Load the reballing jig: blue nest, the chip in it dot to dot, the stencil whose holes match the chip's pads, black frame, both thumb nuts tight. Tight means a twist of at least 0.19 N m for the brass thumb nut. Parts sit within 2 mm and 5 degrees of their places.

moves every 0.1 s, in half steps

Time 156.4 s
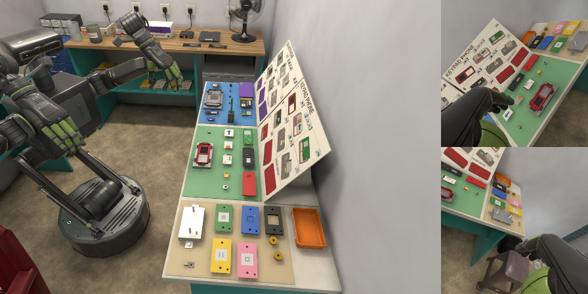C543 R389618388500600500589500455096t515488623i521606624m504606625r487607622l472604602e326620359 L446617463500600500411500545096t515512623i521394624m504394625r487393622l472396602e426621529

R498498501 L498498501
R498494501 L498494501
R498484501e500486500 L498484501e500486500
R499470503e500470500 L499470503e501472502
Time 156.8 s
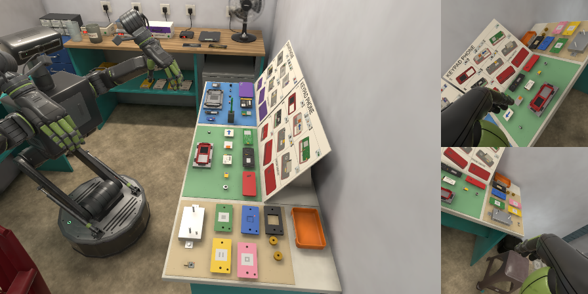C543 R389615388500600500589500455096t515488623i521606624m504606625r487607622l472604602e327619359 L446615463500600500411500545096t515512623i521394624m504394625r487393622l472396602e426620529

R499458503e500460500 L497458504e500460500
R498448501e504456503 L496448502e498454496
R496448502e504454503 L498448501e498454496
R497452504e501456502 L498454501e499456498
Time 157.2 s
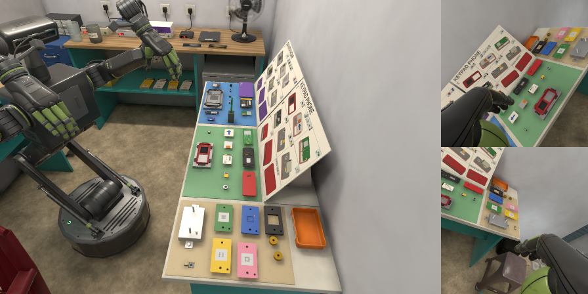C543 R389605388500600500589500455096t515488623i521606624m504606625r487607622l472604602e327609360 L446604463500600500411500545096t515512623i521394624m504394625r487393622l472396602e426610529

R499458503e500460500 L498458501e500460500
R499460503e500460500 L499458503e500460500
R498460501e500462500 L499460503e500462500
R498460501e500462500 L498460501e500464500
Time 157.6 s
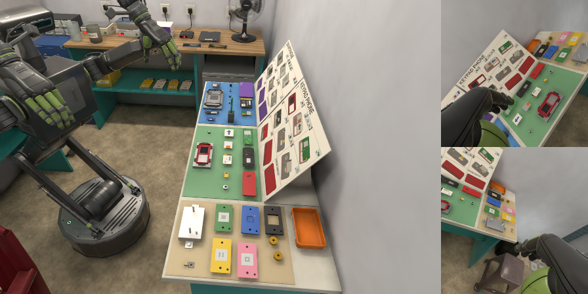C543 R389596388500600500589500455096t515488623i521606624m504606625r487607622l472604602e327600360 L446595463500600500411500545096t515512623i521394624m504394625r487393622l472396602e425601529

R498462501e500464500 L496462502e500464500
R496462502e500464500 L496462502e500464500
R497460504e500464500 L499462503e500464500
R499460503e502464499 L499462503e502464499
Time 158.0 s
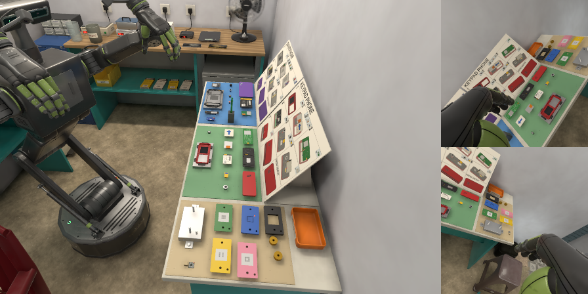C543 R389588388500600500589500455096t515488623i521606624m504606625r487607622l472604602e327592360 L446587463500600500411500545096t515512623i521394624m504394625r487393622l472396602e425593529

R499468503e498466496 L498468501e504468503
R498482501e497478495 L498482501e505480504
hold
hold
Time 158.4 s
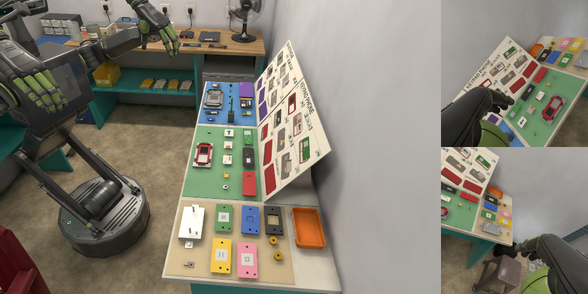C543 R389585388500600500589500455096t515488623i521606624m504606625r487607622l472604602e326587359 L446585463500600500411500545096t515512623i521394624m504394625r487393622l472396602e426588529

hold
hold
hold
B502499502
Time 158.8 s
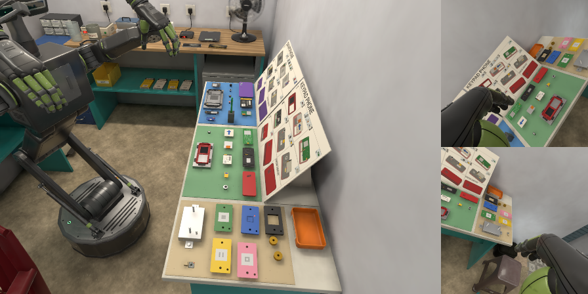C543 R389585388500600500589500455096t515488623i521606624m504606625r487607622l472604602e326587359 L446584463500600500411500545096t515512623i521394624m504394625r487393622l472396602e426588529

B509496507
B518491514
R504502495 B527486521
B536482527
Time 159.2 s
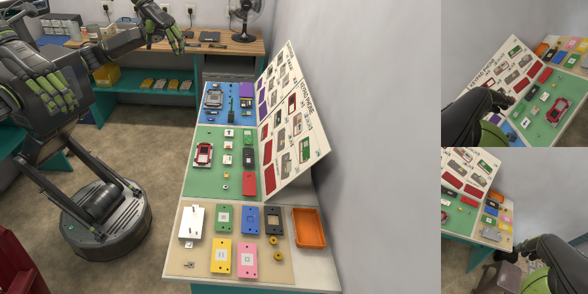C543 R399584384500600500592500460096t515488623i521606624m504606625r487607622l472604602e336587353 L452584463500600500408500540096t515512623i521394624m504394625r487393622l472396602e429588527

B543479532
B549476537
B553474541
B556473543
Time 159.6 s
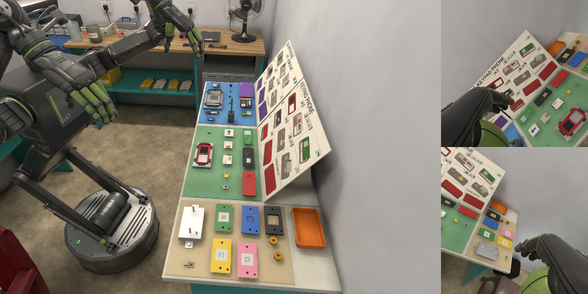C543 R426585374500600500596500471096t515488623i521606624m504606625r487607622l472604602e365587338 L470584458500600500404500529096t515512623i521394624m504394625r487393622l472396602e438588521

L499498503 B556473543
B556474542
B554475541
B550476538
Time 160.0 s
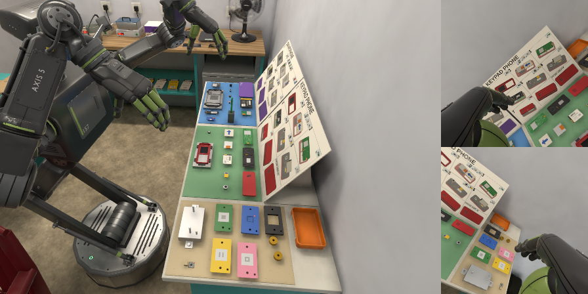C543 R457585368500600500599500483096t515488623i521606624m504606625r487607622l472604602e401587324 L489584457500600500401500517096t515512623i521394624m504394625r487393622l472396602e449588515

B544478534
B537481529
B529485523
B521490516
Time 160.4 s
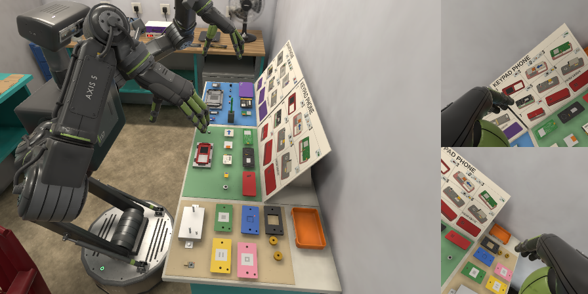C543 R476585366500600500600500492096t515488623i521606624m504606625r487607622l472604602e426587317 L501584457500600500400500509096t515512623i521394624m504394625r487393622l472396602e457588512

B512495509
hold
hold
hold
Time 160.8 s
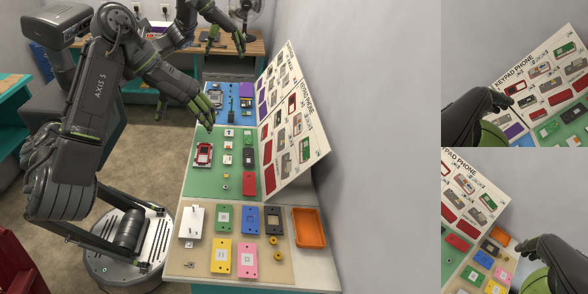C543 R477585367500600500600500493096t515488623i521606624m504606625r487607622l472604602e431587316 L501584458500600500400500507096t515512623i521394624m504394625r487393622l472396602e459588512

hold
hold
hold
hold
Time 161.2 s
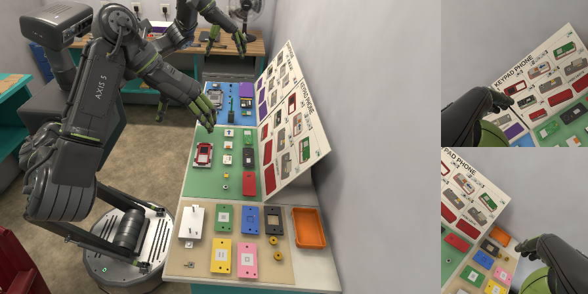C543 R478585366500600500600500493096t515488623i521606624m504606625r487607622l472604602e431587316 L502584458500600500400500508096t515512623i521394624m504394625r487393622l472396602e459588511

hold
hold
hold
E493507
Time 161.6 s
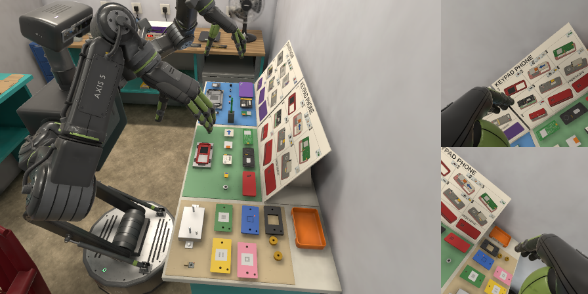C543 R478585366500600500600500493096t515488623i521606624m504606625r487607622l472604602e431587316 L502584458500600500400500508096t515512623i521394624m504394625r487393622l472396602e459588511

E471529
E442559
E419582
E414587
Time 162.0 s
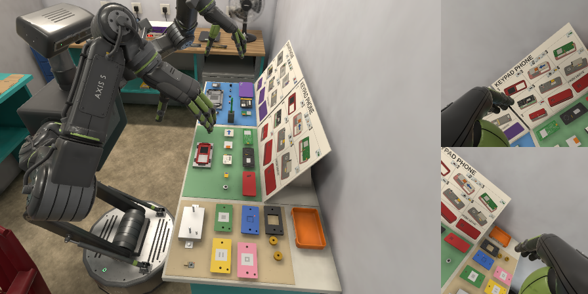C543 R478585366500600500600500493096t515488623i521606624m504606625r487607622l472604602e431587316 L502584458500600500400500508096t515512623i521394624m504394625r487393622l472396602e459588511

E431570
hold
hold
hold
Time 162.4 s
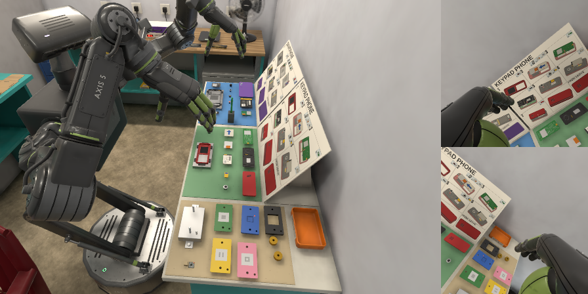C543 R478585366500600500600500493096t515488623i521606624m504606625r487607622l472604602e431587316 L502584458500600500400500508096t515512623i521394624m504394625r487393622l472396602e459588511

hold
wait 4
Ri501500500r500494501l500499500
Ri502500500m501500500r500467498l502482507
Rm502500500r502439474l505451500
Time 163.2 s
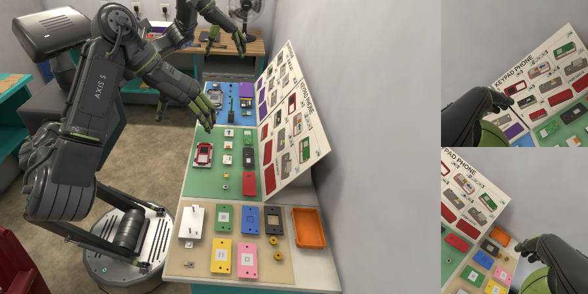C543 R478585366500600500600500493096t515488623i522605624m504606625r487595623l472599605e431587316 L502584458500600500400500508096t515512623i521394624m504394625r487393622l472396602e459588511

Rr502446453l507438474
Ri501500500r504471452l505458454
Rr502493474l503487462
Rr500499492l501500483
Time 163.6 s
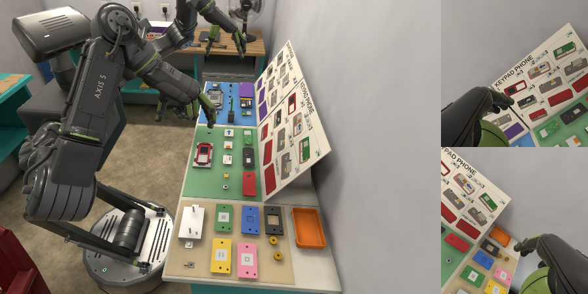C543 R478585366500600500600500493096t515488623i524605624m506606625r490540571l478539566e431587316 L502584458500600500400500508096t515512623i521394624m504394625r487393622l472396602e459588511

Rr500501495l501500494
R504510500t500502501i500499501m500498500l500500496
R518532499r500500498l500500498e487506487
R533558496t500503501i500496501r500500499l500500499e477508477
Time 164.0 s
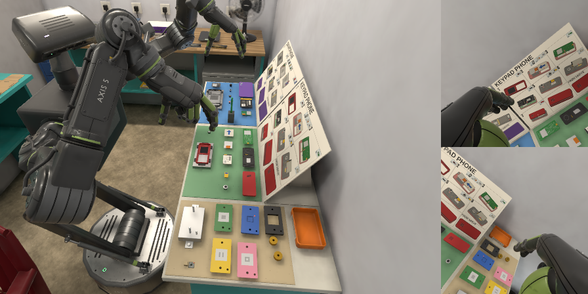C543 R480588366500600500600500493096t515489624i524604625m506605625r490540567l479539560e430588315 L502584458500600500400500508096t515512623i521394624m504394625r487393622l472396602e459588511

R544578495t500517504i500490503m500491501r500500497l500500498e481518476
R550590493500502500500t500505501i500498500m500495500r500500499l500500499e496534482
R552592494t500512502i500499500m500495500r500500499e506542487
R553590496t500496498i500505498m500498499r500500501
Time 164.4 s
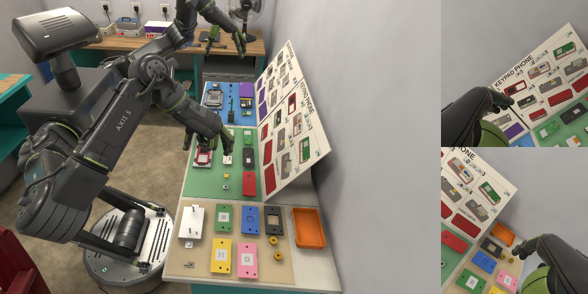C543 R491607365499600500600501492083t515499626i524597627m506598626r490540565l478539559e428594311 L502584458500600500400500508096t515512623i521394624m504394625r487393622l472396602e459588511

R552592494t500497499i500499499
R552594494t500497498m501496500
R553596496501502497500t500502499i500496499
R553592496i500496499m500495500
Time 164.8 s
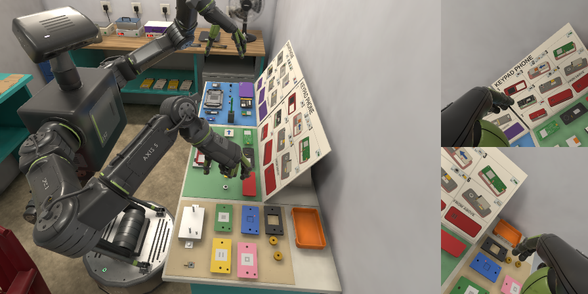C543 R504629363499600500600501491081t515499625i523596625m507594625r490540566l479539559e431605310 L502584458500600500400500508096t515512623i521394624m504394625r487393622l472396602e459588511

R552590494t500504500i500495500e515534505
R551588492t500511501i500495501m500494500r500500499
R551588492500502500500t500504500i500496500m500497500r500500501
R547590492t500508500i500495500m500496500r500500499
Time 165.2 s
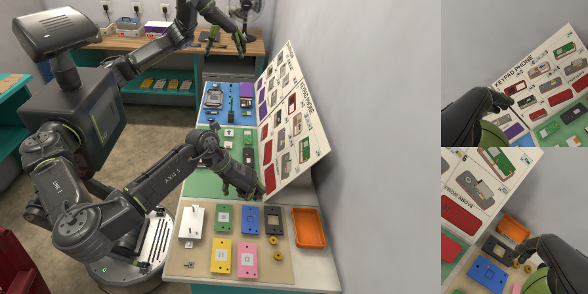C543 R516649361499600500600501490067t516507625i523589626m506589625r490540566l479539559e435613312 L502584458500600500400500508096t515512623i521394624m504394625r487393622l472396602e459588512

R541588494t500519499i500489500m500490499r500500498l500501498
R532580495t500504500i500497500m500497500r500501500l501500500
R522566498t500493500i500503500m500502501r500500501
R512544500m500505501l500500501e506512506
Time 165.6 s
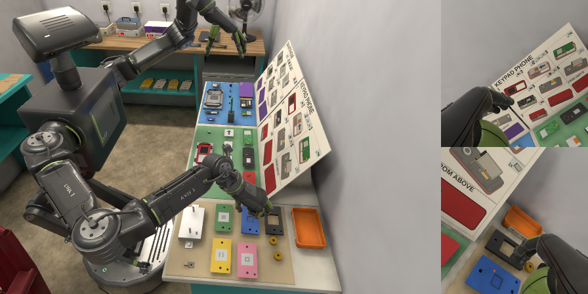C543 R523667360499600500600501490056t515513625i523585625m506585625r490540565l479539559e438621315 L502584458500600500400500508096t515512623i521394624m504394625r487393622l472396602e459588512

R504518500m500503500l500500501e501502502
hold
hold
L498500501
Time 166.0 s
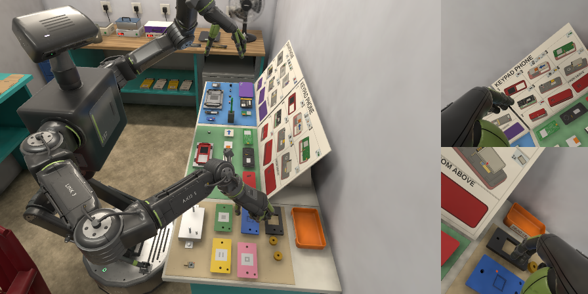C543 R524670360500600500600500490066t515506625i523588625m506587625r490540566l479539560e439621315 L502584458500600500400500508096t515512623i521394624m504394625r487393622l472396602e459588512

hold
hold
R498494504
hold
R497496502
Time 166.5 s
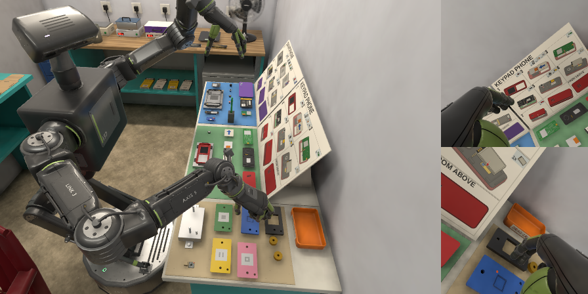C543 R524670360499600500599501490066t515506625i523588625m506587625r490540566l479539560e439621315 L502584458500600500400500508096t515512623i521394624m504394625r487393622l472396602e459588512

hold
hold
R498520501500500496500t500502500i500498500m500498500
R498540504499500494500t500503500
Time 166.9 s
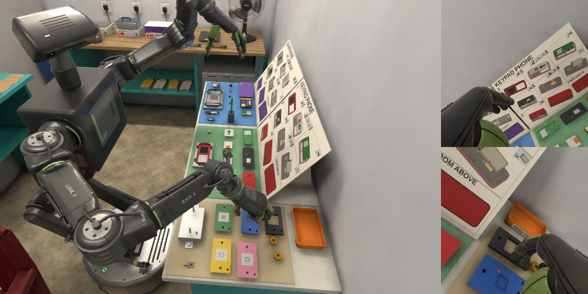C543 R524673360501600500599499490065t515507625i523587625m506587625r490540566l479539560e438622315 L502584458500600500400500508096t515512623i521394624m504394625r487393622l472396602e459588512

R499542503t500502500
R501530502t500503500i500498500m500498500
R500516500t500499500i501500500m500499500
Rt499500500
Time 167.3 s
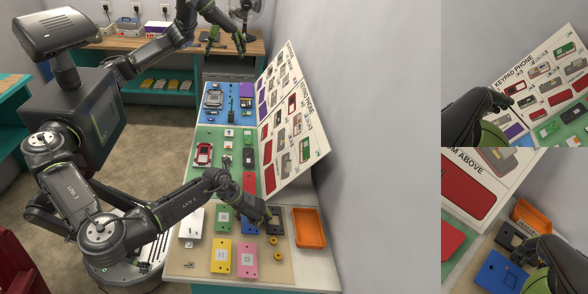C543 R524678361503600500599497490060t516509625i524585625m506583625r490540566l479539560e438625315 L502584458500600500400500508096t515512623i521394624m504394625r487393622l472396602e459588512

Rm500503501
Rt500503500i500495500m500496501
hold
Rt500504500i499495500m500495500
Rt500503500i500495500m500500499
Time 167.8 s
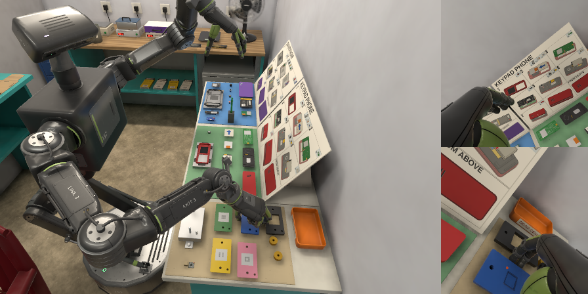C543 R524678360503600500599497490055t515510625i524581625m506580626r490540566l479539560e438625315 L502584458500600500400500508096t515512623i521394624m504394625r487393622l472396602e459588512

Rt500499500i500495500
Rt500499500i500499500m500499500
Rt500505500i499499500m500497500l500500499
Rt501510499i499497500m500495500r500500497l500500498
Rt501512499i500496499m500495499l501500497
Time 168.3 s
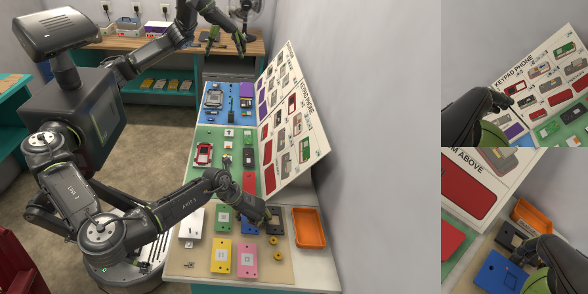C543 R524678361503600500599497490053t515511625i523579626m506579625r490540565l479539559e438625315 L502584458500600500400500508096t515512623i521394624m504394625r487393622l472396602e459588512

R498496501i500495499m500495499r500500497
R497478499t500511499i500493499m500493499r500500497l501501497
R493454500r500500497
R477434500r500500497l500500498
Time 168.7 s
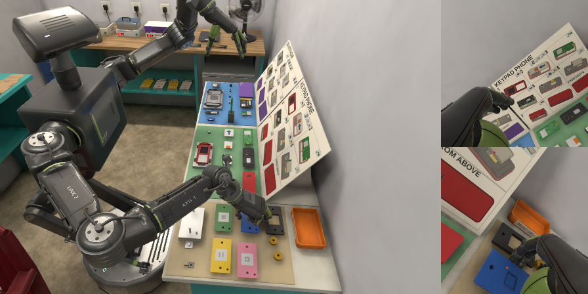C543 R524674360502600500599498490051t515512625i524578625m506578625r490540561l479540555e438624314 L502584458500600500400500508096t515512623i521394624m504394625r487393622l472396602e459588512

R455428499i499494500r500500497l500500498
R427452495500498500500e459474464
R405482490r500501498l500501498
R394496487500498500500
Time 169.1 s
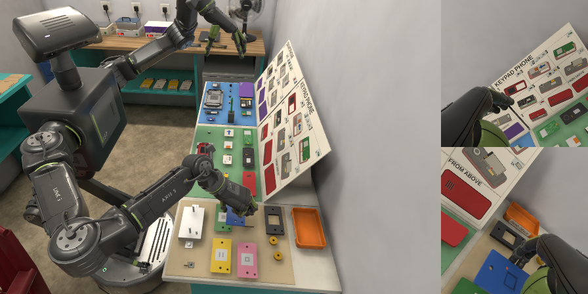C543 R509664359503600499600497491051t515511625i524578626m506578625r491540558l479540553e429619307 L502584458500600500400500508096t515512623i521394624m504394625r487393622l472396602e459588512

R393494490501496502500
R393494490r499501499l500501499
R397498492
R415506498498498501500
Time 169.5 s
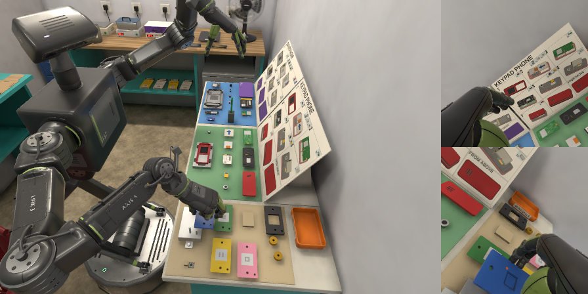C543 R486664357503600500600497493051t515511625i524578626m506578625r490541557l478542551e413619298 L502584458500600500400500508096t515512623i521394624m504394625r487393622l472396602e459588511

R439512500i500495499r500501499
R468510501
R489502502501500502500
R499498503
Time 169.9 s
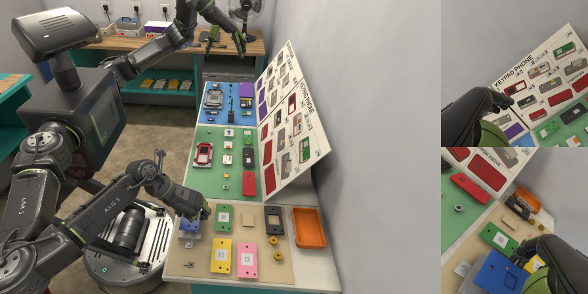C543 R478666356503600499600497493051t515511625i524578625m506578625r490542556l478542551e407620296 L502584458500600500400500508096t515512623i521394624m504394625r487393622l472396602e459588511

hold
hold
R499500503498498501500
R499504503
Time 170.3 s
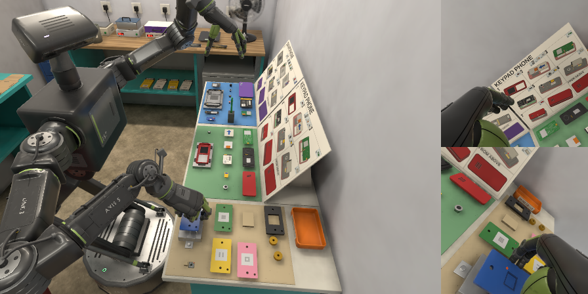C543 R478666356502600499600498494051t515511625i524578625m506578625r490542556l478542551e407620296 L502584458500600500400500508096t515512623i521394624m504394625r487393622l472396602e459588511

R499506503
R498504504499500498500
R497504502
R497504502
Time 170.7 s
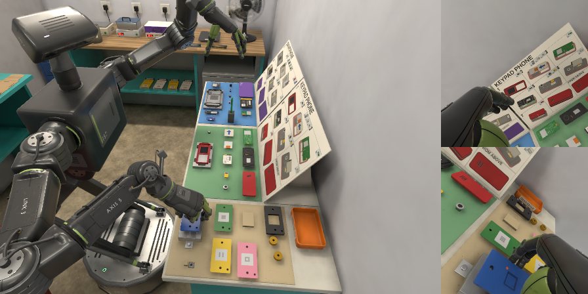C543 R478668357502600499600497494051t515511625i524578625m506578625r490542556l478542551e407621296 L502584458500600500400500508096t515512623i521394624m504394625r487393622l472396602e459588511

hold
hold
hold
R500500500
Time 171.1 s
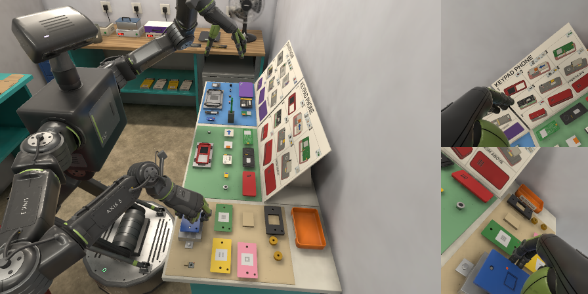C543 R478668357502600499600498494051t515511625i524578625m506578625r490542556l478542551e407621296 L502584458500600500400500508096t515512623i521394624m504394625r487393622l472396602e459588511

R500506500
R501516502e503500501
R501522502e503500501
R499518503
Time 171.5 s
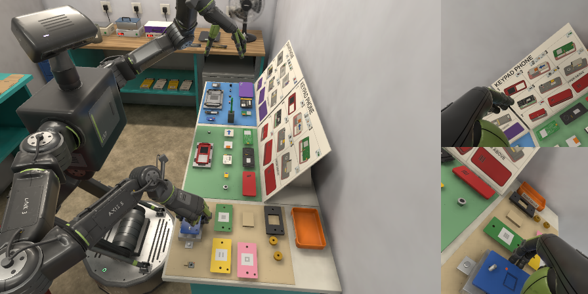C543 R479673357502600499600498494052t515511625i524577625m506577625r490542556l478542551e408621296 L502584458500600500400500508096t515512623i521394624m504394625r487393622l472396602e459588512

R498512501t501510500i500497500m500497500r500501500
Rt500503500i500499500m500499500
R498502501t500499500i500501500m500501500r500499500
Rt500497500i500503500m500503500r500499500
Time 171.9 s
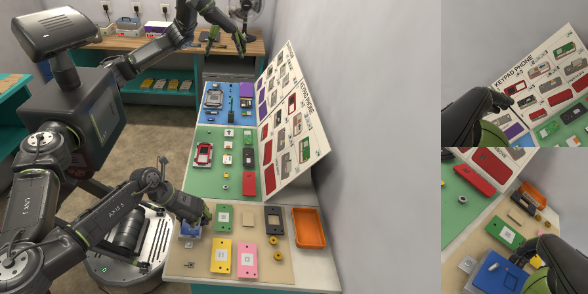C543 R479674357503600499600497494054t515509625i524578625m506578625r490542556l478542551e408622296 L502584458500600500400500508096t515512623i521394624m504394625r487393622l472396602e459588512

Rt500495500i500506500m500506500
Rt500494500i500509500m500511500r500500503l500499501
Rr500499504l500498505
Rt501496500m500504500r500499507l500499504
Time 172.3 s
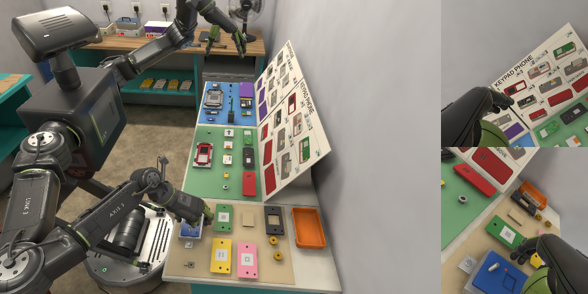C543 R479674357502600499600498494069t515503625i524587625m506588625r490541560l478540554e408622296 L502584458500600500400500508096t515512623i521394624m504394625r487393622l472396602e459588512

Ri500501500l500499502
Rt500501500m500499500r500500504l500500502
Rt500504500
Rr500500502
Rt500503500l501500502
R498496501
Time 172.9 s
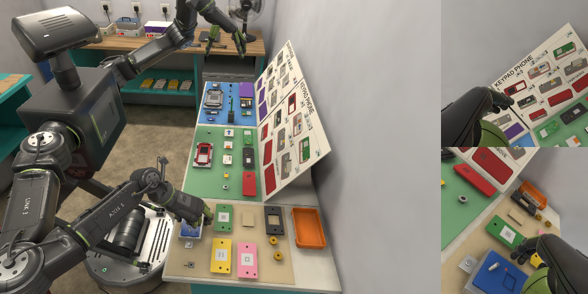C543 R479674357502600499600498494068t515505624i524588625m506588625r490540566l479540558e408622296 L502584458500600500400500508096t515512623i521394624m504394625r487393622l472396602e459588512

R499482503t500503500
R499468503l500499501
R498458501t500501500
R497458499
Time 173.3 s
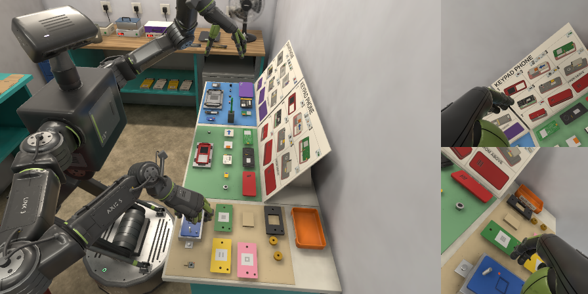C543 R479667357503600499600497494065t515507625i524588625m506588625r490540566l479539559e408620296 L502584458500600500400500508096t515512623i521394624m504394625r487393622l472396602e459588512

R498472501
Rt500499500
hold
hold
Ri499501500m500499500
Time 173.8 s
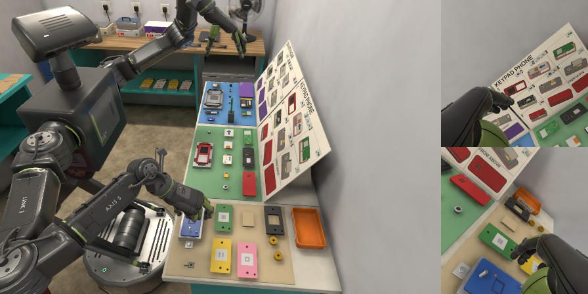C543 R479665357502600499600498494066t515506625i524588625m506588625r490540566l479539559e408619296 L502584458500600500400500508096t515512623i521394624m504394625r487393622l472396602e459588512

Rt500496501i498505501m499489498
Rt500489500i495512500m499466480
Rt500485499i494515499m499461462
Rt500486498i494512498m500472459
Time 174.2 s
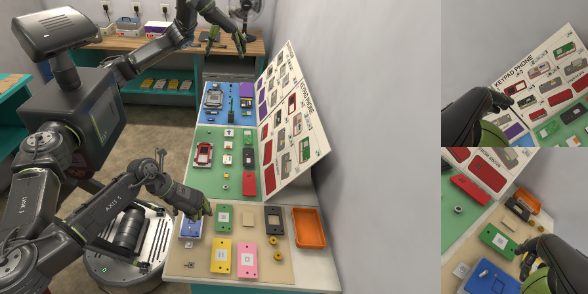C543 R479665357502600499600498494068t515493624i518602625m505549596r490540566l479539559e408619296 L502584458500600500400500508096t515512623i521394624m504394625r487393622l472396602e459588512

hold
Rt500497499m501497490
Rm501499494
Rm500500495
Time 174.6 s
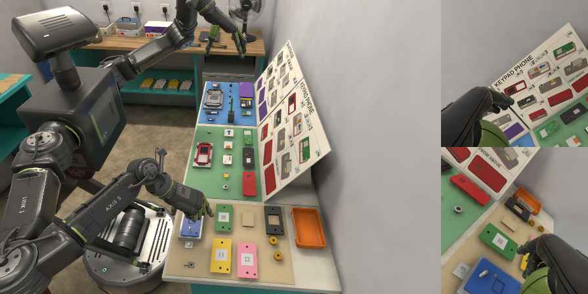C543 R479665357502600499600498494071t515488623i516604624m506543577r490540566l479539559e408619296 L502584458500600500400500508096t515512623i521394624m504394625r487393622l472396602e459588512

hold
hold
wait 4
R499500482499472503500t500505502i500498501
R500502465499442503500t500508502i500497501
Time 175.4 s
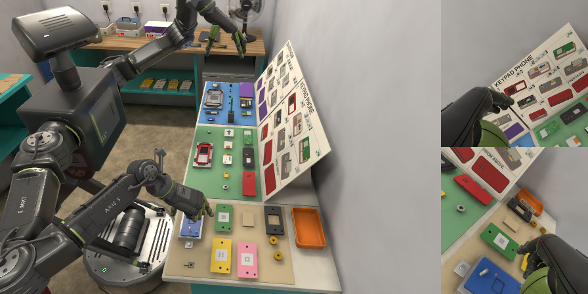C543 R479665355501600498600499503070t515489623i516604624m506543575r490540566l479539559e405619295 L502584458500600500400500508096t515512623i521394624m504394625r487393622l472396602e459588512

R502500457500432500500t500512503i500493502m500500497r500500498l500501499
R502500457502432499500t499510500i499495500m501500500r499500500l500500501
R503500458502434499500t500508499i499489499m500500501r500500501
R503500458500432500500i499490496r500500501
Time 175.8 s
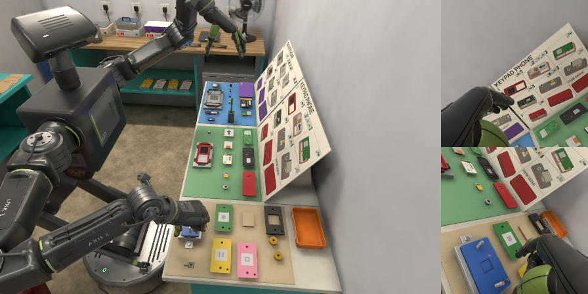C543 R479666346501600500586499551052t514501626i515594626m506543574r490540566l478539560e394619293 L502584458500600500400500508096t515512623i521394624m504394625r487393622l472396602e459588512

R503500458500430500500i500489489
R501500455500426500500t500501497i501488483
R498502454500420500500t500506492i501490486
R499508452500416500500t501511484i502490493e558504511
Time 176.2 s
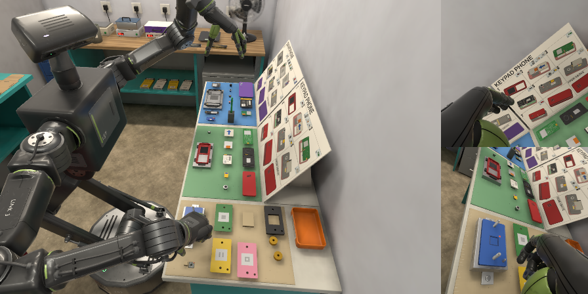C543 R480667335501600501546499589039t516507622i516577609m506543575r490540566l478539560e399620294 L502584458500600500400500508096t515512623i521394624m504394625r487393622l472396602e459588512

R502518450498416501500t500510485i501491499e570506518
R503530458498438501500t500509490i500495500e560508517
R499544472498468501500t500509496i500497500
R498534485t500504500
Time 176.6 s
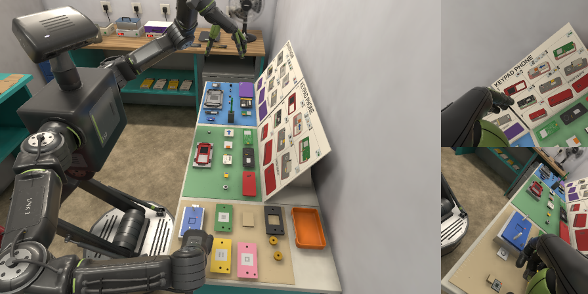C543 R481674326500600501502499600022t516520607i517570608m506543575r490540566l478539560e410622297 L502584458500600500400500508096t515512623i521394624m504394625r487393622l472396602e459588512

Rt500500499i501495499m500500498r500500499l501500498
Rt501502499i500499500m501500500r500499500l501500500
Rt501504499r500500501
Rm500500501r500500501
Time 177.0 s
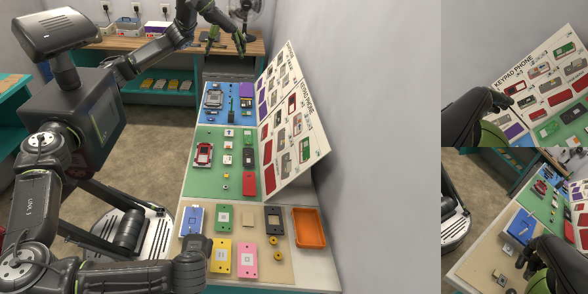C543 R481676325500600500502500600017t517523606i517568608m507543574r490540566l479539560e410622297 L502584458500600500400500508096t515512623i521394624m504394625r487393622l472396602e459588512

R498498501t500501500i500498500r500500499l500500499
R497504502t500502500i500499500r500500499l500500499
R495526503500506500500i500497499m500500499
R494542506499510498500t501500500i500499500m500501500l500500501
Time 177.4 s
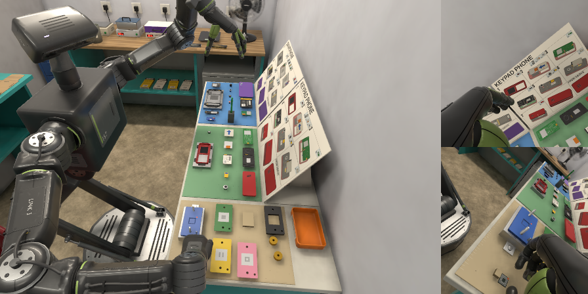C543 R480678325500600500503500600014t517526606i517567607m506543574r490540566l479539559e410623297 L502584458500600500400500508096t515512623i521394624m504394625r487393622l472396602e459588512

R496536505t500502499i500497499m500500499r500500499l500501500
R499520503500502500500t500501500i500501500m500500501r500500501
R499508503
Ri500502501r500500501l500500501
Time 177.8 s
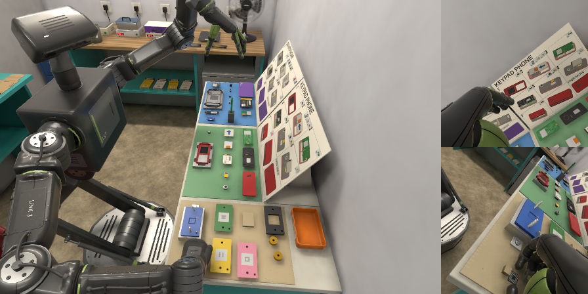C543 R480684326500600500506500600012t517527606i518565607m506543574r490540566l479540559e409625297 L502584458500600500400500508096t515512623i521394624m504394625r487393622l472396602e459588511

hold
Rt500504501i500497502
Ri500496501
Rt500505500i500496501
Ri500495500
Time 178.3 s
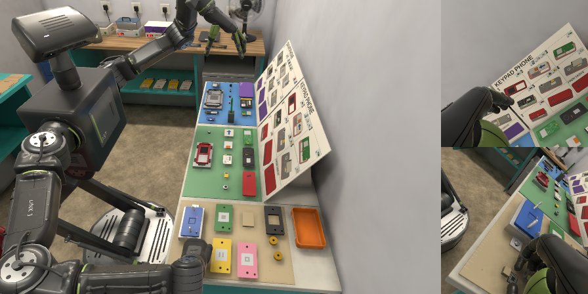C543 R480684326500600500506500600007t517531607i518563608m506543575r490540566l478539560e409625297 L502584458500600500400500508096t515512623i521394624m504394625r487393622l472396602e459588511

Ri500495500
Rt500502500
Rt500497500i500495500
Ri500498500
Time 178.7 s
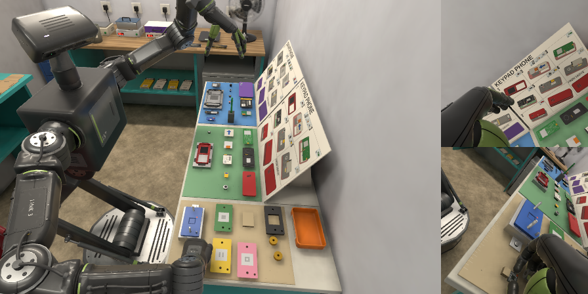C543 R480684326500600500506499600004t517532606i518560608m506543575r490540566l478539560e409625297 L502584458500600500400500508096t515512623i521394624m504394625r487393622l472396602e459588511

Rt500501499i500498499m500500499r500500499l500500499
Rt501505499i501497499m500500497r500500497l500500497
Rl501500497
Rm500500497r500500497
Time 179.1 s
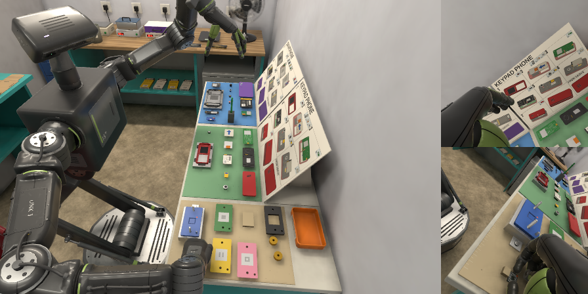C543 R480684326501600500506500600004t517532606i519559607m506544572r490540564l479540558e409625297 L502584458500600500400500508096t515512623i521394624m504394625r487393622l472396602e459588511

Ri500496499m500500497r500500497l501501498
R497500499t500504498m500500497r500500497l500500498
R497494499m500500497r500500497l500500498
R500488500m500500497r500500497l500500498
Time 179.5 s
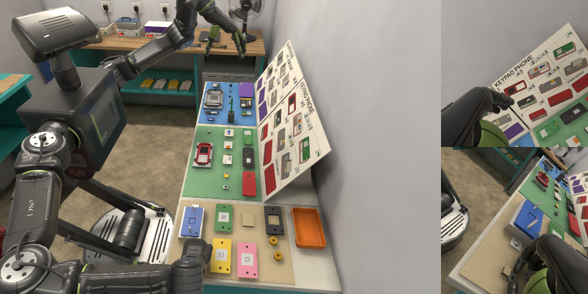C543 R480683326500600500506500600003t518533606i518559608m506544568r490540561l479540555e409625297 L502584458500600500400500508096t515512623i521394624m504394625r487393622l472396602e459588511

R505488509
R511490519i501495497m500500497r500501498l500501498
R516494523
R517498520
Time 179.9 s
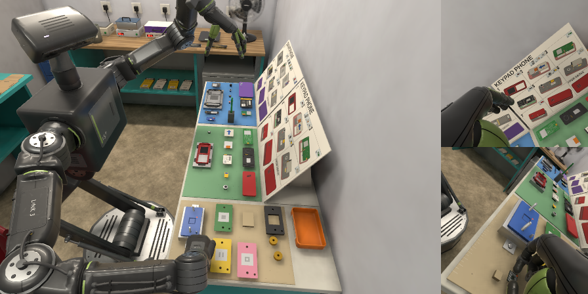C543 R483682329500600500506500600004t518533606i518560608m506544565r490541558l478541553e412625298 L502584458500600500400500508096t515512623i521394624m504394625r487393622l472396602e459588511

R508504514m500501499r499502499
R500506504
hold
R497500502
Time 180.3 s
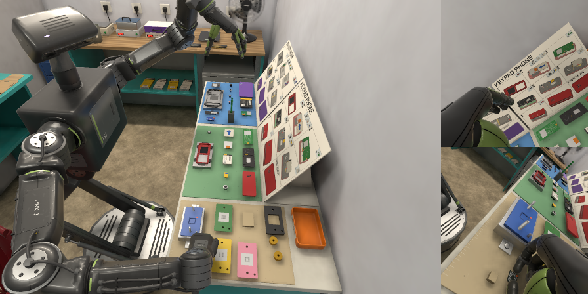C543 R484683330500600500506500600004t518533606i518559608m506545564r490542557l478541552e413625298 L502584458500600500400500508096t515512623i521394624m504394625r487393622l472396602e459588511

hold
hold
Rt500502499i501497498
Rt500501500i500499500
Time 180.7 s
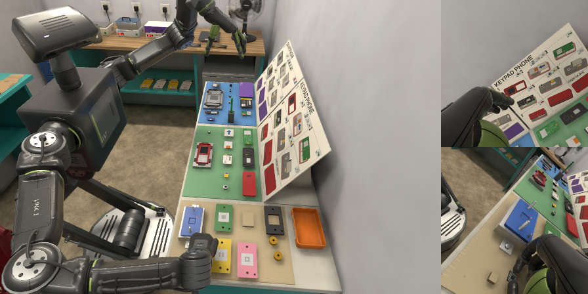C543 R484683330500600500506500600004t518533606i518559608m506545564r490542557l478541552e413625298 L502584458500600500400500508096t515512623i521394624m504394625r487393622l472396602e459588511

Rt500499500i500501500
Rt500496500i499504500
Rt500494500i499507500
Rt500494501i499508500m500499505r500500502l500500502
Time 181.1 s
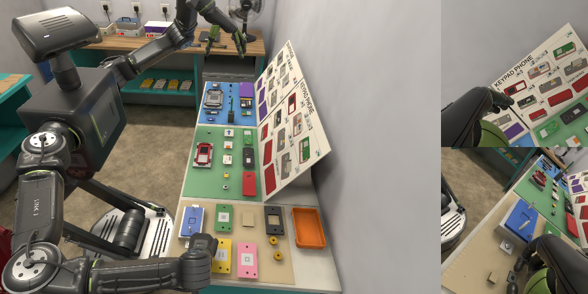C543 R484683330500600500506500600010t518529607i518563608m506545564r490542557l478541552e413625298 L502584458500600500400500508096t515512623i521394624m504394625r487393622l472396602e459588512

Rt500497500m500499507r501497504l500499503
Rm500499507r500498506l500499503
R500494504m500500505r500500504
R500478504i500502500m500500503r500501503l500500502
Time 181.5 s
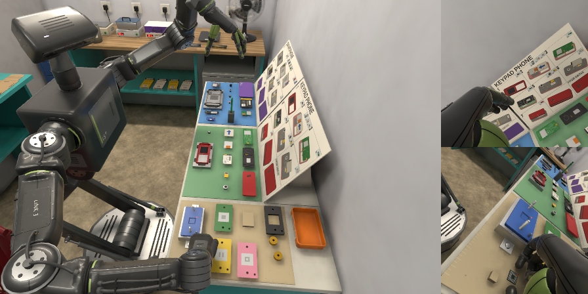C543 R484683330500600500506500600014t518526607i517567608m506543572r490540563l478540556e413625298 L502584457500600500400500508096t515512623i521394624m504394625r487393622l472396602e459588512

R499466503500506500500i500502500m500500502r500500502
R498470501499534498500r500500502l500500502
R497478499497564499500i500499500r500500502
R495486499500580500500l501500501
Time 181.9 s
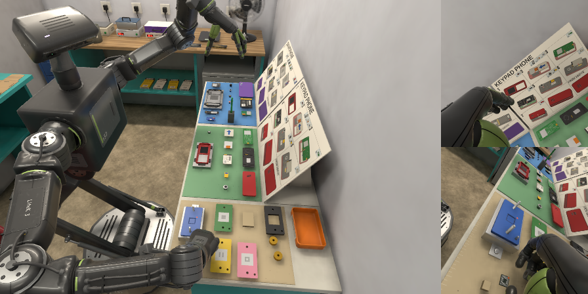C543 R484678330500600499531501595015t518526607i517569608m506543574r490541565l478540558e406623296 L502584458500600500400500508096t515512623i521394624m504394625r487393622l472396602e459588512

R496490500502584499500l501500501
R497492502500582500500
R498492504500580500500l500499501
R498492504502578499500
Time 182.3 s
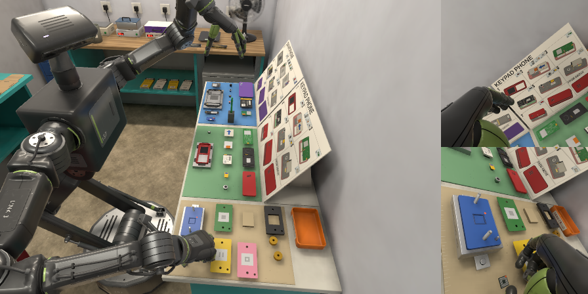C543 R484676330500600499581501559014t518526607i517568608m506543574r490541566l479540559e394621293 L502584458500600500400500508096t515512623i521394624m504394625r487393622l472396602e459588511

R497494502500576500500
R496494500500574500500
R496494500500572500500
R498494501500558500500e513496499
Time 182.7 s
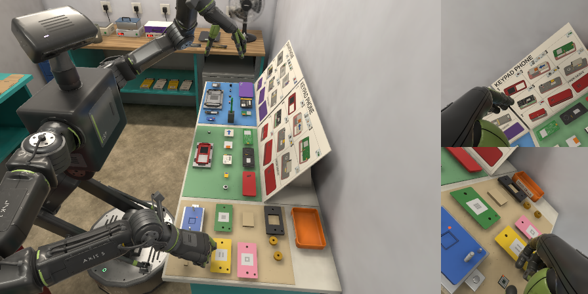C543 R483676330499600500600501507014t518526607i517568608m506543574r490541566l478539559e391621293 L502584458500600500400500508096t515512623i521394624m504394625r487393622l472396602e459588511

R501494502499530498500
hold
hold
R498498501500500500500
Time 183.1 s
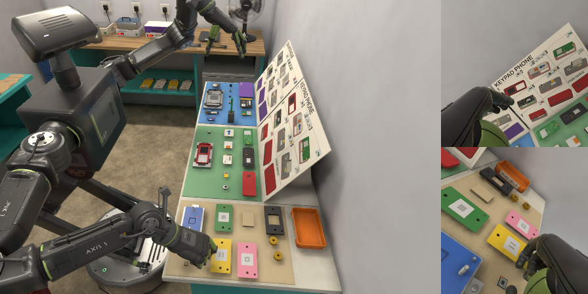C543 R483675329500600499600500494014t518526607i517568608m506543574r490541566l478539559e392620293 L502584458500600500400500508096t515512623i521394624m504394625r487393622l472396602e459588512

R498506501t500502499i500498499
R498520501500498500500t500504499i501496499m500500498r500500497l501500498
R498530501t500501500i500499500m500501500r500499500l501500500
R498532501500498500500m500500501r500500501
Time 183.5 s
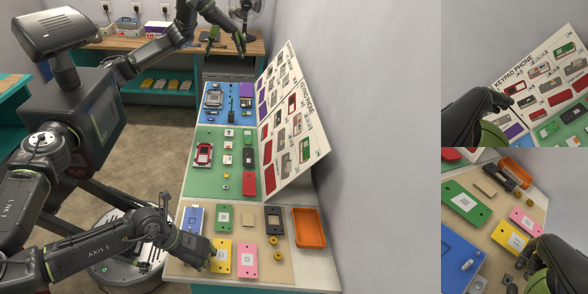C543 R483680329500600500600500495011t518528606i518566607m506544573r490540565l479539559e393621293 L502584458500600500400500508096t515512623i521394624m504394625r487393622l472396602e459588512

R498526501
R498516501l500500501
R498508501
hold
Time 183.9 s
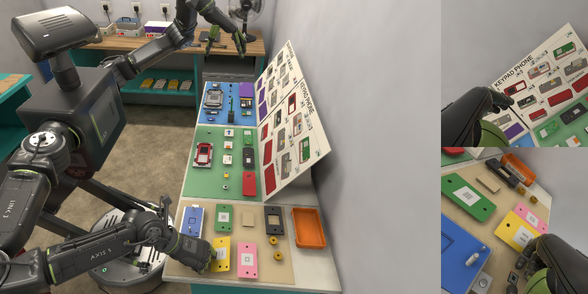C543 R483684329500600500600500495012t518528606i517566607m506543574r490541566l479539560e393621293 L502584458500600500400500508096t515512623i521394624m504394625r487393622l472396602e459588512

hold
Rt500504500i500496501
Rt500505500
hold
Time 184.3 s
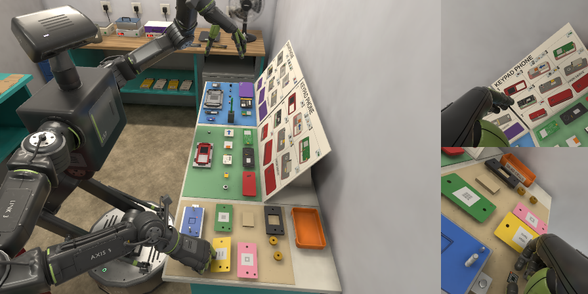C543 R484684329500600500600500495007t518531606i518564608m506543574r490541566l479539560e393621293 L502584458500600500400500508096t515512623i521394624m504394625r487393622l472396602e459588512

Ri501495500
R496502500
Rt500502500i501495500
Rt500502500i500496500
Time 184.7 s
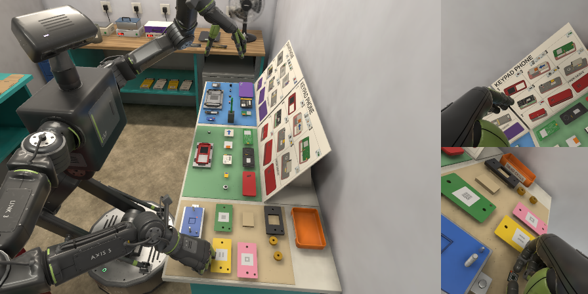C543 R484684329501600500600499495004t518533606i518560608m506543574r490541566l479539560e393622293 L502584458500600500400500508096t515512623i521394624m504394625r487393622l472396602e459588512

Ri500498500
Rt500500499i500498499m500500499r500500499l500500499
Rt500502498i500497498m500500497r500500497l500500497
Rl501500497
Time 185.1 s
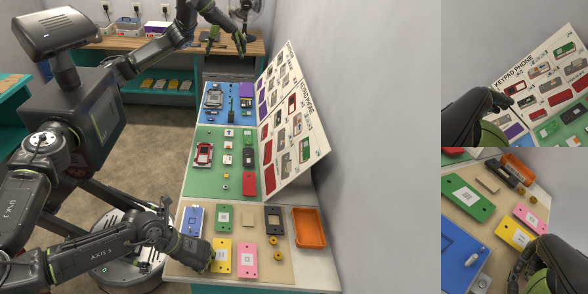C543 R484684329500600500600500495004t518533606i518560607m506543572r490540564l479539558e393622293 L502584458500600500400500508096t515512623i521394624m504394625r487393622l472396602e459588512

Rt501504499i501496499m500500497r500500497
Rt500503499m500500497r500500497l501501497
Rm500500497r500500497
R497498502m500500497r500500497l500500498
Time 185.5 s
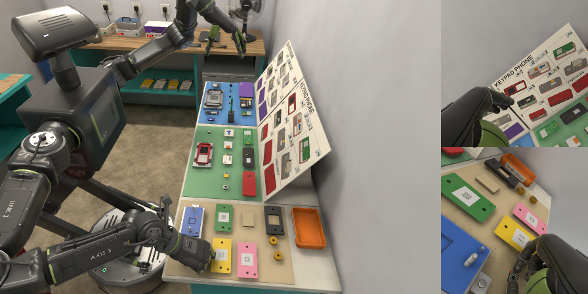C543 R484684329500600500600500495003t518533606i519560607m507543569r490540561l479540555e393621293 L502584458500600500400500508096t515512623i521394624m504394625r487393622l472396602e459588512

R497492502m500500497r500500497l500500498
R497486502
R497478502t500504498i500496498m500501498r499501498l500501499
R497472502
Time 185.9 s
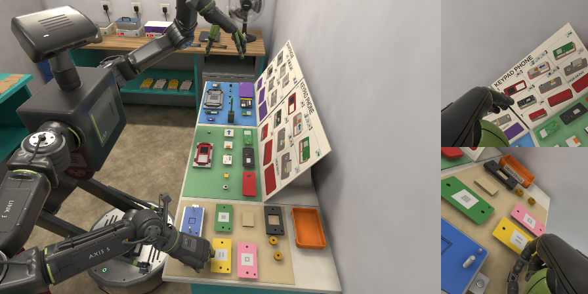C543 R483681329500600500600500495004t518533607i518559608m507544566r490541558l479540553e393621293 L502584458500600500400500508096t515512623i521394624m504394625r487393622l472396602e459588512

R498466501
R499474503
Rm500500499r500501499l500501499
hold
R498498501
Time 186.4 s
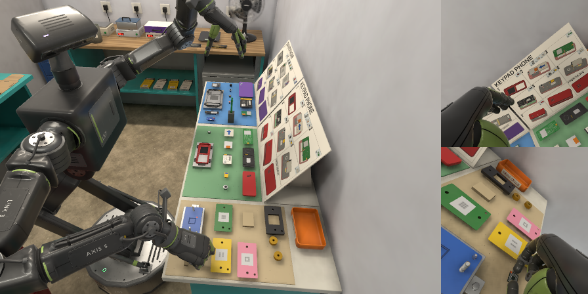C543 R483677329500600500600500495004t518533607i518559608m507544564r490542557l478542552e392620293 L502584458500600500400500508096t515512623i521394624m504394625r487393622l472396602e459588512

R498496501
R498476504
R499450510
R493452539
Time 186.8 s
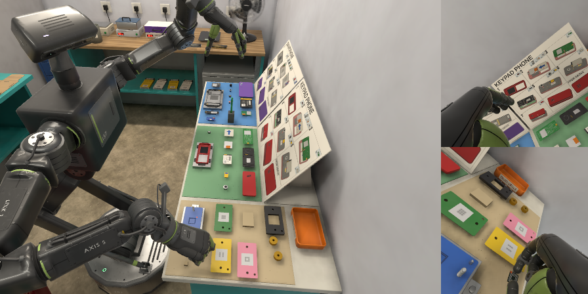C543 R483670331500600500600500495004t518533607i518559608m507544564r490542557l478542552e392620293 L502584458500600500400500508096t515512623i521394624m504394625r487393622l472396602e459588512

R485470572
R482484590500502500500e544496506 Le498500501
R480492594e553496510
R481510580500502500500e549502512
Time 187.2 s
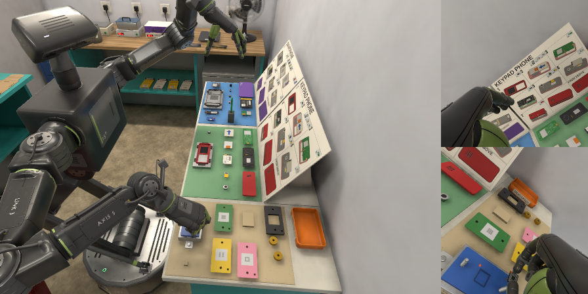C543 R479668350500600500600500494004t518533607i518559608m507544564r490542557l478542552e401619294 L502584458500600500400500508096t515512623i521394624m504394625r487393622l472396602e459588512

R484530562
R490536534
R497532514
R499518503
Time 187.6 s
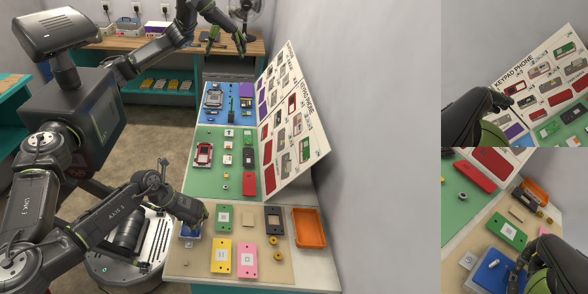C543 R478676356500600500600500494004t518533607i518559608m507544564r490542557l478542552e407621296 L502584458500600500400500508096t515512623i521394624m504394625r487393622l472396602e459588512

R498506501
hold
hold
R498498501500504500500
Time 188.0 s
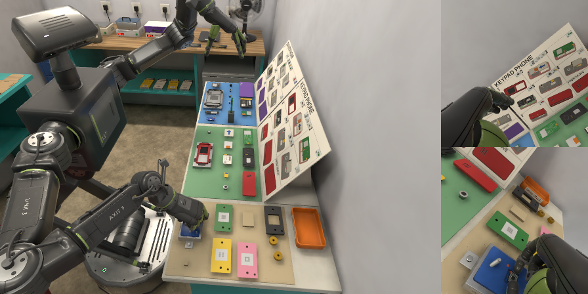C543 R478676356500600500600500493004t518533607i518559608m507544564r490542557l478542552e407622296 L502584458500600500400500508096t515512623i521394624m504394625r487393622l472396602e459588512

R498498501500506500500
R498498504500504500500
R498500504
R498500501
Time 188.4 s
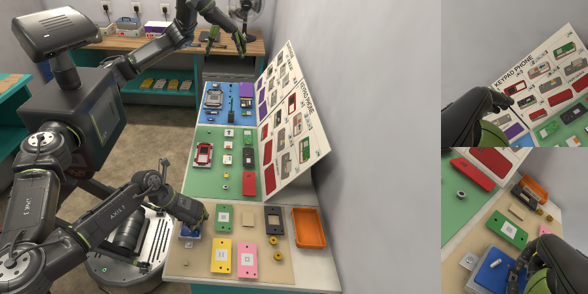C543 R478676356500600500600500491004t518533607i518559608m507544564r490542557l478542552e408622296 L502584458500600500400500508096t515512623i521394624m504394625r487393622l472396602e459588512

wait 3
Rt500502499i500498499
Rt500501500i500499500
Rt500498500i500502500
Rt500495500i500505500
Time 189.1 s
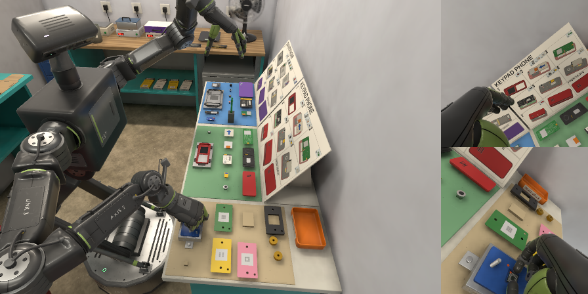C543 R478677356500600500600500491005t517532607i518560608m507544564r490542557l478542552e408622296 L502584458500600500400500508096t515512623i521394624m504394625r487393622l472396602e459588512

Ri499506500m500500501r500500501l500500501
Rm500499505r500499504l500500503
Rm500500506r500499504l501498505
Rm500500506r500499504
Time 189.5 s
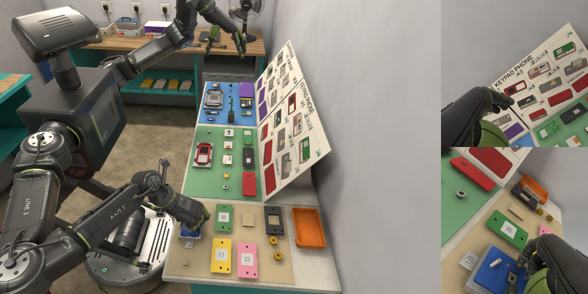C543 R478677356500600500600500491011t518528607i517565608m507544570r490541561l479540556e408622296 L502584458500600500400500508096t515512623i521394624m504394625r487393622l472396602e459588512

R499494503r500499503
R499488503r500500502l500500501
R498478504m500500501r500500502l500500502
R497464502m500500502r500500502
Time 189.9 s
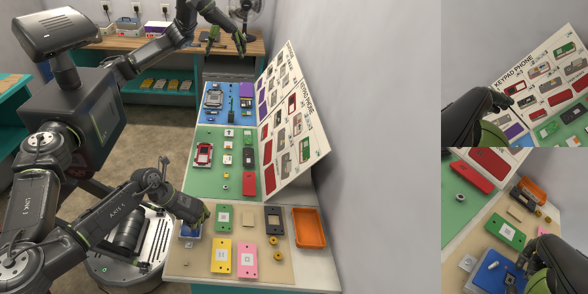C543 R478673356500600500600500491012t518528607i517566608m507544572r490540564l479540558e408621296 L502584458500600500400500508096t515512623i521394624m504394625r487393622l472396602e459588512

R498458501r500500502
R498458501l500500501
R497468502
R497484502
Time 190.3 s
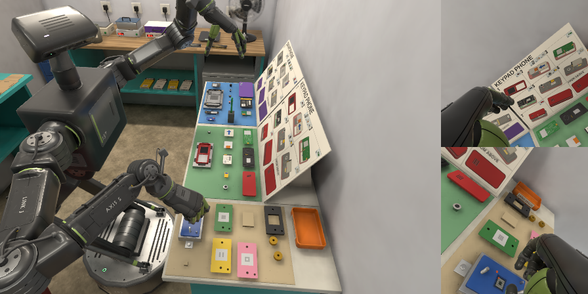C543 R478666356500600500600500491012t518528607i517566608m507544574r490540566l478540559e407619296 L502584458500600500400500508096t515512623i521394624m504394625r487393622l472396602e459588512

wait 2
Rt500500501i500501502m500500501
Rt500494509i499509511m499501511
Rt501480517i501523517m498513534
Rt501468515i502533513m499541547
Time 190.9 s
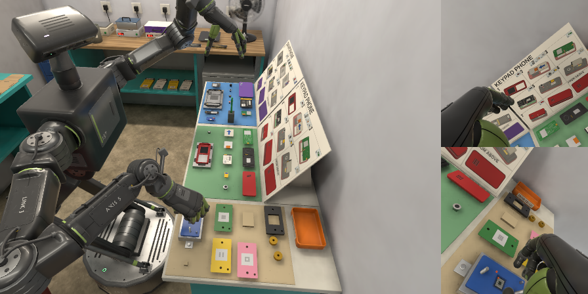C543 R478666356500600500600500491026t518520617i516577620m506545589r490540566l478540559e407619296 L502584458500600500400500508096t515512623i521394624m504394625r487393622l472396602e459588512

Rt499469507i505528504m501554538
Rt498481500i506514499m502547516
Rt497491498i505505498m501527501
hold
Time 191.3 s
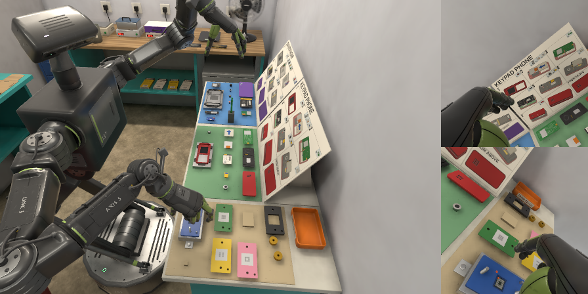C543 R478666356500600500600500491096t517490624i523605625m506603626r490540566l478540559e407619296 L502584458500600500400500508096t515512623i521394624m504394625r487393622l472396602e459588512

Rm500504499
Ri500503499
hold
hold
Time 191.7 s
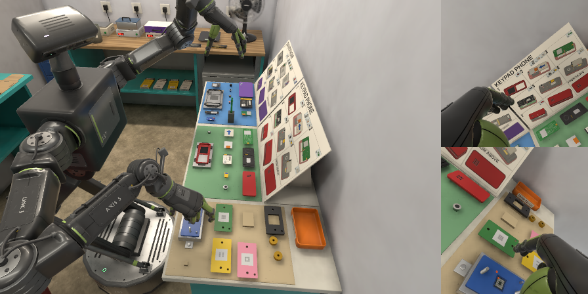C543 R478666356500600500600500491096t515488623i524604625m506607625r490540566l478540559e407619296 L502584458500600500400500508096t515512623i521394624m504394625r487393622l472396602e459588512

R519496489t500502501i501500500m500497500
R543494474t500506501i500495500m500494500
R560492461m500494500
R571492452500498500500t500507502i500501500m500499501
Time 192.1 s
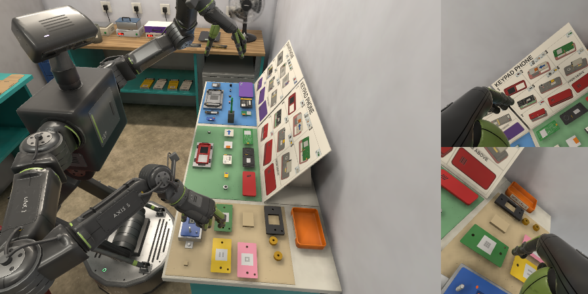C543 R488665349499600500600501491090t515494624i523597627m506601625r490540566l478540559e409619297 L502584458500600500400500508096t515512623i521394624m504394625r487393622l472396602e459588512

R576494449t500509502i500501500m500497501r500500497l501500498e523494507
R578494450499498498500t500505500i500497498m500495500r500500501l501499500
R578494450t500501499i500493499m500490500r500500501
R575498450499498498500t500504499i500493499m500492500
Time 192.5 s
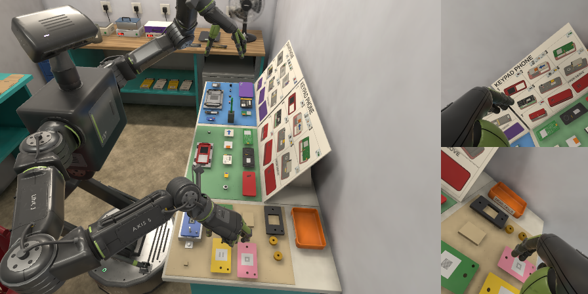C543 R506665338499600500600501493079t515499625i523592626m506594626r490540566l479539559e415619299 L502584458500600500400500508096t515512623i521394624m504394625r487393622l472396602e459588512

R571502452t500502500i500498500
R566510455499498498500t500504500i500496500m500495500
R547522466t500503500
R528530481
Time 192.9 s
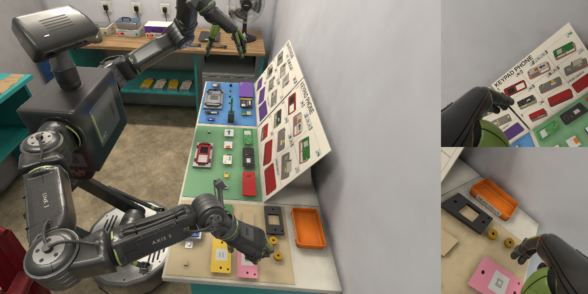C543 R519669329499600500600501494069t515504625i523588626m506588626r490540566l479539559e423620303 L502584458500600500400500508096t515512623i521394624m504394625r487393622l472396602e459588512

R511520491t500499500i500501500
Rt500504500i500498500m500497499r500500499l500501499
Rt500502500i500499500m500500499r500500501l500501500
Rt500503500m500498500r500500499
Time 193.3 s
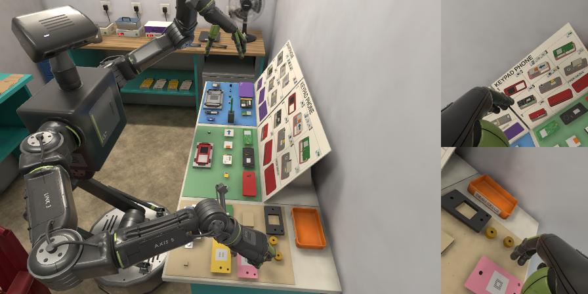C543 R520670328500600500600500494065t515507625i523587626m506586625r490540566l479539559e423621303 L502584458500600500400500508096t515512623i521394624m504394625r487393622l472396602e459588512

R498502504i500499500m500500501r500500501l500500501
R497520507501500497500t500502500m500498500r500500499l500500499
R495538510500500496500t500501500m501500500r500500501l500499500e493508497
R495540508500500496500t500503500i500499500m500498500r500500499l500500499
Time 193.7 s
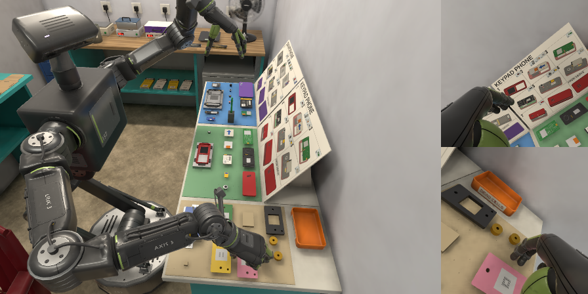C543 R519676329502600500600498494063t515508625i523586626m507585625r490540566l479539559e423623303 L502584458500600500400500508096t515512623i521394624m504394625r487393622l472396602e459588512

R498526504t500499500i500501500m500501500r500500501l500500501
R498514501t500503500i500499500m500499500r500500499l500500499
Rt500499500m500501500r500500501l500500501
R497502502i500499500
Rt499503500i500496500m500495500
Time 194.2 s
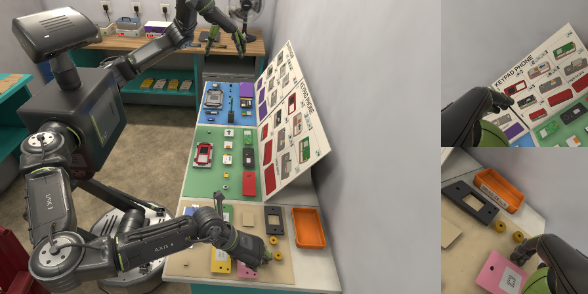C543 R519679329503600500600497494062t515508625i523585626m506585625r490540566l478539559e423624303 L502584458500600500400500508096t515512623i521394624m504394625r487393622l472396602e458588512

Rm500495500
Ri500496500m500495500
Rt500504500i500496500m500497500
R498502501
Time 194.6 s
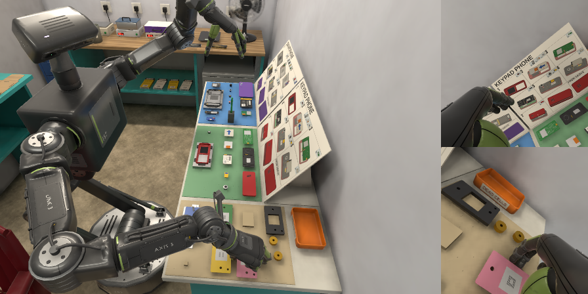C543 R519679329502600500600498494056t515509625i523581626m506580625r490540567l478539560e423624303 L502584458500600500400500508096t515512623i521394624m504394625r487393622l472396602e458588512

hold
Rt500504500
hold
Rt500500499
Rt500504500i500498500m500498500r500500498l501500499
Rr500500497l501500497
R498498501t500505500i500497499m500497499r500500497
R497488499t500506500r500500497l500500498
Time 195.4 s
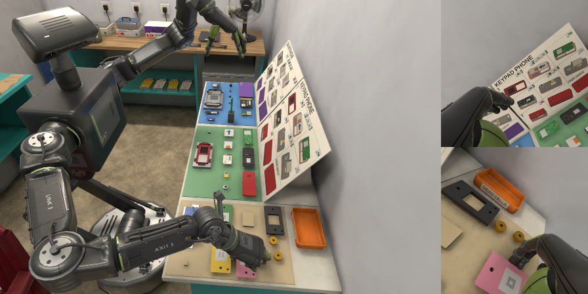C543 R519679329502600500600498494054t515509624i523578626m506578625r490540564l479539557e423624303 L502584458500600500400500508096t515512623i521394624m504394625r487393622l472396602e458588512

R497472499i500498500r500501498l500501498
R493446504m500498500r500501498
R486430511
R461444528t500504500
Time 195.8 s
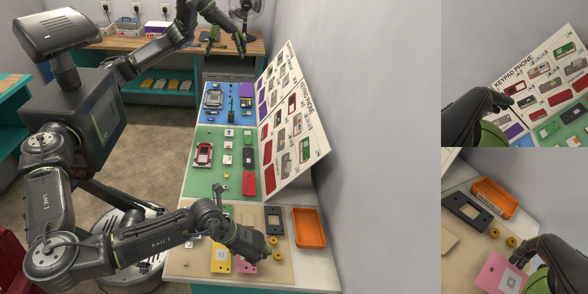C543 R518669330503600500600497494053t515510624i523578626m506578625r490541561l479540555e421621302 L502584458500600500400500508096t515512623i521394624m504394625r487393622l472396602e458588512

R437468546
R423486554
R419494556e467492485
R416498558
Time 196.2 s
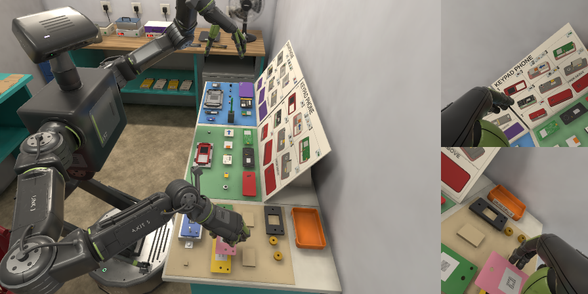C543 R503665340503600500600497494053t515510624i523578626m506578625r490541561l479540555e413619298 L502584458500600500400500508096t515512623i521394624m504394625r487393622l472396602e458588512

R416496558
R416498558
R419500556
R434506545
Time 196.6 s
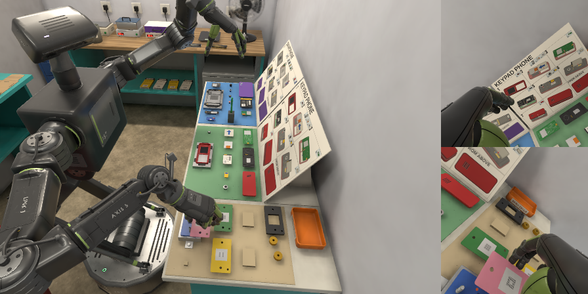C543 R485665353503600500600497494053t515510624i523578626m506578625r490541561l479540555e408619296 L502584458500600500400500508096t515512623i521394624m504394625r487393622l472396602e459588512

R453510534
R474506518
R491502508
hold
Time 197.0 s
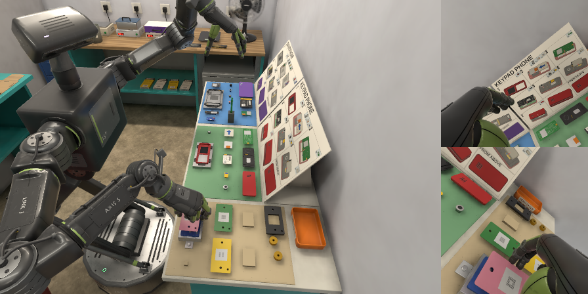C543 R478667357503600500600497494053t515510624i523578626m506578625r490541561l479540555e407620296 L502584458500600500400500508096t515512623i521394624m504394625r487393622l472396602e459588512

hold
R498498501
R501500502500498500500
R500504500
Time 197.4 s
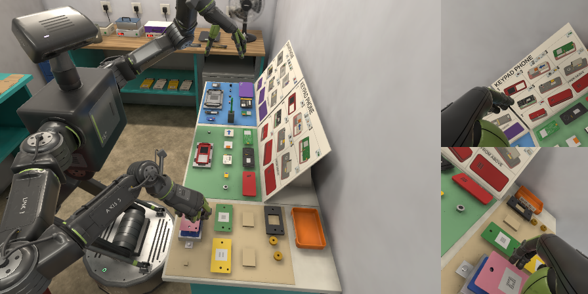C543 R479667357502600500600498495053t515510624i523578626m506578625r490541561l479540555e407620296 L502584458500600500400500508096t515512623i521394624m504394625r487393622l472396602e459588512

R498506501
hold
hold
hold
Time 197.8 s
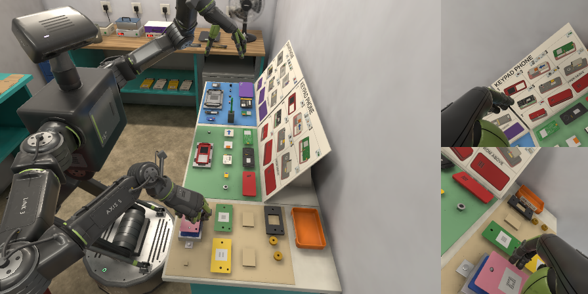C543 R479668357502600500600498495053t515510624i523578626m506578625r490541561l479540555e407620296 L502584458500600500400500508096t515512623i521394624m504394625r487393622l472396602e459588512

R498502504
R498508504
R498516504
R497520502
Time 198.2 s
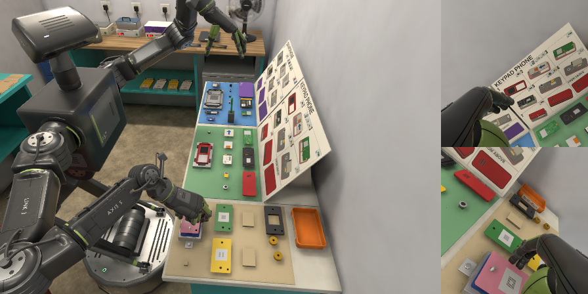C543 R478671357502600500600498495053t515510624i523578626m506578625r490541561l479540555e407621296 L502584458500600500400500508096t515512623i521394624m504394625r487393622l472396602e459588512

R498518501
R498512501t501503500m500498500
R498506501t500501500i500499500m500499500
Rt500499500i500501500m500501500
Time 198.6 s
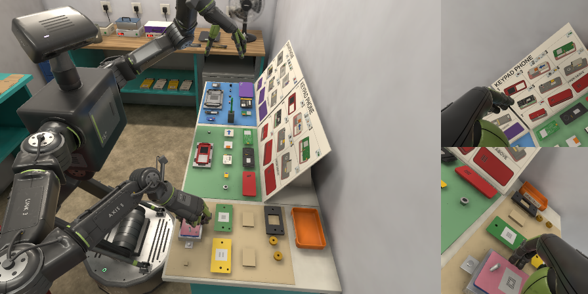C543 R479674357503600500600497495053t515509624i523578626m506578625r490541561l479540555e407622296 L502584458500600500400500508096t515512623i521394624m504394625r487393622l472396602e459588512

Rt500497500i500504500m500504500
Rt500495500i500506500m500506500
Rt500493500i500508500m500510500r500500502l500500502
Rm500510500l500499503
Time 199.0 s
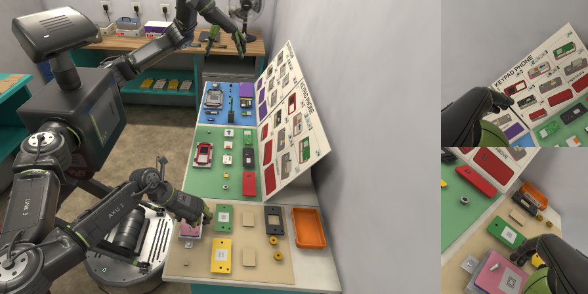C543 R478674357502600500600498495067t515503625i523586626m506586625r490541562l479540556e407622296 L502584458500600500400500508096t515512623i521394624m504394625r487393622l472396602e459588512

Rt500499500m500504500r500500502
Rt500503500r500500502l500499502
Rt500504500r500500502
Rm500499500
Rr500500501
hold
R498494501
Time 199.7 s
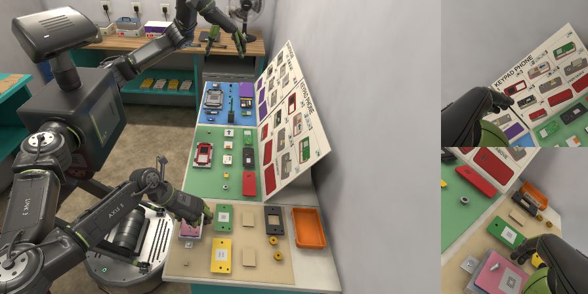C543 R478674357502600500600498495067t515506624i523587626m506588625r490541566l478539559e407622296 L502584458500600500400500508096t515512623i521394624m504394625r487393622l472396602e459588512

R498480501
R502462503e504484500
R521454504e519480505
R545456505
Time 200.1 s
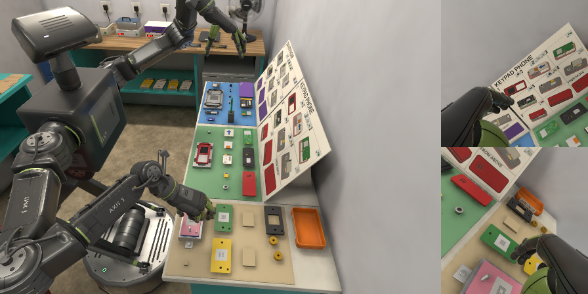C543 R482666357503600500600497495066t515506625i523587626m506588625r490541566l478539559e409619297 L502584458500600500400500508096t515512623i521394624m504394625r487393622l472396602e459588512

R573470505
R595488506498498501500
R601498504
R600498502500500500500
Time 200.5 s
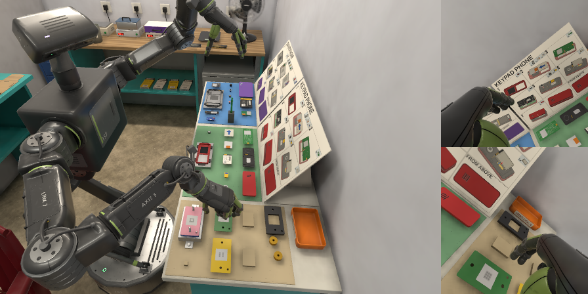C543 R503664358501600499600499496066t515506625i523587626m506588625r490541566l478539559e422619303 L502584458500600500400500508096t515512623i521394624m504394625r487393622l472396602e459588511

R598496503e564496540
R597496506500500500500e565494545
R597496506e563498550
R597500506e562502556
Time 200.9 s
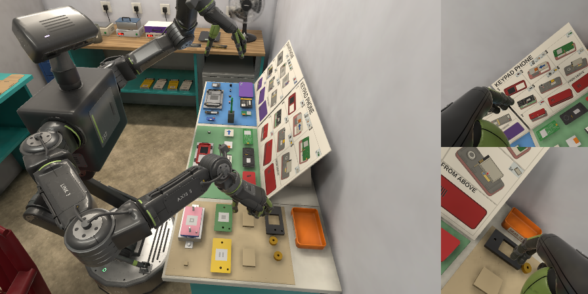C543 R525664359500600500600500496066t515506625i523587626m506588625r490541566l478539559e437618313 L502584458500600500400500508096t515512623i521394624m504394625r487393622l472396602e459588512

R596504504e561504561
R589510504499500498500
R566524504
R540532501
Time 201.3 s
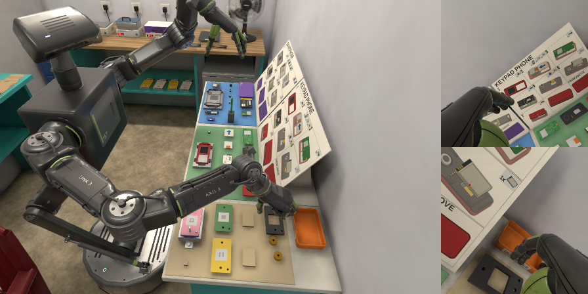C543 R542668360499600500600501496066t515506625i523587626m506588625r490541566l478539559e448620326 L502584458500600500400500508096t515512623i521394624m504394625r487393622l472396602e458588512

R516522500
R502506499
hold
hold
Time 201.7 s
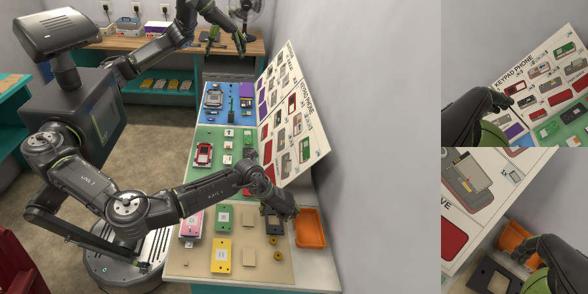C543 R543670360500600500600500496066t515506625i523587626m506588625r490541566l478539559e449621328 L502584458500600500400500508096t515512623i521394624m504394625r487393622l472396602e458588512

R499522503501500497500
R498542504
R497540502501502497500
R498526501
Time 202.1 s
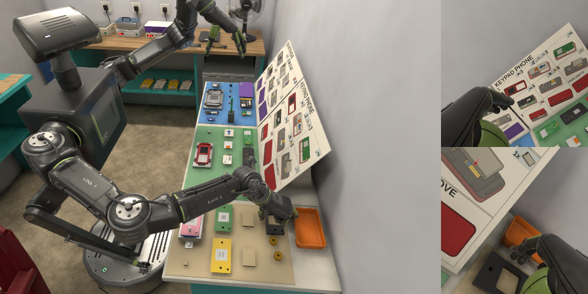C543 R543677360502600500600498495066t515506625i523587626m506588625r490541566l478539559e449625327 L502584458500600500400500508096t515512623i521394624m504394625r487393622l472396602e458588512

R497514502
hold
hold
Rt500504500i500496500m500495500
hold
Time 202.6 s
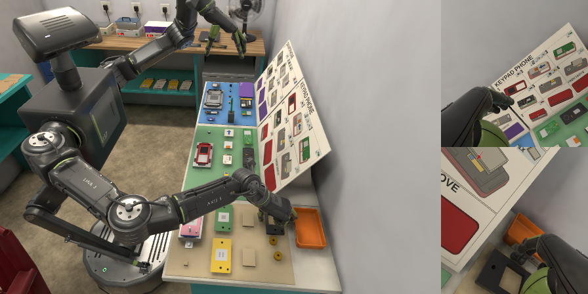C543 R543678361502600500600498495064t515507625i523586626m506586625r490541566l478539559e449626327 L502584458500600500400500508096t515512623i521394624m504394625r487393622l472396602e458588512

Rt500504500i500496500m500495500
Rt500504500i500496500m500495500
Rt500504500i500496500m500495500
Rt500504500i500496500m500495500
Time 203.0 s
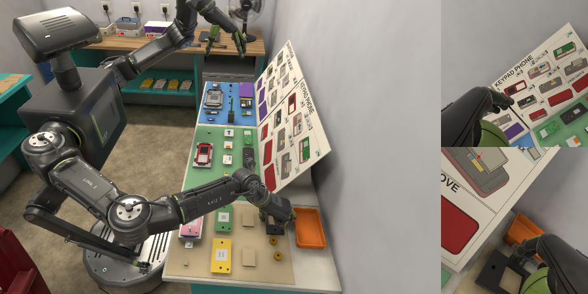C543 R543678361502600500600498495054t515511625i523581626m506580626r490541566l478539559e449626327 L502584458500600500400500508096t515512623i521394624m504394625r487393622l472396602e458588512

Rt500499500i500495500m500500499
Rt500502500i500499500m500499500
Rt500508499i500498499m500496499r500500499l501500499
Rt501515499i500496499m500493499r500500497l501500497
Rt501516498i500494499
R498494501i499492499m500491498r500500497l501500497
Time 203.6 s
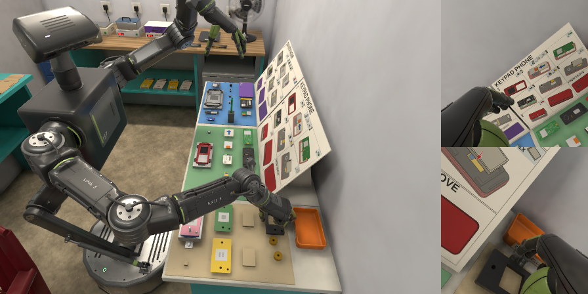C543 R543678361502600500600498495051t515513624i524579625m506579625r490541563l479539557e449626327 L502584458500600500400500508096t515512623i521394624m504394625r487393622l472396602e458588512

R497476499t501515498r500500497l501500498
R496454500l500500498
R481436500r499500497l500500498e494466487
R461432501
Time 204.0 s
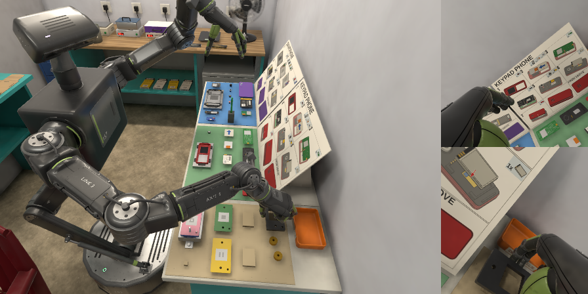C543 R542670361502600500600498495051t515513624i523579625m507579625r490540560l479539554e448622326 L502584458500600500400500508096t515512623i521394624m504394625r487393622l472396602e458588512

R433454498r500501497l500501498
R409484497
R398496494
R395498494t500515498r499501499l500501499e441496445
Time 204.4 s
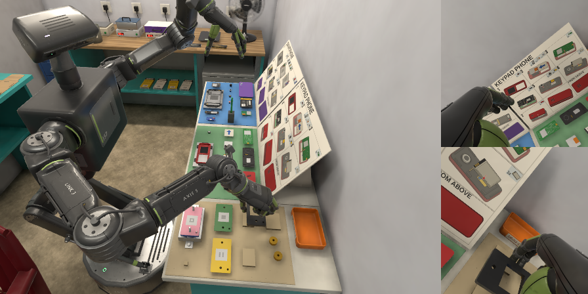C543 R524664360503600500600497495051t515513624i523579625m507579625r490541557l479540552e437620313 L502584458500600500400500508096t515512623i521394624m504394625r487393622l472396602e458588512

R394498495e439492450
R395498496
R396496498499500503500r500501499l500501499
R396498498
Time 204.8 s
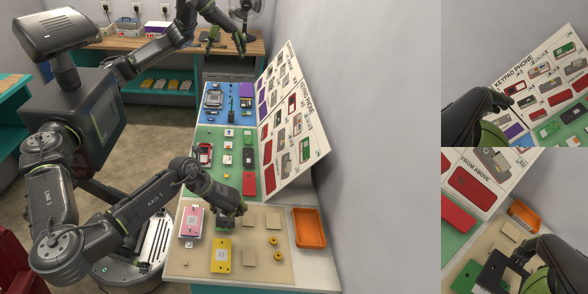C543 R501664358503600500600497495051t515513624i523579625m507579625r490542557l478541551e423619303 L502584458500600500400500508096t515512623i521394624m504394625r487393622l472396602e458588512

R397498497
R402502497501502502500
R419506498
R442510498
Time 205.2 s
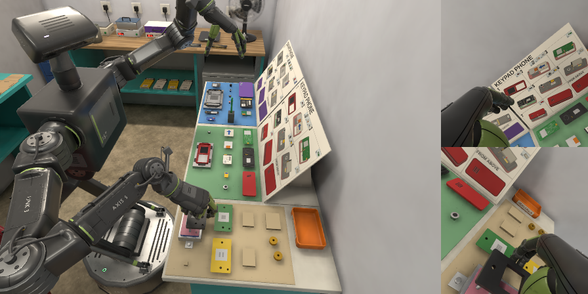C543 R481665357503600500600497494051t515513624i523579625m507579625r490543556l478542551e409619297 L502584458500600500400500508096t515512623i521394624m504394625r487393622l472396602e459588512

R471508499
hold
R499498503
hold
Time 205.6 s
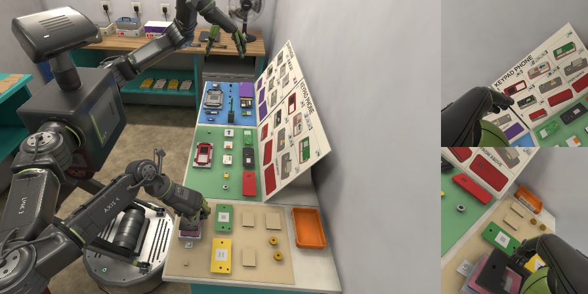C543 R478666357502600500600498494051t515513624i523579625m507579625r490543556l478542551e407620296 L502584458500600500400500508096t515512623i521394624m504394625r487393622l472396602e459588512

hold
R499500503498500501500
R501502502496500500500
R503502501496500500500
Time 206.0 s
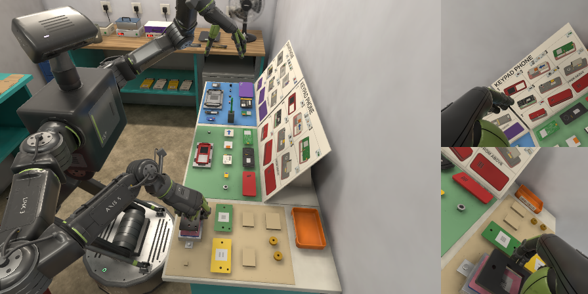C543 R478667357502600499600498494051t515513624i523579625m507579625r490543556l478542551e408620296 L502584458500600500400500508096t515512623i521394624m504394625r487393622l472396602e459588512

R501502502
R498502501
R497502502
hold
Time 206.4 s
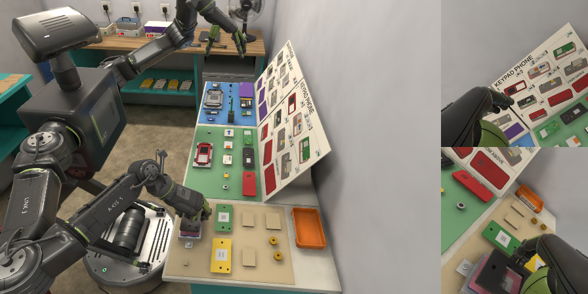C543 R478668357501600498600498494051t515513624i523579625m507579625r490543556l478542551e408620296 L502584458500600500400500508096t515512623i521394624m504394625r487393622l472396602e459588512

R498498501
hold
hold
R498502501
R498506501
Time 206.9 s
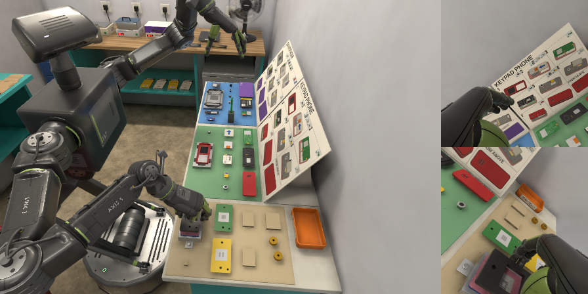C543 R478669357501600498600498494051t515513624i523579625m507579625r490543556l478542551e408620296 L502584458500600500400500508096t515512623i521394624m504394625r487393622l472396602e459588512

R498514501
R498518501
R497516502e500500500
R498510501t501512499i500495500m499493499e504494502
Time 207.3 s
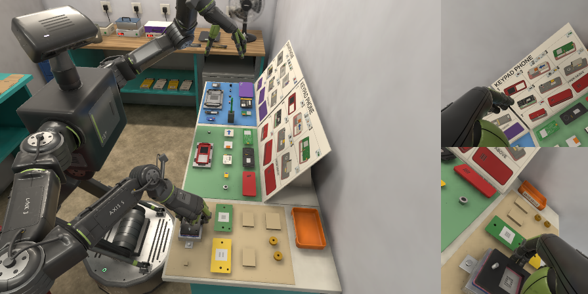C543 R478673357501600498600498494051t515513624i523579625m507579625r490543556l478542551e408621296 L502584458500600500400500508096t515512623i521394624m504394625r487393622l472396602e459588512

R499504503t500504500i500498500m500498500e504498502
Rt500499500i500501500m500501500
Rt500497500i500503500m500503500
Rt500495500i500505500m500505500
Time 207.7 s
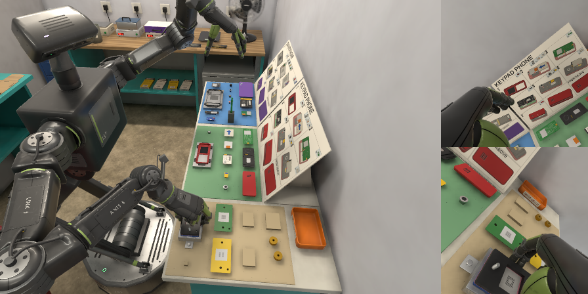C543 R478673357501600498600498494056t515510624i523581625m506581625r490543556l478542551e409621296 L502584458500600500400500508096t515512623i521394624m504394625r487393622l472396602e459588512

Rt500494500i500507500m500508500r500500503l500498504
Rt500496500m500506500r500497504l500498503
Rt500499500m500503500r500498506l501498506
Rr500499503l501500503
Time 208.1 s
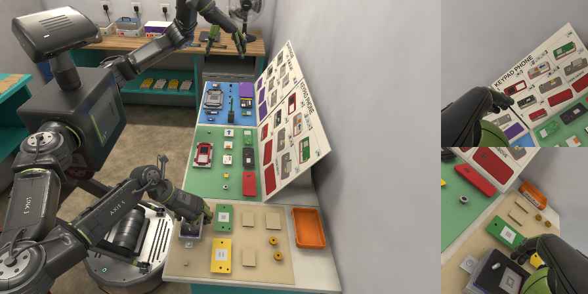C543 R478673357501600498600498494067t515506624i523587625m506588625r490540561l478539556e409621297 L502584458500600500400500508096t515512623i521394624m504394625r487393622l472396602e459588512

Rr500500502l501500502
Rr500500502l500500502
hold
Rr500500502
R498494501r500500502l500500502
R498478501r500500502
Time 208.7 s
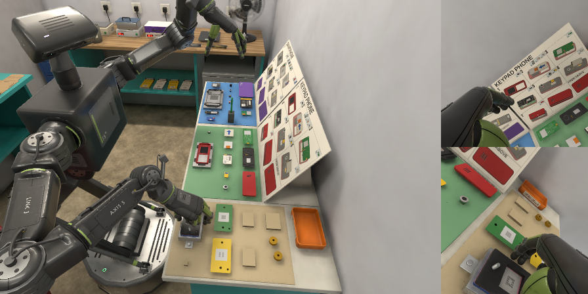C543 R478673357501600498600498494066t515506624i523587625m506588625r490540564l478539559e409621296 L502584458500600500400500508096t515512623i521394624m504394625r487393622l472396602e459588512

R503462501t500501500i500499500
R523456495500492500500t500506500i500497500m500497500l501500500
R549462489500482500500t500504500i500496500m500496500
R576478482500474500500t500504500m500498500
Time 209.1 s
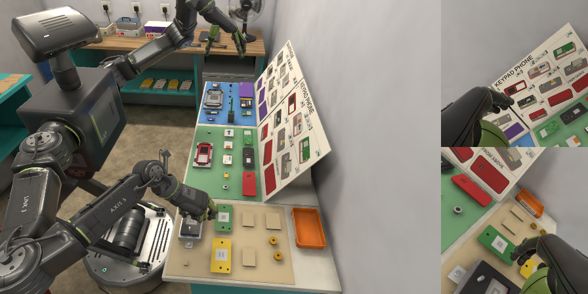C543 R484665356502600498600498500060t515510624i523585625m506585625r490540566l479539559e410619297 L502584458500600500400500508096t515512623i521394624m504394625r487393622l472396602e459588512

R592496482501470502500t500503500i500496500m500496500
R596500481503468501500t500504500i500498500m500498500
R596498481502466499500i500496500m500496500
R596496481499466498500t500503500i500498500m500498500e557498528
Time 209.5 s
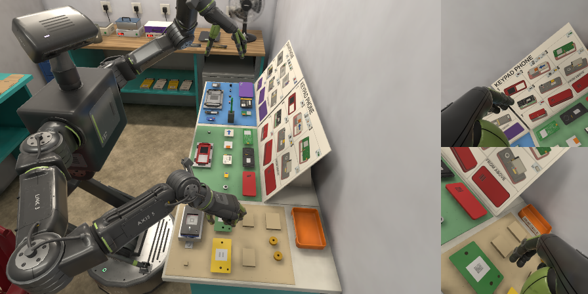C543 R505665351500600499597500525053t515513624i523581625m506582625r490540566l479539559e419619301 L502584458500600500400500508096t515512623i521394624m504394625r487393622l472396602e459588512

R596496481500468500500t500507499i500495500m500496499r500500498l500500498e568498538
R595496479502468499500t500501500i500499500m500499500r500500501l500499500e569502544
R594500478502468499500t500505500i500497500m500496500r500500499l500500499e577510556
R586506480499472498500t500499500i501500500m500500501r500500501l500500501
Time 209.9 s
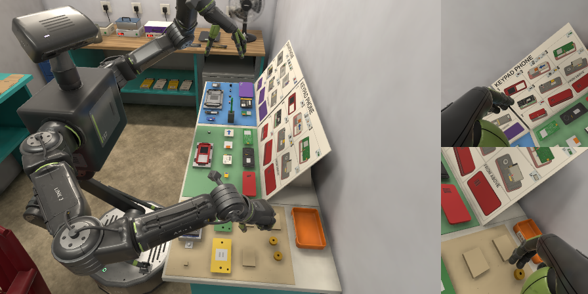C543 R527664346500600501588500548046t515517624i523578625m506579625r490540565l479539559e434620311 L502584458500600500400500508096t515512623i521394624m504394625r487393622l472396602e459588512

R575518485497476499500t500505500i500497500m500498500
R557526489499482498500t500499500i500500501
R536534494t500505500i499497500m500496499
R518528496499498498500t500499500i500499500m500499500
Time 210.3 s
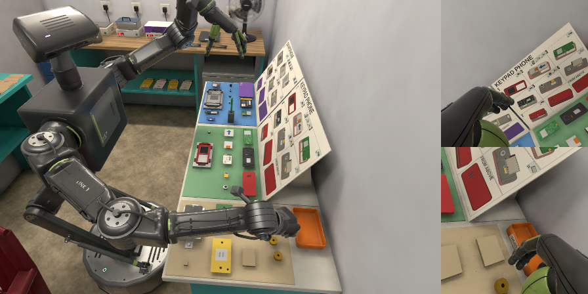C543 R540670344500600500581500559041t515520624i524576626m506576625r490540566l479539559e447623324 L502584458500600500400500508096t515512623i521394624m504394625r487393622l472396602e458588512

Rt500505499i500496499m500498499
Rt500498500i500499500m500499500
hold
Ri500501500
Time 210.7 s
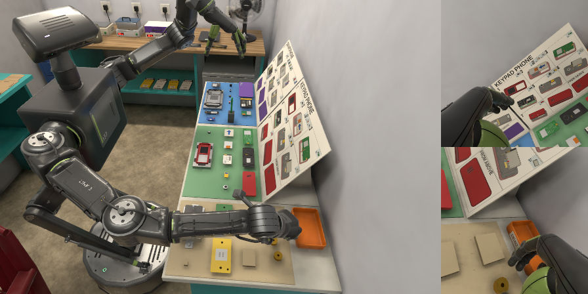C543 R541672343500600500581500559039t515520624i523574625m506575625r490540566l479539559e448624326 L502584458500600500400500508096t515512623i521394624m504394625r487393622l472396602e458588512

R496508500
R493524500
R493528500
R496524500
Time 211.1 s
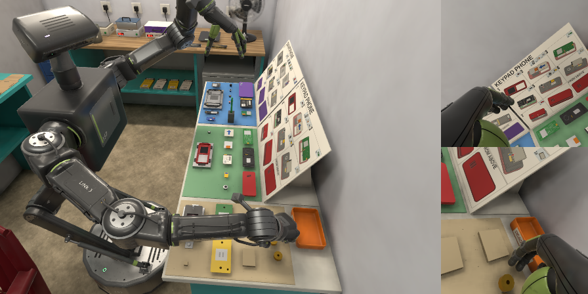C543 R540676343500600500581500559040t515519624i523574625m506574625r490540566l479539559e447627325 L502584458500600500400500508096t515512623i521394624m504394625r487393622l472396602e458588512

R496514500
hold
hold
Rt500501500i500499500
R498498501t500505500i500495500m500496500
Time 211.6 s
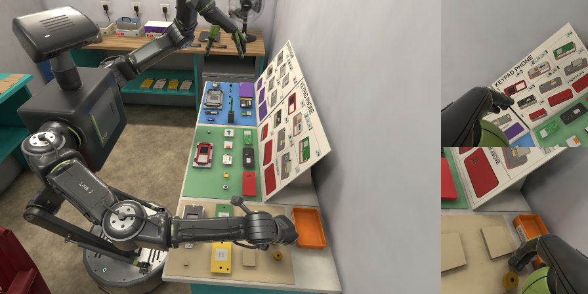C543 R540678343500600500581500559039t515520624i523574625m506574625r490540566l479539559e447628325 L502584458500600500400500508096t515512623i521394624m504394625r487393622l472396602e458588512

hold
Rt500504500i500496500m500496500
Rt500504500i500496500m500496500
Ri500496500m500496500
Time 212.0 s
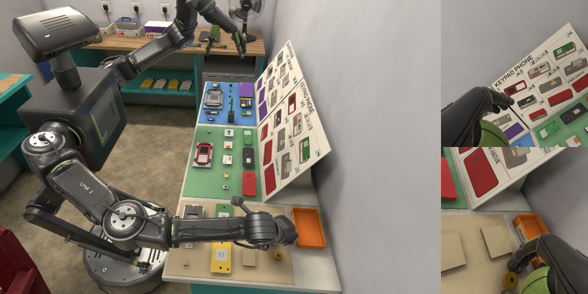C543 R540678343500600500581500559028t515525624i523568625m506569625r490540566l479539559e447628325 L502584458500600500400500508096t515512623i521394624m504394625r487393622l472396602e458588512

Rt500504500i500496500m500496500
Rt500504500i500495500m500496500
Rt500504500i500495500m500496500
Rt500504500i500495500m500496500
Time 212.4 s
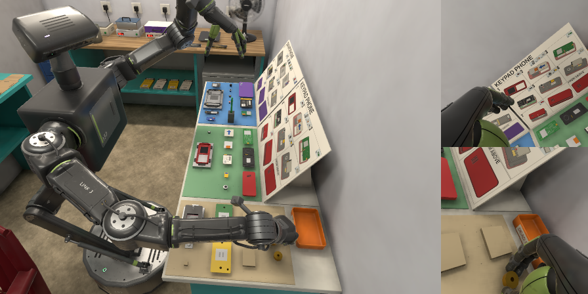C543 R540678343500600500581500559019t515529624i524563626m506564625r490540566l479539559e447628325 L502584458500600500400500508096t515512623i521394624m504394625r487393622l472396602e458588512

Rt500499500i501500500m500496500
Rt500504499i500498499m500499499
R497498502t500510497i499496498m500497498r500500498l500500498
Rt501514496i499494498m500496498r500500497l501500497
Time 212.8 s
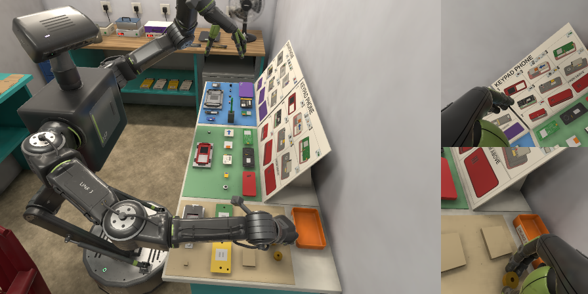C543 R540679343500600500581500559017t515530624i524561625m506563625r490540565l478539558e447628325 L502584458500600500400500508096t515512623i521394624m504394625r487393622l472396602e458588512

Rt501510498i499496499m500497499r500500497
Rt501509498i499495499m500495499r500500497l501501497
R498482501500496500500r500500497
R497462499500490500500t501510497r500500497l500500498
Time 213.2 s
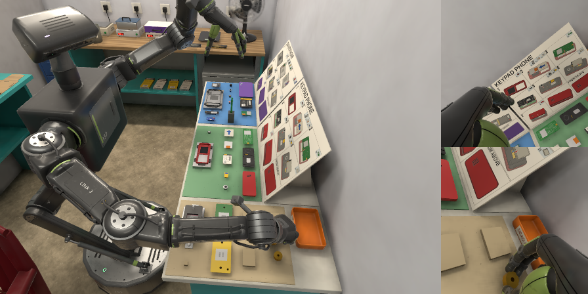C543 R540676343500600500579500561017t515530624i524561625m507563625r490540561l479540555e447627325 L502584458500600500400500508096t515512623i521394624m504394625r487393622l472396602e458588512

R496454500500484500500r500500497l500500498
R495460503500478500500m499495497l500500498
R496466505500474500500r500501497l500501498
R495468503500474500500t501511497i499494498
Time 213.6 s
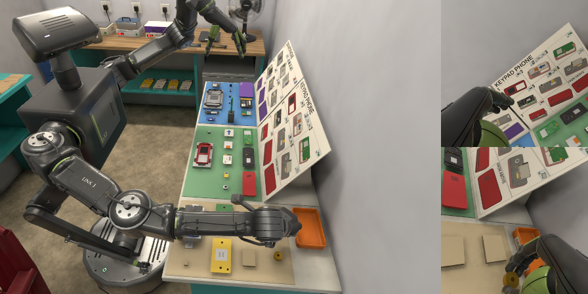C543 R540668343500600500568500574017t515531624i524561625m506563625r490541558l479540552e451623329 L502584458500600500400500508096t515512623i521394624m504394625r487393622l472396602e458588512

R493468504500474500500l500501499
R493468504498474501500r500501499l500501499
R484474508498468501500m500494498e537464583
R480484512500476500500t501513496r499501499e522478555
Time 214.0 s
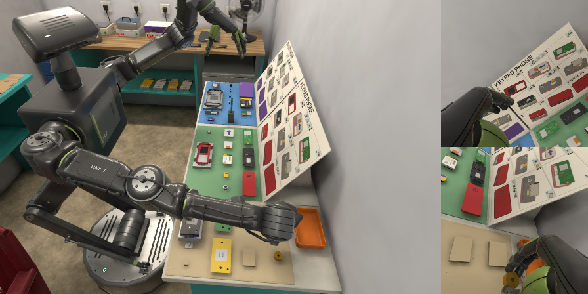C543 R538663344500600500551500586016t515531624i524561625m506563625r490542556l478541551e457617343 L502584458500600500400500508096t515512623i521394624m504394625r487393622l472396602e458588512

Ri499494498r499501499
hold
Rr500501500
hold
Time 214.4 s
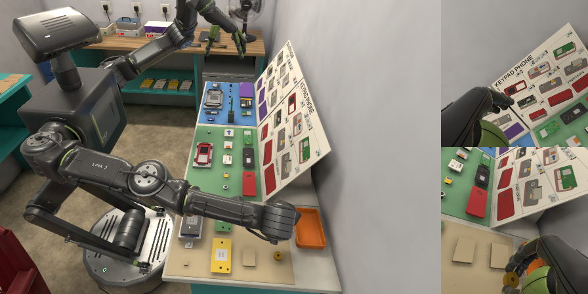C543 R537663344500600500549500587016t515531624i524561625m506563625r490543556l478542551e458616345 L502584458500600500400500508096t515512623i521394624m504394625r487393622l472396602e458588512

hold
hold
R488496503500496500500e480516456
R476496507500492500500e464524419
R469498507500492500500
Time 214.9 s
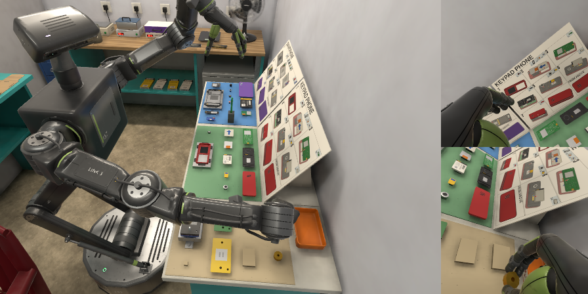C543 R536662345500600500547500588016t515531624i524561625m506563625r490543556l478542551e454618336 L502584458500600500400500508096t515512623i521394624m504394625r487393622l472396602e458588512

R470498509500492500500
R472496512500490500500
R449494520500474500500
R418492527502450499500
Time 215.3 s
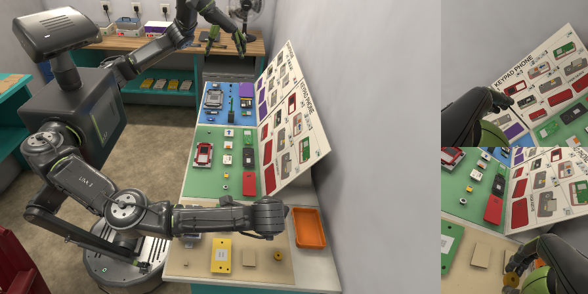C543 R528662347500600499536501593016t515531624i524561625m506563625r490543556l478542551e448621326 L502584458500600500400500508096t515512623i521394624m504394625r487393622l472396602e458588512

R413494527502430499500
R426496524501414502500e513498518
R436498525499406503500e526490535
R441498526501404502500e528494539
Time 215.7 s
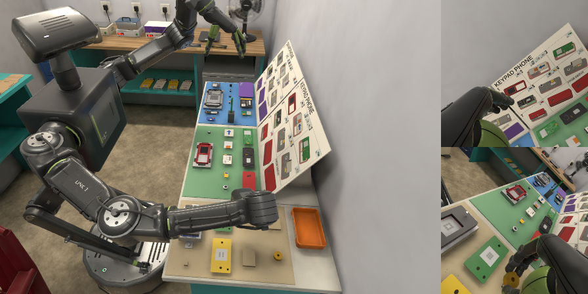C543 R512662352501600499476501597016t515531624i524561625m506563625r490543556l478542551e448622325 L502584458500600500400500508096t515512623i521394624m504394625r487393622l472396602e458588512

R443498525501404502500e521494534
R441498522500404500500e515482521
R438496521500404500500e508460514 Le502504499
R438496521499404503500e505444511
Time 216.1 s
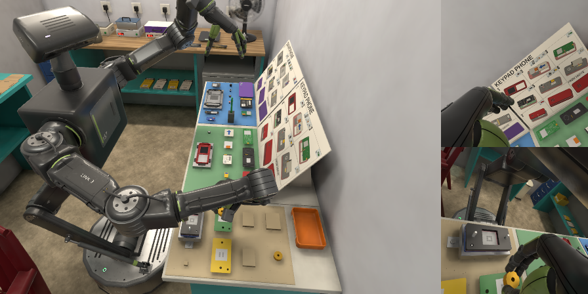C543 R499662357501600500418501557016t515531624i524561625m506563625r490543556l478542551e450617328 L502584458500600500400500508096t515512623i521394624m504394625r487393622l472396602e459588512

R441494522499404503500e500436512
R441496522501404502500e502446511
R441498522501404502500e497456507
R443498521500406500500e494444509
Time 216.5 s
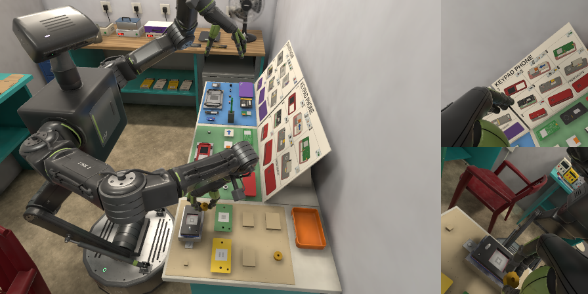C543 R486662362501600501401501488016t515531624i524561625m506563625r490543556l478542551e449605329 L502584458500600500400500508096t515512623i521394624m504394625r487393622l472396602e459588512

R449506520498430501500e496450512
R456512515499460503500e497474507
R473510509501482502500e498492501
R491502501500494500500
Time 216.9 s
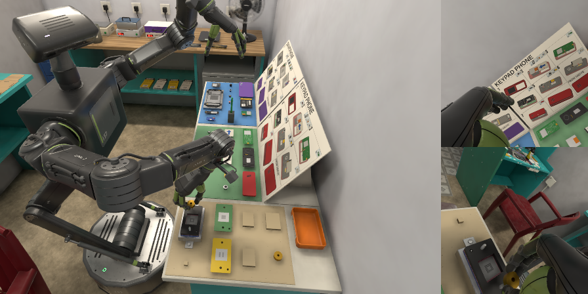C543 R477665365500600500412500453016t515531624i524561625m506563625r490543556l478542551e448598330 L502584458500600500400500508096t515512623i521394624m504394625r487393622l472396602e459588512

hold
R498498501
hold
R502500503
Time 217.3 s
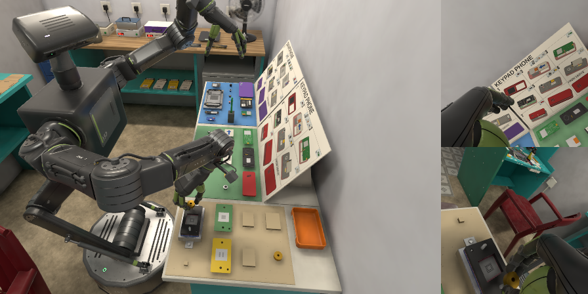C543 R477665365500600500412500453016t515531624i524561625m506563625r490543556l478542551e448598330 L502584458500600500400500508096t515512623i521394624m504394625r487393622l472396602e459588512

R508502505
R507504503
hold
R498502501
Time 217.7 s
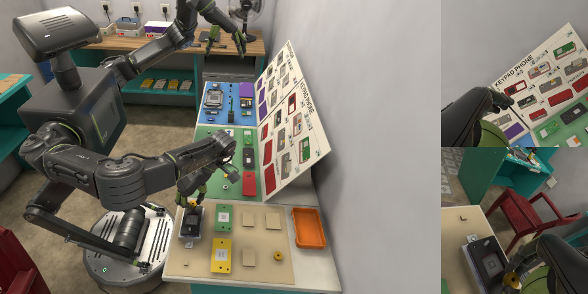C543 R479666366500600500412500453016t515531624i524561625m506563625r490543556l478542551e449599331 L502584458500600500400500508096t515512623i521394624m504394625r487393622l472396602e459588512

R497502502
R497502502
hold
hold
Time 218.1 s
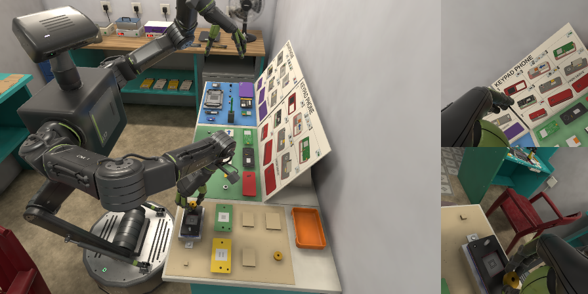C543 R479666366500600500412500453016t515531624i524561625m506563625r490543556l478542551e449599331 L502584458500600500400500508096t515512623i521394624m504394625r487393622l472396602e459588512

R498506501
R499512503501504502500t500514496i499493498m500492497
R498510501501528502500
R498502501500558500500e495510489
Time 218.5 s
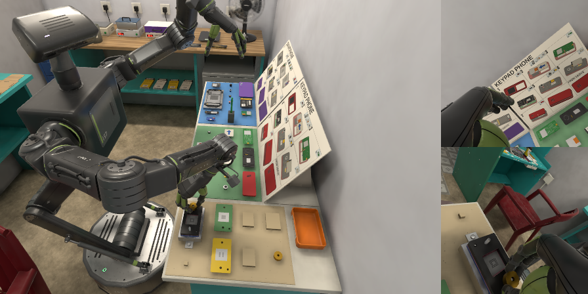C543 R479668366499600500408499461016t515531624i524561625m506563625r490543556l478542551e449601331 L502584458500600500400500508096t515512623i521394624m504394625r487393622l472396602e459588512

R497500502500586500500
R496500500500606500500e471510457
R496500500502614499500
R497500502501618497500e447504436
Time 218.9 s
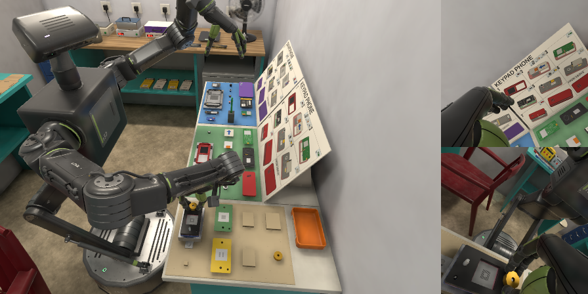C543 R478668365500600500406500533016t515531624i524560625m506563625r490543556l478542551e443603322 L502584458500600500400500508096t515512623i521394624m504394625r487393622l472396602e459588512

R497500502500618500500
R497500502500618500500
R497502502502616499500
R497502502502616499500t501515495
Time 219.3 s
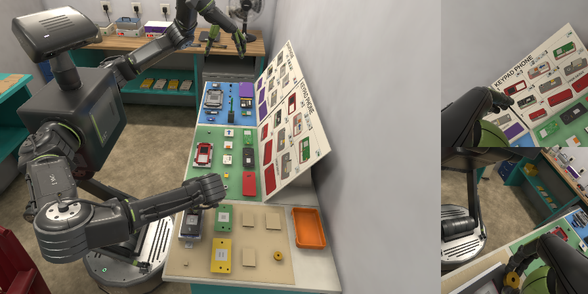C543 R478668366500600500465500594016t514531624i524560625m506563625r490543556l478542551e428604307 L502584458500600500400500508096t515512623i521394624m504394625r487393622l472396602e459588512

R497500502502608499500
R499502503502598499500e431492467
R499502503500588500500
R499500503500574500500
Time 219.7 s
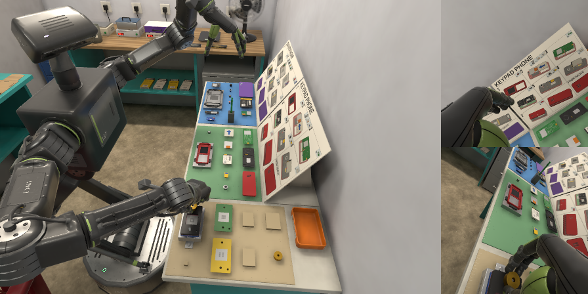C543 R478669366500600500539500592015t514531624i524560625m506563625r490543556l478542551e413603300 L502584458500600500400500508096t515512623i521394624m504394625r487393622l472396602e459588511

R498500501500566500500t503515496
R497500502499562498500e479500492
R497502502499564498500e489520493
R497502502500566500500e500528496
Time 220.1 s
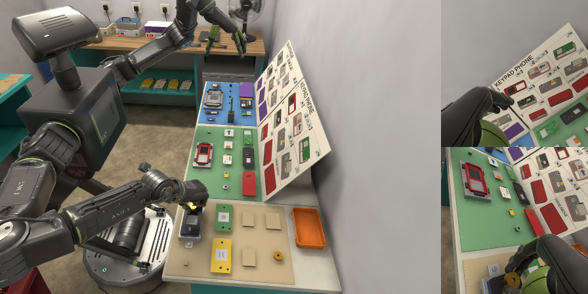C543 R478669366501600500578500563015t514531624i524560625m506563625r490543556l478542551e408603298 L502584458500600500400500508096t515512623i521394624m504394625r487393622l472396602e459588511

R497500502500566500500e508528498
R498500501500570500500e525526506
R499500503498582501500
R499500503498592501500
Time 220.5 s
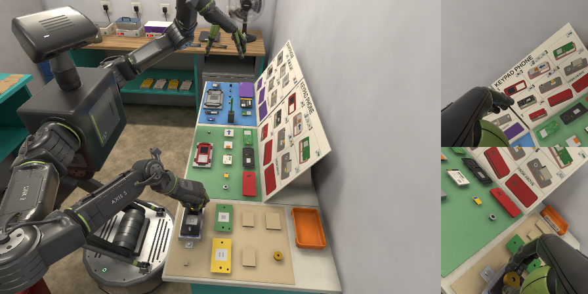C543 R478668366500600500599500513015t515531624i524560625m506564625r490543556l478542551e413607299 L502584458500600500400500508096t515512623i521394624m504394625r487393622l472396602e459588511

R499500503498602501500
R499502503498610501500
R498502501498616501500e606488578
R498500501498616501500e595484587
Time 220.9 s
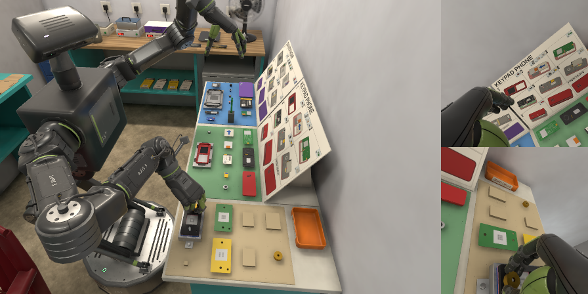C543 R479668366501600501578500437015t515531624i524560625m506563625r490543556l478542551e433605312 L502584458500600500400500508096t515512623i521394624m504394625r487393622l472396602e459588511

R499500503497600502500e572466580
R497500502497576502500t503513496i499495498e546452568
R497500499498524501500t501505499i499498499m500496499
R498500497499468503500t500499500i500501500m500501500e483482487
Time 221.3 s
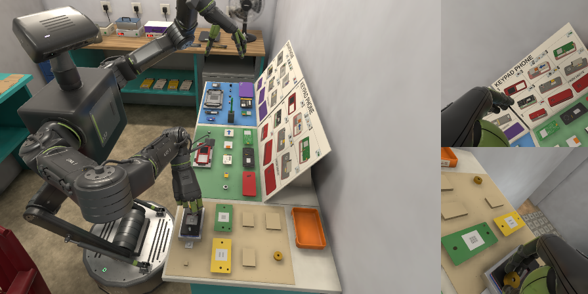C543 R479669366501600499537499407016t515531624i524561625m506564625r490543556l478542551e443597323 L502584458500600500400500508096t515512623i521394624m504394625r487393622l472396602e459588511

R498500497501424502500t500497500i500503500m500503500
R499500498500396500500t499496500i500504500m500505500
R496500498500386500500t499495500i500507500m500506500r500499502l500499501e412516420
R495498499500384500500t500495500m500503500r500498506l501498505
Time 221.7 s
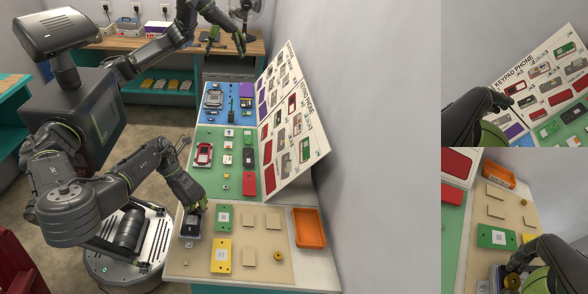C543 R479669366500600500588500452026t515526624i524565625m506569625r490542557l478541551e429598310 L502584458500600500400500508096t515512623i521394624m504394625r487393622l472396602e459588512

R496496500500392500500t500497500i500504500r500499505l500499504
R497496499499404498500t500499500r500499503l500499503e419516456
R498496501499412498500r500500502l500500502
R499496503500422500500r500500502
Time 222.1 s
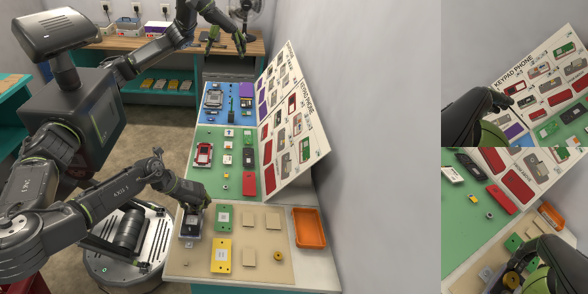C543 R478669366500600499597500524031t515523624i524569625m506570625r490541562l478539556e412602300 L502584458500600500400500508096t515512623i521394624m504394625r487393622l472396602e459588511

R498498501502430499500r500500502l501500502
R498498501502434499500r500500502
R498496501502434499500r500500502l500500502e496526493
R498496501502432499500l500500502e507538496
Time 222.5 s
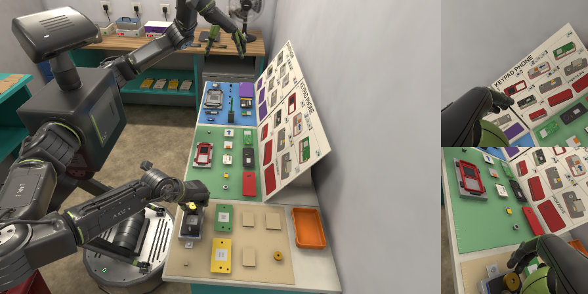C543 R478669366500600500572500569031t515523624i524569625m506570625r490541565l479539558e409606298 L502584458500600500400500508096t515512623i521394624m504394625r487393622l472396602e459588511

R498498501500432500500r500499501e520540502
R498498501500428500500r500499501
R497498502500416500500
R497498502499406498500
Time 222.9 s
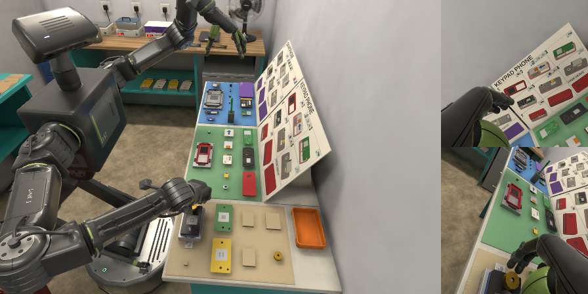C543 R478669366500600500524500597031t515523624i524569625m506570625r490540566l478539560e415612299 L502584458500600500400500508096t515512623i521394624m504394625r487393622l472396602e459588511

R497498502500396500500
R498498501500390500500e584502550
R498498501500386500500
R497498502500384500500e586498567
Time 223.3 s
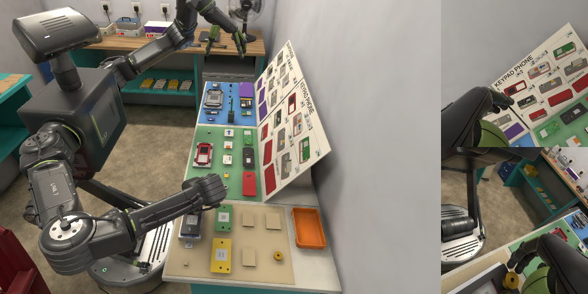C543 R478669366500600501445499584031t515523624i524569625m506570625r490540566l478539560e432613309 L502584458500600500400500508096t515512623i521394624m504394625r487393622l472396602e459588511

R497498502498382501500
R497498499497382499500e564496566
R499500498499384498500e554474565
R499498498497386499500t500503500i500498500m500497500e540446562
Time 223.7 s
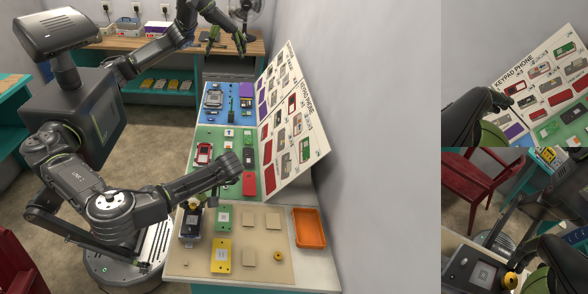C543 R478669366499600502401499511031t515523624i524569625m506570625r490540566l478539560e446611323 L502584458500600500400500508096t515512623i521394624m504394625r487393622l472396602e459588512

R499496498496400498500t500507500i500494500m500494500e528450551
R499498498496422498500t501506499i500499500m500498500r500500499l501500499e516464535
R499498498497454499500t500504500i500496500m500496500r500501500l501500500
R499498498500482500500t500499500i500496500m500496500r500500501
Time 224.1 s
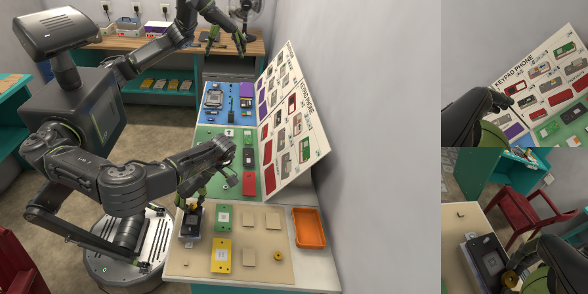C543 R478669366499600500411499454023t516528624i524566625m506566625r490540565l479539559e449603330 L502584458500600500400500508096t515512623i521394624m504394625r487393622l472396602e459588512

Ri500496500r500500501
Ri500496500m500496500
Rt500502500i499500500m500499500
Rt500509498i499498499m500497499r500500498l500500499
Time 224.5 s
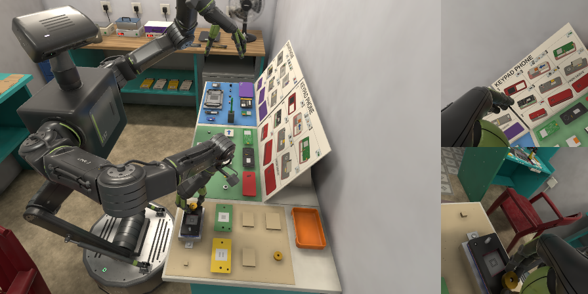C543 R478669366499600500412499452020t515527625i523562625m506562625r490540566l479539560e449603330 L502584458500600500400500508096t515512623i521394624m504394625r487393622l472396602e459588512

R498498501499512498500t501516496i499495498m500495497r500500497l500500497
R498498501500538500500t501517495i499493498m500493497r500500497e498500497
R496498500500566500500i499493498r500500497l501500497
R496498500500592500500t501511497i499494499m499494498r500500497e482508471
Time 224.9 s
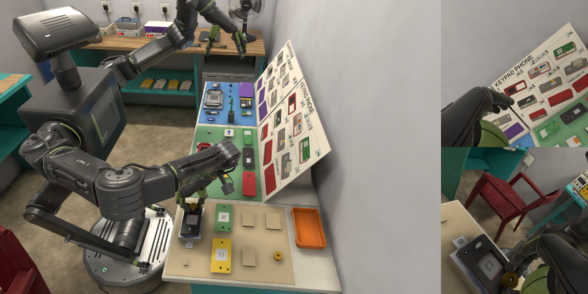C543 R478669366500600500401500487017t515529624i523561625m507561625r490540562l479540556e448603328 L502584458500600500400500508096t515512623i521394624m504394625r487393622l472396602e459588512

R496498500500608500500i499495499r500500497l500500498
R497498502500614500500t501514496i499495498m499494497r500500497l500500498e457508444
R497498502502616499500t502516496i499494498m500493497l500500498
R497498502502616499500t502517495r500501497l500501498e433504433
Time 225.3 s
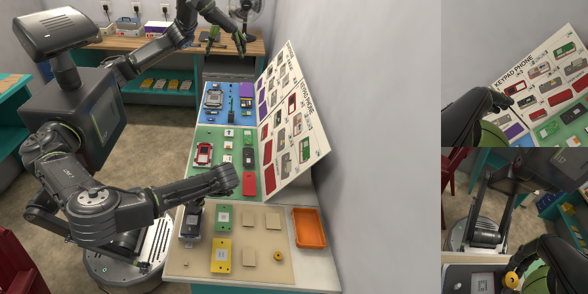C543 R478669366500600500426500567017t514529624i523560625m506560624r490540559l479540554e439605317 L502584458500600500400500508096t515512623i521394624m504394625r487393622l472396602e459588512

R497498502500616500500l500501498
R497498502500616500500t503517495l500501498e416494439
R498498504502612499500r499501499
R498498504501604497500
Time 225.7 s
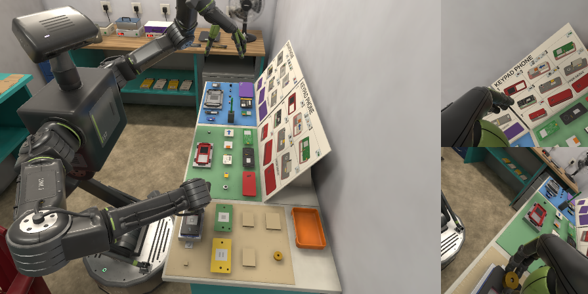C543 R478669366500600500503500600016t514529624i524560625m506561625r490541557l478541551e422604304 L502584458500600500400500508096t515512623i521394624m504394625r487393622l472396602e459588512

R498498504499596498500e436486471
R498498504502580499500t504517495i499494498r500501499l500501499
R498496504502566499500e467478492
R498496504499560498500
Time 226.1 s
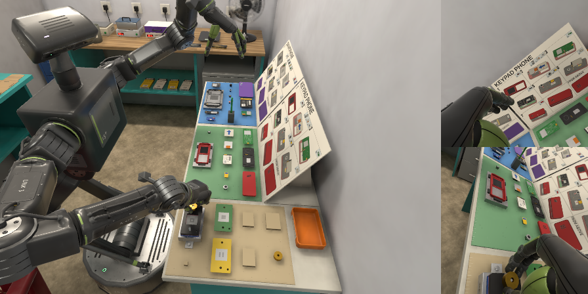C543 R479669366500600501558500582016t514529624i524560625m506561625r490542556l478542551e411601299 L502584458500600500400500508096t515512623i521394624m504394625r487393622l472396602e459588511

R498498504497558499500e487486498
R498498504497560499500e491508494
R498498504499562498500e499524494
R498498504499562498500e507528496
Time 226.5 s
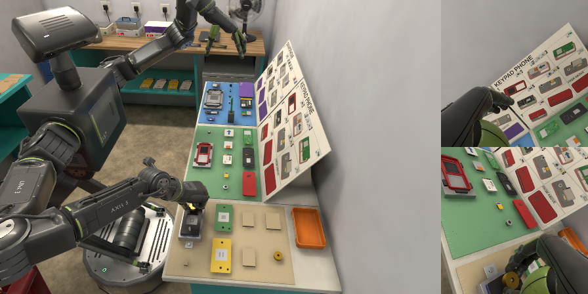C543 R479669366500600500588500547016t513529624i524560625m506561625r490542556l478542551e409602298 L502584458500600500400500508096t515512623i521394624m504394625r487393622l472396602e459588511

R498498504499566498500t506516495r500501500e519528500
R499498503499578498500e540522511
R499498503497588499500
R499498503497598499500
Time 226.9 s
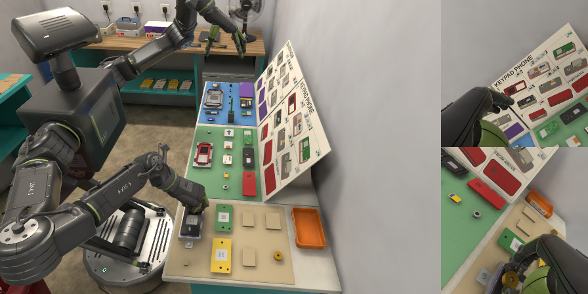C543 R479669366500600500599500487016t515530624i524561625m506561625r490543556l478542551e416605301 L502584458500600500400500508096t515512623i521394624m504394625r487393622l472396602e459588511

R500498504497608499500e603474566
R502498503497614499500
R501498502497616499500e596490580
R499498503497602499500e573490570
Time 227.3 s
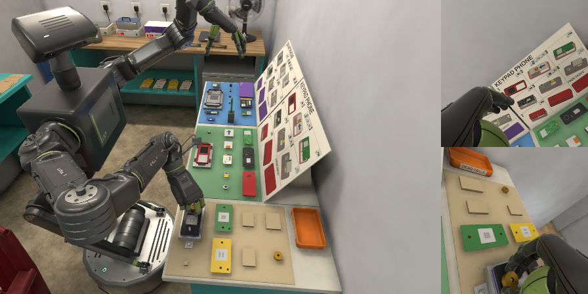C543 R478669366500600500556500417016t515530624i524561625m506561624r490543556l478542551e437602316 L502584458500600500400500508096t515512623i521394624m504394625r487393622l472396602e459588511

R499498503497580499500t503515496m500494498e549472561
R501498502497530499500t501506499i499497499m500497499e518468533
R501498502498472501500t500499500i500501500m500501500
R501498502500426500500t501497500i500503500m500502500
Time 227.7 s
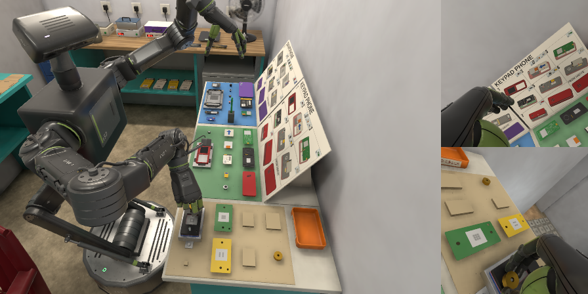C543 R479669366499600500550500414019t515528624i524562625m506562625r490543556l478542551e441597322 L502584458500600500400500508096t515512623i521394624m504394625r487393622l472396602e459588511

R501498502500396500500t501496500i500504500m500504500e435498436
R499498503500386500500t500495500i500506500m500507500r500498502l500499501
R498496504500384500500t500495500i500506500r500499504l501498505
R497498502499392498500t500499500l500498504e405526432
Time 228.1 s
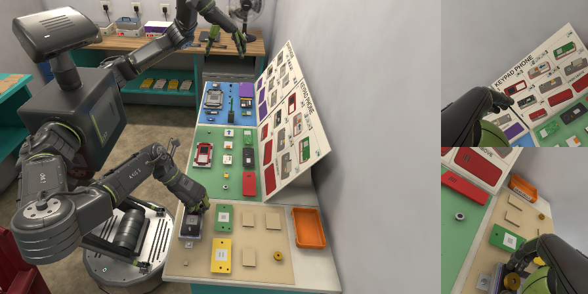C543 R479669366499600500598501480031t515523624i524568625m506569625r490541559l478540554e425600307 L502584458500600500400500508096t515512623i521394624m504394625r487393622l472396602e459588511

R497496499501402497500r500499506l500500504e418518454
R497496502501412497500l500499504
R498498501501422497500r500499505l501499504e455512480
R498498501500428500500r500500502
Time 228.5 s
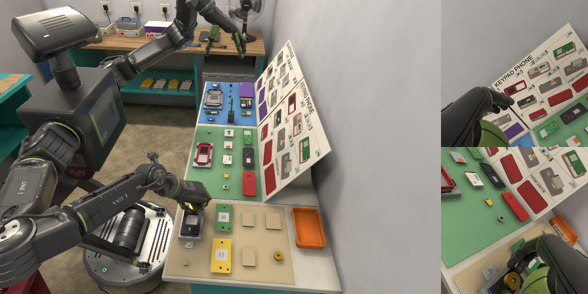C543 R478669366500600499591500542031t515524624i524569625m506570625r490540565l478539558e410603299 L502584458500600500400500508096t515512623i521394624m504394625r487393622l472396602e459588512

R498496501500432500500r500500502
R498496501502434499500l500500501e493524492
R498496501502434499500e503542493
R498498501500432500500e515544498
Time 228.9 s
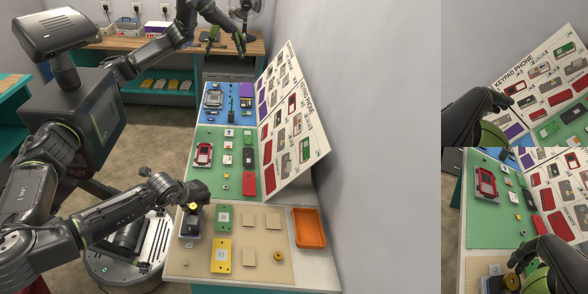C543 R479669366500600500559500581031t515524624i524569625m506570625r490540566l478539560e409608297 L502584458500600500400500508096t515512623i521394624m504394625r487393622l472396602e459588511

R497500502500428500500
R497500502500418500500
R497498502500408500500
R497498502500398500500
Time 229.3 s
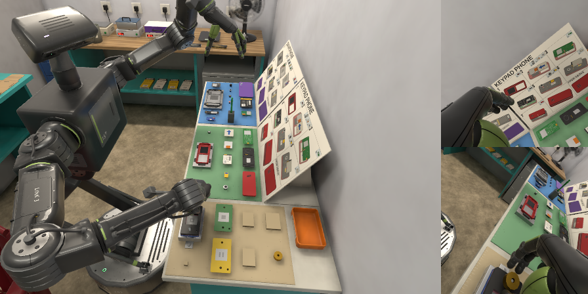C543 R478669366500600500498500600031t515524624i524569625m506570625r490540566l478539560e418612301 L502584458500600500400500508096t515512623i521394624m504394625r487393622l472396602e459588511

R497498502502388499500
R497498502500384500500e588502559
R497498502499384498500
R497498499497384499500e578492570
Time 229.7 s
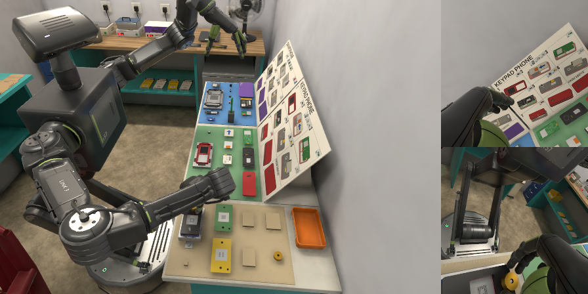C543 R478669366500600502422499563031t515524624i524569625m506570625r490540566l478539560e436614312 L502584458500600500400500508096t515512623i521394624m504394625r487393622l472396602e459588511

R497498499497384499500
R500498500497382499500e555474567
R499498498497384499500t500501500m500498500e544450565
R500496496497398499500t500511500i500490500m500489500e528450551
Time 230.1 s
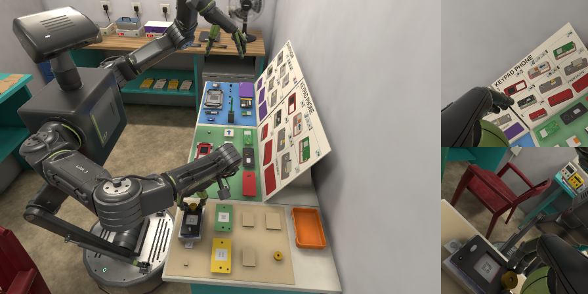C543 R478669366499600502402499481029t516524624i524569625m506568625r490540566l478539560e447608326 L502584458500600500400500508096t515512623i521394624m504394625r487393622l472396602e459588511

R500496496497420499500e517462536
R499498498497450499500t499506500i500494500m500495500
Rt499501499i500501500
R499500498499496498500t500508497i499498499m500497498r500500499l501500499
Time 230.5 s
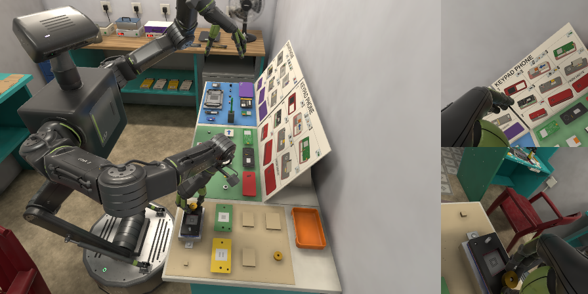C543 R478669366499600500412499453019t516528625i524563625m506562625r490540566l478539560e449603330 L502584458500600500400500508096t515512623i521394624m504394625r487393622l472396602e459588511

Rt500515495i499494498m500494497r500500497l501500497
R497498499t500513497
R497498499500520500500t500513497r500500497l501500497e499500498
R497498499500550500500r500500497l501500497
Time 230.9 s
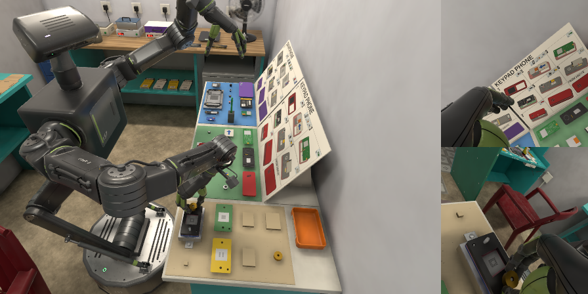C543 R478669366499600500407499462016t515530624i524562625m506561625r490540563l479539556e449603330 L502584458500600500400500508096t515512623i521394624m504394625r487393622l472396602e459588512

R496498500500578500500t501514496m500494498r500500497e488506480
R496498500500600500500i498494498r500500497l500500498
R496498500500614500500t502516495m500493497r500500497l500500498e465508451
R494498501502616499500l500501498
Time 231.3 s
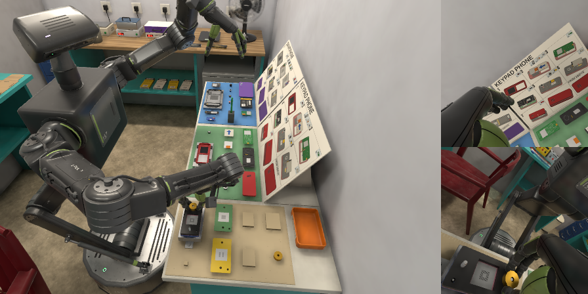C543 R478669366500600500407500537016t515530624i524562625m506560625r491540559l479539553e444604323 L502584458500600500400500508096t515512623i521394624m504394625r487393622l472396602e459588512

R495498503502616499500r500501498e439504434
R495498503500618500500t503517495l500501499
R497496502500618500500e421498436
R497496502502616499500m500494498r499501499l500501499
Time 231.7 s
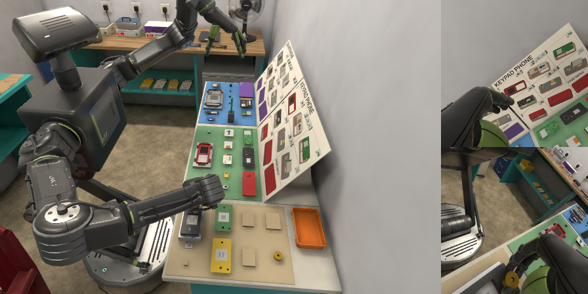C543 R478669366500600499470501595016t514530624i524562625m506560625r491541558l479540552e429605308 L502584458500600500400500508096t515512623i521394624m504394625r487393622l472396602e459588512

R498496504502610499500e419496451
R498496504502600499500
R498496504502590499500r500501499l500501499e440484475
R499496505502576499500
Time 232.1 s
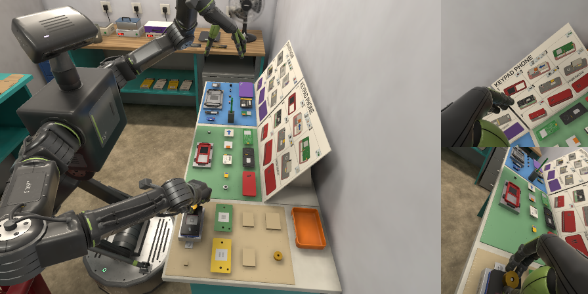C543 R478669366500600500541500591016t514530624i524562625m506561625r490542556l478542551e414603300 L502584458500600500400500508096t515512623i521394624m504394625r487393622l472396602e459588511

R499498505501566497500
R499498505499562498500e481488495
R499498505500560500500e487502494
R499498505500562500500e493518493
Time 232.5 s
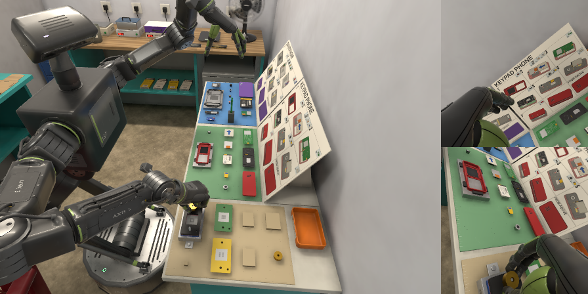C543 R478669366500600500578500562016t514530624i524562625m506561625r490542556l478542550e409601299 L502584458500600500400500508096t515512623i521394624m504394625r487393622l472396602e459588511

R499498505499564498500e504530495
R500498504499566498500e516532500
R500498504499574498500e533522508
R500498504499586498500t505517495r500501499
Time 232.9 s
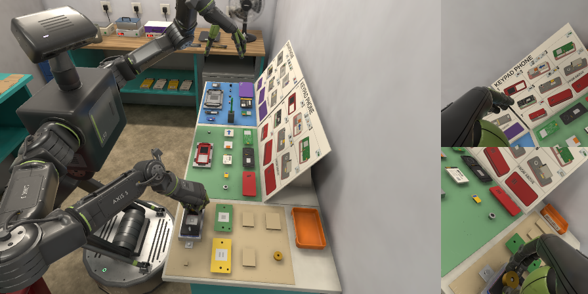C543 R478669366500600500599500513016t514530624i524562625m506561625r490542556l478542550e412607299 L502584458500600500400500508096t515512623i521394624m504394625r487393622l472396602e459588511

R500498504500596500500
R501498502500606500500e596480558
R501498502497614499500
R501498502497616499500e601484586
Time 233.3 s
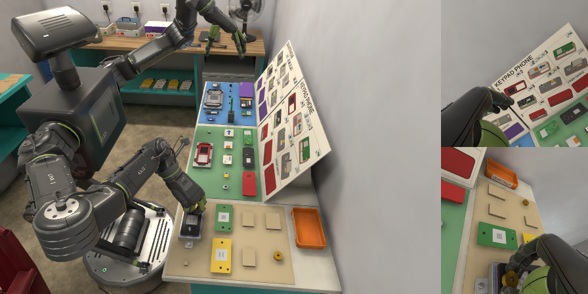C543 R478669366499600500578501437016t516530624i523562625m506560625r490543555l478542550e431603310 L502584458500600500400500508096t515512623i521394624m504394625r487393622l472396602e459588511

R501498502497608499500e581482579
R499496503497590499500e559474570
R501496502497554499500t502510497i499496499m500496498e533474546
R501498502499494498500t500501500i500499500m500499500
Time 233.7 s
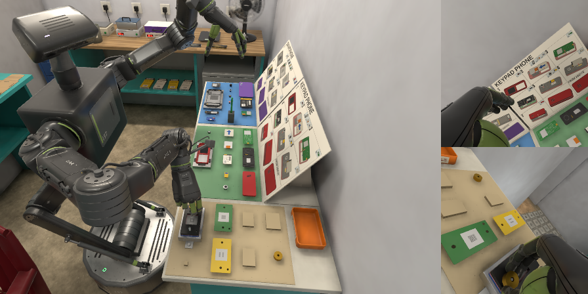C543 R479669366499600499536500407017t515530624i523562625m506561625r490543555l478542550e443599323 L502584458500600500400500508096t515512623i521394624m504394625r487393622l472396602e459588511

R501498502499442498500t500498500i500502500m500501500e472488473
R501498502500408500500t501496500i500504500m500503500
R501498502500390500500t501494500i500507500m500508500r500499501l500499501
R498498501502384499500t500495500i500505501m500508500r500499502l500499503e402518419
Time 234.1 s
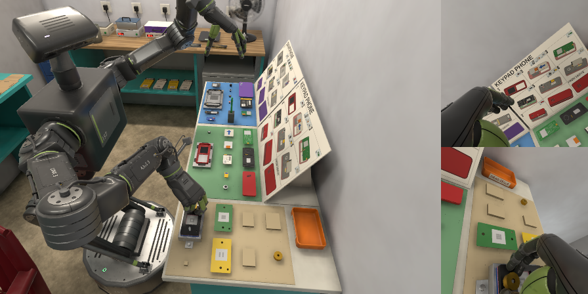C543 R479669366499600499588500452028t516524624i524568625m506567625r490542556l478541551e432599312 L502584458500600500400500508096t515512623i521394624m504394625r487393622l472396602e459588511

R497496502502388499500t500498500m500505500r500499505l501497504
R495496503501400497500i500501500r500499504l501498506e414524447
R497498502501410497500t500501500r500499506l500499503
R498496501502418499500r500499505l500500502e446506477
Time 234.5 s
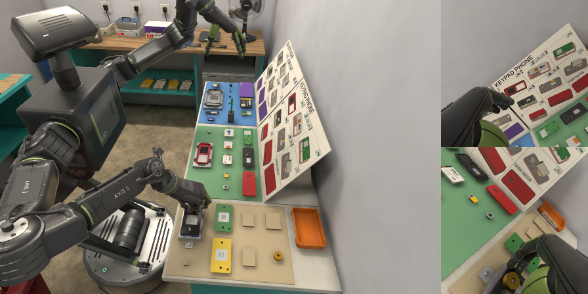C543 R478669366500600499597500524031t516524624i524569625m506570625r490541563l478539556e413603300 L502584458500600500400500508096t515512623i521394624m504394625r487393622l472396602e459588512

R498498501500426500500r500499504l500500502
R499496503500432500500r500500502
R498496501502434499500r500500501e491518494
R498496501502434499500l501500502e501532495
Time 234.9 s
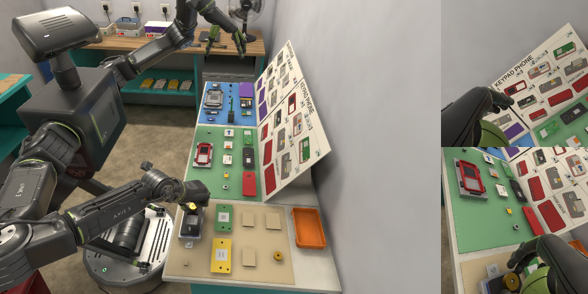C543 R479669366500600500572500569031t516524624i524569625m506570625r490540565l478539558e409604298 L502584458500600500400500508096t515512623i521394624m504394625r487393622l472396602e459588511

R497498502500432500500e512542497
R497498502500430500500e523540503
R497498502500420500500e536546509
R497498502500406500500
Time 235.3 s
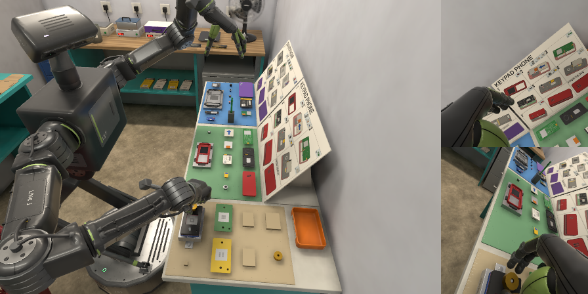C543 R478669366500600500523500597030t516524624i524569625m506570625r490540566l479539560e414614298 L502584458500600500400500508096t515512623i521394624m504394625r487393622l472396602e459588512

R497500502500394500500
R498498501502386499500
R497498502500384500500e589506558
R497498502499384498500e586494565
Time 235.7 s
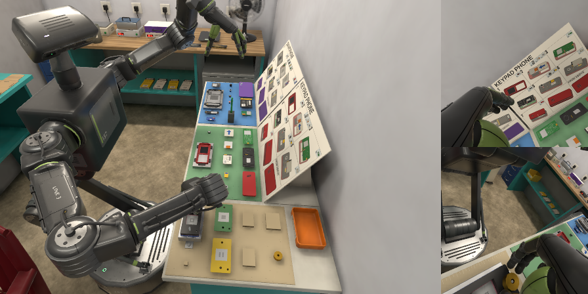C543 R478669366500600502441499581030t516524624i524569625m506570625r490540566l479539560e430617308 L502584458500600500400500508096t515512623i521394624m504394625r487393622l472396602e459588512

R498498501497384499500e580484570
R499498498497384499500
R499496498497382499500t499500500e557470566
R502496499496382498500e549436569
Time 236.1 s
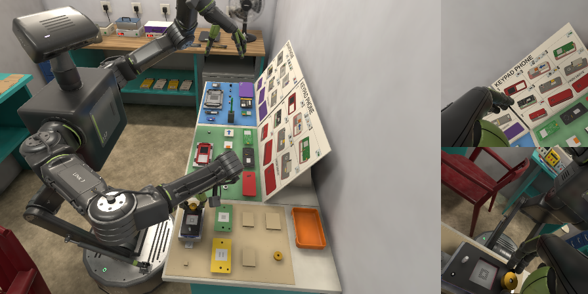C543 R478669366499600502400499506031t515524624i524569625m506570625r490540566l479539560e445614322 L502584458500600500400500508096t515512623i521394624m504394625r487393622l472396602e459588511

R501496497496394498500t499511500i500489500m500489500e532434556
R500496496497416499500t500505499i500499500m500498499e517450539
R498498497497444499500t500504500i500497500m500497500e507466524
R498498497497474499500t500503499i500499500m500499500
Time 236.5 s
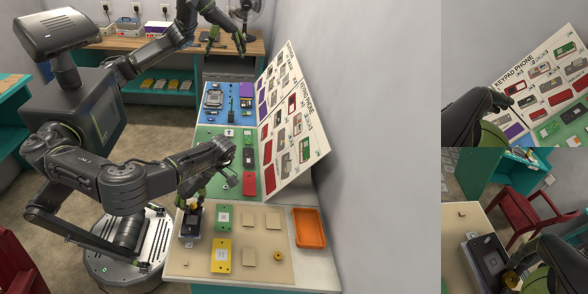C543 R478669366499600500412499453022t515528625i524565625m506565625r490540566l479539560e449602330 L502584458500600500400500508096t515512623i521394624m504394625r487393622l472396602e459588511

Rt501509498i499494499m500494499r500500499l500500499
Rt501516496i499492498m500492498r500500497l500500497
R497498499t502518494i499492497m500493497
R497498499500516500500r500500497l501500497
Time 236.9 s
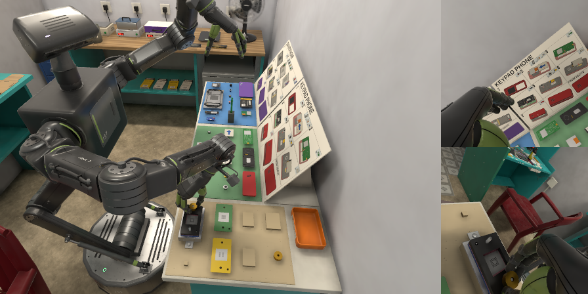C543 R478669366499600500412499453016t514530624i524562625m506561624r490540563l479539557e450602331 L502584458500600500400500508096t515512623i521394624m504394625r487393622l472396602e459588511

R496498500500542500500t502518495i499492498r500500497l501501497
R496498500502572499500e486506478
R496498500502598499500t503517495r500500497l500500498
R495498499500614500500l500500498e465508451
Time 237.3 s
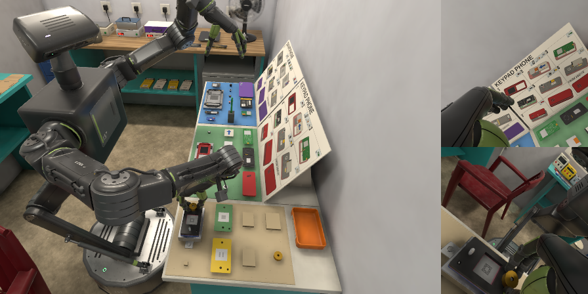C543 R478669366500600500401500511016t513530624i524561625m506560624r491540560l479540554e447604326 L502584458500600500400500508096t515512623i521394624m504394625r487393622l472396602e459588512

R496498500500618500500r500501497l500500498
R494498501500618500500e445506437
R494498501502618499500t505518495r499501498l500501499
R497498502502618499500e423500435
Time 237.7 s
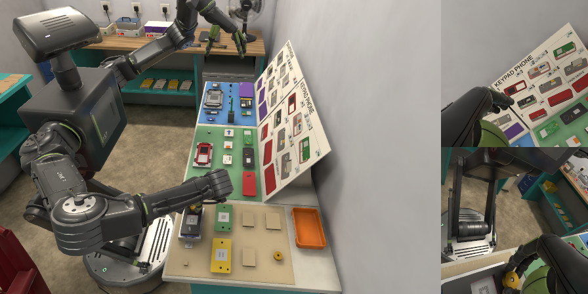C543 R478669366501600500445501584016t512530624i524561625m506560624r490541557l479540552e435604313 L502584458500600500400500508096t515512623i521394624m504394625r487393622l472396602e459588512

R497498502503618501500
R497498502503614501500t506518495r500502499l500501499e418494449
R498498504502604499500
R498498504500594500500
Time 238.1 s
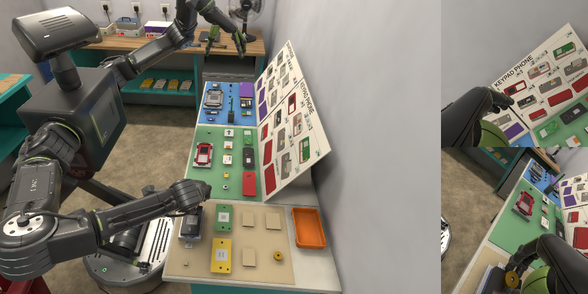C543 R479669366500600499523500597016t513530624i524561625m506561624r490543556l478541551e418603302 L502584458500600500400500508096t515512623i521394624m504394625r487393622l472396602e459588512

R498498504502580499500e456482485
R498498504502568499500
R496498505502562499500t507518494i498492497e480484498
R496498505500560500500e485500495
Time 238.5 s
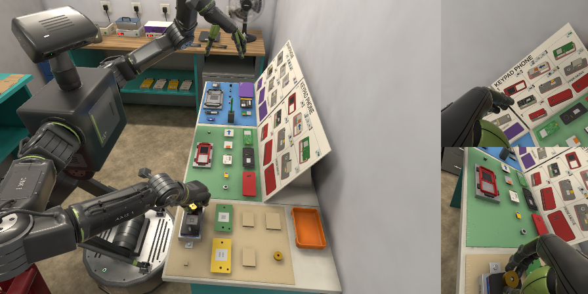C543 R479669366500600499568500574016t514531624i524562625m506561624r490543556l478542551e410599299 L502584458500600500400500508096t515512623i521394624m504394625r487393622l472396602e459588511

R496498505500562500500e490518492
R497498507502564499500e498528492
R497498507502564499500e510530497
R499498505500570500500e524530502
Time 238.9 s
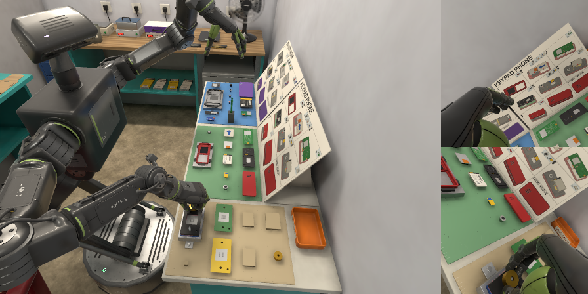C543 R478669366500600499594500534016t514531624i524563625m506561624r490543556l478542551e409604298 L502584457500600500400500508096t515512623i521394624m504394625r487393622l472396602e459588511

R499498505500582500500e545524512
R500498504500592500500
R500498504499602498500
R500498504499612498500
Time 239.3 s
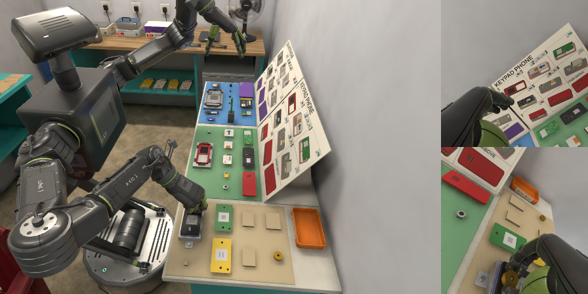C543 R478669366499600500593500464016t515531624i524563625m506561624r490543556l478542551e423606304 L502584458500600500400500508096t515512623i521394624m504394625r487393622l472396602e459588511

R502498503499616498500e604484579
R502498503499614498500e591478585
R502498503499598498500e567466576
R501498502499574498500t504514496i499492498m500497499e543464558
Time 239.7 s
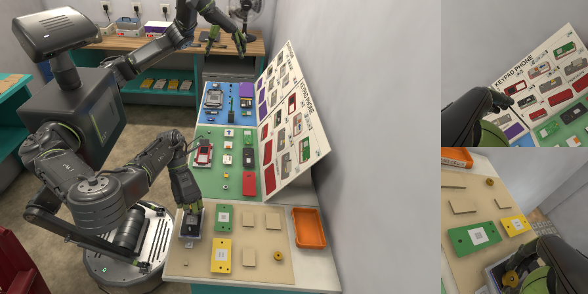C543 R478669366500600500542500409016t515531624i523562625m506561624r490543556l478542551e441601320 L502584458500600500400500508096t515512623i521394624m504394625r487393622l472396602e459588511

R501496502499520498500t502505499i500497499m500499500
R503496501500464500500t500499500i500501500m500501500
R503498501502420499500t500497500i500503500m500503500e453492454
R501498502502396499500t500496500i500505500m500504500
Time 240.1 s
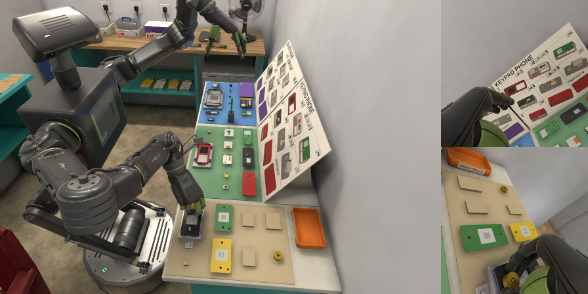C543 R479669366500600500570500429022t515527624i524565625m506564624r490543556l478542551e438597318 L502584458500600500400500508096t515512623i521394624m504394625r487393622l472396602e459588511

R498498504500386500500t500495500i500505500m500506500r500498503l501498502
R497498502500384500500t500495500i500504500r500498506l500498505e399522423
R498496501502394499500t500498500m500504501r500499504l501498505
R497496502502408499500r500499506l500499505e421518455
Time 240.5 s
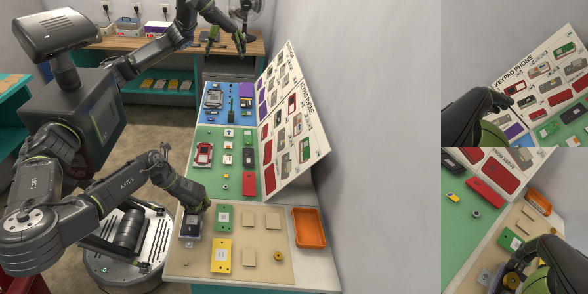C543 R479669366499600499600501502031t515523624i524569625m506569625r490541561l479539556e419601303 L502584458500600500400500508096t515512623i521394624m504394625r487393622l472396602e459588511

R498498501502416499500r500499505l500500504
R499498503502424499500
R498496501502430499500e476504491
R498496501502434499500
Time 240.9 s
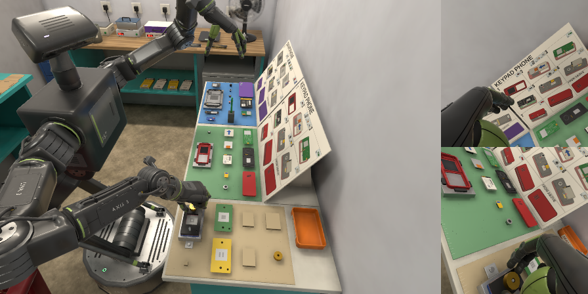C543 R478669366500600499583500556031t515523624i524570625m506570625r490540566l479539559e409603298 L502584458500600500400500508096t515512623i521394624m504394625r487393622l472396602e459588511

R498496501502434499500e497522495
R498498501502432499500e507540496
R498498501502432499500e520542502
R498498501500426500500e532546506
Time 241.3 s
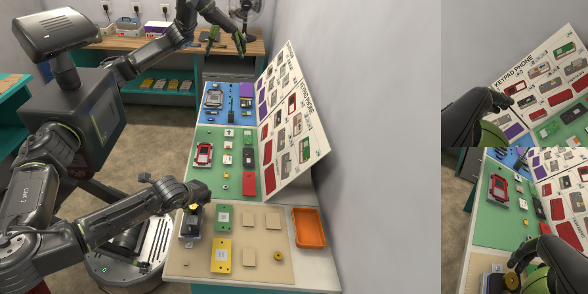C543 R479669366500600500545500589031t515523624i524570625m506570625r490540566l479539559e410610298 L502584458500600500400500508096t515512623i521394624m504394625r487393622l472396602e459588511

R497498502500410500500e550542516
R497498502500398500500
R497498502499390498500
R497498502499384498500
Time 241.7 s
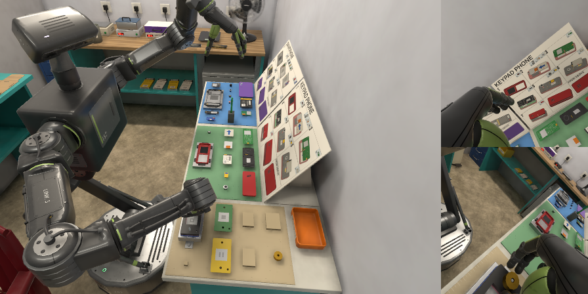C543 R478669366501600501469500595031t515523624i524570625m506570625r490540566l479539559e424616303 L502584458500600500400500508096t515512623i521394624m504394625r487393622l472396602e459588511

R497498502500384500500e587498562
R498496501498384501500e585484570
R497496499497384499500
R499498498497384499500e562482567
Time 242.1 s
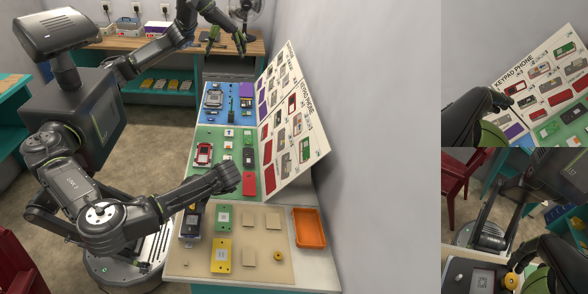C543 R478669366499600502407499537031t515523624i524570625m506570625r490540566l479539559e441616317 L502584458500600500400500508096t515512623i521394624m504394625r487393622l472396602e459588511

R500500500496382498500e553452568
R500498500496388498500t500507500i500493500m500493500e537432561
R498496497497406499500t500502500i500499500m500499500
R500496496497430499500t500508498i499497499m500496498r500501499l500500499e513468529
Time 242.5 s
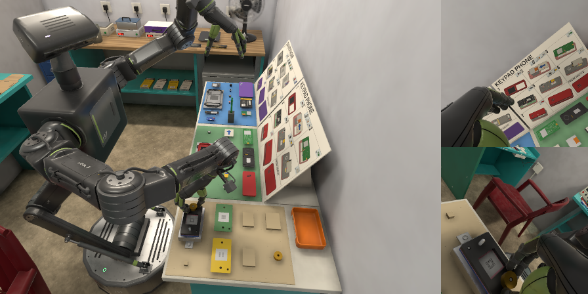C543 R478669366499600501408499462025t515527624i524566625m506566625r490540566l479539559e449606328 L502584458500600500400500508096t515512623i521394624m504394625r487393622l472396602e459588511

R501498497497462499500t501514496i499494498m500494497r500500497l501500497
Rt501517495i499492498m500492497r500500497
Rm500494499r500500497l501501497
Rm500497500r500500497l500500498
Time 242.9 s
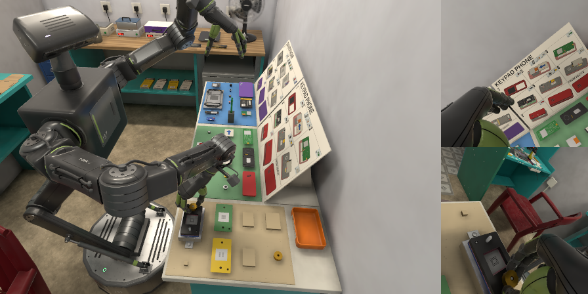C543 R478669366499600500412499452017t515531623i523564624m506561623r490540562l479540556e450603331 L502584458500600500400500508096t515512623i521394624m504394625r487393622l472396602e459588512

R496498498499506498500t502514496i499494499r500500497l500500498
R496498498499532498500m500497499r500500497l500500498
R495498499500562500500r500501497l500501498e491504485
R495498499500590500500l500501498
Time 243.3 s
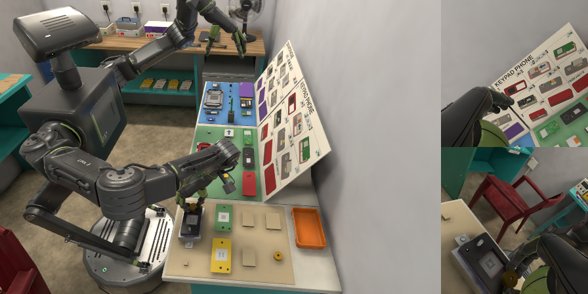C543 R478669366499600500402500482016t514531623i523563625m506561624r490540558l479540553e449604329 L502584458500600500400500508096t515512623i521394624m504394625r487393622l472396602e459588512

R495498499500608500500t503515496r500501498l500501498
R495498499500616500500e456508443
R495498499500618500500r499501499l500501499
R494498501500620500500l500501499e433500433
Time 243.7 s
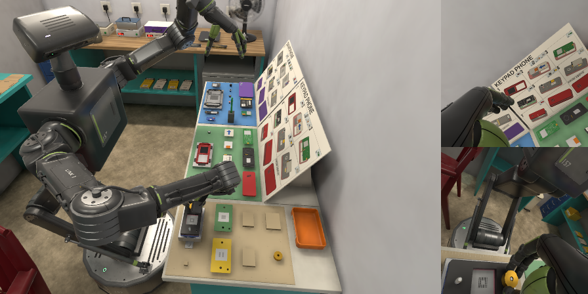C543 R479669366500600500422500563016t513530624i523562625m506561624r490541557l478542551e440606318 L502584458500600500400500508096t515512623i521394624m504394625r487393622l472396602e459588512

R494498501500620500500r499501499
R494498501501618502500r500501499e417500436
R495498503503616501500t506515496r500502499
R495498503502608499500e422494456
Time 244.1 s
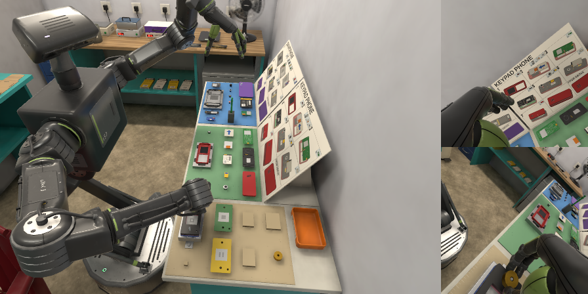C543 R479669366501600500498500600016t513531624i523563625m506561624r490543556l478542551e423605304 L502584458500600500400500508096t515512623i521394624m504394625r487393622l472396602e459588512

R496498505502600499500
R496498505503588501500
R497498507503574501500
R495498508503566501500
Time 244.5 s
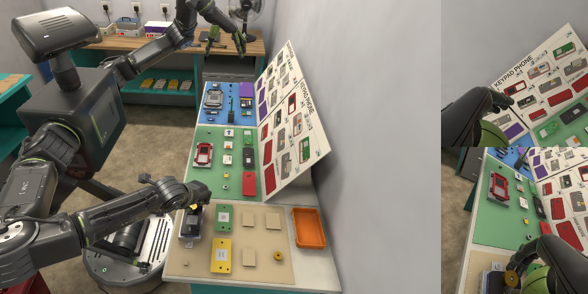C543 R479669366500600499556500583016t514531624i523563625m506561624r490543556l478542551e411603299 L502584457500600500400500508096t515512623i521394624m504394625r487393622l472396602e459588511

R495498508502564499500e481506493
R495500508500566500500e491522494
R497500507501568502500e499528494
R497498507502568499500e508532498
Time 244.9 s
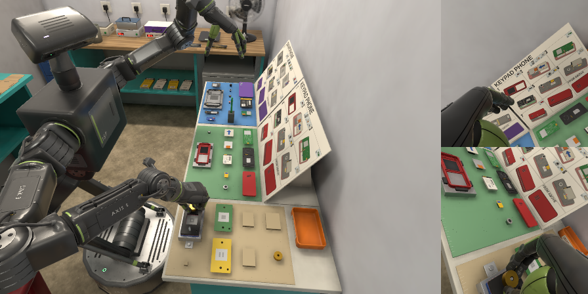C543 R478669366500600499588501547016t513531624i523563625m506561624r490543556l478542551e408606297 L502584458500600500400500508096t515512623i521394624m504394625r487393622l472396602e459588512

R500498507502572499500
R500498507502582499500t507515495
R499498505500590500500
R500498504500600500500
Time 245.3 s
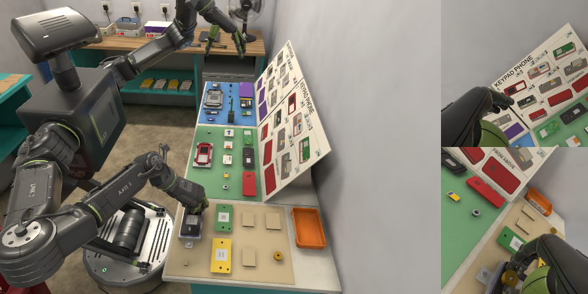C543 R478669365499600500599501486016t515531624i523564625m506561624r490543556l478542551e417607301 L502584458500600500400500508096t515512623i521394624m504394625r487393622l472396602e459588511

R503498505499610498500
R503498505499616498500
R502498503499616498500e593488579
R502498503499600498500e569466575
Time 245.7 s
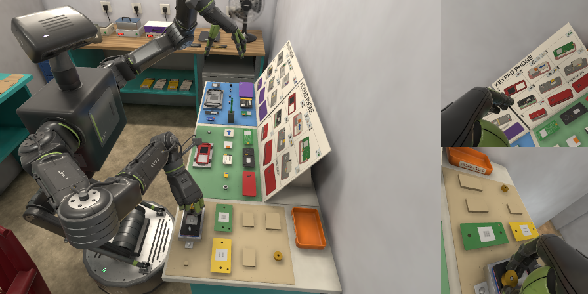C543 R478669366499600500556500417016t515531624i523563625m506561624r490543556l478542551e438605315 L502584458500600500400500508096t515512623i521394624m504394625r487393622l472396602e459588511

R501498502499578498500t504512496e544452565
R503498501499528498500t502505499i500498500m500499500e514462531
R503498501499470498500t500499500i500501500m500501500
R503498501502424499500t500497500i500503500m500503500
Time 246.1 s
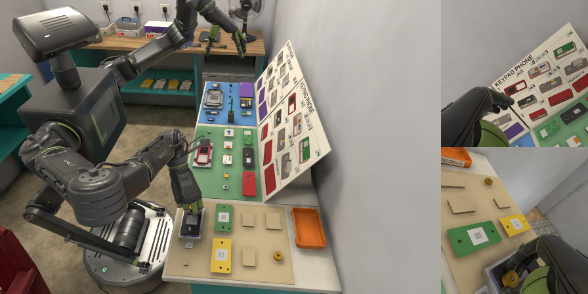C543 R478670366499600499553500415019t515530624i523565625m506563624r490543556l478542551e441597322 L502584458500600500400500508096t515512623i521394624m504394625r487393622l472396602e459588511

R501498502502398499500t500496500i500504500m500504500e432500431
R498498501502388499500i500503500
R497498502502384499500t500497500m500503500r500498503l500499502e398520421
R497498502501394497500i500501500r500498504l500498504
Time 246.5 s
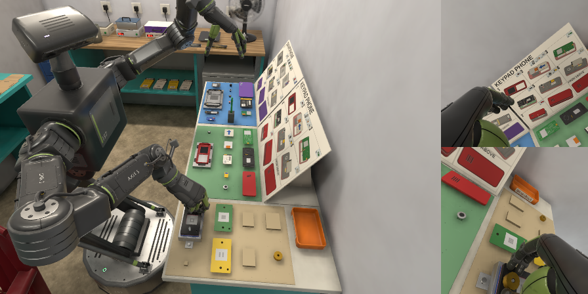C543 R479670366499600499599500483026t515526624i523568625m506567624r490542557l478541552e424600306 L502584458500600500400500508096t515512623i521394624m504394625r487393622l472396602e459588512

R497496502501406497500m500502500r500499502l500499501e422520456
R498496501502414499500m500502501r500499504l501499504
R499498503503424501500t500499501i501501500r500499505l501499504
R498498501502432499500r500500502l500500502
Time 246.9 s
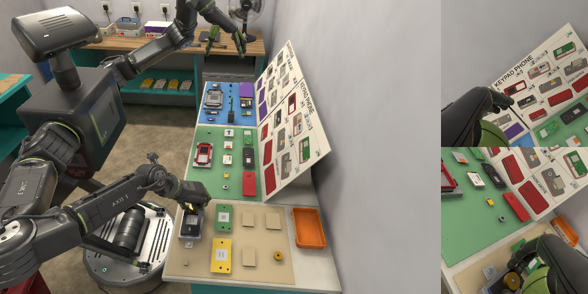C543 R478670367500600499590500543029t515525624i523569625m506569625r490541563l479540557e410603299 L502584458500600500400500508096t515512623i521394624m504394625r487393622l472396602e459588512

R498496501502436499500m500501500r500500502l500500502
R498496501502436499500r500499503l500499502e494520494
R498498501502432499500l501499503
R498500501500430500500r500500502
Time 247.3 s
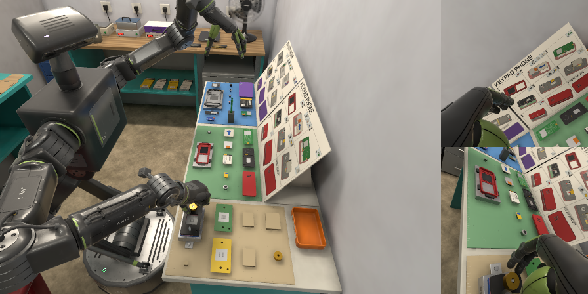C543 R478669366500600500558500581030t515524625i524569625m506570625r490540565l479539559e409607298 L502584458500600500400500508096t515512623i521394624m504394625r487393622l472396602e459588511

R497498502499430498500
R497498502500420500500
R497498502500410500500
R498498504500402500500
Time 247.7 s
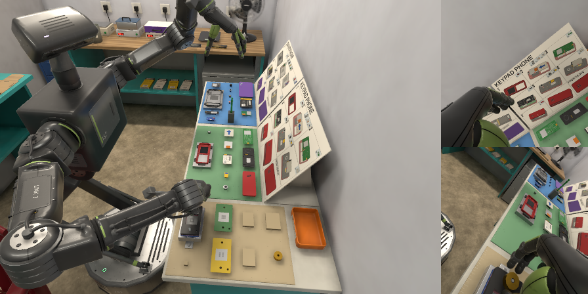C543 R478670366500600500499500600030t515524625i524569625m506570625r490540566l479539560e418609301 L502584458500600500400500508096t515512623i521394624m504394625r487393622l472396602e459588511

R497498502500392500500e583504548
R498498501500384500500
R498498501500384500500e586496567
R497500499499384498500
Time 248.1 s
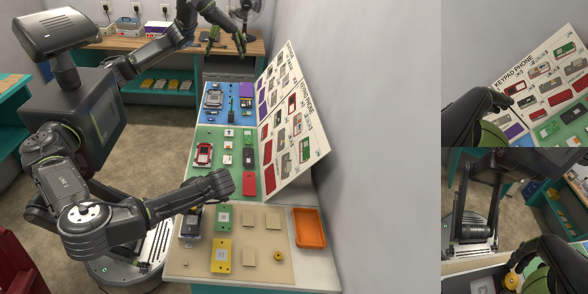C543 R478669366500600502424499565030t515524625i524569625m506570625r490540566l479539560e436610313 L502584458500600500400500508096t515512623i521394624m504394625r487393622l472396602e459588512

R497498499497384499500
R497498499497384499500e556494564
R499500498497384499500t500502500e544476560
R499498498497396499500t500506500i500489501m500489501e530468550
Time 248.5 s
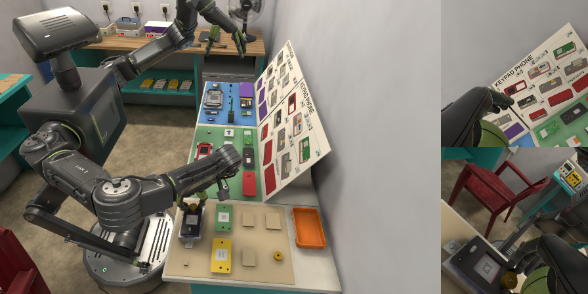C543 R478669366499600502401499484029t515525625i524569625m506569625r490540566l479539560e447608325 L502584458500600500400500508096t515512623i521394624m504394625r487393622l472396602e459588511

R499498498497416499500e519472535
R499500498497446499500t500505500i500494500m500495500e512480523
R499500498499478498500t500505500i500497499m500497499
Rt500504499i499496499m500497499
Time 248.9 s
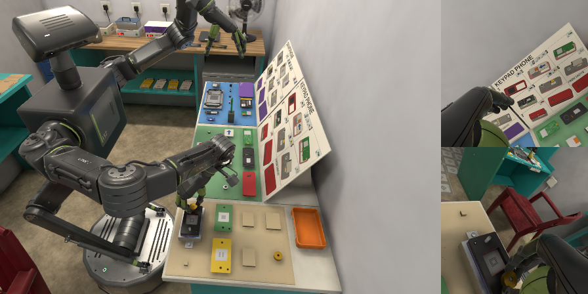C543 R478669366499600501412500452014t515531625i524560626m506560625r490540566l479539560e450603330 L502584458500600500400500508096t515512623i521394624m504394625r487393622l472396602e459588512

Rt501510497i499493498m500493498r500500498l500500498
Rt502516495i498489497m500491497r500500497l500500497
R499498498500516500500t503523491i497486495m499489495r500500497
R499498498500544500500t504526489i497484494m499489494r500500497l501501497
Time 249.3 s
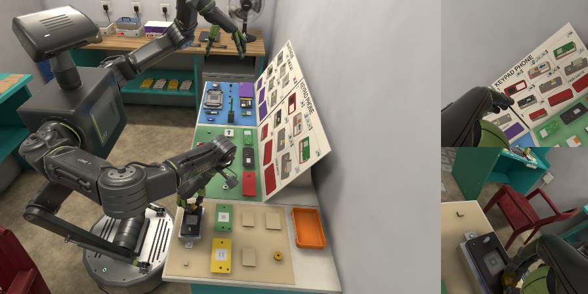C543 R478669366499600501408499461008t513533624i523558626m506556624r490541563l479539557e449604330 L502584458500600500400500508096t515512623i521394624m504394625r487393622l472396602e459588512

R497498499499574498500t505526489i497484494m499489494r500500497e489506481
R497498499499596498500t506525490i497483494m500490496r500500497l501501498
R497498499500608500500t509524490r500500497l500500498e468508456
R497498499501614502500m500490495l500500498
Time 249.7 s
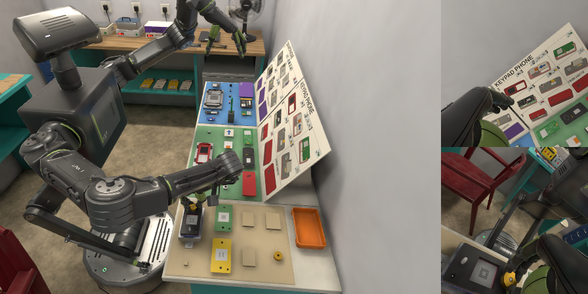C543 R478669367500600500405500532006t510534623i525557626m506554624r490541559l479540554e445605323 L502584458500600500400500508096t515512623i521394624m504394625r487393622l472396602e459588512

R496500498500614500500t511525489r500501497l500500498e443504437
R496500498502614499500
R496500498502614499500e422500433
R496500498500614500500t513527490i495484493r499501499l500501499
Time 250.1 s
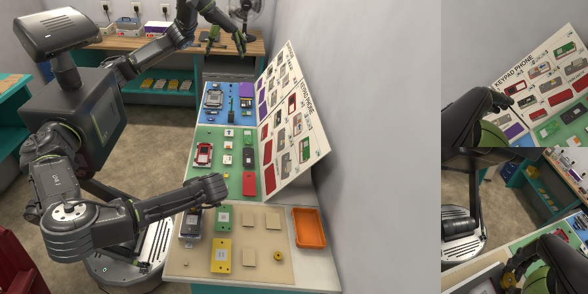C543 R479669367500600500463500593008t509533623i526557626m507554624r490541557l479540552e431606310 L502584458500600500400500508096t515512623i521394624m504394625r487393622l472396602e459588512

R493500497500610500500e416498446
R493500497500606500500
R491500501500596500500t513528489i494481492r500501499l500501499e432484469
R489500502502580499500
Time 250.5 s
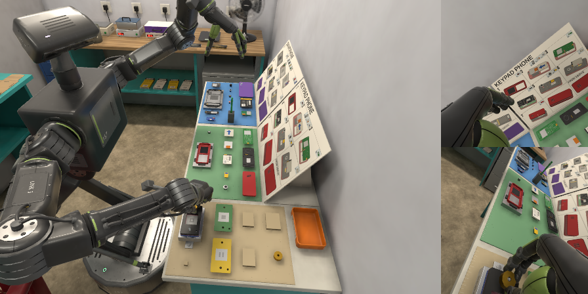C543 R480669366501600500536500593010t511532624i525560627m507554624r490542556l478542551e415604300 L502584458500600500400500508096t515512623i521394624m504394625r487393622l472396602e459588512

R489500505502566499500
R489500505501562502500
R488500507501562502500t513529488i495478491m498491495e481498493
R488500507500562500500e488518491
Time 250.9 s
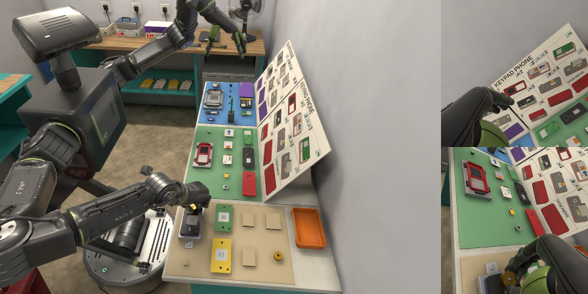C543 R479670365501600500575499566007t513534624i521559626m506553624r490543556l478542551e409602298 L502584457500600500400500508096t515512623i521394624m504394625r487393622l472396602e459588511

R491500508500562500500t505529488i497479492m499488494e499528494
R495498508499566503500t505527489m500490495e512528497
R495500508499576503500e532534506
R495500508500584500500t509527489m499488493e550536516
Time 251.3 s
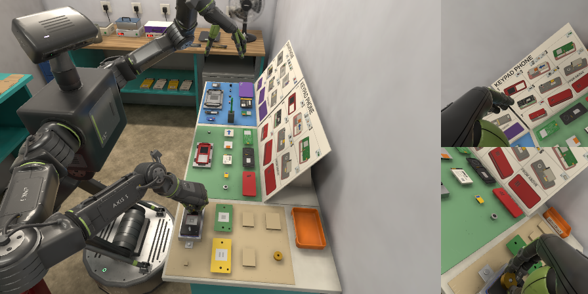C543 R479669366500600500598500518006t507534623i523557626m505553625r490543556l478542550e411608298 L502584458500600500400500508096t515512623i521394624m504394625r487393622l472396602e459588511

R496500505499580498500t512527489
R497500507500572500500t511525491m501490495
R497498507498550501500m501491495
R498500508498522501500t511523491i496480492
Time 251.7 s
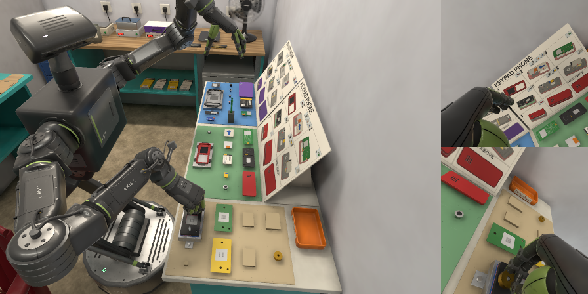C543 R479669364501600500596499473000t507541621i523557626m505550623r490543556l478542551e421610302 L502584457500600500400500508096t515512623i521394624m504394625r487393622l472396602e459588511

R499500514t511522491m500490495
Rt511521491
R493498516500498500500m499488494
Rt510514494i496484494
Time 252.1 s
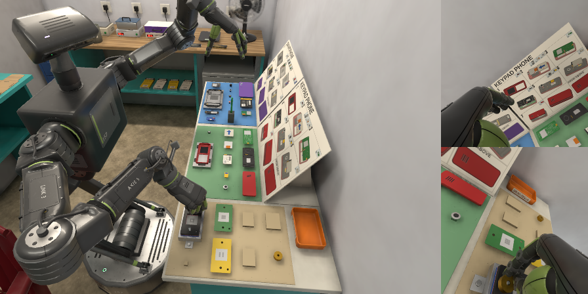C543 R480669364501600499596499472000t506551618i524551625m508553626r490543556l478542550e423610303 L502584458500600500400500507096t515512623i521394624m504394625r487393622l472396602e459588512

R490492515t510507498i497487496m496489494
R488482514t510503501i496491497m498490495
R488472514t510500501i494493497m499491495
R488468514t510498502i496492497m500491496
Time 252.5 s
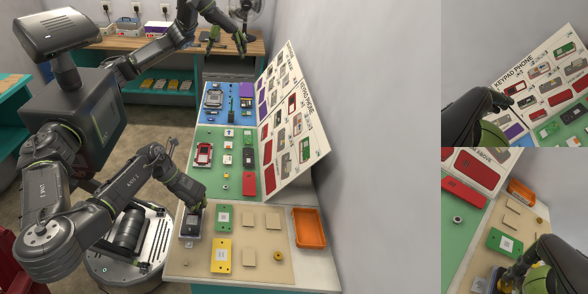C543 R479666366500600500596499472000t510550620i522544623m506556627r490543556l478542550e423609303 L502584458500600500400500508096t515512623i521394624m504394625r487393622l472396602e459588512

R491478508t507498502
R496488505t505499501i501502500
Rt505500501i501503501m499492496
Rt505499501
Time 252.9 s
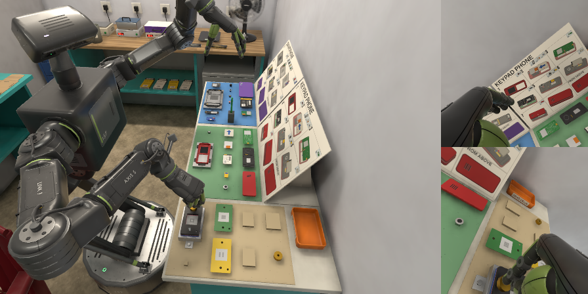C543 R479664366500600500596500473000t511548621i522543623m507554627r490543556l478542550e422608303 L502584458500600500400500508096t515512623i521394624m504394625r487393622l472396602e459588512

hold
hold
Rt504498501i501504501m499493496l500500501
Rt504492503i502510503m500499498r500499502l501499503
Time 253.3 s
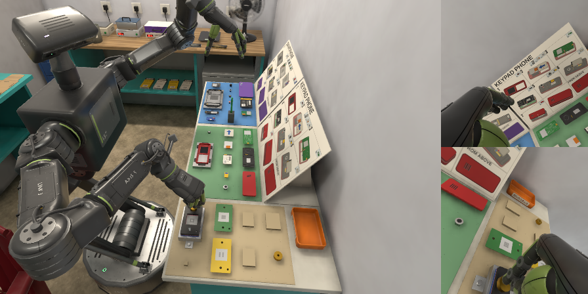C543 R479664366500600500596500473000t511547621i522544623m506554627r490543556l478542551e422608303 L502584458500600500400500508096t515512623i521394624m504394625r487393622l472396602e459588511

Rt504482504i503520503m500511499r500499503
Rt504476503i502525502m500516499r500499506l500498504
Rt502480502i501520500m500515499r500499505l500499503
Ri499512499
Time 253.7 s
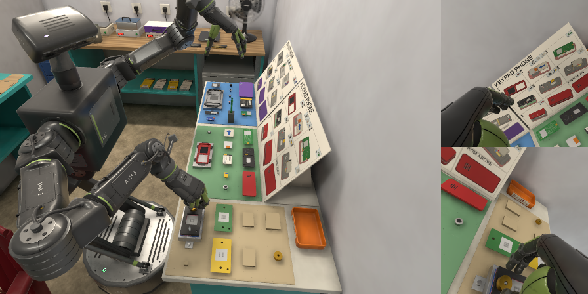C543 R479664366500600500596500473030t515524624i524568626m506570626r490541562l479540556e422608303 L502584458500600500400500508096t515512623i521394624m504394625r487393622l472396602e459588511

Rr500500502l500500502
Rr500500502
Rr500500502l500500502
Rr500500502l500500502
R498500501
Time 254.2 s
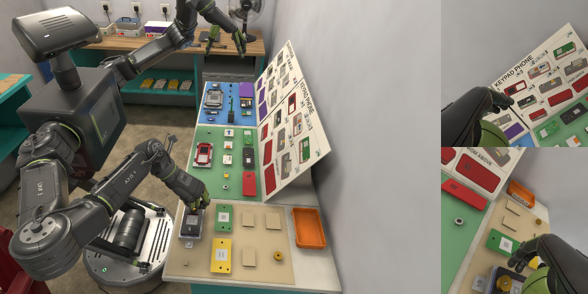C543 R479664366500600500596500473034t515522624i523572625m506572625r490541565l478540558e422608303 L502584458500600500400500508096t515512623i521394624m504394625r487393622l472396602e459588511

R498510501r500499501
R497520499r500499501l501499501
R498522501
R498520501
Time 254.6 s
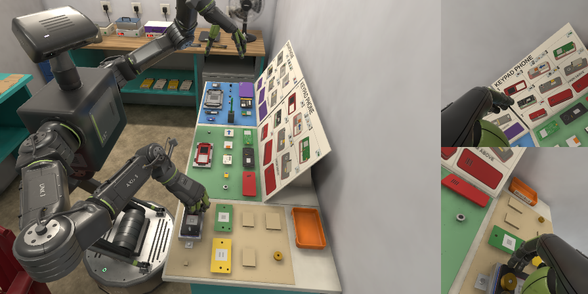C543 R479669366500600500596500473034t515522624i523572625m506572625r490540566l479539560e423610303 L502584458500600500400500508096t515512623i521394624m504394625r487393622l472396602e459588511

R498512501
hold
hold
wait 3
R498498501500496500500t500501500i500499500m500499500
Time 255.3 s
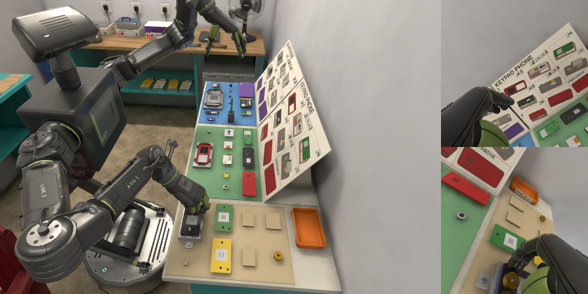C543 R479670366500600500596500473034t515522624i523572625m506572625r490540566l479539560e423611303 L502584458500600500400500508096t515512623i521394624m504394625r487393622l472396602e459588511

R497498502500476500500t501505499i500498500m500497499
R498498504500454500500t501515497i500493499m500493498r500500498l500500498
R497498502500432500500t502523494i499489498m500489497r500500497l501500497e444502473
R497498502500418500500t500496501i500501500m500502501r500500501l500500501
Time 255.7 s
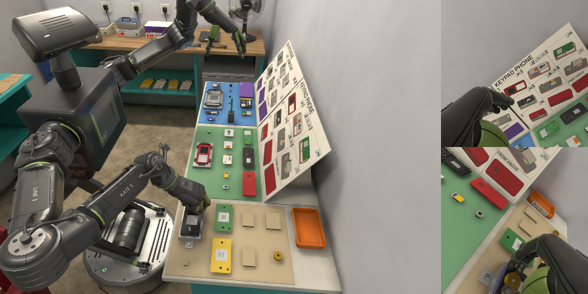C543 R478670367499600499600501505017t516533622i523565624m506565623r490540564l479539558e415611299 L502584458500600500400500508096t515512623i521394624m504394625r487393622l472396602e459588511

R500498500501424497500t499490502r500500502l500500502
R502496499502442499500t498492502i501500501m500503501
R500498500502468499500i501497501m500501501
hold
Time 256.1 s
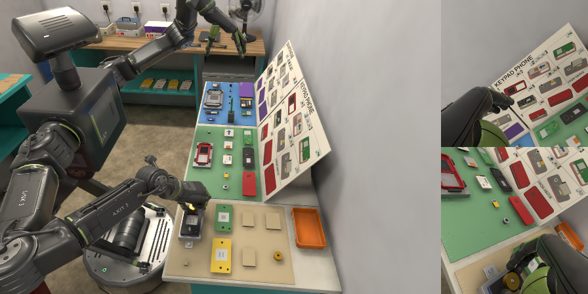C543 R479670366500600500588500547027t515525624i524566625m506569625r490540566l479539560e408613297 L502584458500600500400500508096t515512623i521394624m504394625r487393622l472396602e459588511

R497498502500498500500i500495500
Ri500494500
Ri500494500
Ri500494500
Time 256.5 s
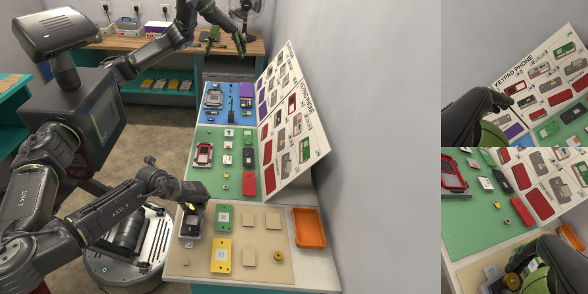C543 R478669367500600500588500548025t515525625i524560626m506569626r490540566l479539560e408613297 L502584458500600500400500508096t515512623i521394624m504394625r487393622l472396602e459588511

Ri499493500
R498500501500504500500i499493500
R499500498500528500500t500502499i499495499m500498499
R501500497499554498500t501512497i499494497m500493498r500501498l500500498
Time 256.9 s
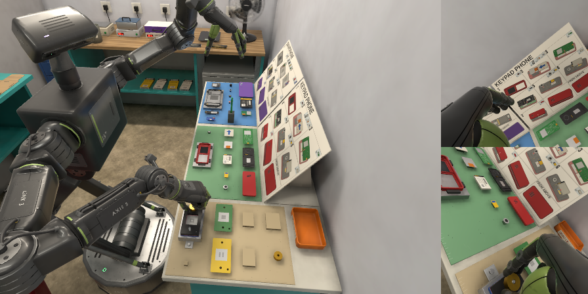C543 R478670367500600500592500540021t515526624i524554626m506569626r490540566l479539560e409613297 L502584458500600500400500508096t515512623i521394624m504394625r487393622l472396602e459588511

R502500499499566498500t502522494i497490495m499489496r500500497l501500497e537490515
R502500499500568500500t503528490i497487494m499487495r500500497
R502498496498568501500t502522492r500500497l501501497
R502496496498564501500t503523491m500489496r500500497
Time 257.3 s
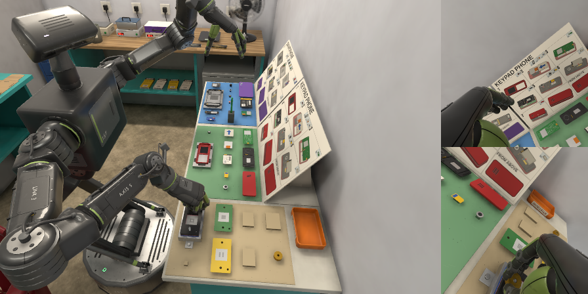C543 R478670367500600500600500491007t514533623i524548624m506564624r490540563l479539557e419611301 L502584458500600500400500508096t515512623i521394624m504394625r487393622l472396602e459588511

R502498496499540498500t505524491i497492497r500500497l500500498
R501498495i497494497m499487495r500500497l500500498
Rt508525490i498497499l500500498
R502498492498502501500t509525490r500501497l500501498
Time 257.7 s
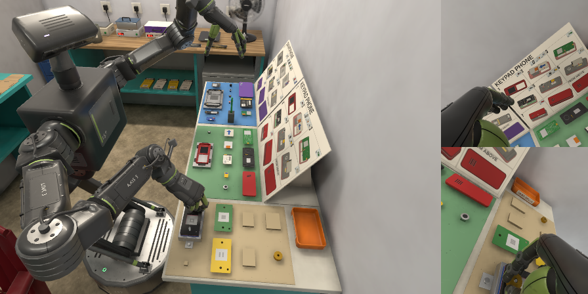C543 R478670368501600500597499474007t512533623i523546623m506565625r490540559l479540554e423611304 L502584458500600500400500508096t515512623i521394624m504394625r487393622l472396602e459588511

R502498492
hold
R502498492t507522491i499497498m500489495r499501498l500501499
R502488492t507517494i499499499m500491496
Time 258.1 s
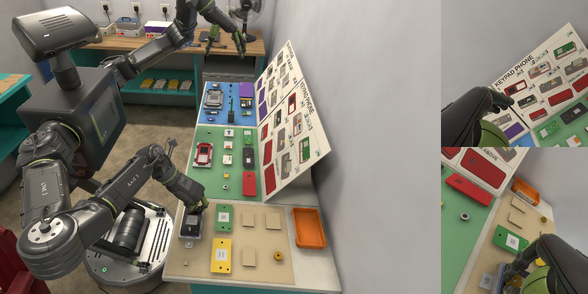C543 R478670368500600500596499474008t514533623i523547623m506565625r490541557l479541552e424610304 L502584458500600500400500508096t515512623i521394624m504394625r487393622l472396602e459588511

R502478492t506514496i500501500m500492497r500501499l500501499
R504468491t505510497m500493497r500502499
R504462491t503508498i499500500m500493498
R499478494t496505499i499496499
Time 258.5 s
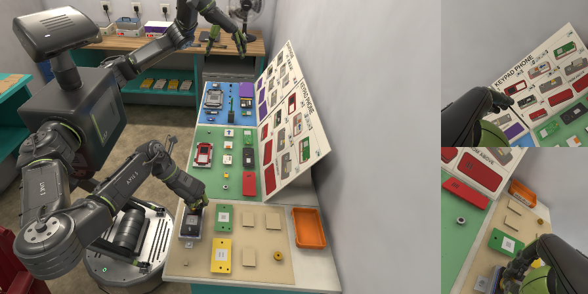C543 R479665366501600499596499473001t519539622i523550624m506559622r490543556l478542551e423609303 L502584458500600500400500508096t515512623i521394624m504394625r487393622l472396602e459588511

Rt497502500m500500501
Rt498501500i499496499
Rt498500502i500502501m501499502r500497510l501497509
Ri500502501
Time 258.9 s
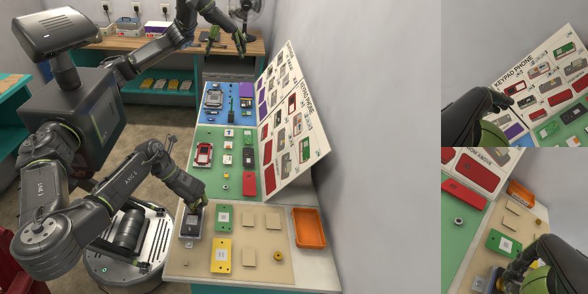C543 R479664366500600499596499473001t516538623i523549625m506559624r490542558l479540553e423608303 L502584458500600500400500508096t515512623i521394624m504394625r487393622l472396602e459588511

Rt499502501m500498501r500498508
Rt500505500m500496500
Rt500488500i501516500m500509500
Rt500483500i501520500m500514500
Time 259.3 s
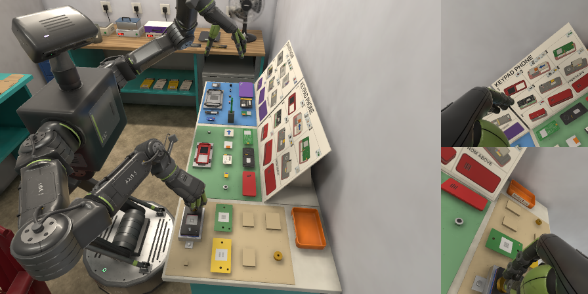C543 R479664366500600499596499473003t515538625i524554626m506558625r490540566l479539560e423608303 L502584458500600500400500508096t515512623i521394624m504394625r487393622l472396602e459588511

Ri500517500
Ri499509500
hold
Ri500501500
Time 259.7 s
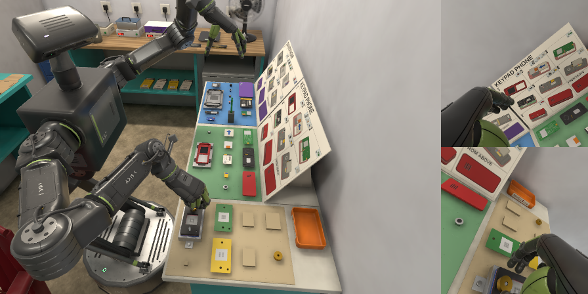C543 R479664366500600499596499473033t515523624i523571626m506571625r490540566l479539560e423608303 L502584458500600500400500508096t515512623i521394624m504394625r487393622l472396602e459588511

hold
hold
R498498501500488500500e489498493
R498502501500466500500
R497506499500452500500
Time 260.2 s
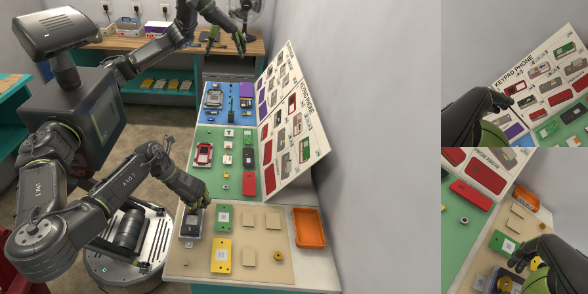C543 R479665367500600499599500485034t515522624i524571626m506571625r490540566l479539560e420609302 L502584458500600500400500508096t515512623i521394624m504394625r487393622l472396602e459588512

R497508499502448499500
R497512499502458499500
R497520502500478500500
R497520502
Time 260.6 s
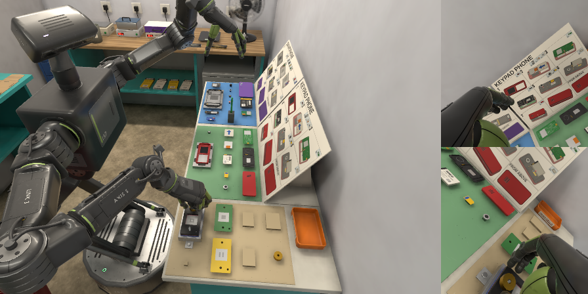C543 R479668366500600500599500514034t515522624i524571626m506571625r490540566l479539560e413612298 L502584458500600500400500508096t515512623i521394624m504394625r487393622l472396602e459588512

hold
R497500502
hold
hold
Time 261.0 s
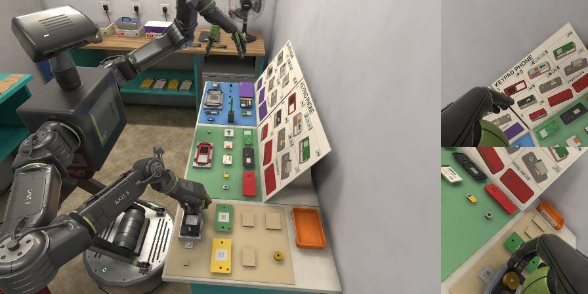C543 R478670366500600500599500514034t515522624i524571626m506571625r490540566l479539560e413613298 L502584458500600500400500508096t515512623i521394624m504394625r487393622l472396602e459588512

hold
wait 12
Rt500505500i500494500m500495500
R500498500
Rt500505500i500494500m500495500
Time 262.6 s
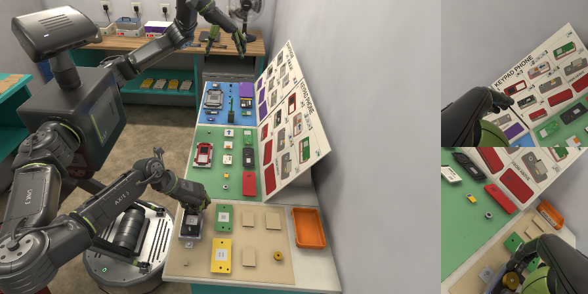C543 R479669366500600500599500514025t515526625i524566626m506567625r490540566l479539560e413613298 L502584458500600500400500508096t515512623i521394624m504394625r487393622l472396602e459588512

Rt500505500i500494500m500495500
Rt500505500i500494500m500495500
Rt500505500i500494500m500495500
Rt500499500m500495500
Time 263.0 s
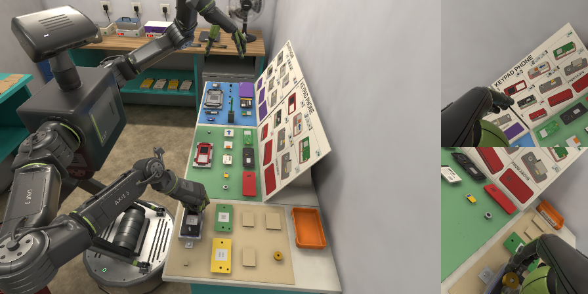C543 R479669366500600500599500514016t515530625i524560626m506561625r490540566l479539560e413613298 L502584458500600500400500508096t515512623i521394624m504394625r487393622l472396602e459588512

Ri500499500m500495500
Rt500504499i499497499m500499499
Rt501516496i498492497m500495497r500500498l500501498
Rt502526491i498487495m499491495r500500497l500500497
Rt502529488i498486494m499489494r500500497l501500497
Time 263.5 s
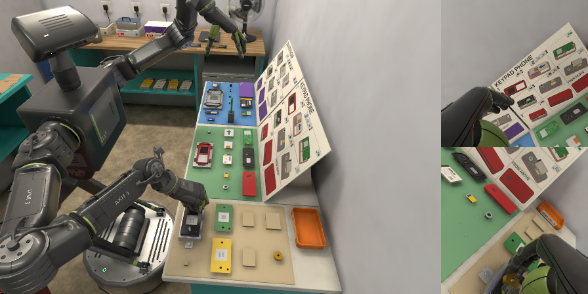C543 R478670366500600500599500514009t516533624i523557625m506558624r490540564l479539558e413613298 L502584458500600500400500508096t515512623i521394624m504394625r487393622l472396602e459588512

R499498498500508500500t501526489m499489495r500500497l501500497
R501496497500536500500m500488494r500500497e526492512
R501496497500564500500i497489496m500487494r500500497l500500498
R501498497499574498500m500486493r500500497l500500498e566486535
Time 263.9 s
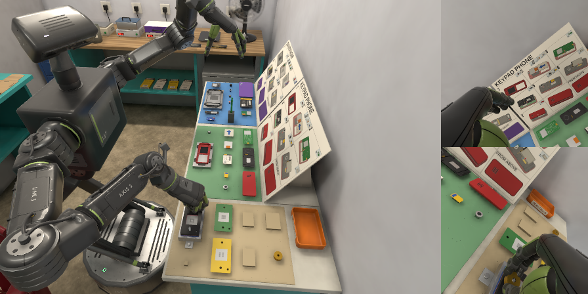C543 R478670367500600500599500490009t514534624i525554624m506561625r490540561l479539555e419611301 L502584458500600500400500507096t515512623i521394624m504394625r487393622l472396602e459588512

R502498496499566498500
R500496493497540499500t506526490i497492497m499482492r500501497l500501498
Rt509527489l500501498
R499498491500504500500
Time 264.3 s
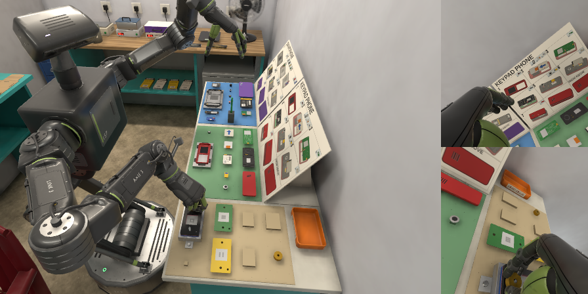C543 R479669367500600500592499461010t511532624i524553624m506563626r490540557l479540553e427610306 L502584459500600500400500507096t515512623i521394624m504394625r487393622l472396602e459588512

hold
Rt508528489m499480491r500501499l500501499
hold
Rt505519494i498495498m500486494
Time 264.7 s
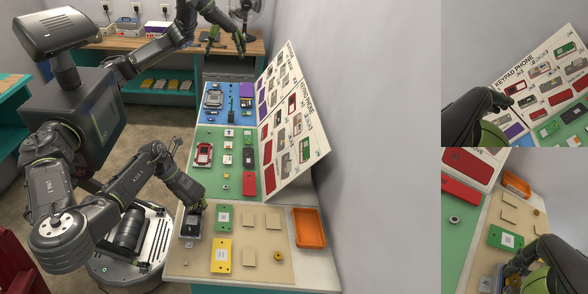C543 R479669367500600500592500461011t513532624i524553625m505563626r490541556l478541551e427610306 L502584458500600500400500508096t515512623i521394624m504394625r487393622l472396602e459588512

Rt500505499i500499500m501497499r500499500l500499501
R497498490t499499500i500502500m501502500r500499501
Rt499497500i500503500m500504500
Rt500495500i500508500m500506500r500500501
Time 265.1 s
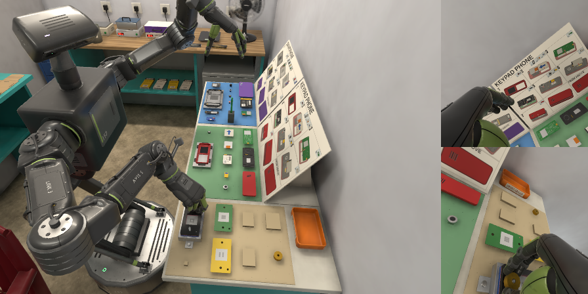C543 R479669366500600500592500460019t513528625i525558625m506566626r491540557l478540552e427610306 L502584458500600500400500508096t515512623i521394624m504394625r487393622l472396602e459588512

Rt501489499i501516499m500510499r500500503l500500503
Rt502490499i500518499m501506499r500499504l501499503
Rt502496500i499511500m501502500r500499506l501499505
Ri498502500r500500503l500500502
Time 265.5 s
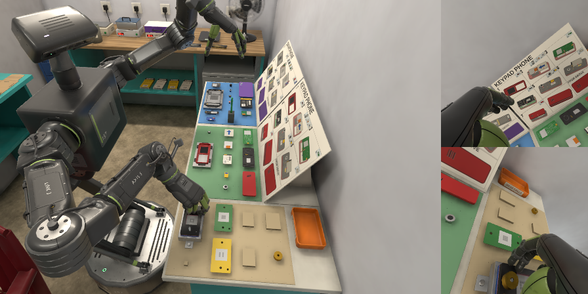C543 R479669366500600500592500460040t515519624i524575625m506573625r491539563l479539557e426610305 L502584458500600500400500508096t515512623i521394624m504394625r487393622l472396602e459588511

Rt500502500m500499500r500500502l500500502
R498494501t500502500i500498500r500500502l500500502
R498484501
R498474501l500500502
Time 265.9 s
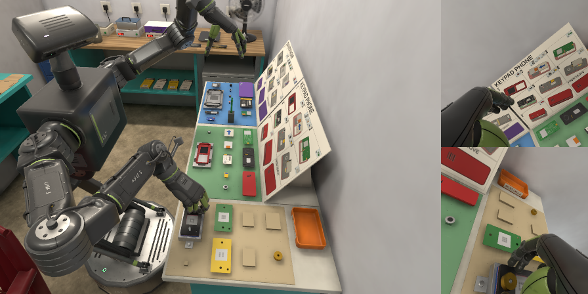C543 R479667366500600500592500460036t515521624i524573625m506572625r491539565l479539559e426609305 L502584458500600500400500508096t515512623i521394624m504394625r487393622l472396602e459588511

R500470500r499501501
R500474500
R498486501
hold
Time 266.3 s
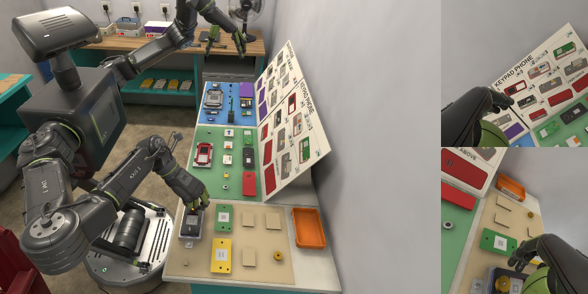C543 R479664366500600500592500460036t515521624i524573625m506572625r490540566l478539560e426608305 L502584458500600500400500508096t515512623i521394624m504394625r487393622l472396602e459588512

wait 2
Rt500498500i499502501m500499499
Rt500490502i498512503m499487492
Rt500478501i496523501m499475475
Rt500472499i495525499m500477462
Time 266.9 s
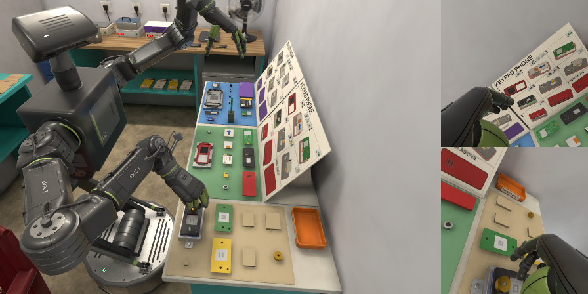C543 R479664366500600500592500460050t515506626i521591627m504551607r490540566l478539560e426608305 L502584458500600500400500508096t515512623i521394624m504394625r487393622l472396602e459588512

Rt500477497i494520496m502487461
Ri495510497
Rm500499490
Rm500499497
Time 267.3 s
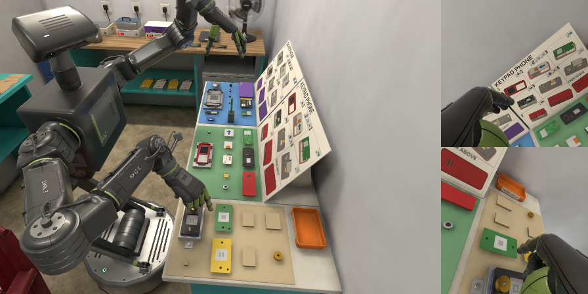C543 R479664366500600500592500460071t515488623i515605624m506544575r490540566l478539560e426608305 L502584458500600500400500508096t515512623i521394624m504394625r487393622l472396602e459588512

hold
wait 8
R498498501500480500500t500509502i500490502
R498500501500458500500t500515502i500484502
R497500499500452500500t500515501i500484501
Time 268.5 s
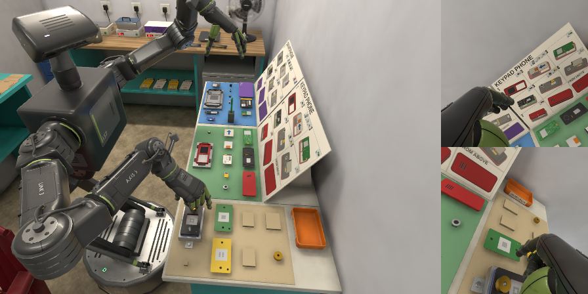C543 R479664366500600500597500475058t515496625i515595626m506543575r490540566l478539560e422609303 L502584458500600500400500508096t515512623i521394624m504394625r487393622l472396602e459588512

R496500500500452500500t500510500i500489500e455504476
R497500502500450500500t500508500i500489500
R499502503502454499500t500510500i500488500
R498508501502466499500t500510500i500489500
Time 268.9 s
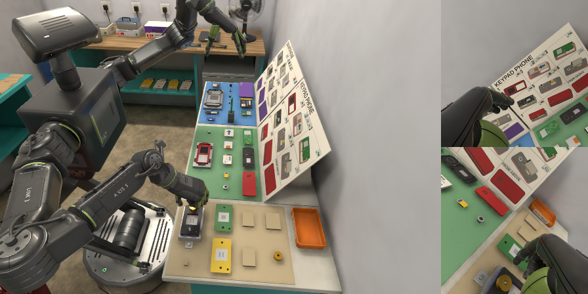C543 R479664366500600500599500511037t515509625i515579626m506543575r490540566l478539560e413611298 L502584458500600500400500508096t515512623i521394624m504394625r487393622l472396602e459588511

R496516500500480500500t500508500i500495500
R496522500t500509500i500495500
R497520502t500500499i500495499
R497512502t501509498i501486497m500500497r500500498l501500498
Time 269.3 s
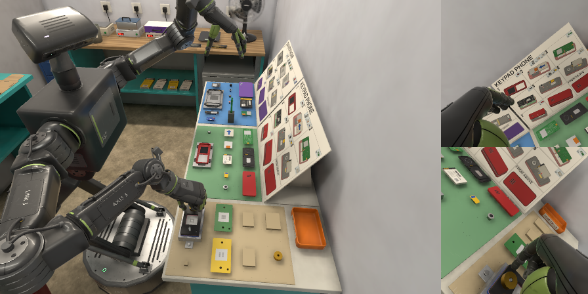C543 R478669366500600500598500520023t515519625i515572625m506543575r490540566l478539560e411613298 L502584458500600500400500508096t515512623i521394624m504394625r487393622l472396602e459588511

Rt500504499i500496499m500500499r501500500l501500500
Rt501514498i501490498m500500498r500500499l500500498
Rt500499501i499507502m500500502r500500501l500500501
Rt500501501i499505501
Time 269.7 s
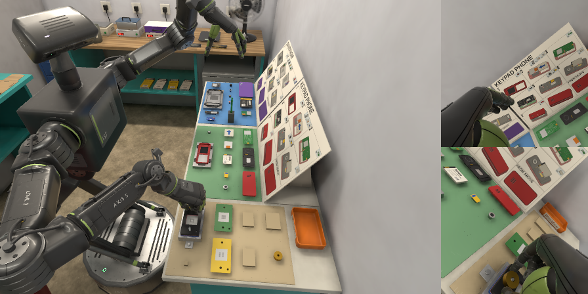C543 R478670366500600500598500519011t515528623i516565624m507543573r490540565l479539558e411613298 L502584458500600500400500508096t515512623i521394624m504394625r487393622l472396602e459588511

R500498500t499501501
R501496502t500504500i500501500r500500501
R501496502t500505500
R501498502499504498500t500505500
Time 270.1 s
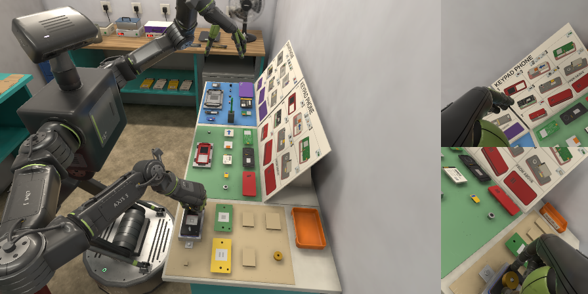C543 R479669366500600500598500519014t515528624i515570625m507543575r490540566l479539560e412613298 L502584458500600500400500508096t515512623i521394624m504394625r487393622l472396602e459588511

R498498501499528498500t501509497i501491498m500500499r500500499l500500499
R498498501500554500500t502520493i502481494m500500497r500500497l500500497
R501498502500568500500t504527489i504473490l501500497e559488527
R502496503499566498500i503478492m500500497r500500497
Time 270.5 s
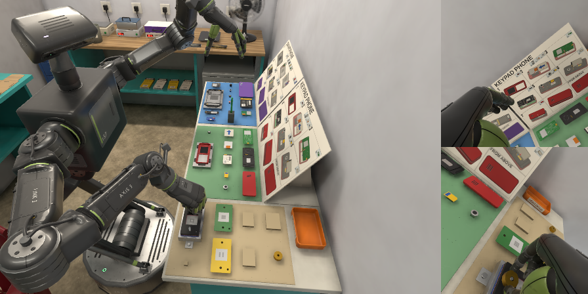C543 R478670365500600500599500485004t513533623i516562623m507543572r490540564l479539557e419612301 L502584458500600500400500508096t515512623i521394624m504394625r487393622l472396602e459588511

R500496504499540498500m500500497r500500497l501501498
Rt508525490m500500497l500500498
Rt510525490i503482493m500500497r500500497l500500498
Rm500500497r500500497l500500498
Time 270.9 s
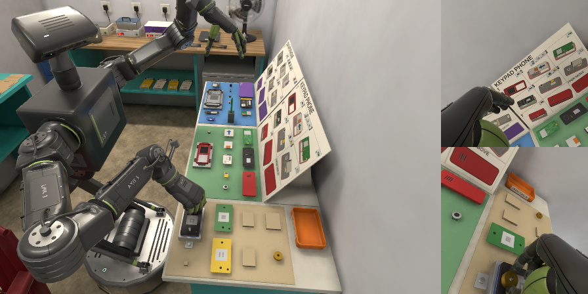C543 R478670365500600500595500468005t510533623i516562624m507543568r490540561l479540555e424611304 L502584458500600500400500508096t515512623i521394624m504394625r487393622l472396602e459588511

R500496504
Rt511526490m500500497r500501497l500501498
Rt509520493i503485495r500501499
Rt503507499i501495499m500500501r500500501l501500500
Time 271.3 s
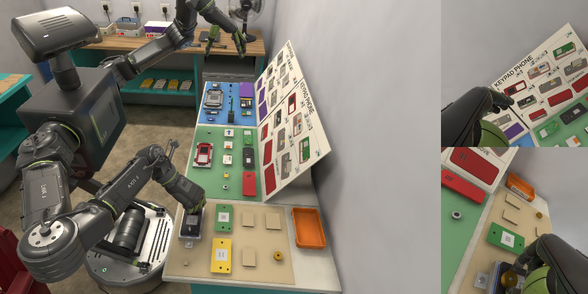C543 R478670365500600499595500468005t509532623i516562624m507544565r490541558l479541552e424611304 L502584458500600500400500508096t515512623i521394624m504394625r487393622l472396602e459588511

Rt500499500i500501500l500499501
Rt500497500i499503500
Rt501496500i499504500
Rt505486500i500513501m500500502r500500502l500500502
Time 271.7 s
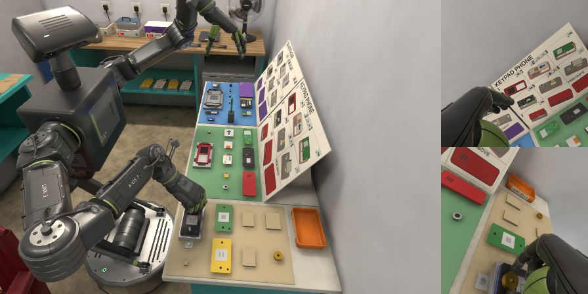C543 R479669366500600500595500469011t508528624i515566624m507544567r490540559l478540553e424611304 L502584458500600500400500507096t515512623i521394624m504394625r487393622l472396602e459588512

Rt507485500i500510501m499500505r500500504l501499503
Rt506490500m499500506r500500504l500500505
Rt503498500r500501503
Rt501502500r500500502
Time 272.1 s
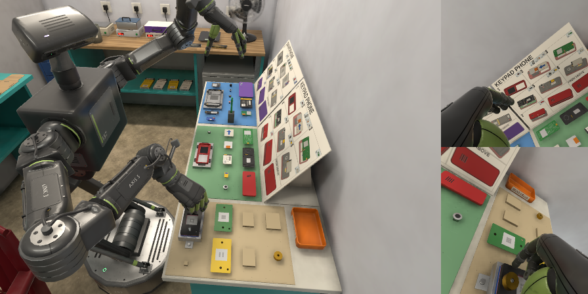C543 R479669366500600500595500469029t515515624i515576625m506543573r490540564l478539558e424611304 L502584458500600500400500508096t515512623i521394624m504394625r487393622l472396602e459588512

Rm500500501r500500502l500500501
hold
Rm500500501
Rt500500501
Rl501500501
R498496501
R498486501
R498474501
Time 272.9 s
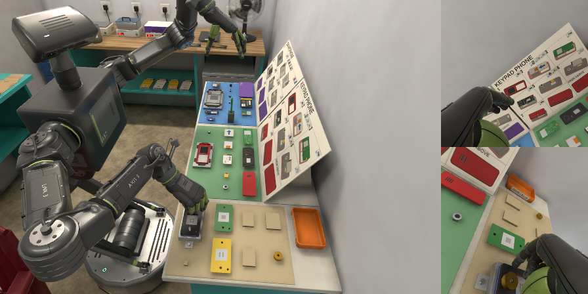C543 R479668366500600500595500468027t515517625i515576625m506543574r490540566l479539560e424611304 L502584458500600500400500508096t515512623i521394624m504394625r487393622l472396602e459588511

R498468501
R498468501
R498478501
hold
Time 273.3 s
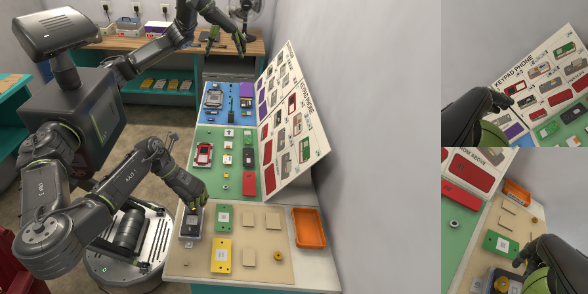C543 R479663366501600500595499468027t515517625i515576625m506543574r490540566l479539560e423609304 L502584458500600500400500508096t515512623i521394624m504394625r487393622l472396602e459588511

hold
R498498501
Ri500501500
Rt500497500i500505501m500500504
Rt500488501i502514502m499504521
Rt500478500i505520501m499525542
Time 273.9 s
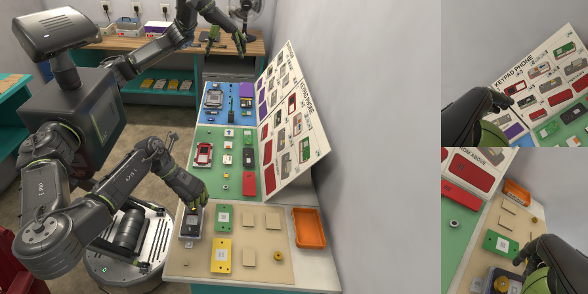C543 R479663366500600500595500468035t515513625i516582626m506543582r490540566l479539560e423609304 L502584458500600500400500508096t515512623i521394624m504394625r487393622l472396602e459588511

Rt500476498i505519499m499549543
Rt500483497i503515497m501557527
Rt500491498i504509498m501535508
Rm501518500
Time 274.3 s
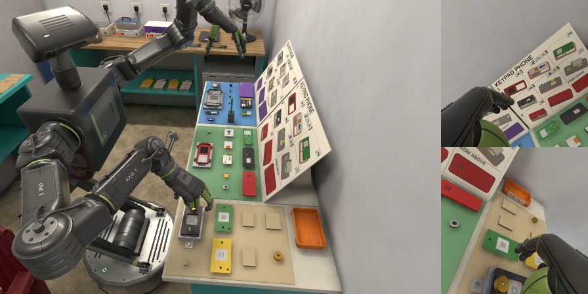C543 R479663366500600500595500468096t515489623i521604624m506600626r490540566l479539560e423609304 L502584458500600500400500508096t515512623i521394624m504394625r487393622l472396602e459588511

hold
hold
R523498488500490500500t500504501m500499500
R551500472500476500500t500509501i500495501m500494500e479504489
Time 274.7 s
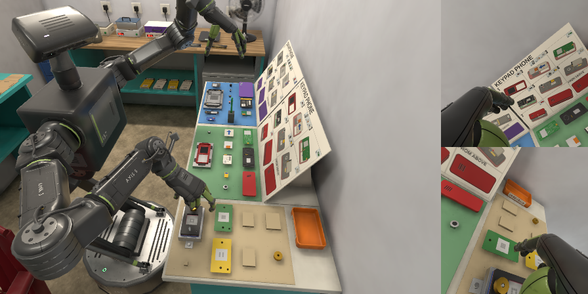C543 R481663365500600499596500471096t515488623i524606624m506606625r490540566l479539560e422609303 L502584458500600500400500508096t515512623i521394624m504394625r487393622l472396602e459588511

R573502458500466500500t500508501e475506485
R588500449500458500500t500507500i500491500m500490500e482506490
R596500446502454499500t500506500i500495500m500494500e496508498
R599498447501454497500t500511500i500491500m500490500e513508506
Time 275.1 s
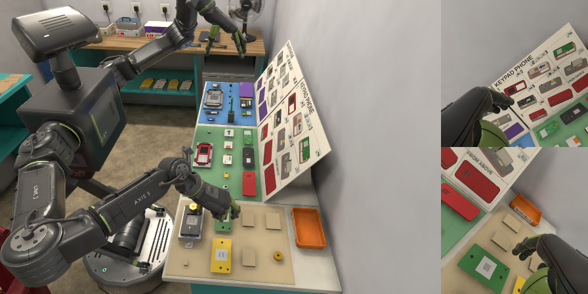C543 R499663354499600500600501501082t515499624i523596625m506596625r490540566l479539560e419610301 L502584458500600500400500508096t515512623i521394624m504394625r487393622l472396602e459588512

R598500450501456497500t500507500i500494500m500495500e527508514
R596498451501456497500t500511500i500490500m500490500e542510523
R592496451501458497500t500506500i500489500m500489500e552514532
R587496454499460498500t500507500i500493500m500493500e564518543
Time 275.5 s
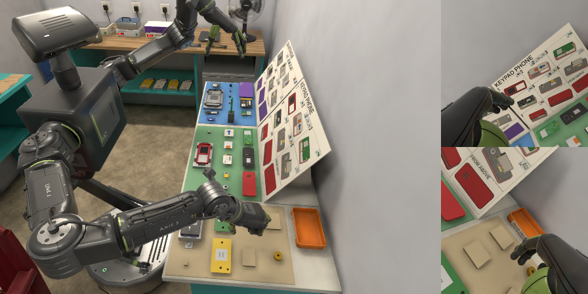C543 R521664343499600500594501533059t515511624i523585625m506584625r490540566l479539560e428612306 L502584458500600500400500508096t515512623i521394624m504394625r487393622l472396602e459588512

R575502461499466498500i500494500m501495500e565518549
R561506470501472497500t500504500i500495500m501495500
R553508475501476497500t500503500i500495500m500495500
R545516477499480498500t500504500i500495500m500495500
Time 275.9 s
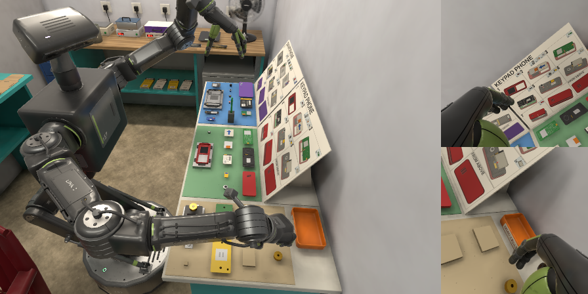C543 R536665335499600501584500554047t515515624i523578625m507577625r490540566l479539560e442617318 L502584458500600500400500508096t515512623i521394624m504394625r487393622l472396602e459588511

R537530480499488498500t500504500
R525534487499494498500t500504500l500500499
R509520495t500501500l500499500
R499502498t500506499i500496499m500496499l500500499
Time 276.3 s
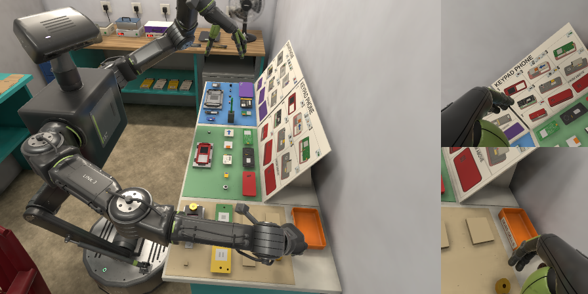C543 R542672332500600501581500559040t515519624i523574625m507575625r490540566l479539559e450621329 L502584458500600500400500508096t515512623i521394624m504394625r487393622l472396602e459588511

Rt499500500i501500500m499500500l500500501
Rt500499500i500501500m500501500l500501500
Rl500500501
R499498503
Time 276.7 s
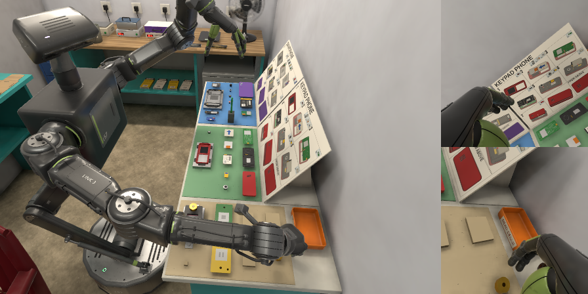C543 R542671332500600500581500559039t515520624i524574625m506574625r490540566l479539560e450621329 L502584458500600500400500508096t515512623i521394624m504394625r487393622l472396602e459588511

R498510501
R499526498
R499530498l500500499
R498524501
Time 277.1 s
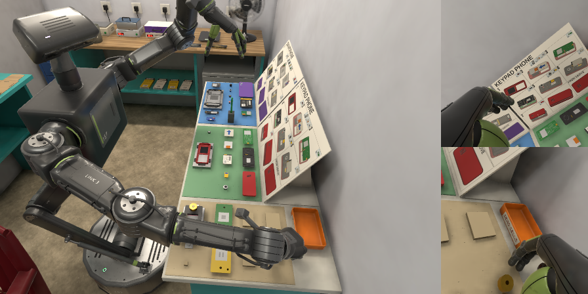C543 R542676332500600500581500559040t515519624i523574625m506575625r490540566l479539560e451624331 L502584458500600500400500508096t515512623i521394624m504394625r487393622l472396602e459588511

R498512501
hold
hold
Rt500503500i500497500m500497500
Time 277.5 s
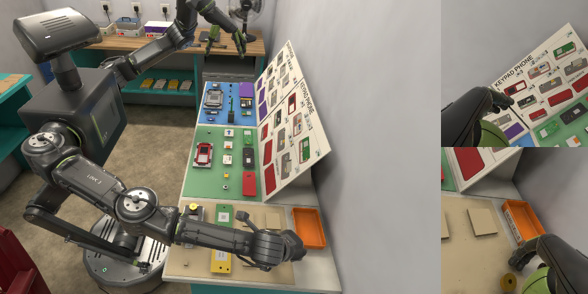C543 R542678332500600500581500559040t515519624i523574625m506574625r490540566l479539559e452625332 L502584458500600500400500508096t515512623i521394624m504394625r487393622l472396602e459588511

Rt500504500i500496500m500496500
Rt500504500i500496500m500496500
Rt500504500i500496500m500496500
Ri500496500m500496500
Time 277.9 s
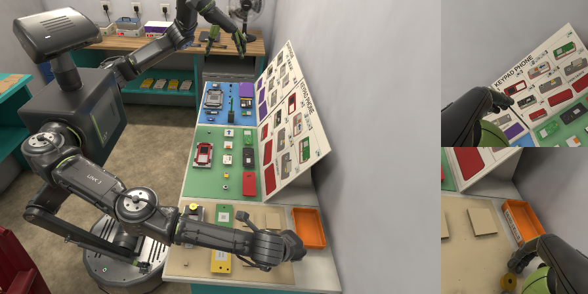C543 R543678331500600500581500559030t515524624i523569625m506569625r490540566l479539559e452625332 L502584458500600500400500508096t515512623i521394624m504394625r487393622l472396602e459588511

Rt500503500i500496500m500496500
Rt500503500i500496500m500496500
Rt500504500i500496500m500496500
Rt499504500i500496500m500496500
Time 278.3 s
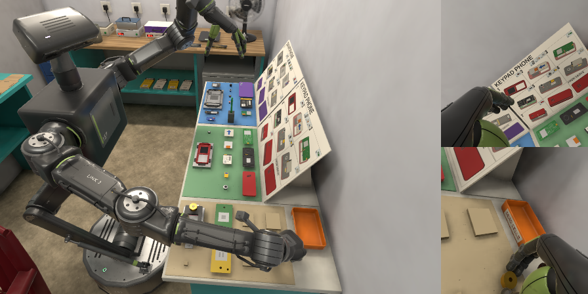C543 R542678331500600500581500559021t516527624i523564625m506564625r490540566l479539559e452625332 L502584458500600500400500508096t515512623i521394624m504394625r487393622l472396602e459588511

Rt499504500i500496500m500496500
Rt500499500i500498500m500496500
Ri500501500m500495500
Rt501505499i500498499m500499499
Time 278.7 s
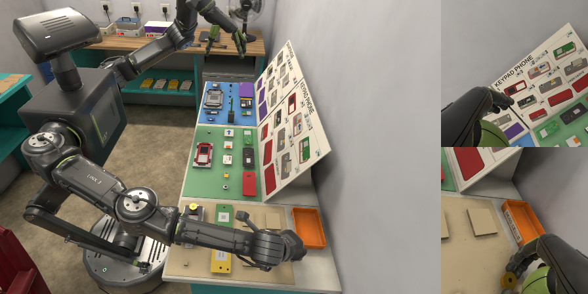C543 R543678331500600500581500559020t515526624i524563625m506560625r490540566l479539559e452625332 L502584458500600500400500508096t515512623i521394624m504394625r487393622l472396602e459588511

Rt501513497i500495498m500498498r500500498l500500498
Rt500511498i500495499m500499499r500500497l501500497
Ri499495499
Rt501509498m499497499r500500497l501501497
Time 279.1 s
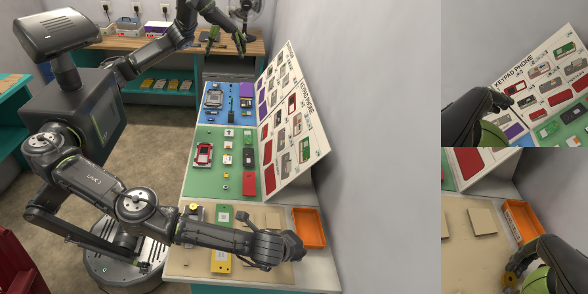C543 R542678331500600500581500559017t515530624i524563625m507561625r491540563l479539557e452625332 L502584458500600500400500508096t515512623i521394624m504394625r487393622l472396602e459588511

R495498503t501510497i499493498m499495498r500500497
Ri499493498l500500498
Rt501511497r499500497l500500498
R495496503l500500498
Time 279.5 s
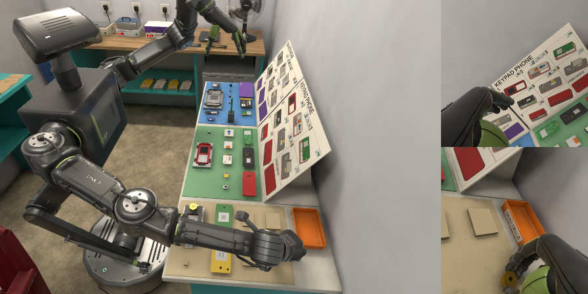C543 R542678332500600500581500559016t515530624i524562625m506561625r490540559l479540554e452625332 L502584458500600500400500508096t515512623i521394624m504394625r487393622l472396602e459588511

Ri499492498r500501497l500501498
Rt502511497r500501498l500501498
R495488503t502512497m500495498
R493466504r500501499l500501499
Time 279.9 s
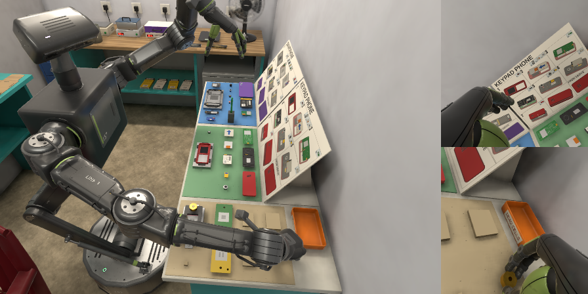C543 R542677332500600500581500559016t515530624i524562626m506560625r490541557l478541551e451624331 L502584458500600500400500508096t515512623i521394624m504394625r487393622l472396602e459588511

R485442507500498500500
R469422510500494500500i498492497r500502499e469460453
R446424514500480500500t502513496e455462445
R420452518500458500500t502514496i498491497m500495498e452482445
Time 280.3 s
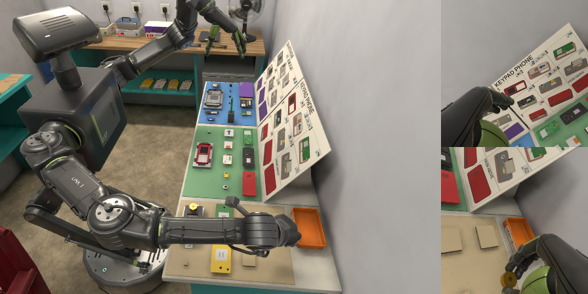C543 R534662334500600500574500568016t515530624i524562625m506560625r490543556l478542551e444617321 L502584458500600500400500508096t515512623i521394624m504394625r487393622l472396602e459588512

R406484520500436500500e465502458
R417494518501416502500e492508495
R432500518501406502500e523510523
R440502520501402502500e537502541
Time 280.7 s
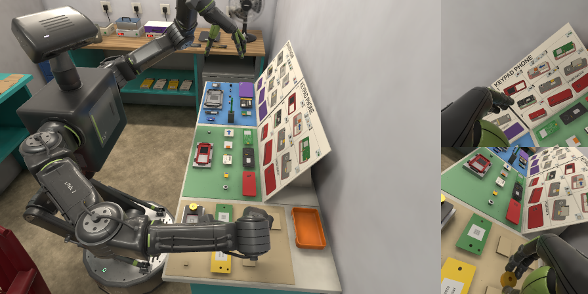C543 R517662337501600500520500598016t515530624i524562625m506560625r490543556l478542551e441618317 L502584458500600500400500508096t515512623i521394624m504394625r487393622l472396602e459588512

R440502518501400502500
R440500518501400502500
R442500517501404502500
R447498516501410502500
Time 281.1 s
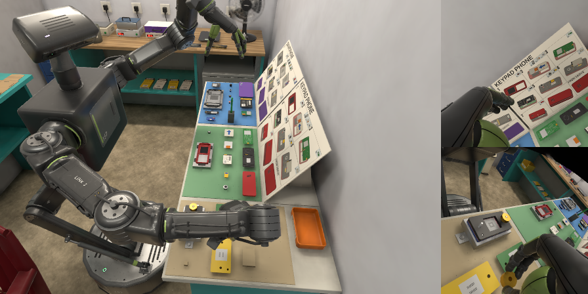C543 R505662340501600500449500586016t515530624i524562625m506560625r490543556l478542551e447617324 L502584458500600500400500508096t515512623i521394624m504394625r487393622l472396602e459588512

R450498514501414502500e512480516 Le501500497
R448498515498410501500e503452510
R442498517498406501500e498440504
R439498516501402502500e493448500
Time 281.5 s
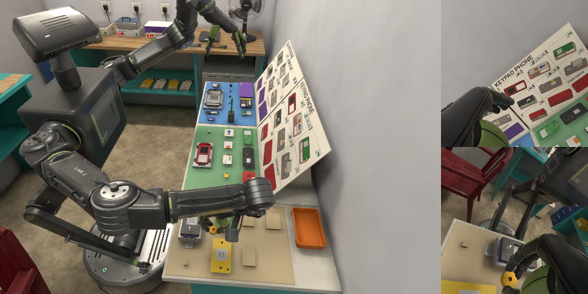C543 R493662343501600499406501534016t515530624i524562625m506560625r490543556l478542551e446609324 L502584458500600500400500508096t515512623i521394624m504394625r487393622l472396602e459588512

R439498516502402503500e488460496
R441500515499402503500e485470490
R443502514499406503500e482478485
R449506512501428502500e483488484
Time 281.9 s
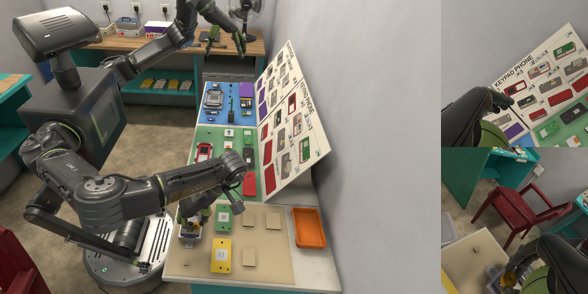C543 R481663346500600500406500465016t515530624i524562625m506560625r490543556l478542551e442601321 L502584458500600500400500508096t515512623i521394624m504394625r487393622l472396602e459588511

R457512510501458502500
R474510507501480502500
hold
R498498501500500500500
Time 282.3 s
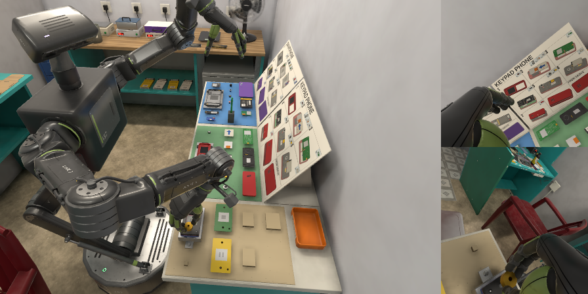C543 R476665347500600501412500452016t515530624i524562625m506560625r490543556l478542551e440601319 L502584458500600500400500508096t515512623i521394624m504394625r487393622l472396602e459588512

hold
hold
R499500505
R499502510
R500504507
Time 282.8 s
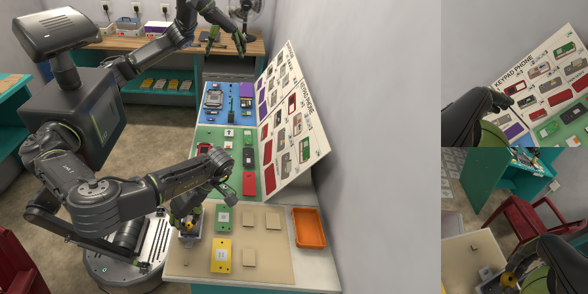C543 R477665348500600500412500453016t515530624i524562625m506560625r490543556l478542551e441602319 L502584458500600500400500508096t515512623i521394624m504394625r487393622l472396602e459588511

R499504503
R498504501
R498506501
hold
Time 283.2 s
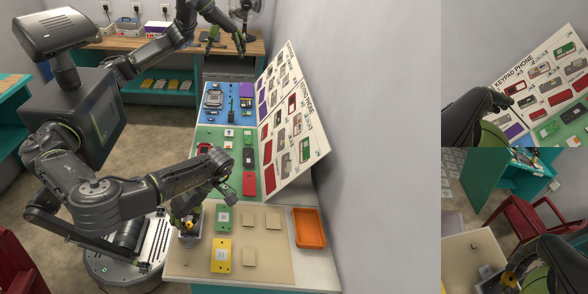C543 R477666348500600500412500453016t515530624i524562625m506560625r490543556l478542551e441602319 L502584458500600500400500508096t515512623i521394624m504394625r487393622l472396602e459588511

hold
R500498500
R500492500
hold
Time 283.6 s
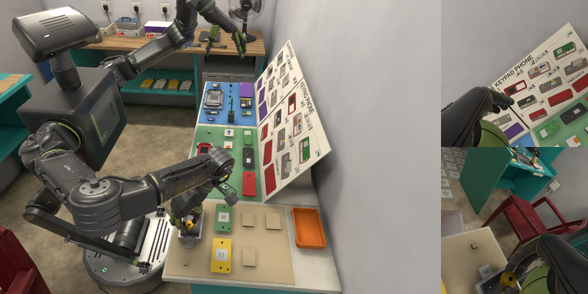C543 R477665348500600500412500453016t515530624i524562625m506560625r490543556l478542551e441602319 L502584458500600500400500508096t515512623i521394624m504394625r487393622l472396602e459588511

hold
hold
R496498500
R496500500i498490497m500496499
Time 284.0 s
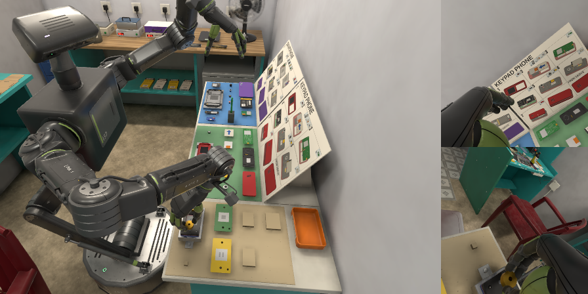C543 R477665348500600500412500453016t515530624i524562625m506560625r490543556l478542551e441602319 L502584458500600500400500508096t515512623i521394624m504394625r487393622l472396602e459588511

R496502500498500501500
R497502499
R498504501
R498506501
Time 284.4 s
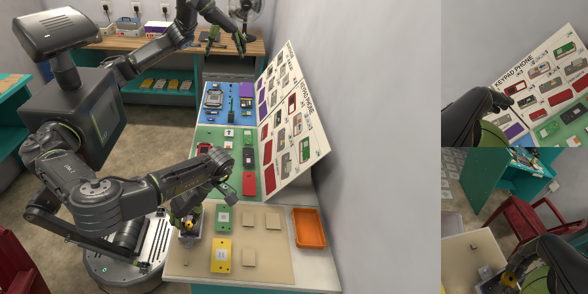C543 R476666348499600500412499453016t515530624i524562625m506560625r490543556l478542551e441602319 L502584458500600500400500508096t515512623i521394624m504394625r487393622l472396602e459588512

hold
hold
R499498498
R497494499
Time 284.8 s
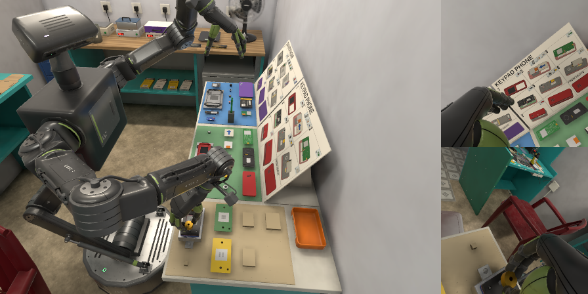C543 R476665348500600500412499453016t515530624i524562625m506560625r490543556l478542551e441602320 L502584458500600500400500508096t515512623i521394624m504394625r487393622l472396602e459588512

R497494499
hold
hold
hold
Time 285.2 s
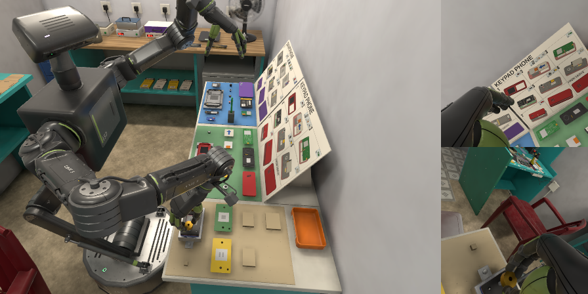C543 R476665348499600500412499453016t515530624i524562625m506560625r490543556l478542551e441602319 L502584458500600500400500508096t515512623i521394624m504394625r487393622l472396602e459588511

hold
hold
R500498500
hold
hold
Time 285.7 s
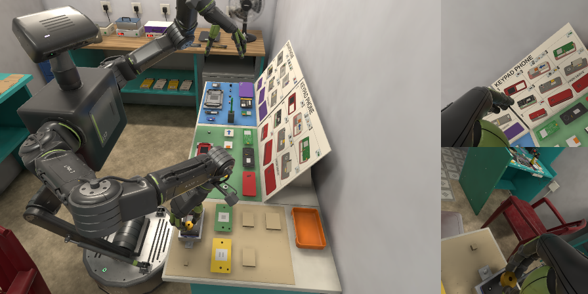C543 R477665348499600500412499453016t515530624i524562625m506560625r490543556l478542551e441602319 L502584458500600500400500508096t515512623i521394624m504394625r487393622l472396602e459588511

R498498501
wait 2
R497500502
R497502502502500499500
R498502501
R498504501
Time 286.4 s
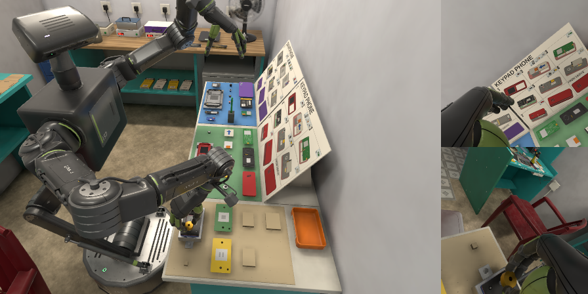C543 R477666348500600500412500453016t515530624i524562625m506560625r490543556l478542551e441602319 L502584458500600500400500508096t515512623i521394624m504394625r487393622l472396602e459588512

R498504501
R498502501
hold
hold
hold
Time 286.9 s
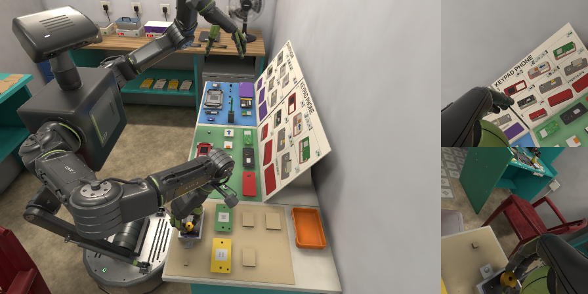C543 R477667348500600500412500453016t515530624i524562625m506560625r490543556l478542551e441603319 L502584458500600500400500508096t515512623i521394624m504394625r487393622l472396602e459588512

R497506502t502515496i498488496m500494498
R497512502499504498500
R497508502499528498500t502516496e499504498
R497502502500558500500t501517495m500496498e498504497
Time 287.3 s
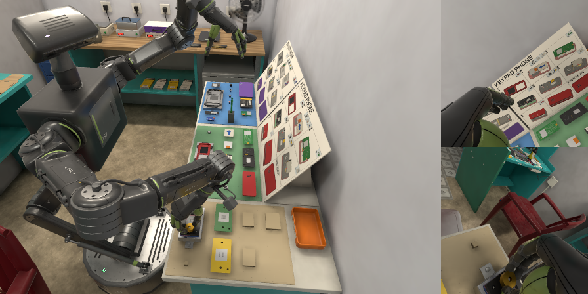C543 R477668348501600500408501460015t516529624i523561625m506559625r490543556l478542551e441603319 L502584458500600500400500508096t515512623i521394624m504394625r487393622l472396602e459588511

R499502503500586500500
R499502503500606500500e481516476
R501504502502616499500
R501502502502618499500e458512458
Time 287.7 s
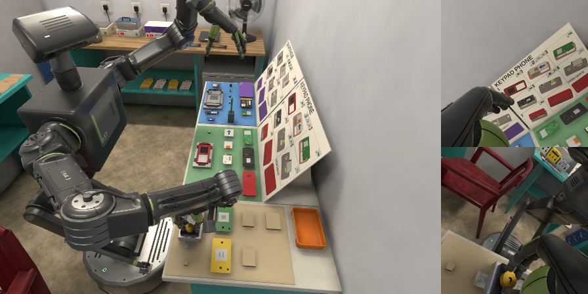C543 R477668348501600499406501533015t515530624i524561625m507559625r490543556l478542551e436606314 L502584458500600500400500508096t515512623i521394624m504394625r487393622l472396602e459588511

R501502502500618500500
R502504499500618500500e428508448
R502502499502618499500
R501502497502616499500e409508450
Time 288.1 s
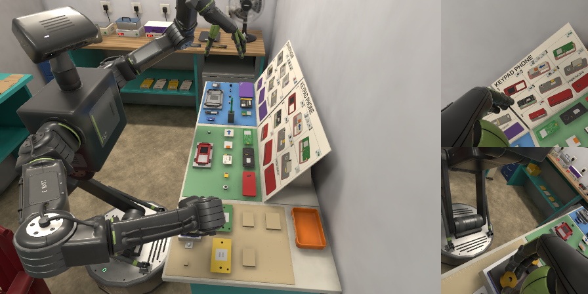C543 R478668348500600499466501594015t514530624i523561625m507559625r490543556l478542551e421607303 L502584458500600500400500508096t515512623i521394624m504394625r487393622l472396602e459588511

R501502497502614499500
R499502498500612500500
R498502497502602499500
R498502497502588499500
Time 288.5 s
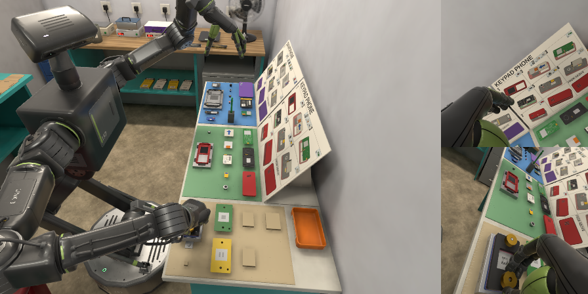C543 R478668347499600500545501589015t514530624i524561625m507559625r490543556l478542551e402610295 L502584458500600500400500508096t515512623i521394624m504394625r487393622l472396602e459588512

R497502499500582500500e452506490
R497502499499580498500
R495502499499576498500e475520494
R495502499500576500500t504517495
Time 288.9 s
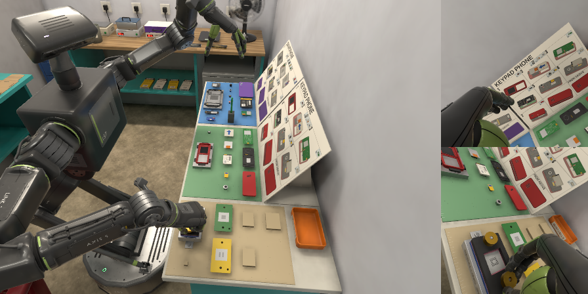C543 R478668347500600500587500549015t513530624i524561625m507560625r490543556l478542551e394613293 L502584458500600500400500508096t515512623i521394624m504394625r487393622l472396602e459588511

R496504498500578500500
R495502499500578500500
R495502499500580500500e541482510
R495502499498588501500
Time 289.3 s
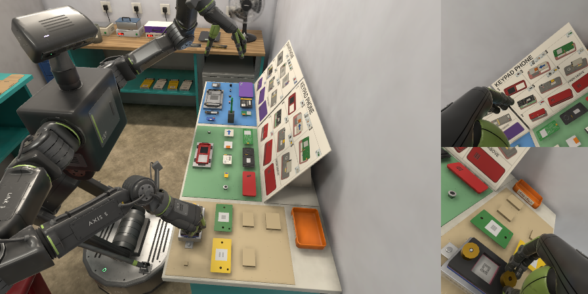C543 R477668347500600501600500492015t514530624i524562625m507560625r490543556l478542551e398611294 L502584458500600500400500508096t515512623i521394624m504394625r487393622l472396602e459588511

R493502500498596501500
R494502501498606501500e604458540
R494502501498612501500
R494502501498604501500
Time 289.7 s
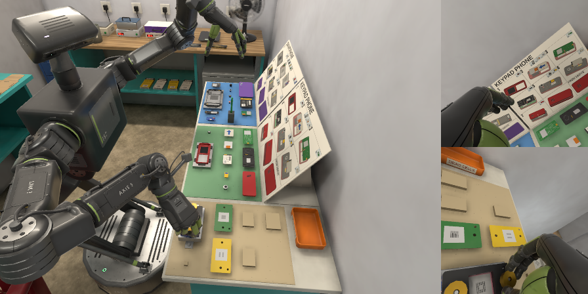C543 R477668347500600501566501425015t515530624i524562625m507559625r490543556l478542551e419604302 L502584458500600500400500508096t515512623i521394624m504394625r487393622l472396602e459588511

R495502503498584501500t504515496e576488548
R497502502498536501500t502507498i499494498m500498499
R501502502498478501500t500499500i500501500m500501500
R504502502500432500500t500498500i500502500m500502500
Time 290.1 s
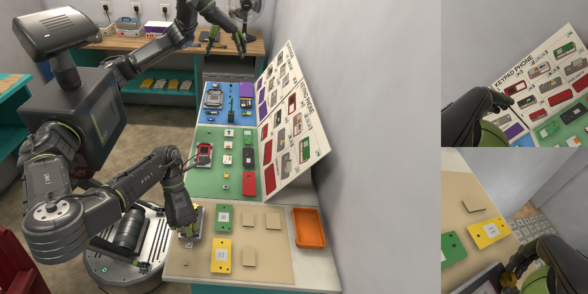C543 R477668347500600500543500410017t515529624i524562625m507560625r490543556l478542551e426602307 L502584458500600500400500508096t515512623i521394624m504394625r487393622l472396602e459588511

R504502502500402500500t500496500i500504500m500504500e420518453
R499498503500392500500t500494500i500507500m500509500r500499502l500499502
R498498504500394500500t500494500i500506500m500509500r500499504l500499503
R497498502499400498500t500498500m500506500r500497505l501497504
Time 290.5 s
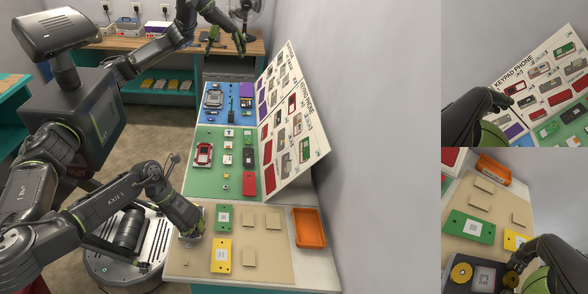C543 R477669348499600500594501466031t515523624i524569625m507569625r490542558l478541553e407608297 L502584458500600500400500508096t515512623i521394624m504394625r487393622l472396602e459588512

R498496501501410497500m500501500r500499506l501499505
R498496501502418499500l500500503
R499496503502422499500r499501503l500500503
R499496503502424499500t500501500r500500502
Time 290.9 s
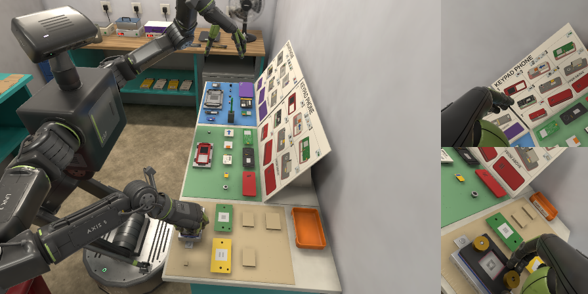C543 R477669348499600500596501529032t515523624i524570625m507570625r490541564l478540557e395613293 L502584458500600500400500508096t515512623i521394624m504394625r487393622l472396602e459588511

R498498501502424499500r500500502e498496501
R498498501500424500500l500500501
R498494501499422498500r500500501
R497496502500420500500e538512505
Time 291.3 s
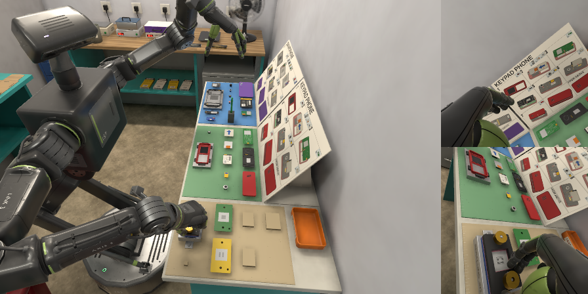C543 R477669347500600499564501577031t515524624i524570625m507570625r490541566l478539559e397612294 L502584458500600500400500508096t515512623i521394624m504394625r487393622l472396602e459588511

R497498502500414500500
R497500502500402500500
R498496504500392500500
R498498504500386500500
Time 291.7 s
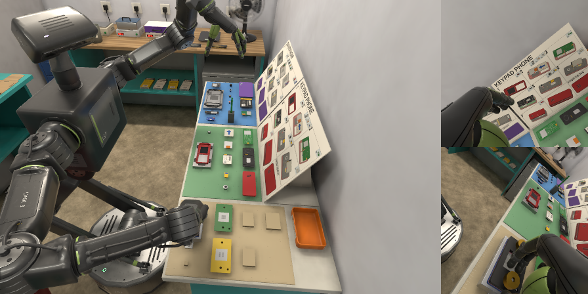C543 R477669347500600500497500600031t515524624i524570625m507570625r490541566l478539559e412614298 L502584458500600500400500508096t515512623i521394624m504394625r487393622l472396602e459588511

R497498502500384500500
R496498500498384501500e591488553
R496498500497384499500
R497496499497384499500e570486553
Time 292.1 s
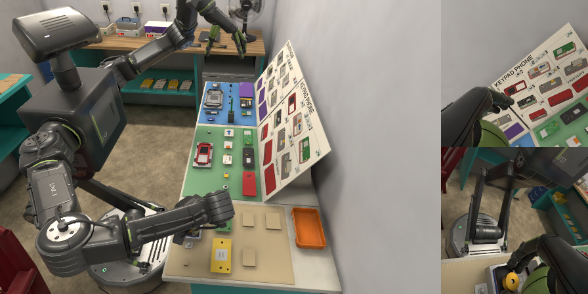C543 R476669348501600501421500561031t515524624i524570625m507570625r490541566l478539559e430613308 L502584458500600500400500508096t515512623i521394624m504394625r487393622l472396602e459588511

R497498499497382499500e560474552
R499498498497382499500e545460547
R501498497497392499500t500509500i500491500m500491500e530458538
R501496497497410499500t500503500i500498500m500499500
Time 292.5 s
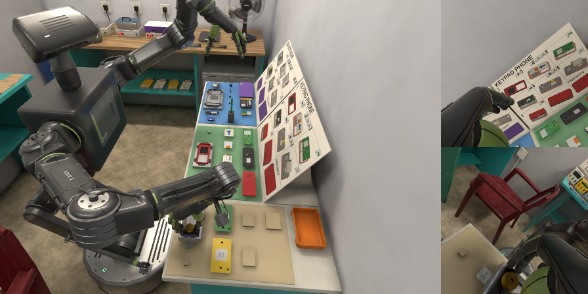C543 R477669348500600501402500480027t515525624i524568626m507568625r490541566l478539559e440606317 L502584458500600500400500508096t515512623i521394624m504394625r487393622l472396602e459588511

R499496498497436499500t501509498i499496499m500498499r500500498l501500499
R499498498497470499500t501514496i499497498m499498498r500500497l501500497
R497498499497492499500t501515495i499494498m499495498
Rt501516496i500494499m500494499r500500497l501500497
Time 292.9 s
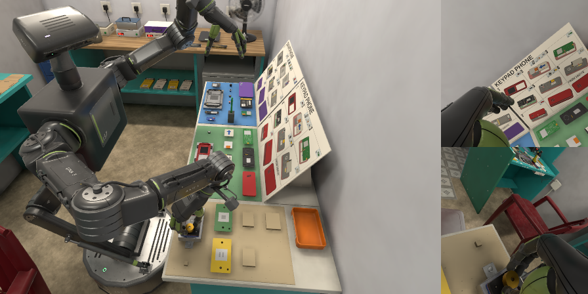C543 R477669348500600500412500452018t515530624i523564624m506564623r490541563l479539557e441605319 L502584458500600500400500508096t515512623i521394624m504394625r487393622l472396602e459588512

Rr500500497
R493496497500512500500t501515496i500494499l500500498
R493498497500538500500m500497499r500500497l500500498e499500498
R495498499500568500500t502516495l500500498
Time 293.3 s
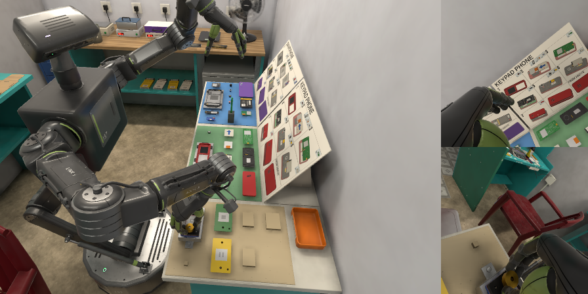C543 R477669348500600500407500463017t514530624i524562625m506562624r490540560l479539554e441605319 L502584458500600500400500508096t515512623i521394624m504394625r487393622l472396602e459588512

R495498499500594500500r500501497l500501498
R495498499500612500500e473508472
R493498500498618501500r499501498l500501499
R493498500498618501500t504516495l500501499
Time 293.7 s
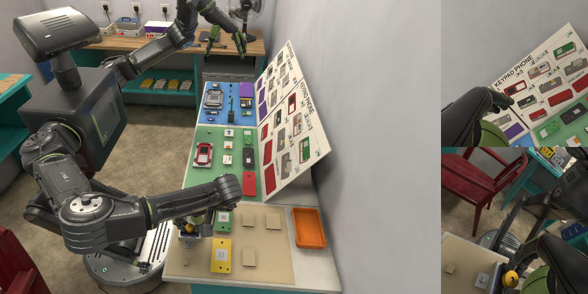C543 R477669348500600500408500539016t514530624i524562625m506561623r490541557l479540552e435606313 L502584458500600500400500508096t515512623i521394624m504394625r487393622l472396602e459588512

R494498501500618500500r499501499e433510447
R494498501500620500500l500501499
R494498501500620500500t505516495r500501499e409506447
R495498503502618499500r500501499
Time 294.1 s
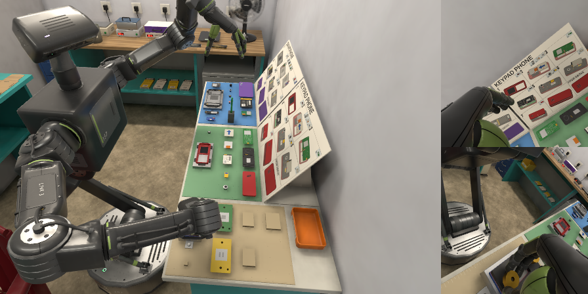C543 R477669347500600499471501596016t513530624i524562625m506562624r490542556l478542551e419608301 L502584458500600500400500508096t515512623i521394624m504394625r487393622l472396602e459588512

R495498503502616499500t506516495
R495498503503610501500
R496498505503596501500e433506482
R497498507502584499500
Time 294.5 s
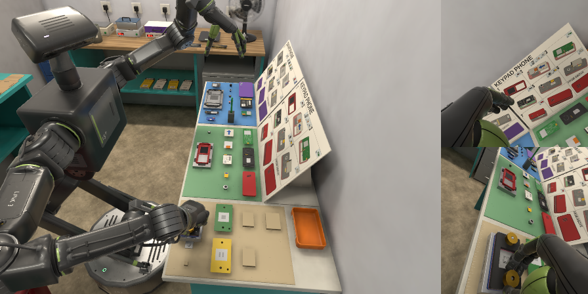C543 R477669347499600499548501587016t514531624i524563625m506563624r490543556l478542551e401610295 L502584457500600500400500508096t515512623i521394624m504394625r487393622l472396602e459588512

R497498507502580499500t506514496i498494498m499495498
R499498505502578499500
R499498505500576500500
R499498505500578500500
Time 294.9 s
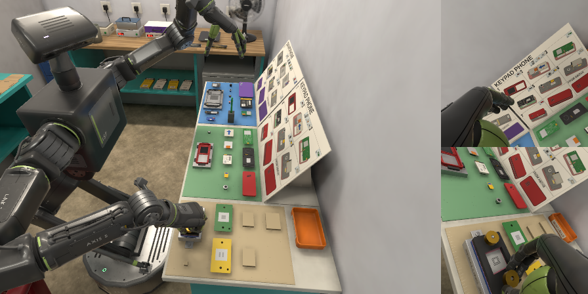C543 R477669347499600499588501547016t516531624i523563625m505561623r490543556l478542551e394612293 L502584458500600500400500508096t515512623i521394624m504394625r487393622l472396602e459588511

R499498503502580499500m500497499
R499498503502580499500
R500498504502584499500
R502498503500594500500
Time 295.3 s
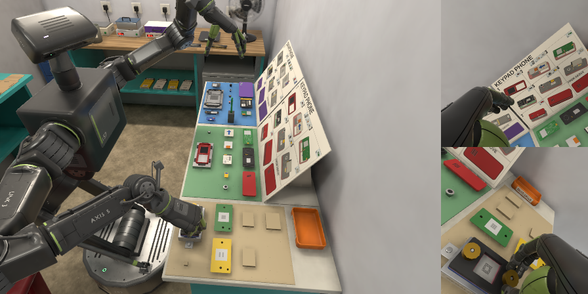C543 R477669347499600500599501488016t517531624i523564625m505561623r490543556l478542551e400610295 L502584458500600500400500508096t515512623i521394624m504394625r487393622l472396602e459588511

R501498502499600498500t502514495i499493498e597460537
R501498502499608498500
R501498502499612498500e607464557
R500496500499600498500
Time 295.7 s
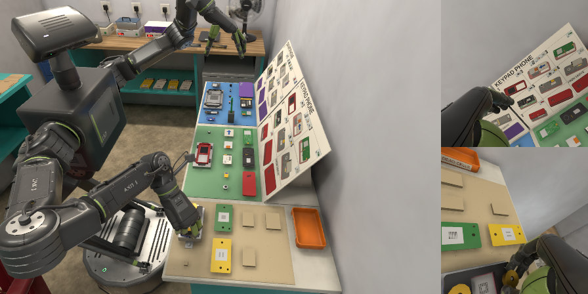C543 R477669347500600501562501421016t516531624i523563625m505561623r490543556l478542551e422602304 L502584458500600500400500508096t515512623i521394624m504394625r487393622l472396602e459588511

R499496498497576499500t502512497i500495499m500498500
R501498497500520500500t501505499i500498500m500499500
R502498499500464500500t500499500i500501500m500501500
R502498499502422499500t501497500i500503500m500503500e435504458
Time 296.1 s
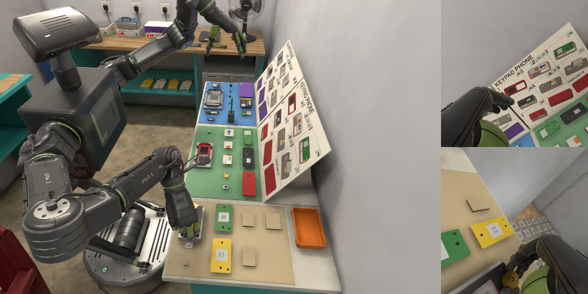C543 R477669347499600500547500412018t516529624i523564625m505562624r490543556l478542551e426602307 L502584458500600500400500508096t515512623i521394624m504394625r487393622l472396602e459588511

R500498500502398499500t500497500i500504500m500504500
R497498502502392499500i500503500
R497498502501394497500
R499496503501402497500t500499500m500501500r500500501l500500501
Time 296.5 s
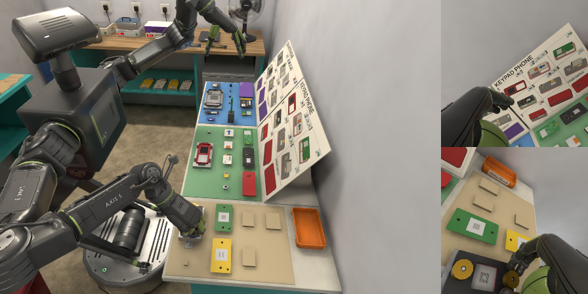C543 R477669347499600500596501471025t516526624i523567625m505565624r490543556l478542551e405608296 L502584458500600500400500508096t515512623i521394624m504394625r487393622l472396602e459588511

R499496503501412497500t499498500i500501500m500502501r500498504l500499504e433522482
R499496503502420499500i500502500m501503501r500499503l500499503
R499496503502422499500m501503501r500498506l501498505
R498498501502424499500i501501501l500500503
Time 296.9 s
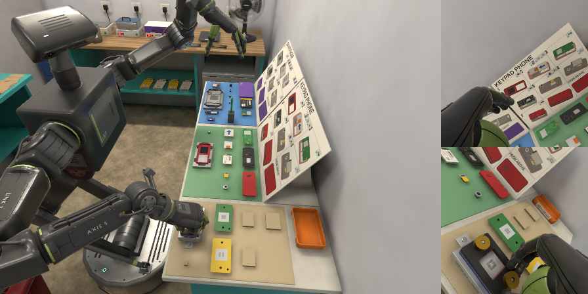C543 R477669348499600499594501534029t515525624i523569625m506568625r490541560l478540555e395612293 L502584458500600500400500508096t515512623i521394624m504394625r487393622l472396602e459588512

R498498501502426499500r500500504l500500503
R498496501502424499500t500499500m500501500r500500502l500500502
R497496502502420499500r500500502
R497496502500418500500r500500502
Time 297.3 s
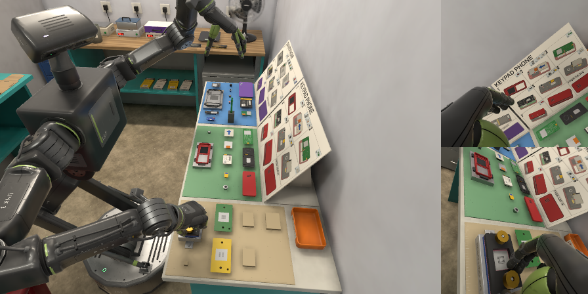C543 R477669347499600500560501580030t515524624i524569626m506569625r490540564l478540558e398612294 L502584458500600500400500508096t515512623i521394624m504394625r487393622l472396602e459588512

R497498502500410500500l501500501
R497498502500398500500r500500501
R497498502502390499500
R498498504502386499500l500499501
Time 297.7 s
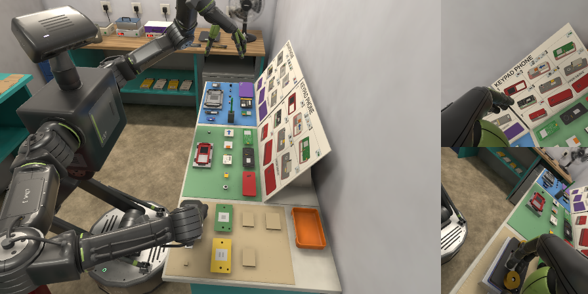C543 R477669347500600500490500600030t515524624i524569626m506570625r490540566l479540559e414611299 L502584458500600500400500508096t515512623i521394624m504394625r487393622l472396602e459588512

R497498502499384498500
R497498502497384499500e583490552
R496498500498384501500
R497496499497384499500e567492553
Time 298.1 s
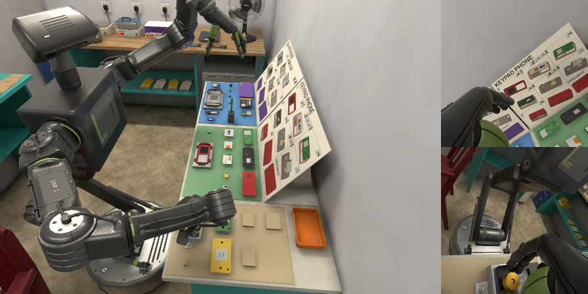C543 R476669347500600501417500556030t515524624i524569626m506570625r490540566l478539560e432610309 L502584458500600500400500508096t515512623i521394624m504394625r487393622l472396602e459588511

R497498499497384499500
R499496498497384499500i500498499e540472543
R499498498497396499500t500511500i500493499m500489500e529464536
R500498500497416499500i500494500
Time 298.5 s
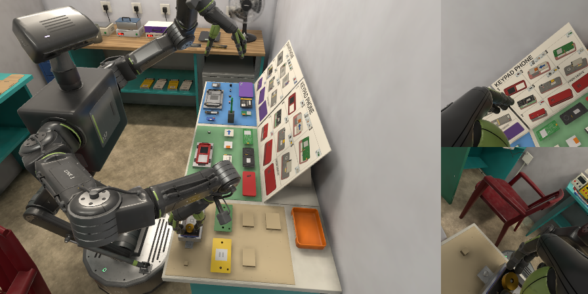C543 R477669347500600501403500475026t515525624i524567625m506567625r490540566l478539560e440605318 L502584458500600500400500508096t515512623i521394624m504394625r487393622l472396602e459588511

R500498500497446499500t500501500m500495500
R497498499497478499500t500496499i500496500m500497500
Rt500505498i499498499m500498499
Rt501514497i499496498m500495498r500500498l501501498
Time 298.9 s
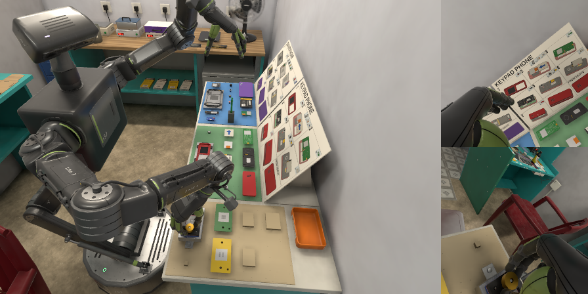C543 R477669347500600500412500452019t515526624i524562625m506560625r490540566l478539560e441604319 L502584458500600500400500508096t515512623i521394624m504394625r487393622l472396602e459588511

Rt501520496i499494498m500493497r500500497
R498498501500518500500t502519495i499493498r500500497l501500497
R496498500500546500500m499492497r500500497l501500497e498502497
R496500500500574500500r500500497
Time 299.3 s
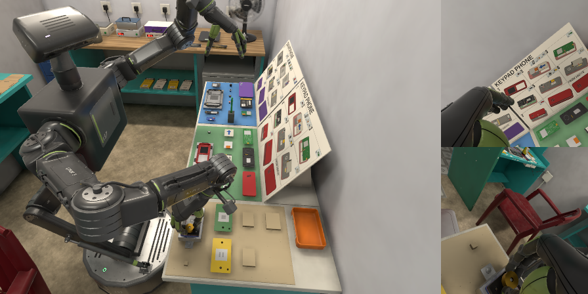C543 R477669347500600500405500467016t515529624i524561625m506560625r490540563l479539557e441605318 L502584458500600500400500508096t515512623i521394624m504394625r487393622l472396602e459588511

R496500500500598500500r500500497l500500498
R496498500500612500500r500500497l500500498e469512468
R496498500500618500500
R496498500500618500500r500501497l500501498e439506450
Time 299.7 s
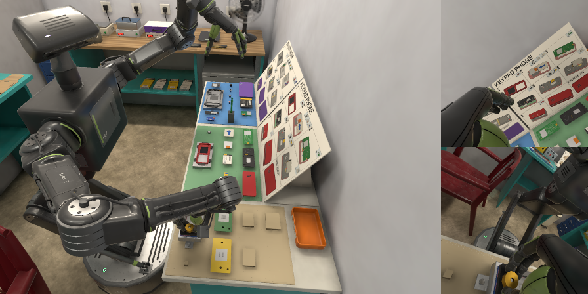C543 R477669348500600499411500545016t514529624i524561625m506559625r490540559l479540554e434607312 L502584458500600500400500508096t515512623i521394624m504394625r487393622l472396602e459588512

R496498500502618499500
R497498502502616499500e418506447
R497498502500616500500t503518495r500501499l500501498
R497498502500616500500
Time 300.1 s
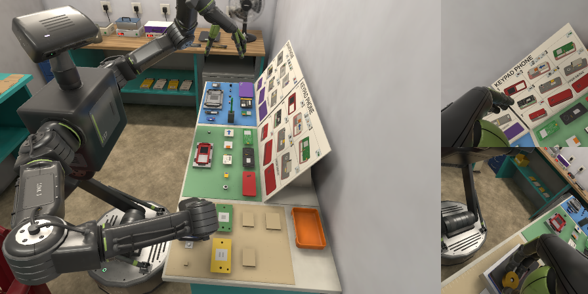C543 R477669348500600499478501598016t514529624i524561625m505559625r490541557l478541552e417608301 L502584458500600500400500508096t515512623i521394624m504394625r487393622l472396602e459588512

R497498502502614499500
R497498502502604499500t504518495r499501499e419508474
R497498502502592499500
R498498504500582500500
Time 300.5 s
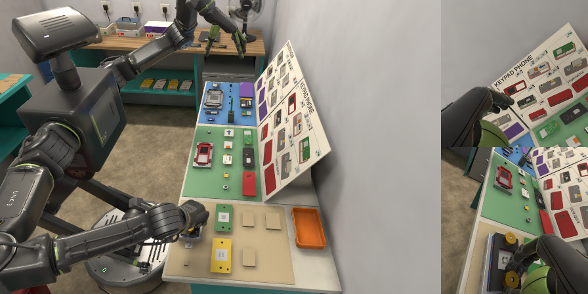C543 R477669347499600500553501585015t514530624i524562625m505560625r490542556l478541551e400611294 L502584458500600500400500508096t515512623i521394624m504394625r487393622l472396602e459588511

R498500504500578500500
R498498504499576498500
R498498504499576498500
R498500504500576500500
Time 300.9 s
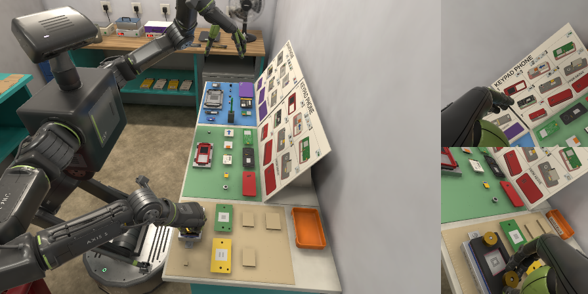C543 R477669347499600500591501542016t514530624i524562625m505560625r490542556l478541551e394612293 L502584458500600500400500508096t515512623i521394624m504394625r487393622l472396602e459588511

R498498504500578500500
R499498503499580498500
R499498503499586498500
R498498501500594500500e578462525
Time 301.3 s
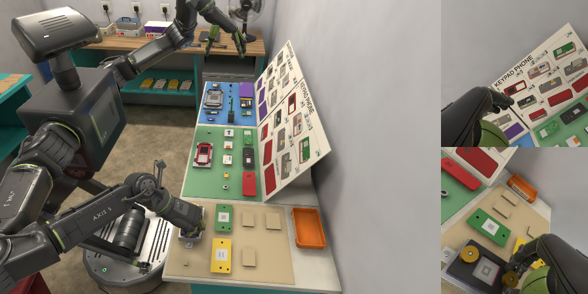C543 R477669347499600501598501482016t514530624i524562625m506560625r490542556l478541551e402610295 L502584458500600500400500508096t515512623i521394624m504394625r487393622l472396602e459588511

R499500503500600500500
R499500503497608499500
R498498501497608499500e607470561
R498498501497592499500
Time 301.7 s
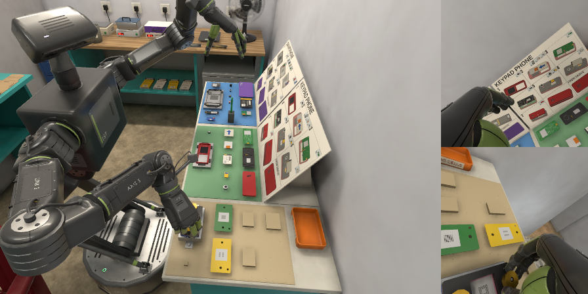C543 R477669347500600501557501418015t514530624i524562625m506560625r490542556l478541551e423602305 L502584458500600500400500508096t515512623i521394624m504394625r487393622l472396602e459588511

R500498500498560501500t503511497i499495499m500495498
R501498502500502500500t501503500i500499500m500499500
R501500502500448500500t500499500i500502500m500502500
R501500502500410500500t500497500i500504500m500504500e427508453
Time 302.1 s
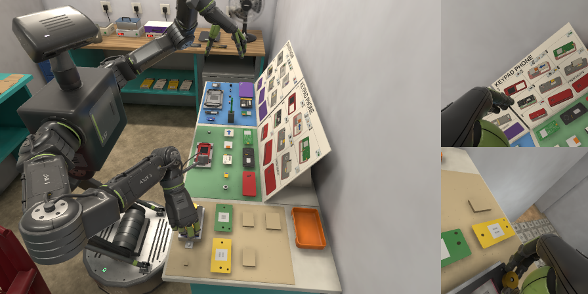C543 R477669347500600500551501414018t514529625i524563625m505561625r490542556l478541551e425602306 L502584458500600500400500508096t515512623i521394624m504394625r487393622l472396602e459588511

R499500503500392500500t500494500i500507500m500508500r500500501l500500501
R498496504501392497500t500494499m500509499r500500503l500499504
R497496502501398497500t500497499m501506500r500499505
R497498502501406497500m501502500r500499503
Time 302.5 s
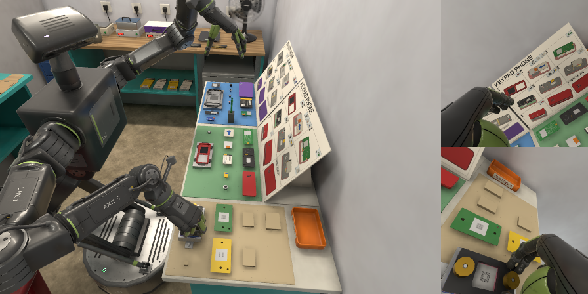C543 R477669348499600500597501476032t514523624i524570625m506570625r490542559l478541554e404609296 L502584458500600500400500508096t515512623i521394624m504394625r487393622l472396602e459588511

R499498503502414499500t501501500r501498504l501498503
R499496503502418499500r500499505l501499504
R499496503502422499500l501499504
R499496503501424497500r500500502e493498500
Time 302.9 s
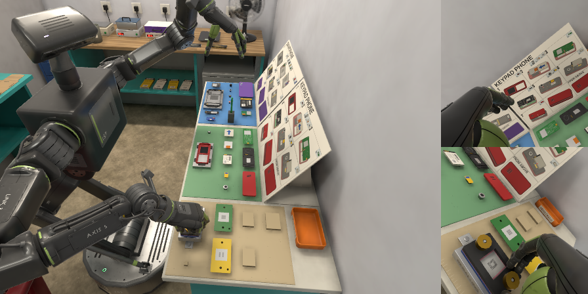C543 R477669348499600500593501538031t515523624i524570625m506570625r490540565l478539558e395613293 L502584458500600500400500508096t515512623i521394624m504394625r487393622l472396602e459588511

R497498502499426498500r500500501
R497496502499424498500
R497498502500420500500e535512504
R497498502500416500500e546524507
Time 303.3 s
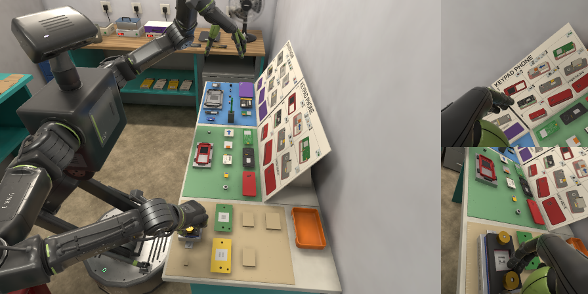C543 R477669348500600499557501582031t515523624i524570625m506570625r490540566l479539559e399613294 L502584458500600500400500508096t515512623i521394624m504394625r487393622l472396602e459588511

R497500502500404500500
R498498504500392500500
R498496504500384500500
R497498502500382500500
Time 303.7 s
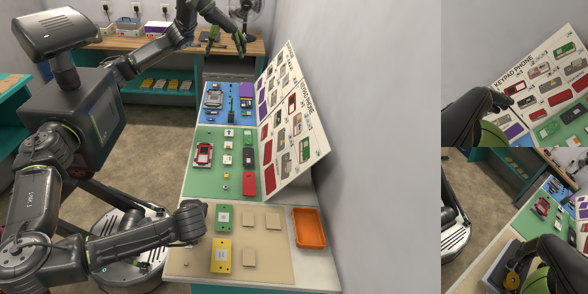C543 R477669348500600500481500598031t515523624i524570625m506570625r490540566l479539559e416615299 L502584458500600500400500508096t515512623i521394624m504394625r487393622l472396602e459588511

R496498500498384501500e592486551
R496496500497384499500
R497496499497384499500e573484554
R499498498497384499500e562482551
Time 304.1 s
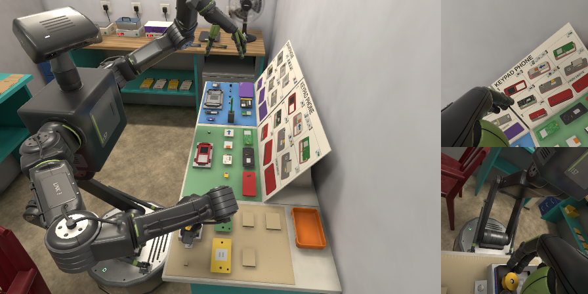C543 R476669348500600501412500548031t515523624i524570625m506570625r490540566l478539559e433613310 L502584458500600500400500508096t515512623i521394624m504394625r487393622l472396602e459588511

R501496497497384499500e552462550
R499496498496386500500t500505500i500494500m500494500e535452542
R499496498496404498500t500504500i500496500m500497500
R499498498497428499500t500505499m500498499r500500499e512470520
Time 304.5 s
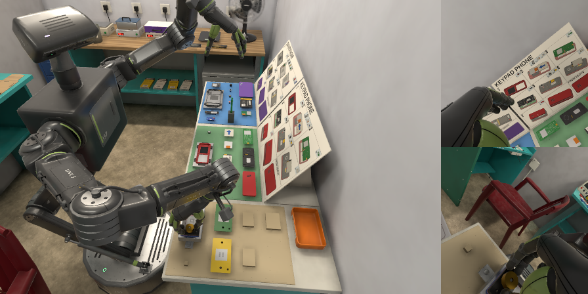C543 R477669348500600501405501469024t515526624i524566625m506566625r490540566l479539559e440606318 L502584458500600500400500508096t515512623i521394624m504394625r487393622l472396602e459588512

R499498498498460501500t501511497i499496498m500496498r500500497l501501498
Rt501516496i499493498m500493498
R496498498500498500500t501515496r500500497l501500497
Ri499495499r500500497l500500498
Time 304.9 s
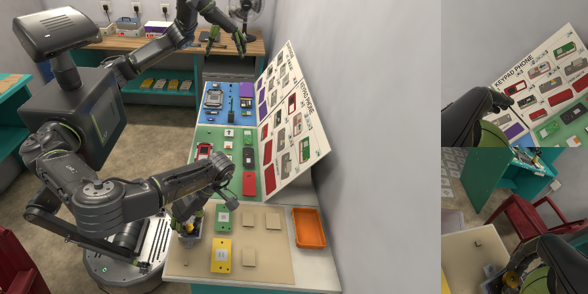C543 R477669348500600501412500452017t516530623i523563624m506562624r490540563l479540557e441603319 L502584458500600500400500508096t515512623i521394624m504394625r487393622l472396602e459588512

Rt501515496i499494499m499496499l500500498
R495498499499506498500r500500497l500500498
R495498499499530498500m500496499l500501498
R495498499500558500500i499494498r500501497l500501498e497506495
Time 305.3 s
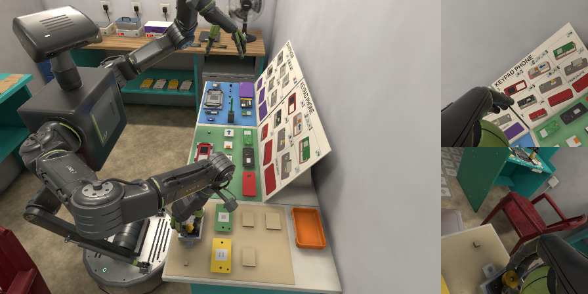C543 R477669348501600500408501460017t515530624i523563625m506561624r490540560l479540554e441603319 L502584458500600500400500508096t515512623i521394624m504394625r487393622l472396602e459588512

R495498499500588500500l500501498
R495498499500608500500t503516495r500501498l500501498e477510474
R496500500500616500500r500501498l500501498
R496500500500618500500e452508456
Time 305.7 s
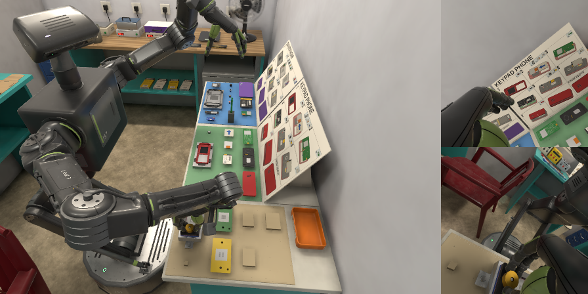C543 R477669348501600500405501532016t514530624i523562624m506561624r490541557l478541552e436605314 L502584458500600500400500508096t515512623i521394624m504394625r487393622l472396602e459588512

R496498500501620502500r500501499
R494498501501620502500
R494498501500618500500e413510445
R497498502500618500500
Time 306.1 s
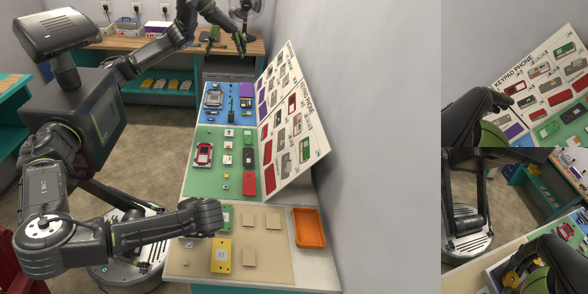C543 R477669347500600499465501594016t513530624i523562624m506561624r490542556l478542551e420607302 L502584458500600500400500508096t515512623i521394624m504394625r487393622l472396602e459588511

R497498502502616499500t506516495r499501500e404508458
R497498502502614499500
R497498502503602501500
R498498504503588501500
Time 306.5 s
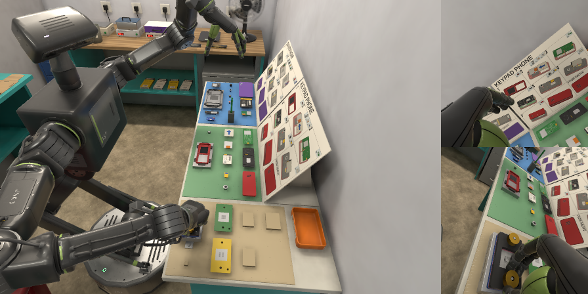C543 R477669347500600499545501590016t514531623i523563625m506562624r490543556l478542551e402609295 L502584458500600500400500508096t515512623i521394624m504394625r487393622l472396602e459588511

R498498504502580499500
R498498504502578499500
R498498504502576499500e482514497
R499498505500576500500
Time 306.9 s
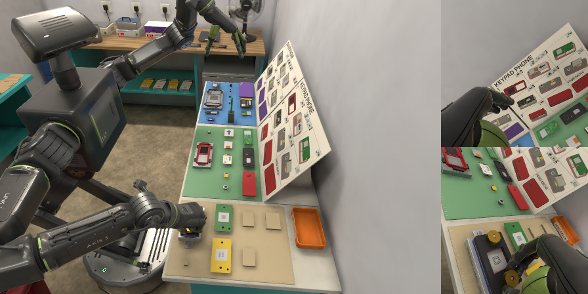C543 R477669347500600500586501550016t515531623i523563625m506562624r490543556l478542551e394612293 L502584458500600500400500508096t515512623i521394624m504394625r487393622l472396602e459588511

R500498504500580500500
R500498504500582500500
R499498503502582499500
R499498503502590499500
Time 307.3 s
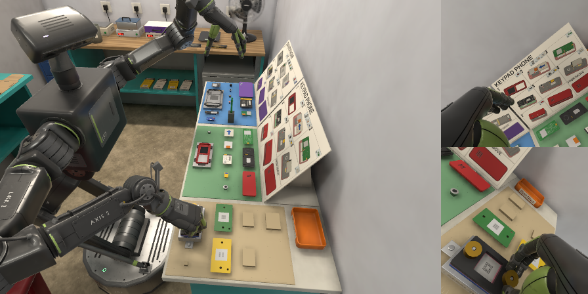C543 R477669347499600500600501493016t515531623i523563625m506562624r490543556l478542551e399611294 L502584458500600500400500508096t515512623i521394624m504394625r487393622l472396602e459588511

R501498502500598500500
R501498502499606498500t504514496i499493498
R501498502499614498500
R500498500497604499500e597478556
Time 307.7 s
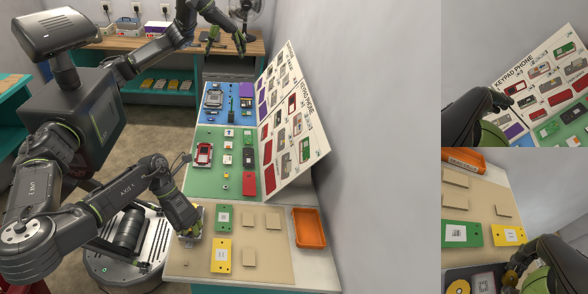C543 R477669347500600501566501425016t516531624i523563625m506561624r490543556l478542551e420605302 L502584458500600500400500508096t515512623i521394624m504394625r487393622l472396602e459588511

R500500500498584501500t503514496
R500498500500538500500t501507498i500497499m500498499
R502498499499480498500t501500500i500501500m500501500
R502500499502432499500t501498500i500503500m500502500
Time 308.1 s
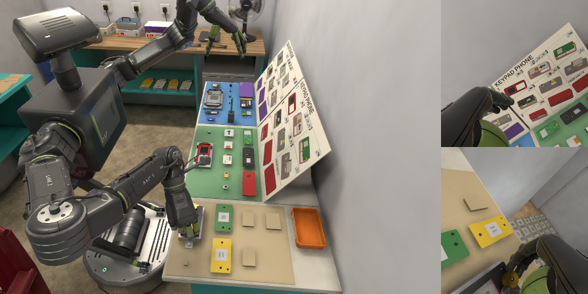C543 R477669347500600500544500410018t515529624i523563625m506561624r490543556l478542551e427604307 L502584458500600500400500508096t515512623i521394624m504394625r487393622l472396602e459588511

R500500500502402499500t500496500i500505500m500505500e413512450
R498498501500392500500i500503500
R498498504500394500500m500504500r500500501l500500501
R498498504501402497500t500499500i500501500l500499501
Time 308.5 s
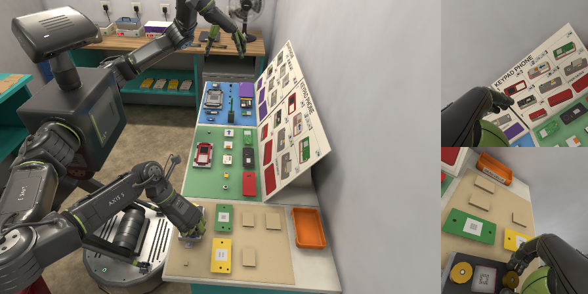C543 R477670347498600500594501466026t516526624i523567625m506566624r490543556l478542551e407609297 L502584458500600500400500508096t515512623i521394624m504394625r487393622l472396602e459588511

R497498502501410497500m500502501r500499505l501499504
R497498502502418499500t500499501m500502501r500499505l501498505
R498498504502422499500i500501501r500499505l501499505
R498498501502424499500t499499500r500499504l501499503
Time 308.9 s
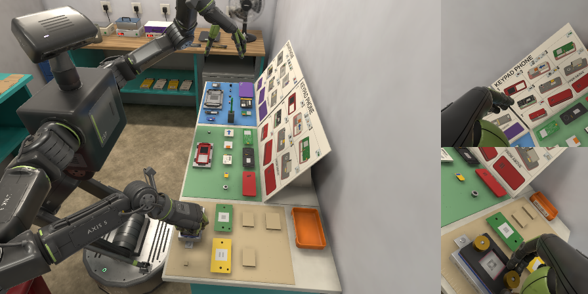C543 R477670348499600499596501529029t516525624i523569625m506569625r490541562l478540556e395614293 L502584458500600500400500508096t515512623i521394624m504394625r487393622l472396602e459588511

R498498501502424499500
R498498501503424501500l501500501
R497498502500422500500r500500501
R497498502499420498500l500500501
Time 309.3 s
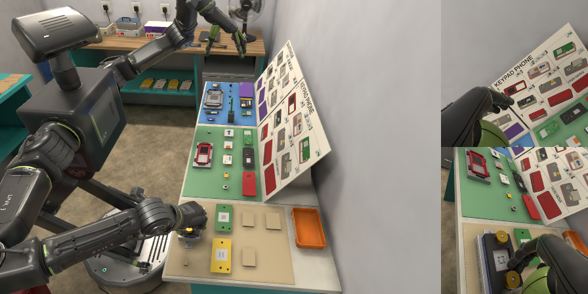C543 R477670347499600500564501577030t515524624i523569626m506569625r490541565l479539558e397614294 L502584458500600500400500508096t515512623i521394624m504394625r487393622l472396602e459588511

R497498502500414500500i500501500r500500501e553508510
R497498502500398500500l500500501
R498498504500388500500m500501500
R499498503500384500500
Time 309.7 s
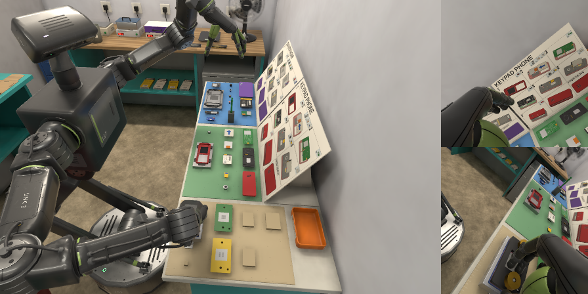C543 R477670348500600500495500600030t515524624i523570626m506569625r490541566l478539559e412615298 L502584458500600500400500508096t515512623i521394624m504394625r487393622l472396602e459588512

R498498501500384500500e594496546
R496498500498384501500e588486552
R497498499497384499500
R499498498497382499500e567488553
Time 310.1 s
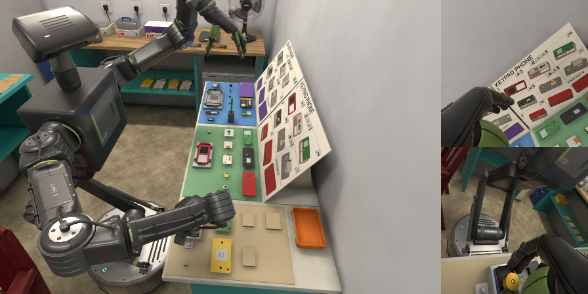C543 R476670348500600501420500560031t515524624i523570626m506570625r490540566l478539559e431614308 L502584458500600500400500508096t515512623i521394624m504394625r487393622l472396602e459588511

R499498498497384499500e556474550
R499498498497384499500e546452549
R499496498497392499500t500510500i500489500m500490500
R501496497497412499500t500503500i500497499m500499500e516474523
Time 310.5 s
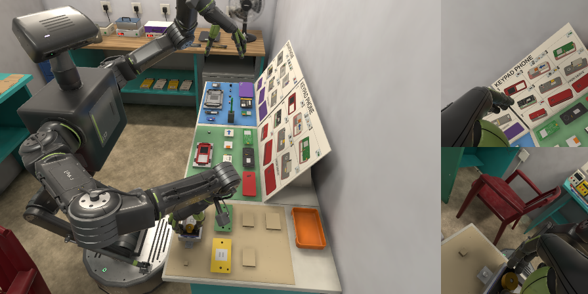C543 R477669347500600501402500478027t515525624i523568626m506568625r490540566l478539559e440607317 L502584458500600500400500508096t515512623i521394624m504394625r487393622l472396602e459588511

R500498500497440499500t501509498i500496499m500497499r500500498l501500498e510476517
R497498499497472499500t501514496i499497498m500498498r500500497
R497498499t501514496m500495498r500500497l501500497
Rt501515495i499494498m500494498r500500497
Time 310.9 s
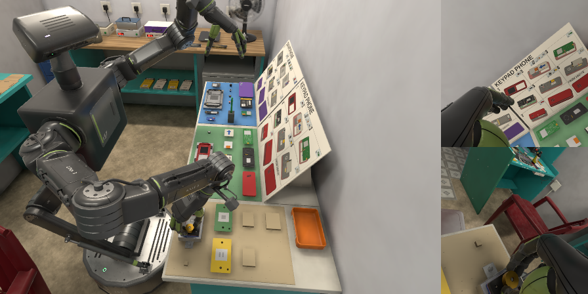C543 R477669348500600500412500452018t516530624i523564624m506563623r490540563l479539557e441604319 L502584458500600500400500508096t515512623i521394624m504394625r487393622l472396602e459588512

Rt501515496i500494499r500500497l500500498
R495498499499514498500r500500497l500500498
R495498499499540498500r500500497l500500498
R495498499500570500500r500501497l500501498e491508489
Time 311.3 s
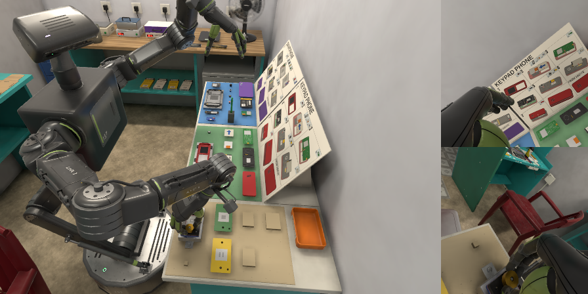C543 R477669348500600500407500464017t515530624i524563625m506561623r490540560l479540554e441604319 L502584458500600500400500508096t515512623i521394624m504394625r487393622l472396602e459588512

R493498497500598500500l500501498
R495498499500612500500m500498500r500501498l500501498e469510468
R493498500500618500500r500501498l500501498
R494498501500620500500t504516495e445508452
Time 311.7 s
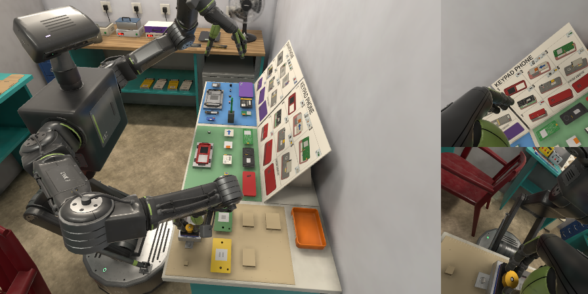C543 R477669348500600500409500541017t514530624i524562625m506561623r490541557l478541552e435606312 L502584458500600500400500508096t515512623i521394624m504394625r487393622l472396602e459588512

R494498501500618500500r500501499l500501499
R494498501500618500500t505516495r499502499
R494498501500620500500e409508447
R494498501502618499500
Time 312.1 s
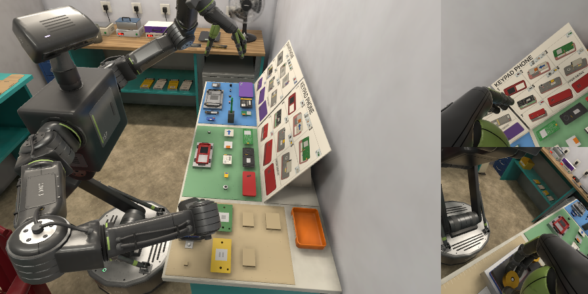C543 R477669347500600499473501596016t514530624i524562625m506562624r490543556l478542551e418608301 L502584458500600500400500508096t515512623i521394624m504394625r487393622l472396602e459588512

R495498503502616499500t506515495
R495498503503608501500e415508472
R496498505503594501500
R498498504502584499500t506514496i499493498m499496498
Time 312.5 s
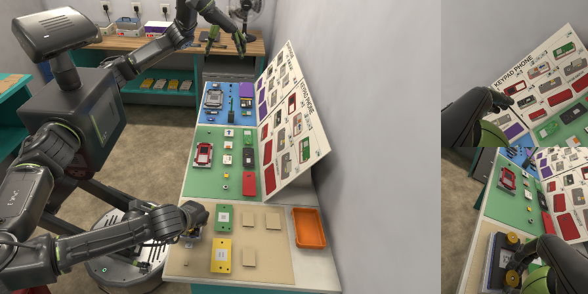C543 R477670347500600499549501587016t514531623i524563625m506562624r490543556l478542551e400610295 L502584458500600500400500508096t515512623i521394624m504394625r487393622l472396602e459588512

R498498504502580499500
R499498505500578500500
R499498505500578500500
R499498503502578499500t504513496i498493498m500496499e499512498
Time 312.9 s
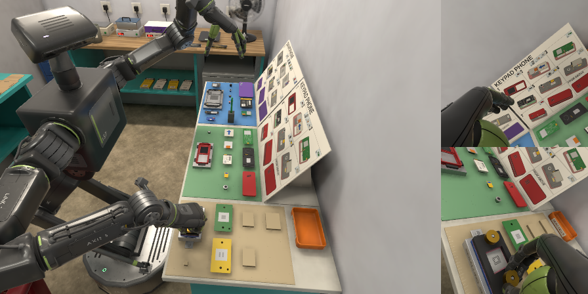C543 R477670347499600499589501545011t516534623i524561624m505560623r489544555l478542551e394612293 L502584458500600500400500508096t515512623i521394624m504394625r487393622l472396602e459588511

R500496504502580499500t500512497i499495499
R500498504502582499500t500513496
R500498504501584497500i500494498m500497500e553476514
R502498503499592498500t504513496i499493498
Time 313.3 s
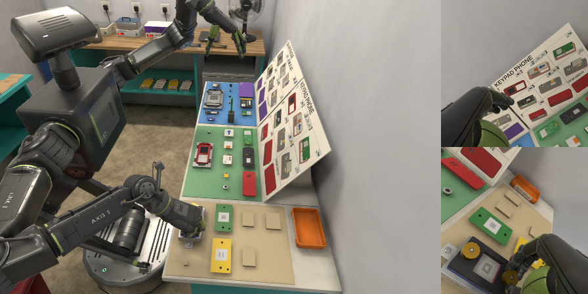C543 R477670347499600500599501486008t512536623i524561625m505558622r489544556l478542551e401611295 L502584457500600500400500508096t515512623i521394624m504394625r487393622l472396602e459588511

R502498503499600498500m501498500
R502496503499610498500t505512496e608464547
R504498502499612498500t505513496m500498499
R504496502499596498500
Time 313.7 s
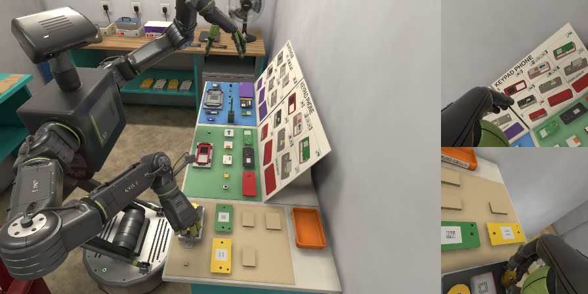C543 R477670347499600501560501420007t511536623i524560625m506556623r489544555l478542551e422604304 L502584458500600500400500508096t515512623i521394624m504394625r487393622l472396602e459588511

R504496502499570498500t504510498i499495499m500499500
R503498501499516498500t502503499i500499500m500501500r500500501
R503498501501460497500t502497500i500503500m501503500l500500501e472500482
R502498499502418499500t502493500i500507500m501508501r500499502l500499502
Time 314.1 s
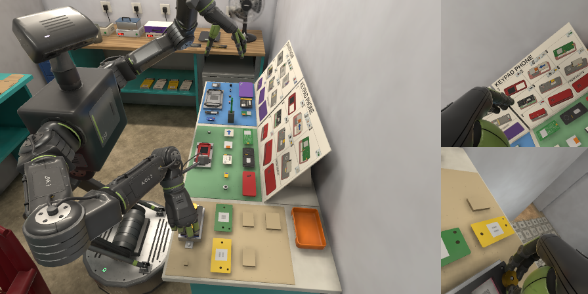C543 R477670347500600500548500412010t510534623i524560625m506558623r489544556l478542551e426604306 L502584458500600500400500508096t515512623i521394624m504394625r487393622l472396602e459588511

R501498502502396499500t504490501i500510500m501512502r500498505l501498505
R499498503500392500500t505490501m500512502r500498504l500499503e393528448
R497498502500396500500t503495501i500504501m500506501r500499505l501499505
R497498502502404499500r500499505l501499504
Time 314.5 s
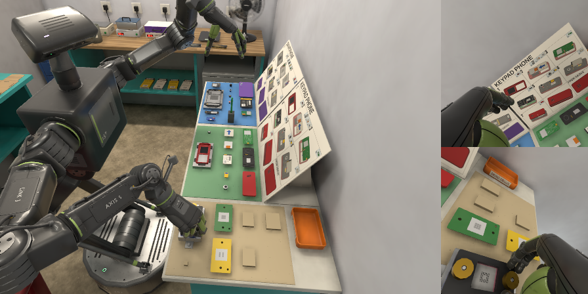C543 R477670347499600500596501473032t515523624i524570625m506571625r490541561l478540556e405609296 L502584458500600500400500508096t515512623i521394624m504394625r487393622l472396602e459588511

R497498502502414499500t500501500m500499500
R497500502502418499500t500501500
R498500504502422499500r500500501
R498500504502424499500l500500501
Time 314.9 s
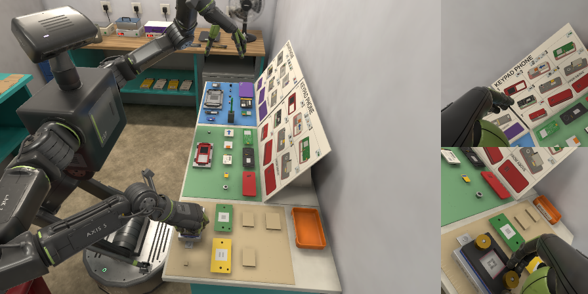C543 R477670348499600500594501535031t515524624i523570626m506570625r490540565l478539559e394614293 L502584458500600500400500508096t515512623i521394624m504394625r487393622l472396602e459588511

R497500502500424500500e503494501
R497498502500424500500
R498498501500422500500l501500500e534500505
R499498503500418500500e544514506
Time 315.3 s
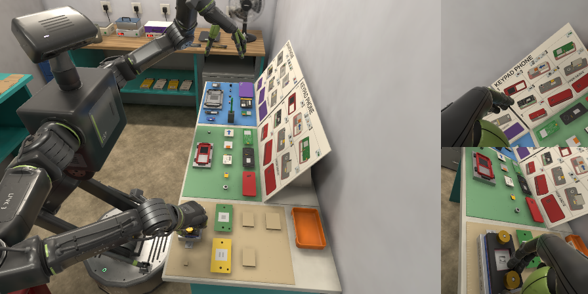C543 R477670347499600499560501580031t515524624i524570626m506570625r490540566l478539560e398613294 L502584458500600500400500508096t515512623i521394624m504394625r487393622l472396602e459588511

R497498502500408500500
R497498502500396500500
R497498502500390500500
R497496502500386500500
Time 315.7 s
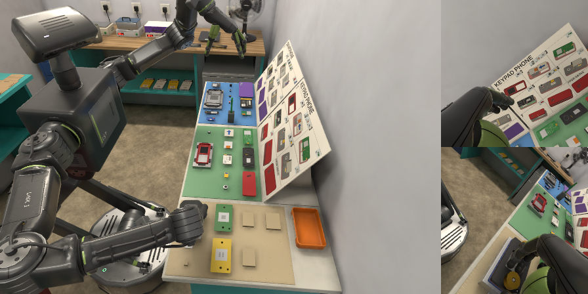C543 R477670347500600500488500599031t515524624i523570626m506570625r490540566l479539560e414615299 L502584458500600500400500508096t515512623i521394624m504394625r487393622l472396602e459588511

R497496502500384500500e596492549
R497498502498384501500e590484555
R497498499497382499500
R497500499497382499500e564488552
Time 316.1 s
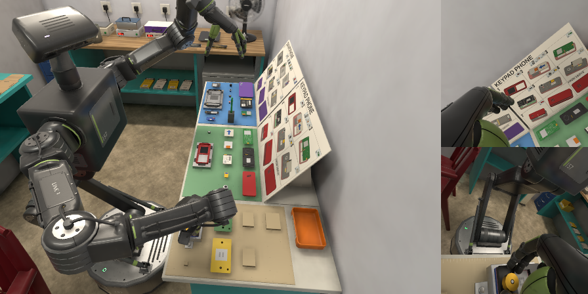C543 R476669348500600501416500554031t515524624i523570626m506570625r490540566l479539560e432613309 L502584458500600500400500508096t515512623i521394624m504394625r487393622l472396602e459588511

R500500500497384499500e554474549
R501498497497384499500t500502500i500497500m500498500e543454547
R501498497497398499500t500509500i500495499m500492500e525458534
R501498497497420499500t500506499m500497500r500500499l500500499
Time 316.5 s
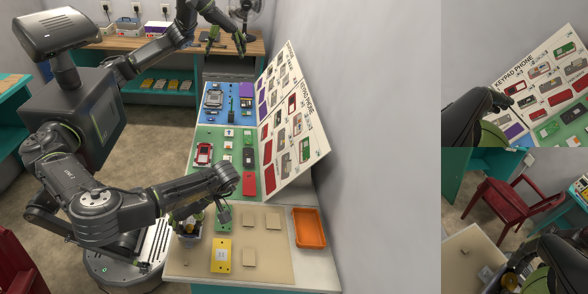C543 R477669348500600501404500473026t515526624i524569626m506567625r490540566l479539560e440606318 L502584458500600500400500508096t515512623i521394624m504394625r487393622l472396602e459588511

R501500497497450499500t500509498i500493499m500497499r500500497l500500497
R499500498499480498500t500509497i499494499m500497498
R497498499499496498500t500509498i499495499m500496499r500500497l501500497
Rt501508498i499496499r500500497l501501498
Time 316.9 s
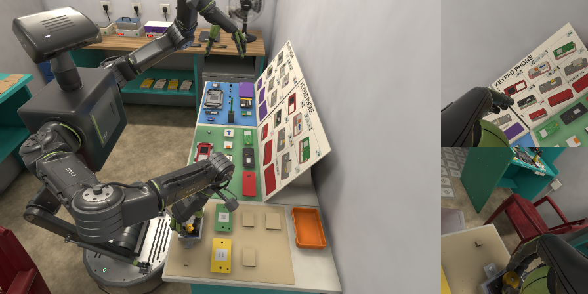C543 R477670347500600501412500452015t516532623i523562624m506563624r490540563l479539557e441605319 L502584458500600500400500508096t515512623i521394624m504394625r487393622l472396602e459588511

Rt501510498i500496499m500497499l501501498
R496498500500520500500t501512497i500495499m500496499r500501497l500501498
R496498500500548500500t501514496i499494498m500495498e499500498
R496498500500578500500t501516495i499493498m500494498
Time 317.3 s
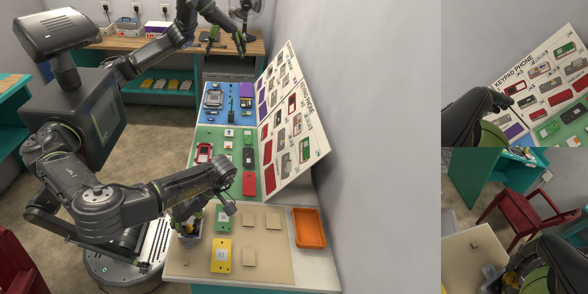C543 R477670347500600501405500468015t515531624i524561625m506562624r490541559l479540554e441605318 L502584458500600500400500508096t515512623i521394624m504394625r487393622l472396602e459588511

R496498500499602498500t501517494r500501499
R496498500500612500500t502518494i499492498m499494498l500500499e469512468
R496498500500616500500t502520494m499493498
R494498501500616500500t503521493e442510451
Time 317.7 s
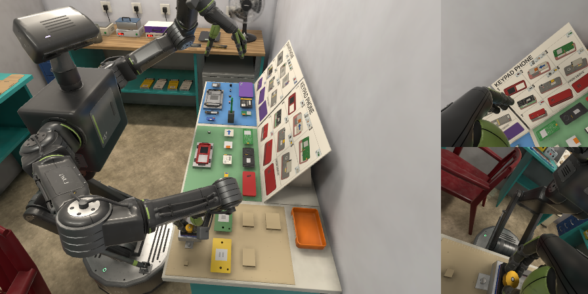C543 R477670347501600500411501545015t514531624i524561625m506562624r490542559l478540553e434608312 L502584458500600500400500508096t515512623i521394624m504394625r487393622l472396602e459588511

R494500501500616500500t504522492i498491497m500492497r500500499l500501499
R495500503501616502500t505524491e419504448
R495500503501616502500t506525491i498491497m500491496
R495500503500616500500t506526490i498490496r500501499
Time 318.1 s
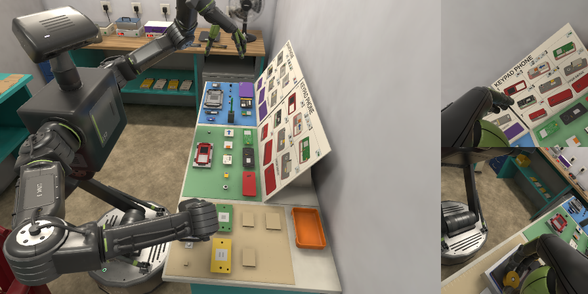C543 R477670347500600499477501597015t513531624i524561625m506562624r490542558l478541552e417609301 L502584458500600500400500508096t515512623i521394624m504394625r487393622l472396602e459588512

R495500503500616500500
R497498507502602499500t503524490i498490496m500490496r500501499l500500499e422508475
R500496507503582498500t503523491
R500496507503550498500i498490497r500500499
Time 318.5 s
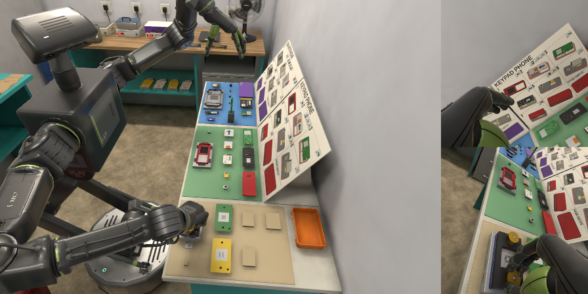C543 R477670347499600500549501587007t515536623i523557624m506560624r490543557l478541551e400611295 L502584457500600500400500508096t515512623i521394624m504394625r487393622l472396602e459588511

R501496506502520499500i498490497
R500496504500506500500t504524490
hold
hold
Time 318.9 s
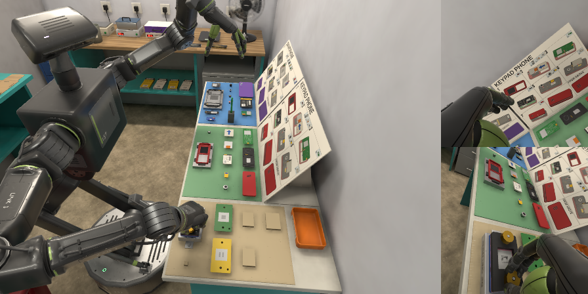C543 R477670347499600500557500583008t514535623i524557624m506559624r490543556l478541551e399612294 L502584458500600500400500508096t515512623i521394624m504394625r487393622l472396602e459588511

R500498504499530498500
R500498504499558498500
R499498503500570500500t504526490i498488496m500489496
R500498504502566499500
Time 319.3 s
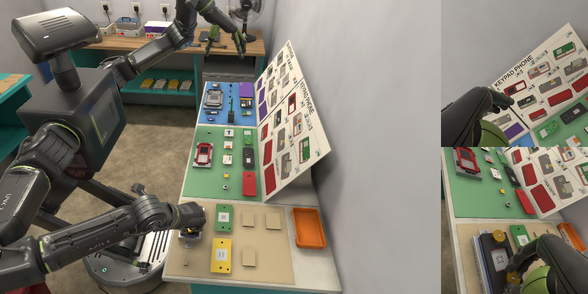C543 R477670347499600500581501559007t513536623i524557625m506559624r490543556l478541551e395613293 L502584458500600500400500508096t515512623i521394624m504394625r487393622l472396602e459588511

R502498503502542499500m500488495
Rt506526489m499487494
Rt506527488i496489495
Ri496488495m500487494
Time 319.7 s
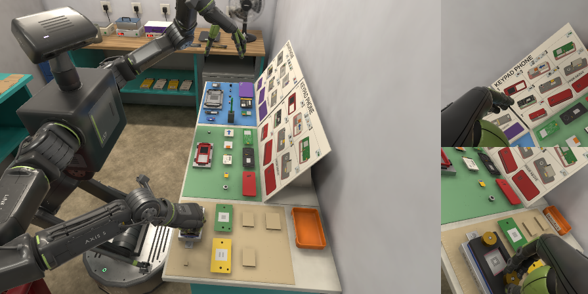C543 R477670347500600500590500543006t512536624i525556625m505557624r490543556l478541551e394613293 L502584458500600500400500508096t515512623i521394624m504394625r487393622l472396602e459588511

hold
hold
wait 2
Rt506528488
hold
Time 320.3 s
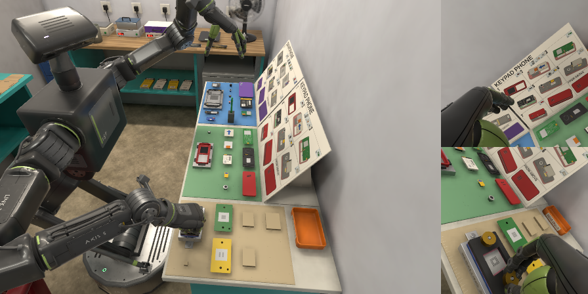C543 R477670347500600500590500543006t513535624i525556625m507557624r490543556l478541551e394613293 L502584458500600500400500508096t515512623i521394624m504394625r487393622l472396602e459588511

hold
R498498504500518500500
R498498504500536500500
R499498505500542500500
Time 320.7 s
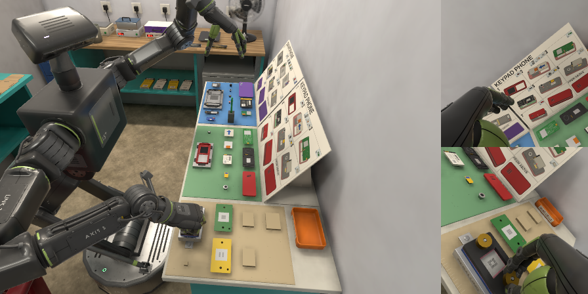C543 R477670347500600501596500527006t511536624i525556625m507558625r490543556l478541551e394613293 L502584458500600500400500508096t515512623i521394624m504394625r487393622l472396602e459588511

R499498505500538500500t506528488m498487494
R499498503499524498500
Rt508528488
Rt509528488
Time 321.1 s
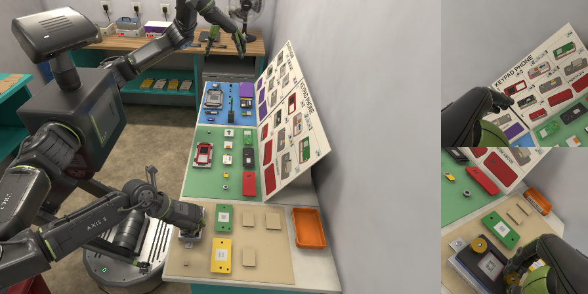C543 R477670348500600500599500513005t510536623i524555625m505558625r490543556l478541551e395613294 L502584458500600500400500508096t515512623i521394624m504394625r487393622l472396602e459588511

Rt508528489
hold
Rt507528488
Rt507529488i496488495m500487494
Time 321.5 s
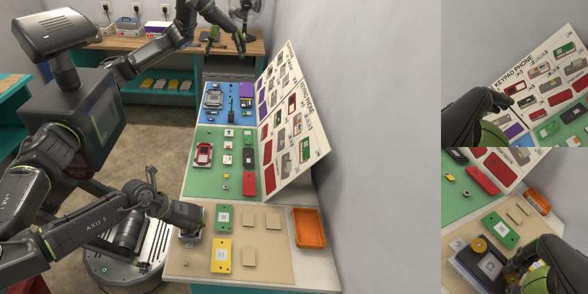C543 R477670348500600500599500513006t511536624i524555625m505558625r490543556l478541551e395613294 L502584458500600500400500508096t515512623i521394624m504394625r487393622l472396602e459588511

hold
Ri497487495
hold
hold
Rm500487494
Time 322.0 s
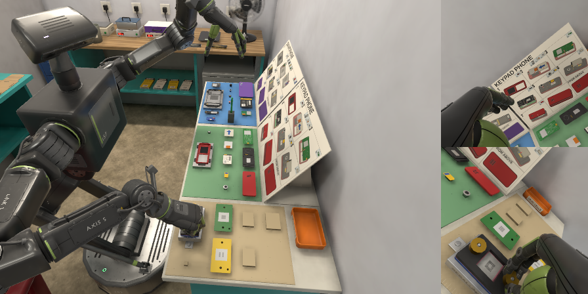C543 R477669347500600500599500513006t512535624i525555625m506557625r490543556l478541551e395613294 L502584458500600500400500508096t515512623i521394624m504394625r487393622l472396602e459588511

hold
hold
Rt506530487m499486493
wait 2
R500500504501512502500
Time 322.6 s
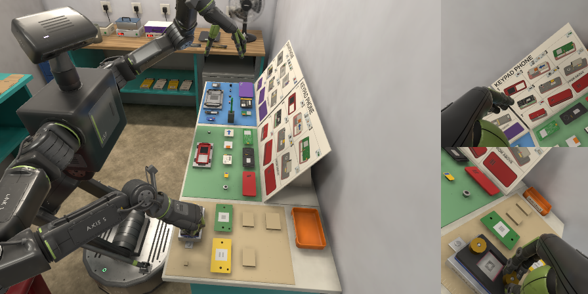C543 R477669347500600500599500512005t512535624i525555625m505557625r490543556l478541551e395613294 L502584458500600500400500508096t515512623i521394624m504394625r487393622l472396602e459588511

R500500504499526503500
R500500504498534501500
R499498503499536498500e525484506
R501498502500526500500
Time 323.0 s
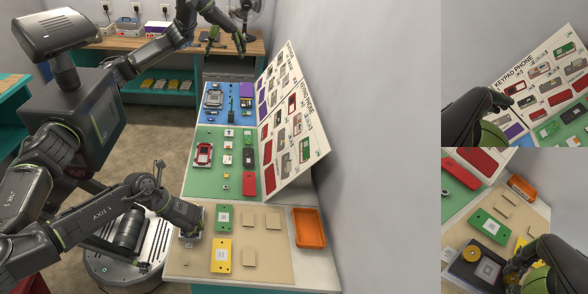C543 R477670348500600500599500488005t510536624i525554625m505558625r490543556l478541551e400610295 L502584458500600500400500508096t515512623i521394624m504394625r487393622l472396602e459588511

R501498502500512500500t507528488
Rm500486494
Rt508529487i496488495m500486493
hold
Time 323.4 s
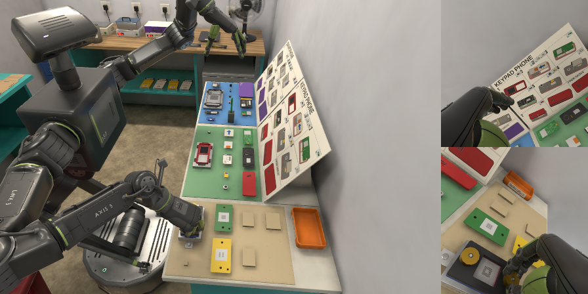C543 R477670348500600500599500485005t511536624i525554625m506558625r490543556l478541551e401610295 L502584458500600500400500508096t515512623i521394624m504394625r487393622l472396602e459588511

hold
hold
hold
hold
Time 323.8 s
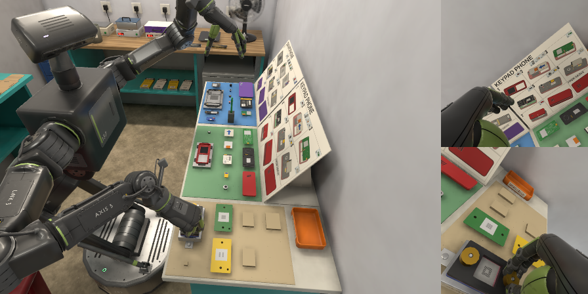C543 R477670348500600500599500485005t511536624i525555625m506558625r490543556l478541551e401610295 L502584458500600500400500508096t515512623i521394624m504394625r487393622l472396602e459588511

R501498502500516500500
R501498502500530500500
R501498502500536500500
R501498502500534500500m499485493
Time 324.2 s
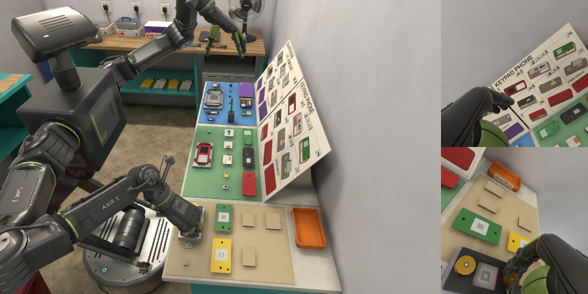C543 R477670348500600500593500464005t509536624i525554625m506558625r490543556l478541551e406608296 L502584458500600500400500508096t515512623i521394624m504394625r487393622l472396602e459588511

R501498502500522500500
Rt509529488
hold
hold
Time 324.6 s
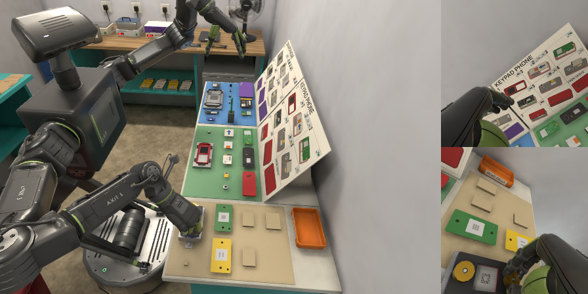C543 R477670348500600500591500459005t509536624i524554625m504557625r490543556l478541551e409607297 L502584458500600500400500508096t515512623i521394624m504394625r487393622l472396602e459588511

hold
R499498498500520500500
R499498498500540500500e539482518
R499498498500546500500i496488495
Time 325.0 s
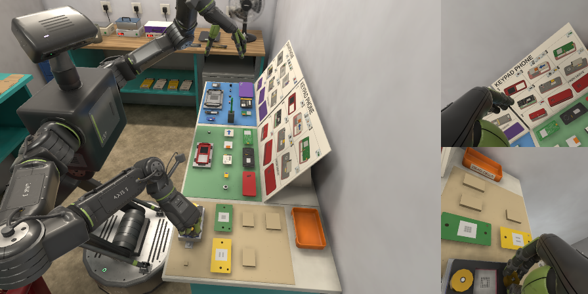C543 R477669348500600500582500443004t509536624i525554625m504558626r490543556l478541551e413606299 L502584458500600500400500508096t515512623i521394624m504394625r487393622l472396602e459588511

R499500498500544500500
R501500497500528500500
hold
Rt511528488i496486494m502486493
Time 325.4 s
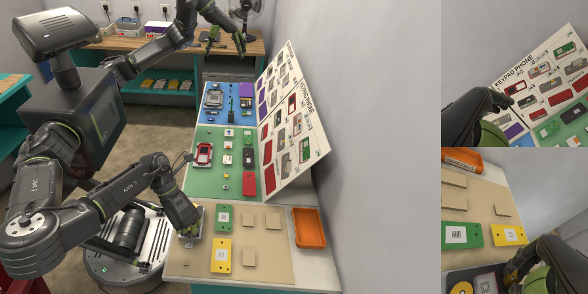C543 R477669348500600501571500430002t507538623i525555626m503556625r490543556l478541551e418604302 L502584458500600500400500508096t515512623i521394624m504394625r487393622l472396602e459588511

hold
hold
hold
hold
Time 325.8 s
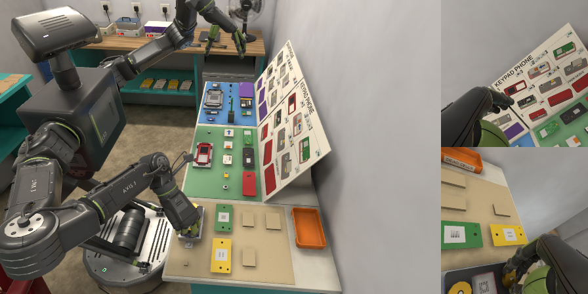C543 R477669347500600500571500430002t506539623i526557626m506556625r490543556l478541551e418604302 L502584458500600500400500508096t515512623i521394624m504394625r487393622l472396602e459588511

hold
R500500504i495484493
hold
Rt512511496i497487495m499491495
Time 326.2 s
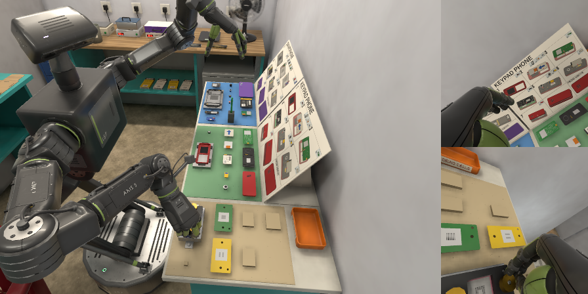C543 R478669346500600500571500429000t504553617i523554625m507556625r490543556l478541551e418604302 L502584457500600500400500508096t515512623i521394624m504394625r487393622l472396602e459588511

Rt509495503i500500499m499500498r500498503l501498502
Rt506477506i501513501m500511500r500499505l500499504
R495500510500498500500t505470507i501512500m500514500r500498506l501499505
Rt506464508i501515500m499510500l500499504
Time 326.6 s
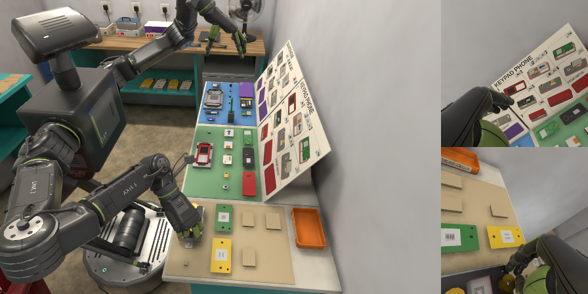C543 R478669346501600500571499429003t504549616i524566626m507568625r490541562l478540556e418604302 L502584457500600500400500508096t515512623i521394624m504394625r487393622l472396602e459588512

Rt508461508i500508500r500500502l500500502
Rt511459507i499504500r500500502l500500502
Rt516462505m500501500r500500502
Rt511489502r500500502l501499502
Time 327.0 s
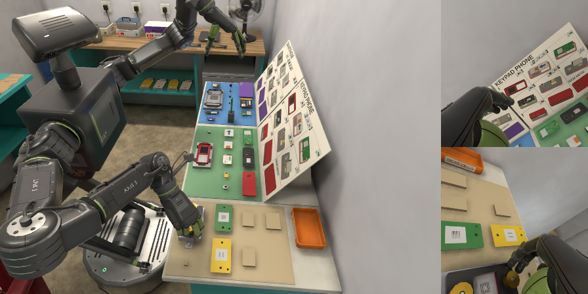C543 R477670348500600500572500430050t517506624i523572626m506571626r490541564l478539558e419604302 L502584458500600500400500507096t515512623i521394624m504394625r487393622l472396602e459588512

Rt502509501r500500502
Rt497516500
hold
Rt499508499i500495499m500496499
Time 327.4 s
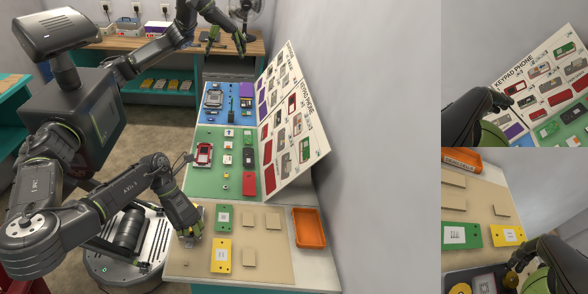C543 R477670347500600500571500430036t516520624i523572626m506571625r490540566l479539559e419604302 L502584458500600500400500508096t515512623i521394624m504394625r487393622l472396602e459588511

Rt500516496i499490498m500491497r500500497l500501498
Rt501520494i499489497m500489496l501500497
Rt499497501i501505501m500504501r500500501l500500501
Rt499491502l500500502
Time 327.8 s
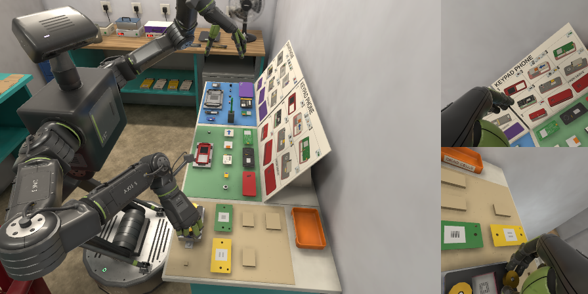C543 R477670347500600500571500430024t515527623i523567625m506567624r491540565l479539558e419604302 L502584458500600500400500508096t515512623i521394624m504394625r487393622l472396602e459588511

Rt499490503i501509502m500509503l500500502
Rt500496501i500503501m500503501
Rt501500500i500501500
Rt500502499i500499499
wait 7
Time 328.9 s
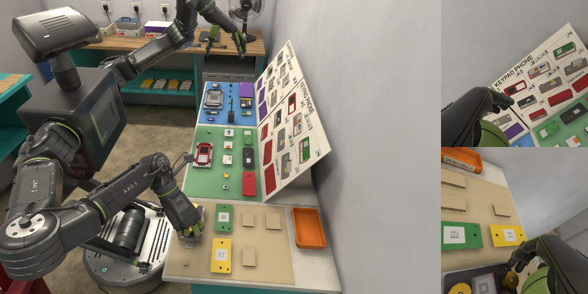C543 R477670347500600500571500430034t515523624i524571625m506572626r491540566l479539559e419604302 L502584458500600500400500508096t515512623i521394624m504394625r487393622l472396602e459588511

hold
R499498503500484500500
R502500503500466500500
R499500503500450500500
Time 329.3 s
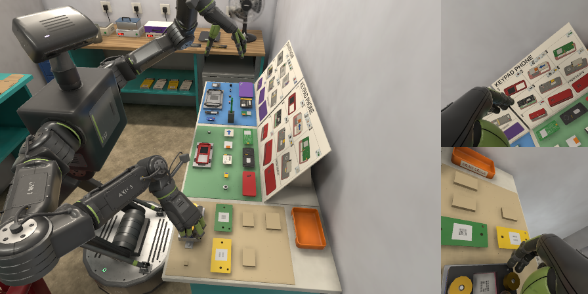C543 R478670348500600500582500443034t515523624i524571625m506572626r491540566l479539559e415605300 L502584458500600500400500508096t515512623i521394624m504394625r487393622l472396602e459588511

R497500502500440500500e443516476
R497500502500444500500
R498500504502456499500t500503500i500496500m501494499
R499498505502476499500
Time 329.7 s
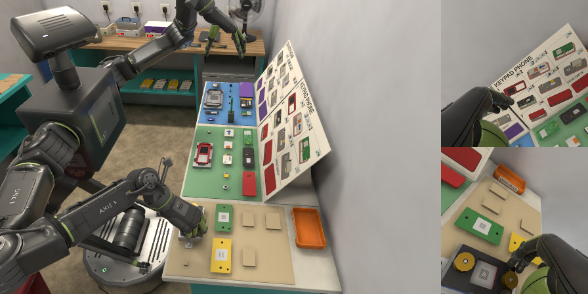C543 R477670347500600500597500476030t515524624i524570625m506570625r491540566l479539559e404609296 L502584457500600500400500508096t515512623i521394624m504394625r487393622l472396602e459588511

Rm501494499
R499500505500498500500t500503500i500496500m500495500
Rm500496500
Rt500503500i500496500m500496500
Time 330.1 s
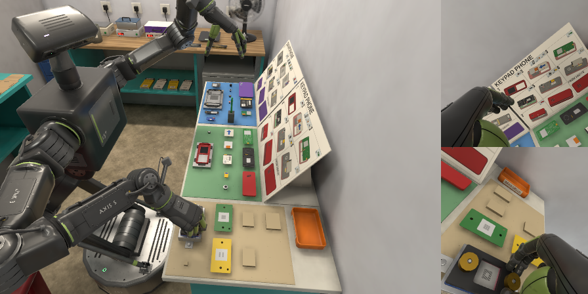C543 R478670348500600500598500478022t515527624i524565625m506564625r491540566l479539559e404609296 L502584458500600500400500507096t515512623i521394624m504394625r487393622l472396602e459588512

R497500499500506500500t500503500i500496500m500495500
R498500501500532500500t500504500i500496500
R499500503500558500500i500496500m500495500
R500500504500570500500t500505500i500496500m500495500e574472532
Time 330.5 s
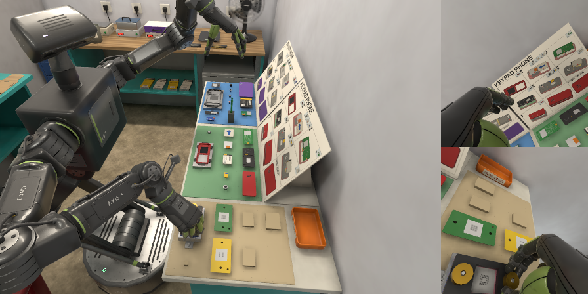C543 R478670348500600501587500451017t516529624i524561625m506560626r491540566l479539559e410607298 L502584458500600500400500508096t515512623i521394624m504394625r487393622l472396602e459588511

R499500503498570501500i500496500m500500499
R497502502498544501500t499506500i500495500m500500499
Rt499500500i500495500
Rt500499500i500495500m500499500
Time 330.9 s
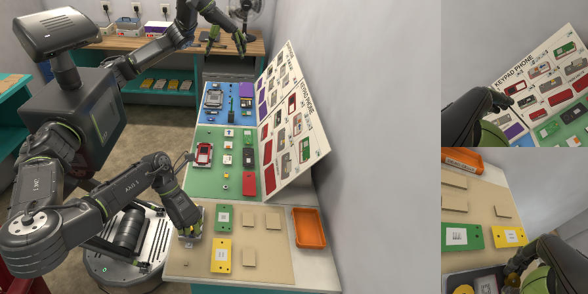C543 R478669348500600500571500430014t515530625i525556626m506563626r490540566l479539559e419604302 L502584458500600500400500508096t515512623i521394624m504394625r487393622l472396602e459588511

Rt501507498i499497499m500497499
Rt502519495i498493497m499492497r500500497l500501498
Rt500506500i499498500m500494500r499500500l501500500
Rt501508498i499495499m500496499r500500499
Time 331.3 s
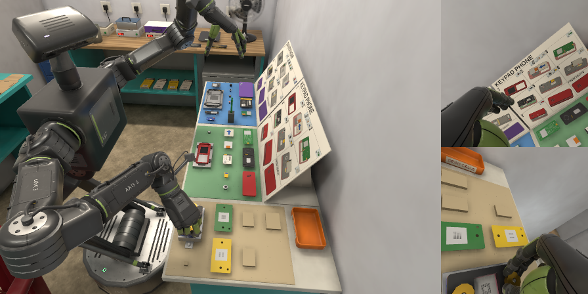C543 R478669348500600500572500430010t515533625i524555626m506561626r490540565l479539559e419604303 L502584458500600500400500508096t515512623i521394624m504394625r487393622l472396602e459588511

Rt502519493i497488496m500489495r500500498l500500498
R496502498500502500500t504530487i496484493m499484492l500500497
Rt503528488r500500497
Ri497489495r500500497l501501498
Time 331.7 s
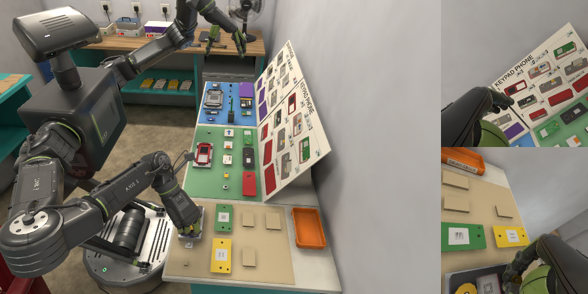C543 R478669349500600501572500430000t518541623i523544622m506562626r490540562l479539556e419604303 L502584458500600500400500507096t515512623i521394624m504394625r487393622l472396602e459588511

Ri497493497l501501498
Rr500500497l501501498
R493502488498518501500m499482492l500500498
R488502477498542501500t503512494m499482493r500500497l500500498
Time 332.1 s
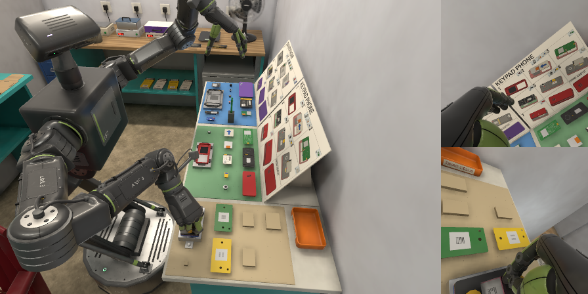C543 R480669350501600500565500424000t516549619i523544623m506561626r490540559l479540554e422603304 L503585459500600500400500507096t515512623i521394624m504394625r487393622l472396602e459588512

R487502482499538503500i497493497r500501498l500500498
R483502484498518504500m499483493l500501498
Rt502514493r499501499
Ri498492496m500483492r499501499
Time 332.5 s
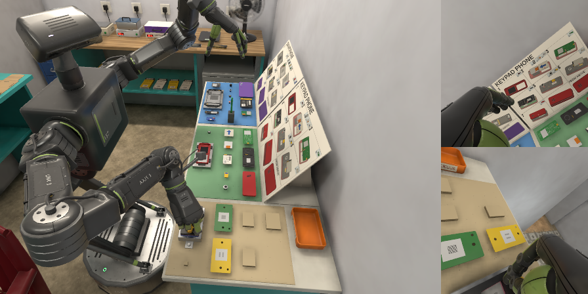C543 R480669350502600501556500417000t516549620i521544623m506560626r490541557l479541551e425603306 L503585459500600500400500507096t515512623i521394624m504394625r487393622l472396602e459588512

Rl500501499
Ri498491496r500501499
Rt502514493i498492496r500501499
R485504490t501509496i499494497m498487494
R492502498t501505498i499496498m498489495
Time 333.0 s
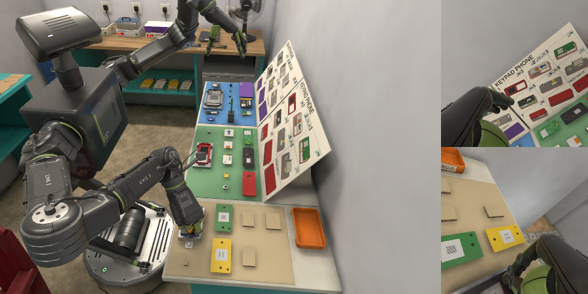C543 R481669350502600501556500417000t515549620i523544623m508560626r490543556l478542551e426603306 L502584459500600500400500508096t515512623i521394624m504394625r487393622l472396602e459588512

R497494499t501502500i499498500m498490496e513490511
R500482500499502503500t501501500i499499500m498491497e508484509
R498468501t501501500m499496499
R496460500t501500499i500500499m501500499
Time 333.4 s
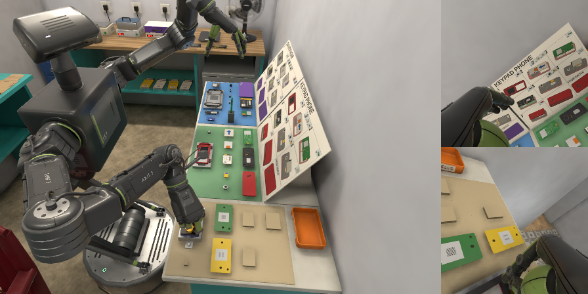C543 R481667350500600500555500417000t513549621i523545624m507560627r490543556l478542551e427600308 L502584458500600500400500508096t515512623i521394624m504394625r487393622l472396602e459588511

R495468499t502497500i502504501m501504500
R498486501t502484503i503516501m501512500r500499504l500499503
Rt502476504i502524503m499513499
Rt502477504i501519501m499508499r500498507l501498506
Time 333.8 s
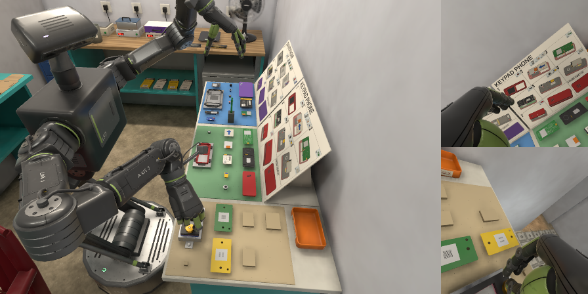C543 R480663350500600500555500416013t515536623i526559625m508570626r490542559l478541553e426599308 L502584458500600500400500508096t515512623i521394624m504394625r487393622l472396602e459588511

Ri499513500l500499504
Rt500494501i498506500r500500503l500500503
Rt500497500r500500502l500500502
Ri499501500r500500502
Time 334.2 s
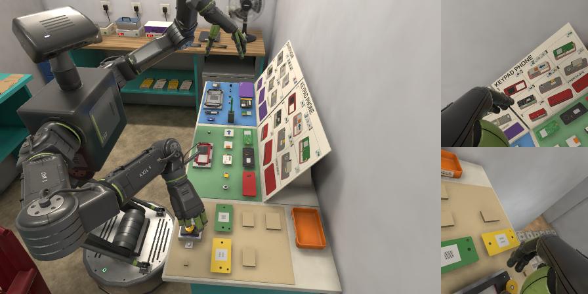C543 R481663350500600500555500417034t515523624i524572626m507572625r490541564l478540557e427599308 L502584458500600500400500508096t515512623i521394624m504394625r487393622l472396602e459588511

Rr500500502
Rt500499500r500500502l500500501
hold
hold
R494498518500472500500l501499501
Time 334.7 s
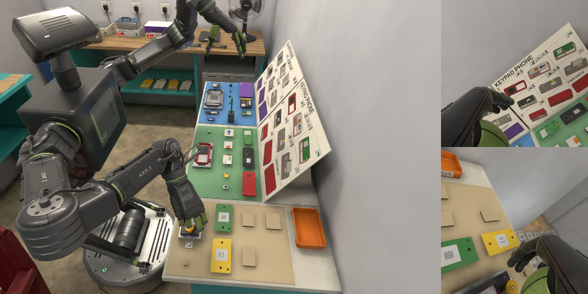C543 R481663351500600500557500418036t515521624i524572626m507572625r490541566l478540559e427599308 L502584458500600500400500508096t515512623i521394624m504394625r487393622l472396602e459588511

R492498533500442500500
R492498540500426500500e464504475
R493498542500420500500
R494500544500420500500
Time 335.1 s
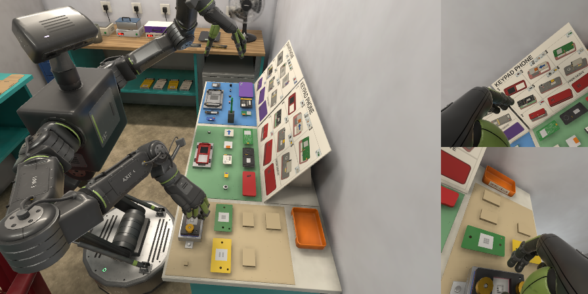C543 R479663359499600500592500462036t515521624i524572626m507572625r490540566l479539560e420601304 L502584458500600500400500508096t515512623i521394624m504394625r487393622l472396602e459588511

R494502544502422499500
R492510537502432499500
R493518530502448499500e481512488
R496526516502472499500
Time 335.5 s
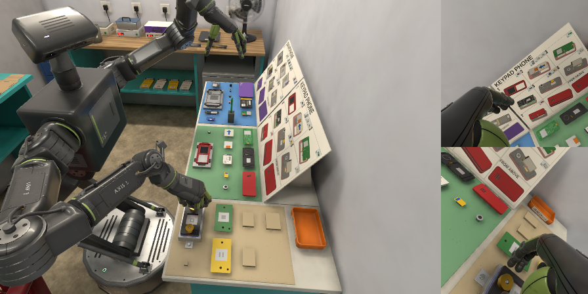C543 R479666366500600500600500506036t515521624i524572626m507572625r490540566l479539560e414604300 L502584458500600500400500508096t515512623i521394624m504394625r487393622l472396602e459588511

R499528505500490500500
R498520501
hold
hold
hold
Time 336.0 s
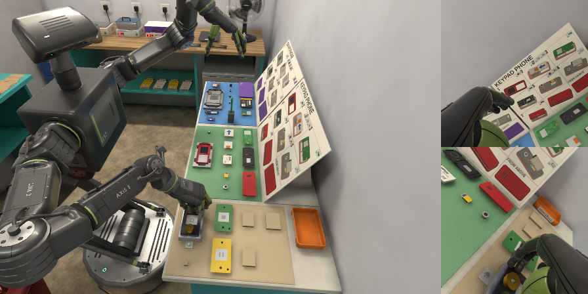C543 R479670366500600500600500508036t515521624i524572625m507572625r490540567l479539560e415606300 L502584458500600500400500508096t515512623i521394624m504394625r487393622l472396602e459588511

hold
R498500501
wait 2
R499502498
R498502497t500505500i500495500m499495500
hold
Ri500495500m500495500
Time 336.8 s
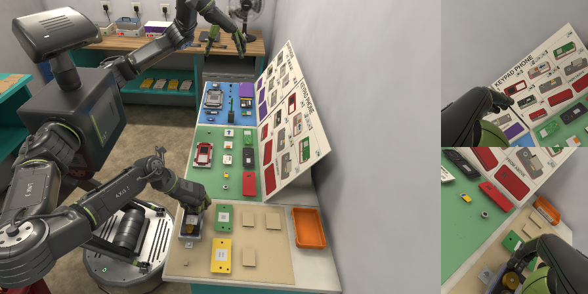C543 R479670366500600500600500508029t515524624i524569626m506569625r490540567l479539560e414606300 L502584458500600500400500508096t515512623i521394624m504394625r487393622l472396602e459588511

Rt500504500i500494500m500495500
Rt500504500i500495500m500495500
Rt500504500i500494500m500495500
R498502501500506500500t500504500i500494500m500495500
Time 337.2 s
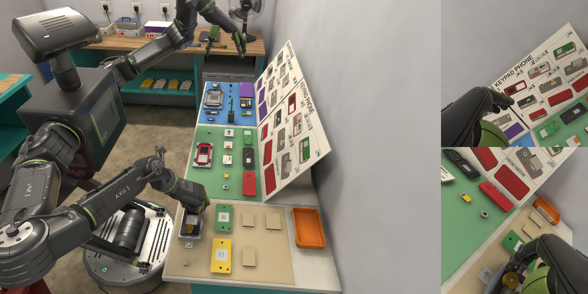C543 R479670366500600500600500508020t515528624i524563626m506563625r490540567l479539560e414606300 L502584458500600500400500508096t515512623i521394624m504394625r487393622l472396602e459588511

R498504501500530500500t500505500i500494500m500495500
R498504501500554500500t500505500i500494500m500494500
R497504502501566502500t500506500i499493500m500494500e560486534
R496504500500566500500t499507499i499492499m500499499
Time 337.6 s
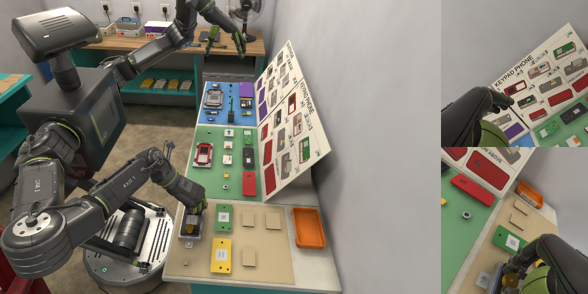C543 R479669366500600501597500474012t515530625i525557626m506558626r490540567l479539560e422604304 L502584458500600500400500508096t515512623i521394624m504394625r487393622l472396602e459588511

R497504499498542501500t500503499i499494499m500498499
R498504501t502513496i498492497m500492497r500500498l500500499
Rt502503500i499496499m501495500r500500499
R496504500500500500500t502506499i498495499m501498499
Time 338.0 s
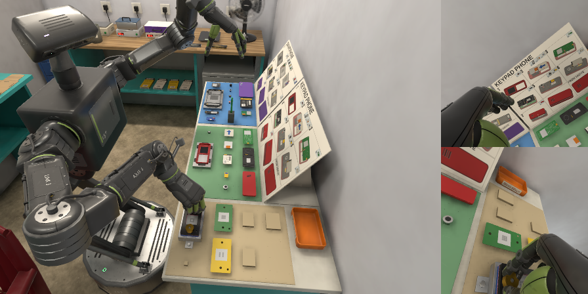C543 R479669366500600500590500457008t514532625i525554626m506557626r490540565l479539559e427603307 L502584458500600500400500508096t515512623i521394624m504394625r487393622l472396602e459588512

Rt503517495i496489496m500493496r500500499l500501499
Rt504529489i494483493m499487493r500500497l501500497
Rt505531487i494481492m499485493l501501497
Rr500500497
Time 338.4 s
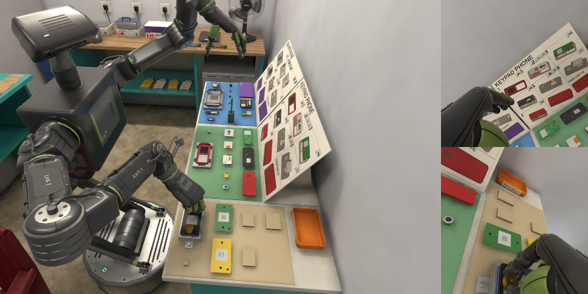C543 R479669366501600500590499457006t513534624i524553627m505556625r490540563l479539557e427603307 L502584458500600500400500508096t515512623i521394624m504394625r487393622l472396602e459588512

Rr500500497l501501498
Ri492487494m500486492l500500498
Rt507526489m501480491r500500497l500500498
Rt508524490i499499499m499477490r500500497l500500498
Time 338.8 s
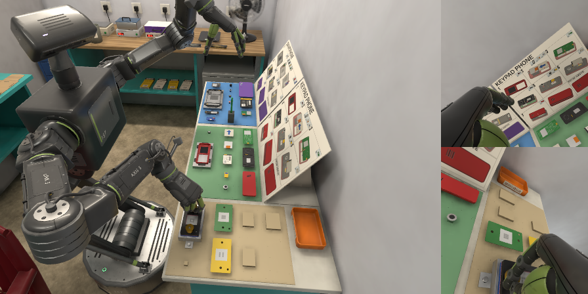C543 R477669367500600500590500457000t509542622i520536619m508565627r490540560l478540554e427603307 L501584459500600500400500508096t515512623i521394624m504394625r487393622l472396602e459588512

Rl500501498
Rr499501498l500501498
hold
Ri501502502m502492496r500501499l500501499
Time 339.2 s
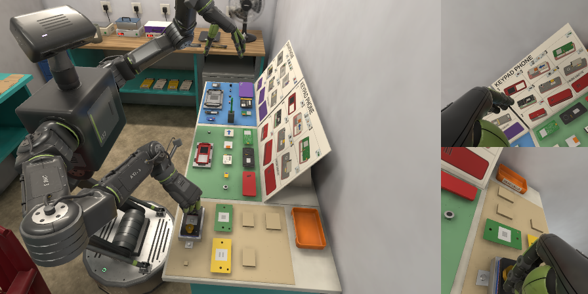C543 R476670366500600500590500457000t508546621i519534618m504548622r490541557l478541552e427603307 L501584458500600500400500508096t515512623i521394624m504394625r487393622l472396602e459588511

R514500501500514500500r500502499
R515500502500532500500i501502502e532490525
R518500506501540497500t509519491m500491495e539490533
R518500506501540497500e537496529
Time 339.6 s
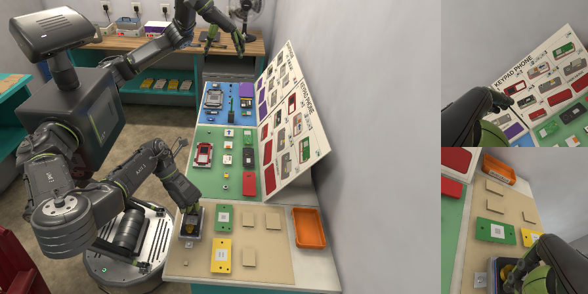C543 R476670365499600500580501440000t510548620i519535619m507552624r490543556l478542551e432602311 L501584457500600500400500508096t515512623i521394624m504394625r487393622l472396602e459588511

R518502506501528497500i501504502e527500521
Rt508514494i501504501
R505500501500500500500t508512495i501504501
R503500501t509511496i501503501 L505500501
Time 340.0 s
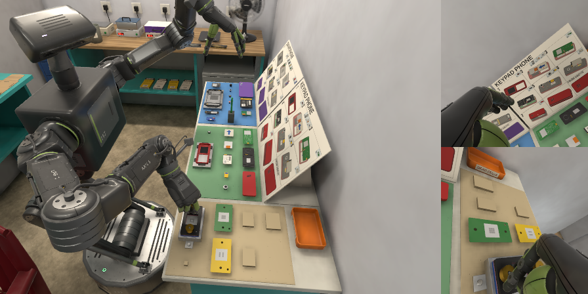C543 R476670365499600500574501433000t508554617i519534619m509553625r490543556l478542551e434602313 L501584458500600500400500508096t515512623i521394624m504394625r487393622l472396602e459588511

hold
hold
Ri501503502
hold
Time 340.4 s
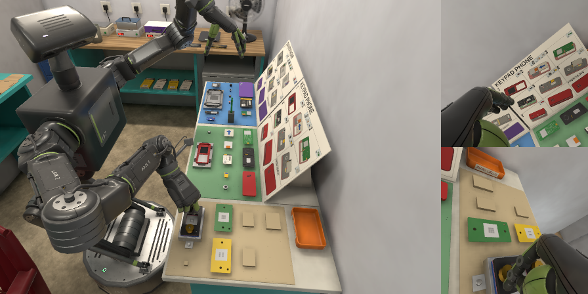C543 R476670365498600500574501433000t509555617i519536619m509555625r490543556l478542551e434602312 L502584458500600500400500507096t515512623i521394624m504394625r487393622l472396602e459588511

hold
hold
R507502503
hold
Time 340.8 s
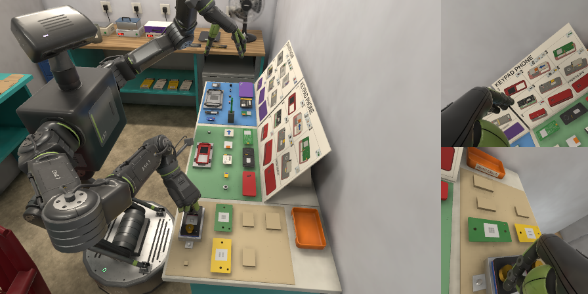C543 R476670365498600500574501433000t510554618i519536619m509555625r490543556l478542551e434602312 L502584458500600500400500508096t515512623i521394624m504394625r487393622l472396602e459588511

R502496503t507504499i502505503m497488495
R499488503t507501500i502507503m497489495
R498474501t506497502i503510505m497494497r500500501
R501460502499496498500t505492503i504514505m498496497r500497503l500499501
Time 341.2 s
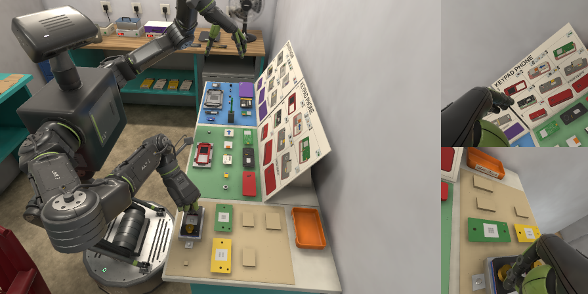C543 R476668365498600500574501433000t511551619i521539621m507553625r490543556l478542551e433601312 L502584458500600500400500508096t515512623i521394624m504394625r487393622l472396602e459588511

R504468502499478498500t504478505i505525506m500511500r500497506l501497505
R507486503502456499500t504472505i503529505m500515500r500499505l501498505
R507494503502444499500i502519502m500515500r500500504e453508465
R508498505501440497500t501488501i499510499m499509500l500500502
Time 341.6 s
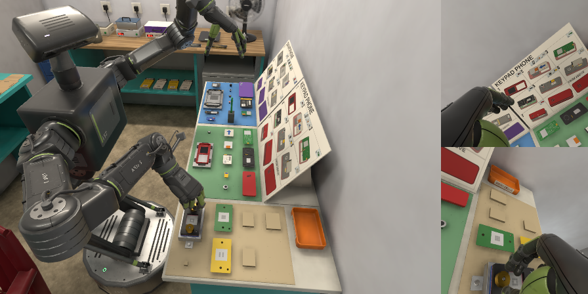C543 R477664366499600500590501456026t515527624i525568627m507568625r490540562l479539556e426601307 L502584458500600500400500508096t515512623i521394624m504394625r487393622l472396602e459588511

R509498506501442497500r500500502l500500502
R508498505501446497500r500500502
R507498503502464499500r500500502l500500502
R501498502502486499500r500500502
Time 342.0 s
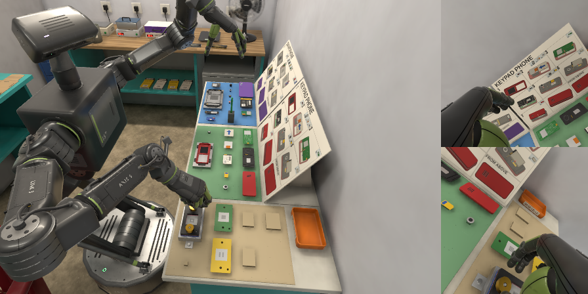C543 R479664366500600500600500493034t515523625i524571625m506572625r490540565l478539558e418604301 L502584458500600500400500508096t515512623i521394624m504394625r487393622l472396602e459588511

Rl501500501
hold
hold
R497508499
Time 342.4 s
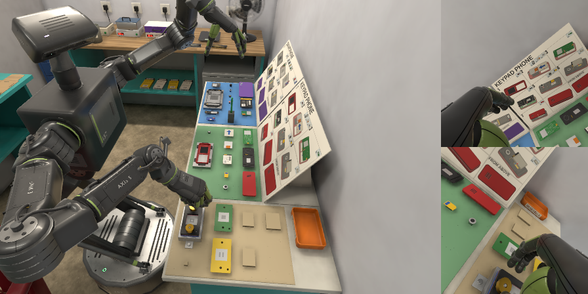C543 R479664366500600500600500494034t515522625i524571625m506572625r490540566l479539559e417605301 L502584458500600500400500508096t515512623i521394624m504394625r487393622l472396602e459588511

R493518497
R492524498
R496524500t500503500i500498500m500498500e502502499
R497516502t500512500i500488500m500488500e507502503
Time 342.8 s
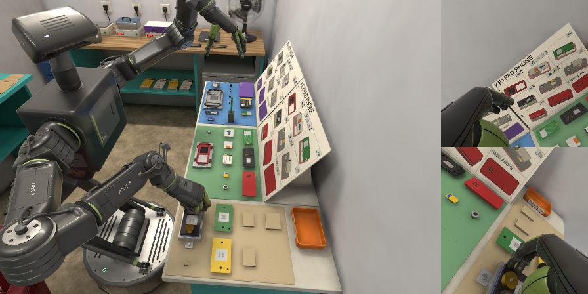C543 R479670366500600500600500494031t515524625i524570625m506570625r490540566l479539559e417606301 L502584458500600500400500508096t515512623i521394624m504394625r487393622l472396602e459588511

R498504501e504502502
Rt500505499i499498500m500498500
Rt501516495i499494498m500494497r500500498l500500498
R498502501t503527490i498488496m500488495r500500497
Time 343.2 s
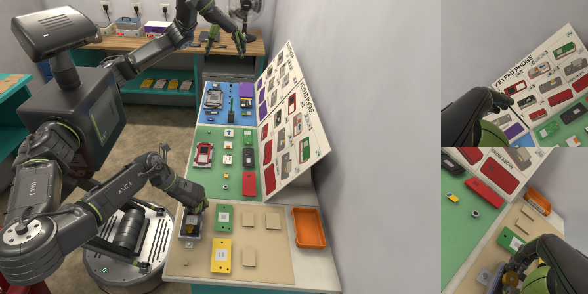C543 R478670366500600500600500493012t514533624i524561625m506561624r490540565l479539558e417606301 L502584458500600500400500508096t515512623i521394624m504394625r487393622l472396602e459588511

Rt504531487i498484494m499485493r500500497l501500497
Ri498487495m499490495r500500497
Rm500490495r500500497l501501498
R503500501500518500500r500500497l500500498
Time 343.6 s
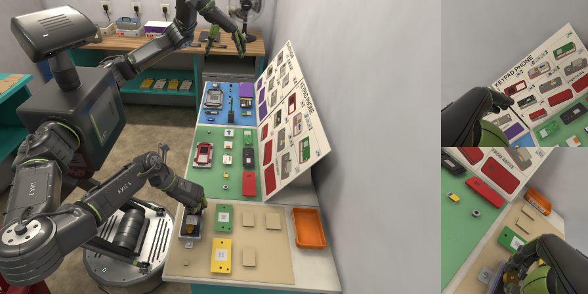C543 R478670366500600501600500492006t515536623i525558624m506558623r490540561l479540555e417606301 L502584458500600500400500508096t515512623i521394624m504394625r487393622l472396602e459588511

R503500501500542500500t504526488i497489496m500490496r500500497l500500498
R503500501498556501500t503525489m500491496r500500497l500500498
R503498501498560501500t503523491i497491497m500492497r500501497l500501498e559484539
R503498501499544498500t503521492m500493497l500501498
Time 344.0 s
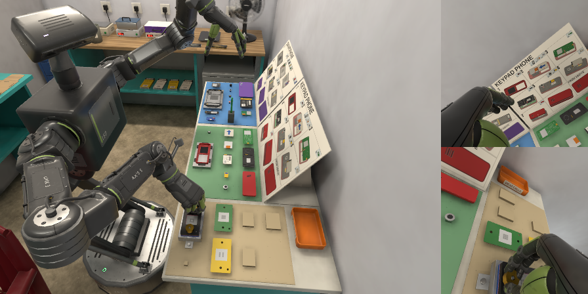C543 R478670366500600500589500455007t513536624i524558624m506558624r490541557l479540553e427604307 L502584458500600500400500508096t515512623i521394624m504394625r487393622l472396602e459588511

Rt503517494i498493498m500494498
R502500499500504500500t502507498i499498499m500497499r500500501l500500501
Rt501498500i500503500m500502500r500499503l500499502
Rt501495500i500506500m500505500r500499503l500499503
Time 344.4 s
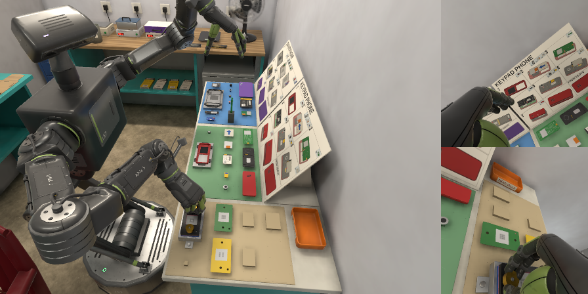C543 R478670366500600500587500451012t514532624i524560624m505559624r491540559l478540554e429604308 L502584458500600500400500508096t515512623i521394624m504394625r487393622l472396602e459588511

Rt501490500i501512501m501512501r500499504l501499504
R500500500t501490500i500509501m501509501r500500505l501499504
Rt501495500l501500503
Rr499500503l500500502
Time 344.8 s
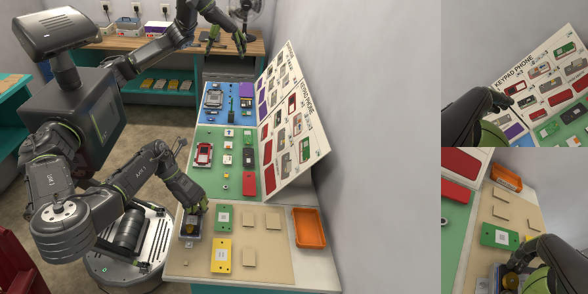C543 R479670366500600500587500451031t515523624i524569625m506569625r490540565l479539558e429604308 L502584458500600500400500508096t515512623i521394624m504394625r487393622l472396602e459588511

Ri499501500
Rm500501500r500500501l500500501
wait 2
R498500501500480500500t500504500i500498500m500498500
R497500502500456500500t501510498i500496499m500495499r500501498l501500498
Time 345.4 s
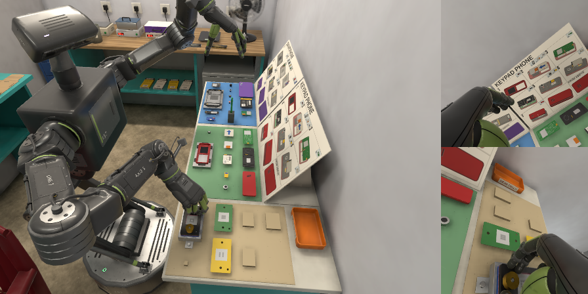C543 R479670366500600500590500456030t515524624i523569625m506570625r490540566l478539559e428604307 L502584458500600500400500508096t515512623i521394624m504394625r487393622l472396602e459588511

R497500502500436500500t501516497i500493499m500493498r500500497
R498500501500424500500t501511498i500495499m500496499l501500497e436514464
R500500500499432498500t499492501i500504501m500505501r500500502l500500502
R502498499501448497500t498492502i500499501m500498502
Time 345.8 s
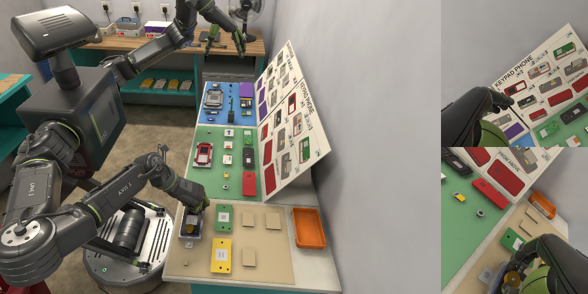C543 R478670366500600500600500505018t518532623i523565624m506565624r491540564l479539557e416607300 L502584458500600500400500508096t515512623i521394624m504394625r487393622l472396602e459588512

R502498499502470499500m500498501
hold
Ri500496500m500495500
Ri500496500
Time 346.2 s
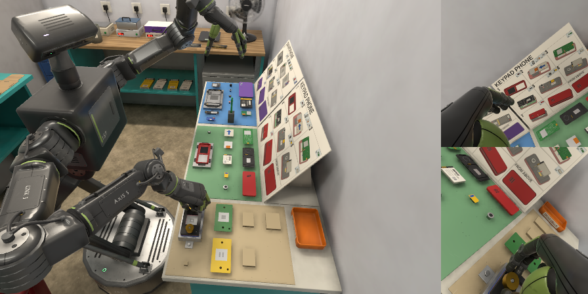C543 R479670366500600500598500518022t515526624i523563625m506563625r491540566l479539560e412608298 L502584458500600500400500508096t515512623i521394624m504394625r487393622l472396602e459588512

Rt500503500i500501500m500501500
R497500502500506500500t501515497i499495499m500496498r499500499l500500498
R497502502500538500500t502526492i498489496m500490495r499500497
R498502501500572500500t503531488i498485495m499486494l501500497e559480532
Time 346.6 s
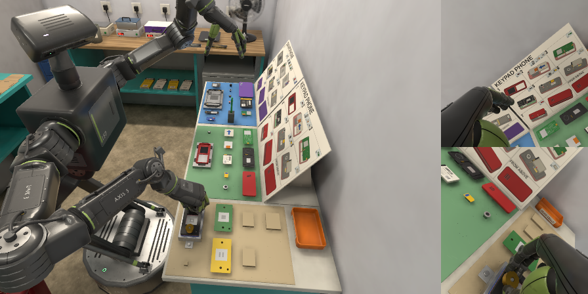C543 R478670366500600500600500506011t513533623i523559625m506559624r490540565l478539558e414608299 L502584458500600500400500508096t515512623i521394624m504394625r487393622l472396602e459588512

R499500503500590500500i498487495m499488495r500500497
R500498507500586500500i498487495r500500497l501501497
R502500508499554498500t507524490m500493496r500500497
R507500507t508522491m500493496
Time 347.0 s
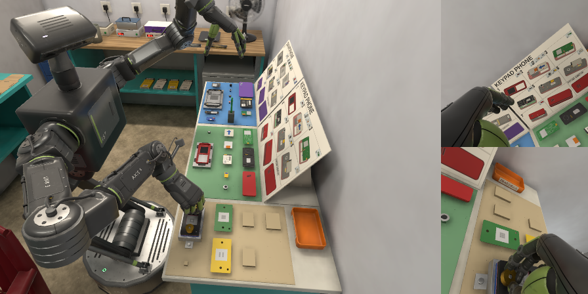C543 R477670365500600500588500452002t510539621i525561625m505552622r490540561l479540555e428604308 L502584458500600500400500508096t515512623i521394624m504394625r487393622l472396602e459588511

Rt507513496i497490497m500499499r500500501l501500500
R509500506500500500500t506497501i498500499m501512503r500500504l500499503
Rt505485503i499508500m501519505r500500505l500499505
Rt504485503i499508500m502521505r500500504
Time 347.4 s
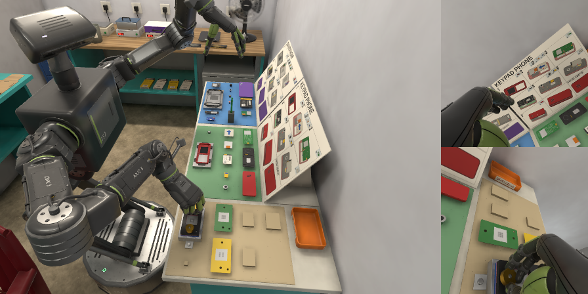C543 R478670365500600500587500451012t513534623i524564625m505559623r490540564l479539558e429604308 L501584457500600500400500508096t515512623i521394624m504394625r487393622l472396602e459588511

Rt503487502
Rt502495500
R496500500t501499500m500501500
Rm500499500
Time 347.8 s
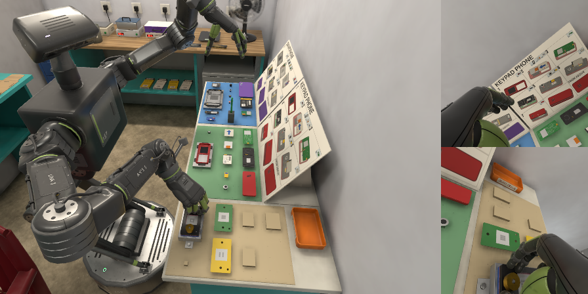C543 R479670366500600500587500451032t516523624i524570625m507571625r490540566l479539560e430604309 L502584458500600500400500507096t515512623i521394624m504394625r487393622l472396602e459588511

hold
Rt499501500
hold
hold
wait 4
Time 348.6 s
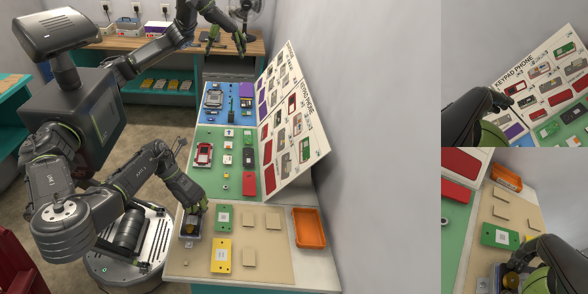C543 R479670366500600500587500451031t515524624i524570625m507570625r490540566l479539560e429604309 L502584458500600500400500508096t515512623i521394624m504394625r487393622l472396602e459588511

R500500500500478500500
R500502500500452500500
R497502499500430500500e436510460
R496502500500416500500
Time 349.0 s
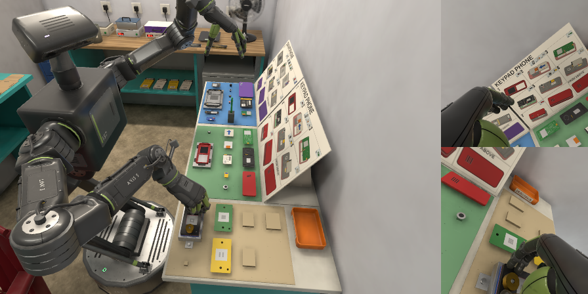C543 R479670366500600500598500480031t515524624i524570625m506569625r490540566l479539560e421605303 L502584458500600500400500508096t515512623i521394624m504394625r487393622l472396602e459588511

R496500500500424500500
R497500499501440497500t500506500i500494500m500494500
R500500500501466497500t500505499i500496499m500498499
Rt501517495i499492498m499492497r500501498l500500498
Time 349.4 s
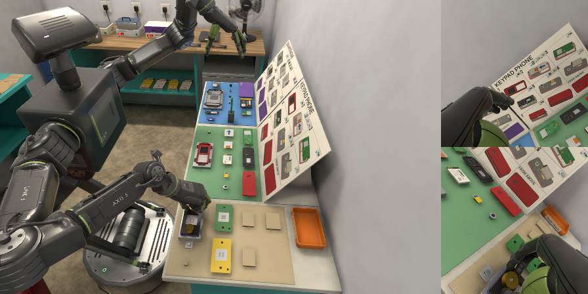C543 R479670366500600500597500524024t515527624i524566625m506566625r490540566l479539560e411608298 L502584458500600500400500508096t515512623i521394624m504394625r487393622l472396602e459588511

Rt502527490i498488496m499488495r500500497l501500497
Rt503528489i498487496m499487495r500500497
Rt502524491m500491497r500500497l501501497
Rt502523491r500500497
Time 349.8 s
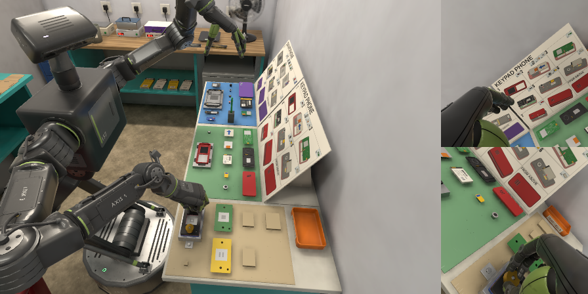C543 R478670366500600500597500525008t517536622i523559623m505558622r490540563l479539557e411608298 L502584458500600500400500508096t515512623i521394624m504394625r487393622l472396602e459588511

Rt501524490i499491497m500493497r500500497l500500498
R505498504500506500500i499490497m500492497r500500497l500500498
R504498502500542500500t501525489i499489497r500501497l500500498e531502512
R504498502500580500500l500501498
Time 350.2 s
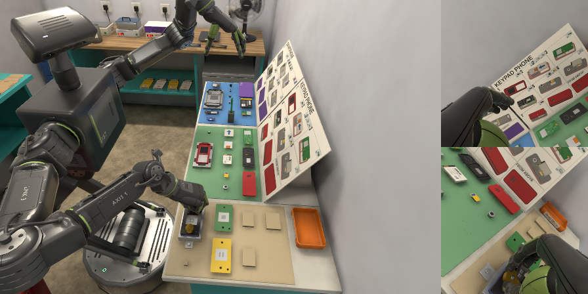C543 R478670366499600500599501512007t517536623i524559624m505557622r490541559l479540554e413609299 L501584458500600500400500508096t515512623i521394624m504394625r487393622l472396602e459588511

R504500502500600500500m500492497r500501498l500501498
R505500501499596498500t503527488i497489496m500490496l500501498
R505498501499560498500r499501498
R504498500499524498500t504521492i498492497m500492497r499501499
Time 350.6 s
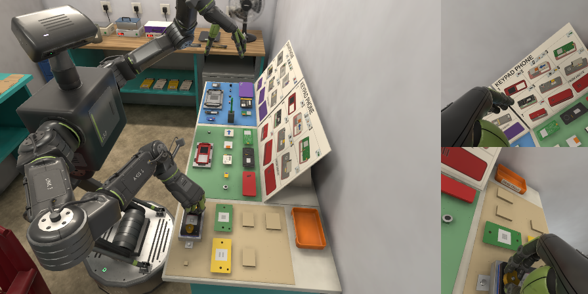C543 R478670366500600501588501453006t513536623i524557624m505557623r490542557l478541551e428607307 L502584458500600500400500508096t515512623i521394624m504394625r487393622l472396602e459588511

Rt502506498i500499500m501498499r500500501l500500501
Rt500498500i501503501m500502500r501499502l500499502
Rt500497500i500505501m500504500
Rt500492500i500511501m500510501r500499503l501499503
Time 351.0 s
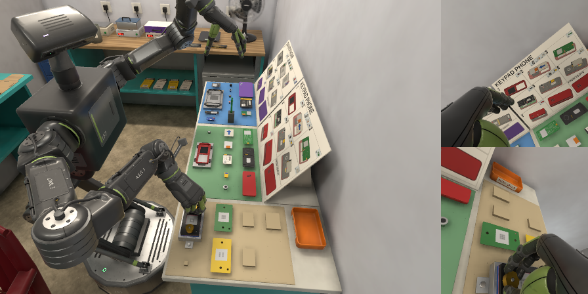C543 R479670366500600500587500451013t513531623i525560624m505560623r491541558l478540553e429607308 L502584458500600500400500508096t515512623i521394624m504394625r487393622l472396602e459588511

Rt501492501i499509501r499499505l501499504
Rm501506502r499499506l501499505
Ri499504500m501503501r500500505
Rt501499500i499502500
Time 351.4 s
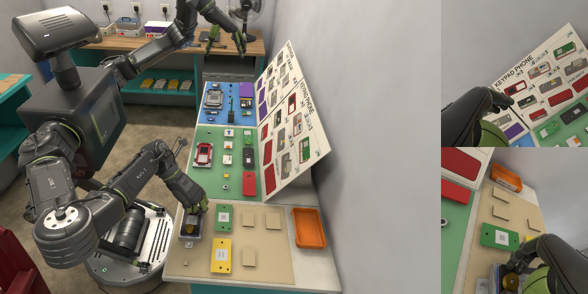C543 R479670366500600500587500451030t514524624i524569625m506569625r490540564l478539558e429607308 L502584458500600500400500508096t515512623i521394624m504394625r487393622l472396602e459588511

Rt501500500l500500501
hold
hold
R498500501500476500500e480500486
R497502502500452500500
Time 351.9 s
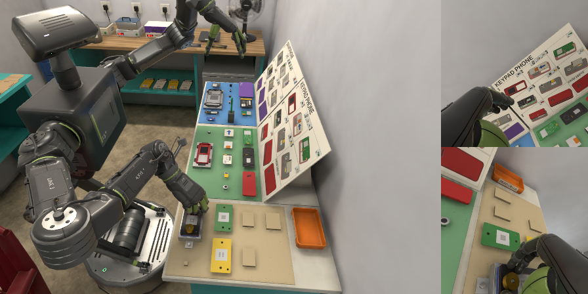C543 R479670366500600500590500457031t515524624i523570625m506569625r490540566l478539559e427607307 L502584458500600500400500508096t515512623i521394624m504394625r487393622l472396602e459588512

R495502503500430500500
R495502503500416500500
R497502502499422498500e436510469
R498500501500440500500t499505500i501495500m500495500
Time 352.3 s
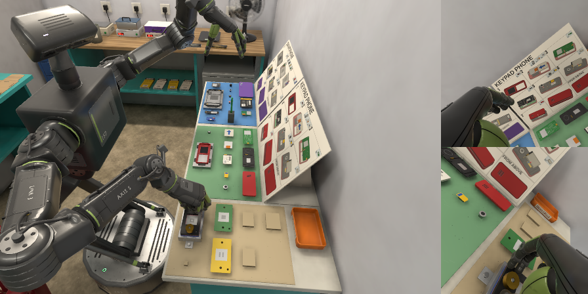C543 R479670366500600500599500510031t516524624i523570625m506569625r490540566l478539559e414609299 L502584458500600500400500508096t515512623i521394624m504394625r487393622l472396602e459588512

R498500501502466499500t499511500i501489500m500490500
Rt500505500i500499500m500499500l501500500
Rt501517495i499493498m500493497r500500498l501501498
R499502503500508500500t503528489i498488495m500488494r500500497
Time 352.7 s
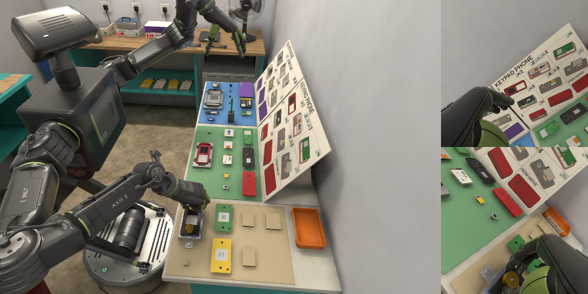C543 R478670366500600500597500525017t515531624i524564625m506564624r490540565l479539559e411610298 L502584458500600500400500508096t515512623i521394624m504394625r487393622l472396602e459588511

R501502502498542501500t503529488i498485495m500485494l501500497e533506512
R502500503498580501500m500490496r500500497l501500498
R504500502500598500500r500500497l500500498
R504500502499596498500t505525489m499490496l500500498e589488554
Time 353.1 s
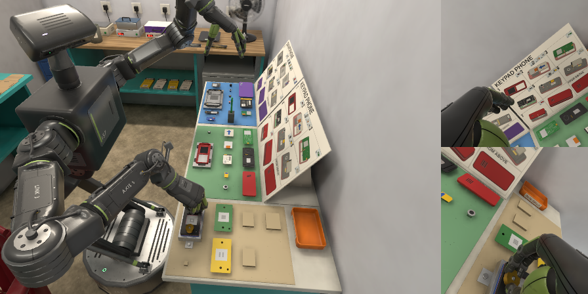C543 R478670366499600501597501476007t511536622i524557623m506560623r491540561l479540556e422610303 L502584458500600500400500508096t515512623i521394624m504394625r487393622l472396602e459588512

R503500501498562497500t507526489i497491497m499488496r499500497l500500498
R502498499t506519493i498494498m500492497r500500499 L497498499
Rt503505499i500500501m501499500r500500502l500500502
R501500497500502500500t501496500i501505501m501504500r500500503l500500503
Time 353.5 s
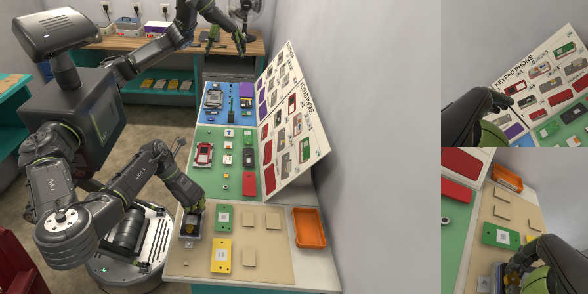C543 R478670366501600500587500451008t512535623i524557624m505559624r491540560l479539554e429609308 L502584458500600500400500508096t515512623i521394624m504394625r487393622l472396602e459588511

R502500499t501493501i500508501m501507501r500500503
Rt502490501i499510501m501510501r500500503l501500502
Rt502493501m501506501r500500503l501500502
Rt502496501i500504501l501500502
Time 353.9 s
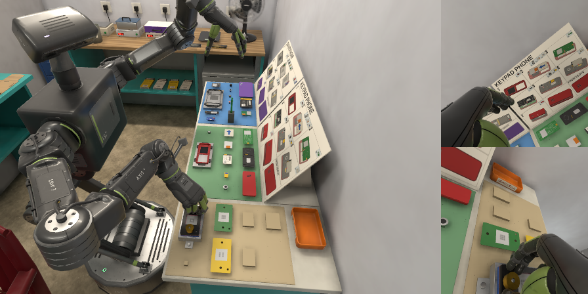C543 R479670366500600500587500451027t513525624i524567625m506568625r491540564l479539558e429609308 L502584458500600500400500508096t515512623i521394624m504394625r487393622l472396602e459588511

Ri500503500m500501500r499500502
Ri500502500
Rt501500500i500501500
hold
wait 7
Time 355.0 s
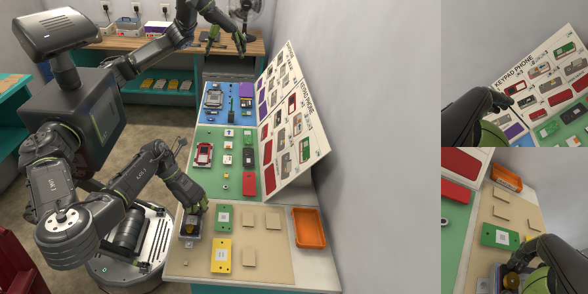C543 R479670366500600500587500451031t515524624i524570625m506569625r490540566l479539559e429609308 L502584458500600500400500508096t515512623i521394624m504394625r487393622l472396602e459588511

hold
hold
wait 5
R497502499500476500500
R497502499500450500500
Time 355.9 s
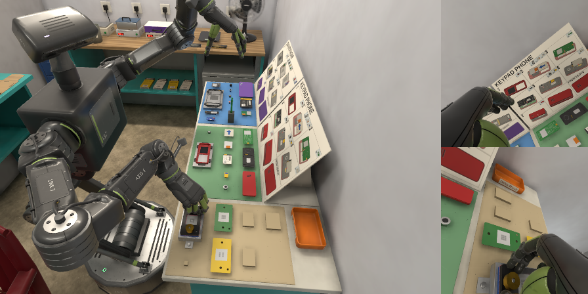C543 R479670366500600500590500457031t515524624i524570625m506569625r490540566l479539559e427609306 L502584458500600500400500508096t515512623i521394624m504394625r487393622l472396602e459588511

R495504499500426500500
R496504500500412500500
R496502500500420500500e434506468
R497502499499438498500t499506500i500495500m500495500
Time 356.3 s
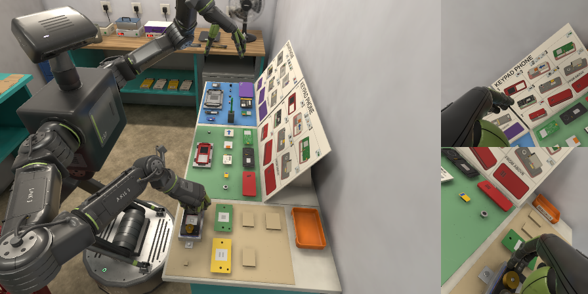C543 R478670366499600500599501513031t516524624i524570625m506569625r490540566l479539559e413611299 L502584458500600500400500508096t515512623i521394624m504394625r487393622l472396602e459588511

R500502500501464497500t499512500i500489500m500489500
Ri500489500
Rt501514496i499494498m500495498r500501499
R497504502500506500500t504527489i498487495m499488494r500500497l500500497
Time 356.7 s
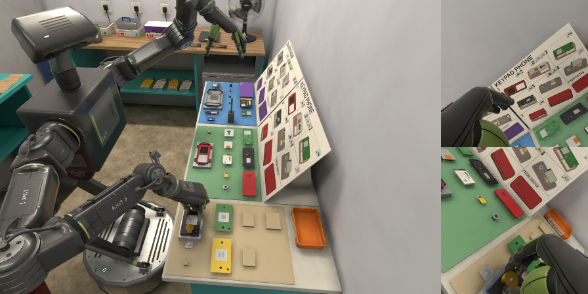C543 R479669366500600500596500528014t514532625i524562625m506560625r490540566l479539559e410612297 L502584458500600500400500508096t515512623i521394624m504394625r487393622l472396602e459588511

R497504502498540501500t505538482i497482493m499484492e525514506
R499502503500576500500t505535484r500500497l501500497
R501502509500596500500m500490495r500500497l501501498
R506502513499600498500t508528486m500495498r500500497l501501498
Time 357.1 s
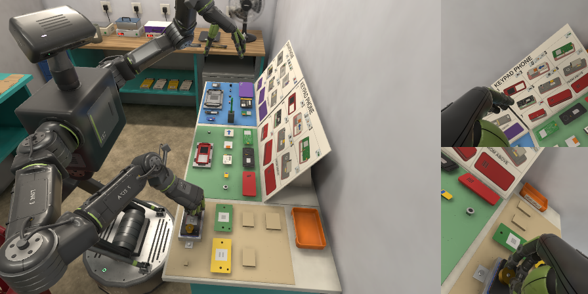C543 R478670363499600500598500479000t512546620i526562625m505547619r490540562l479540556e419613301 L501584457500600500400500508096t515512623i521394624m504394625r487393622l472396602e459588511

R506504517501568497500t506518491i495482494m500498500r500500497l500501498
R504502521500526500500t506513494i497488496m500500502
Rt505507497i498493497m500503503
Rt503489503i499504500m501512505r500500503l501499503
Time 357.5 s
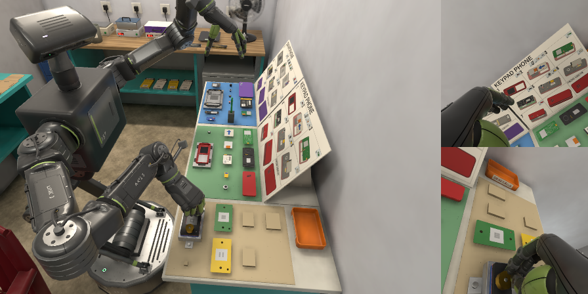C543 R479670363500600499586500449000t512552618i523554624m505549619r490540559l478541554e428613306 L502584457500600500400500508096t515512623i521394624m504394625r487393622l472396602e459588512

Rt503475506i501513501m501519506r500499503l501497504
Rt503470507i500515502m501520507r500501505
Rt503465508i500510501m501518506r500501504l500499502
Rt506465508l500501502
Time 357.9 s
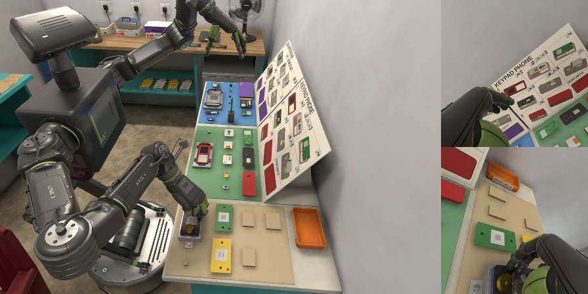C543 R480670364500600499586499450006t507547617i524569625m506568625r490540565l479538558e429613307 L502584457500600500400500507096t515512623i521394624m504394625r487393622l472396602e459588512

Rt508462507l500501501
Rt510459507l500501501
Rt512456506
Rt515452506
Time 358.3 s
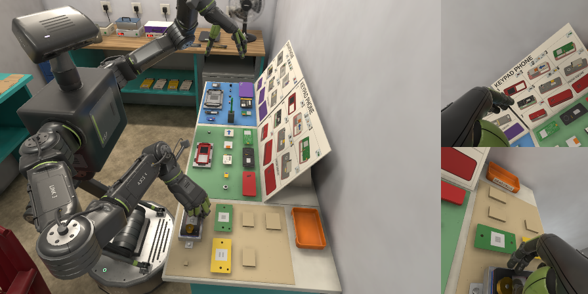C543 R481669363501600499587499450011t507543617i524570625m506570625r490541566l479539559e429613307 L502584457500600500400500508096t515512623i521394624m504394625r487393622l472396602e459588512

Rt517451505
Rt522451504
Rt523468501
Rt498514501
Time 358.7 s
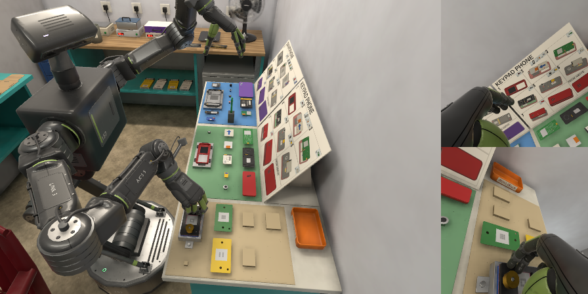C543 R478670366500600500587500451059t527496623i523570625m506570625r490540566l479539559e429613307 L501584459500600500400500507096t515512623i521394624m504394625r487393622l472396602e458588512

Rt490526502
Rt490523500
Rt495512499
hold
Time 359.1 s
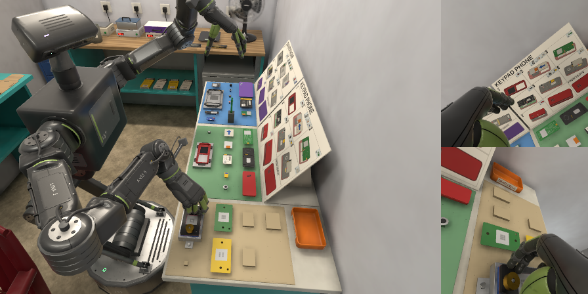C543 R479670366500600500587500451035t517519625i524570625m506570625r490540566l479539559e429613307 L502584458500600500400500508096t515512623i521394624m504394625r487393622l472396602e459588512

Rt498510498i500497500m500496499r500500499
Rt500524494i499489498m500489497r500500497l500500498
Rt501533488i498483495m499484494l501500497
Rt499495502i500503501m500505502r500500501l500500501
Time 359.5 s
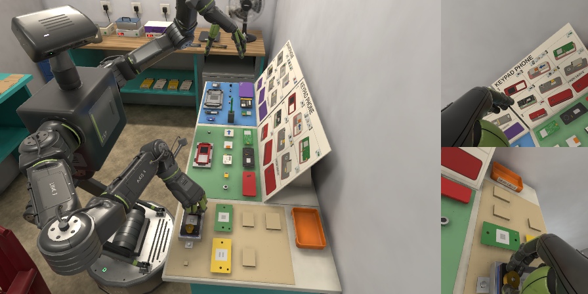C543 R478670366500600500587500451012t516534622i523561623m506561622r490540564l479539558e429613307 L502584458500600500400500508096t515512623i521394624m504394625r487393622l472396602e459588511

Rt499489503i501509502
R503492498t500487503i501512502m501512503l500500502
R501480497t500493501i500506501m501505501
R498468489500490500500m500503500
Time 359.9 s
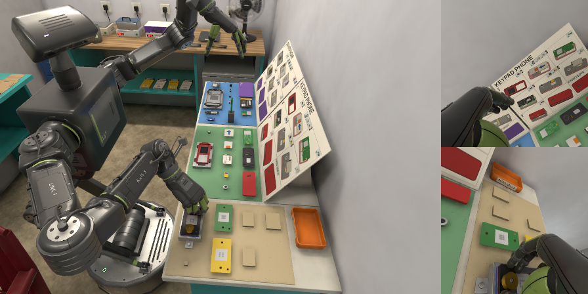C543 R479668366500600500587500451034t515522625i524572625m506571625r490540566l479539560e429613307 L502584458500600500400500508096t515512623i521394624m504394625r487393622l472396602e459588511

R494468471500468500500t500499500
R491476451500448500500
R491488440502432499500
R494498436502430499500
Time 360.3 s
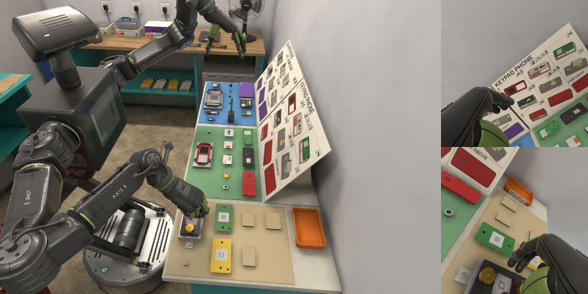C543 R478664356499600500599501485036t515521625i524572626m506572625r490540566l479539560e409614297 L502584458500600500400500508096t515512623i521394624m504394625r487393622l472396602e459588512

R496500444501440497500
R497498460501456497500
R499498482499478498500
hold
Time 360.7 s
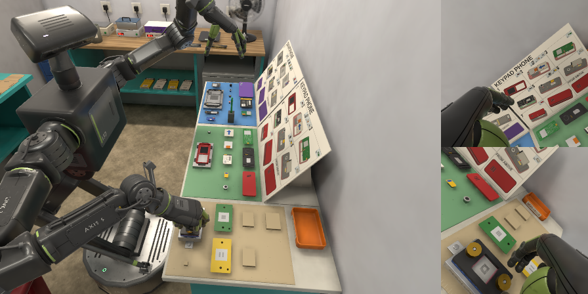C543 R477664347500600500598500518036t515521625i524572626m506572625r490540566l479539560e395616293 L502584457500600500400500508096t515512623i521394624m504394625r487393622l472396602e459588511

hold
R497496502500500500500
hold
hold
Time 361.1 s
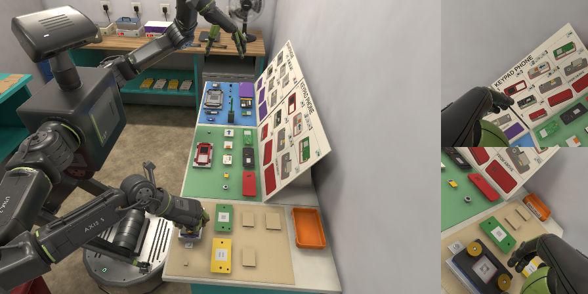C543 R477664347500600500598500518036t515521625i524572626m506572625r490540566l479539560e395616293 L502584458500600500400500508096t515512623i521394624m504394625r487393622l472396602e459588511

hold
R499498503
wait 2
R498508504
R497518507
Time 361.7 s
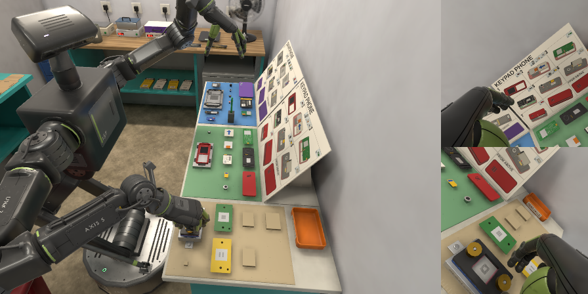C543 R477665347500600500598500518036t515521625i523572626m506572625r490540566l479539560e395616293 L502584458500600500400500508096t515512623i521394624m504394625r487393622l472396602e459588511

R497522507
R498522504t500507500i500493500m500494500
R497512502t500513500i500487500m500488500
Rm500488500
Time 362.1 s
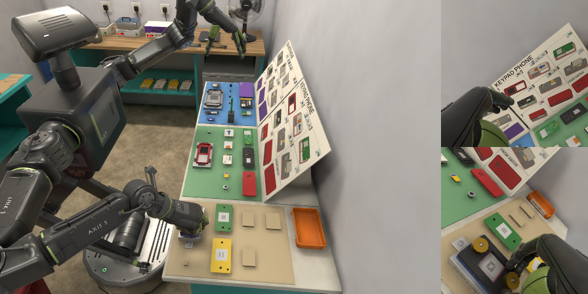C543 R477669348500600500598500518024t515527625i524566626m506566626r490540566l479539560e395617293 L502584458500600500400500508096t515512623i521394624m504394625r487393622l472396602e459588511

R498498501t501509498i500495499m500496499
Rt502520493i499491496m500491495r500500497l500500497
Rt503531487i497484494m499485493l501500497
Rr500500497
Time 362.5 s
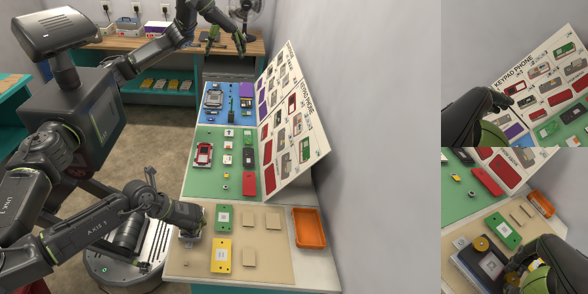C543 R477670348500600500598500518009t515535624i524558624m506560624r490540564l479539557e395617293 L502584458500600500400500508096t515512623i521394624m504394625r487393622l472396602e459588511

Rt504529487r500500497l501501498
R501496502500506500500l500500498
R500498500500538500500t504527489i498488495m501489495r500500497l500500498
R500498500500570500500t504523491i498490496m501491496r500500497l500500498e543490509
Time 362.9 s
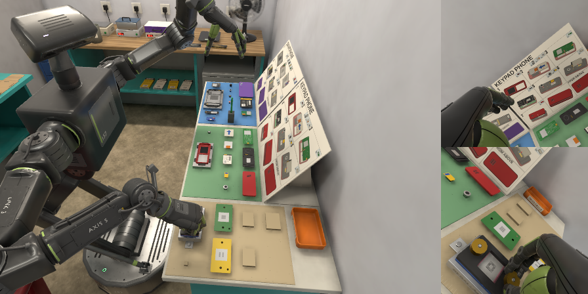C543 R477669348500600500600500506011t514533624i524559625m505561625r490540561l479539555e397617294 L502584458500600500400500508096t515512623i521394624m504394625r487393622l472396602e459588511

R500498500500590500500t504520493i498491497m501492497l500501498
R500498500498596501500t505517495i498493498m500492497r500501497l500501498
R499496498497570499500t506515495i498494498l500501498e571490525
R498496497499532498500t508514496i499495498m500492497
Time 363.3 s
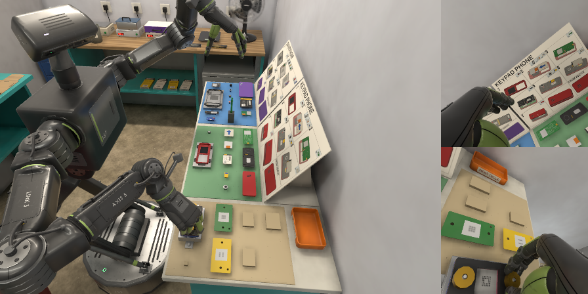C543 R477669348500600500585500448014t509532624i524558625m506564626r491541557l479541552e412615298 L502584458500600500400500507096t515512623i521394624m504394625r487393622l472396602e459588512

Rt505507499i499498500m500496499r500500501l501500500
Rt501501500i500501500m499500500r500499501l500499501
Rt501499500i499503500m500502500
Rt501497499i499504499m500504499l500500501
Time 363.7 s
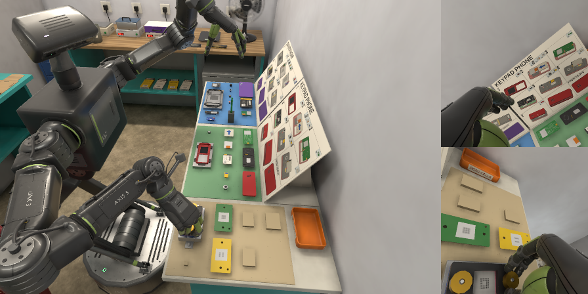C543 R477669348501600500583499445018t510529625i525562626m506564626r491540558l478540552e413614298 L502584458500600500400500508096t515512623i521394624m504394625r487393622l472396602e459588511

Rt503492499i500509499m500509499r500500502l500500502
R499498503t504492500i499509500m500504500
Rt504496500i500506500r499501504l501498503
Rt502500500i500501500m500499500r499500504l501498503
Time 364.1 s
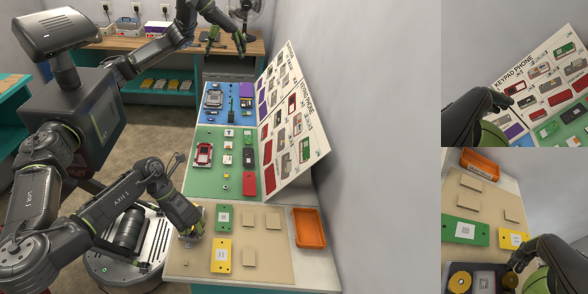C543 R477669348501600500583500445033t514522624i524571625m506570626r490540560l479539555e413614298 L502584458500600500400500508096t515512623i521394624m504394625r487393622l472396602e459588511

Ri500499500r500499503l501499503
Rr500499503l500500502
Rr500500502
Rt501501500r500500502l500500501
Rl500500501
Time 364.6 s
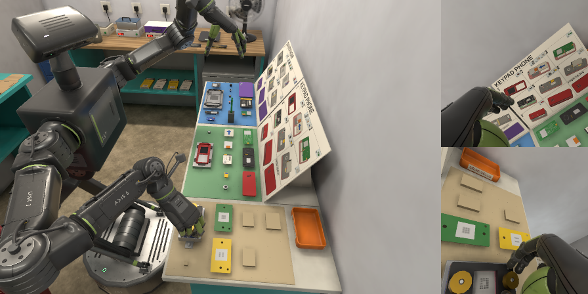C543 R477669348501600500583500445031t515524624i524570625m506570625r490540565l479538558e413614298 L502584458500600500400500508096t515512623i521394624m504394625r487393622l472396602e459588511

R498500501500484500500
R498500501500460500500r500501501l500501501
R497500499500436500500
R496500500500420500500
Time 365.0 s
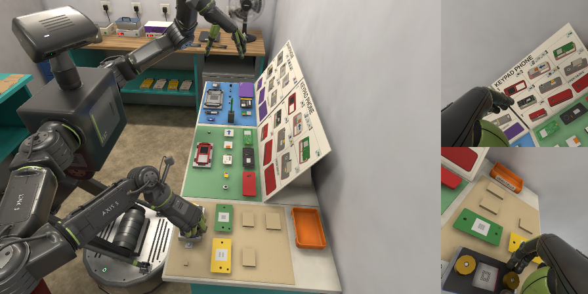C543 R477670348500600500597500478031t516524624i524570625m506570625r490540566l478539559e405616295 L502584458500600500400500508096t515512623i521394624m504394625r487393622l472396602e459588511

R497500502500422500500
R497500502500434500500t499501500i500498500m500498500
R498500501500460500500t499509500i500491500m500491500
R499500503500484500500t500512498i499494499m500494499r500500498l501500499
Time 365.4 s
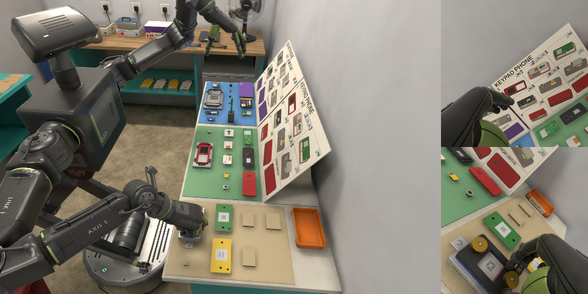C543 R477670348500600500598500518022t515528624i524565625m506565625r490540566l478539560e395617293 L502584458500600500400500508096t515512623i521394624m504394625r487393622l472396602e459588511

Rt502524493i499488497m500489496r500500497l501500497
Rt503530488i498486495m499486494
Rt502525489m499488495r500500497l501500497
Rt501524490r500500497l500500498
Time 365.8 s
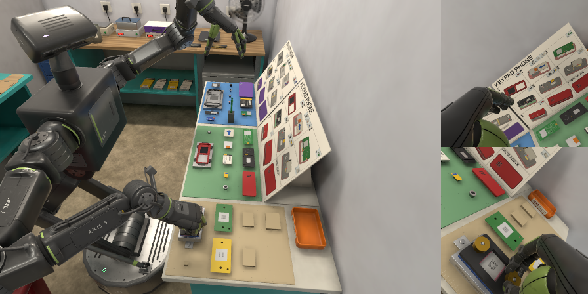C543 R477670348499600500598501519008t517536623i523559623m505560624r490540563l479539556e395617293 L502584458500600500400500508096t515512623i521394624m504394625r487393622l472396602e459588511

R502498499500528500500m500489495r500500497l500500498
R501498497500564500500t501524489i499491497m500488495r500500497l500500498e536490509
R504498495499588498500t501524490i499492498r500500497l500501498
R505498492499598498500
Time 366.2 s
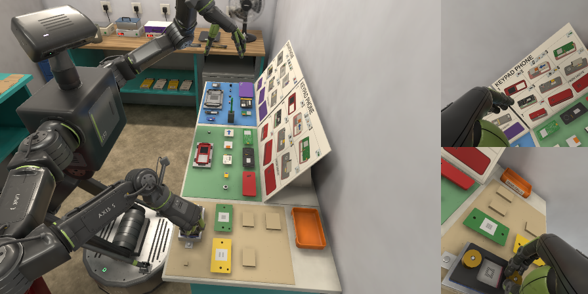C543 R477670349500600501596500471002t519541622i523553623m505563625r490540559l479540553e403616295 L502584458500600500400500507096t515512623i521394624m504394625r487393622l472396602e459588511

R504498491499584498500t501524490m500484494r500501498l500501498
R500498488497546499500i498495498m500483494
Rt498510496i499497499m500492497
Rt497497501i500498499m499502500r500499501l500500501
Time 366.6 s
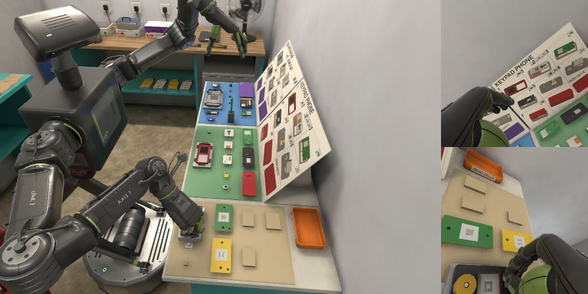C543 R479670349501600500584500446000t524547620i523555624m506559624r491541557l479541552e413615298 L503584458500600500400500508096t515512623i521394624m504394625r487393622l472396602e459588512

Rt497493501i501499498m499506500
Rt495491502i500500499m499506500
Rt492483503i500507500m500510500r500500502l500500502
Rt488476505i500509501r500500503l500500503
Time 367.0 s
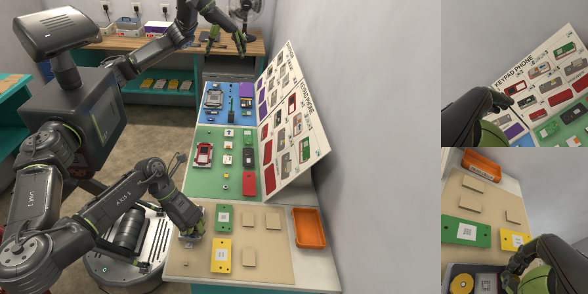C543 R478670348501600500584499445005t527544619i524560624m505569625r491540559l478540554e413615298 L502584458500600500400500508096t515512623i521394624m504394625r487393622l472396602e459588512

Rt486472505i500509501m501502500r500500504l500500503
Rt484469505i500506501r500499503l500500503
Rt482467505i500504501m501498501r500500502
Rt479465504r500500502l500500502
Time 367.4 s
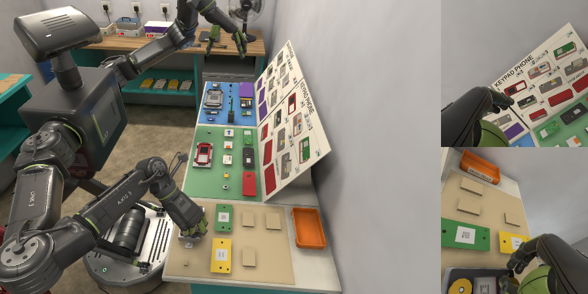C543 R480669348502600500583499445016t525538620i524569625m506570625r491540563l478540557e413615298 L502584458500600500400500508096t515512623i521394624m504394625r487393622l472396602e459588512

Rt477463502
Rt475463501i500501500r499500503l501499502
Rt475466499
Rt502506501
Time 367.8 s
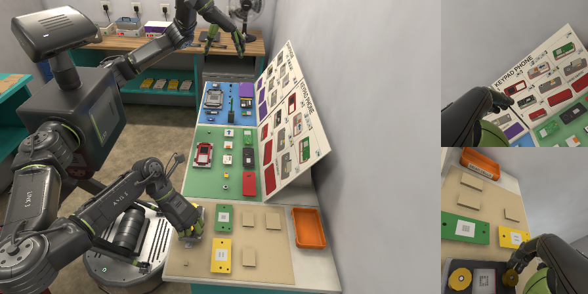C543 R476670347500600500583500445053t500502622i524570625m507570626r490540566l479539560e412615298 L501584458500600500400500508096t515512623i521394624m504394625r487393622l472396602e459588512

Rt512519502
Rt513520502
Rt507511500
R500500504
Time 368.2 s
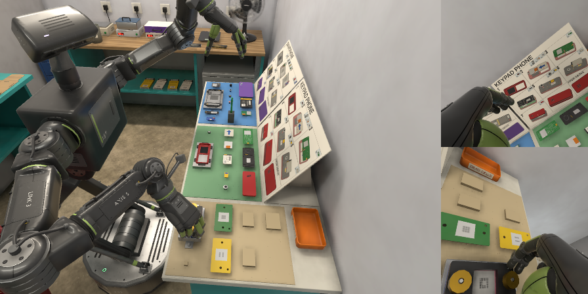C543 R477670347500600500584500445036t512519625i524570625m507570626r490540567l479539560e412615298 L502584458500600500400500508096t515512623i521394624m504394625r487393622l472396602e459588511

R502500503t504511498i500496499m500496498r500501499l500500499
Rt504521495i499491498m499491496r500500497l500500497
Rt504524494i499489498m499490496
R501500502t501496501i500504501m500505501r500500501l501500501
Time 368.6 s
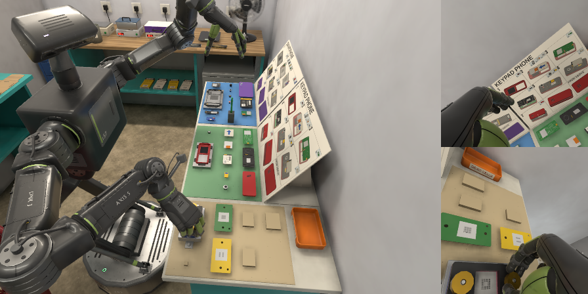C543 R478670348500600500584500445014t516533622i523561623m506562622r490540564l478539557e413615298 L502584458500600500400500508096t515512623i521394624m504394625r487393622l472396602e459588511

R500498500500502500500t499490503m501508503
Rt499484503i501513502m501512503
Rt499491501m500507501
Rm500504500
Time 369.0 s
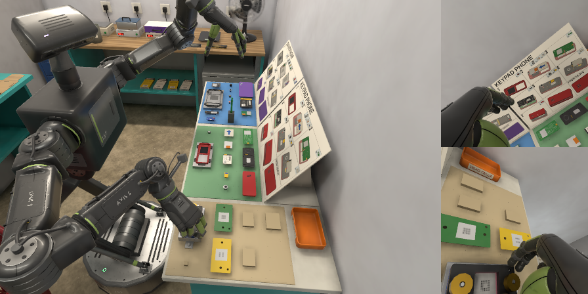C543 R478670348500600500583500444040t515519625i524574626m506574625r490540566l479539560e414615298 L502584458500600500400500508096t515512623i521394624m504394625r487393622l472396602e459588511

Ri500501500
Rt500501500
Rt500501500
hold
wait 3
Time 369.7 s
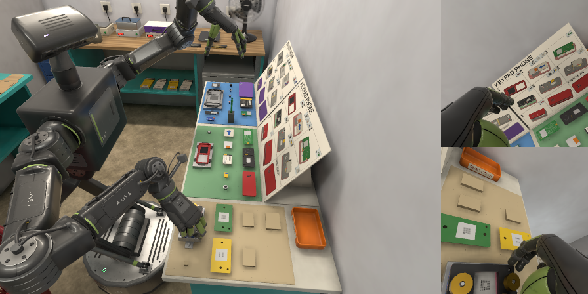C543 R478670348500600500583501444040t515519625i524574626m506575625r490540566l479539560e413615298 L502584458500600500400500508096t515512623i521394624m504394625r487393622l472396602e459588511

hold
hold
hold
hold
hold
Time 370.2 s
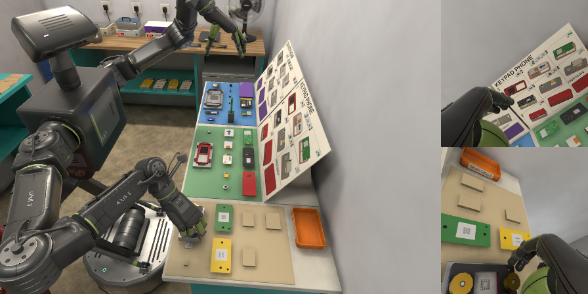C543 R478670348500600500583501444040t515519625i524574626m506575625r490540566l479539560e413615298 L502584458500600500400500508096t515512623i521394624m504394625r487393622l472396602e459588511

hold
hold
hold
hold
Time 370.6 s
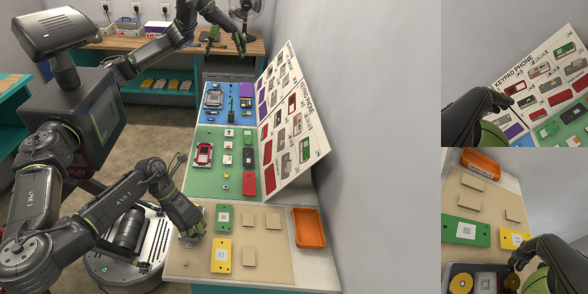C543 R478670348500600500583501444040t515519625i524574626m506575625r490540566l479539560e413615298 L502584458500600500400500508096t515512623i521394624m504394625r487393622l472396602e459588511

hold
hold
R497500499499478498500
R495500499499454498500
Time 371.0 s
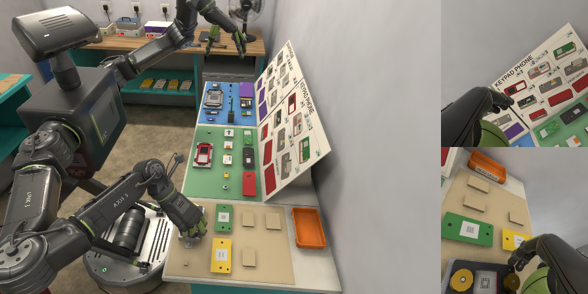C543 R478670348500600500589500454040t515519625i524574626m506575625r490540566l479539560e411615298 L502584458500600500400500508096t515512623i521394624m504394625r487393622l472396602e459588511

R495502499500432500500
R496502500500420500500
R497500499501428497500
R498500501501444497500t500507500i500493500m500495501
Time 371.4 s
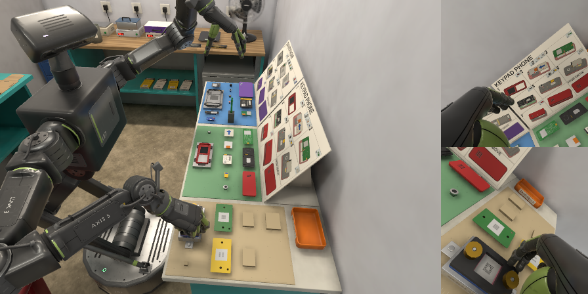C543 R477670347500600500600500505040t515519625i524575626m506574625r490540566l479539560e398617294 L502584458500600500400500508096t515512623i521394624m504394625r487393622l472396602e459588511

R501500502502468499500t500513500i500487500m500489501
Rt500501499i500499499m500489500
R498502501500498500500t500503499i500497499m500497499
R498502501500506500500t501514497i499492498m500495498r500500498l500500499
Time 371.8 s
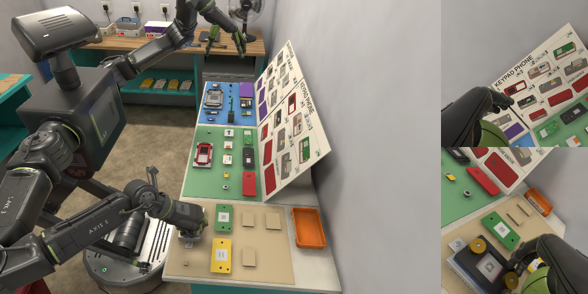C543 R478670347500600500599500514026t515525624i524568625m506564625r490540566l479539560e396617293 L502584458500600500400500508096t515512623i521394624m504394625r487393622l472396602e459588511

R497502502500536500500t502527493i498484497m500491496r500500497l500500497e520492506
R497502502498570501500t503531488i498483495m499487494r500500497
R501502502499588498500t502525489m499489495r500500497l501501497
R504500500499594498500t503524490i498489497r500500497l501501498
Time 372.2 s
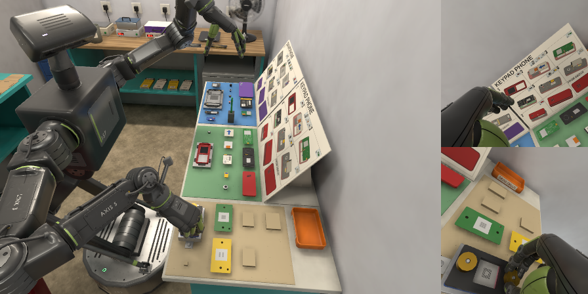C543 R477670348500600500593500463007t513536622i524558623m505559623r490540562l479540556e404616295 L501584458500600500400500508096t515512623i521394624m504394625r487393622l472396602e459588512

R506498499499566498500i498490497r500500497l501501498e568492524
R503498498499528498500t505520492i498492497m500492497l500500498
Rt503508497i499499499m501498499r500500501l500500501
Rt501498500i500504501m501503501r500500503l500499502
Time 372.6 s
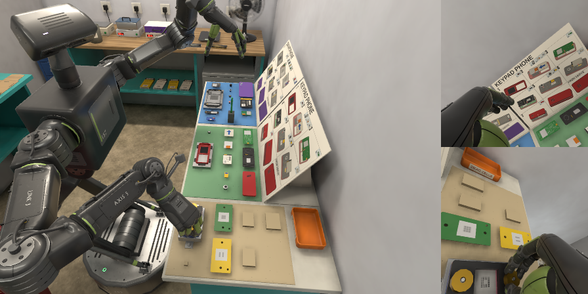C543 R477670348501600500584499445009t513534623i524558624m505559623r490540561l479540555e413615298 L502584458500600500400500508096t515512623i521394624m504394625r487393622l472396602e459588512

Rt501488501i501514501m501513502r500500504l500499503
R502500499t502487501i501515501m501514502r500500503l500499503
Rt502489501i499511501r500500502
Rl501500502
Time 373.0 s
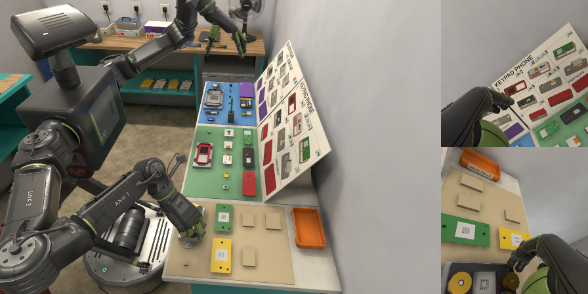C543 R478670347500600500583500445036t514521624i524572625m506573625r490540565l478539559e413615298 L502584458500600500400500508096t515512623i521394624m504394625r487393622l472396602e459588512

Rt501497501r500500501
hold
Rt501500500
hold
Rt500501500
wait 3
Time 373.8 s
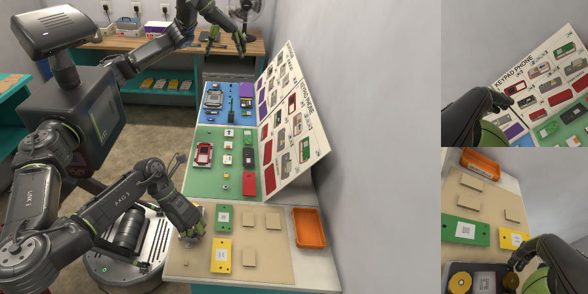C543 R478670347500600500583500445038t515520624i524573625m506574625r490540566l479539560e413615298 L502584458500600500400500508096t515512623i521394624m504394625r487393622l472396602e459588512

hold
hold
hold
hold
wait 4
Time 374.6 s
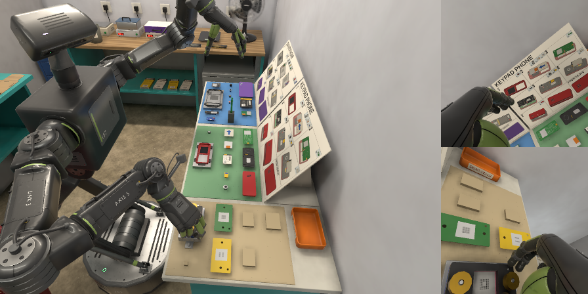C543 R478670348500600500583500445038t515520624i524573625m506574625r490540566l479539560e413615298 L502584458500600500400500508096t515512623i521394624m504394625r487393622l472396602e459588512

hold
hold
hold
hold
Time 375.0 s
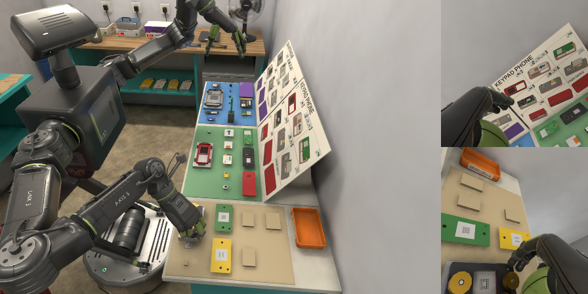C543 R478670348500600500583500445038t515520624i524573625m506574625r490540566l479539560e413615298 L502584458500600500400500508096t515512623i521394624m504394625r487393622l472396602e459588512

R497502499500478500500
R496502500500454500500
R496502500500434500500
R497502502499420498500
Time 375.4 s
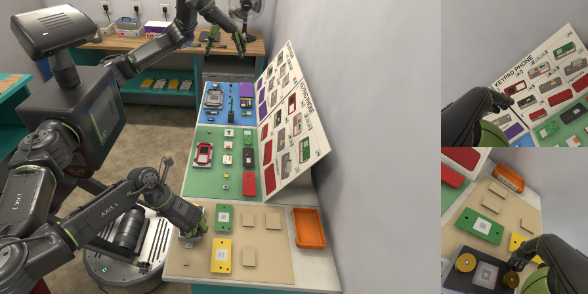C543 R477670347499600500598501480038t515521624i523573625m506573624r490540566l479539560e404616295 L502584458500600500400500508096t515512623i521394624m504394625r487393622l472396602e459588512

R498500501499426498500m500500501
R499498503501444497500t500506500i500498500m500496501
R499498503502468499500t500512500i500499500m500490501
R497500502t499500500m500489501
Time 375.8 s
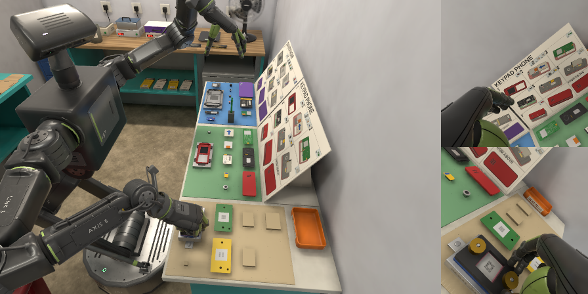C543 R477670347500600500599500514028t515527625i523574626m506567625r490540566l479539560e396616293 L502584458500600500400500508096t515512623i521394624m504394625r487393622l472396602e459588512

Rt500501500i500498500m500498500
R498502501500506500500t501512497i500490499m500496498r500501499l500500499
R497502502500538500500t502526493i499485497m500493496r500500497l500500497
R497502502500574500500t503531488i498483495m499488494e549492512
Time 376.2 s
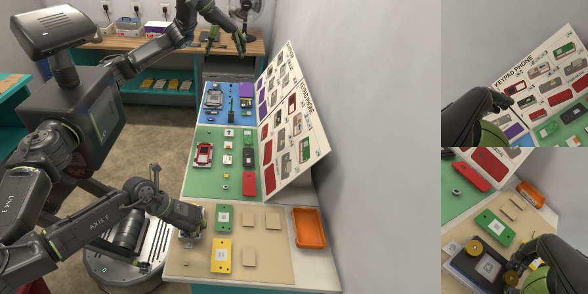C543 R477670347500600500600500495011t513536622i523563624m506560623r491540564l479539558e397616294 L502584457500600500400500508096t515512623i521394624m504394625r487393622l472396602e459588512

R500502504500592500500t505526489i498487496m499489495r500500497l501500497
R504500507499592498500m500492497r500500497l501501498
R506498506497560499500t507520492l501501498
R508500505497522499500i498489497r499500498l500500498
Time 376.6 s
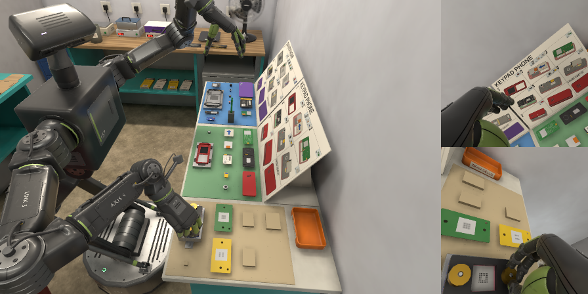C543 R476670347499600500584500445003t511540621i524564624m505553621r491540561l479540555e411615297 L501584458500600500400500508096t515512623i521394624m504394625r487393622l472396602e459588512

R509500504t506511496i498493498m501501500r499500500l500499500
Rt504495501i499501500m501512503r500500503l500499503
Rt503482503i499508501m501520505r500500505l500499505
Rt503480503i500509501m501521505r500500505l500500504
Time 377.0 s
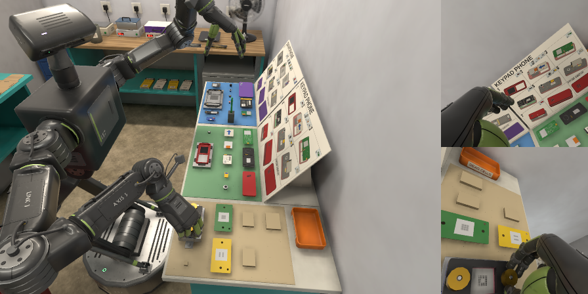C543 R477670347500600500584500445023t513529623i523568625m506567625r490540564l478539558e412615298 L502584458500600500400500508096t515512623i521394624m504394625r487393622l472396602e459588512

Rt503485502i500508501
Rt502493501m500504500
hold
Rt500501500m500499500
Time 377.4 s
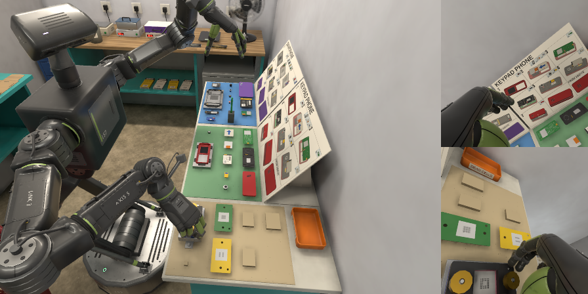C543 R477670348500600500584500445040t515519624i523574625m506574625r490540566l478539559e413615298 L502584458500600500400500507096t515512623i521394624m504394625r487393622l472396602e459588512

Ri500499500
hold
hold
hold
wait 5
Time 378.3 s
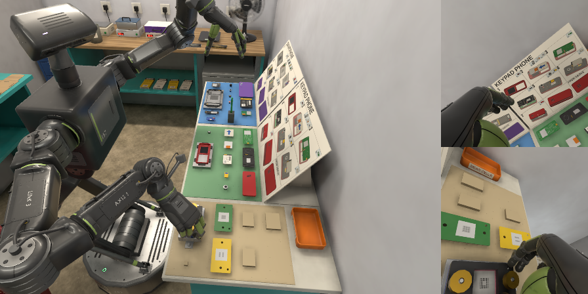C543 R477670348500600500584500445038t515520624i523573625m506573625r490540566l478539559e413615298 L502584458500600500400500508096t515512623i521394624m504394625r487393622l472396602e459588512

hold
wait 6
R498486501
R496468498t500494500i500506500m500506500
R490444487502492499500
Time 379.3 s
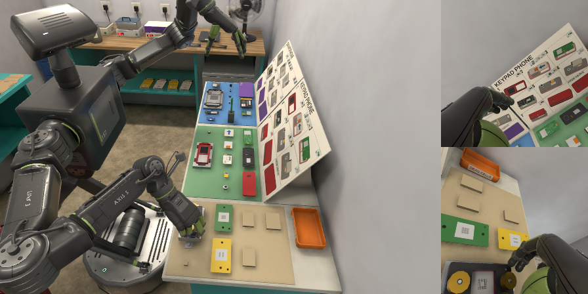C543 R477667347500600500584500445040t515519624i523574625m506575626r490540566l478539559e412614298 L502584458500600500400500508096t515512623i521394624m504394625r487393622l472396602e459588512

R483430475502480499500i500506500m500505500
R474424465499472498500t500489500i500511500m500511500
R470428458500466500500t500495500i500505500m500505500
R473438460500470500500t500487500i500513500m500513500
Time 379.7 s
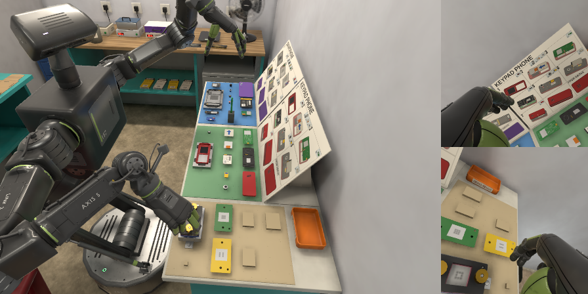C543 R472652340500600500593500463061t515509624i523585625m506585626r490540566l478539559e396613294 L502584458500600500400500508096t515512623i521394624m504394625r487393622l472396602e459588512

R481452469500476500500t500490500i500509500
R491472485500486500500
hold
hold
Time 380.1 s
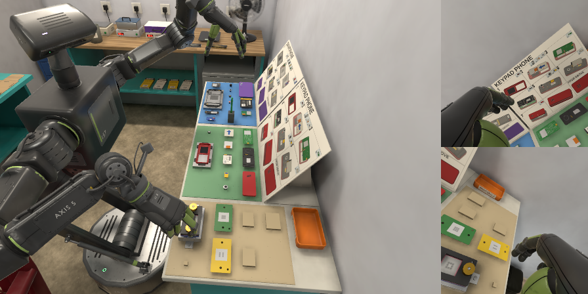C543 R470645335500600501596500473079t515499624i523594625m507594626r490540566l478539559e389614293 L502584458500600500400500508096t515512623i521394624m504394625r487393622l472396602e459588512

hold
hold
hold
R497498502
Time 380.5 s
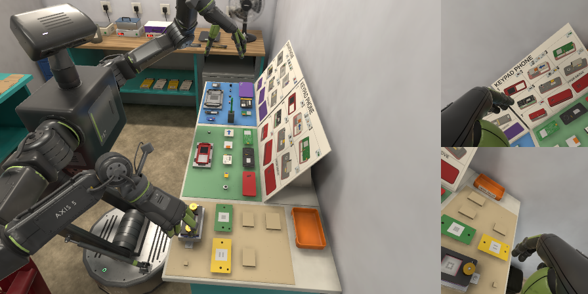C543 R470645335500600500596500473080t515499624i523594625m507594626r490540566l478539559e389614293 L502584458500600500400500508096t515512623i521394624m504394625r487393622l472396602e459588512

R494498501
R493498500
hold
hold
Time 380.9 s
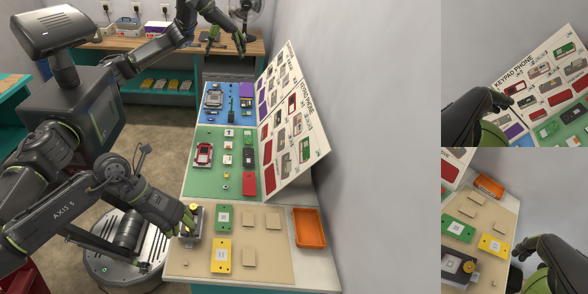C543 R469645335500600501596500473080t515499624i523594625m507594626r490540566l478539559e388614293 L502584458500600500400500508096t515512623i521394624m504394625r487393622l472396602e459588512

hold
hold
hold
hold
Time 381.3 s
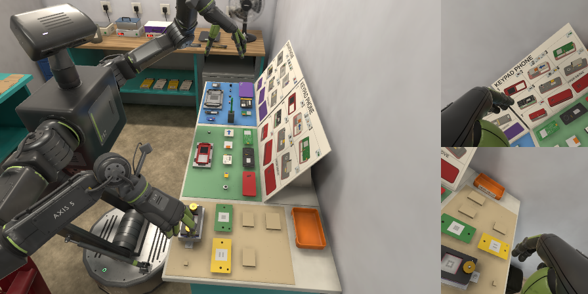C543 R469645335500600501596500473080t515499624i523594625m507594626r490540566l478539559e388614293 L502584458500600500400500508096t515512623i521394624m504394625r487393622l472396602e459588512

hold
hold
hold
hold
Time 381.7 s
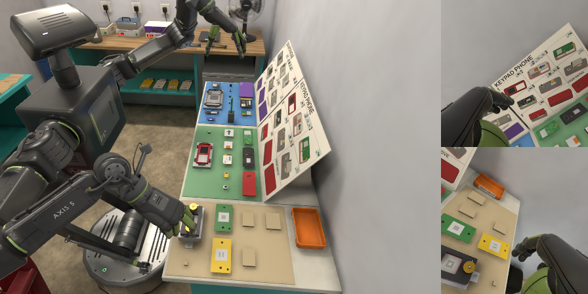C543 R469645335500600501596500473080t515499624i523594625m507594626r490540566l478539559e388614293 L502584458500600500400500508096t515512623i521394624m504394625r487393622l472396602e459588512

done
